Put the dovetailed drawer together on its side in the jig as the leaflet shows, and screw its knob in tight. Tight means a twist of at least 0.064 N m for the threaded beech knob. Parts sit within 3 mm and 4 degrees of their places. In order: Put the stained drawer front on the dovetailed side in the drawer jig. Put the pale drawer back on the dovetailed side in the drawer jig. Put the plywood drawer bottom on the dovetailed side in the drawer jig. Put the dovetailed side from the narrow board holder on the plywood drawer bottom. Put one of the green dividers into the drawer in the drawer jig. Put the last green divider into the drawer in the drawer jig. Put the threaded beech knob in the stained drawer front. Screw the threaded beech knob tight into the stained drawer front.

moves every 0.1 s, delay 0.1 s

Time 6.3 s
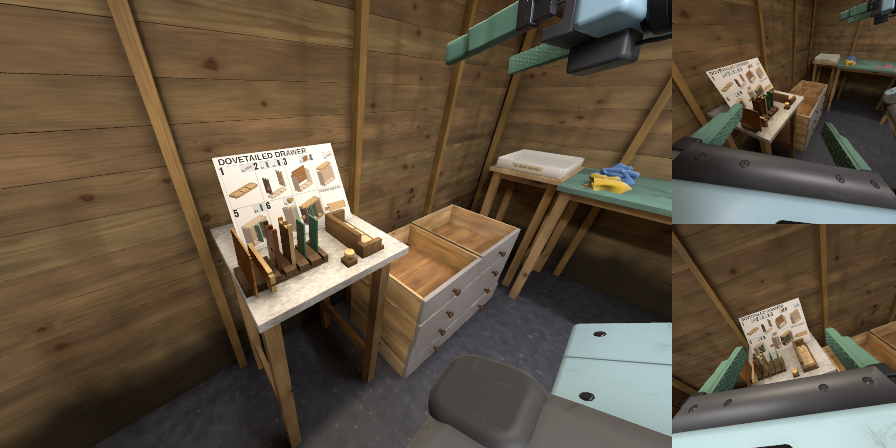C530 R544490336456526586589503545110e625527301 L449521266543519588585524453110e383570193 E460529

hold
R500497500 L500497500
R501491499e502491497 L501491499e501491499
R502483498e503483496 L501483499e502483497
R501476498501500501500e504476494 L501476499501500501500e502477497
R500473499e505471490 L500472499e502473498
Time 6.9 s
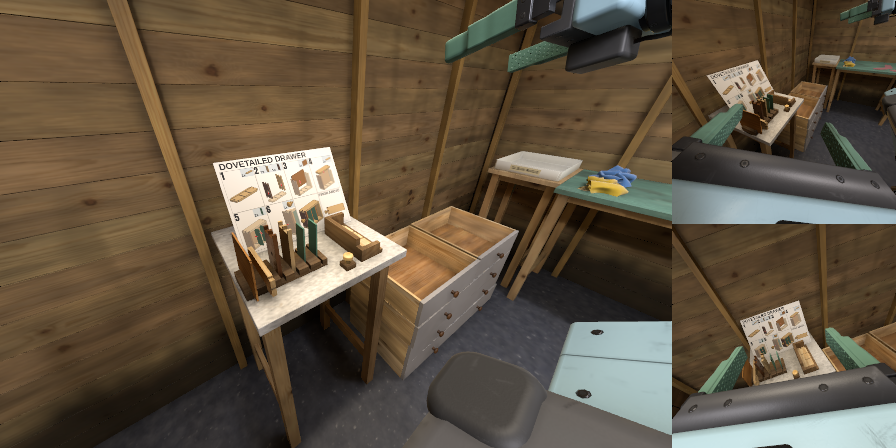C530 R544489337456525586589504545110e625526300 L448520267543518588585525453110e382570194 E460530

R501472499e505470489 L500472499e502473498
R501475499e504473492 L500476499e503476496
R500479500e504476494 L500479500e503479494
R500480500e504476494 L500480500e504479494
R500481500e505476493 L500482501e505481493
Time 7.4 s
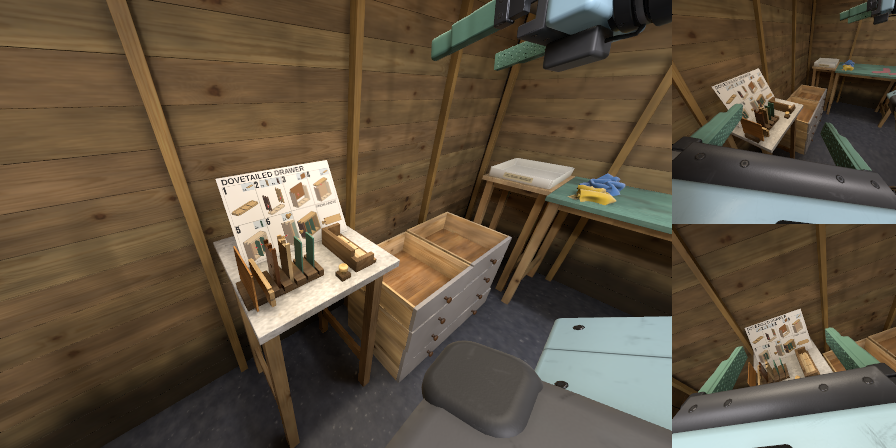C530 R541489340456525586589504545110e624525299 L445520271543518588585525453110e380570196 E460529

R499484501e505477494 L499485501e506483490
R497492503500500499500e504482497 L498492502499500499500e506490488
R497500503499500499500 L498500502
R498502502
hold
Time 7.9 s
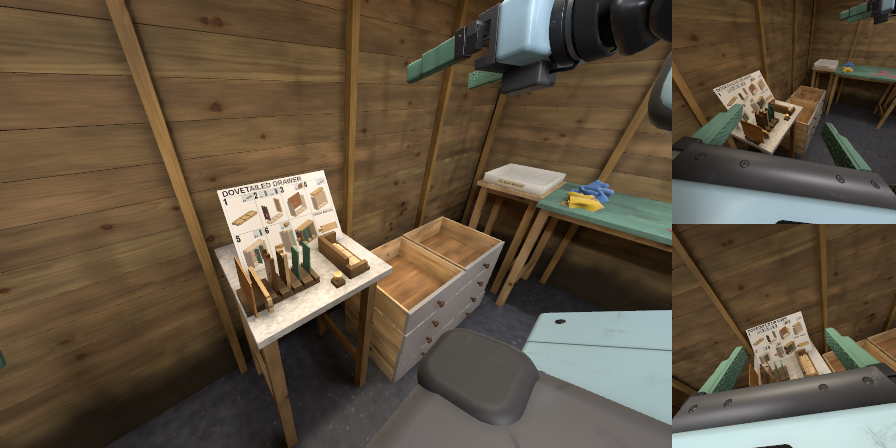C530 R536495345456527586589503545110e623526301 L441526275543519588585524453110e380574195 E460529

hold
hold
B501499499
B508495496
B518489492
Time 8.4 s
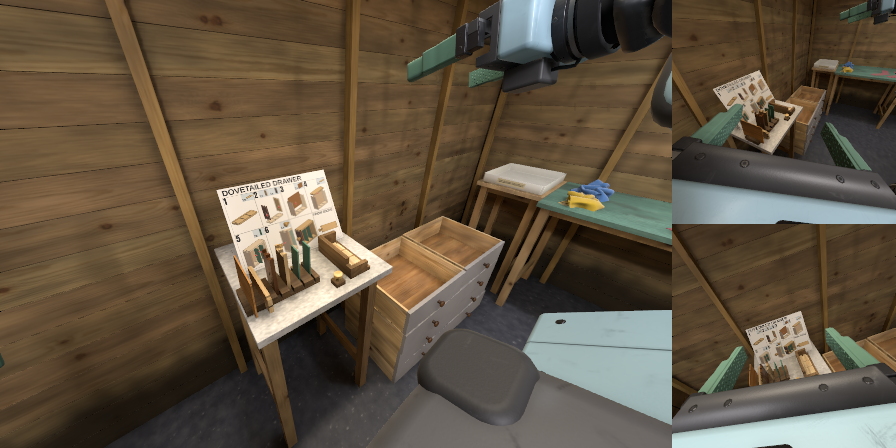C529 R537494345456526586589503545110e623525302 L441525275543518588585524453110e379574196 E460529

B529481487
B538475482
B545470479
B549467477
B551466476
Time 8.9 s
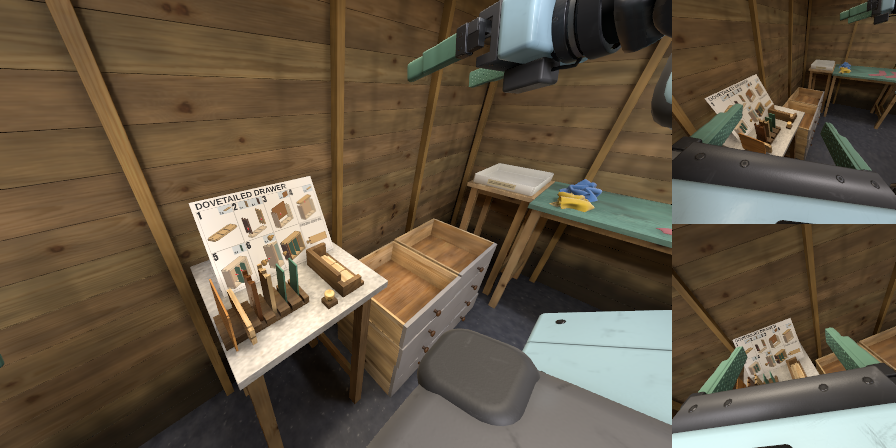C530 R537494345456526586589503545110e623525301 L441525275543519588585524453110e379574196 E460529

B549468477
B546470479
B540474481
B531480485
B520487490
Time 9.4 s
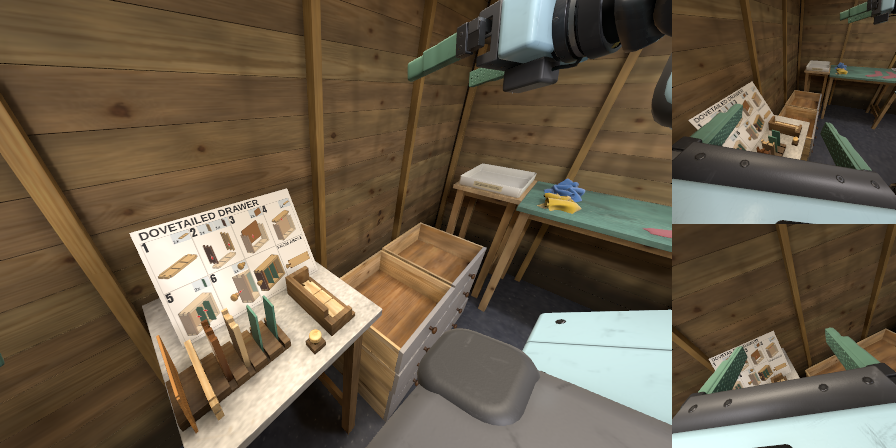C530 R537494345456527586589504545110e623525299 L441525275543519588585524453110e380574194 E460530

B509494495
hold
hold
hold
hold
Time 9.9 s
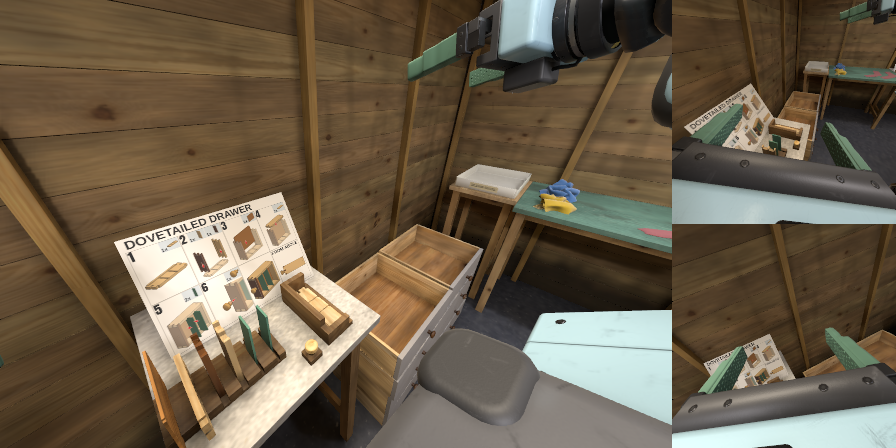C530 R537494345456526586589503545110e623525301 L441525275543519588585524453110e379574196 E460529

hold
hold
hold
E504504
E523522
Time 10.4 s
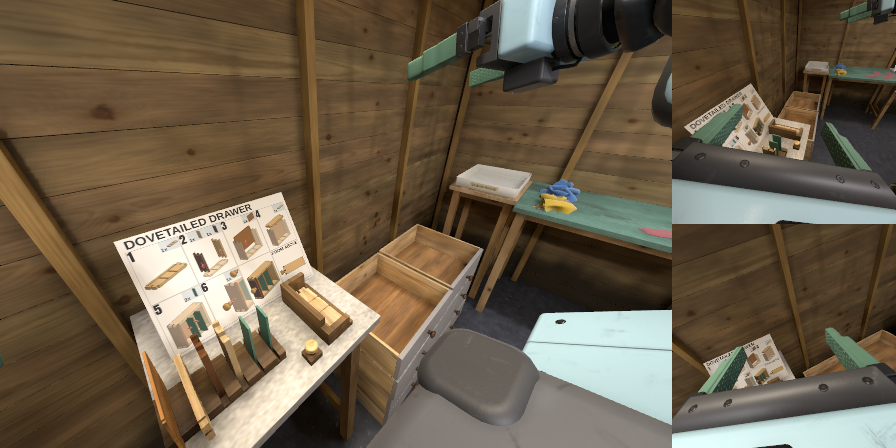C530 R537494345456526586589503545110e623525301 L441525275543519588585524453110e379574195 E460530

E551548
E575569
E579573
E561557
hold
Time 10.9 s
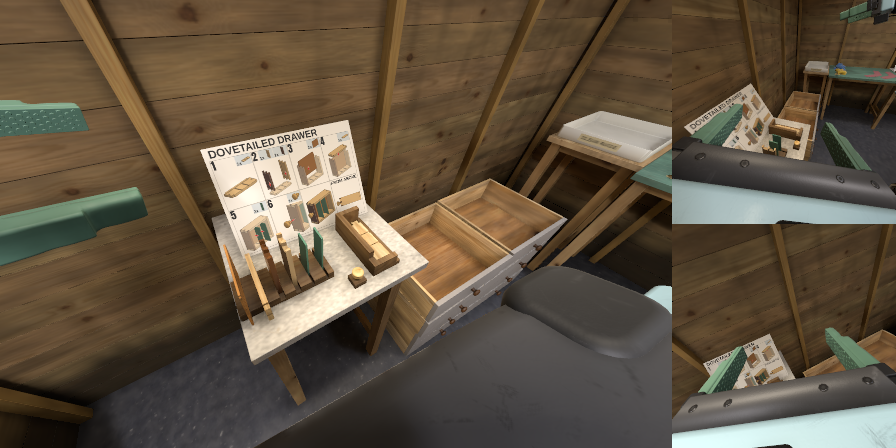C548 R573487329487526596599503513110e640519259 L460518295570519569565524428110e376567240 E479547

hold
hold
hold
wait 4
R500498502501500502500
R500496504502500504500
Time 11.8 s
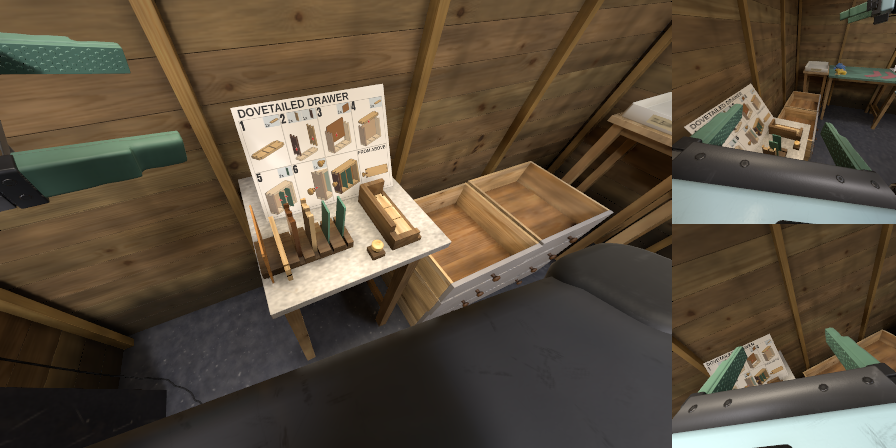C550 R578486326491526596600504508110e642518253 L464517298573519566561524425110e376566247 E482550

R499494506504499506500
R499491508506499509500e501507505
R499488510507499511500e501507504
R499485511508498513500e501509507
R498482513509497516500e501511511
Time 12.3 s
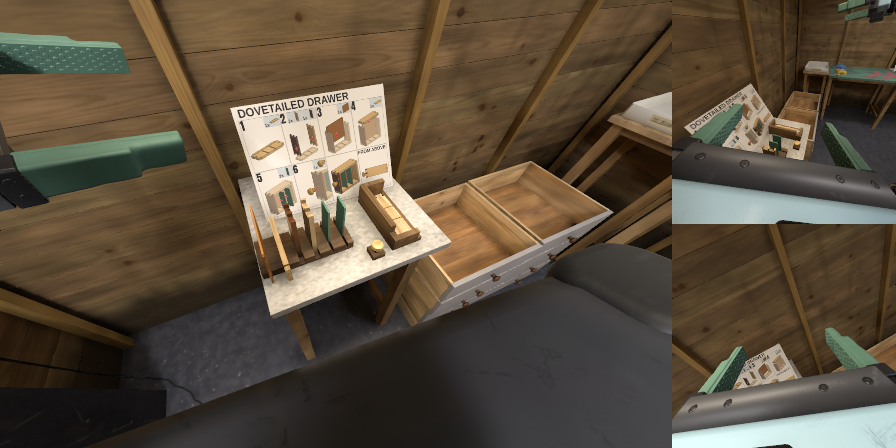C550 R578481331486515598598519511110e642521256 L464517297573519566561524425110e376566247 E482550

R497480514511496518500e501513513
R497479514512495519500e500515514
R496477513513493520500e498515516
R495475512513491520500e498517518
R493474510514489521500e498519520
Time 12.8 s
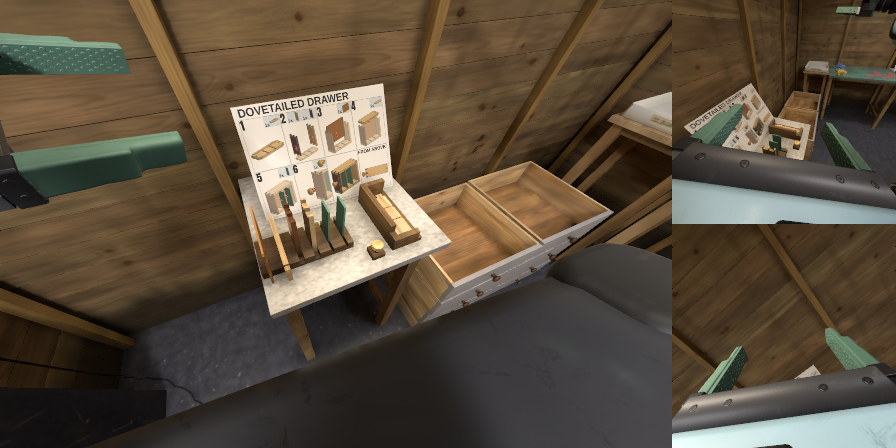C550 R576471337477490597586545525110e642527262 L464517298573519566561524425110e376566247 E482550

R490476509514487521500e496518522
R487474506515485520500e494518524
R483477503514483519500e492519524
R479480500514480518500e491517527
R474482495514477515500e488516527
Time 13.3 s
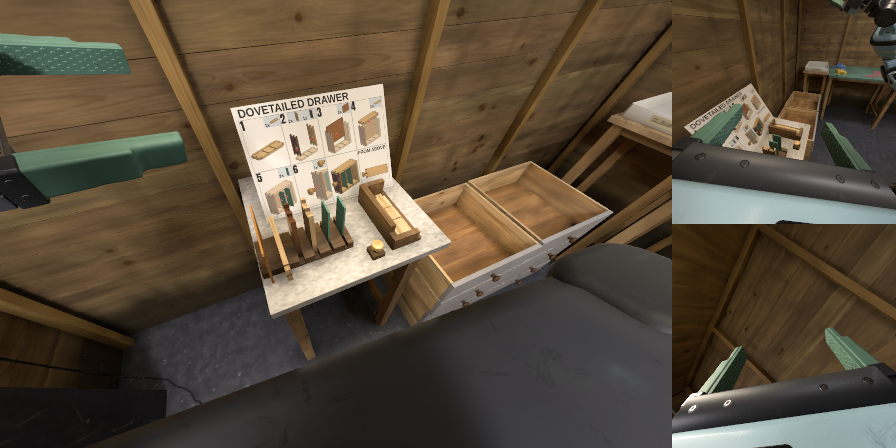C550 R569456341462451579548562562110e638539277 L464517298573519566561524425110e376566247 E482550

R468487491513474512500e486517528
R463491487512473509500e484514528
R457497483511471504500e482512528
R451504479510469500500e479510529
R446512476508468496500
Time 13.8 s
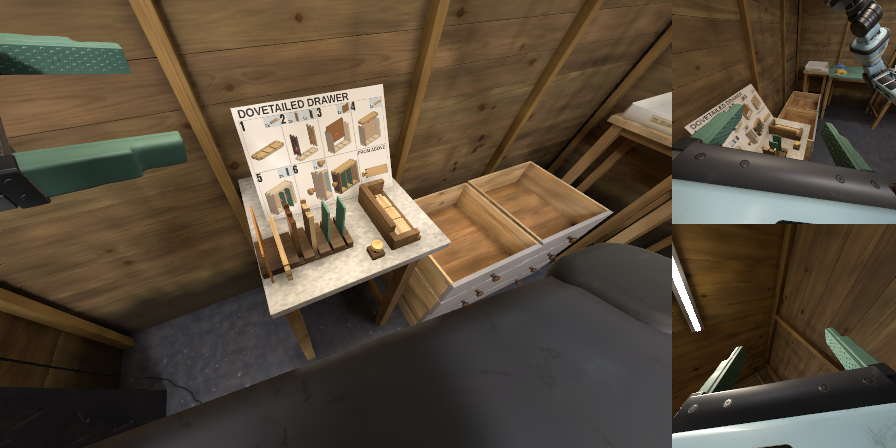C550 R549451334441430539498550587110e629546292 L464517298573519566561524425110e376566247 E482550

R442520473506469490500
R440527470505470486500e475503526
R438536468504470481500e471504528
R433548468502471475500e468501528
R437554470501475472500e469497524
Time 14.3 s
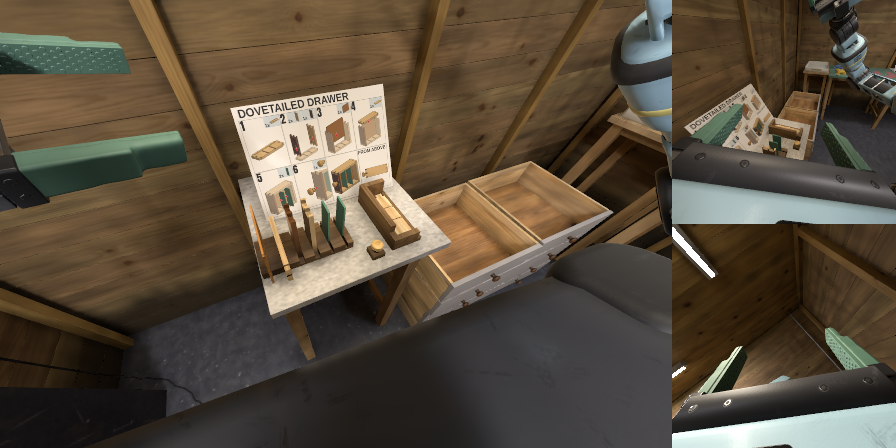C550 R516466318416447490460549578110e614548307 L464517298573519566561524425110e376566247 E482550

R442560471500479468500e469495522
R448565475500484465500e469493520
R453569480500488463500e469491518
R460571485501493462500e468489516
R467571491501498462500e468490514
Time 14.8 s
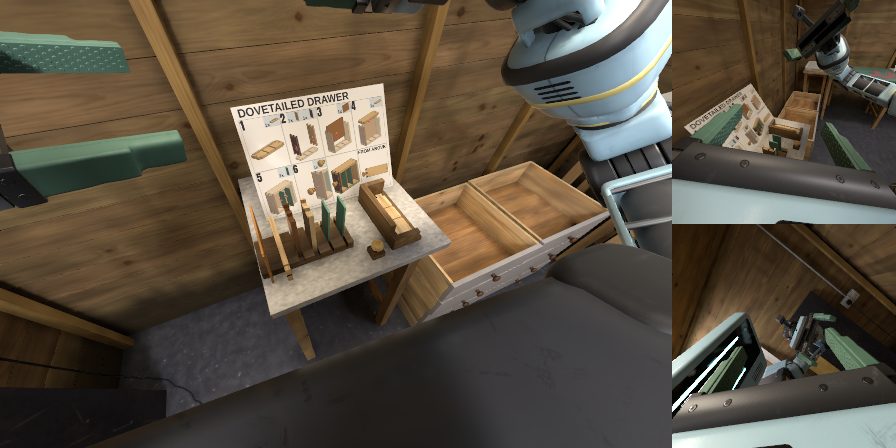C550 R486501304408505461475571566110e596544318 L464517298573519566561524425110e376566247 E482550

R474568497502502462500e469487512
R480564503504506463500e470485510
R486560508506510465500e472485508
R492553512507513468500e471488507
R497545516508515471500e473487505
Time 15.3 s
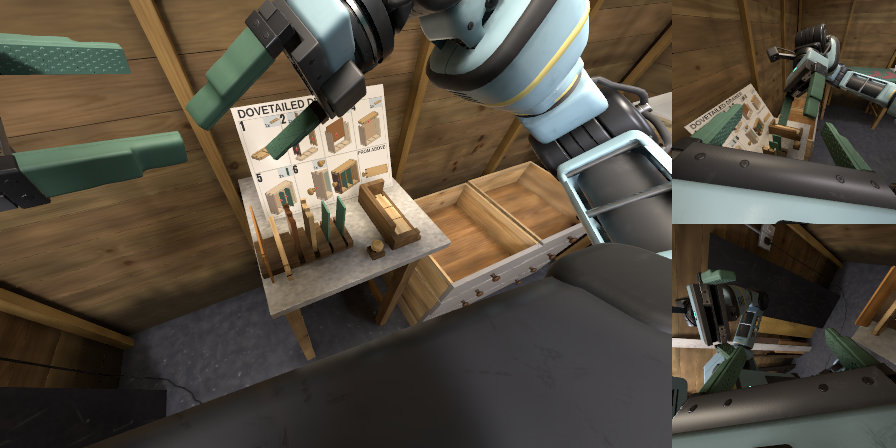C550 R475537305429565472532565569110e579538323 L464517298573519566561524425110e376566247 E482550

R500538519510516474500e475486503 L500500500
R502530520511517478500e477487502
R503525520511517481500e478490502
R505519520511516484500e481491501
R505512518511515486500e481488499
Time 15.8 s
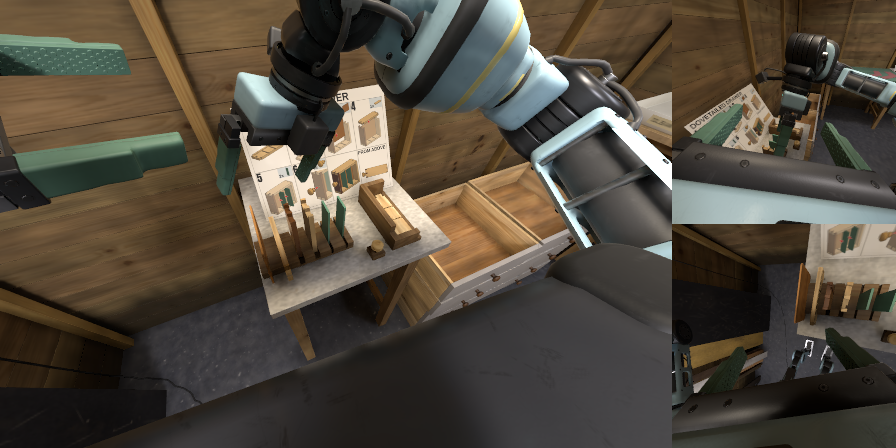C550 R475553315458591501571533562110e569533325 L464517298573519566561524425110e376566247 E482550

R505508516511514489500e484490499
R505506514510513491500e486493499
R504504512509511493500e488494499
R503500509508508495500e491494499
R503501507505506497500
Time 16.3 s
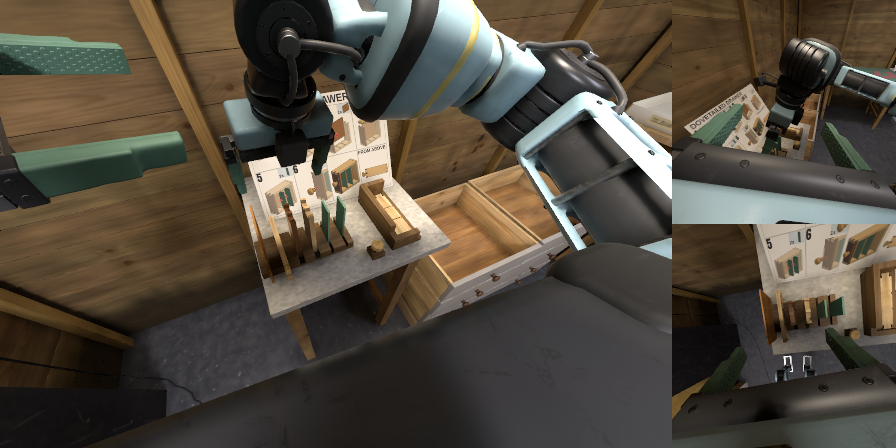C550 R478558324481594529590504544110e560528324 L464517298573519566561524425110e376566247 E482550

R502500504504504498500
R501500502502502499500
hold
hold
hold
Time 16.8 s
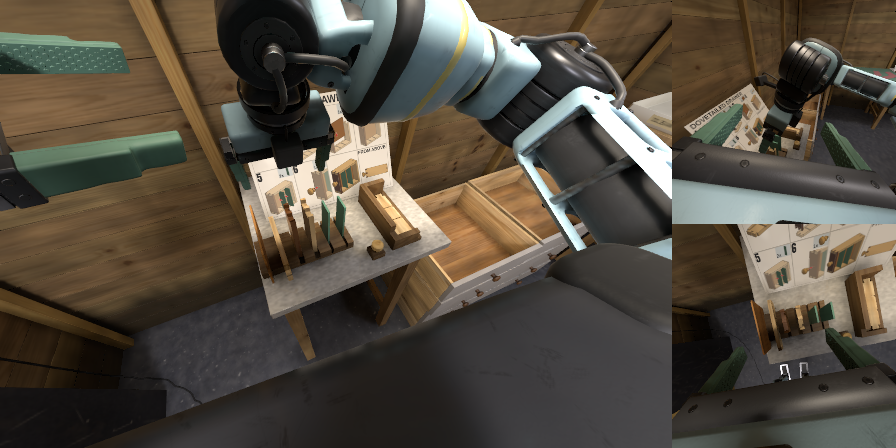C550 R479558325485593534592500539110e559527324 L464517298573519566561524425110e376566247 E482550

R499503501500500500460
R499507501500500500460e501496499
R499514503500500500460e504495499
R499519504500500500460e503501500
R498527505500500500460e500512502
R497531507500500500467
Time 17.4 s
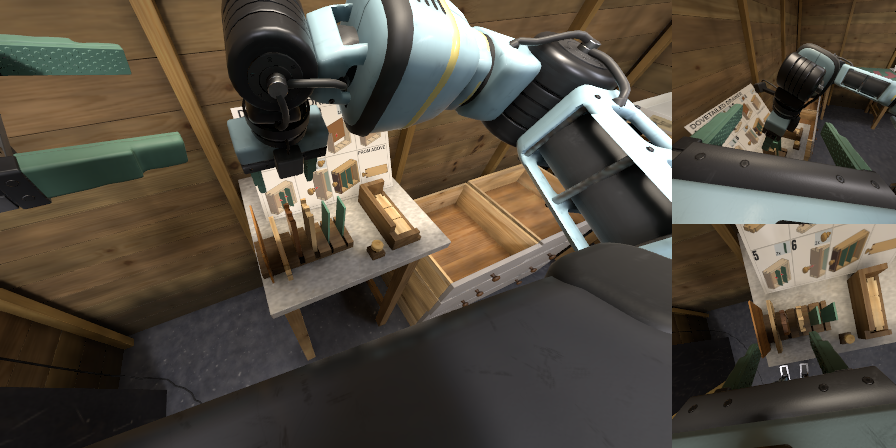C550 R478566327486593534592500539054e560529324 L464517298573519566561524425110e376566247 E482550

R497532507
R497531507
R497528506
R498523505
R499516503
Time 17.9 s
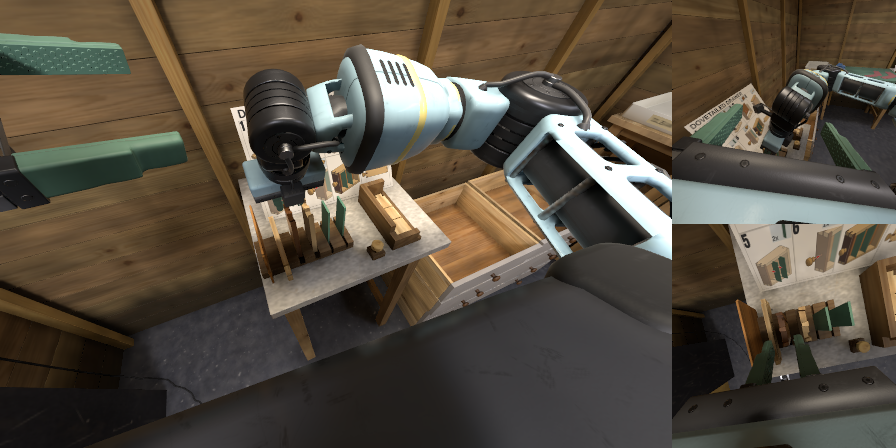C550 R476582331486593534592500539028e560537325 L464517298573519566561524425110e376566247 E482550

R499509502
R499504501
hold
hold
hold
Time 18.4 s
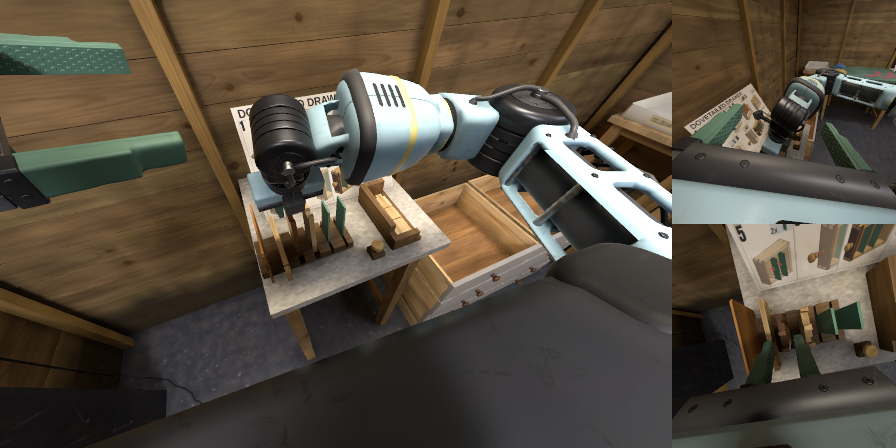C550 R476586331485593534592500539028e560539325 L464517298573519566561524425110e376566247 E482550

hold
R499506501
R498513503
R497523506501499500500
R495529509
R495530510
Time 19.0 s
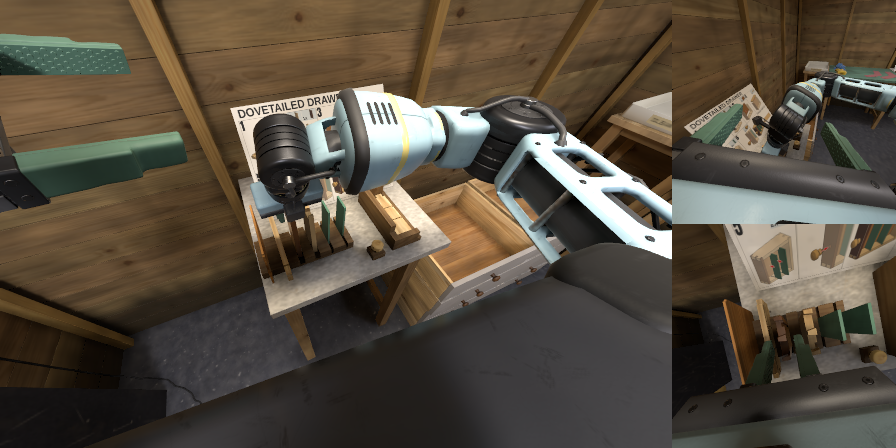C550 R474595334485593535592499540028e559544325 L464517298573519566561524425110e376566247 E482550

R496525509
R498518506
R498511504
R499505502
hold
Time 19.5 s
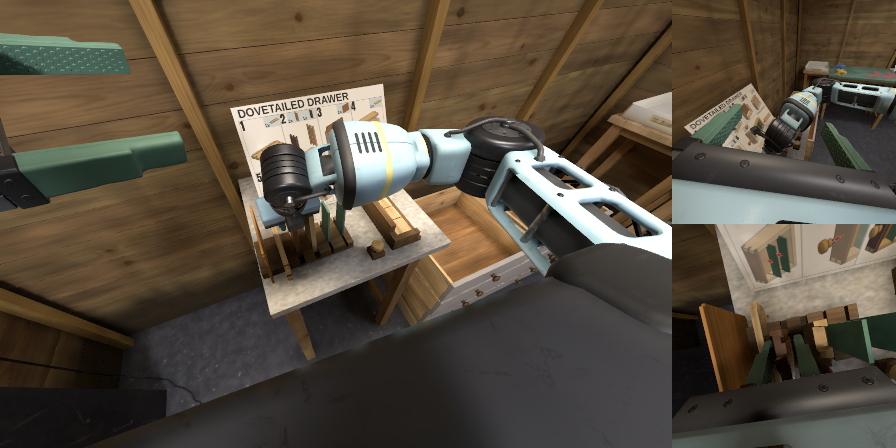C550 R473604337485592535592500540028e558549325 L464517298573519566561524425110e376566247 E482550

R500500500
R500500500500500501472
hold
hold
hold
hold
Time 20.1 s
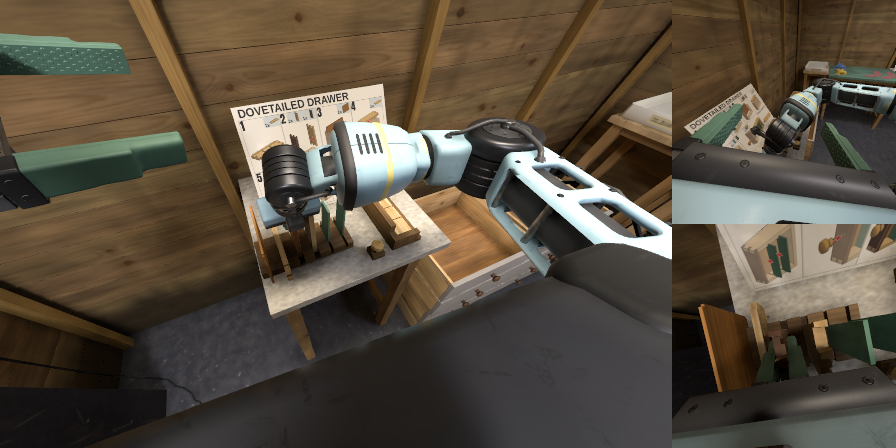C550 R473604337484592535592500540012e558549325 L464517298573519566561524425110e376566247 E482550

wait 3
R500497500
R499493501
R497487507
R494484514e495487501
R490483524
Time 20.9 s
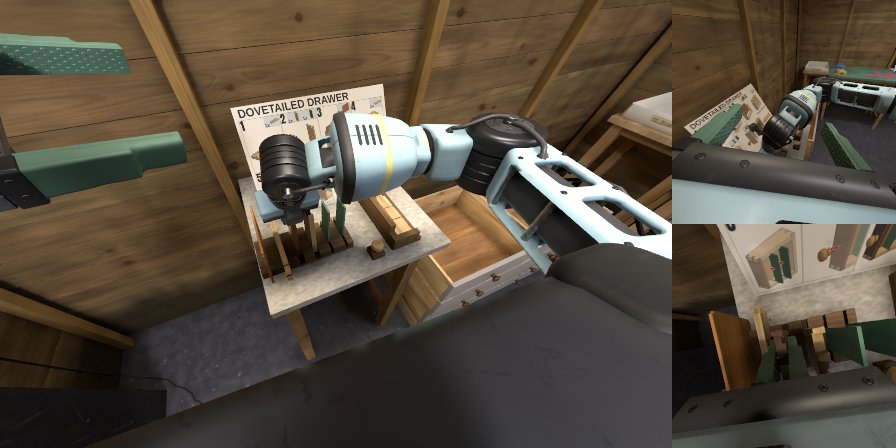C550 R472599340484592535592500540012e557546325 L464517298573519566561524425110e376566247 E482550

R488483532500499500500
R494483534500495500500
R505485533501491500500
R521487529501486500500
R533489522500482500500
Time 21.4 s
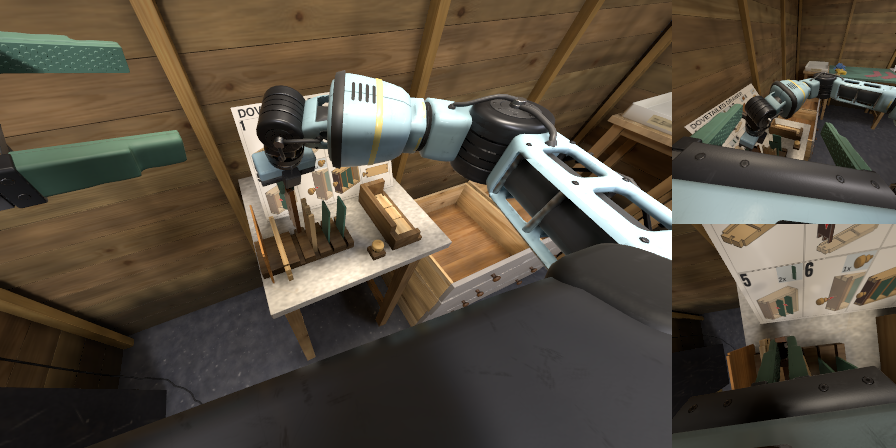C550 R472590357480592533585500552011e559542325 L464517297573519566561524425110e377566247 E482550

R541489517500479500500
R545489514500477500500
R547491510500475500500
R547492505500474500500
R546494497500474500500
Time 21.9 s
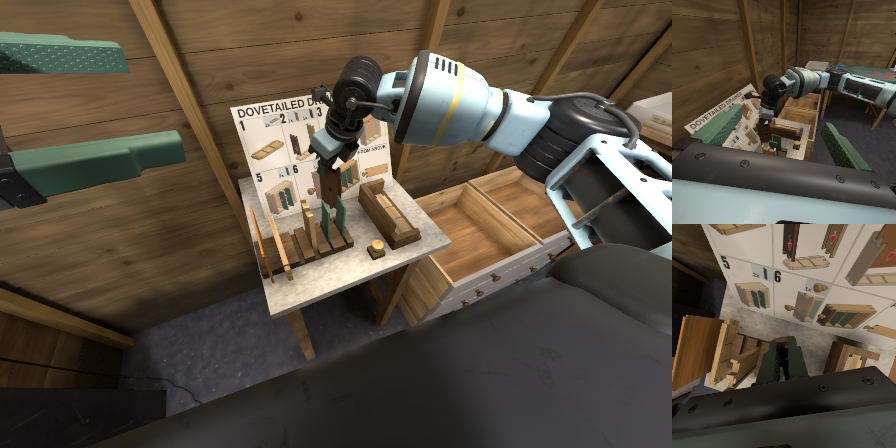C550 R497585364468592521555500584011e585542322 L464517297573519566561524425110e376566247 E482550

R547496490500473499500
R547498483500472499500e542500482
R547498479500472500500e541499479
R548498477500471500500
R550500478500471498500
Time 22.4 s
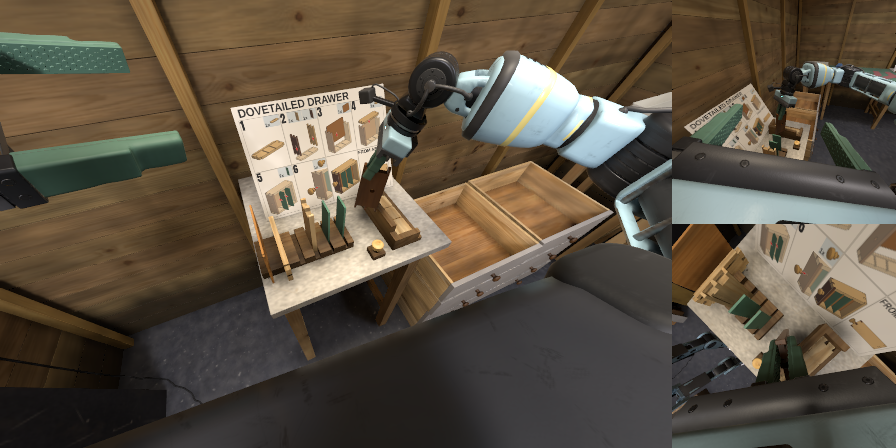C550 R522583355460592503505499600012e608543312 L464517298573519566561524425110e377566247 E482550

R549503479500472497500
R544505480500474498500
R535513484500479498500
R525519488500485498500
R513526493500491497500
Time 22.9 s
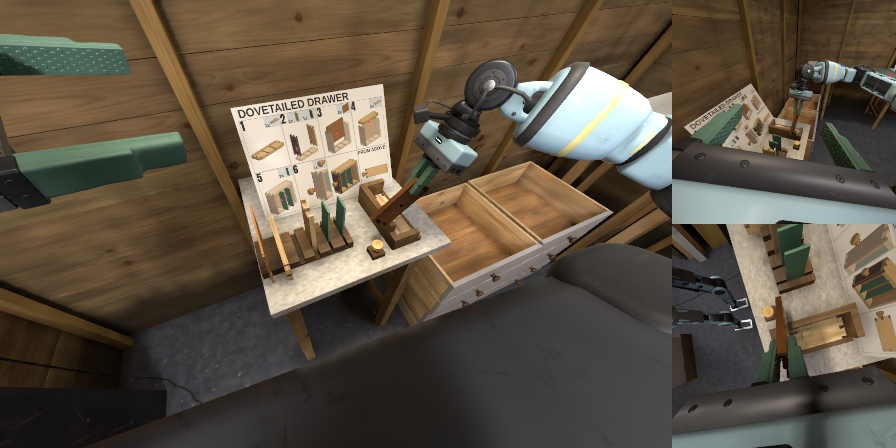C550 R542586346463592488465498594012e619545303 L464517298573519566561524425110e376566247 E482550

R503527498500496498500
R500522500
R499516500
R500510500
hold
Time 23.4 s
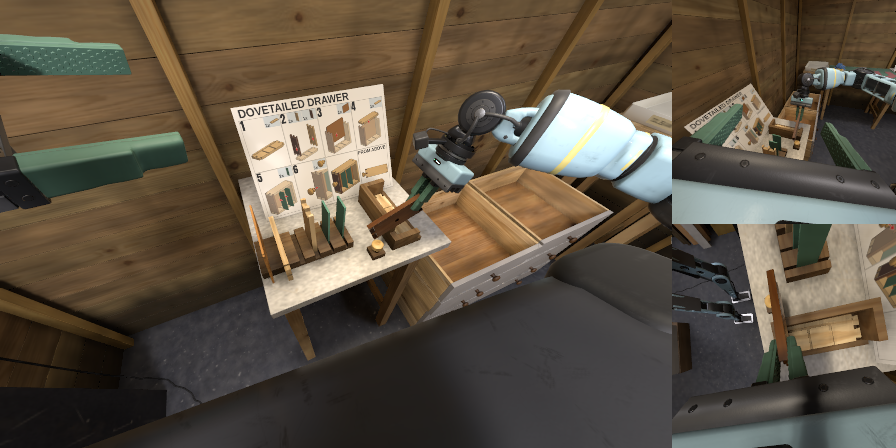C550 R543596344464592485459498591011e621548301 L464517298573519566561524425110e376566247 E482550

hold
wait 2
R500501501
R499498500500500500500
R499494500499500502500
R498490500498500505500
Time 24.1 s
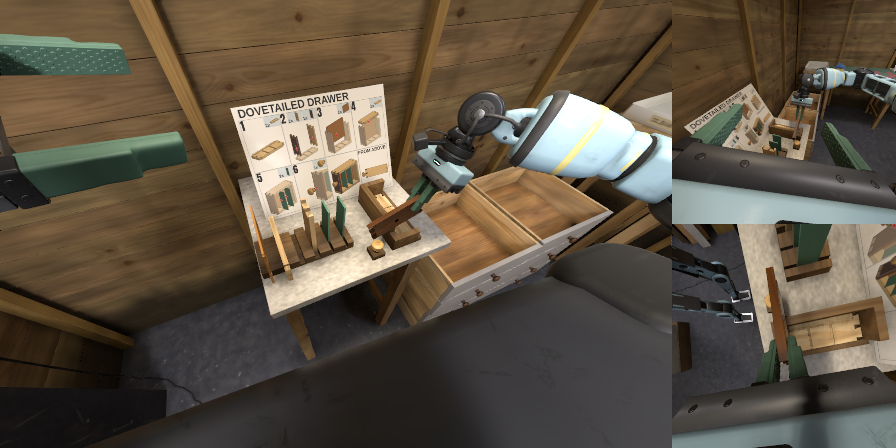C550 R544595344463592485459499591011e621548301 L464517298573519566561524425110e376566247 E482550

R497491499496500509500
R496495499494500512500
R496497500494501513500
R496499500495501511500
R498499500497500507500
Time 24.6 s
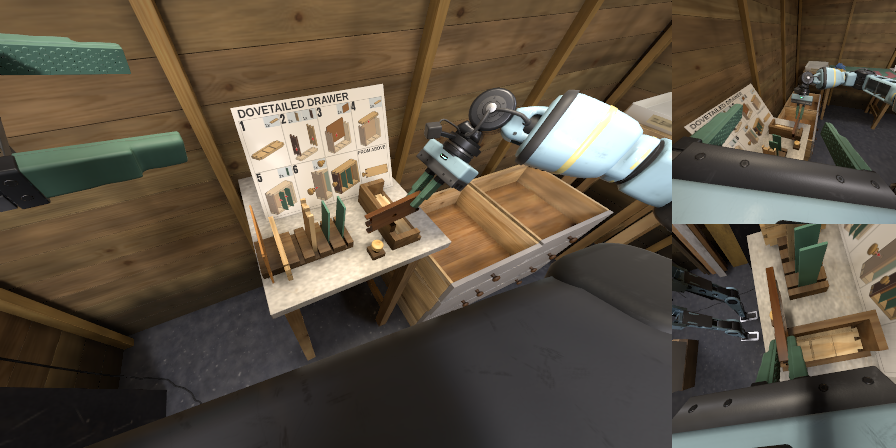C550 R542593344446581477460499592011e623549299 L464517298573519566561524425110e376566247 E482550

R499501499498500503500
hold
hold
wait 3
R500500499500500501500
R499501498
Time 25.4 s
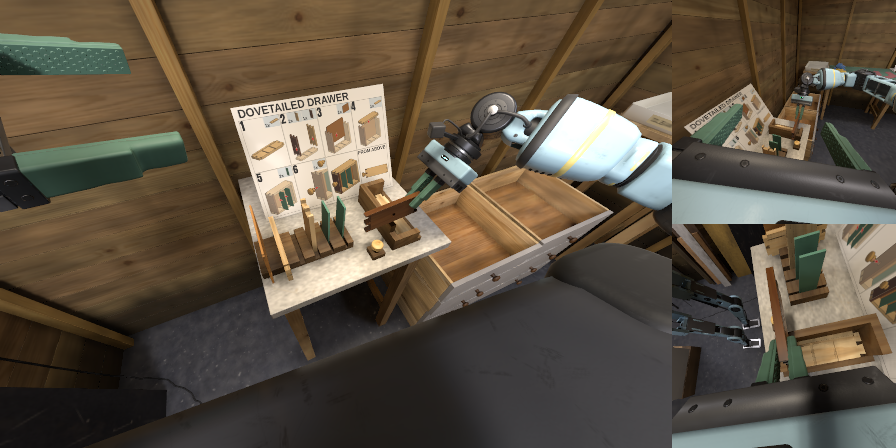C550 R541593344444579476460500592011e623550299 L464517298573519566561524425110e376566247 E482550

R499502498
R499502497
R499502496499499500500
R498503495
R498504496e501497500
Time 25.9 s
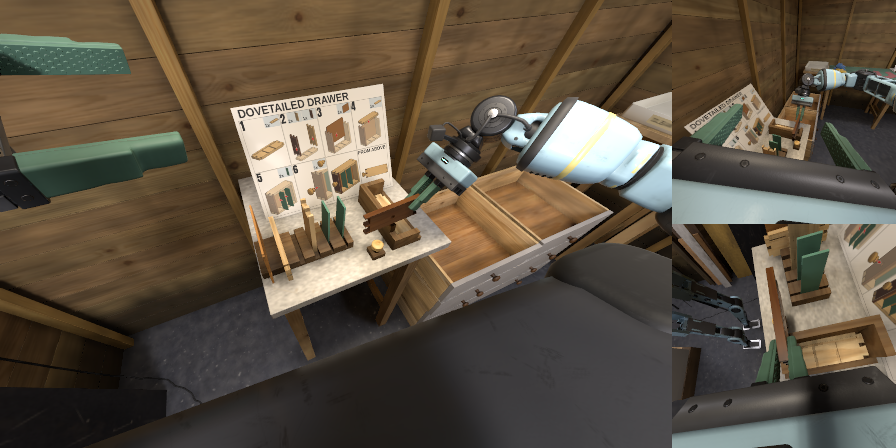C550 R541594342443579475460500591011e623550298 L464517298573519566561524425110e376566247 E482550

R500504498
R500504500
R500505500
R500506500
R500506500
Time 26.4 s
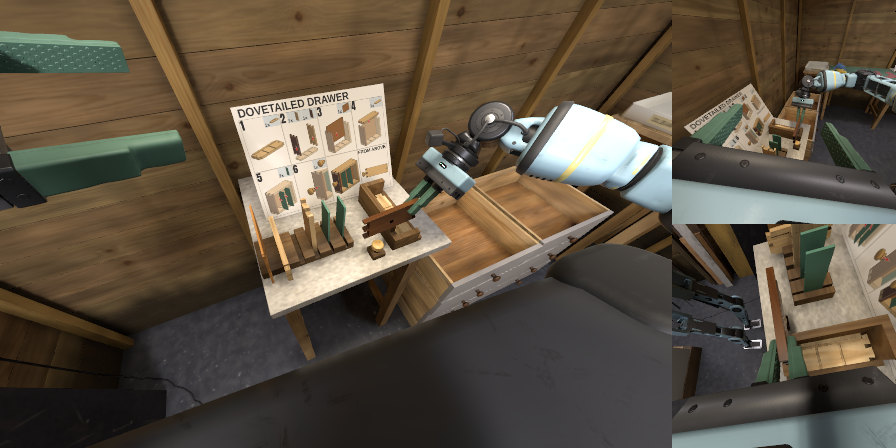C550 R541596341443578475459500591011e624549298 L464517297573519566561524425110e376566247 E482550

R500506500
R500505500
R500504500
R500504500
hold
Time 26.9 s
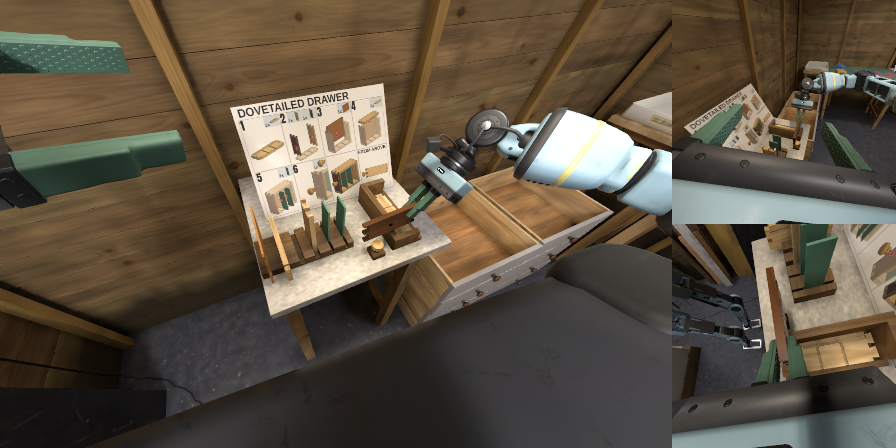C550 R541599341443578475459500591011e623550298 L464517297573519566561524425110e376566247 E482550

hold
hold
R499497500 L502504501499500500460
R499492500 L505510503498501500460
R499485499 L509518505498502500460
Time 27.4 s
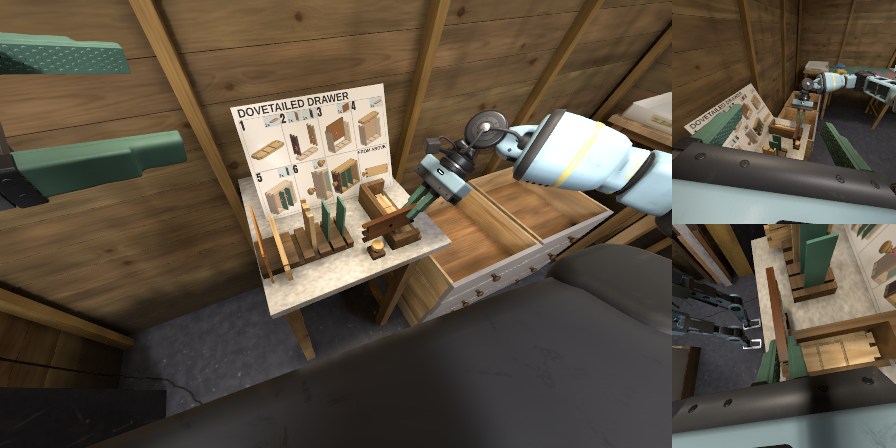C550 R540599341443578475459500591011e623550298 L464518298573519565561523424096e377567247 E482550

R499480499 L513526507497503500460
R497475498501500499500 L517533509495503500460
R494473496502500497500 L519537511494503500500
R491473494503499492500 L520538510494504500500
R488476492505499488500 L520539510494504500500
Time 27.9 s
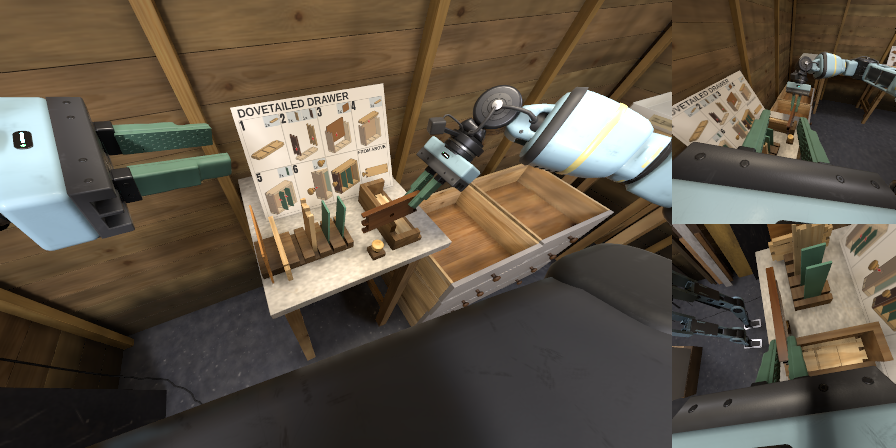C550 R538586340447581477459500591011e622546300 L473535303577524559557517419034e383578248 E482550

R486477490507499486500 L519539510494504500500
R485477488507498484500 L520539510494504500500
R485477487507498483500 L520539510494504500500
R485478488508499483500e475479519 L519539511494504500500
R486480489507499485500 L519538511495504500500
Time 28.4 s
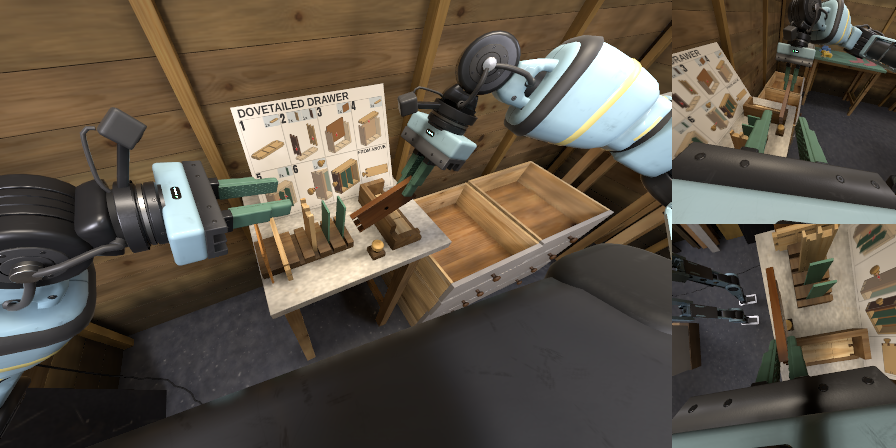C550 R531574333473596487457500590011e612538309 L484556308581530550550507414034e391589247 E482550

R489483491506499487500 L520536510495503500500
R492489494504499491500 L520532510495502500500
R495492496503499495500 L520525510497502500500
L519518509498502500500
R500499499500500499500 L516512508
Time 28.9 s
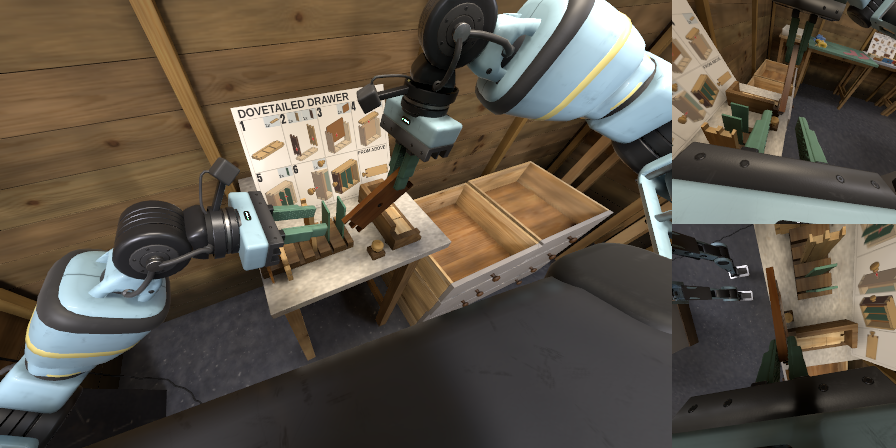C550 R526567330491600496455499589011e603532314 L495573314584534542545500411034e400596249 E482550

L511507506
R499500500 L507503503
L503501502
hold
hold
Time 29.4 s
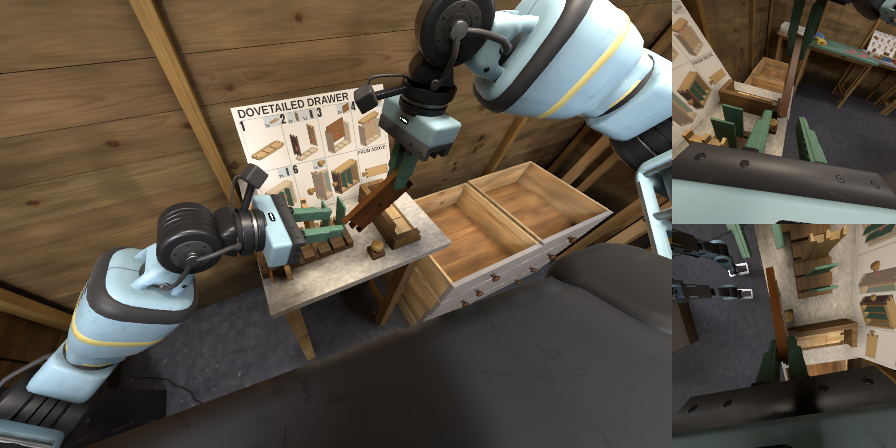C550 R526567330492600496455500590011e603532314 L500576317584534542545500410034e403597251 E482550

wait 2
L503500501
L507502504
L514503507499501501500
L518505509
L520506510500501501500
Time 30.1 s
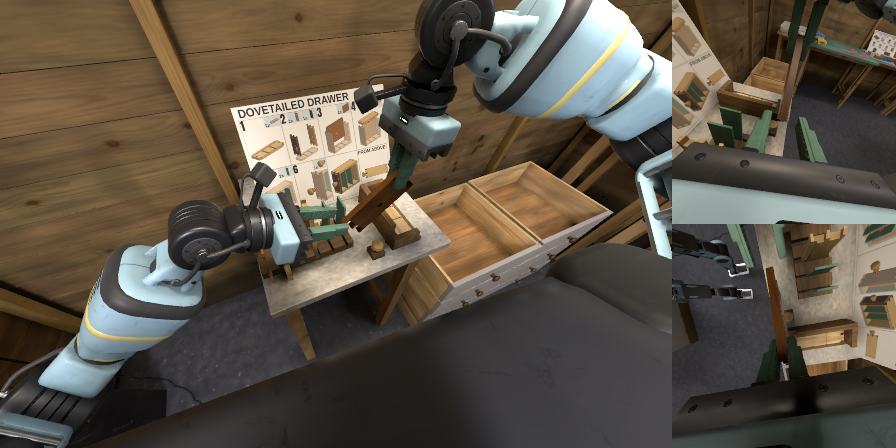C550 R526567330492600496455500590011e603532314 L504577319584535541544499410034e407596254 E482550

L520507510
L518506509
L515506508
L511505505
L507503503
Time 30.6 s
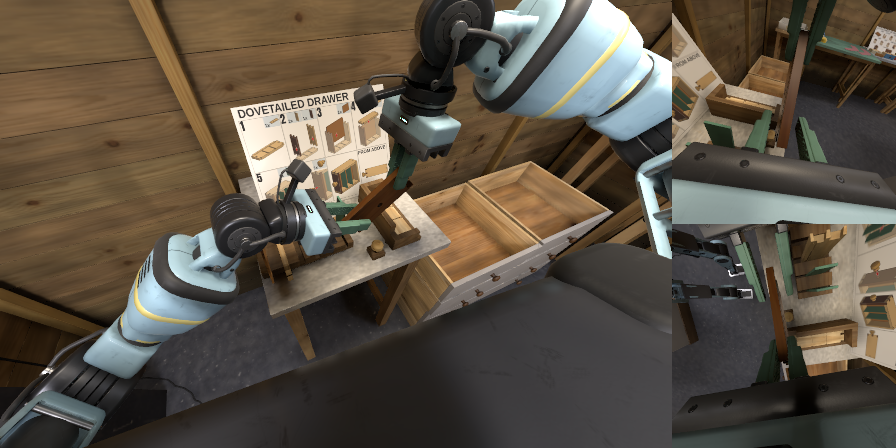C550 R526567330492600496455500590011e603532314 L513580324584536540543500410034e414597258 E482550

L503501502
hold
hold
L500500500500500500466
hold
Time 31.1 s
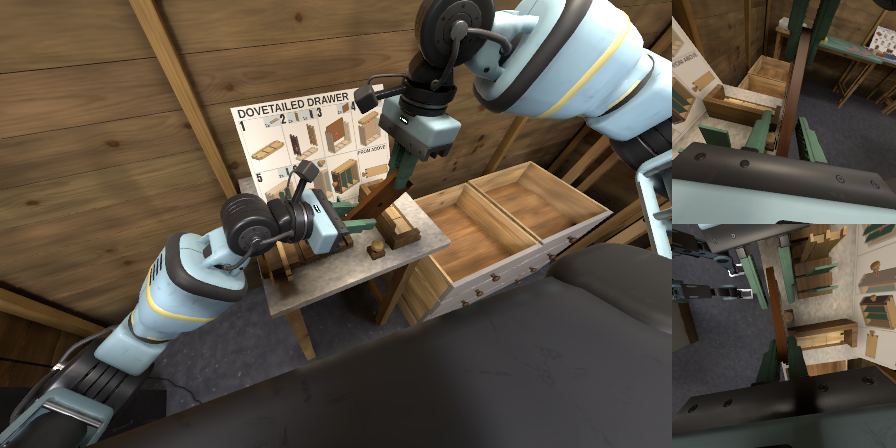C550 R526567330492600496455500590011e603532314 L515581325584536540543500410030e416597259 E482550

hold
hold
hold
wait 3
R500500500500500500519
hold
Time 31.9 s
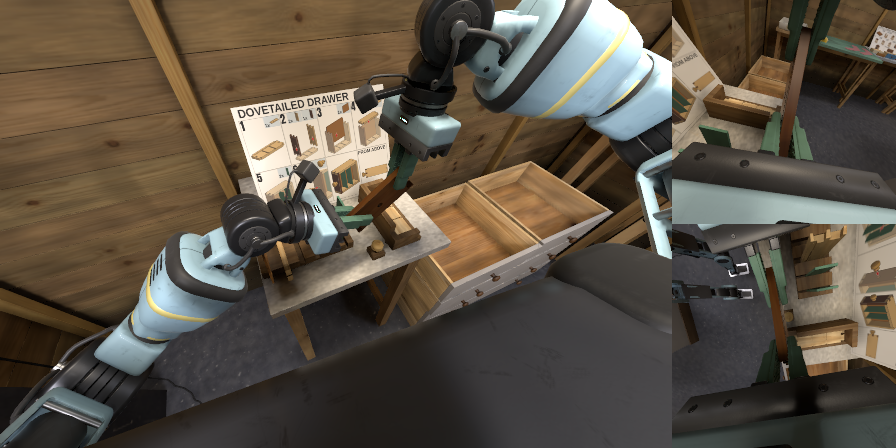C550 R526567330492600496456500590020e603532314 L515581324584536540543500410011e416597259 E482550

hold
hold
R500500500499500502500
R499501500498500505500
R498503499495500510500
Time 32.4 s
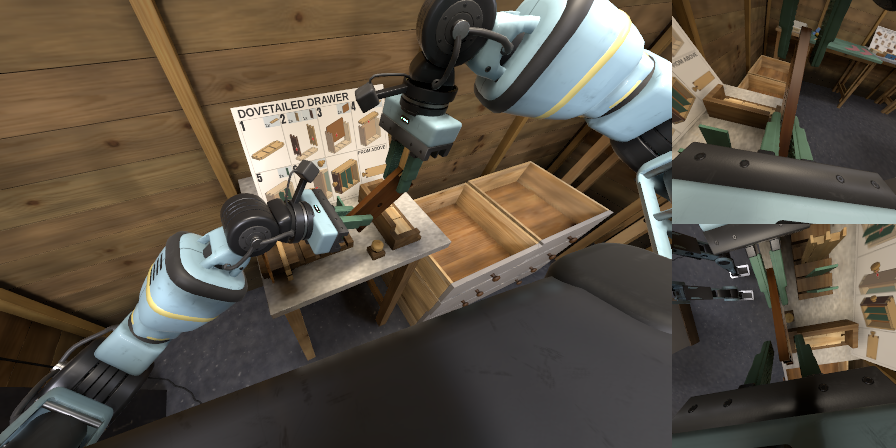C550 R526567330488599494456500590030e604533314 L515581325584536540543500410011e416597259 E482550

R497504498492500516500
R495505498490500522500
R495505497488500525500
R495504497487500526500
R495503498487500527500
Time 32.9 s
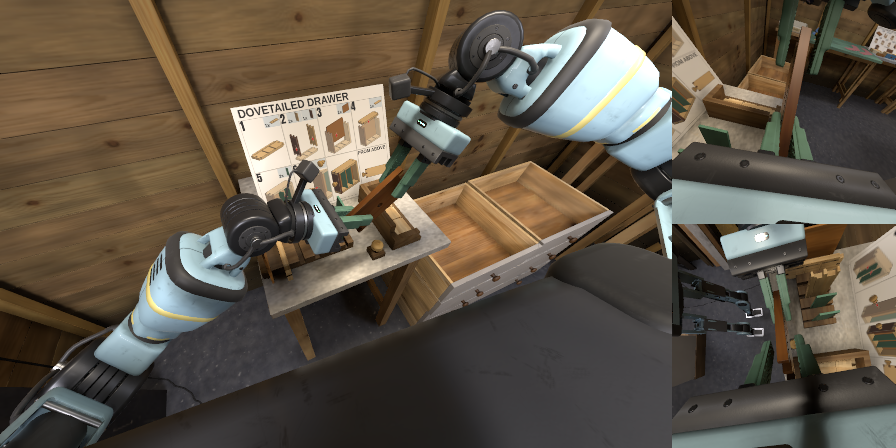C550 R523569328451584476455500590030e615543306 L515581324584536540543500410011e416597259 E482550

R495503498487500527500e518515483
R496502498487500526500
R497502499488500525500
R497501499489500523500
R498501499491500519500
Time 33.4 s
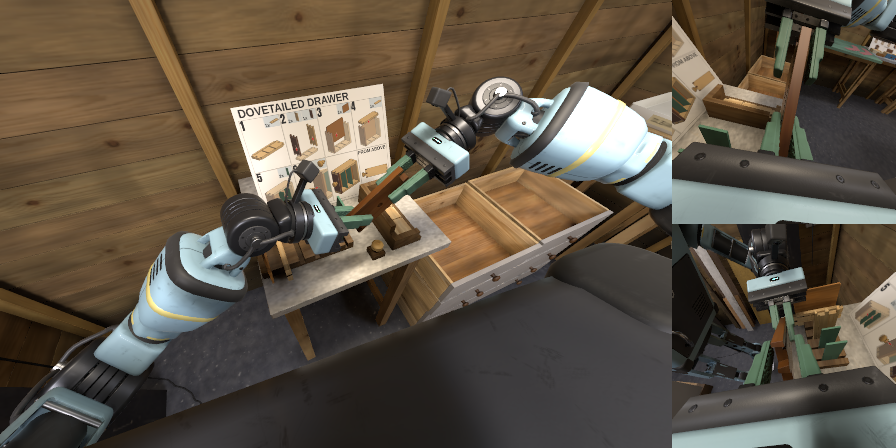C550 R521570328419544460456500590030e623552298 L515581324584536540543500410011e416597259 E482550

R499500499494500513500
R500501500496500507500
R500500500
hold
hold
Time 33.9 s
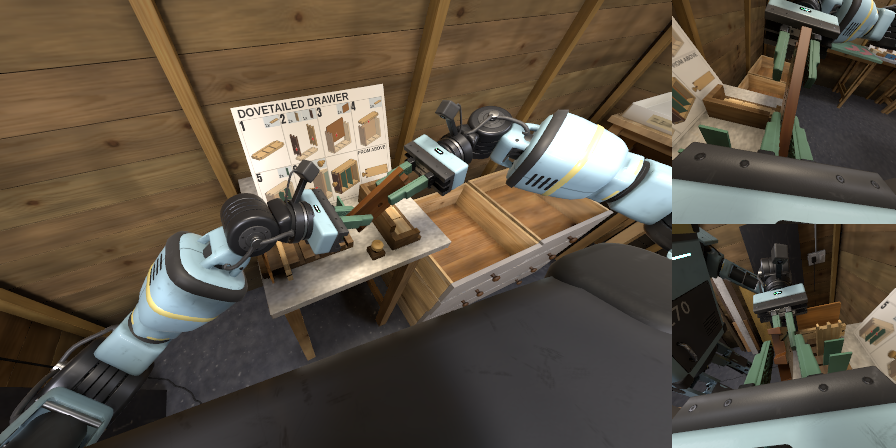C550 R521571327415530458456500590030e623555297 L515581324584536540543500410011e416597259 E482550

hold
hold
R500500500500500500470
hold
hold
hold
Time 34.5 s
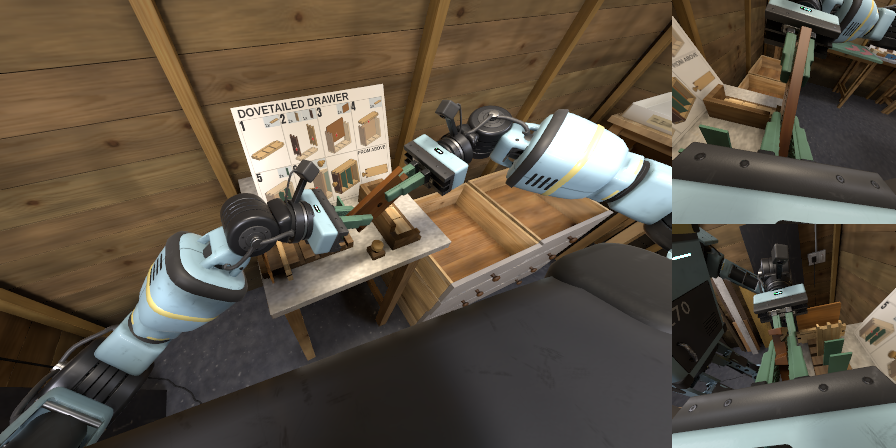C550 R521571327415530458456500590012e623555297 L515581325584536540543500410011e416597259 E482550

L500500499500500500524
hold
hold
L500500500
hold
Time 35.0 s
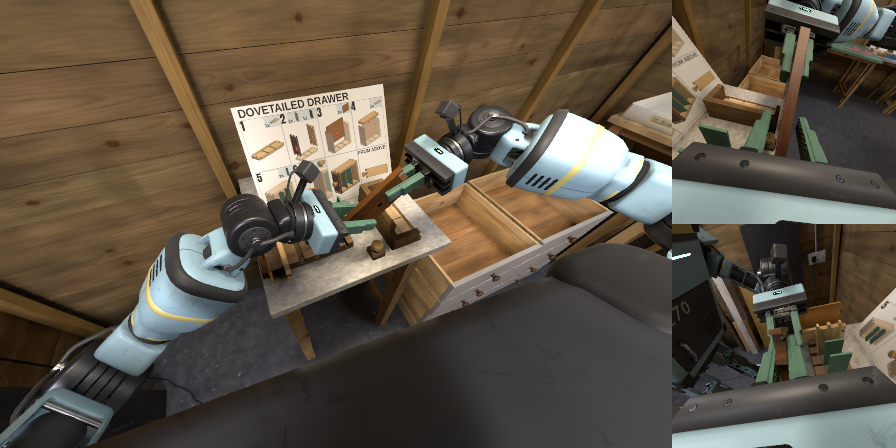C550 R521571327415530458456500590012e623555297 L515581324584536540543500410035e416597259 E482550

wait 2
L498499499
L494497497
L488495495
L480492491
R501501500501500499500 L473490488
R504503503502500495500 L467489488498497501500
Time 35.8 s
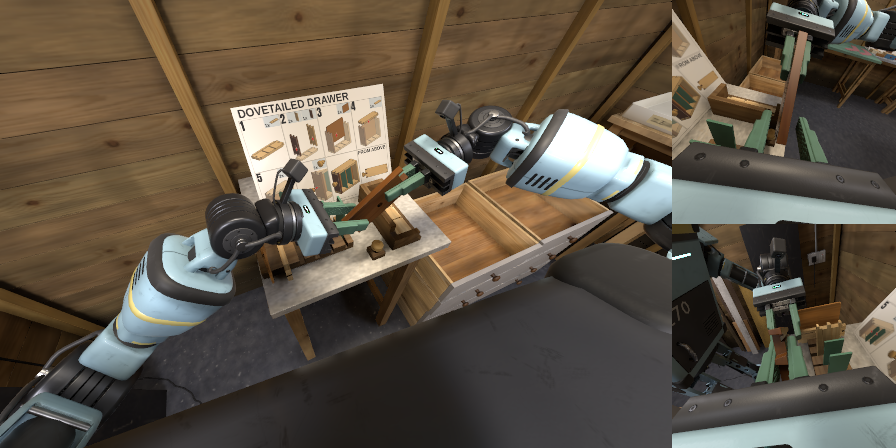C550 R521571327415531458456500590012e623555297 L508578321584536541544500410035e408596255 E482550

R509505507504501490500 L462490489496493502500
R514507510507501485500 L456493492495488503500
R519510513509501480500 L451496494493483504500
R522512516510501477500 L447497495491480504500
R524512517511501476500 L445497496490479505500
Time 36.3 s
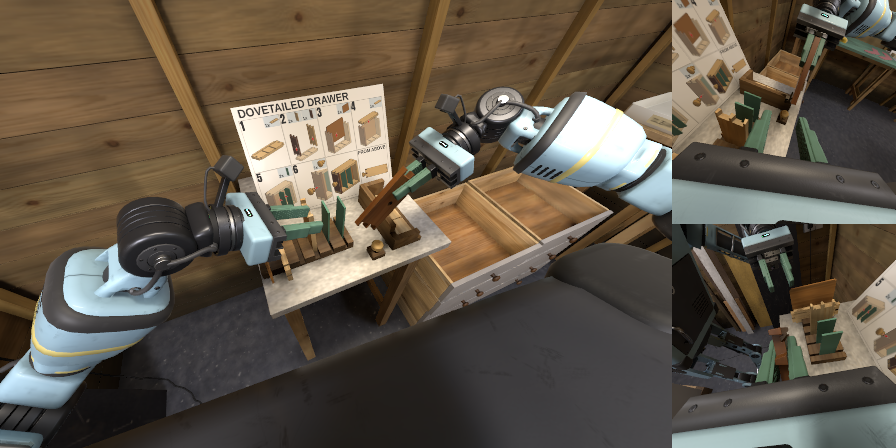C550 R528575333426557464457501590012e623550299 L485574316572544554562494422035e393593246 E482550

R525511518512502476500 L444498496490478506500
R525511517511502476500e495487506 L444499495490478506500
R522513515510501478500 L444502495490479505500
R518517514508501482500 L444505495490478505500
R512523510505501487500 L444509494489478505500
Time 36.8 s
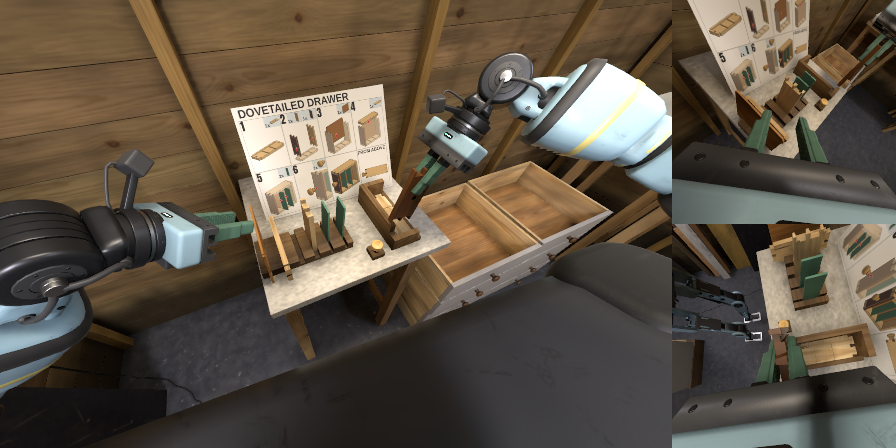C550 R541582342457588481460500591012e621545302 L453574314542561567589490455035e381586237 E482550

R507525507503500493500 L445510494490479506500
R503526503502500497500 L445512493490479506500
R500524501501500499500 L445512492490479505500
R499517500 L449511492491480505500
R500511500 L454510493492482505500
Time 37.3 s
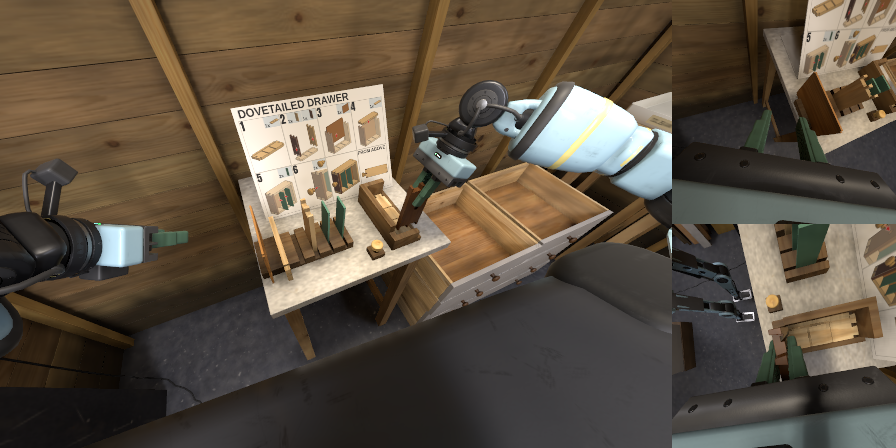C550 R544595345466593485460500592012e620549302 L423580310508576564600494495035e372579228 E482550

R500506500 L464508494493486504500
L476505496495491503500
L487503498498495502500
R500500500
hold
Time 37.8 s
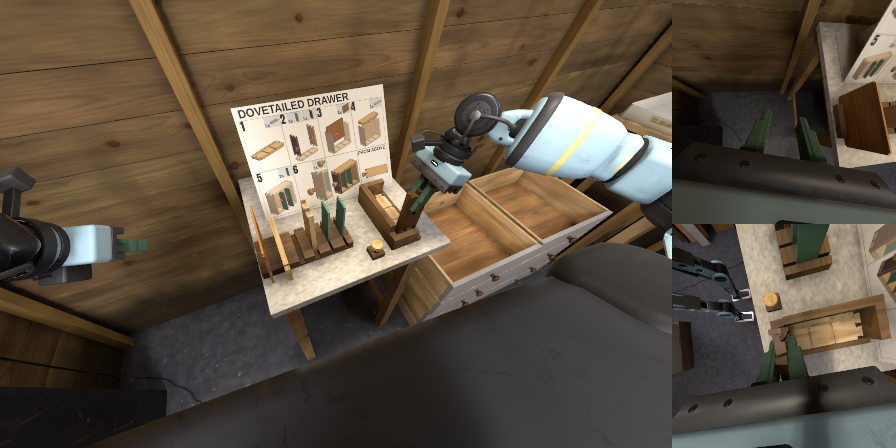C550 R544597345466593485460500592012e620549302 L409583308492582557599500514035e370577225 E482550

hold
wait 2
R500500499
R500500498
R499501497500500499500
R499502497501500498500
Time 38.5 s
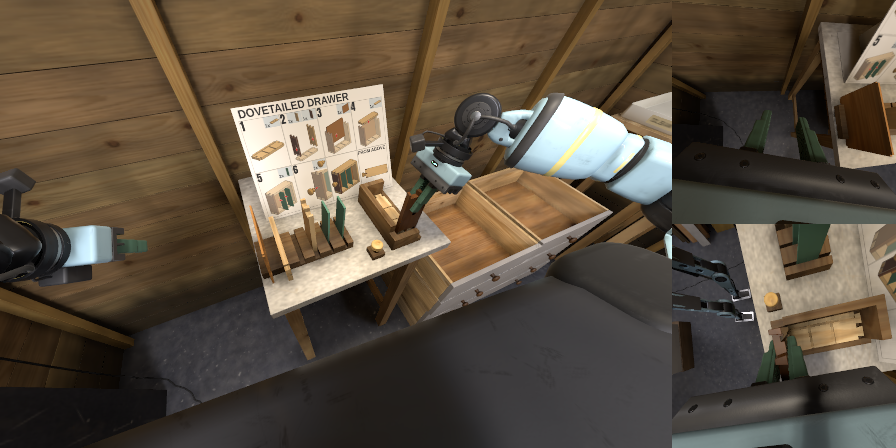C550 R543597344466593485460500592012e620549302 L409583308492582557599500514035e370577225 E482550

R499502497501500498500
R499502497
R499503497500500499500
R500505499
R500505499
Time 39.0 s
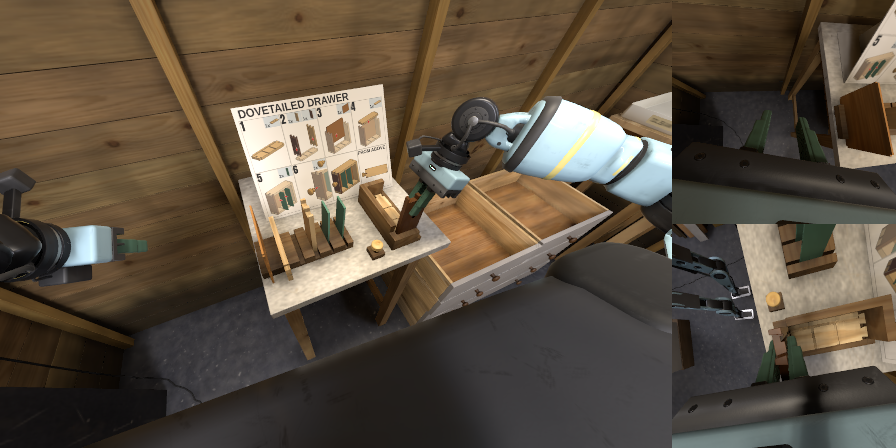C550 R543599343468594486460500592012e620549302 L409583308492582557599500514035e370577225 E482550

R500505500
R501505500
R501505500
R500505499
R500505499
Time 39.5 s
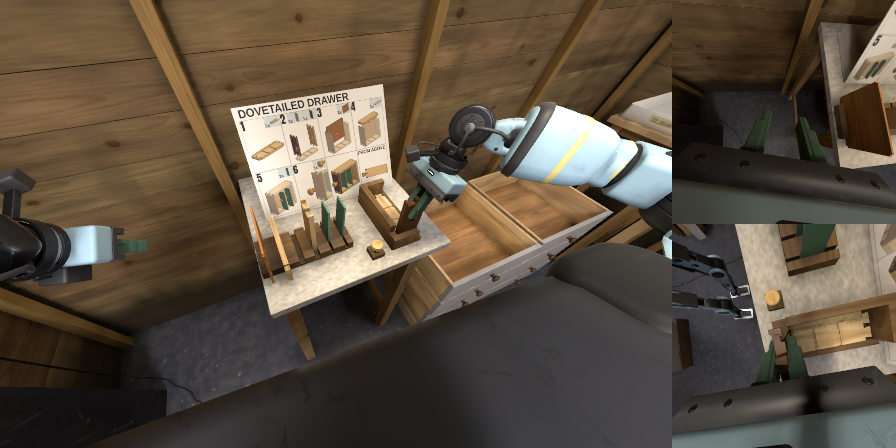C550 R543602343468594486460500592012e620550301 L409583308492582557599500514035e370577225 E482550

R500505500
R500504500
hold
hold
R500500500
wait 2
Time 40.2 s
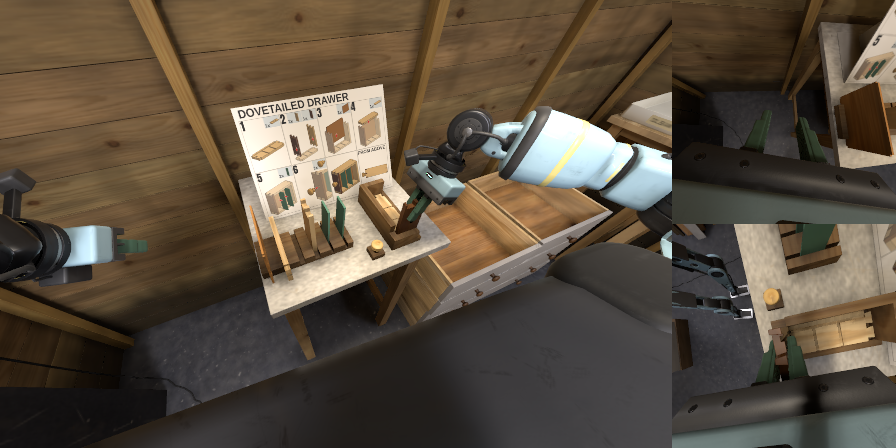C550 R543603343468594486460500592012e620551302 L409584308492582557599500514035e371577225 E482550

hold
R500500500500500500517
hold
hold
hold
R501498500
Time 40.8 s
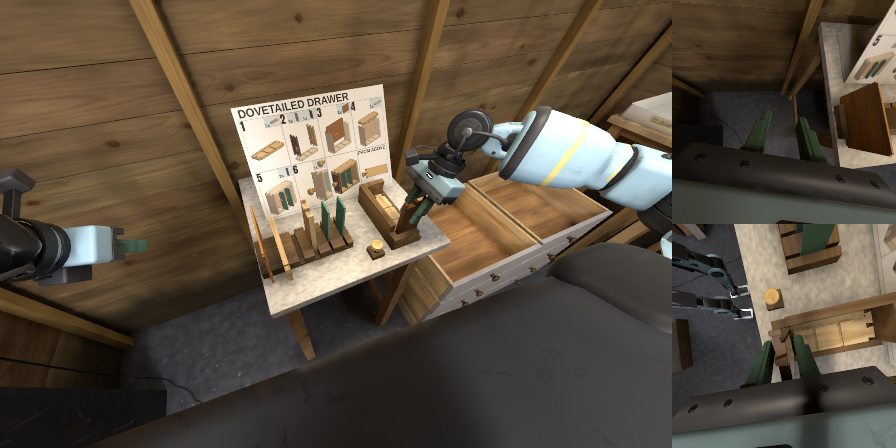C550 R543603343468594486460500592029e620551302 L409583308492582557599500514035e370577225 E482550

R502494500
R504487501
R508476503
R510468505500501500500
R506466504500504500500
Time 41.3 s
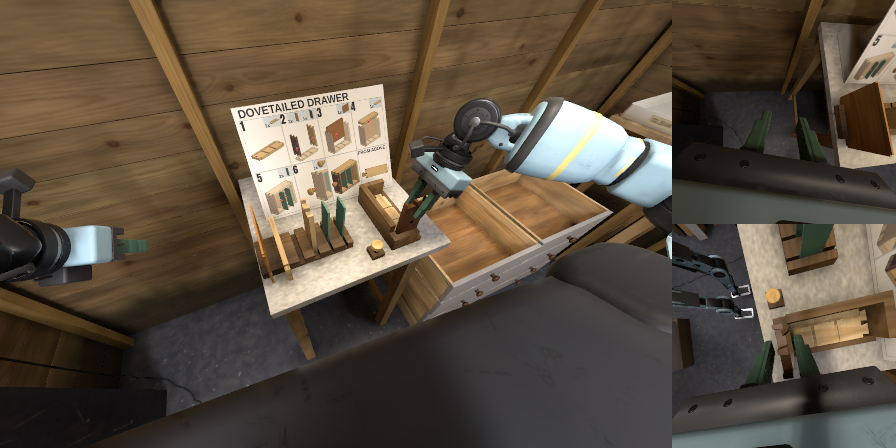C550 R545597343468594486460500592029e621549301 L409583308492582557599500514035e370577225 E482550

R498470502500509500500
R485478500500515500500
R473488497500520500500
R464497495500525501500
R458501494500529501500e487498512
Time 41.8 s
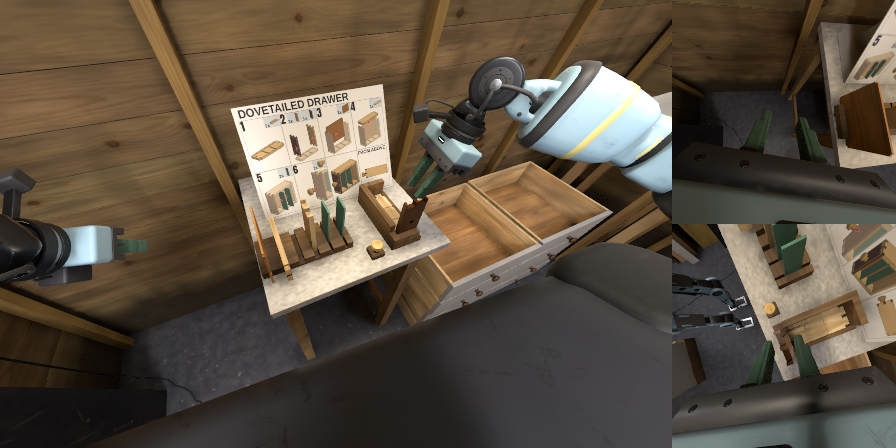C550 R538583344466594496486500599029e619546303 L409583308492582557599500514035e370577225 E482550

R457503493500530501500
R457502493500529501500
R457503493500529501500
R457502493500530501500
R458503493500530501500
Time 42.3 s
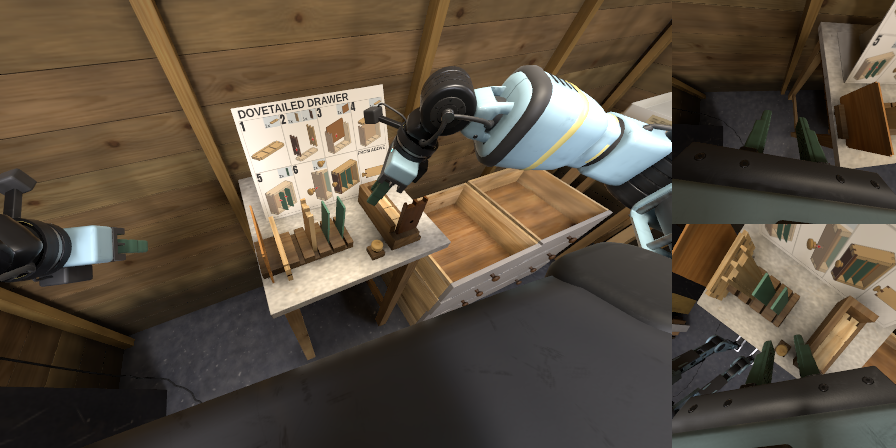C550 R514585340467593515541500591029e604546314 L409584308492582557599500514035e370577225 E482550

R459503493501530501500
R459503492501530501500e451497520
R461502492500528501500
R465502493500525501500
R472502494500521501500
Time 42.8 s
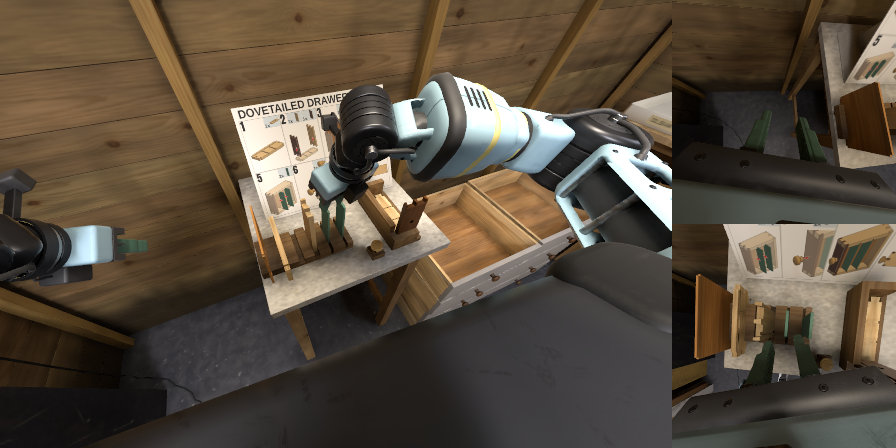C550 R492586336479593531582500557029e578545324 L409584308492582557599500514035e371577225 E482550

R481501496500514500500
R490500498500508500500
R496500499
hold
hold
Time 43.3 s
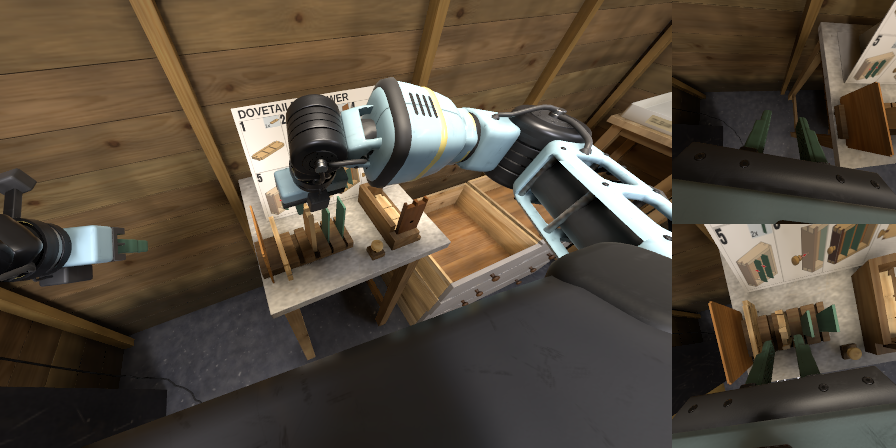C550 R485587334484593535592500540029e569545325 L409584308492582557599500514035e370577225 E482550

hold
hold
R499506502
R498513506
R497522510
R496528512
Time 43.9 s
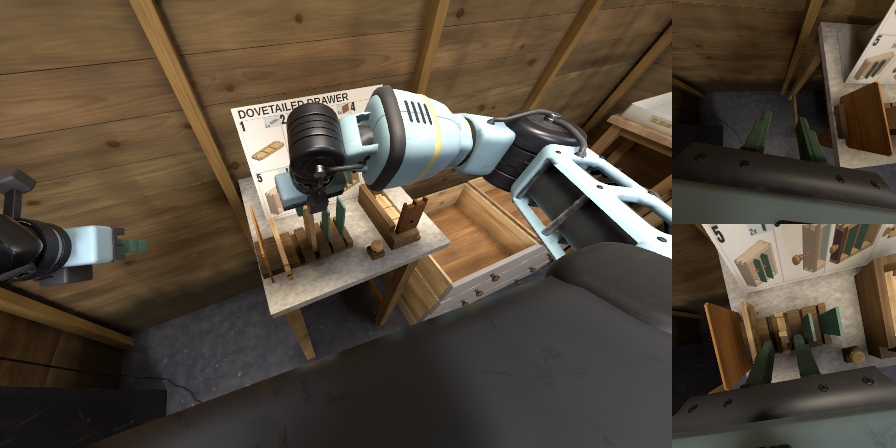C550 R484592337484593534592501540029e569548325 L409584308492582557599500514035e370577225 E482550

R495529511
R495525509
R497518507
R498511504
R499505502
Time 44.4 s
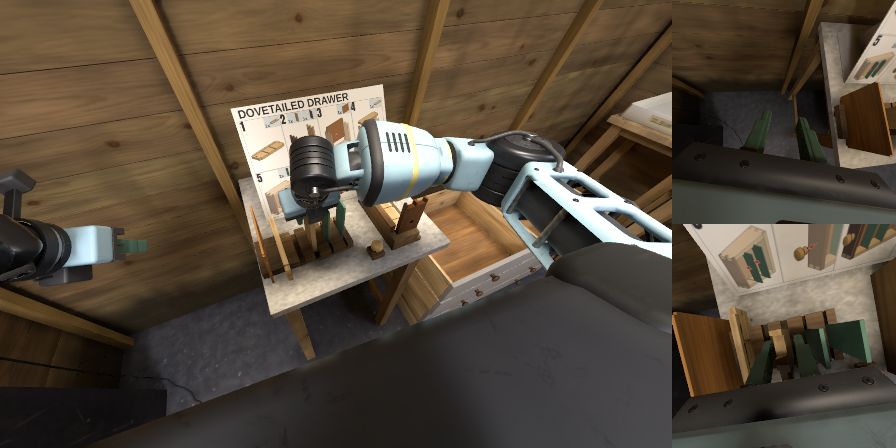C550 R482604341484593534592500540029e568554324 L409584308492582557599500514035e370577225 E482550

hold
hold
R500500500500500500471
hold
hold
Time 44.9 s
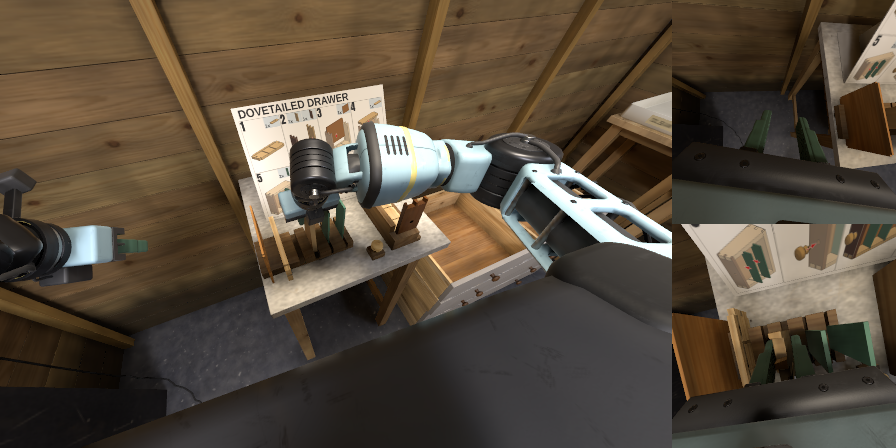C550 R482604342484593534592500540012e567555324 L409584308492582557599500514035e370577225 E482550

hold
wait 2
R500496500
R499492501
R497487506e497489502
R495483512
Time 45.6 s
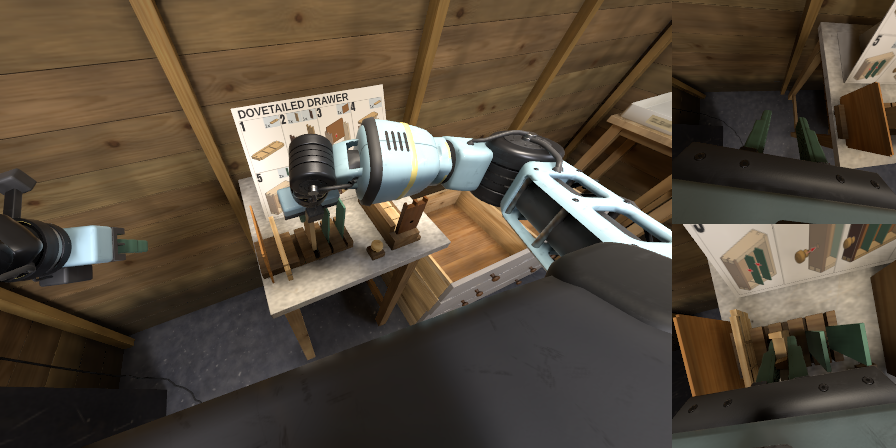C550 R481601343484593534592500540011e567552325 L409584308492582557599500514035e370577225 E482550

R491478521
R489476529500501500500
R491478532501504500500
R497482532501507500500
R509487527500513500500
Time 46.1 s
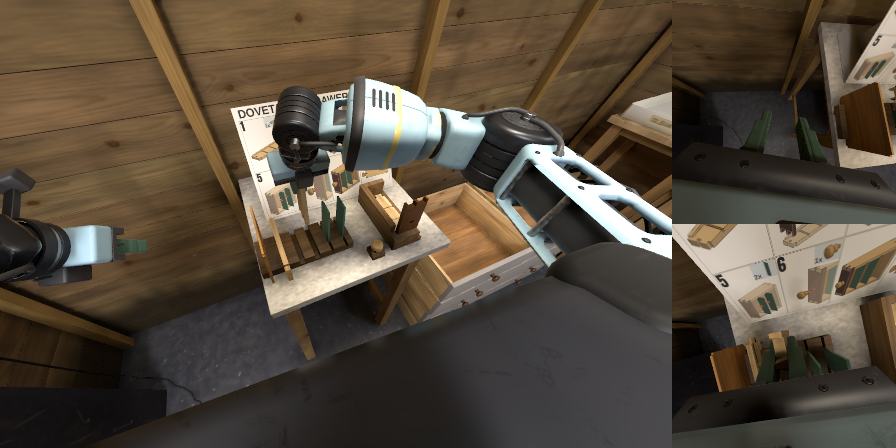C550 R477590356486592535593500537011e562547325 L409583308492582557599500514035e371577225 E482550

R521491522500519500500
R530493518500523500500
R536496515500526500500
R539498514500528500500
R539498513500528499500
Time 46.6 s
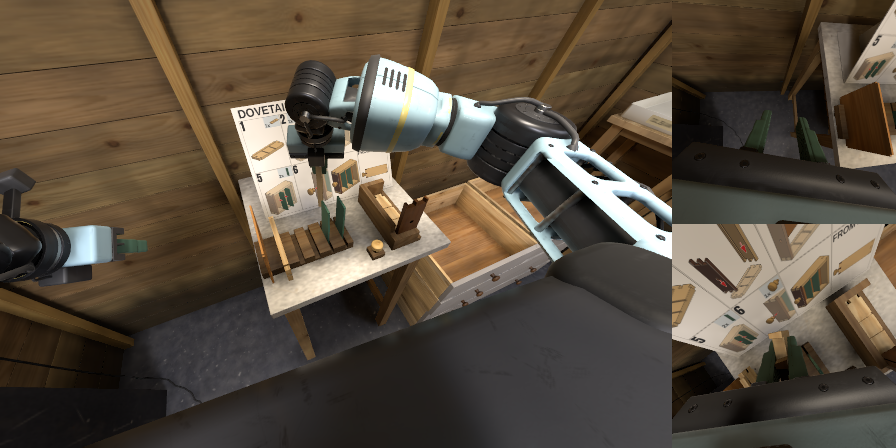C550 R494586368503593538600501491011e566544325 L409583308492582557599500514035e370577225 E482550

R538497513500527499500
R538497512500527500500
R538498512500527500500
R537498512500527499500
R537498511500528499500
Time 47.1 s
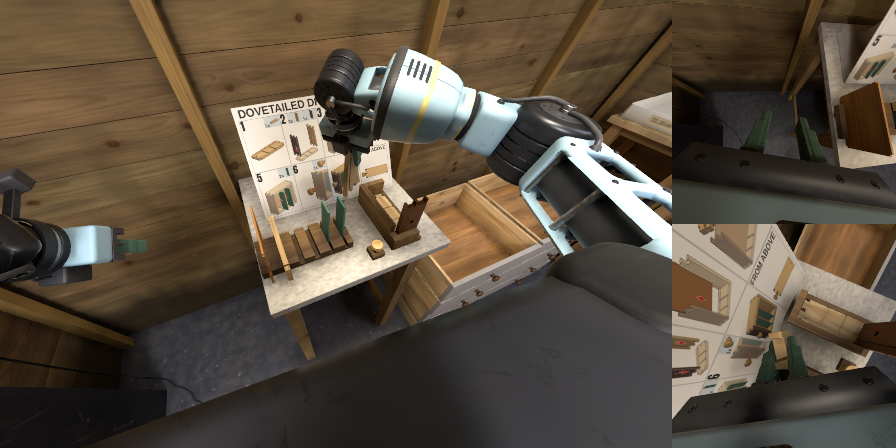C550 R515585375522593531582500442011e572544325 L409583308492582557599500514035e370577225 E482550

R537498511500528500500e509491499
R535499510500526500500e508487499
R532501510500524500500e506489499
R525510507499519500500e505495499
R517518504500513500500e503502500
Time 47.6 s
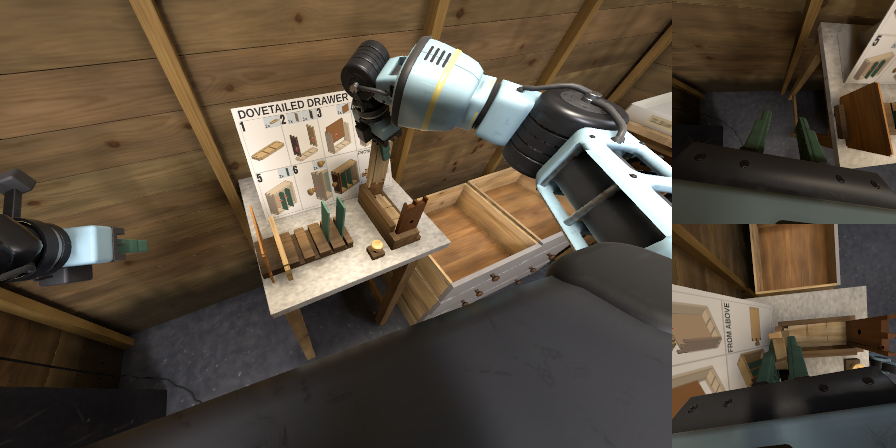C550 R533587380533593517546500411011e576539324 L409584308492582557599500514035e370577225 E482550

R508523501500507499500
R501525499500503500500
R499520499500501500500
R499512499
R499506500
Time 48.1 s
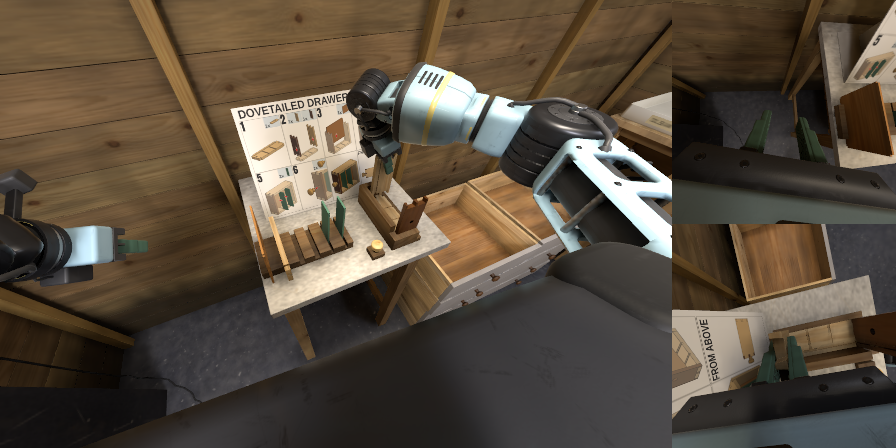C550 R535598380535593515540500408011e576544324 L409584308492582557599500514035e370577225 E482550

hold
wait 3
R499500500
R498501500
R497502501
R497502503501500501500
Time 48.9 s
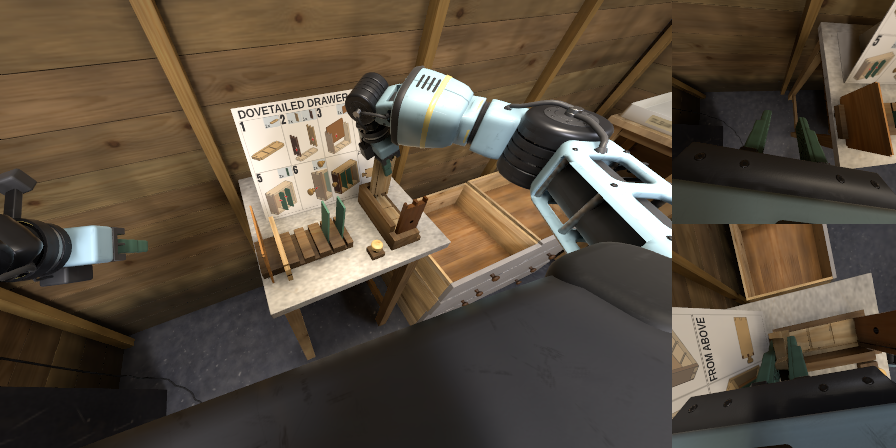C550 R534598380535593515540500408011e575545324 L409584308492582557599500514035e370577225 E482550

R496502503
R496502502
R497503502
R499504502
R499505501
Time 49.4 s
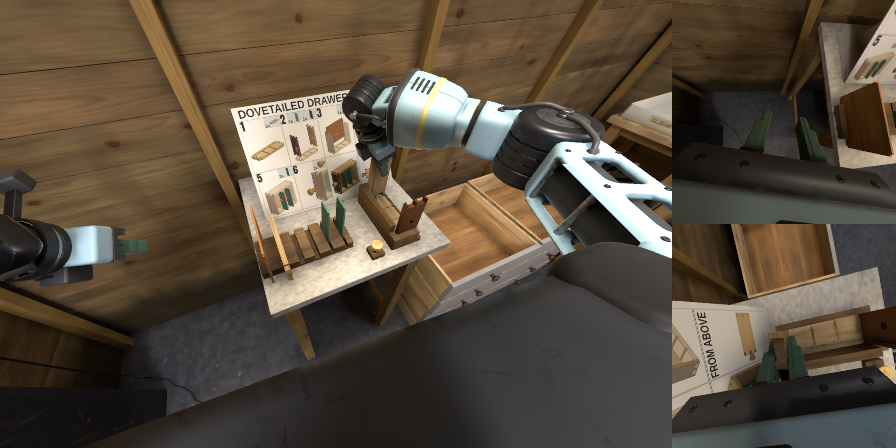C550 R532600382534593515540501408011e573546325 L409584308492582557599500514035e371577225 E482550

R499505500
R500505500
R500505500
R500506500
R500506500
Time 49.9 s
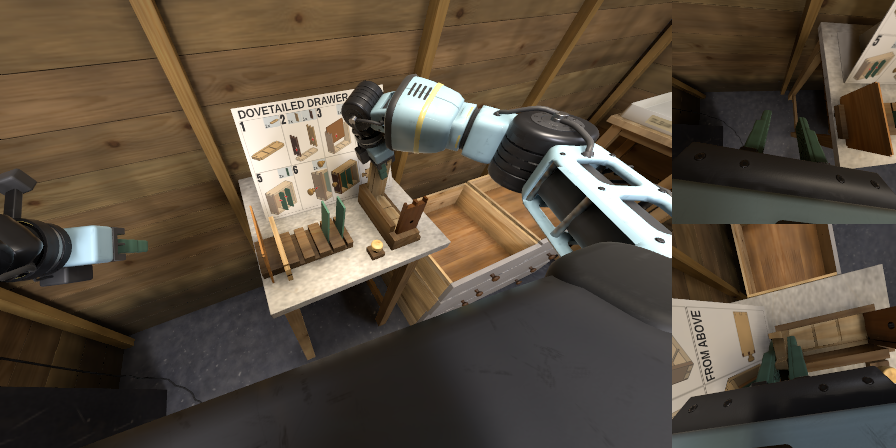C550 R532603382534593515540501408011e573547325 L409584308492582557599500514035e370577225 E482550

R500505500
R500504500
hold
R500503500
hold
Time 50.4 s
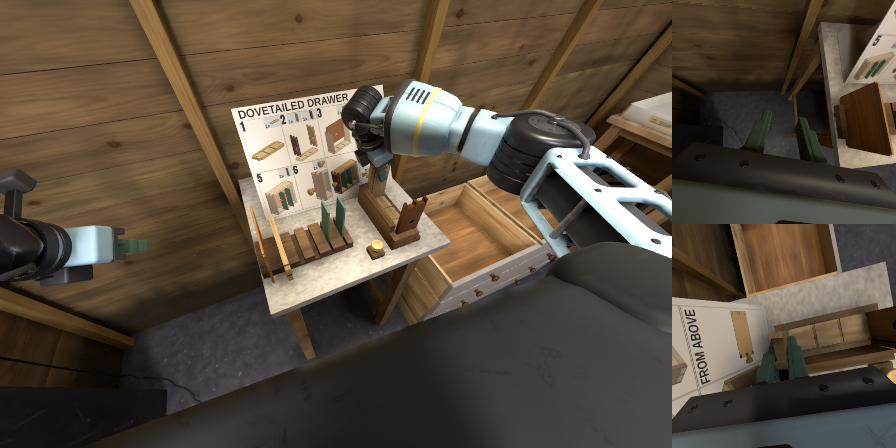C550 R532604382534593516540501408011e573548325 L409584308492582557599500514035e370577225 E482550

hold
R500500500500500500500
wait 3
R500500501500500500517
hold
hold
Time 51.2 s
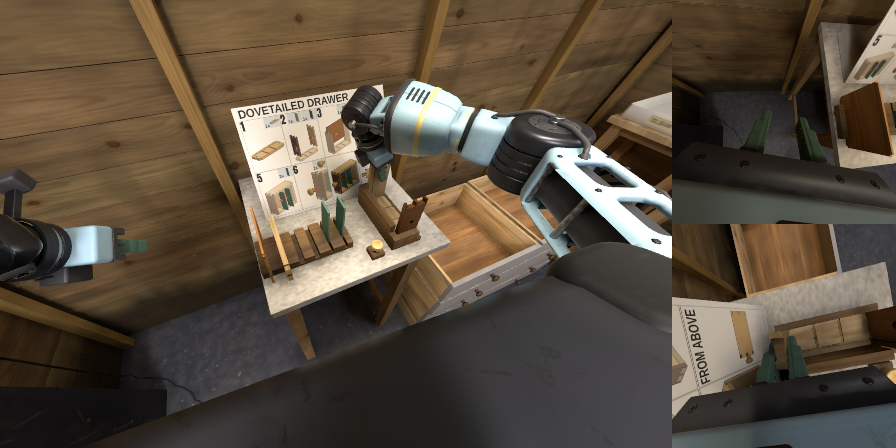C550 R532604382534593516540501408021e572548325 L409584308492582557599500514035e370577225 E482550

hold
R499499499
R497495498
R494486497
R490475495
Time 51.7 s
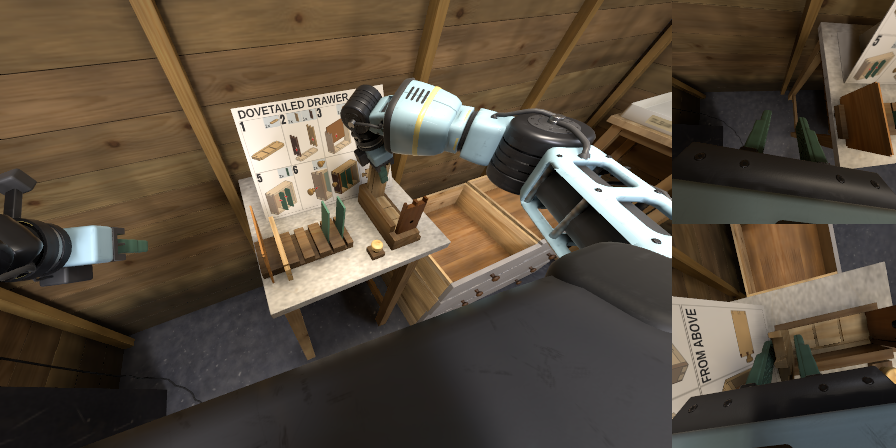C550 R531603381534593516540501408028e572546325 L409584308492582557599500514035e370577225 E482550

R485467492500498500500
R480465488500495500500
R475470483500491500500e494482500
R468481478500484500500e494481500
R463491473500478500500e494487500
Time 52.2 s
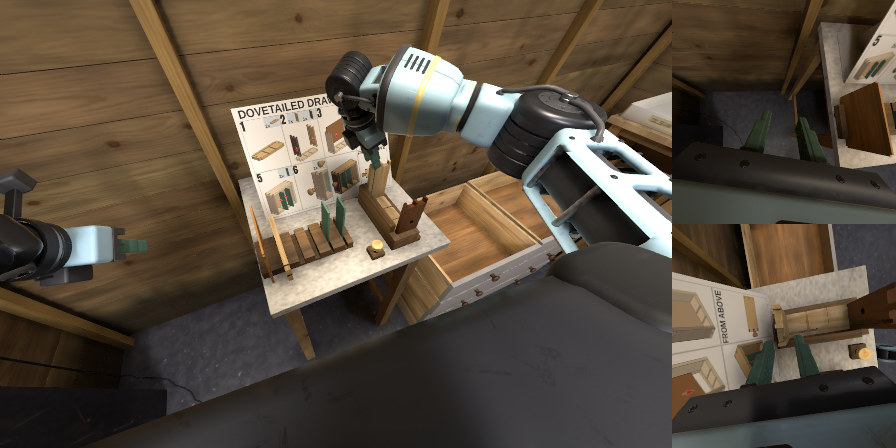C550 R522587376533593519547501412028e569539325 L409584308492582557599500514035e370577225 E482550

R461499469501474499500e493495500
R459502467501472500500
R458504466500472500500
R457504466500472500500
R456503466500471500500
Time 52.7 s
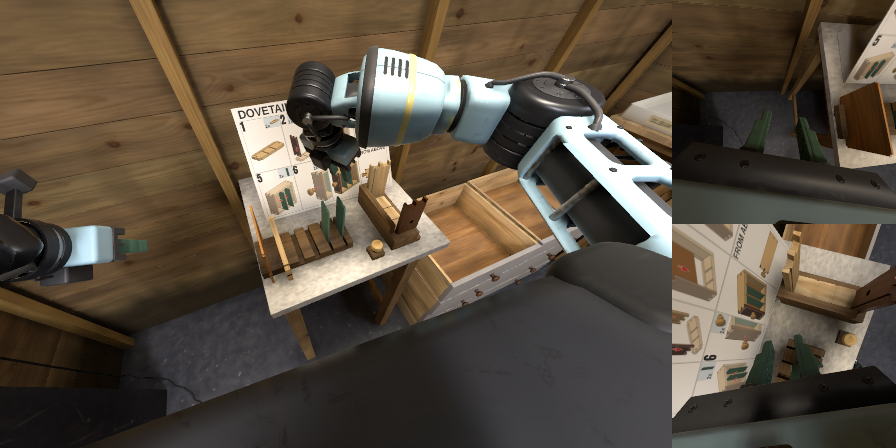C550 R498586357519592534586502449028e562536325 L409584308492582557599500514035e370577225 E482550

R457503466501472500500
R457503465501472500500
R458503465500472499500
R457503465500471500500e475498497
R458503465500472500500
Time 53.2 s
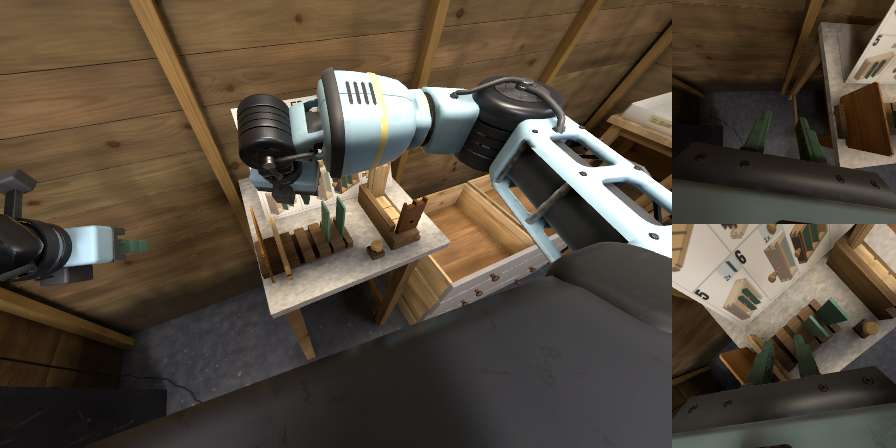C550 R474588337499592540600501501028e550536324 L409584308492582557599500514035e370577225 E482550

R463503469501475500500
R470503474501480500500
R480502482500486500500
R488501490500492500500
R495500496
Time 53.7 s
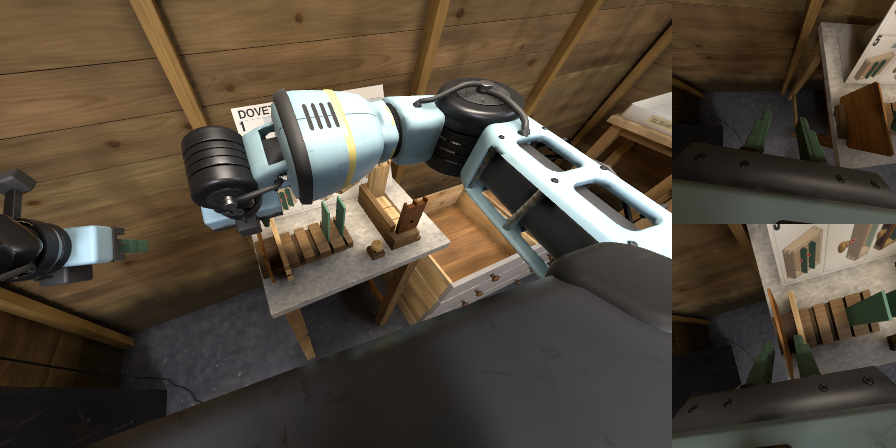C550 R458589323484591538592500538028e541537322 L409584308492582557599500514035e371577225 E482550

hold
R500500501499500501500
hold
R500500500500500500500
hold
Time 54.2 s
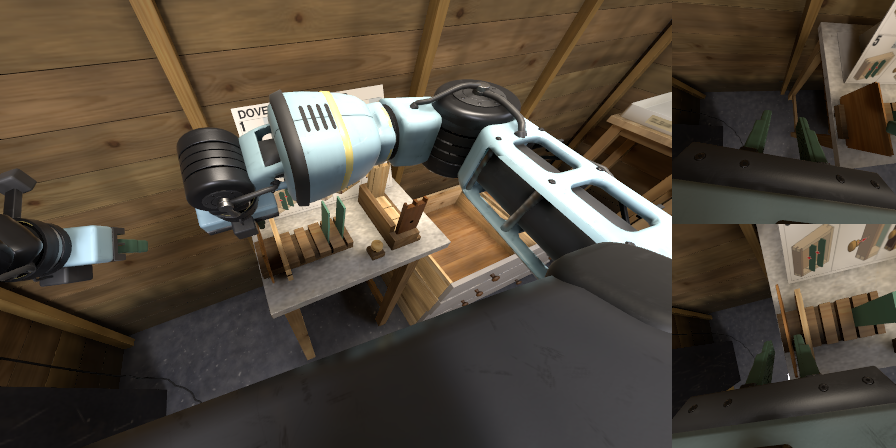C550 R457589323483591537592501540028e541537322 L409584308492582557599500514035e370577225 E482550

R500500500
hold
R500502501
R499507503
R498514506
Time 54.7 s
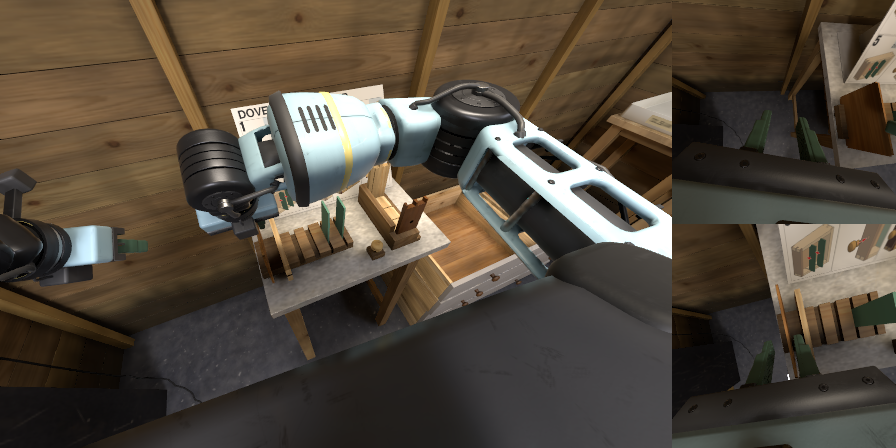C550 R457590324483591538592500540028e540537322 L409584308492582557599500514035e370577225 E482550

R496522509
R496527512
R496526511
R496522509501499500500
R497515506
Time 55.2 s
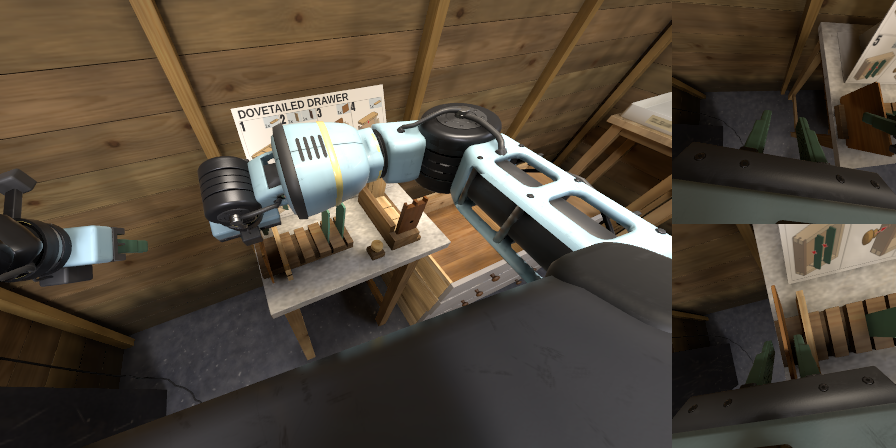C550 R455603329483591538592500540028e539545322 L409584308492582557599500514035e370577225 E482550

R498508504
hold
R500501500
R500500500500500500472
R500500500
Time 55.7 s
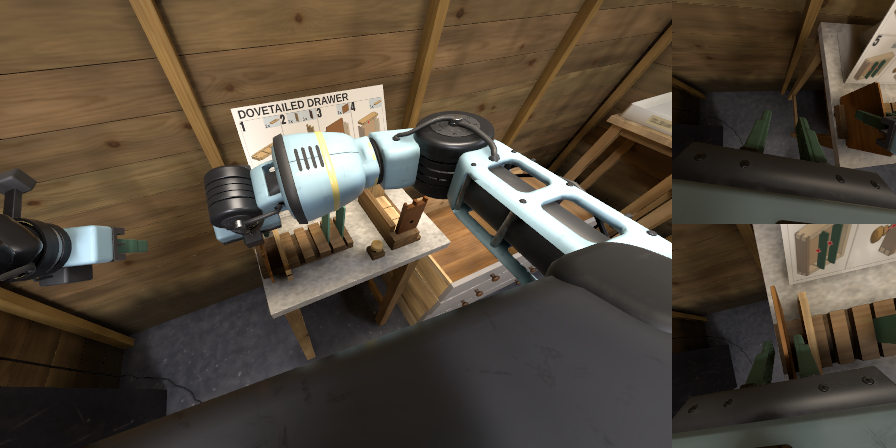C550 R454606330483591538591500540023e539546322 L409584308492582557599500514035e370577225 E482550

hold
hold
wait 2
R500496500
R500491500
R502483500
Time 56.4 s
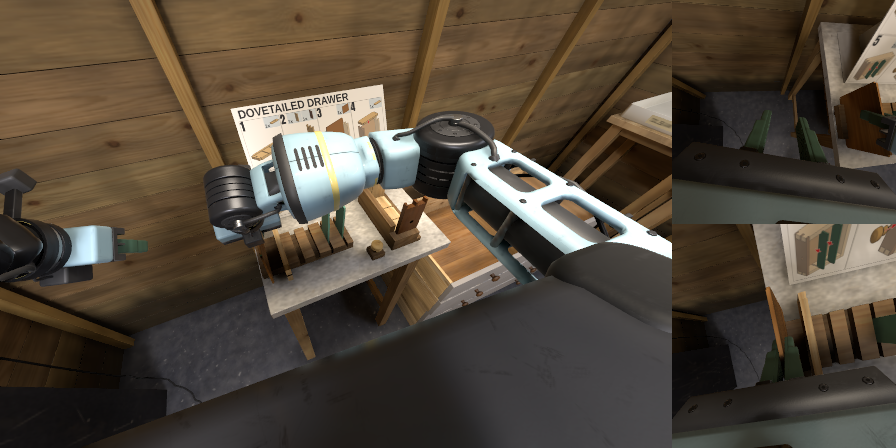C550 R454604330483591538591500540004e539545322 L409584308492582557599500514035e370577225 E482550

R504476501e504483501
R506466503
R509460504
R515459506
R521459509
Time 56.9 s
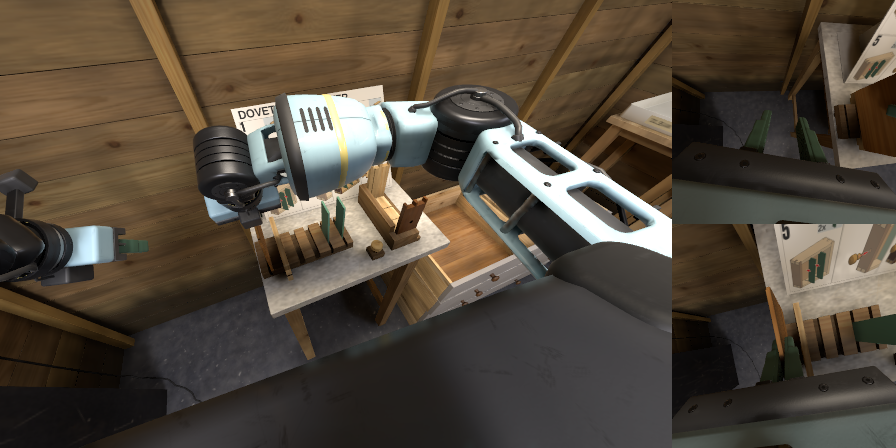C550 R458588331483591538591500541004e544535323 L409584308492582557599500514035e370577225 E482550

R528464512
R534470514499501499500
R539476516
R542479518
R545484518
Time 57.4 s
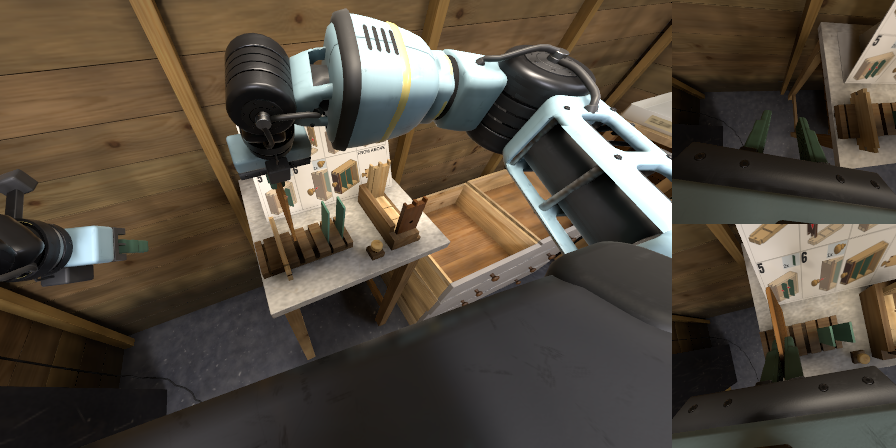C550 R473572338484591538592500540004e558529324 L409584308492582557599500514035e370577225 E482550

R546487519e543496496
R546491520e546496493
R546494520499500500500e544500491
R547495521
R548496521 L500500500
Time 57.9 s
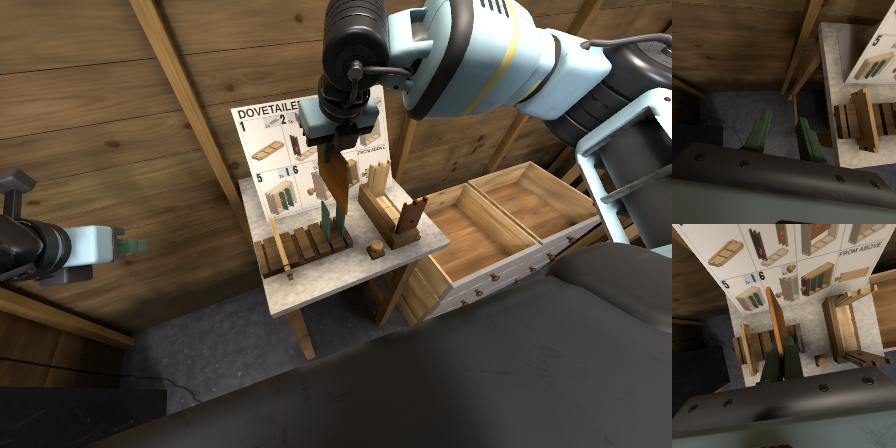C550 R501564350484591537592500540004e588528320 L409584308492582557599500514035e370577225 E482550

R547496520
R545496520
R541500518
R535505515
R525509510
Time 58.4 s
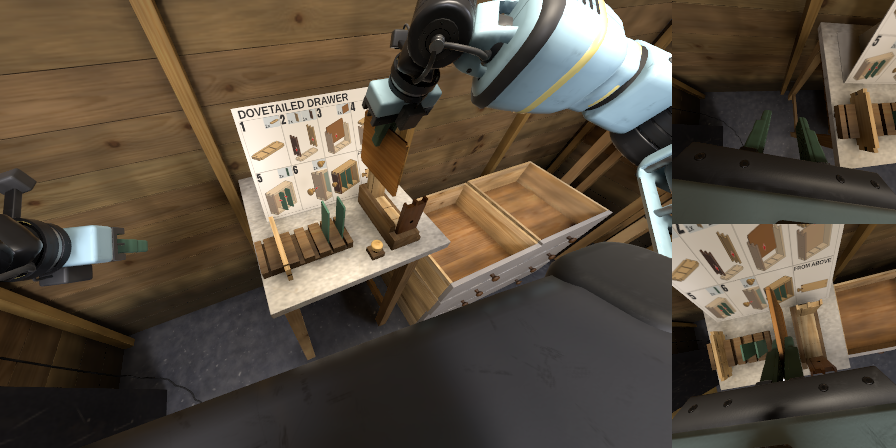C550 R525564360484592537592500540004e605532313 L409584308492582557599500514035e370577225 E482550

R515511507
R508511504
R503508502
R501504500
hold
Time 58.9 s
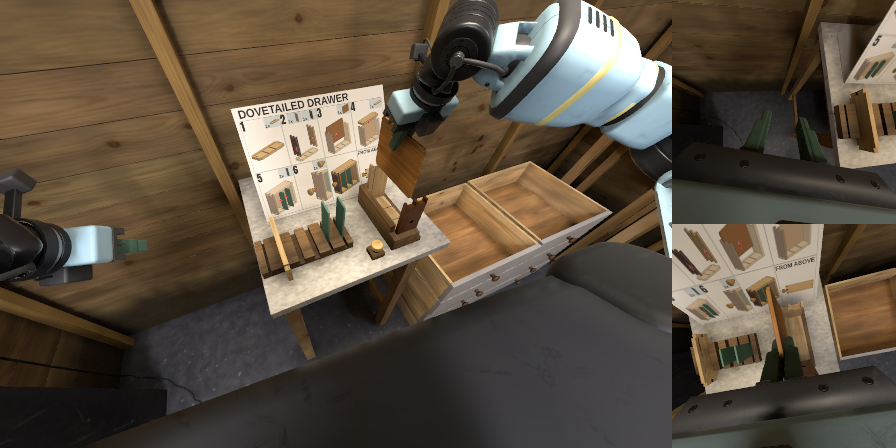C550 R531569363484592537592500540004e609534311 L409584308492582557599500514035e370577225 E482550

hold
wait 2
L501500500
L505500502499499498500
L512500505499499496500e503499510
L520499507499500495500e504497515
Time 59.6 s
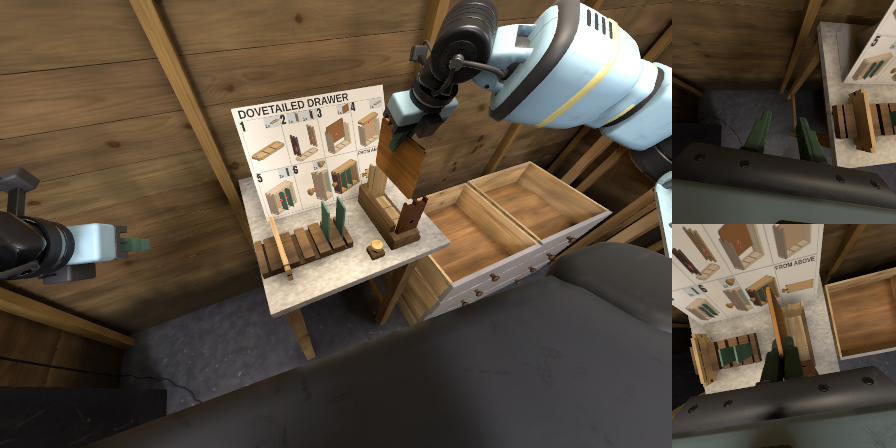C550 R532569363484592537592500540004e609534311 L411584309493582557599498515035e371578226 E482550

L528497509498500493500e506496522
L536497510497499492500e509494529
L543495511497499492500e512491533
L548493510496499492500e515487537
L551493508495499493500e517482540
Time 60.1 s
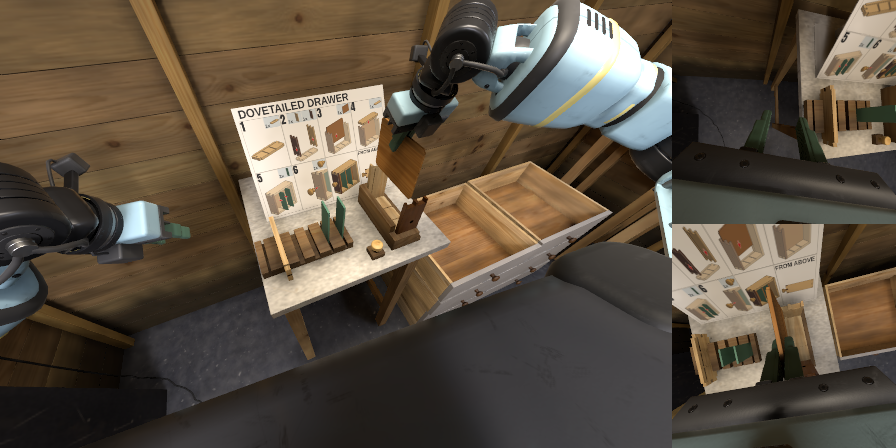C550 R532569363484592537592500540004e609534311 L432581314505585552597484517035e377573244 E482550

L552493505494499495500e519478541
L551492502494498497500e522473540
L548492499495497500500e524468538
Re500496499 L544494496495496502500e526465535
L538496495495495504500e527465530
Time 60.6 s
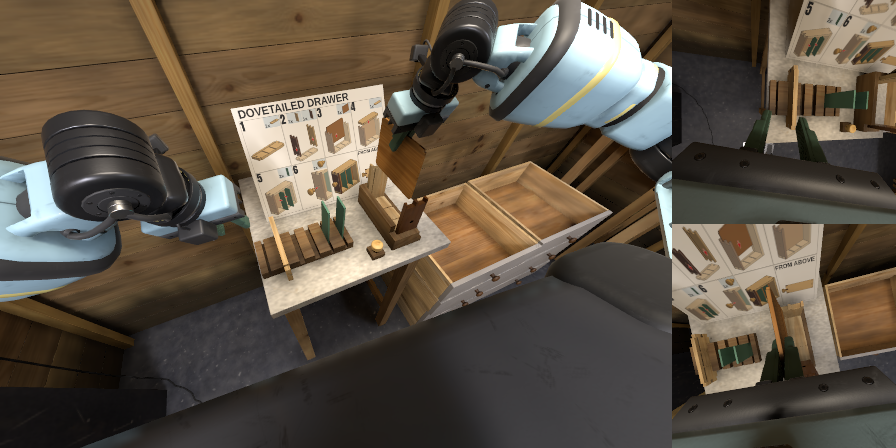C550 R532569363484592537592500540004e609534311 L457578315506590544596482523035e387561261 E482550

L531496494496494506500e527464526
L525498494498494507500e525466521
L518499495499494507500e523470516
L513498496500494506500e520473511
L509499496500495505500e516478508
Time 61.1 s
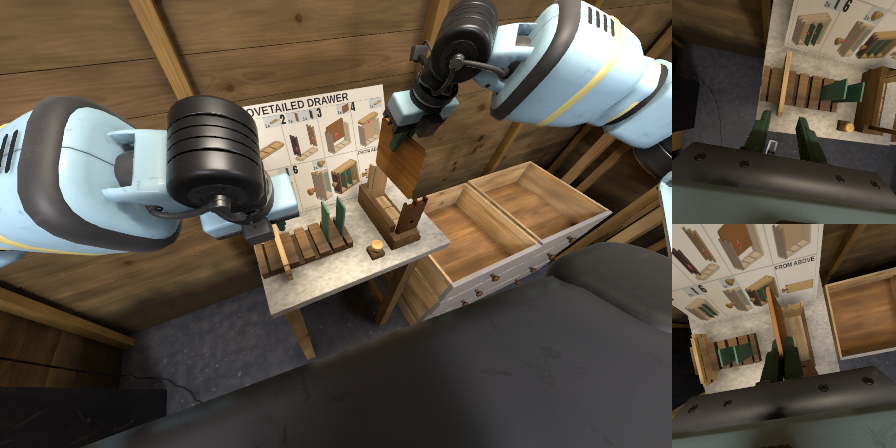C550 R532569363484592537592500540004e609533311 L472577312489592539593496535035e403540276 E482550

L505500497501496504500e512484505
L502500499500498503500e507492503
L501499500500499501500e503496501
hold
hold
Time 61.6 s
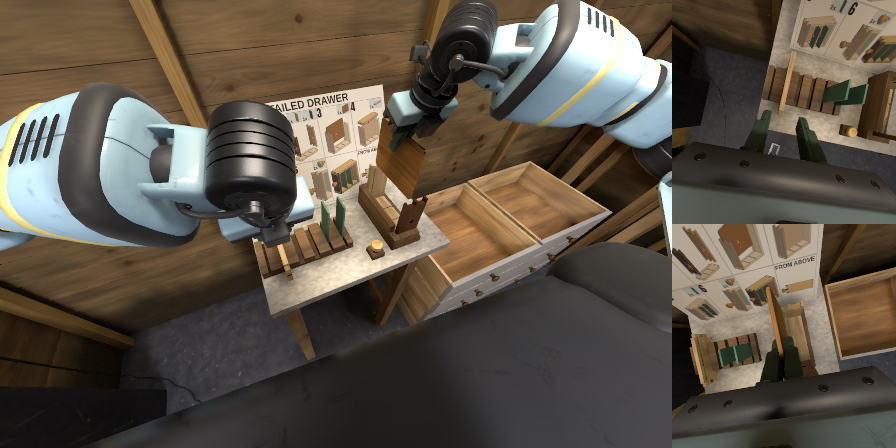C550 R532569363484592537592500540004e609533311 L474577311483591539592500540035e407535278 E482550

L500503501500500500496e500498500
L499507502e499495499
L498513503e497494498
L498519504
L498526505
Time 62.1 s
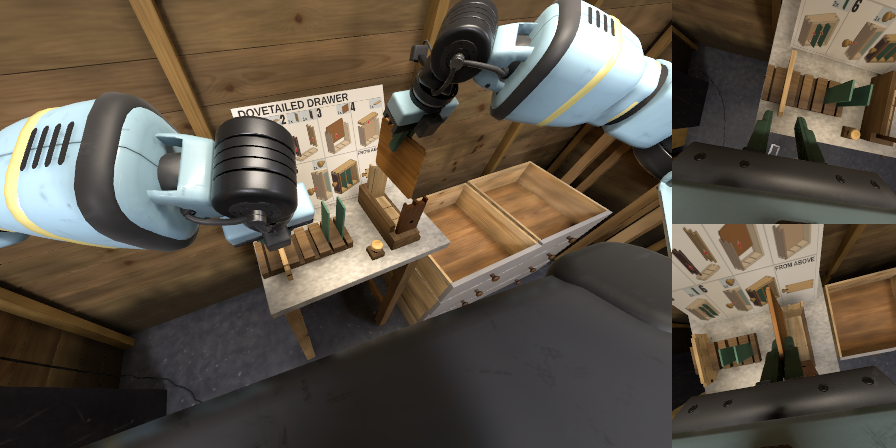C550 R532569363484592537592500540004e609533311 L473583312483591539592500540031e406534277 E482550

L498531506500501500500
L497532507
L497531507
L497527506
L498522504501500500500
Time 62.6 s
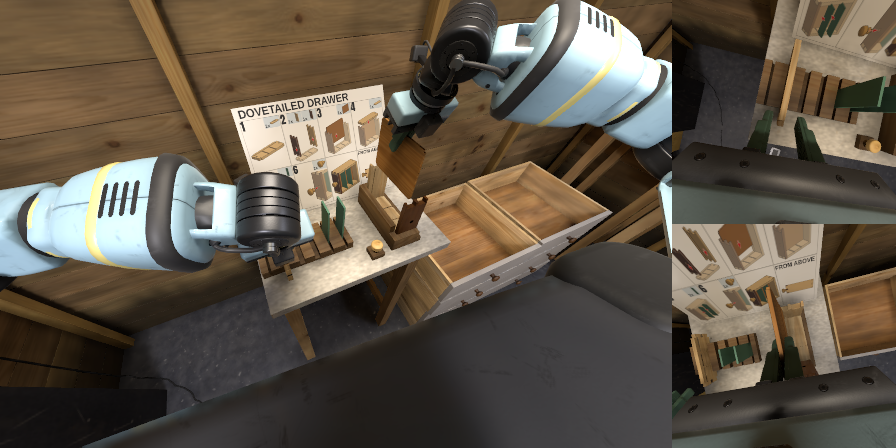C550 R532569363484592537592500540004e609533311 L472599316484591539592500539031e406544277 E482550

L498516503
L499510502
L500505501
hold
hold
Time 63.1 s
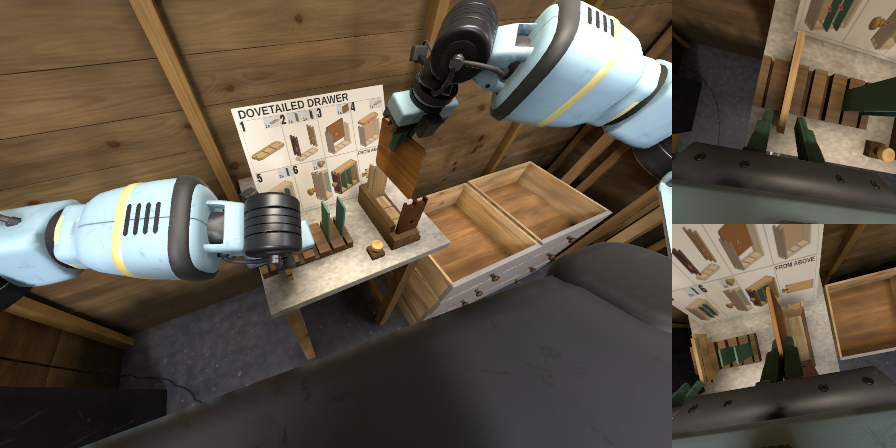C550 R532569363484592537592500540004e609533311 L471604317483590539592500539031e406547277 E482550

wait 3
R499501501501500500500
R499503501
R499504501
R500504501501500500500
R500505501
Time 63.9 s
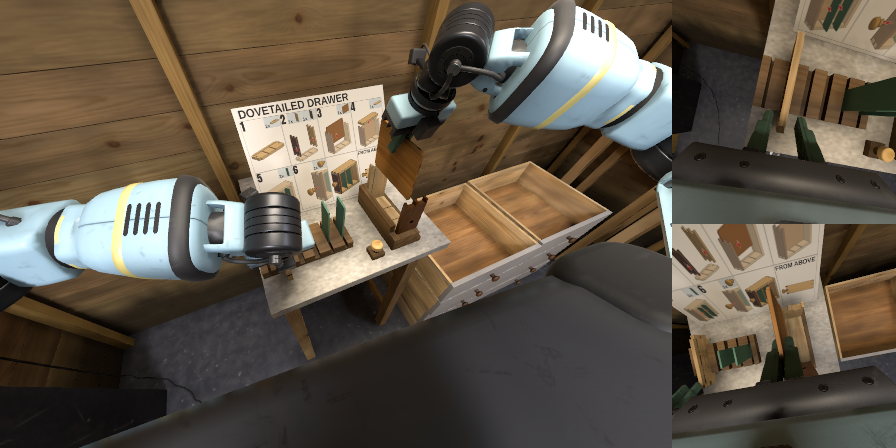C550 R531570363484591538592500540004e609534311 L471604317483590539592500539031e406547277 E482550

R500505500
R500505500
R500505500
R500505500
R500505500
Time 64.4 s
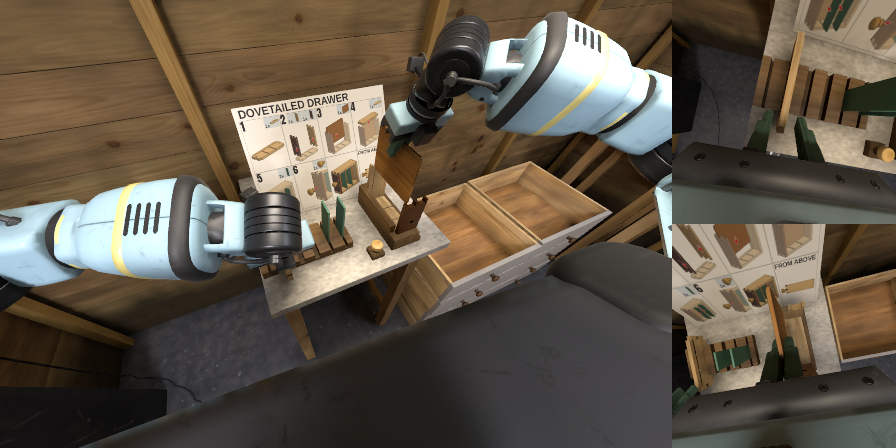C550 R531573363484591538592499540004e609535311 L471604317483590539592500539031e406547277 E482550

R500505500
R500505500
R500505500
R500505500
R500504500
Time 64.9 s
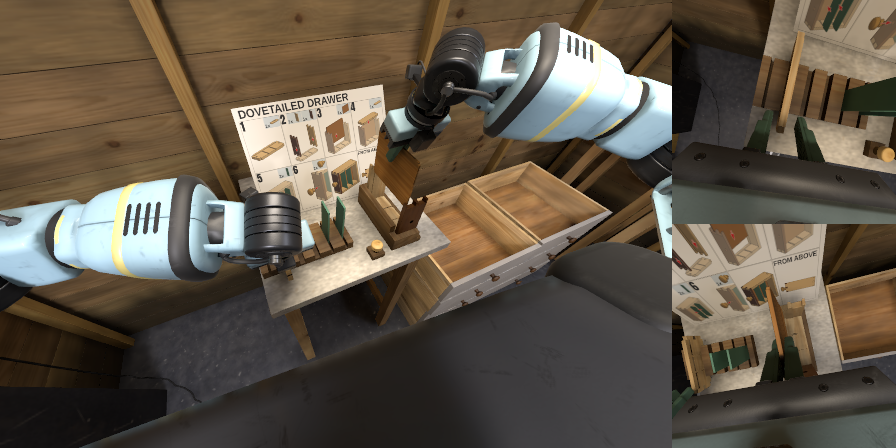C550 R531576364484591538592499540004e609536311 L471604317483590539592500539031e406547277 E482550

hold
hold
hold
R500505500 L499505501
R500511500 L499512503
R500519500 L498520506500500499500e499508499
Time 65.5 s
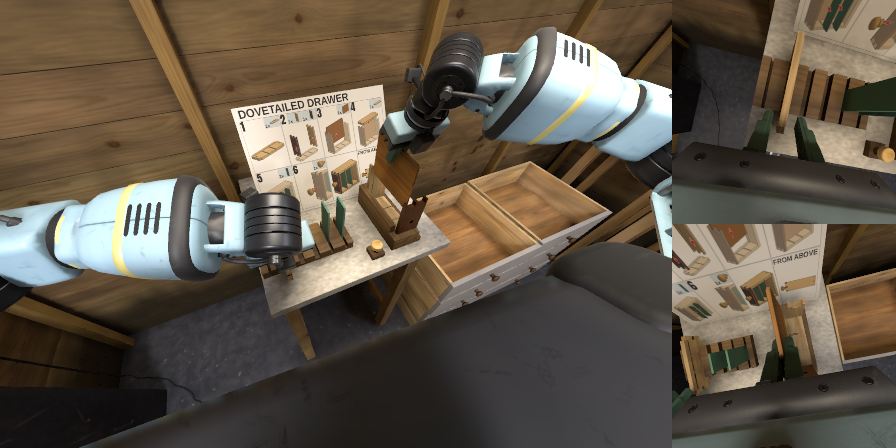C550 R531578364484591538592499540004e610538311 L471606317483590539592500539031e406548277 E482550

R500525500 L498524508
R500530500 L497524509
R500531500 L497520508
R500530500499500501500 L498513505
R500528500 L499506503
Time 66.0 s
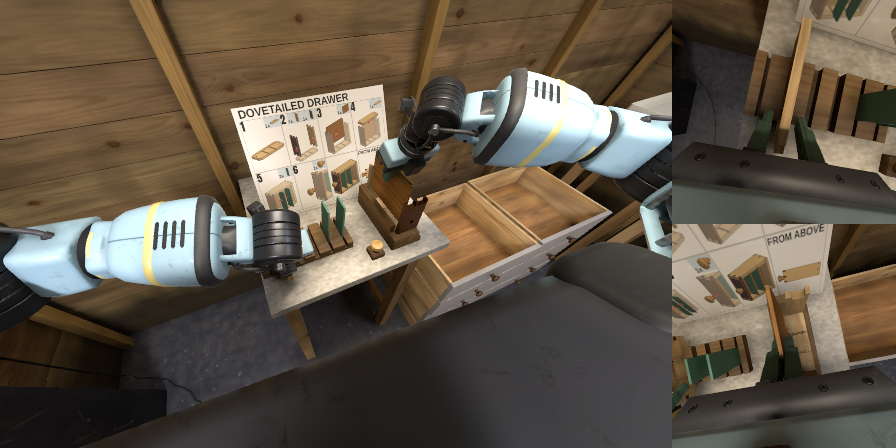C550 R531593363484591538592500540004e610544310 L470617321484591539592499539031e406553276 E482550

R500522500 L500503501
R500516500 L500501500499500500468
R500511500e500501500
R500509500
R500506500
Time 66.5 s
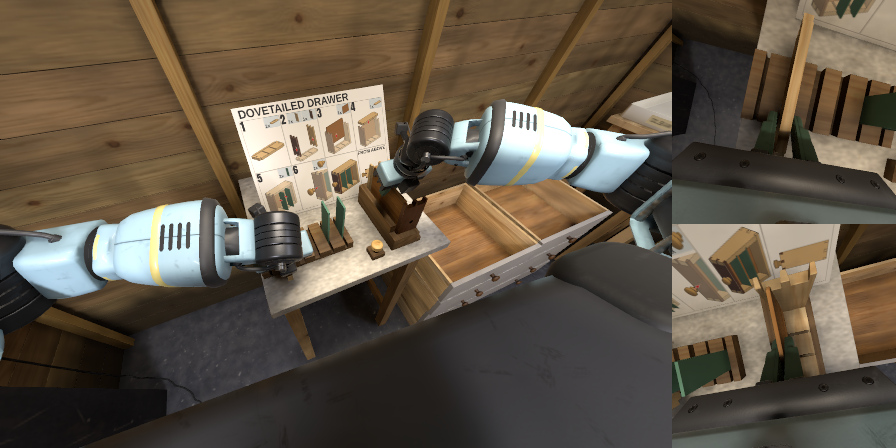C550 R531603363483591537592501540004e610546310 L470618322484591539592499539012e406554277 E482550

R500505500
hold
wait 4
R500500501500500500500
hold
hold
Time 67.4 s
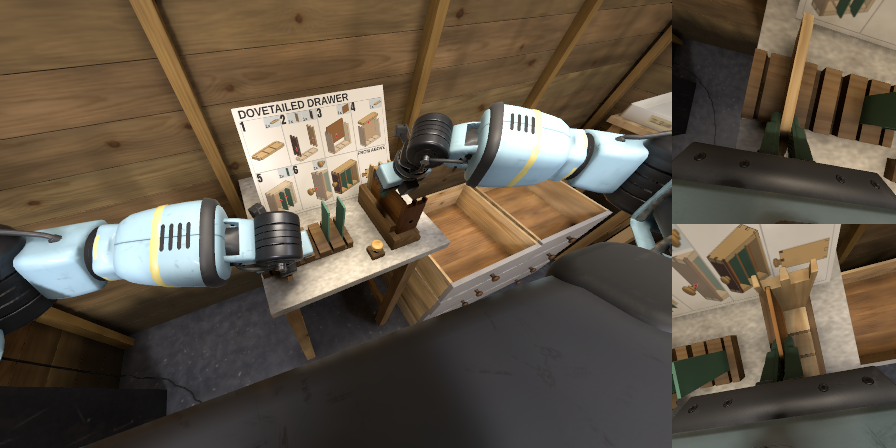C550 R531603363483591538592500540004e610546310 L470618322484591539592499539011e406554277 E482550

hold
R500500500
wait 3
R500500500500500500540 L500497500
R500500500500500500540 L500491500
R500500500500500500540 L500481499
R500500500500500500540 L499472497
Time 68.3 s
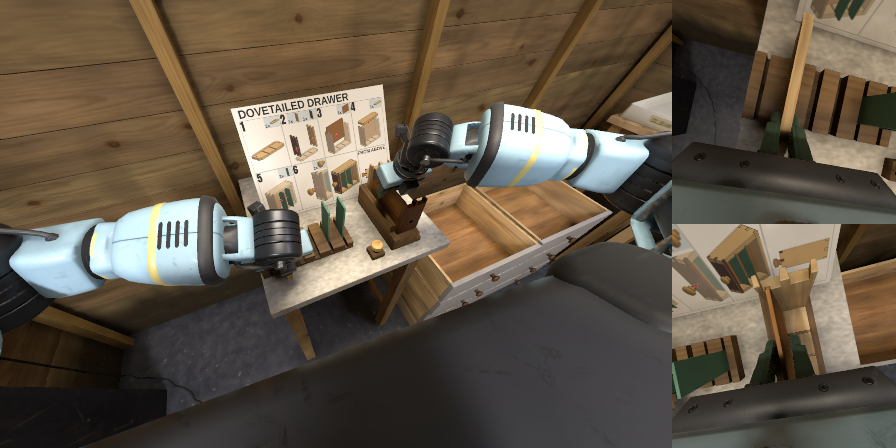C550 R531603363483591538592500540036e610546310 L470615322484591539592499539011e406552277 E482550

R500502500500500500540 L498461496
R500503499500500500528 L498456495501501500500
R501498497 L498457495502506501500
R502491495 L500463496503511503500e493474496
R503483493 L502472500505518505500
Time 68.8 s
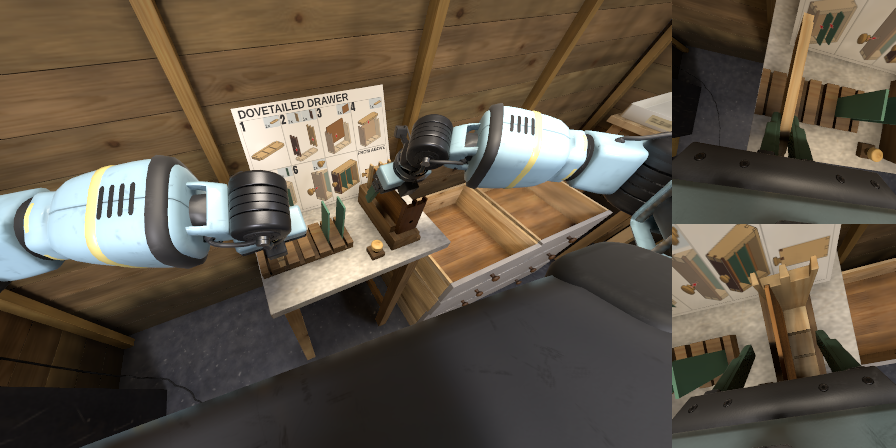C550 R531603363483591538592500540085e610547310 L469596320485590541594499535011e402542276 E482550

R504478491 L504482503508525507500
R504476490499499500500 L505488504509530508500
R504475490498499501500 L506491504510532509500
R501475490497497503500 L507492504510533509500e484491489
R497477489494493506500 L507492504510533508500e483491487
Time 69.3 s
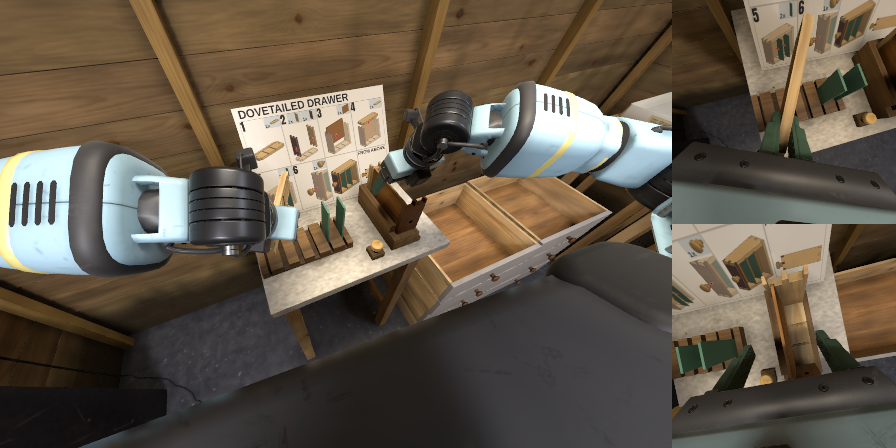C550 R533590358481591536591502541085e615542307 L472586321500580560597513482011e395533271 E482550

R494477489491490509500 L507491503510533509500
R491478490489488511500 L508492503510533509500
R490478490487486513500 L508492502510533509500
R489478489486486513500 L508492502510533508500e485492485
R489477489486486514500 L509492502510533508500e489488487
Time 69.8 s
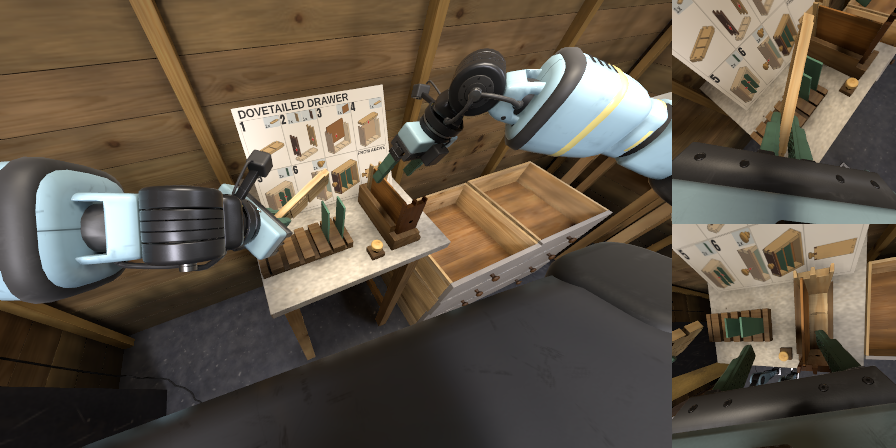C550 R529578352458590511577529556085e617540305 L476581322528570565565536433011e386530263 E482550

R489476488487485514500 L511492504510532509500e493486491
R490476488487485514500 L515492507510532509500e501484497
R491476489487486514500 L520491510509532509500e510477503
R493482491489488511500 L521493511508528507500e517471506
R494486493491491508500 L519494511507522506500e519473507
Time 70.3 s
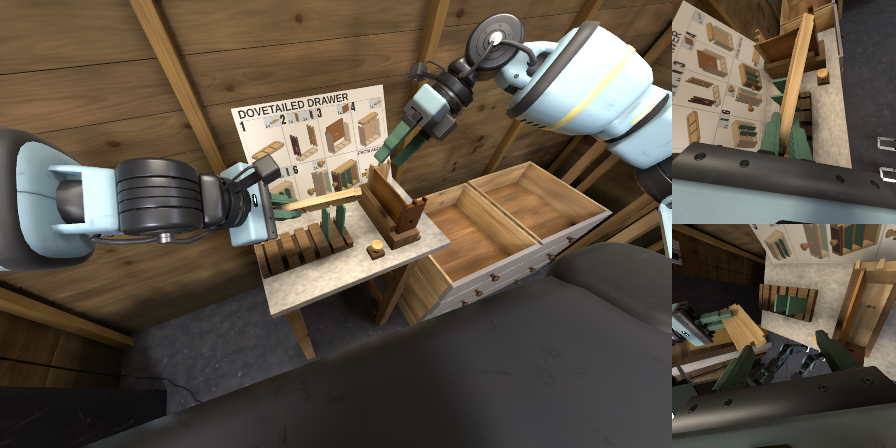C550 R524565345438575477549560563085e613541308 L484577326554566552510557418011e390518262 E482550

R494488493493492507500 L517493510507519505500e519481508
R492492492494493506500 L517495510506519505500e513502511
R489494492495495505500 L517494511506520506500e507523514
R487500491495496504500 L516496510506519505500e505533515
R484507490497497503500 L513497507505515503500
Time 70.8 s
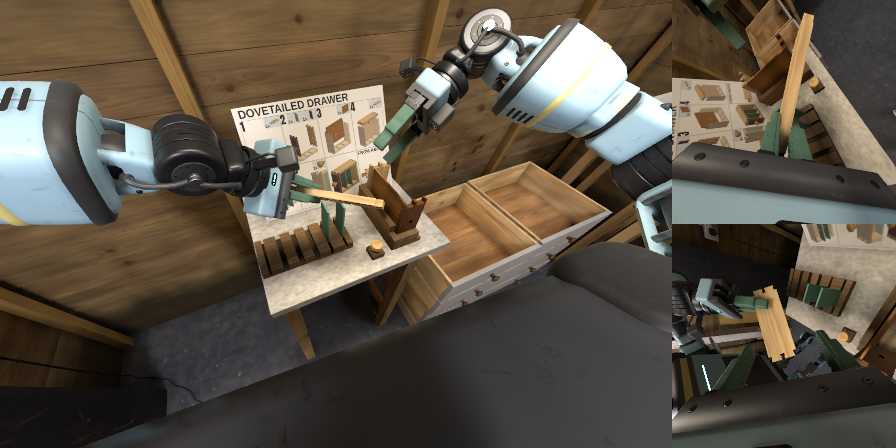C550 R519560341434564460534573560085e609544311 L494574332564567538474565428011e396522269 E482550

R481511489 L509497504503510502500
R482512490e495501503 L504498502502505501500
R485511491 L501499500501502500500
R489507494
R493505497 L500501500
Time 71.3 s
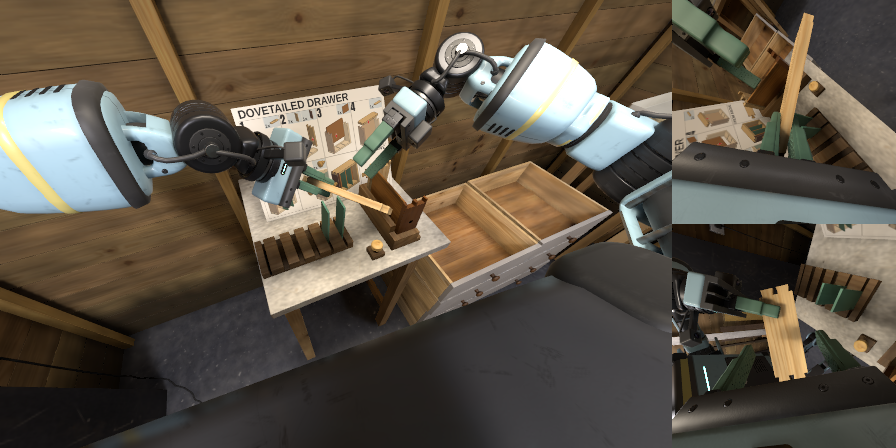C550 R510565336434562457531574560085e606545313 L497572333567567532464567436011e397526271 E482550

R497502499
hold
hold
hold
hold
R497503498
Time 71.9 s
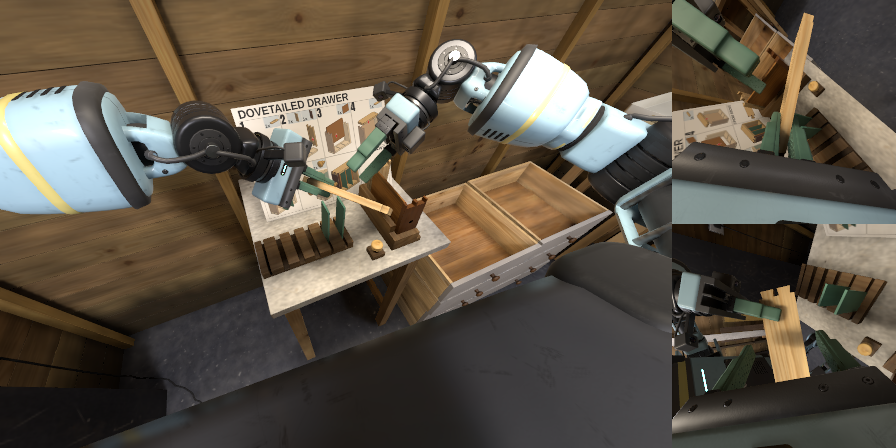C550 R509566335434562457531574559085e606546313 L497573333567567532464567436011e398526271 E482550

R493507495499500499500
R487511491499501499500
R483514489500501499500
R482516489
R484515491
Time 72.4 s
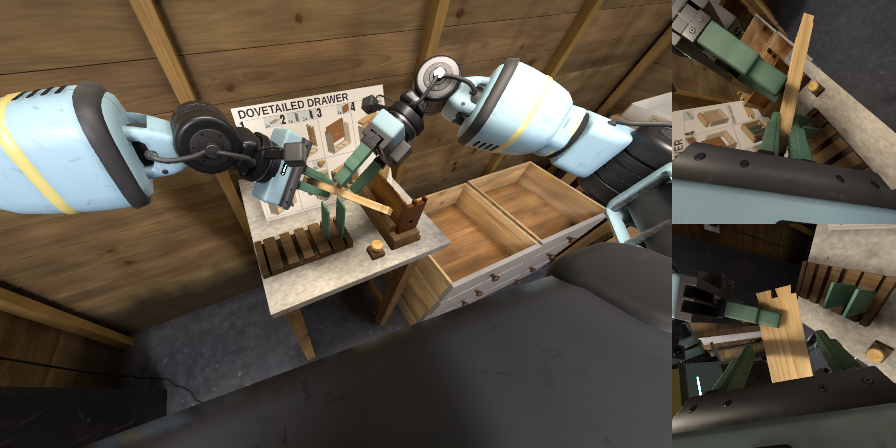C550 R502572331435563457533574559085e603548314 L497573333567567532464567436011e398526271 E482550

R489511493
R493506496
R497503498
R499501499
hold
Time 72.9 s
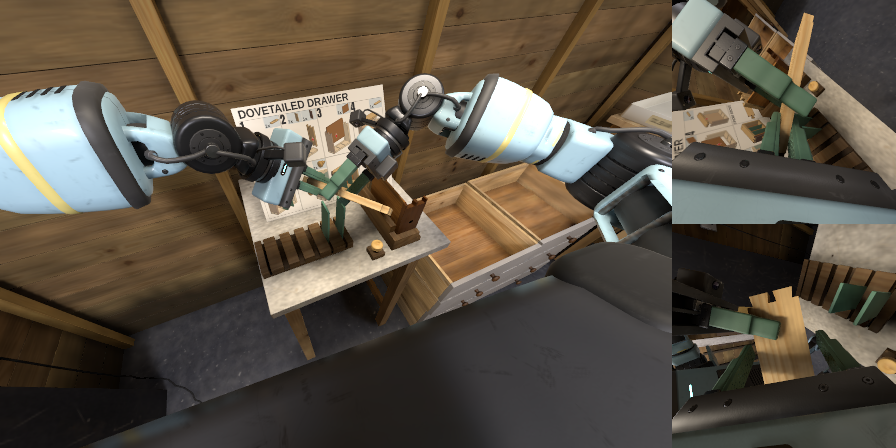C550 R498576328435562457533574559085e602550315 L497573333567567532464567436011e398526271 E482550

R500500500500501500460
R500500500500501500460
R501500500500500500460
R500500500500500500460
R500500500500500500490
R500500500500500500490
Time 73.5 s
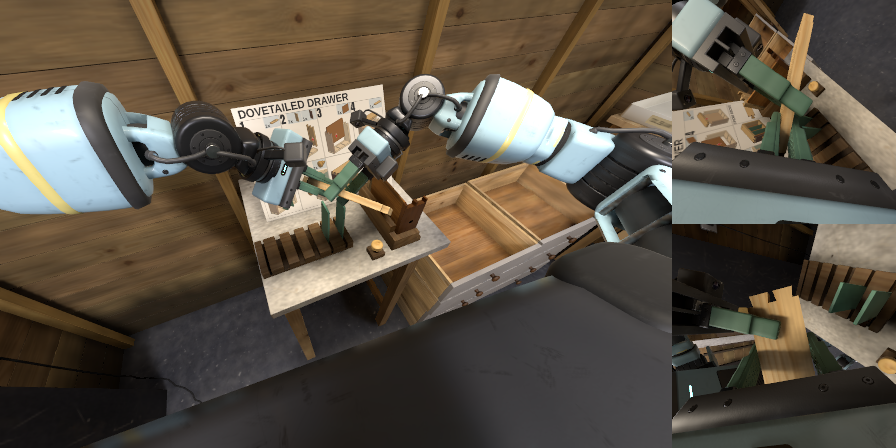C550 R498576328434562458533574558060e602550315 L497573333567567532464567436011e398526271 E482550

R500500500500500500490
hold
hold
hold
hold
L500500500500500500530
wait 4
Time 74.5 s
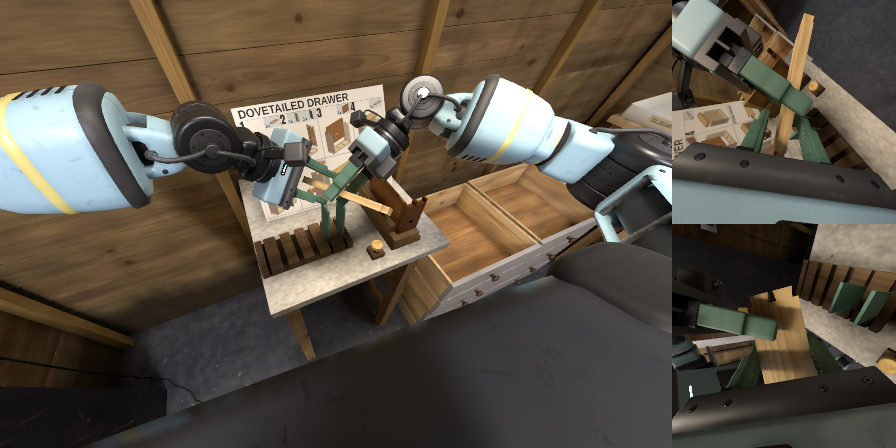C550 R498576328434562458533574558060e602550315 L497573333567567532464567436041e398526271 E482550

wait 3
L500499500
L499498499
L495495498
L490491495
R502500502501501499500 L484486492
R505501506503502497500 L478482490
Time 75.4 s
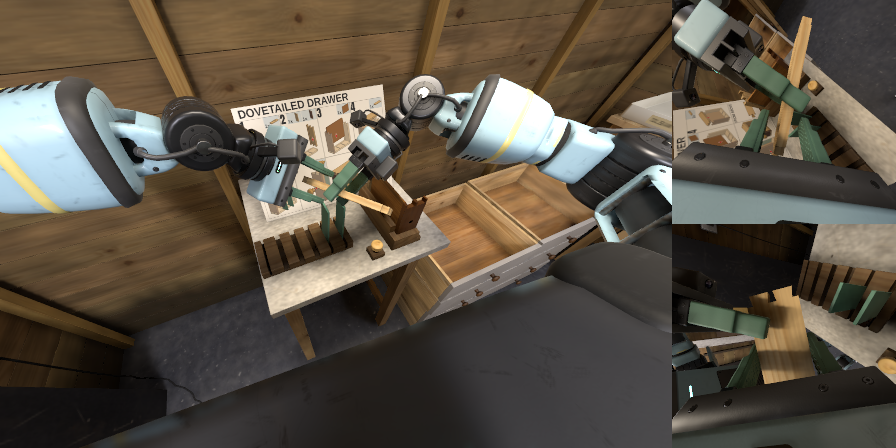C550 R498576328434563458533574558060e602549315 L494570332567567532464567435041e394525268 E482550

R510502511505505494500 L471481488
R515503517508509490500 L465484486
R521504524512513487500 L459488485
R526506529514515485500 L455491483e470502467
R528505531515516484500 L456494484
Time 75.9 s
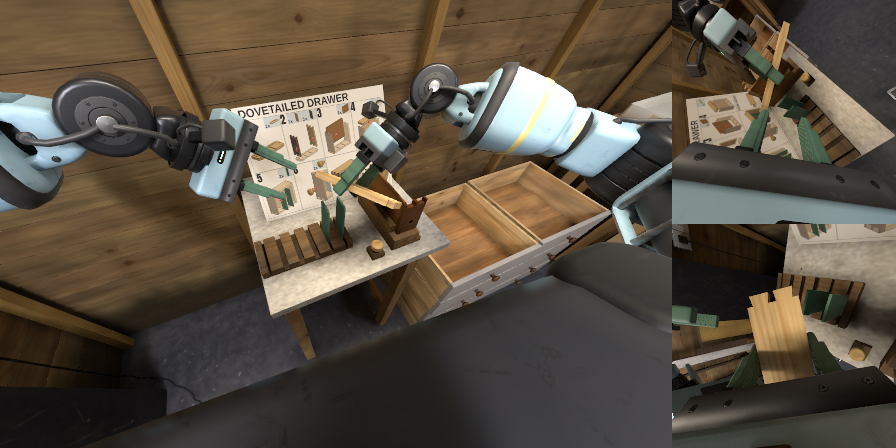C550 R507578338441578479554557562060e607543312 L475561325567567533464567436041e379525253 E482550

R529504531516516483500e507482495 L460495486
R529504531515516483500e505483496 L469496489
R530504531515517483500 L480497493
R530506531514515484500 L489500496
R529506529512513486500
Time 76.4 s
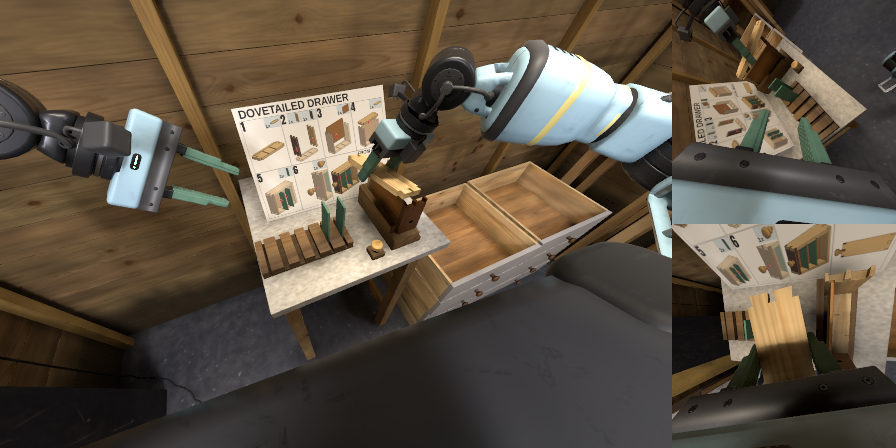C550 R523580355468593519584518551060e609536311 L458559319567567532464567436041e370528242 E482550

R526510526509510490500
R521515521506506493500
R515518514503503496500
R508518508
R504516504
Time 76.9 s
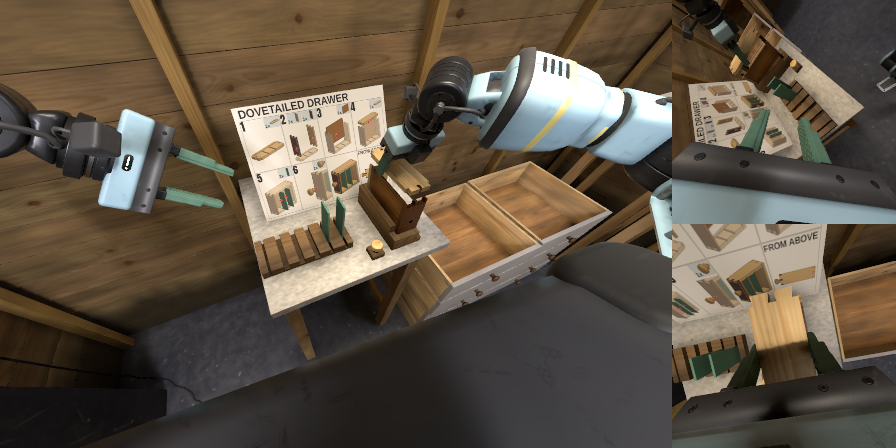C550 R534587366485593534592500540060e610537311 L457559318567567532464567436041e370528242 E482550

R501511501
R500506500
hold
hold
hold
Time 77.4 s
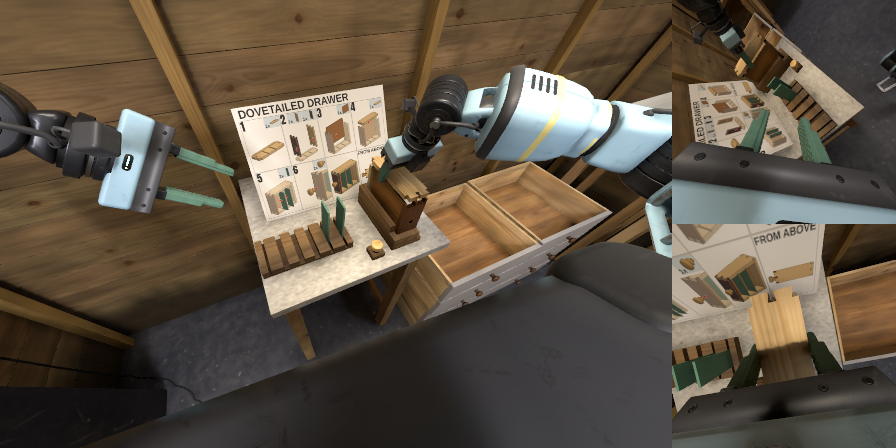C550 R535592367485593534592500540060e610540310 L457559318567567532464567436041e370528242 E482550

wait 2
R500500500501500500500
R500501500501501500500
R500503499
R500504499500500501500
R500505500
R500505500
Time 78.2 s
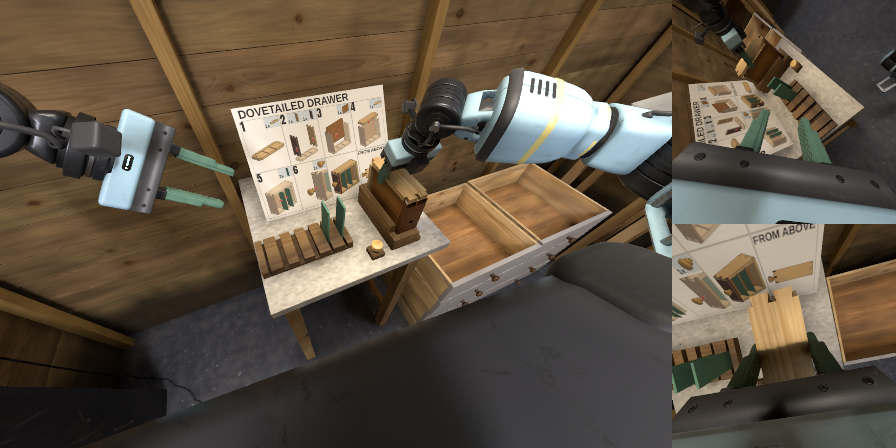C550 R535593367485593535592500539060e610540310 L457559318567567532464567436041e370528242 E482550

R500505500
R500505500
R500506500
R500506500
R500504500
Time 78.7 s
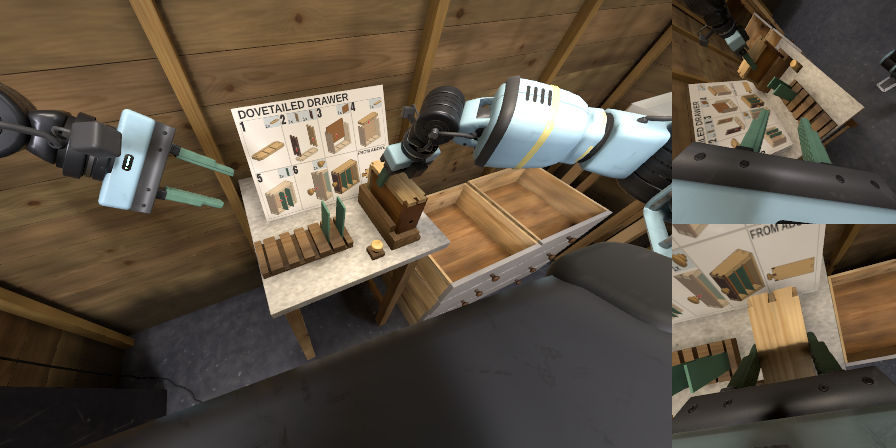C550 R535596367484592535592501540060e610542310 L457559318567567532464567436041e370528242 E482550

R500504500
hold
R500500500
hold
hold
hold
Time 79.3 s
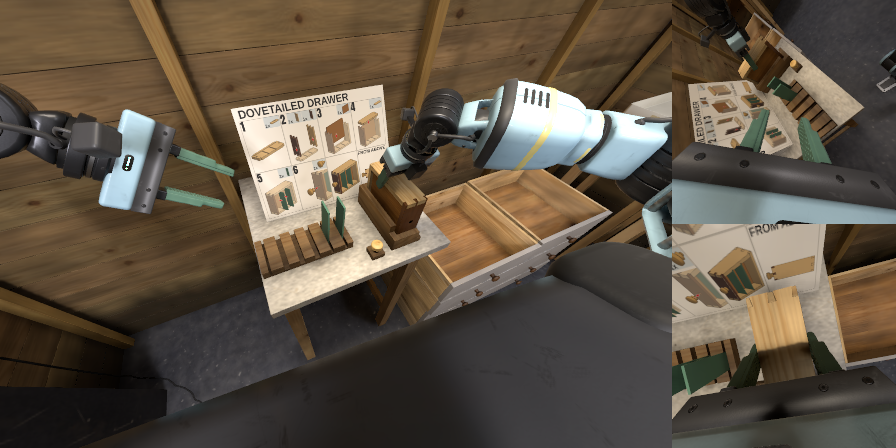C550 R535597367484592535592501540060e610542310 L457559318567567532464567436041e370528242 E482550

hold
hold
R500500500500500500520
hold
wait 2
R500499499
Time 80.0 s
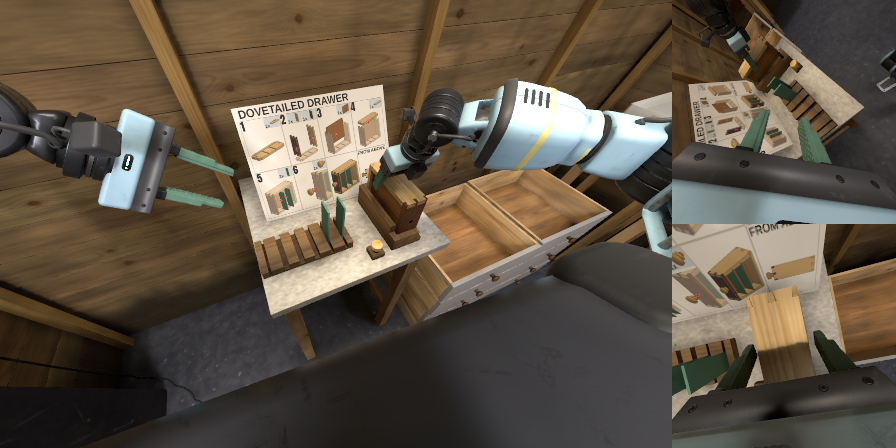C550 R535597367484592535592501540080e610542310 L457559318567567532464567436041e370528242 E482550

R501495498
R502490496
R503483493
R502478490501500500500
R497477485502500500500
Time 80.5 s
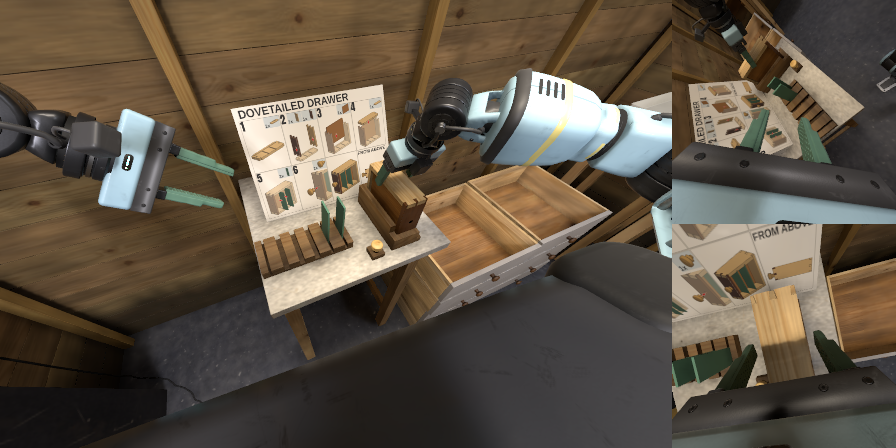C550 R536590364484592536592500540080e613540309 L457559318567567532464567436041e370528242 E482550

R492480479502500501500
R484488474504500502500
R477495471506500502500
R471501468506500503500e490498507
R468505467506500503460
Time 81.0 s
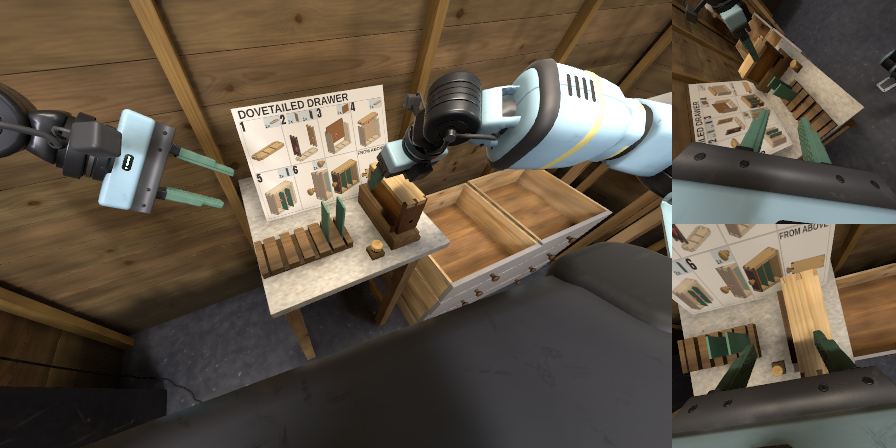C550 R526584349481588544592500540080e612538309 L457559318567567532464567436041e370528242 E482550

R469508470506500503460
R471513475505500502460
R474518483504500501469
R477522490502499501500
R480523495
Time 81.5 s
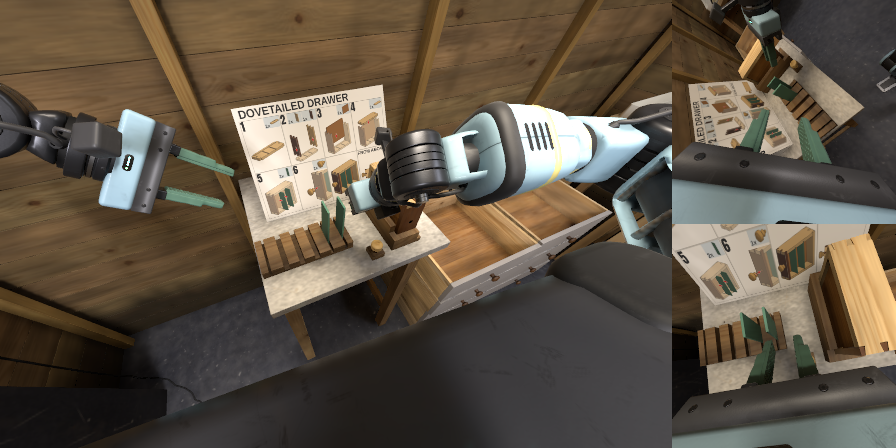C550 R511592337478583551592500540024e600543317 L457559318567567532464567436041e370528242 E482550

R485519499e483507507
R490514500
R494508500
R498504499
R500501500
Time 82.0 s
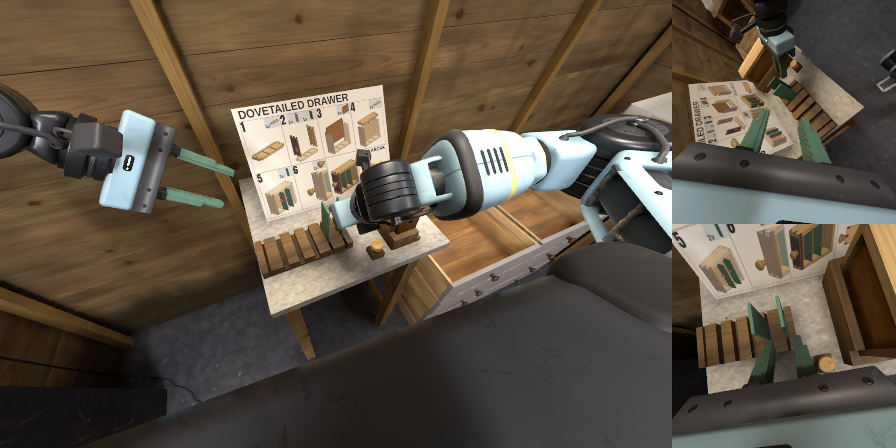C550 R505599337478583551592500540024e594546319 L457559319567567532464567436041e370528242 E482550

hold
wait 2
R499504503
R498508506
R496515509
R495519511
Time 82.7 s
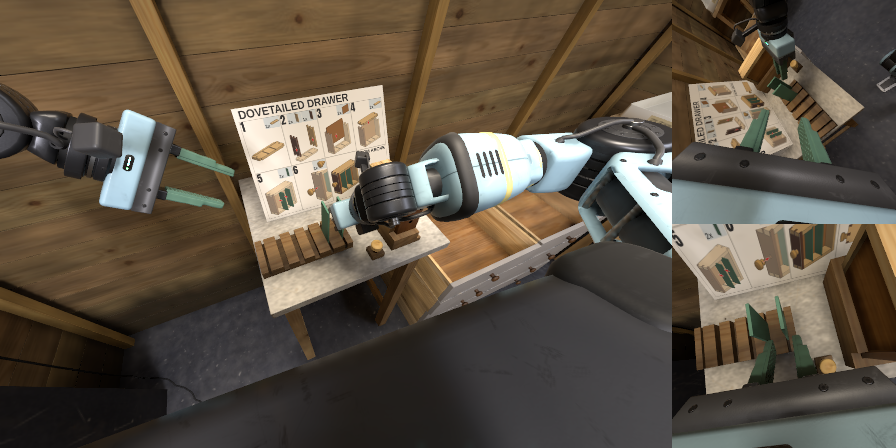C550 R505601339477583551592500540024e593548319 L457559319567567532464567436041e370528242 E482550

R494520512
R495518511
R497513508500500500500
R498508504
R499504502
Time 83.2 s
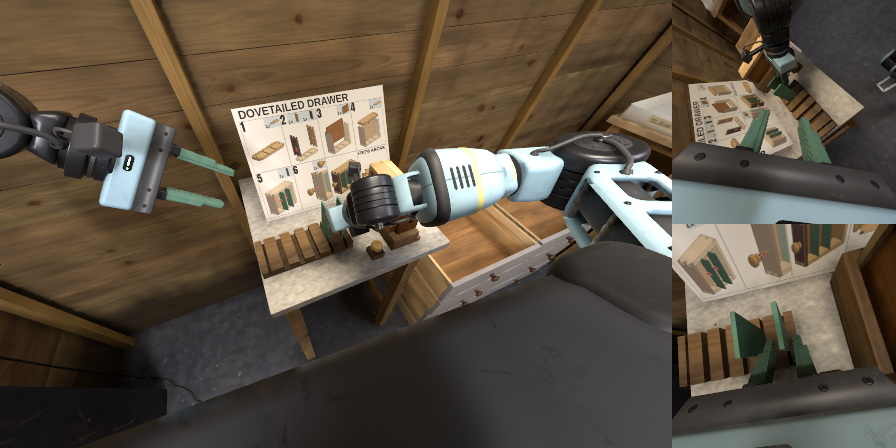C550 R502610344478583550592500540024e591552320 L457559319567567532464567436041e370528242 E482550

hold
hold
R500500500500500500476
hold
hold
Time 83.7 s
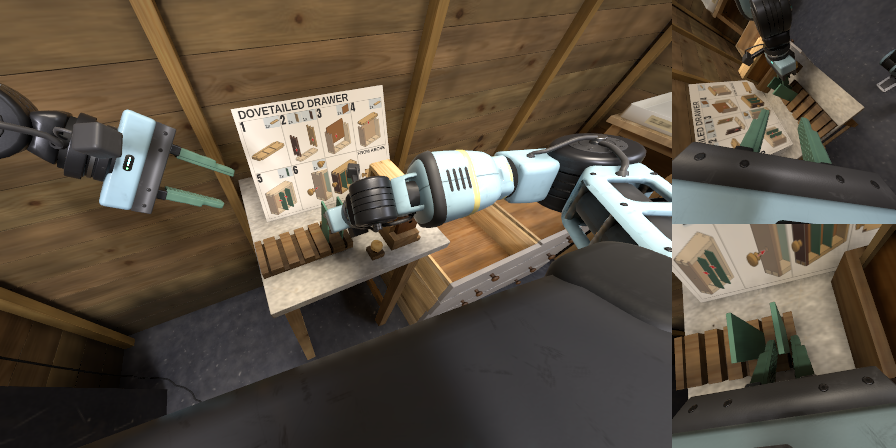C550 R502611345478583550592500540006e590552320 L457559319567567532464567436041e370528242 E482550

hold
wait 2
R500496500
R500491500e499491502
R500481501
R501472501
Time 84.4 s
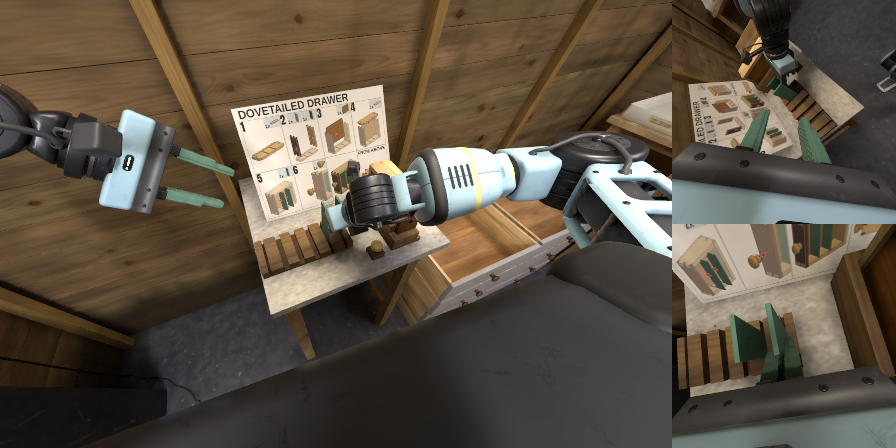C550 R502608344478583550592500540004e591549320 L457559318567567532464567435041e370528242 E482550

R502462503
R503456504
R503451505e504474498
R505451507499499500500e507473496
R509457510499495500500
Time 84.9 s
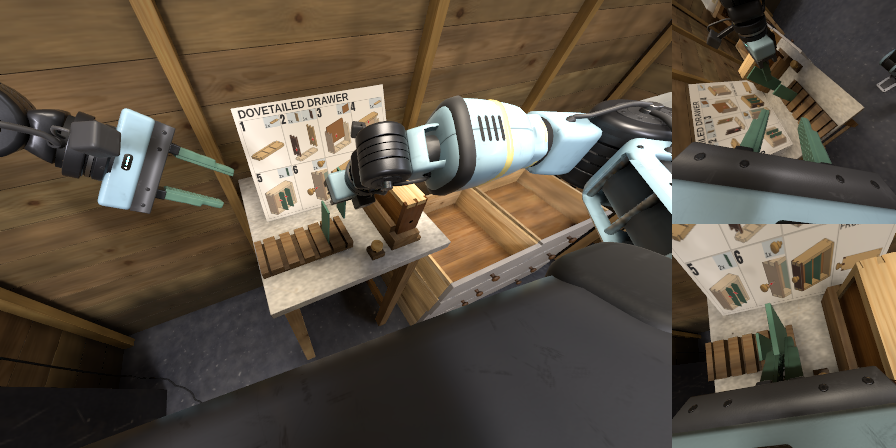C550 R504585347477583550591500540004e594537319 L457559319567567532464567436041e370527242 E482550

R515466512500489500500
R523478516500481500500
R528488518500475500500
R531496519500472500500
R531499519500472500500
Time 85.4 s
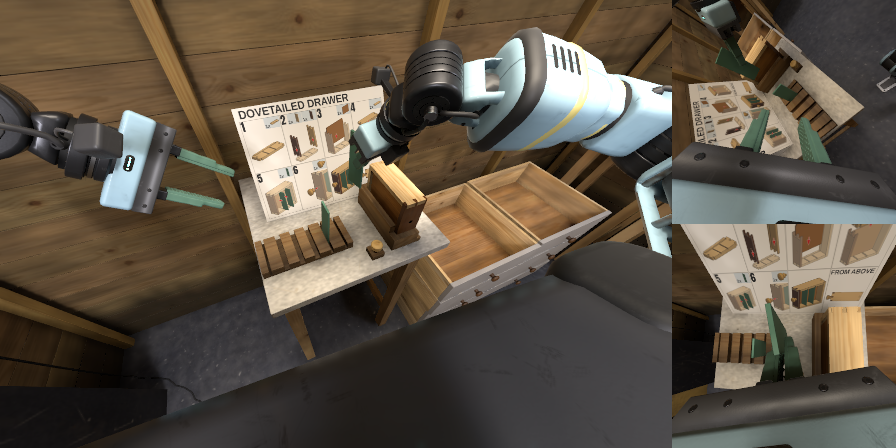C550 R515572355463584540574500567004e610536310 L457559319567567532464567436041e370528242 E482550

R530500518500472500500
R531501517500472500500
R532500517501472500500
R533500518501471500500
R534501518500470500500
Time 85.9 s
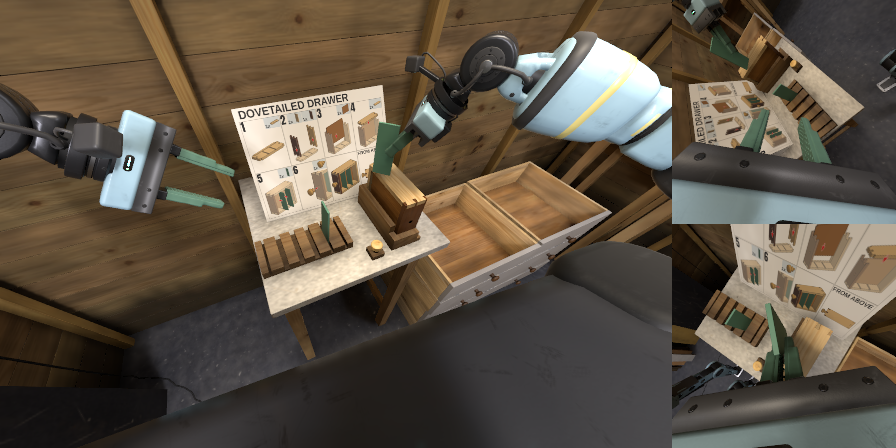C550 R532572365448584516530500596004e617540305 L457559319567567532464567436041e370528242 E482550

R536501519500468500500
R538502520501467500500
R534508517501470499500
R529516514501475499500
R520527509500483499500
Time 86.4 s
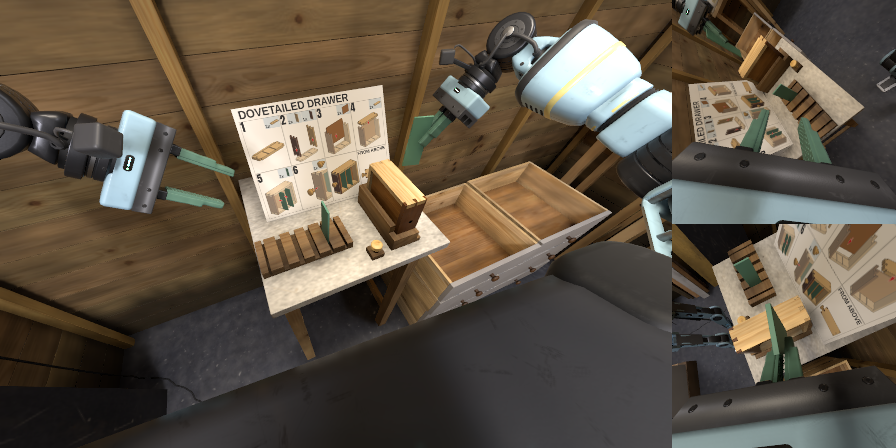C550 R552574375447583485473500596004e606542313 L457559319567567532464567436041e370528242 E482550

R511539505500490499500
R505548502
R501551501
R497547499
R494539497
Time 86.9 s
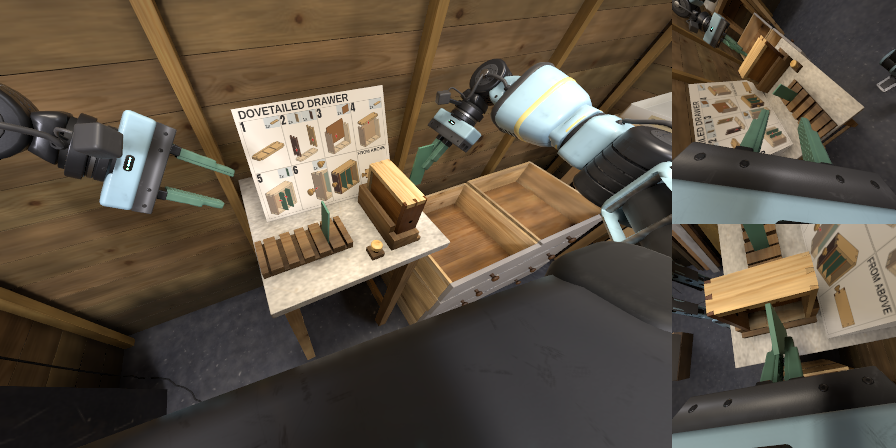C550 R556598377450584478461501592004e603551314 L457559319567567532464567436041e370528242 E482550

R491526496
R490515496
R491506496
R493502497
hold
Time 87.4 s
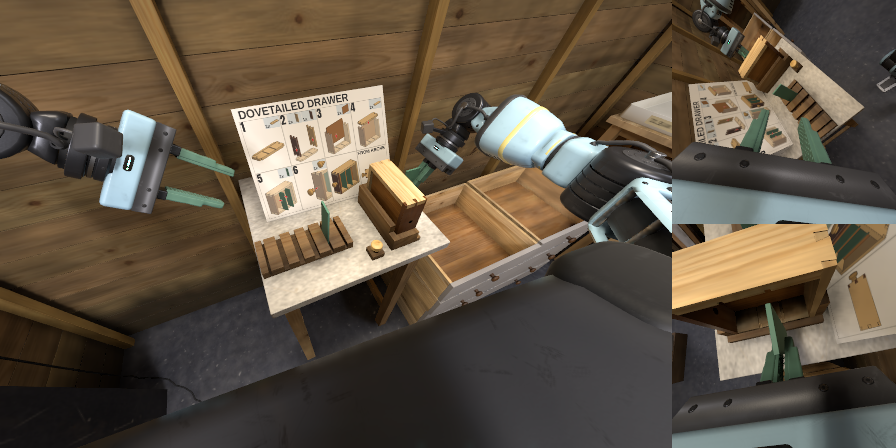C550 R551608375450584478461500592004e603555314 L457559319567567532464567436041e370528242 E482550

R499500499500499500500
hold
R500500500
hold
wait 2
R499501500500500501500
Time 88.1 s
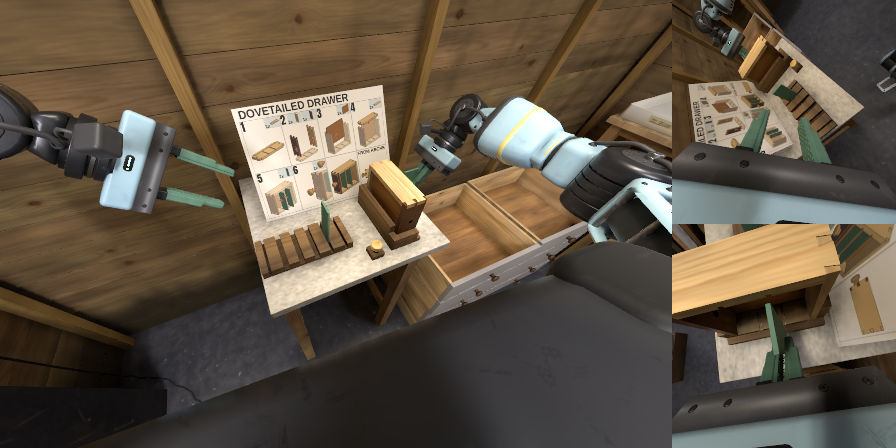C550 R551608375450584478460500592004e602555314 L457559319567567532464567436041e370528242 E482550

R497502500
R496502499
R496501499
R496501499499500501500
R495501498
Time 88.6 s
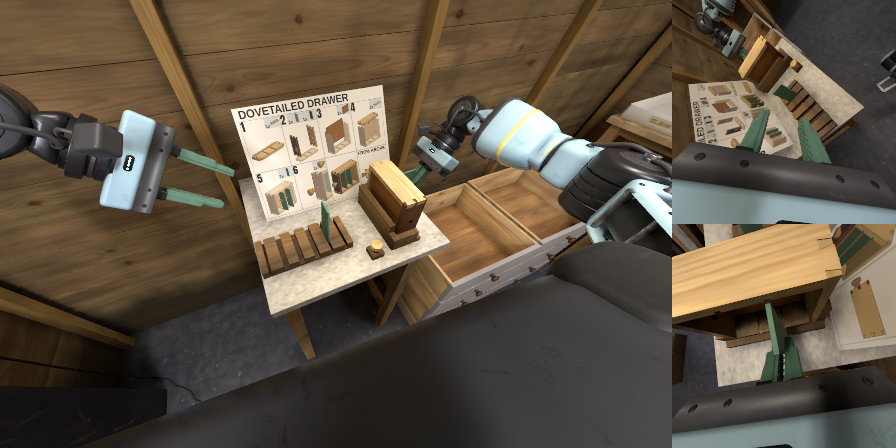C550 R549609374449583477460500592004e602556314 L457559319567567532464567436041e370528242 E482550

R495500498500500500500
R495500498
R496500498
R496500498
R495499498
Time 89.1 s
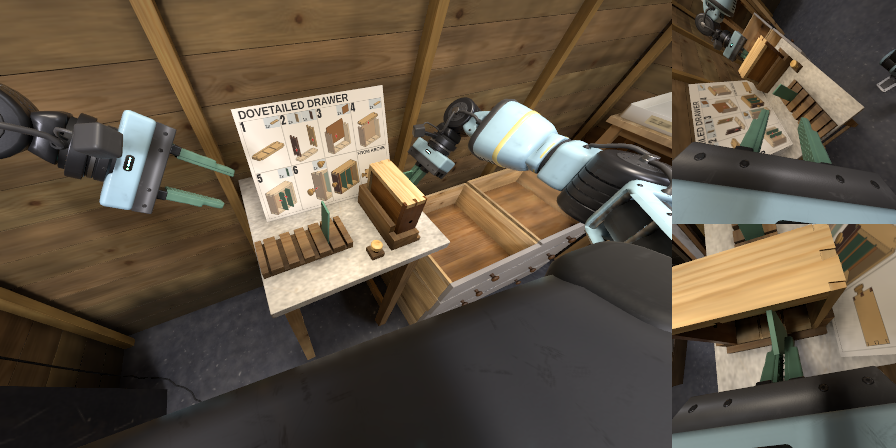C550 R546609373449583477460500592004e602556314 L457559319567567532464567436041e370528242 E482550

R495500498
R495500498
R495500498
R495500498
R495500498
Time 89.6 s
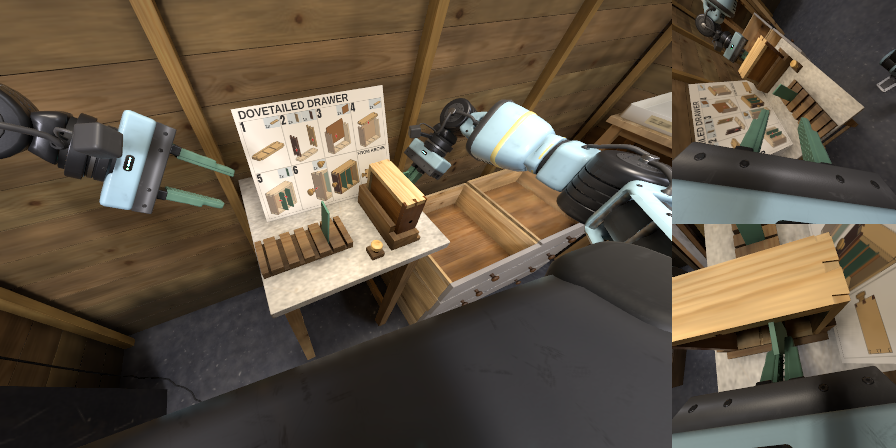C550 R544609372449583477460500592004e602556314 L457559319567567532464567436041e370528242 E482550

R495500498
R495500498
R495499497
R495499497
R496500498
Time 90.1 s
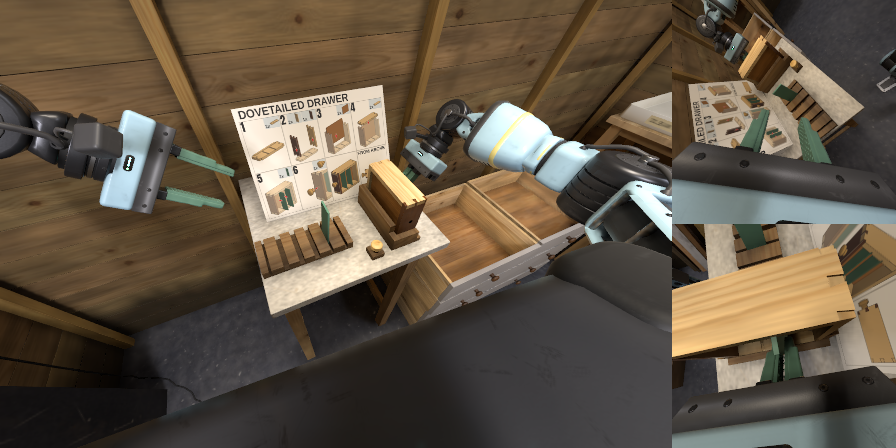C550 R541609371449583477460500592004e602556314 L457559319567567532464567436041e370528242 E482550

R496500498
R495500498
R495500498
R495500498
R496500498
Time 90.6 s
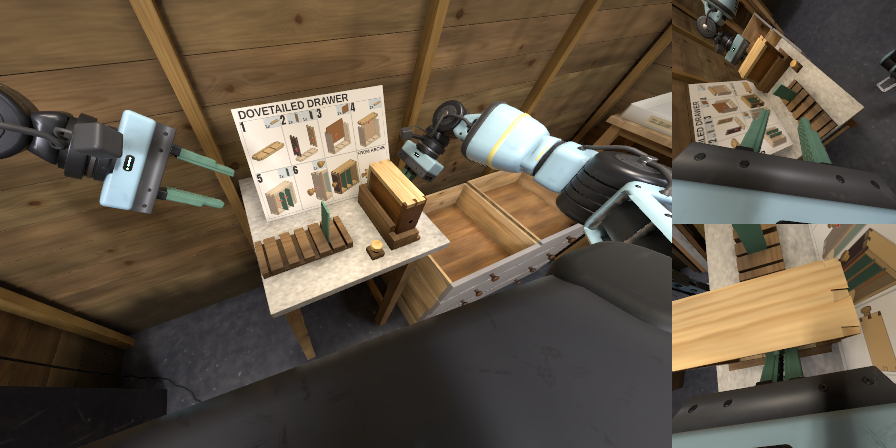C550 R538609370449583477460500592004e602556314 L457559319567567532464567436041e370528242 E482550

R497500499
R498500499
hold
hold
R499500500500500501520
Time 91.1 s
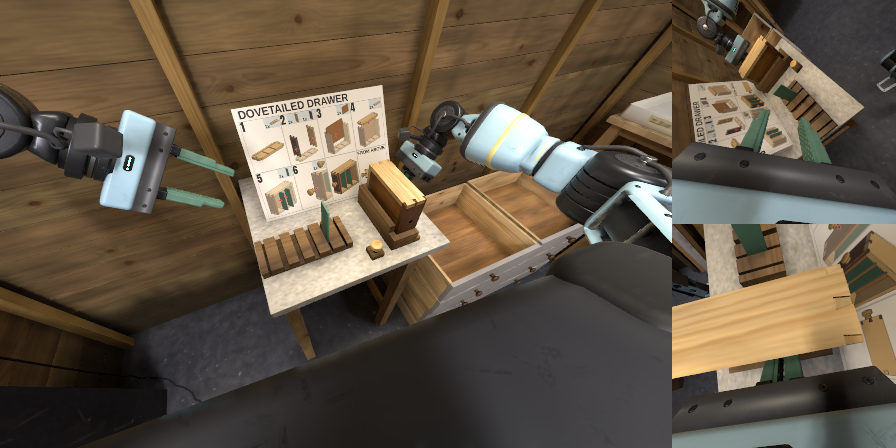C550 R537609369449583478460500592004e602556314 L457559319567567532464567436041e370528242 E482550

hold
hold
hold
R501499500
R504498501
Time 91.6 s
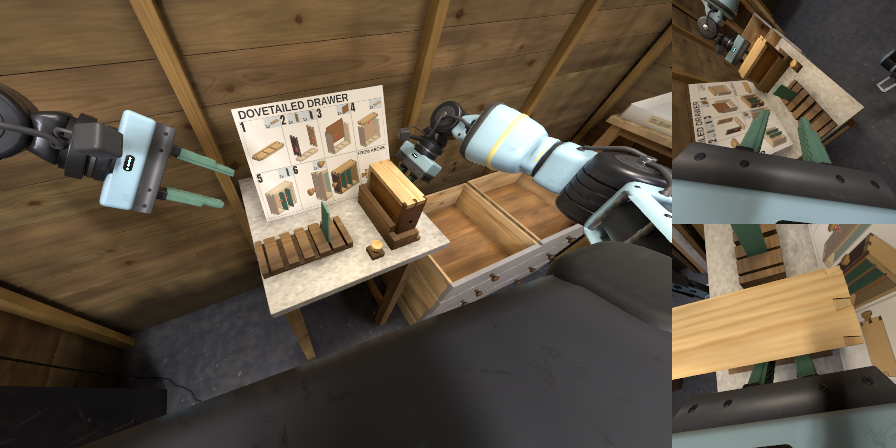C550 R537609369449583478460500592024e602557314 L457559319567567532464567436041e370528242 E482550

R508495503
R514490506
R519483508
R518473507
R513465504
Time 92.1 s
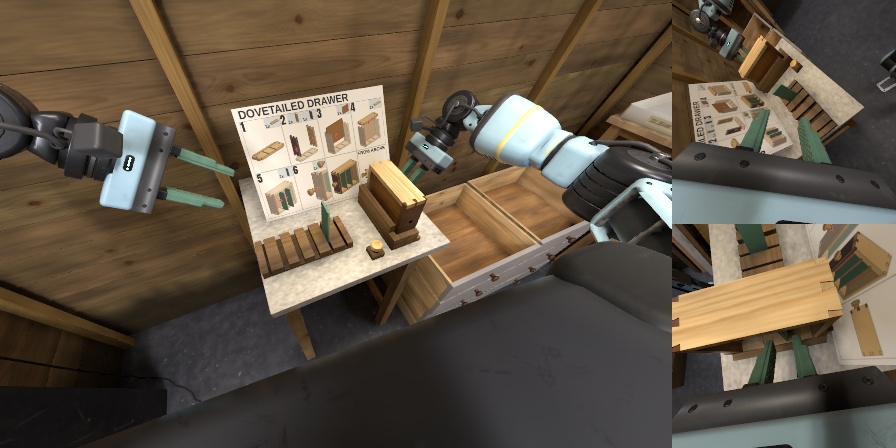C550 R545601372448583478460500592024e603553314 L457559319567567532464567436041e370528242 E482550

R506461499500503499500
R498461494500507499500e514482493
R490470489500514500500
R484481485499520500500
R478491482499526500500
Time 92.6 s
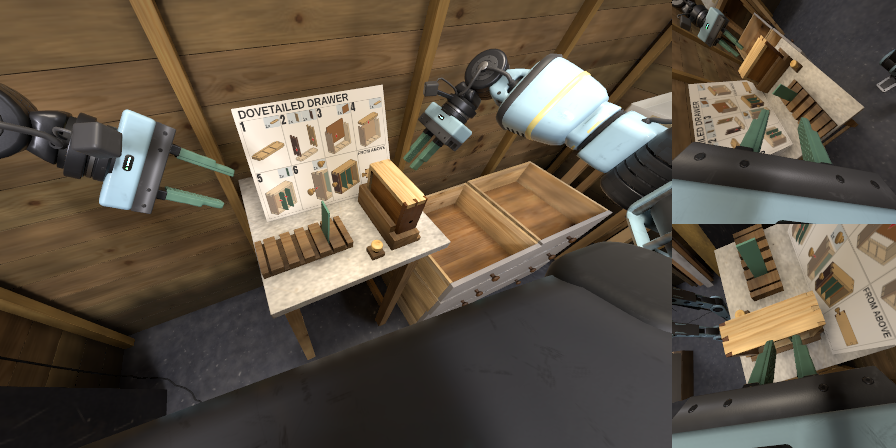C550 R543583368446583488479500598024e612546309 L457559318567567532464567436041e370528242 E482550

R475497480500531500500
R475500479500531500500
R476500479500530500500
R477501480499530501500
R479501481499528501500
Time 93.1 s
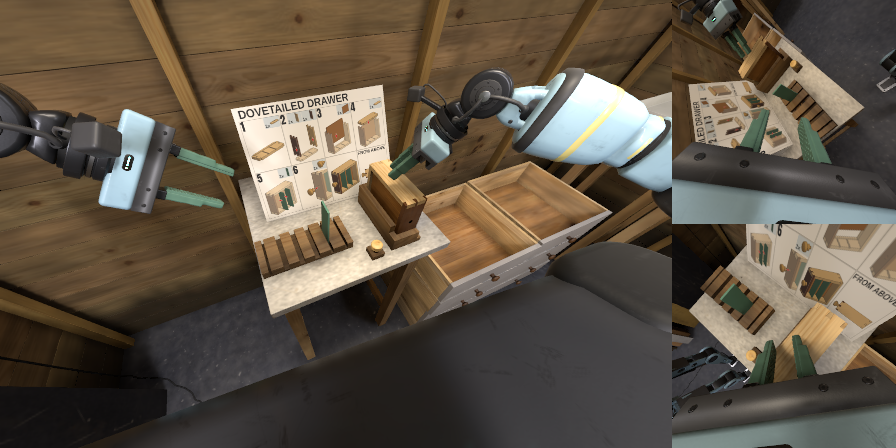C550 R529583357448583520536500593024e620544302 L457559318567567532464567436041e370528242 E482550

R480501481500528500500
R479501480500529500500
R479500480500529500500
R478501480499529500500
R476504479499528500500
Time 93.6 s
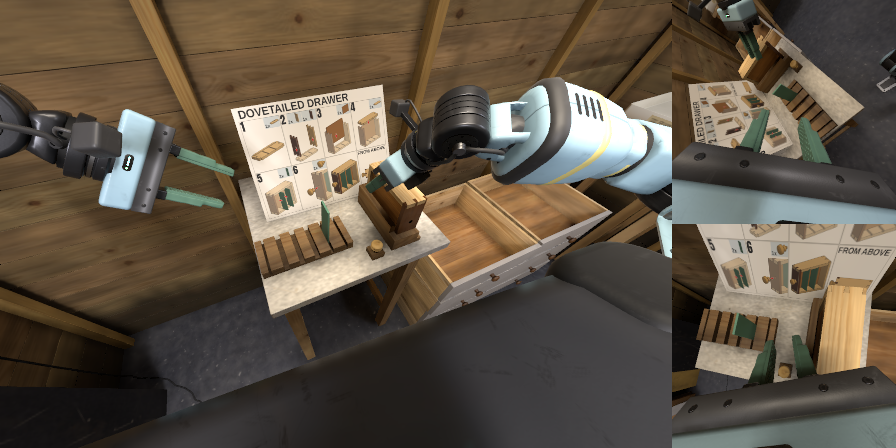C550 R519583347464583542575500566024e616544306 L457559318567567532464567436041e370528242 E482550

R475510480500522500500
R474515482500515500500
R473520485500508500500
R473523487500503500500
R475523489
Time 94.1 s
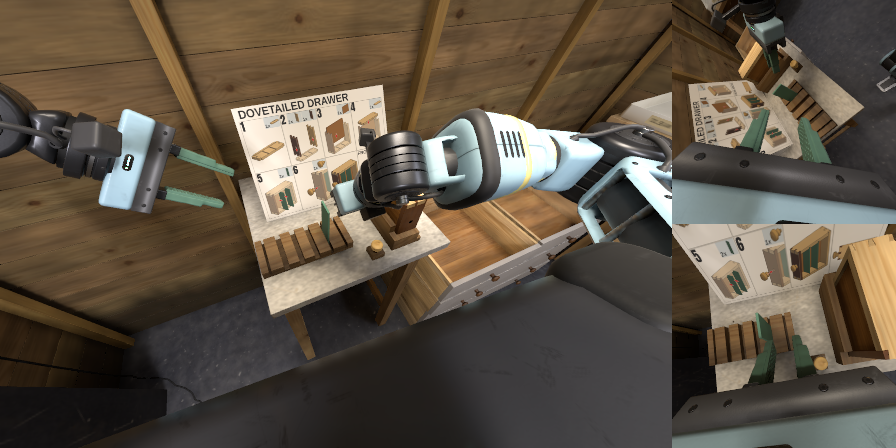C550 R503592336478583551591500540024e592550320 L457559318567567532464567436041e370528242 E482550

R478520490
R485514493
R491508496
hold
hold
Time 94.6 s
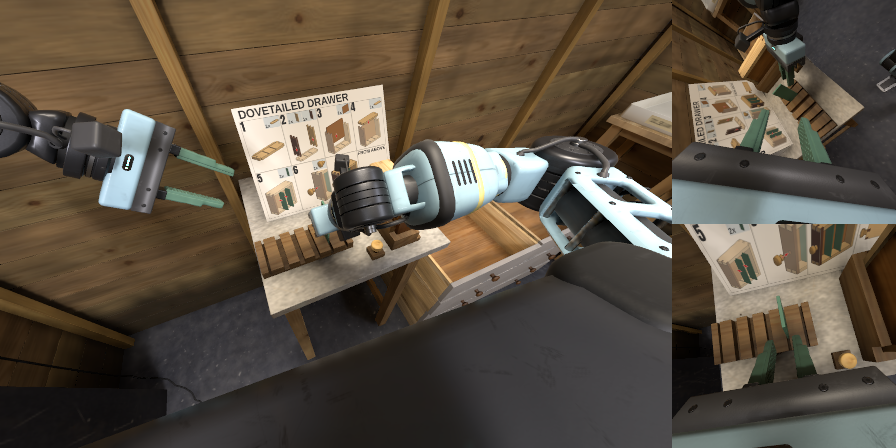C550 R496598333477583551591500541024e584554322 L457559318567567532464567436041e370528242 E482550

R500500500
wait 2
R499504502
R498509506
R497515510499500500500
R496519512
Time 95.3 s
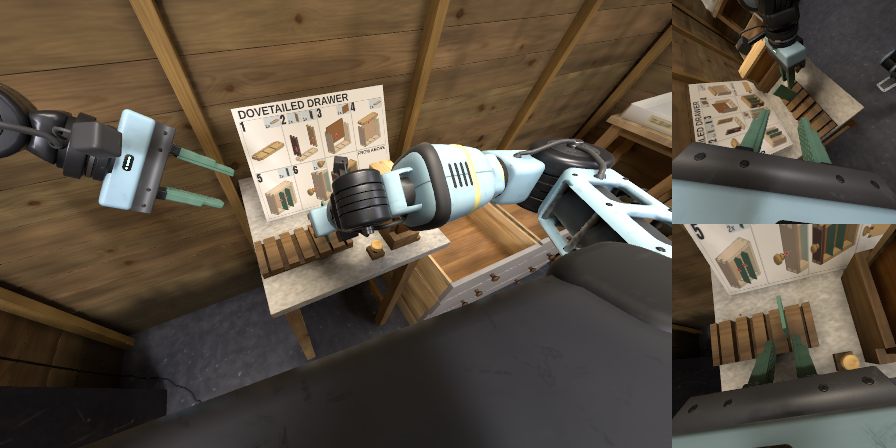C550 R495601335477583550591500541024e583556321 L457559318567567532464567436041e370528242 E482550

R495520512
R495518510
R497513508
R498509505
R499504502500501500500
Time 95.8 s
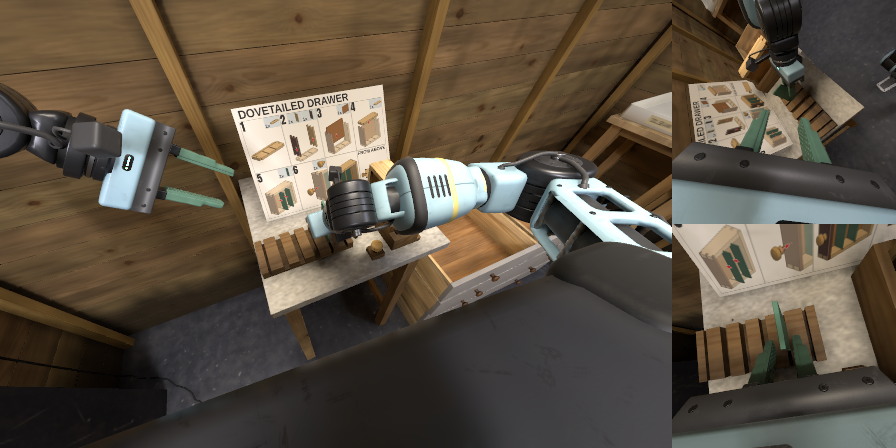C550 R493610340477584550591501541024e582561321 L457559318567567532464567436041e370528242 E482550

hold
R500499500500500500500
R500500500500500500476
hold
hold
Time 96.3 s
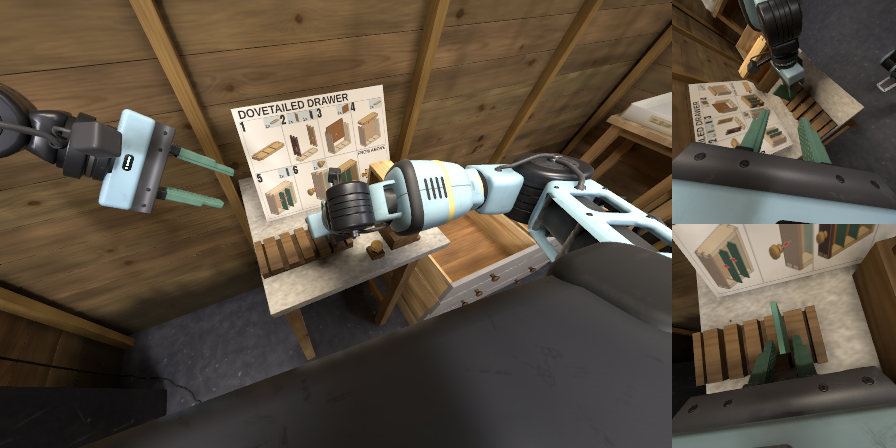C550 R493611340478584550592501540012e582561321 L457559318567567532464567436041e370528242 E482550

hold
hold
hold
R500496500
R500490501
R502481501e503486502
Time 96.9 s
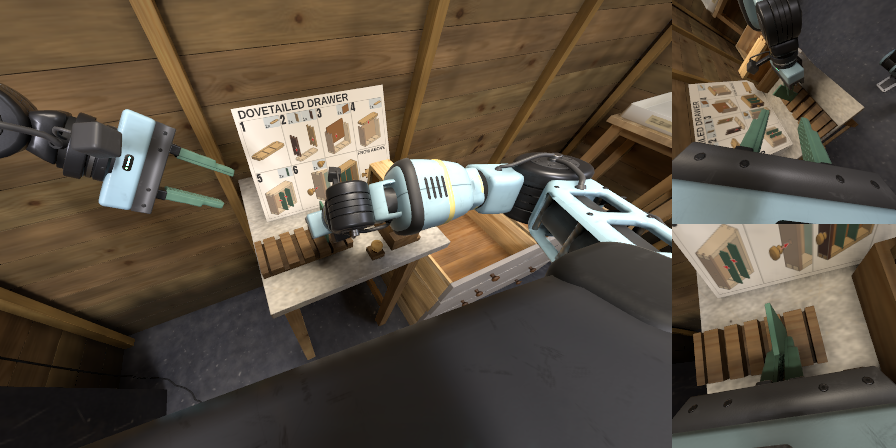C550 R493610341478584550592501540004e582561321 L457559318567567532464567436041e370528242 E482550

R505472502
R509463504
R513457506
R516453507
R518453508500499500500
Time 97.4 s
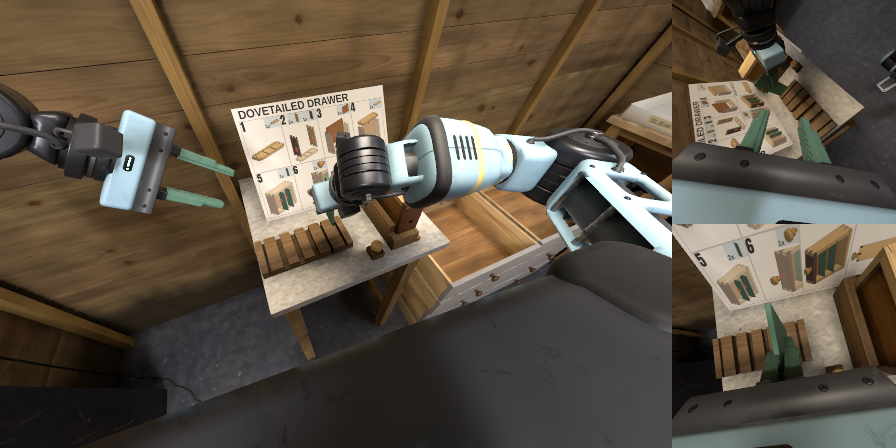C550 R498588343478584550592501540004e587549321 L457559319567567532464567436041e370528242 E482550

R521457509500495500500e524476493
R524465511499490500500
R529477513499482500500
R534488514500475500500
R536495515500472500500
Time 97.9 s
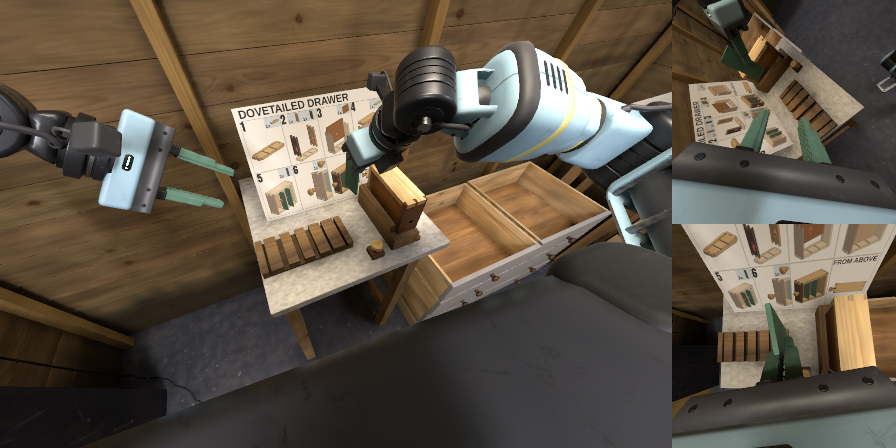C550 R513572349466584542578501563004e606542313 L457559318567567532464567436041e370528242 E482550

R536498515500471500500
R535500514500471500500
R535500513500471501500
R536501513500470501500
R537500513501470500500
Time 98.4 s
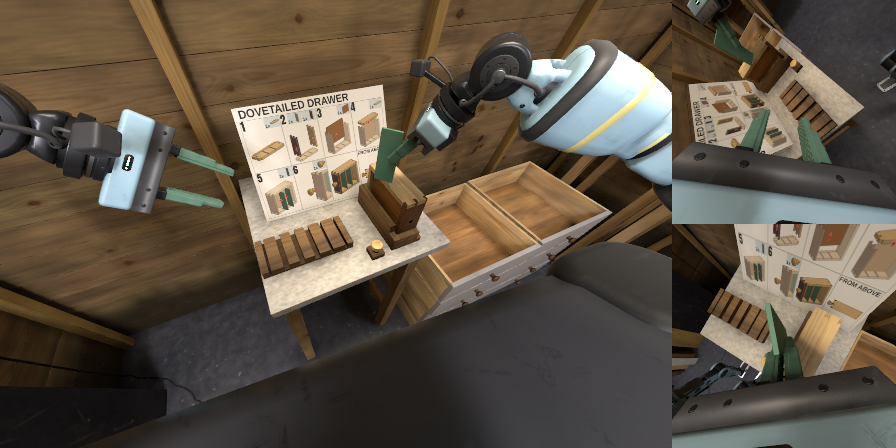C550 R531571356449584520539502592004e619543303 L457559318567567532464567436041e370528242 E482550

R539500513501468500500
R541500514500467500500
R541503513500467500500e489498510
R538508512501471500500
R531516510501476499500
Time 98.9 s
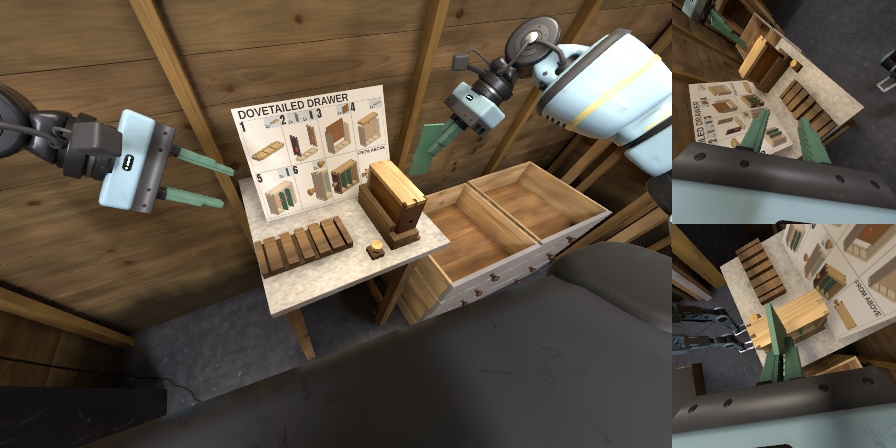C550 R553572364446583488480501598004e619544304 L457559319567567532464567436041e370528242 E482550

R520530506500483499500
R511542503500491499500
R504550501500496499500
R500551500
R497546498
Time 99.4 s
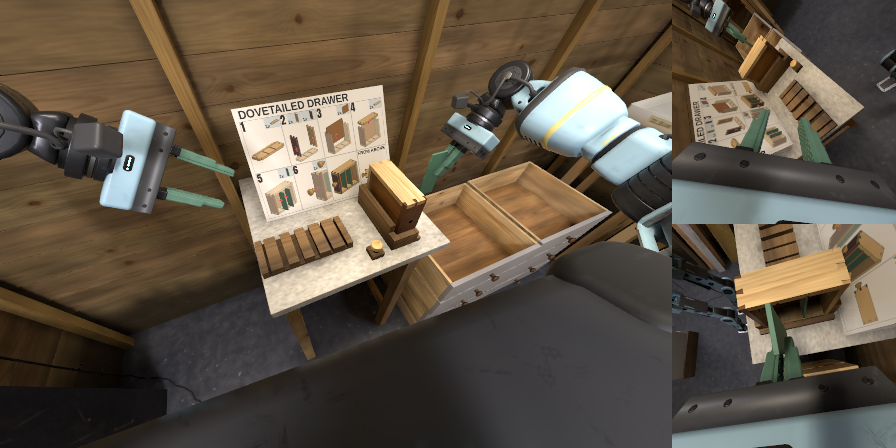C550 R561595366450583476459501591004e614552307 L457559319567567532464567436041e370528242 E482550

R494538497
R490525496
R489515495
R491506496
R494501497
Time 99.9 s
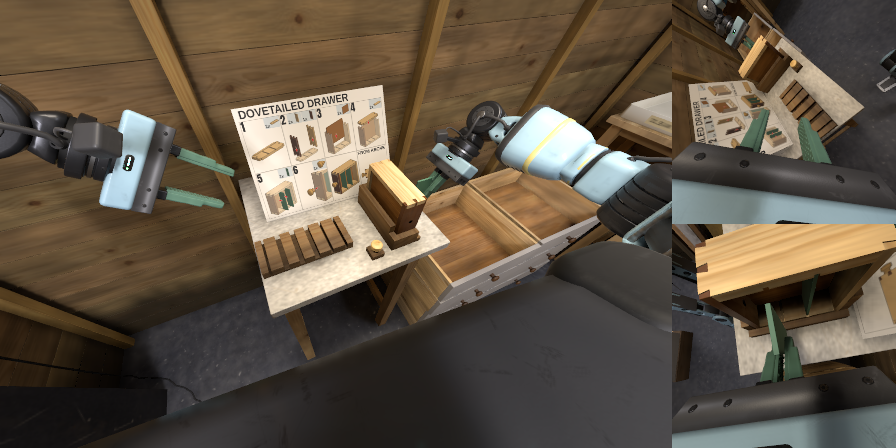C550 R556608364450583477460501591004e614557306 L457559319567567532464567436041e370528242 E482550

hold
hold
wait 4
R499501500501500500500
R498502499
R497502499
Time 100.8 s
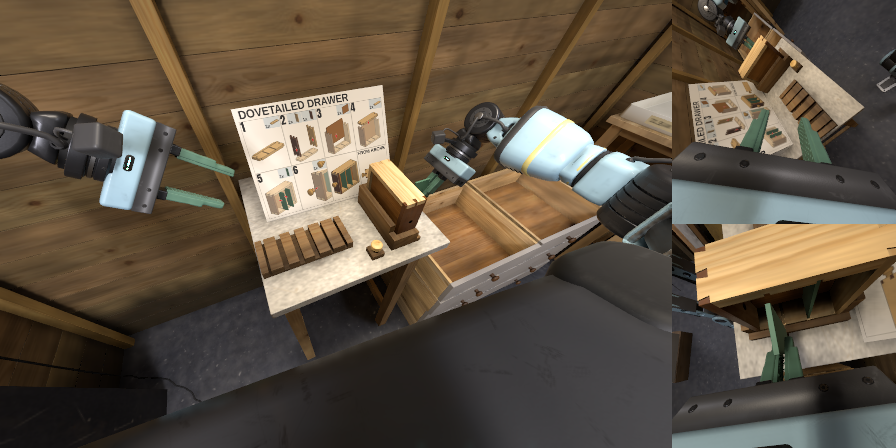C550 R555608364450584477460500591004e614557306 L457559319567567532464567436041e370528242 E482550

R496502498500501499500
R495502498
R495501498
R495500498
R495500498
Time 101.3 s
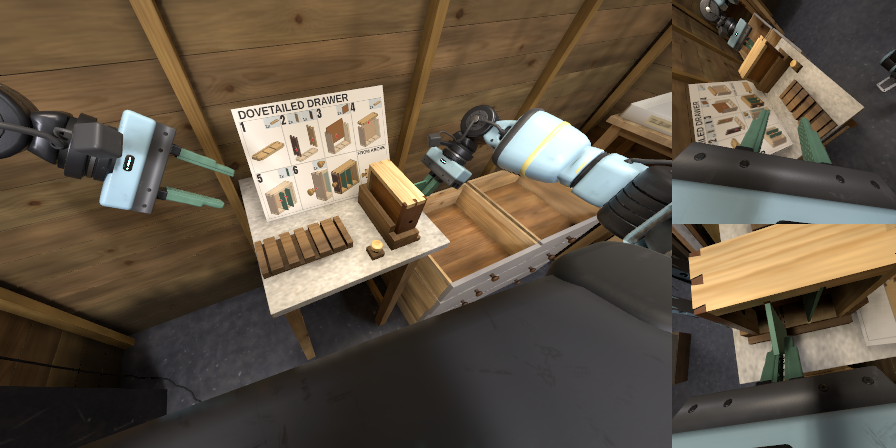C550 R553609363451584478460501592004e614557306 L457559319567567532464567436041e370528242 E482550

R495500498
R495500498
R496500498
R496500498e501497501
R495500498
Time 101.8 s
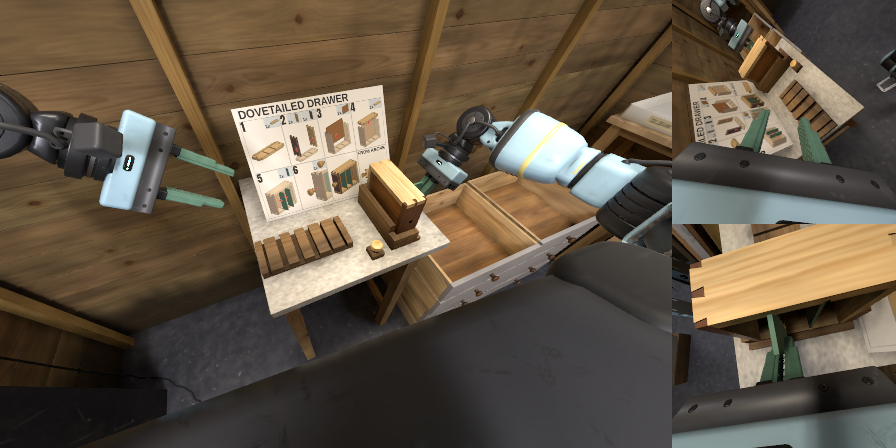C550 R550609362450584478460501592004e614557306 L457559319567567532464567436041e370528242 E482550

R495499498
R495500498
R495500498
R495500498
R495500498
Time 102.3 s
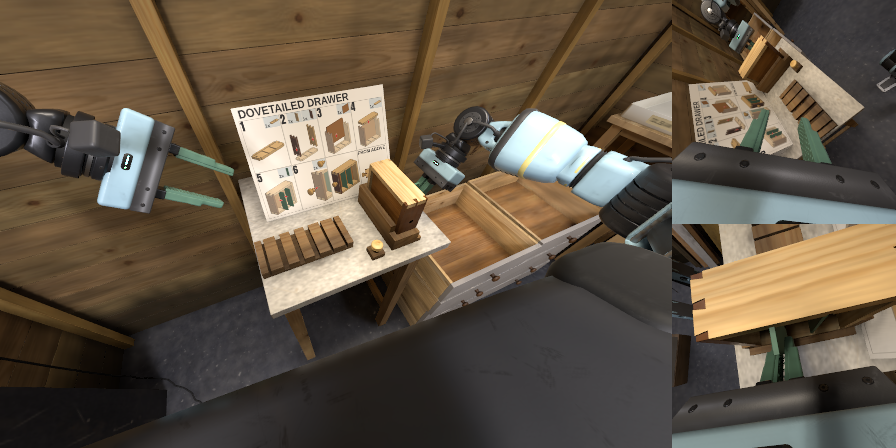C550 R548608360450584478460501592004e614556306 L458559318567567532464567436041e370527242 E482550

R495500497
R495500498
R496500498
R496500498
R496500498
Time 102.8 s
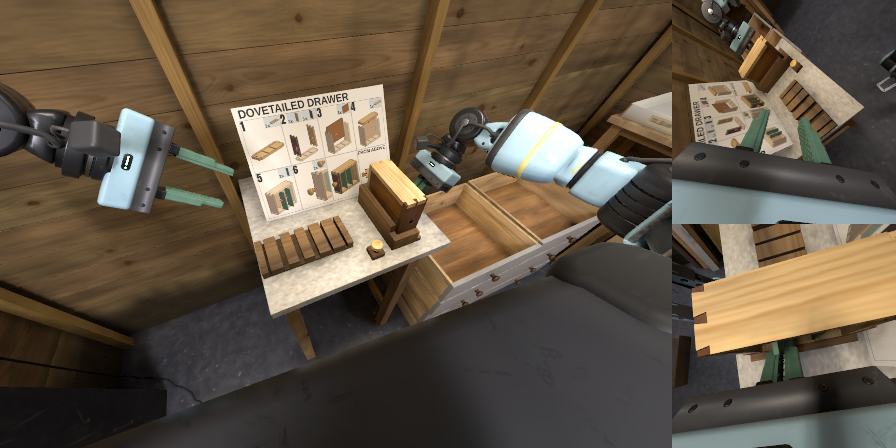C550 R545608359450584478460501592004e614556306 L458559318567567532464567436041e370527242 E482550

R495500498
R495500498
R495500498
R496500498
hold
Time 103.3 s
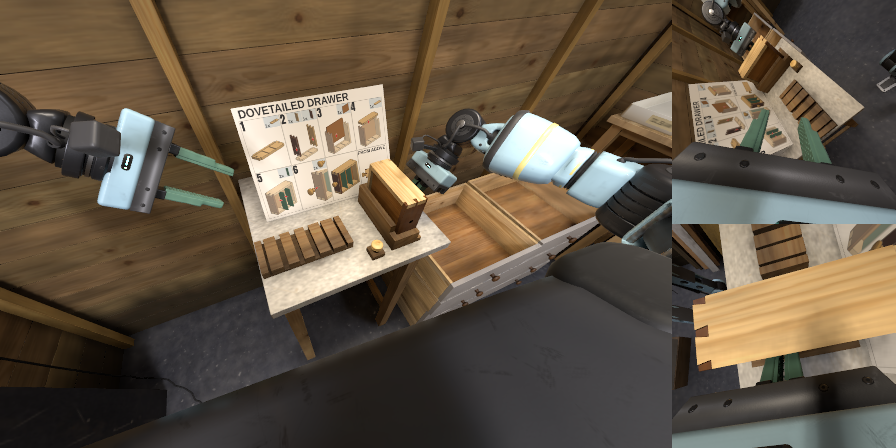C550 R543608358450584478460501592004e613557306 L458559318567567532464567436041e370527242 E482550

hold
hold
R499500500500500500520
hold
hold
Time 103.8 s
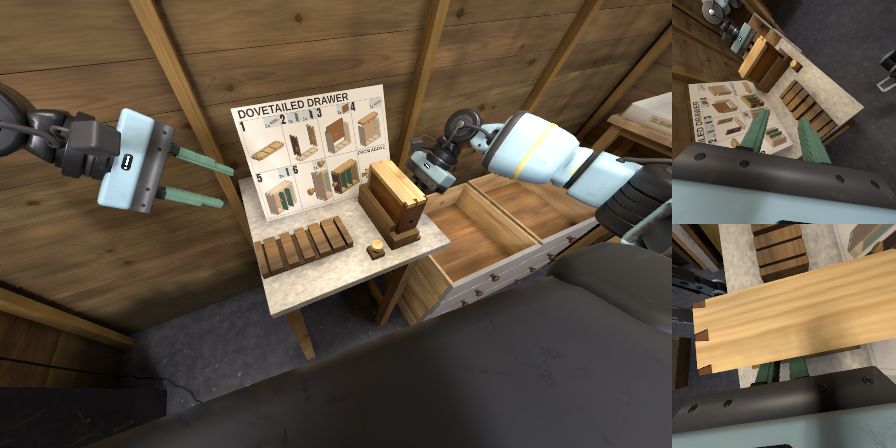C550 R542608358451584478460501592024e613557307 L458559318567567532464567436041e370527242 E482550

hold
R501500500
R504498502
R509495503
R515490505
R519484506
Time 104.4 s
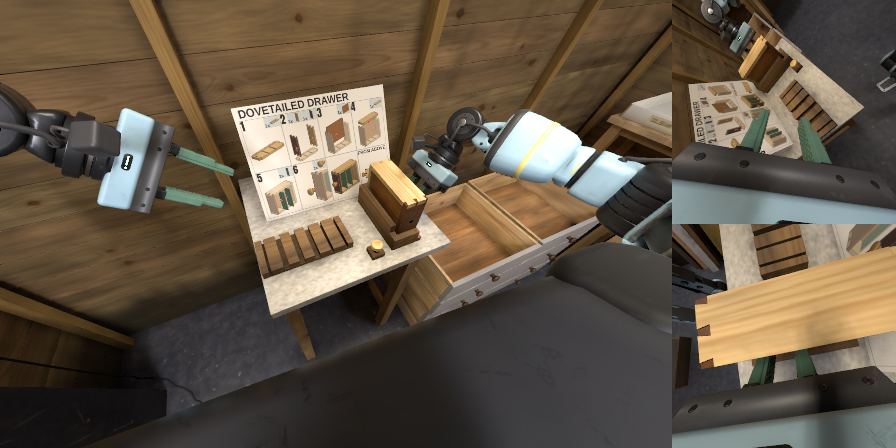C550 R545607359451584478460501592024e614556306 L458559318567567532464567436041e370527242 E482550

R519475503
R516467498
R509462492501499499500
R501464487502499497524
R494473482502500494500
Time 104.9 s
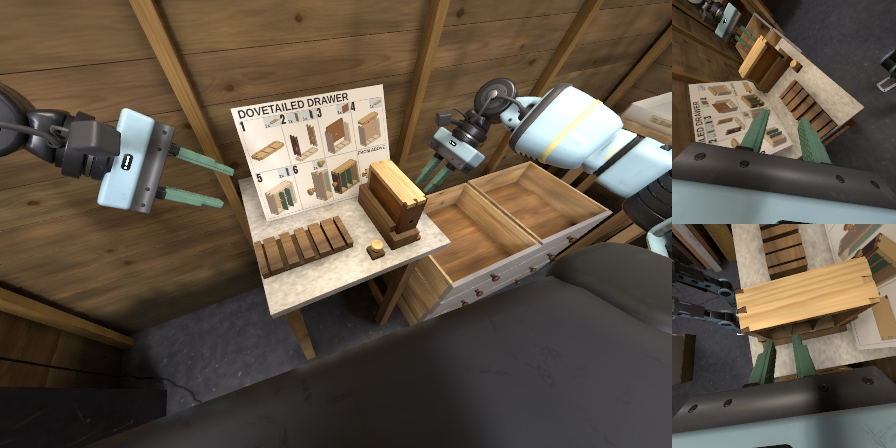C550 R553590358452585479460500592025e619549303 L458559318567567532464567436041e370527242 E482550

R488483479503500491500
R482492476505500487500e500490501
R477499474506500485500e494491506
R475502473507500484500
R476503474506499484500
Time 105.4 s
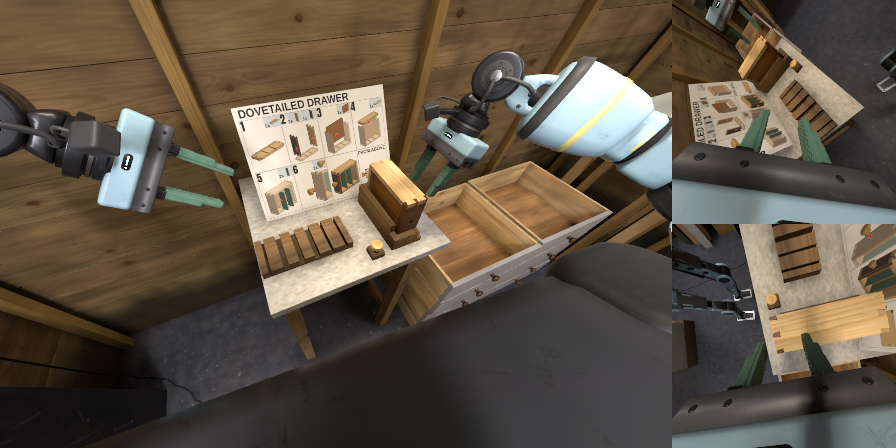C550 R544585345472595488460500592048e617545305 L457559318567567532464567436041e370527242 E482550

R476504475506499485500
R477506477506500486500
R479513481505500488500
R482521487503500492500
R485529494501500496500
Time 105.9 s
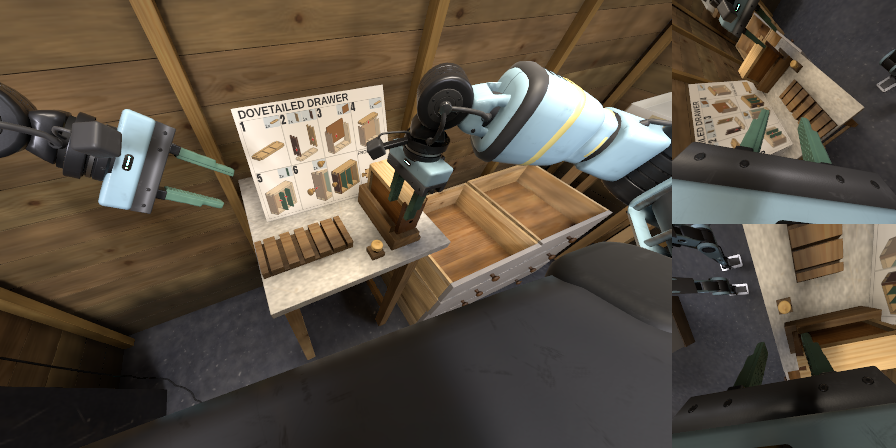C550 R531589333497600499460500592048e606546313 L457559318567567532464567436041e370528242 E482550

R487534499500500498500
R490533501
R492528501e494509502
R494519501
R496510501
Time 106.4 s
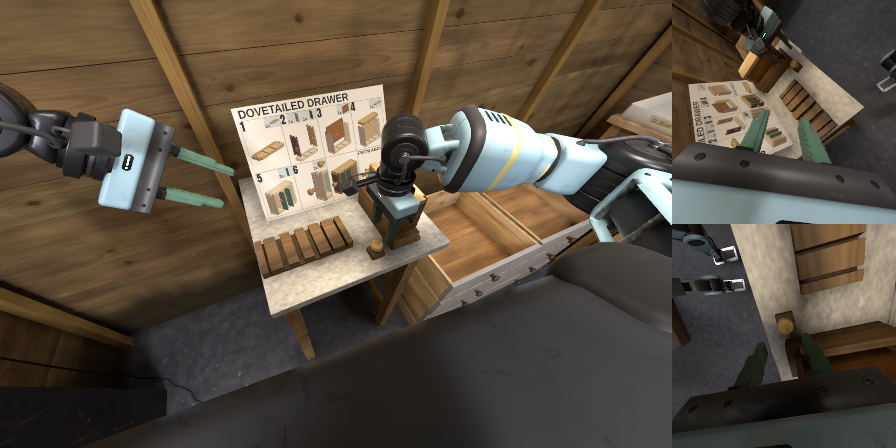C550 R525606332500600499460501592048e600552316 L457559318567567532464567436041e370527242 E482550

R499505500
hold
R500500500
hold
hold
R500504500
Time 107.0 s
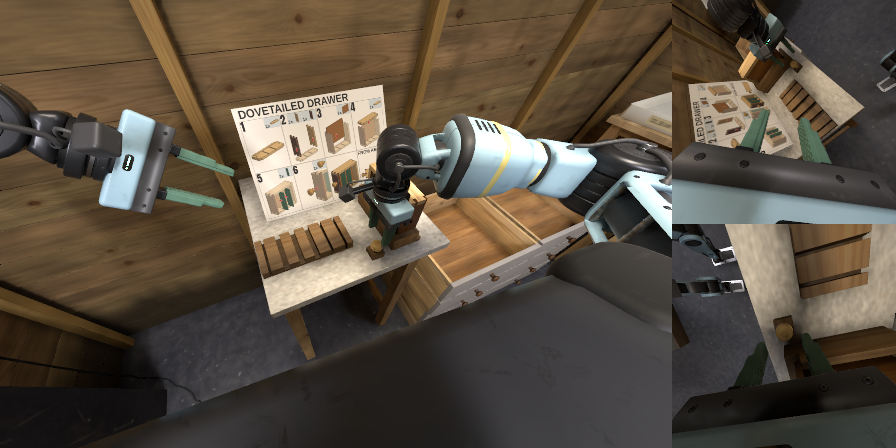C550 R525608332500600499460501592048e600553316 L457559318567567532464567436041e370528242 E482550

R501510500
R501516500501500500500
R501521501
R501523500
R500520500
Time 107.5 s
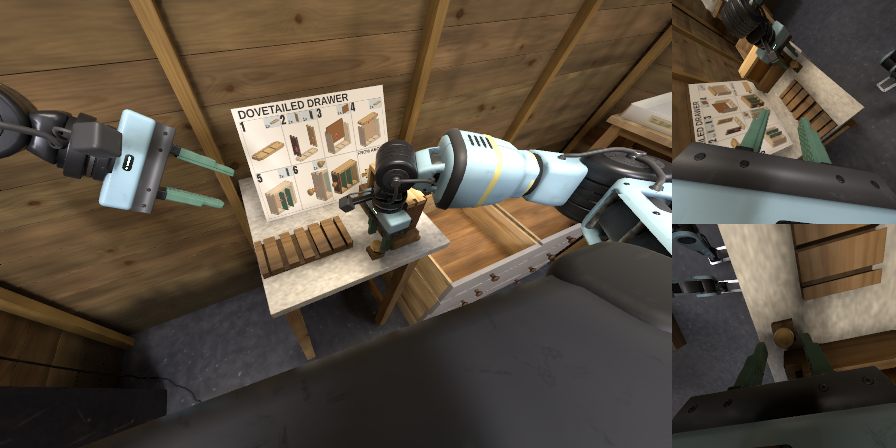C550 R525617333500600500460500592048e600557315 L457559318567567532464567436041e370528242 E482550

R500515500
R500509500
hold
R500501500
R500500500500500500460
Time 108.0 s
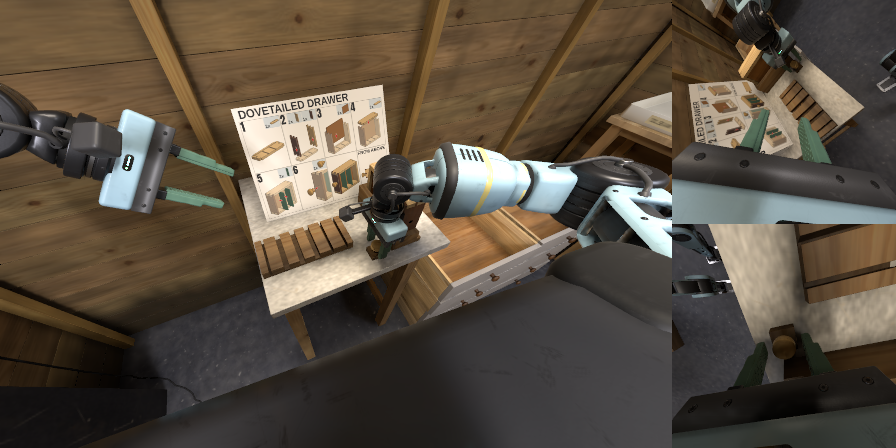C550 R525621333500600500460500592048e600559315 L457559318567567532464567436041e370528242 E482550

R500500500500500500460
R500500500500500500460
R500500500500500500470
hold
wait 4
Re501513497
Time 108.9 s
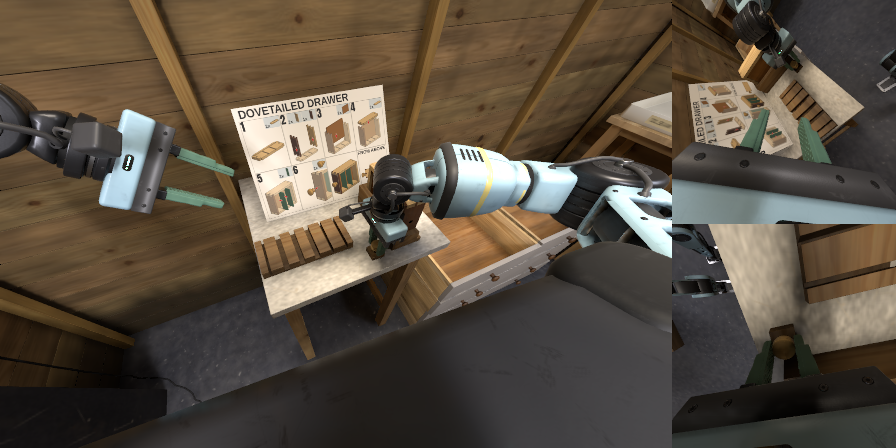C550 R525622332500600500460500592029e600559315 L457559318567567532464567436041e370528242 E482550

Re500522494
Re499524493
Re498523493
Re497523493
Re496522492
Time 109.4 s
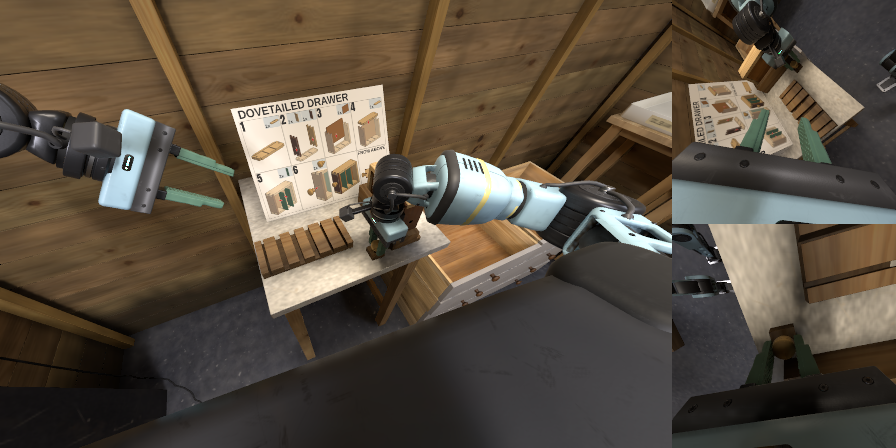C550 R525621332500600500460500592029e599568312 L457559318567567532464567436041e370527242 E482550

Re495523491
R500501500e494524491
Re493523491
Re492523491
Re491523490
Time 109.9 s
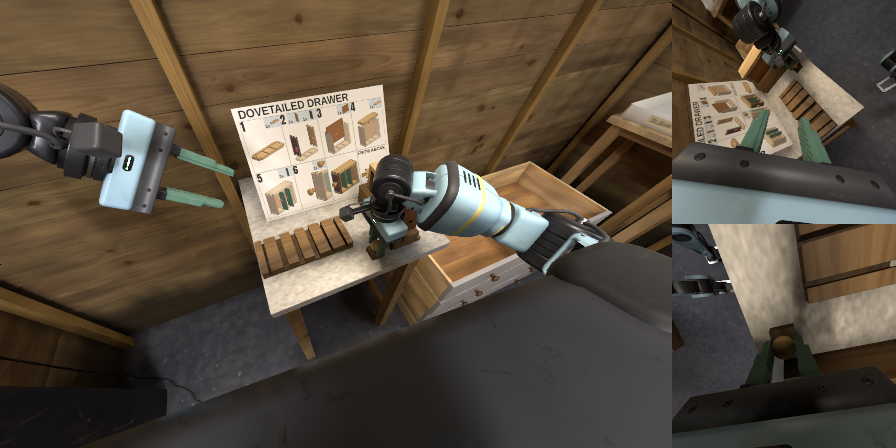C550 R525621333500600500460500592029e595584306 L457559318567567532464567436041e370528242 E482550

R500499499e492516493
R500496499e498503499
R500490497e503492504
R501484493e506486507
R501480486500499502500e511483506
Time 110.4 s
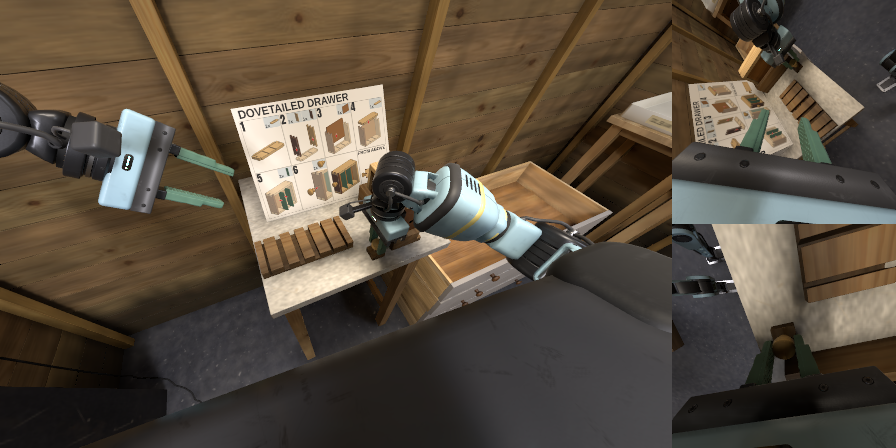C550 R525617331500600500460500592029e595584306 L457559318567567532464567436041e370527242 E482550

R501480482501498506500e517486500
R501484484503495511500e525491491
R501490487506493517500
R501494490507491523500
R501496493508489526500
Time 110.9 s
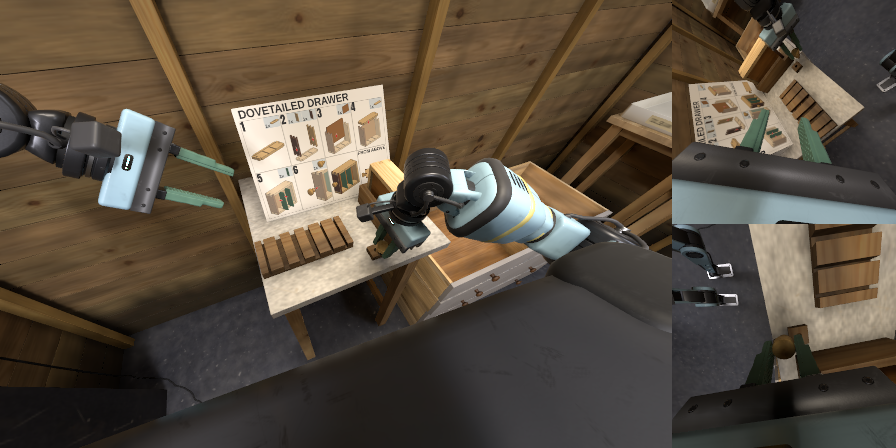C550 R526610323474596507453481586029e611579299 L457559318567567532464567436041e370528242 E482550

R501496495510488527500
R502496495510488528500
R502495494509489527500
R502494494509489525500
R502495495508490523500
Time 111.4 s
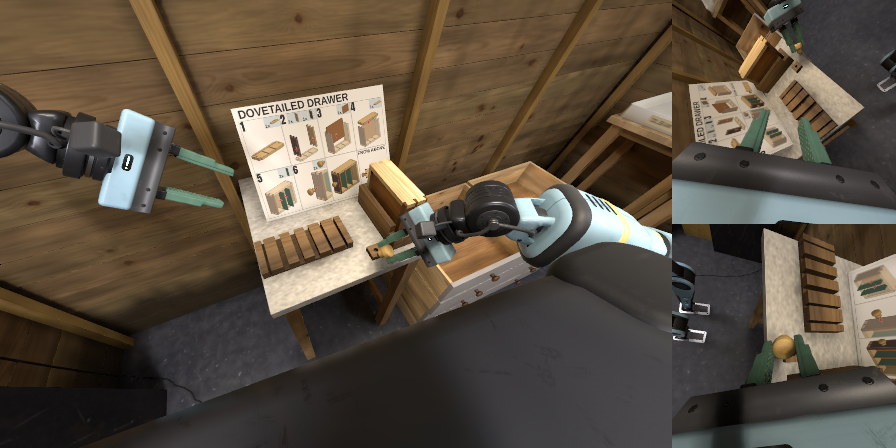C550 R526607320433573511453447571029e631569281 L457559318567567532464567436041e370528242 E482550

R503496497507492520500
R503496498506494517500
R503496497506494515500
R504497498508496514500e504508485
R505497499510499513500e503519478
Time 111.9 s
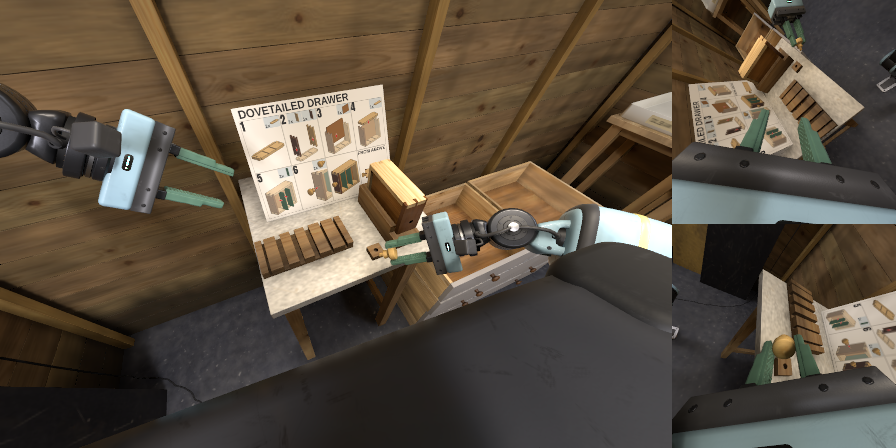C550 R528605318410543508468423556029e639559271 L457559318567567532464567436041e370528242 E482550

R507499501512502511500e503525471
R511501505515508505500e503520468
R515504510518515500500e505510468
R517505513519520497500
R518505515520523495500
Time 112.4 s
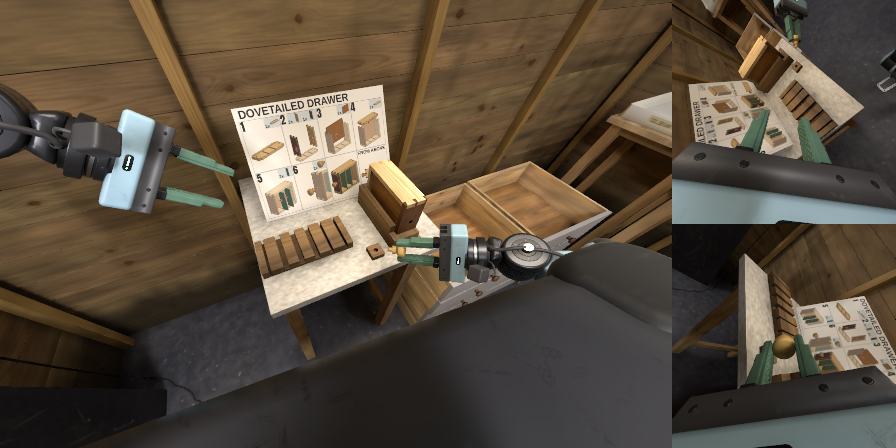C550 R535606322412530537483408534029e641567255 L457559318567567532464567435041e370528242 E482550

R518503515521523495500e505489494
R518503514520523495500e502488509
R519501513520523495500e498501507
R521502513520523494500
R519501513519522495500
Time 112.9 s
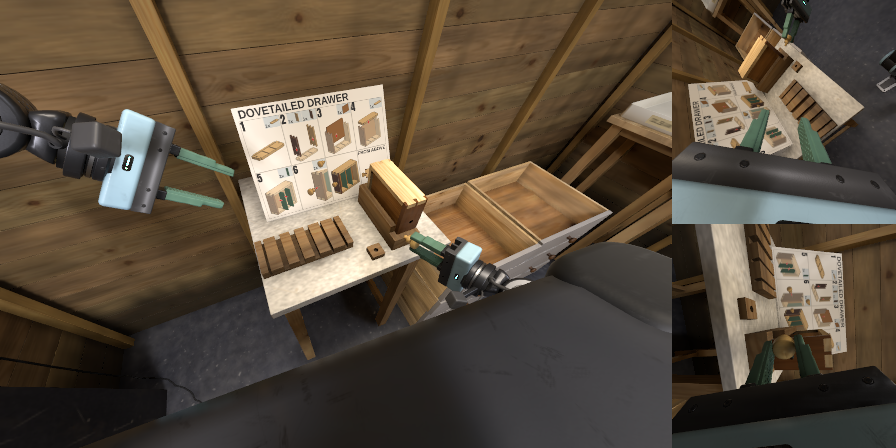C550 R545607329440514579482402504029e641568253 L457559318567567532464567436041e370527242 E482550

R515501512515519496500
R509501511511513498500e487529490
R504501510507508499500e492516502
R500500508503504499500e496506507
R499500505e499501507
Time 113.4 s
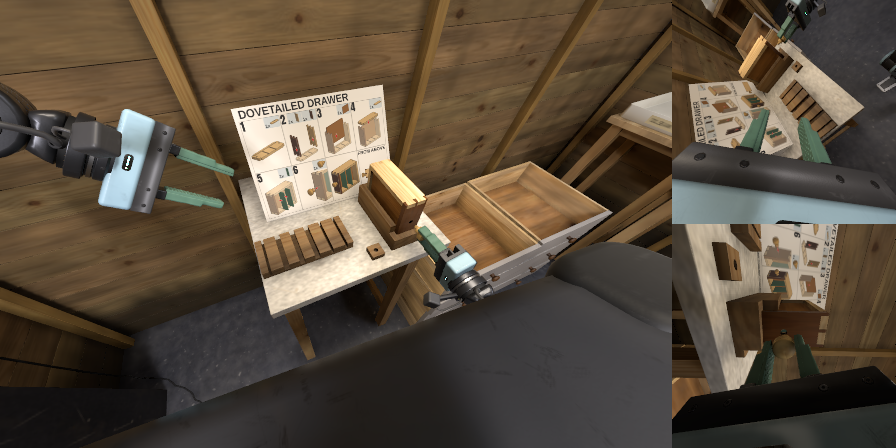C550 R550608335460500592477403490029e635582249 L457559318567567532464567435041e370528242 E482550

hold
R500501500
hold
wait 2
R499500501500500500504
Re499500503
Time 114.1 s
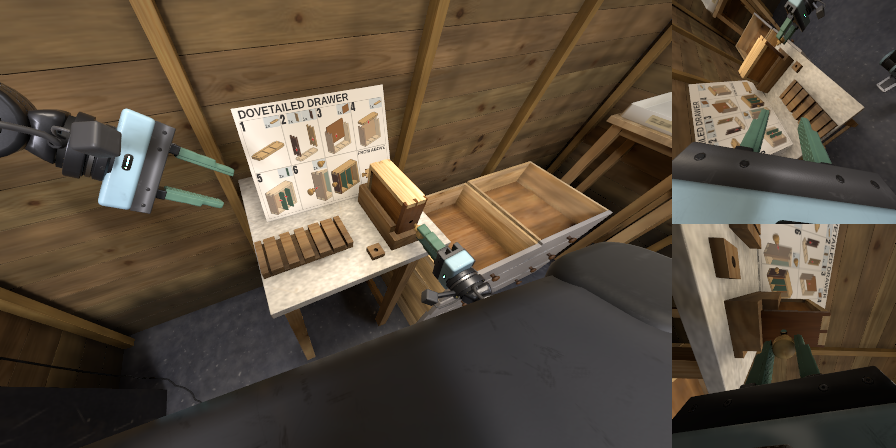C550 R550607336460500592477403490029e635582250 L457559318567567532464567436041e370527242 E482550

R498500503e500498508
R497501504e500498510
R497501504e499498510
R498500505e499498509
R498500505e499499509
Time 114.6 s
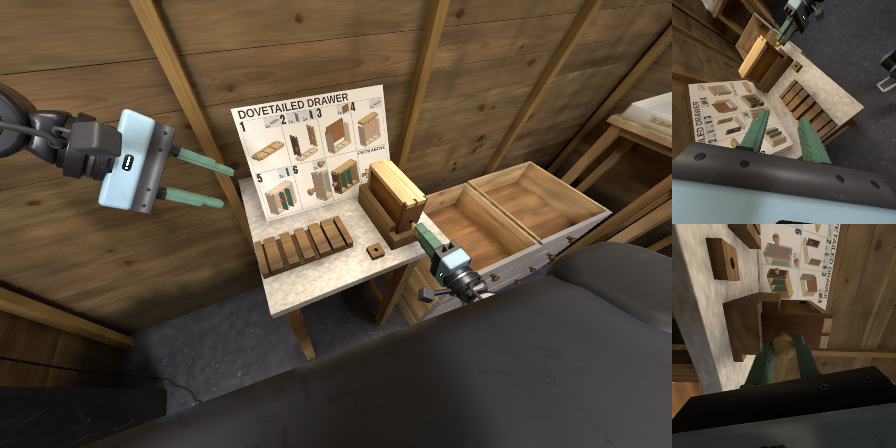C550 R548608338460500592477403490029e635581255 L457559319567567532464567436041e370528242 E482550

R497500505e499500508
R498500504e499499507
R500500500e500500499 L500500500
hold
hold
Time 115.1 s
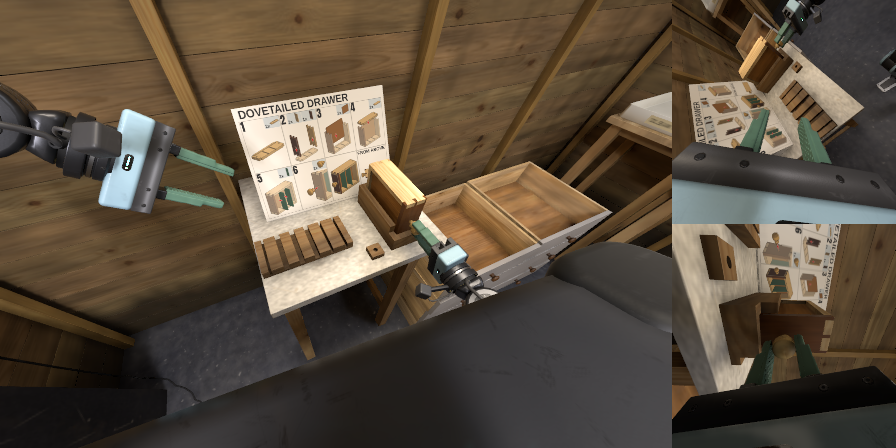C550 R548608339460500592477403490029e635581257 L457559318567567532464567436041e370528242 E482550

L500500500
hold
hold
R500500501492500521500
R500500501483500542500
R500500502479500549500
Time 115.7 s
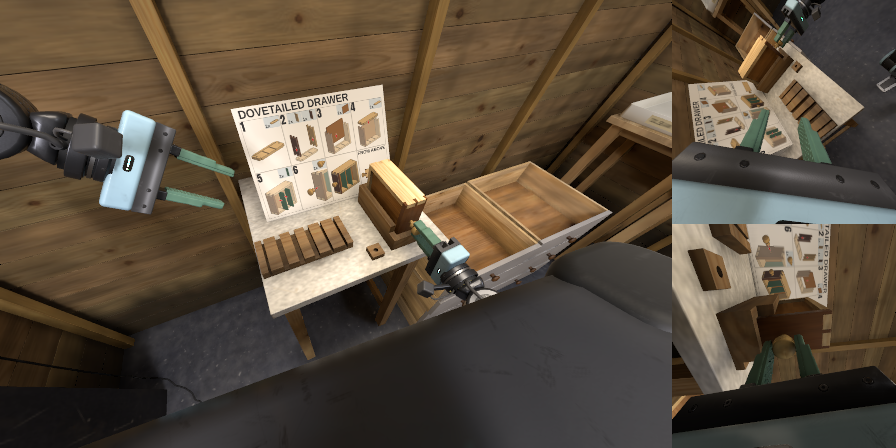C550 R548608339460500592507400503029e634583254 L457559318567567532464567436041e370528242 E482550

R500500502479500550500
R500500501479500550500
R500500501479501550500
R500500501479501550500
R500500501479500550500
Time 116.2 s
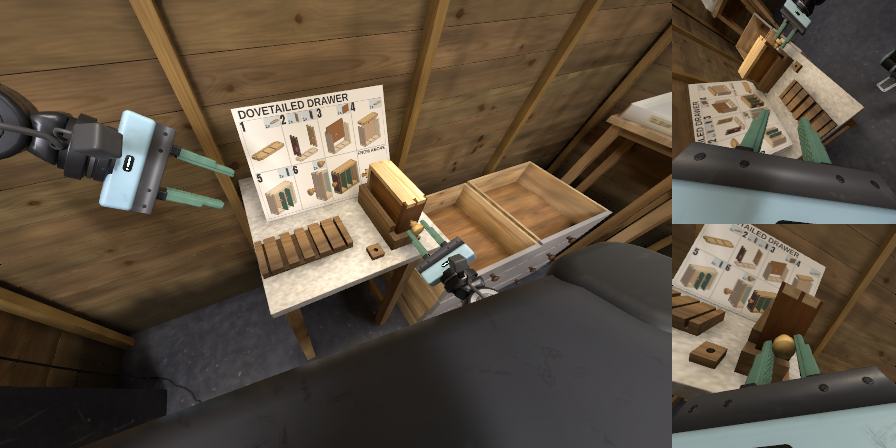C550 R548608339460500592583457536029e630591244 L457559318567567532464567436041e370528242 E482550

R500500501479500549500
R500500501478501550500
R499501501478501550500
R499501501479500550500
R500501501478500550500
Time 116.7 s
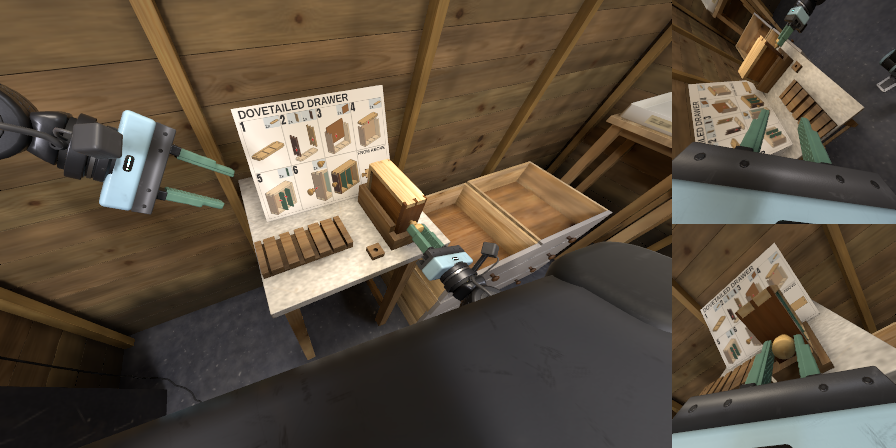C550 R547607339460500592576556533029e618602230 L457559318567567532464567436041e370528242 E482550

R500501501478500549500
R500501501478501549500
R500501501478501549500
R499501501479500549500
R500501501479500549500
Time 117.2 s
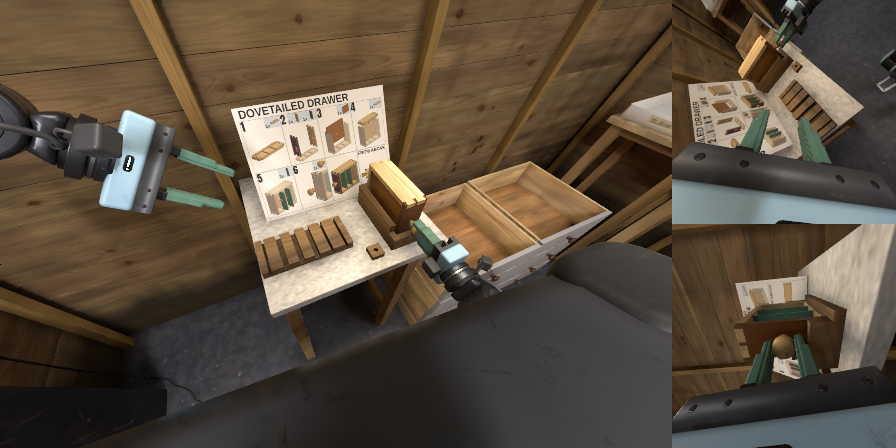C550 R547607339460500592494600497029e609608223 L457559318567567532464567436041e370528242 E482550

R500501501478500549500
R499501501478500549500
R499501501478500550500
R499501501478500549500
R500501501478500549500
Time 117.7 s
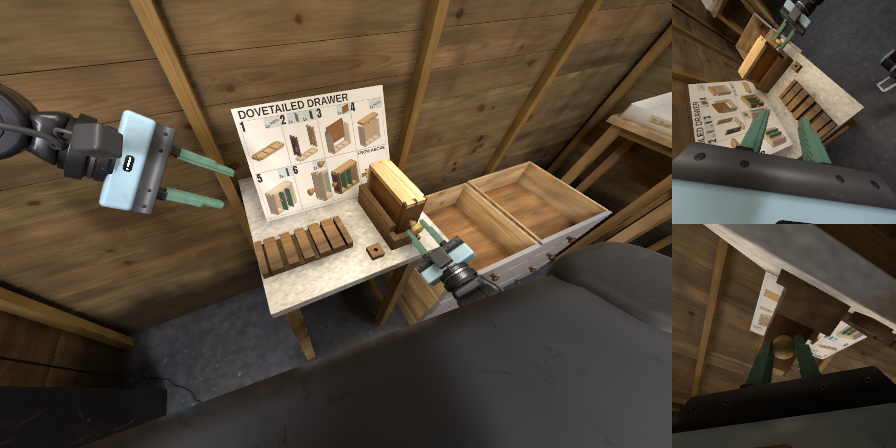C550 R547607340460500591418545464029e603611220 L457559318567567532464567436041e370528242 E482550

R500501501478500549500
R499501501479500549500
R499500501480500546500
R500500501488500528500
R500500501496500509500
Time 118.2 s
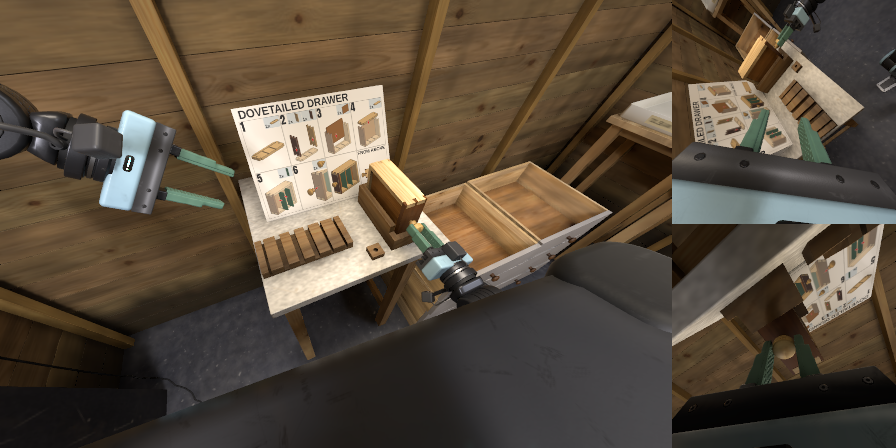C550 R547607340460500592417459463029e598613218 L457559318567567532464567436041e370528242 E482550

hold
hold
hold
R499501500500500499515
R499501500500500499509
hold
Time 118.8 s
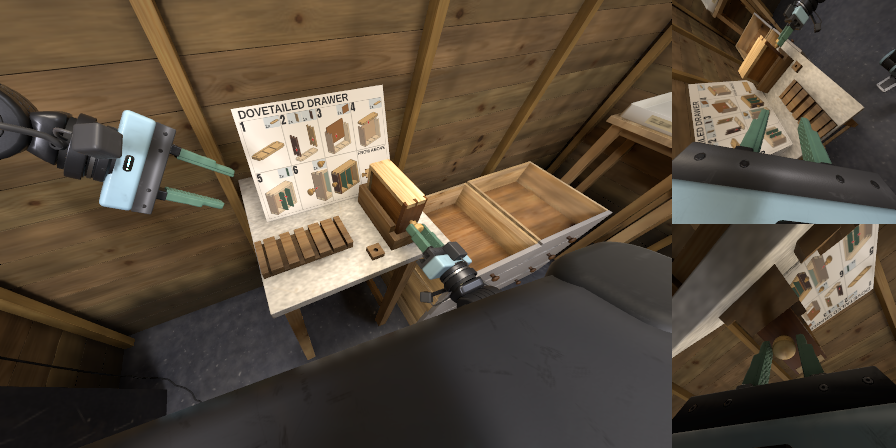C550 R547608340460500592417458463038e597613218 L457559318567567532464567436041e370528242 E482550

hold
R500499500505500489500
R500499500514500468500
R500500499520500454500
R500500499521499451500
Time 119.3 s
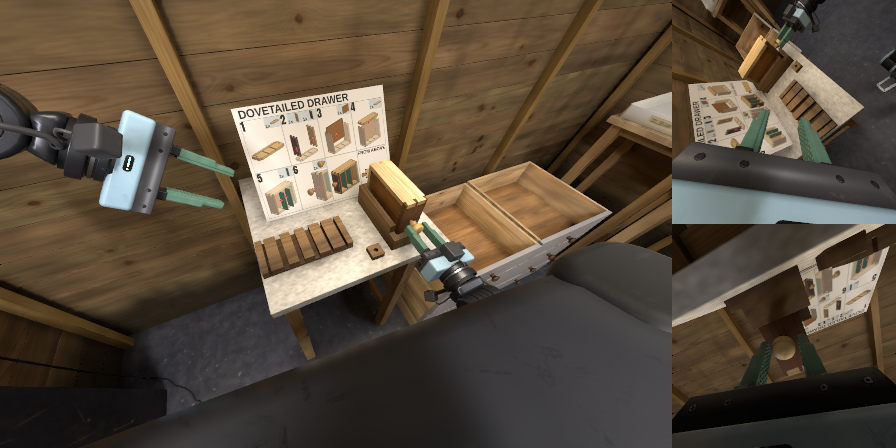C550 R547608340460500592408502460038e600612219 L457559318567567532464567436041e370528242 E482550

R500500500521499450500
R500501500521500450500
R500501500521500451500
R500500500521500451500
R500500500522500451500
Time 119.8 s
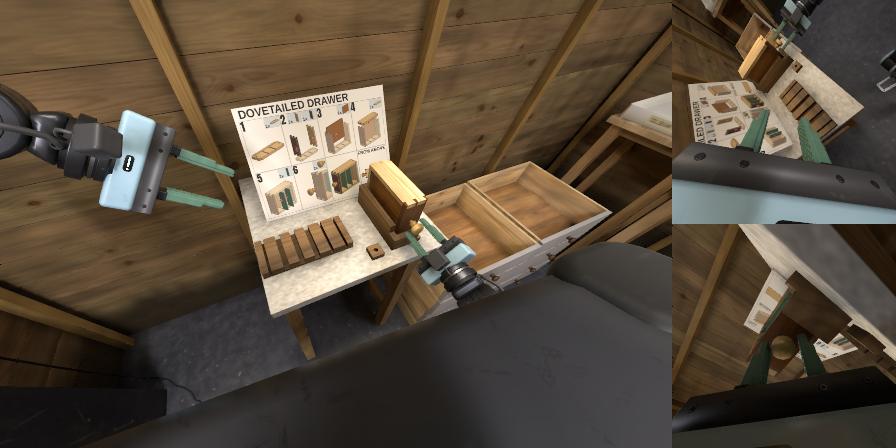C550 R547608339460501592456587480038e606610221 L457559318567567532464567436041e370528242 E482550

R500500500522500450500
R501500501521500451500
R500499501521500451500
R500500500521500451500
R500500500521500450500e523485517
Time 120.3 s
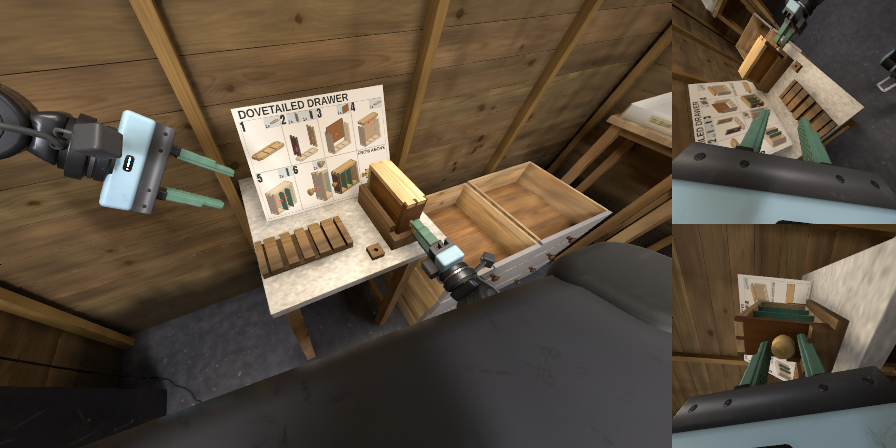C550 R547608340460500592539591516038e611607225 L457559318567567532464567436041e370528242 E482550

R500500500521500451500
R500499500521499451500
R500500500521500451500
R500500501522500450500
R500500501521500450500
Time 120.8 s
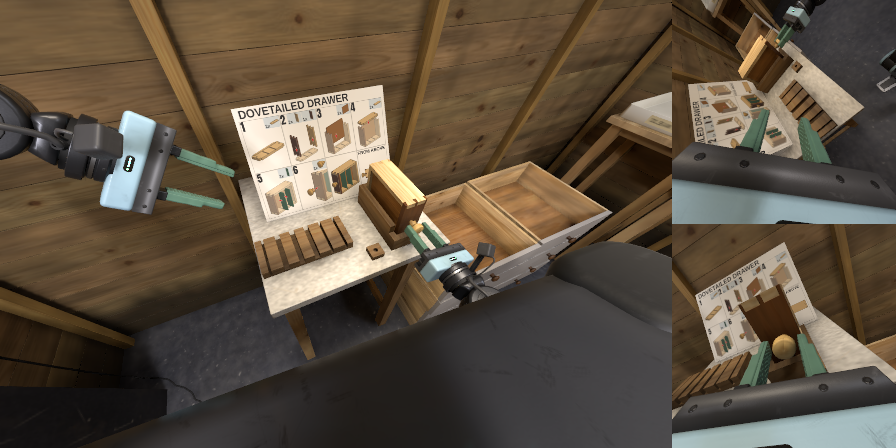C550 R547608340461500592592500539038e626595239 L457559319567567532464567436041e370528242 E482550

R500500500521500451500
R500500500521500450500
R500500500521500450500
R500499500521499451500
R500500500521499451500
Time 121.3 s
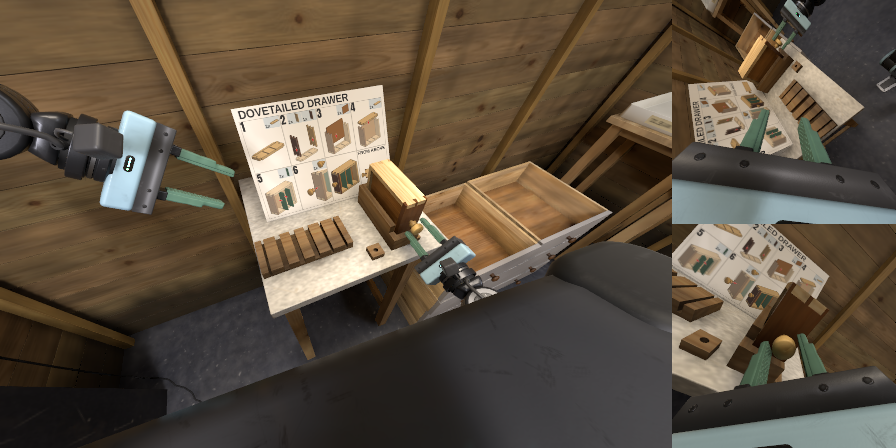C550 R547608340460499592547414520038e633586251 L457559318567567532464567436041e370528242 E482550

R500500500521500450500
R499500500521500450500
R499500500517500461500
R500500500508500482500
R500500500502500496495
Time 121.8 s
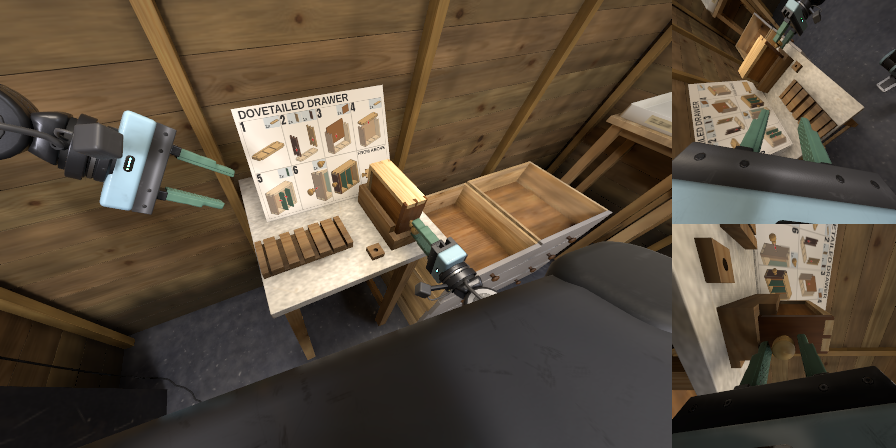C550 R547608340460499592476404489038e634581257 L457559318567567532464567436041e370528242 E482550

R500500500
R500500500500500500495
R500500500500500500495
R500500500500500500495
hold
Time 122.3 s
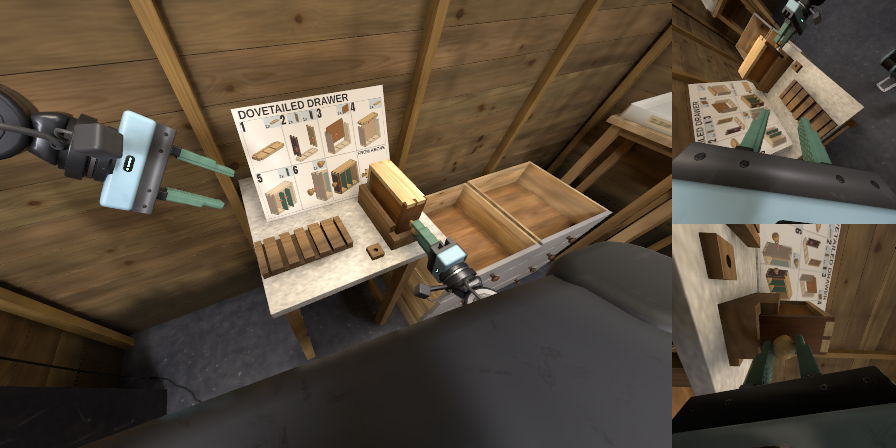C550 R547608339460499592476404489029e634581257 L457559318567567532464567436041e370528242 E482550

R500500500495500512500
R500500501486500532495
R500500501480500545500
R500500500478500550504
R500500500479500550500
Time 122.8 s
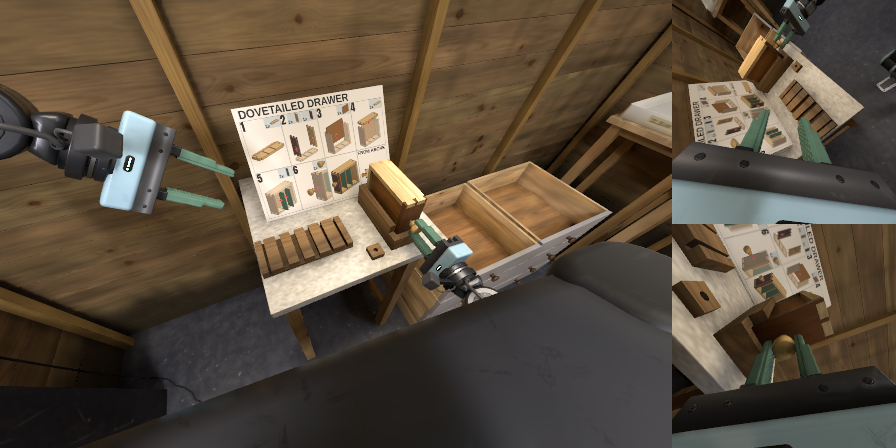C550 R547608340460500592535408515029e633585253 L457559318567567532464567436041e370528242 E482550

R500500500479500550500
R500500500478500549500
R500500500478500549500e491515482
R500501500479501550500
R500501500479501550500
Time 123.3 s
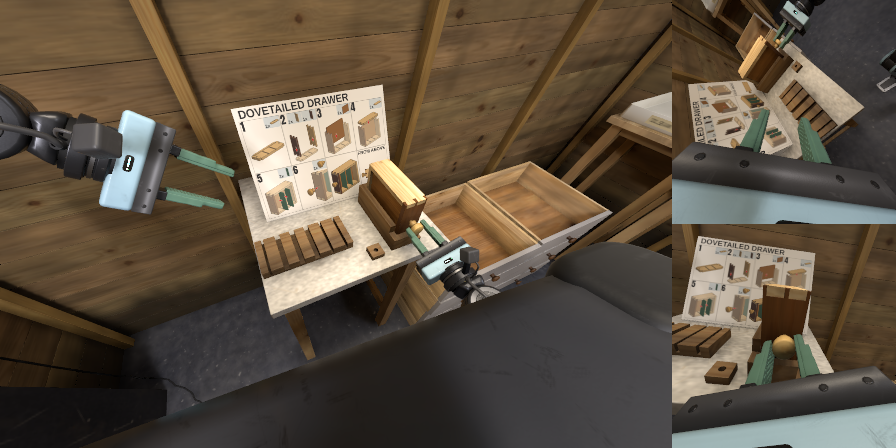C550 R547607339460500592591486539029e628593241 L457559318567567532464567435041e370528242 E482550

R500501500478500550500
R500501500478500550500
R500501500478500549500
R500501500478500550500
R499501500479501550500
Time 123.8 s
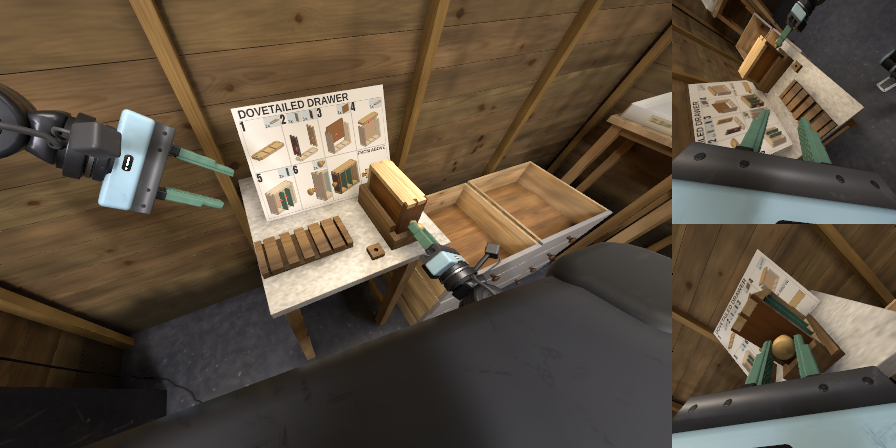C550 R547607340460500592557578525029e616604228 L457559318567567532464567436041e370528242 E482550

R499501500478501549500
R499501500478500549500
R500501501479500549500
R500500500479500549500
R499500500478500550500
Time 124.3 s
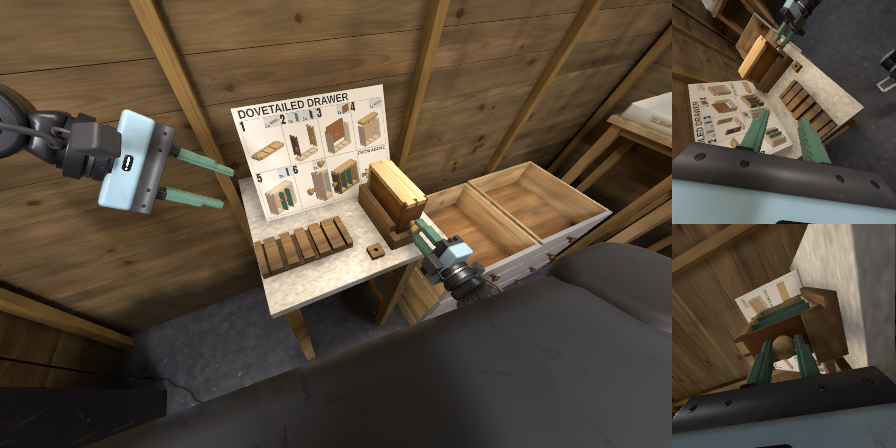C550 R547607340460500592467593485029e607609222 L458559318567567532464567436041e370528242 E482550

R499500501478500550500
R500500500479500549500
R500500500479500549500
R500500500479500549500
R500500500479500549500
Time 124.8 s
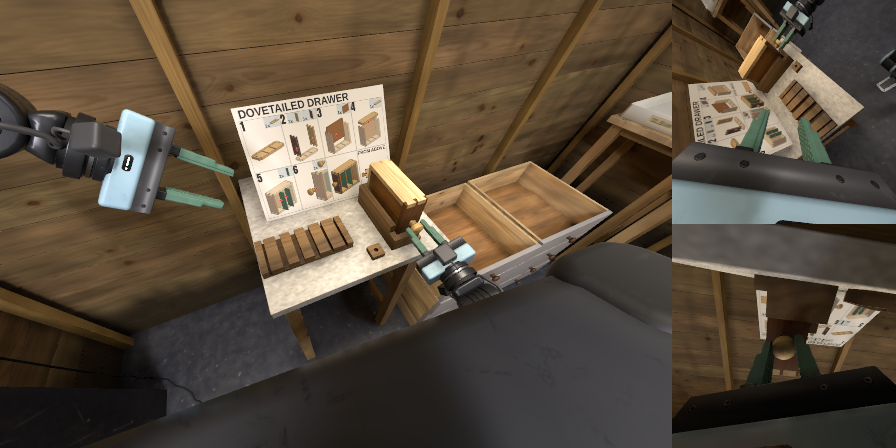C550 R547607340460500591410515460029e601612219 L458559318567567532464567436041e370528242 E482550

R500500500479500549500
R500500500483500538500
R500500500492500517500
hold
R500500500500500500500
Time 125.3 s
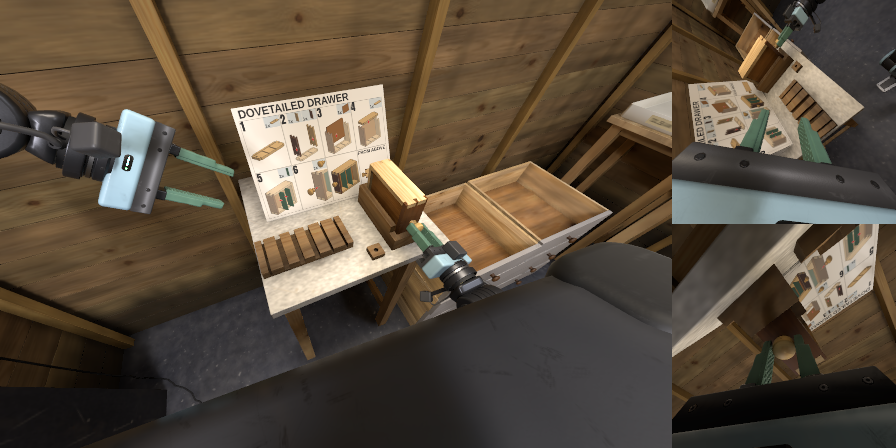C550 R547607340460500591417458463029e598613218 L458559318567567532464567436041e370528242 E482550

hold
R500500500500500500515
R500500500500500500509
hold
hold
R500500500505500488500
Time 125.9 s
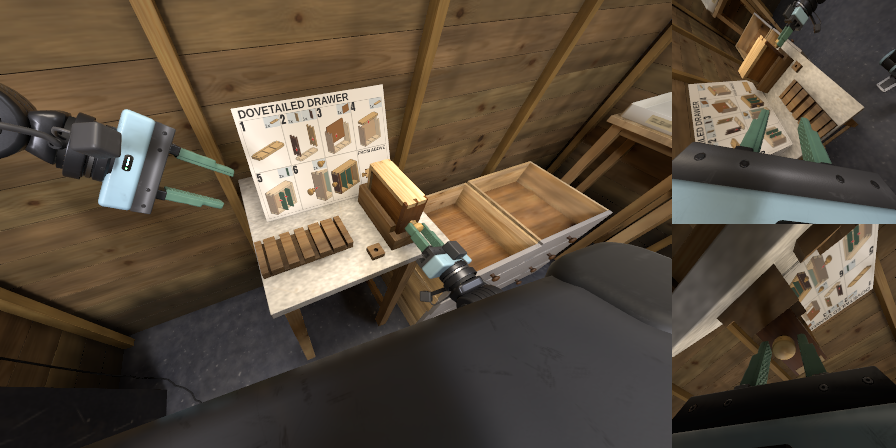C550 R547607340460500591417458463038e598613218 L458559318567567532464567436041e370528242 E482550

R500500500514500468500
R500501500520500455500
R500501500521500450500
R500500500521500450500
R500500500521500451500
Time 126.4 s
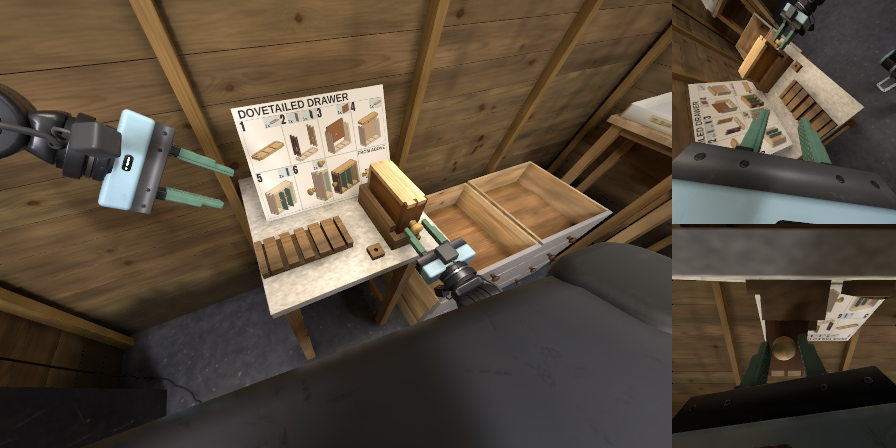C550 R547607340460500591417542463038e603611220 L458559318567567532464567436041e370528242 E482550

R500500500521500450500
R500500500521500451500
R500500500521500451500
R500501500521500451500
R500500500521500451500
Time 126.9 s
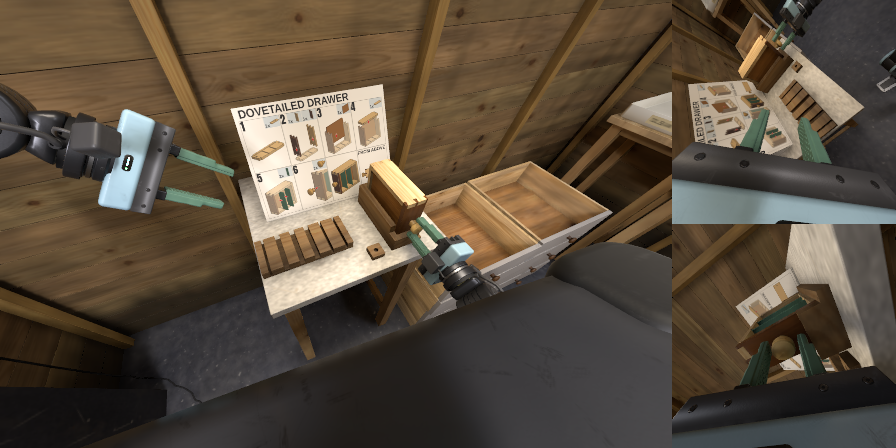C550 R547607340460500592492600496038e609609223 L458559318567567532464567436041e370528242 E482550

R500500500521500450500
R500499500521500451500e522486516
R500500500521500451500
R500500501521499451500
R500500501521499450500
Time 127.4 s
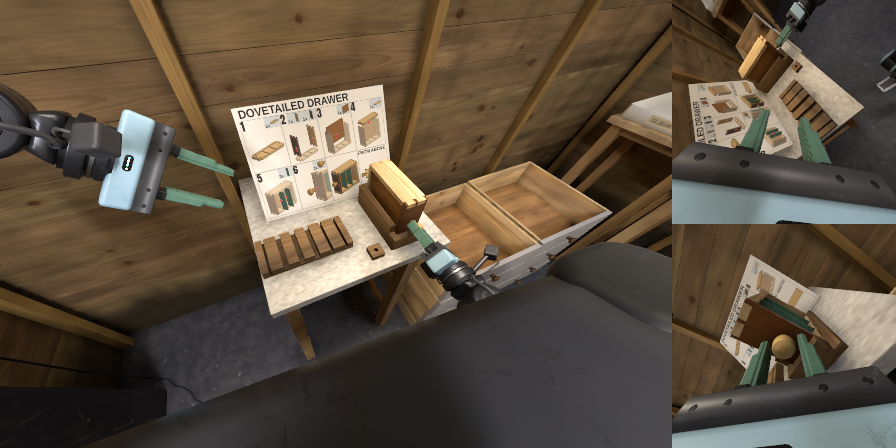C550 R547608340460500592575558532038e621601233 L457559318567567532464567436041e370528242 E482550

R500500500521500450500
R500500500522500451500
R500499500522500451500
R500499500521500450500
R500500500521500450500
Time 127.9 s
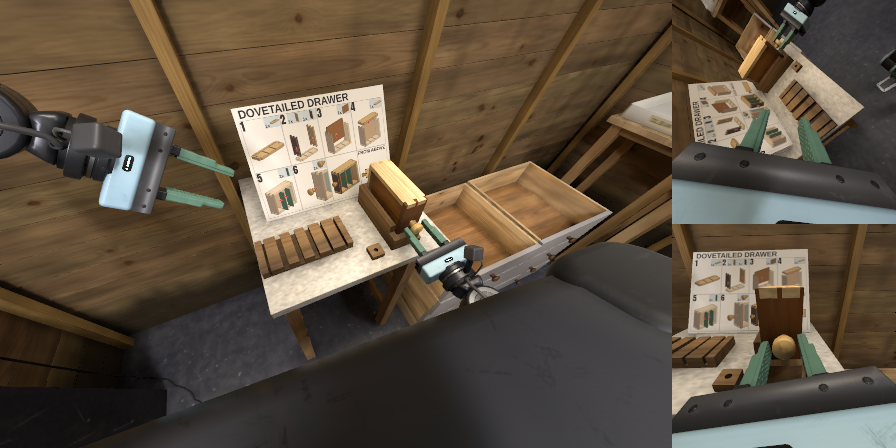C550 R547607340461500592584459536038e630590247 L457559318567567532464567436041e370528242 E482550

R499500501521500450500
R499500501521500450500
R500500500521499451500
R500500500521499451500
R500500500522500450500
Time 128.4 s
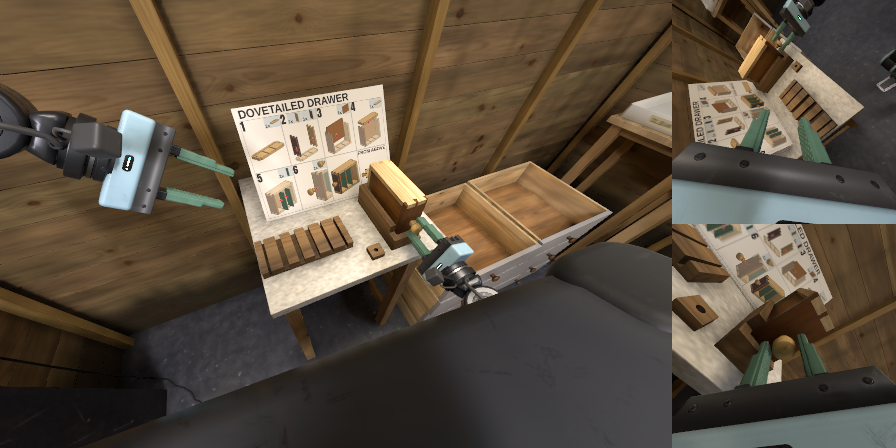C550 R547607340460499592511401504038e634582257 L457559318567567532464567436041e370528242 E482550

R500500500517500461500
R500500500508500481500
R500500500501500496495
hold
R500500500500500500495
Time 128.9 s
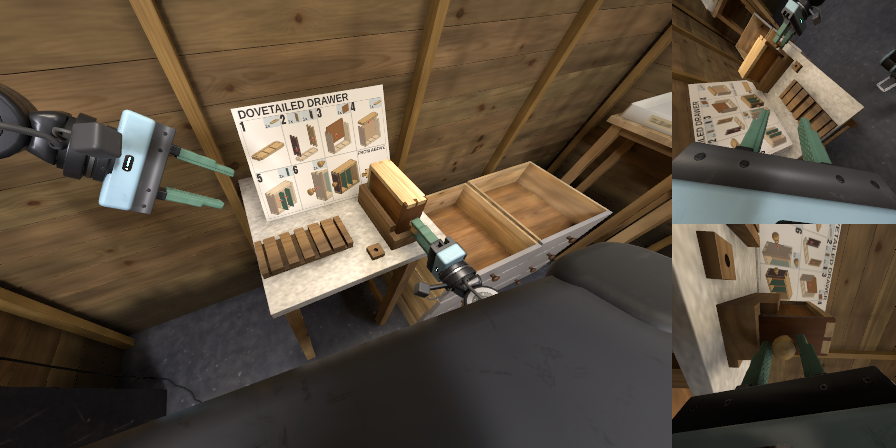C550 R547607340460500592476404489033e634580259 L457559318567567532464567436041e370528242 E482550

R500500500500500500495
R500500500500500500495
hold
R500500500495500512500
R500500500486500532495
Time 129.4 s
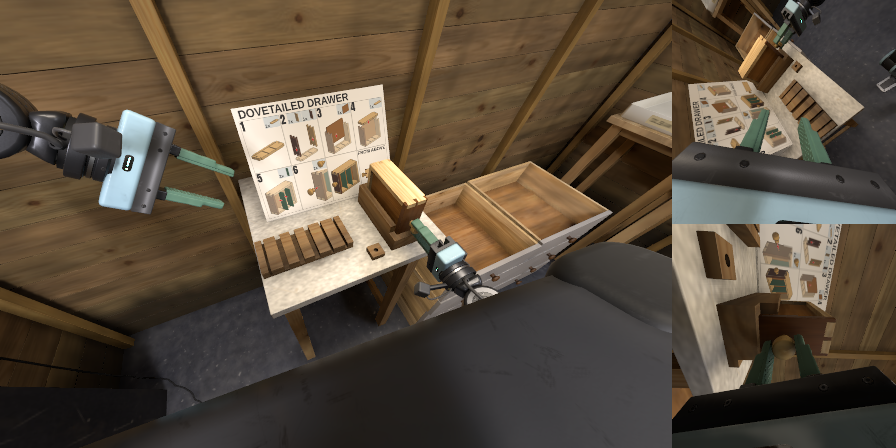C550 R547607340460500592483402492029e634581258 L457559318567567532464567436041e370528242 E482550

R500500500480500546500
R500500500479500549504
R500500500479500549500
R500500500479500550500
R500500500478501551500
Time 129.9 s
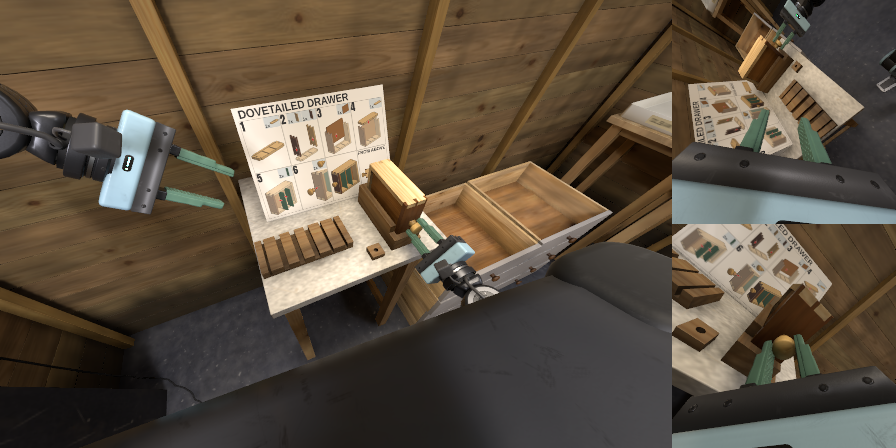C550 R547607340460499592566430528029e632587251 L457559318567567532464567436041e370528242 E482550

R500500500478501550500
R500500500479500550500
R500500500479500550500
R500500500479500550500
R500500499478500550500
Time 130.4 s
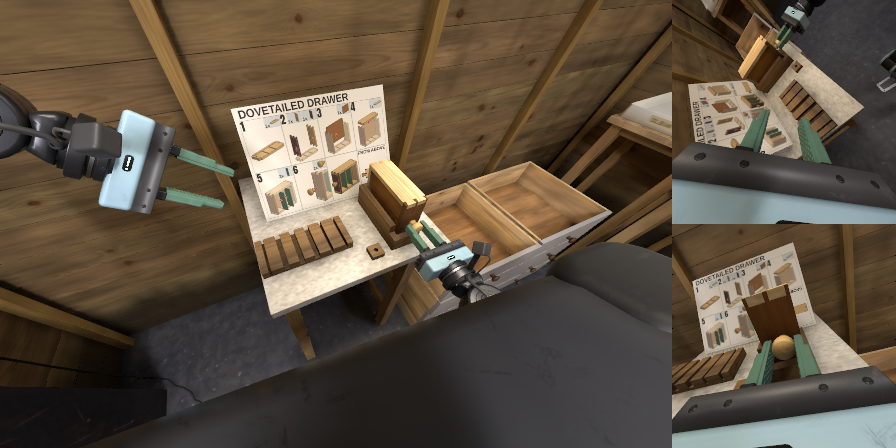C550 R547607340460500592588527538029e625597238 L457559318567567532464567436041e370528242 E482550

R500500500478500550500
R499500500479501550500
R500501499479501549500
R500500500478500550500
R500500500478500550500
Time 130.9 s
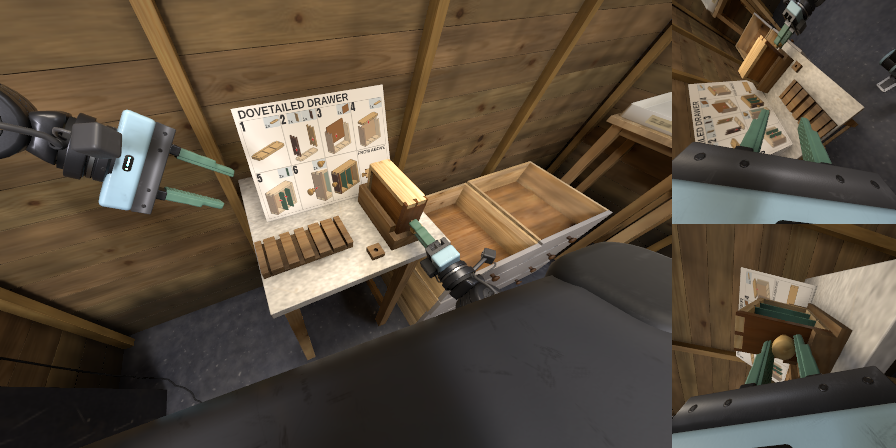C550 R547607340460501592523597509029e613607227 L457559318567567532464567436041e370528242 E482550

R500500500479500549500
R500501500479500549500
R500500500479500549500
R500500500478500549500
R500500500478500549500
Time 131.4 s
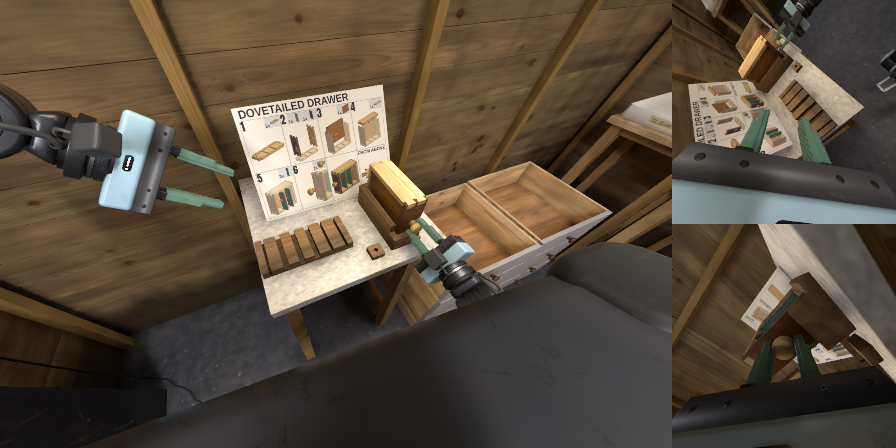C550 R547607341459500591435571471029e605610222 L457559318567567532464567436041e370528242 E482550

R500501500478501550500
R500501500479501549500 L500500500
R500500500479500548500
R500500500478500549500
R500500500483500538500
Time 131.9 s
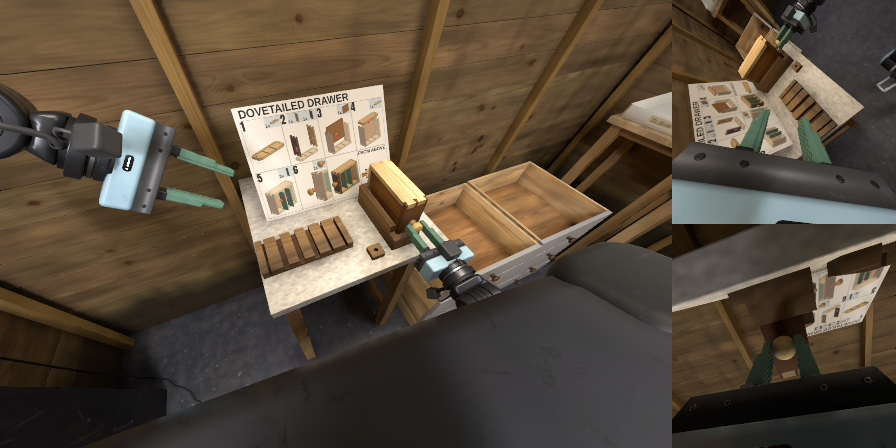C550 R547607341460500591412474461029e599613219 L457559318567567532464567436041e370528242 E482550

R500500500493500518500
hold
R500500500500500500500
hold
R500500500500500499515
R500500500500500499509
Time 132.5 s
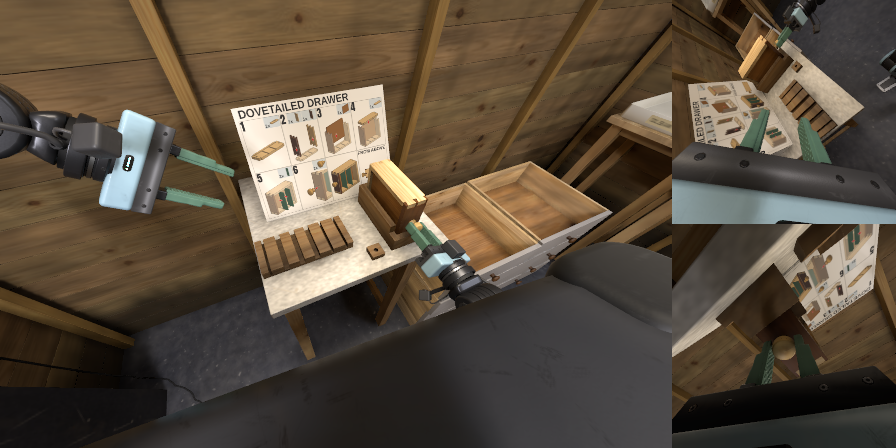C550 R547607341459500591417458463034e598614219 L457559318567567532464567436041e370528242 E482550

R500500500500500500500
hold
R499500500505500489500
R499500499513500470500
R499500499518500457500
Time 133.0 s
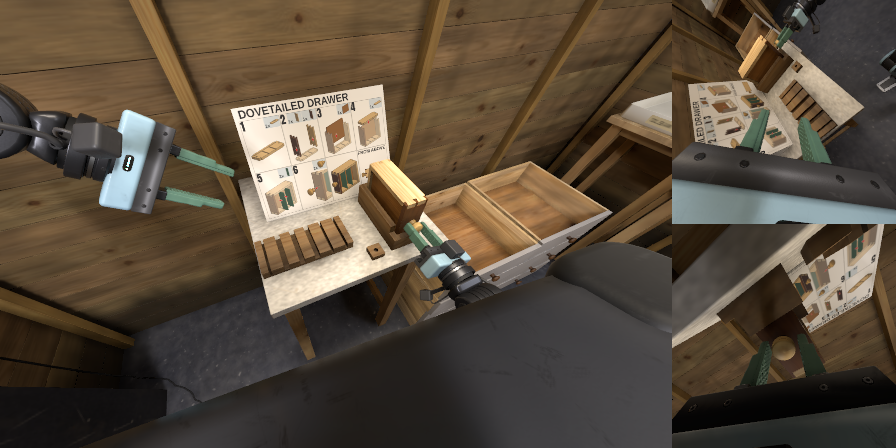C550 R547607341460500591410481460038e599613220 L457559318567567532464567436041e370528242 E482550

R500500500520500454500
R500500500520500453500
R500501500520500453500
R500500500520500454500
R500500500520500453500
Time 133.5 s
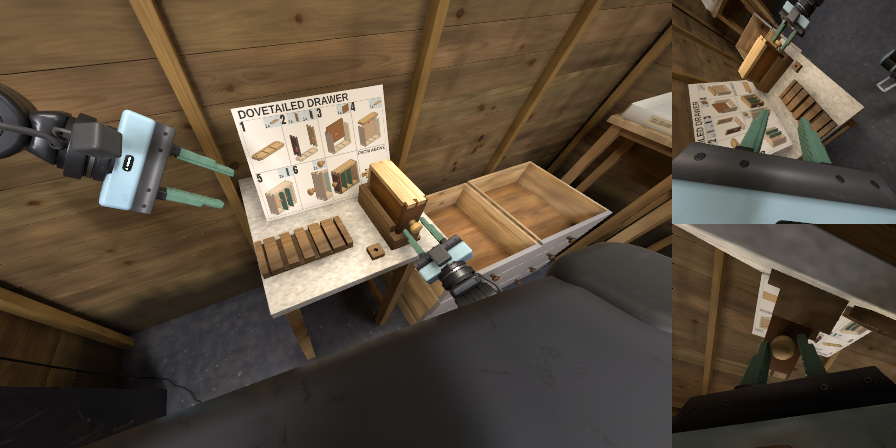C550 R546607340460500592435571472038e604611222 L457559318567567532464567436041e370528242 E482550

R500500500519500454500
R500500500520500454500
R500500500520499454500
R500501500519500454500
R500500500520500454500
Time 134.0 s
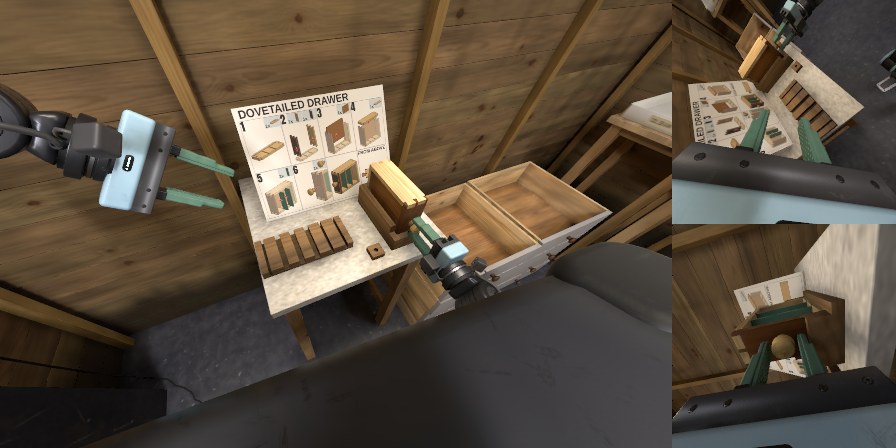C550 R546608340460501592518598507038e612607226 L457559318567567532464567436041e370528242 E482550

R500500500520500453500e522486517
R500500501520500453500
R500499501520500453500
R500500500516500464500
R500500500507500484500
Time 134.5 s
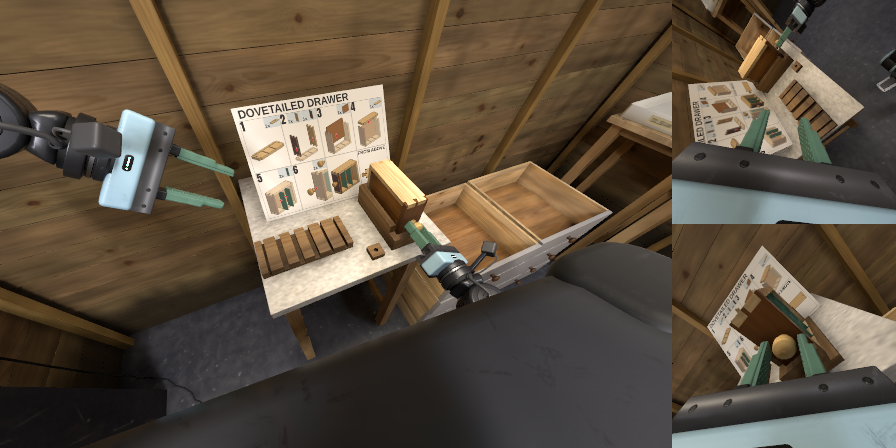C550 R546607340461500592582545535038e623599236 L457559318567567532464567436041e370528242 E482550

R500500500501500496495
hold
R500500500500500501495
hold
R500500500500500500495
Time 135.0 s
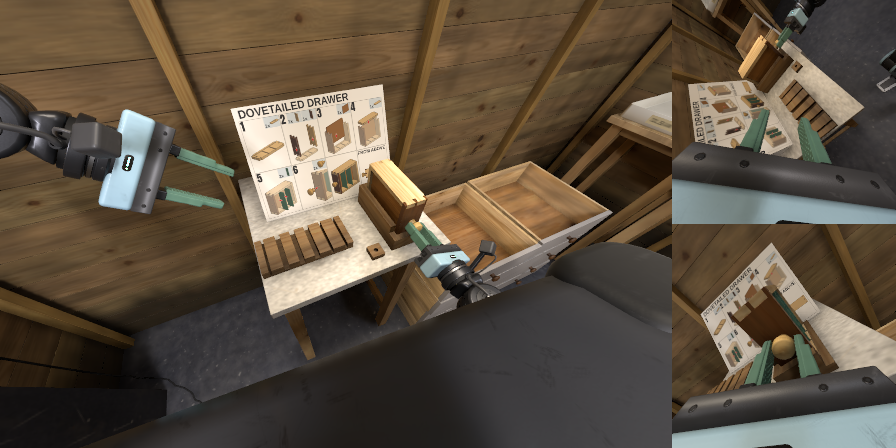C550 R547607340461500592584541536029e623599237 L457559318567567532464567436041e370528242 E482550

hold
R500500500495500511495
R500500500487500531504
R499500500482500543500
R499500500480500546500
R500500500480500547500
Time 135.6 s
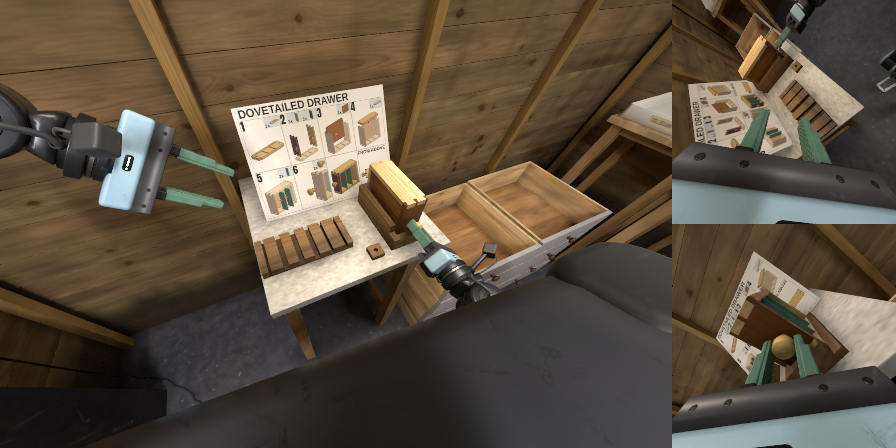C550 R546607341460500592553581523029e616605230 L457559318567567532464567436041e370528242 E482550

R500500500480500547500
R500500500480500546500
R500501500480500546500
R500501499480500547500
R500501499479500547500
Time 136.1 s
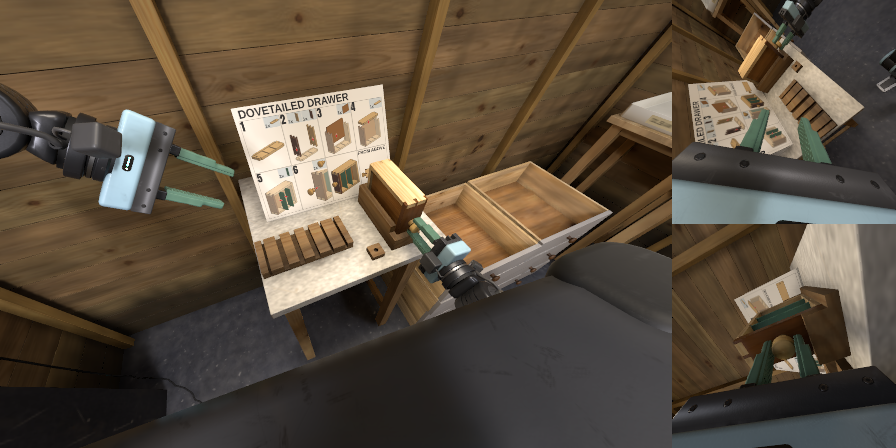C550 R546607341460500592467593486029e606610223 L457559318567567532464567436041e370528242 E482550

R499501500479500546500
R499501500479500546500
R499501500479500546500
R499501500480500546500
R499501500480499546500
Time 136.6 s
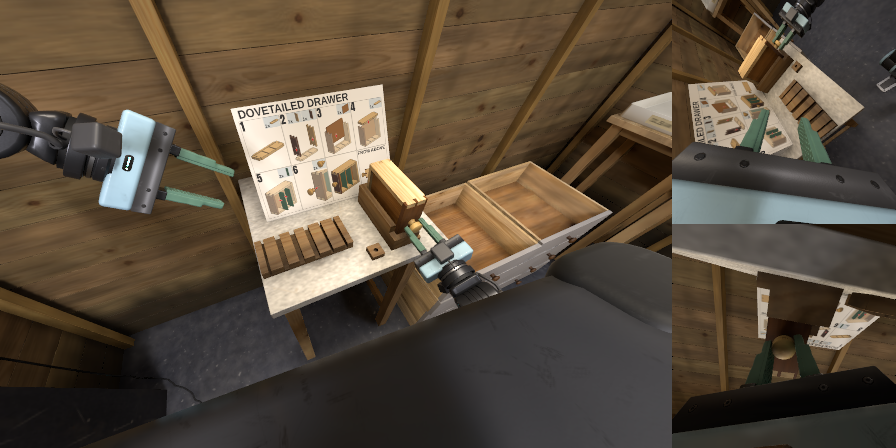C550 R546607341460500592411522461029e600613220 L457559318567567532464567436041e370528242 E482550

R499501500479499546500
R499501499484500537504
R499500499493500518500
hold
hold
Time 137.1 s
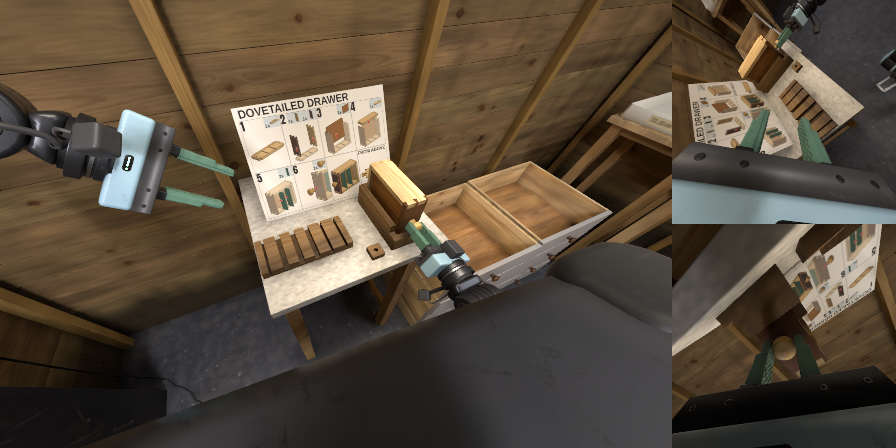C550 R547607341460499592417458464029e597614219 L457559318567567532464567436041e370528242 E482550

hold
hold
R499500500500499499515
hold
hold
hold
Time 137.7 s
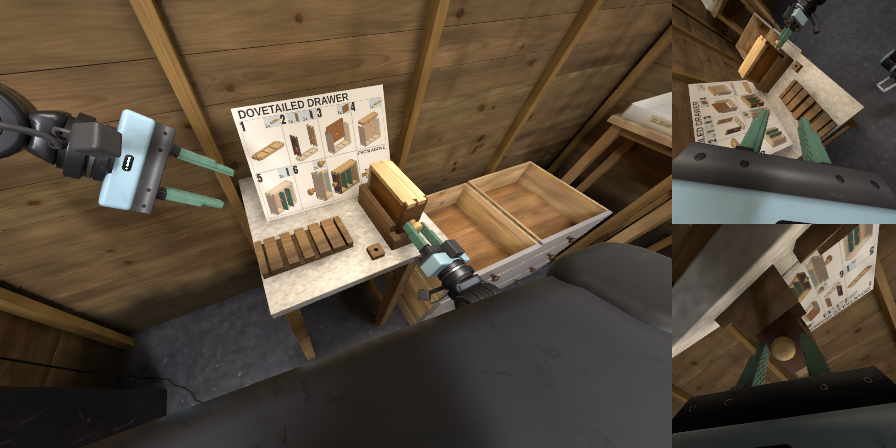C550 R546607341459500591417458463044e598614220 L457559318567567532464567436041e370528242 E482550

R500500499
R501500496
R504500492
R506499488
R508498482
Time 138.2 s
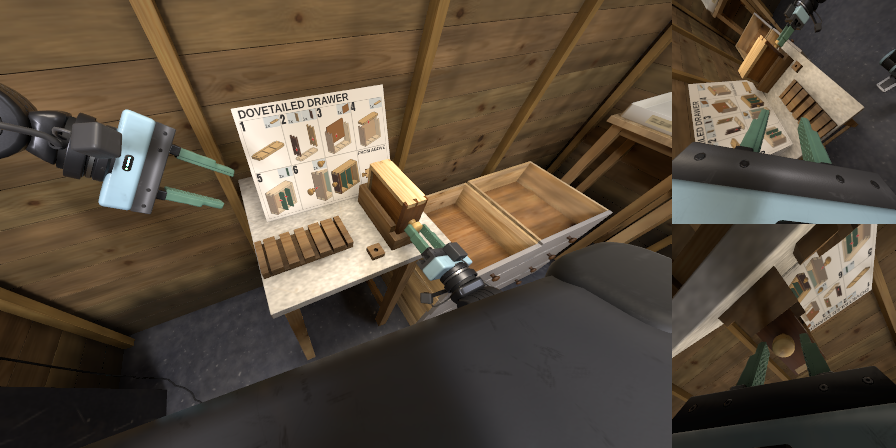C550 R548607338459500591417458463044e599612216 L457559318567567532464567436041e370528242 E482550

R509496478
R509495477
R509495479
R507495484
R505497490
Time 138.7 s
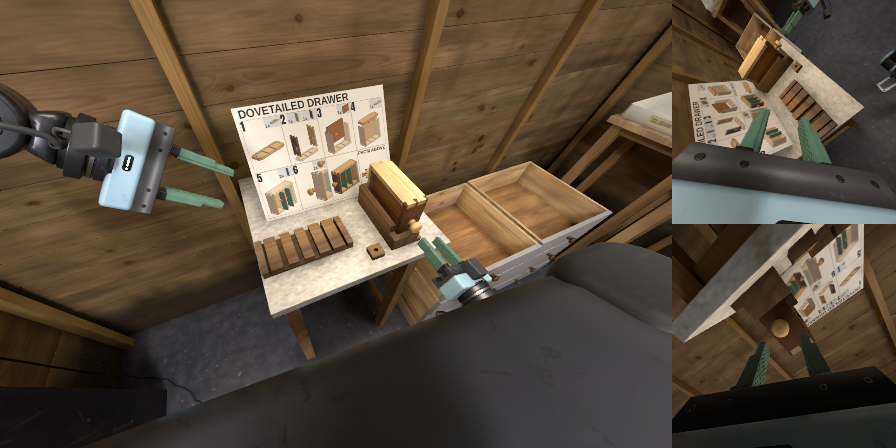C550 R552605326459500591417458463044e604604205 L457559318567567532464567436041e370528242 E482550

R503498494
hold
R500500500
hold
hold
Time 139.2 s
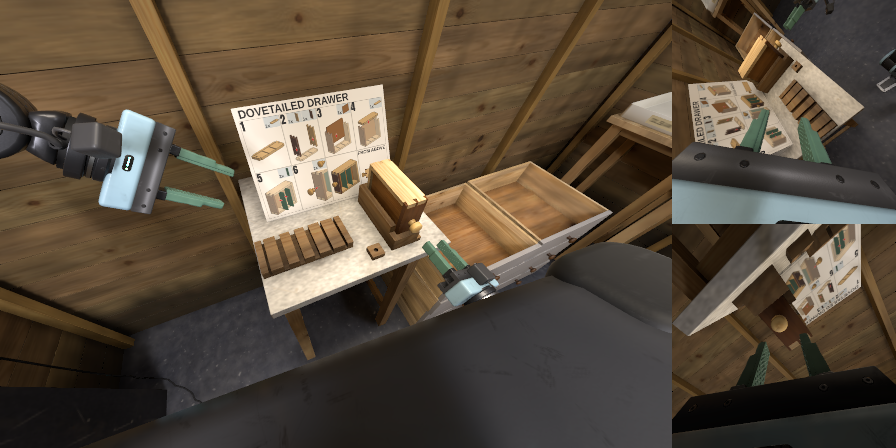C550 R553604325459500591417458463044e605602203 L457559318567567532464567436041e370528242 E482550

hold
hold
hold
hold
hold
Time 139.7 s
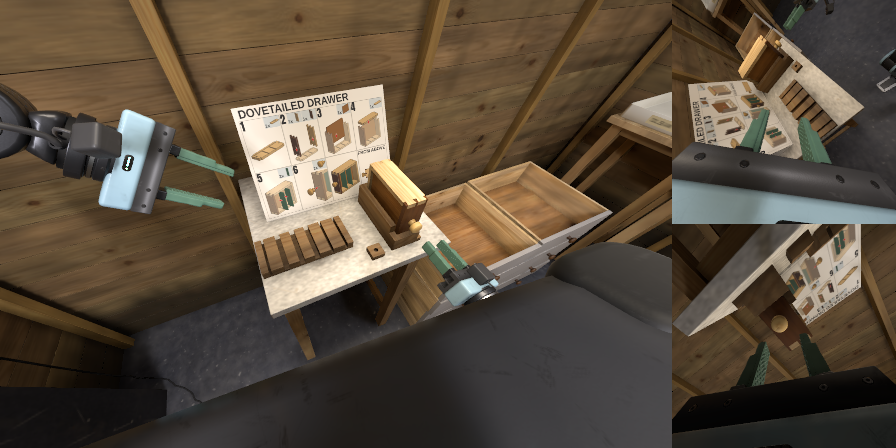C550 R553604325459500591417458463044e605602203 L457559318567567532464567436041e370528242 E482550

done
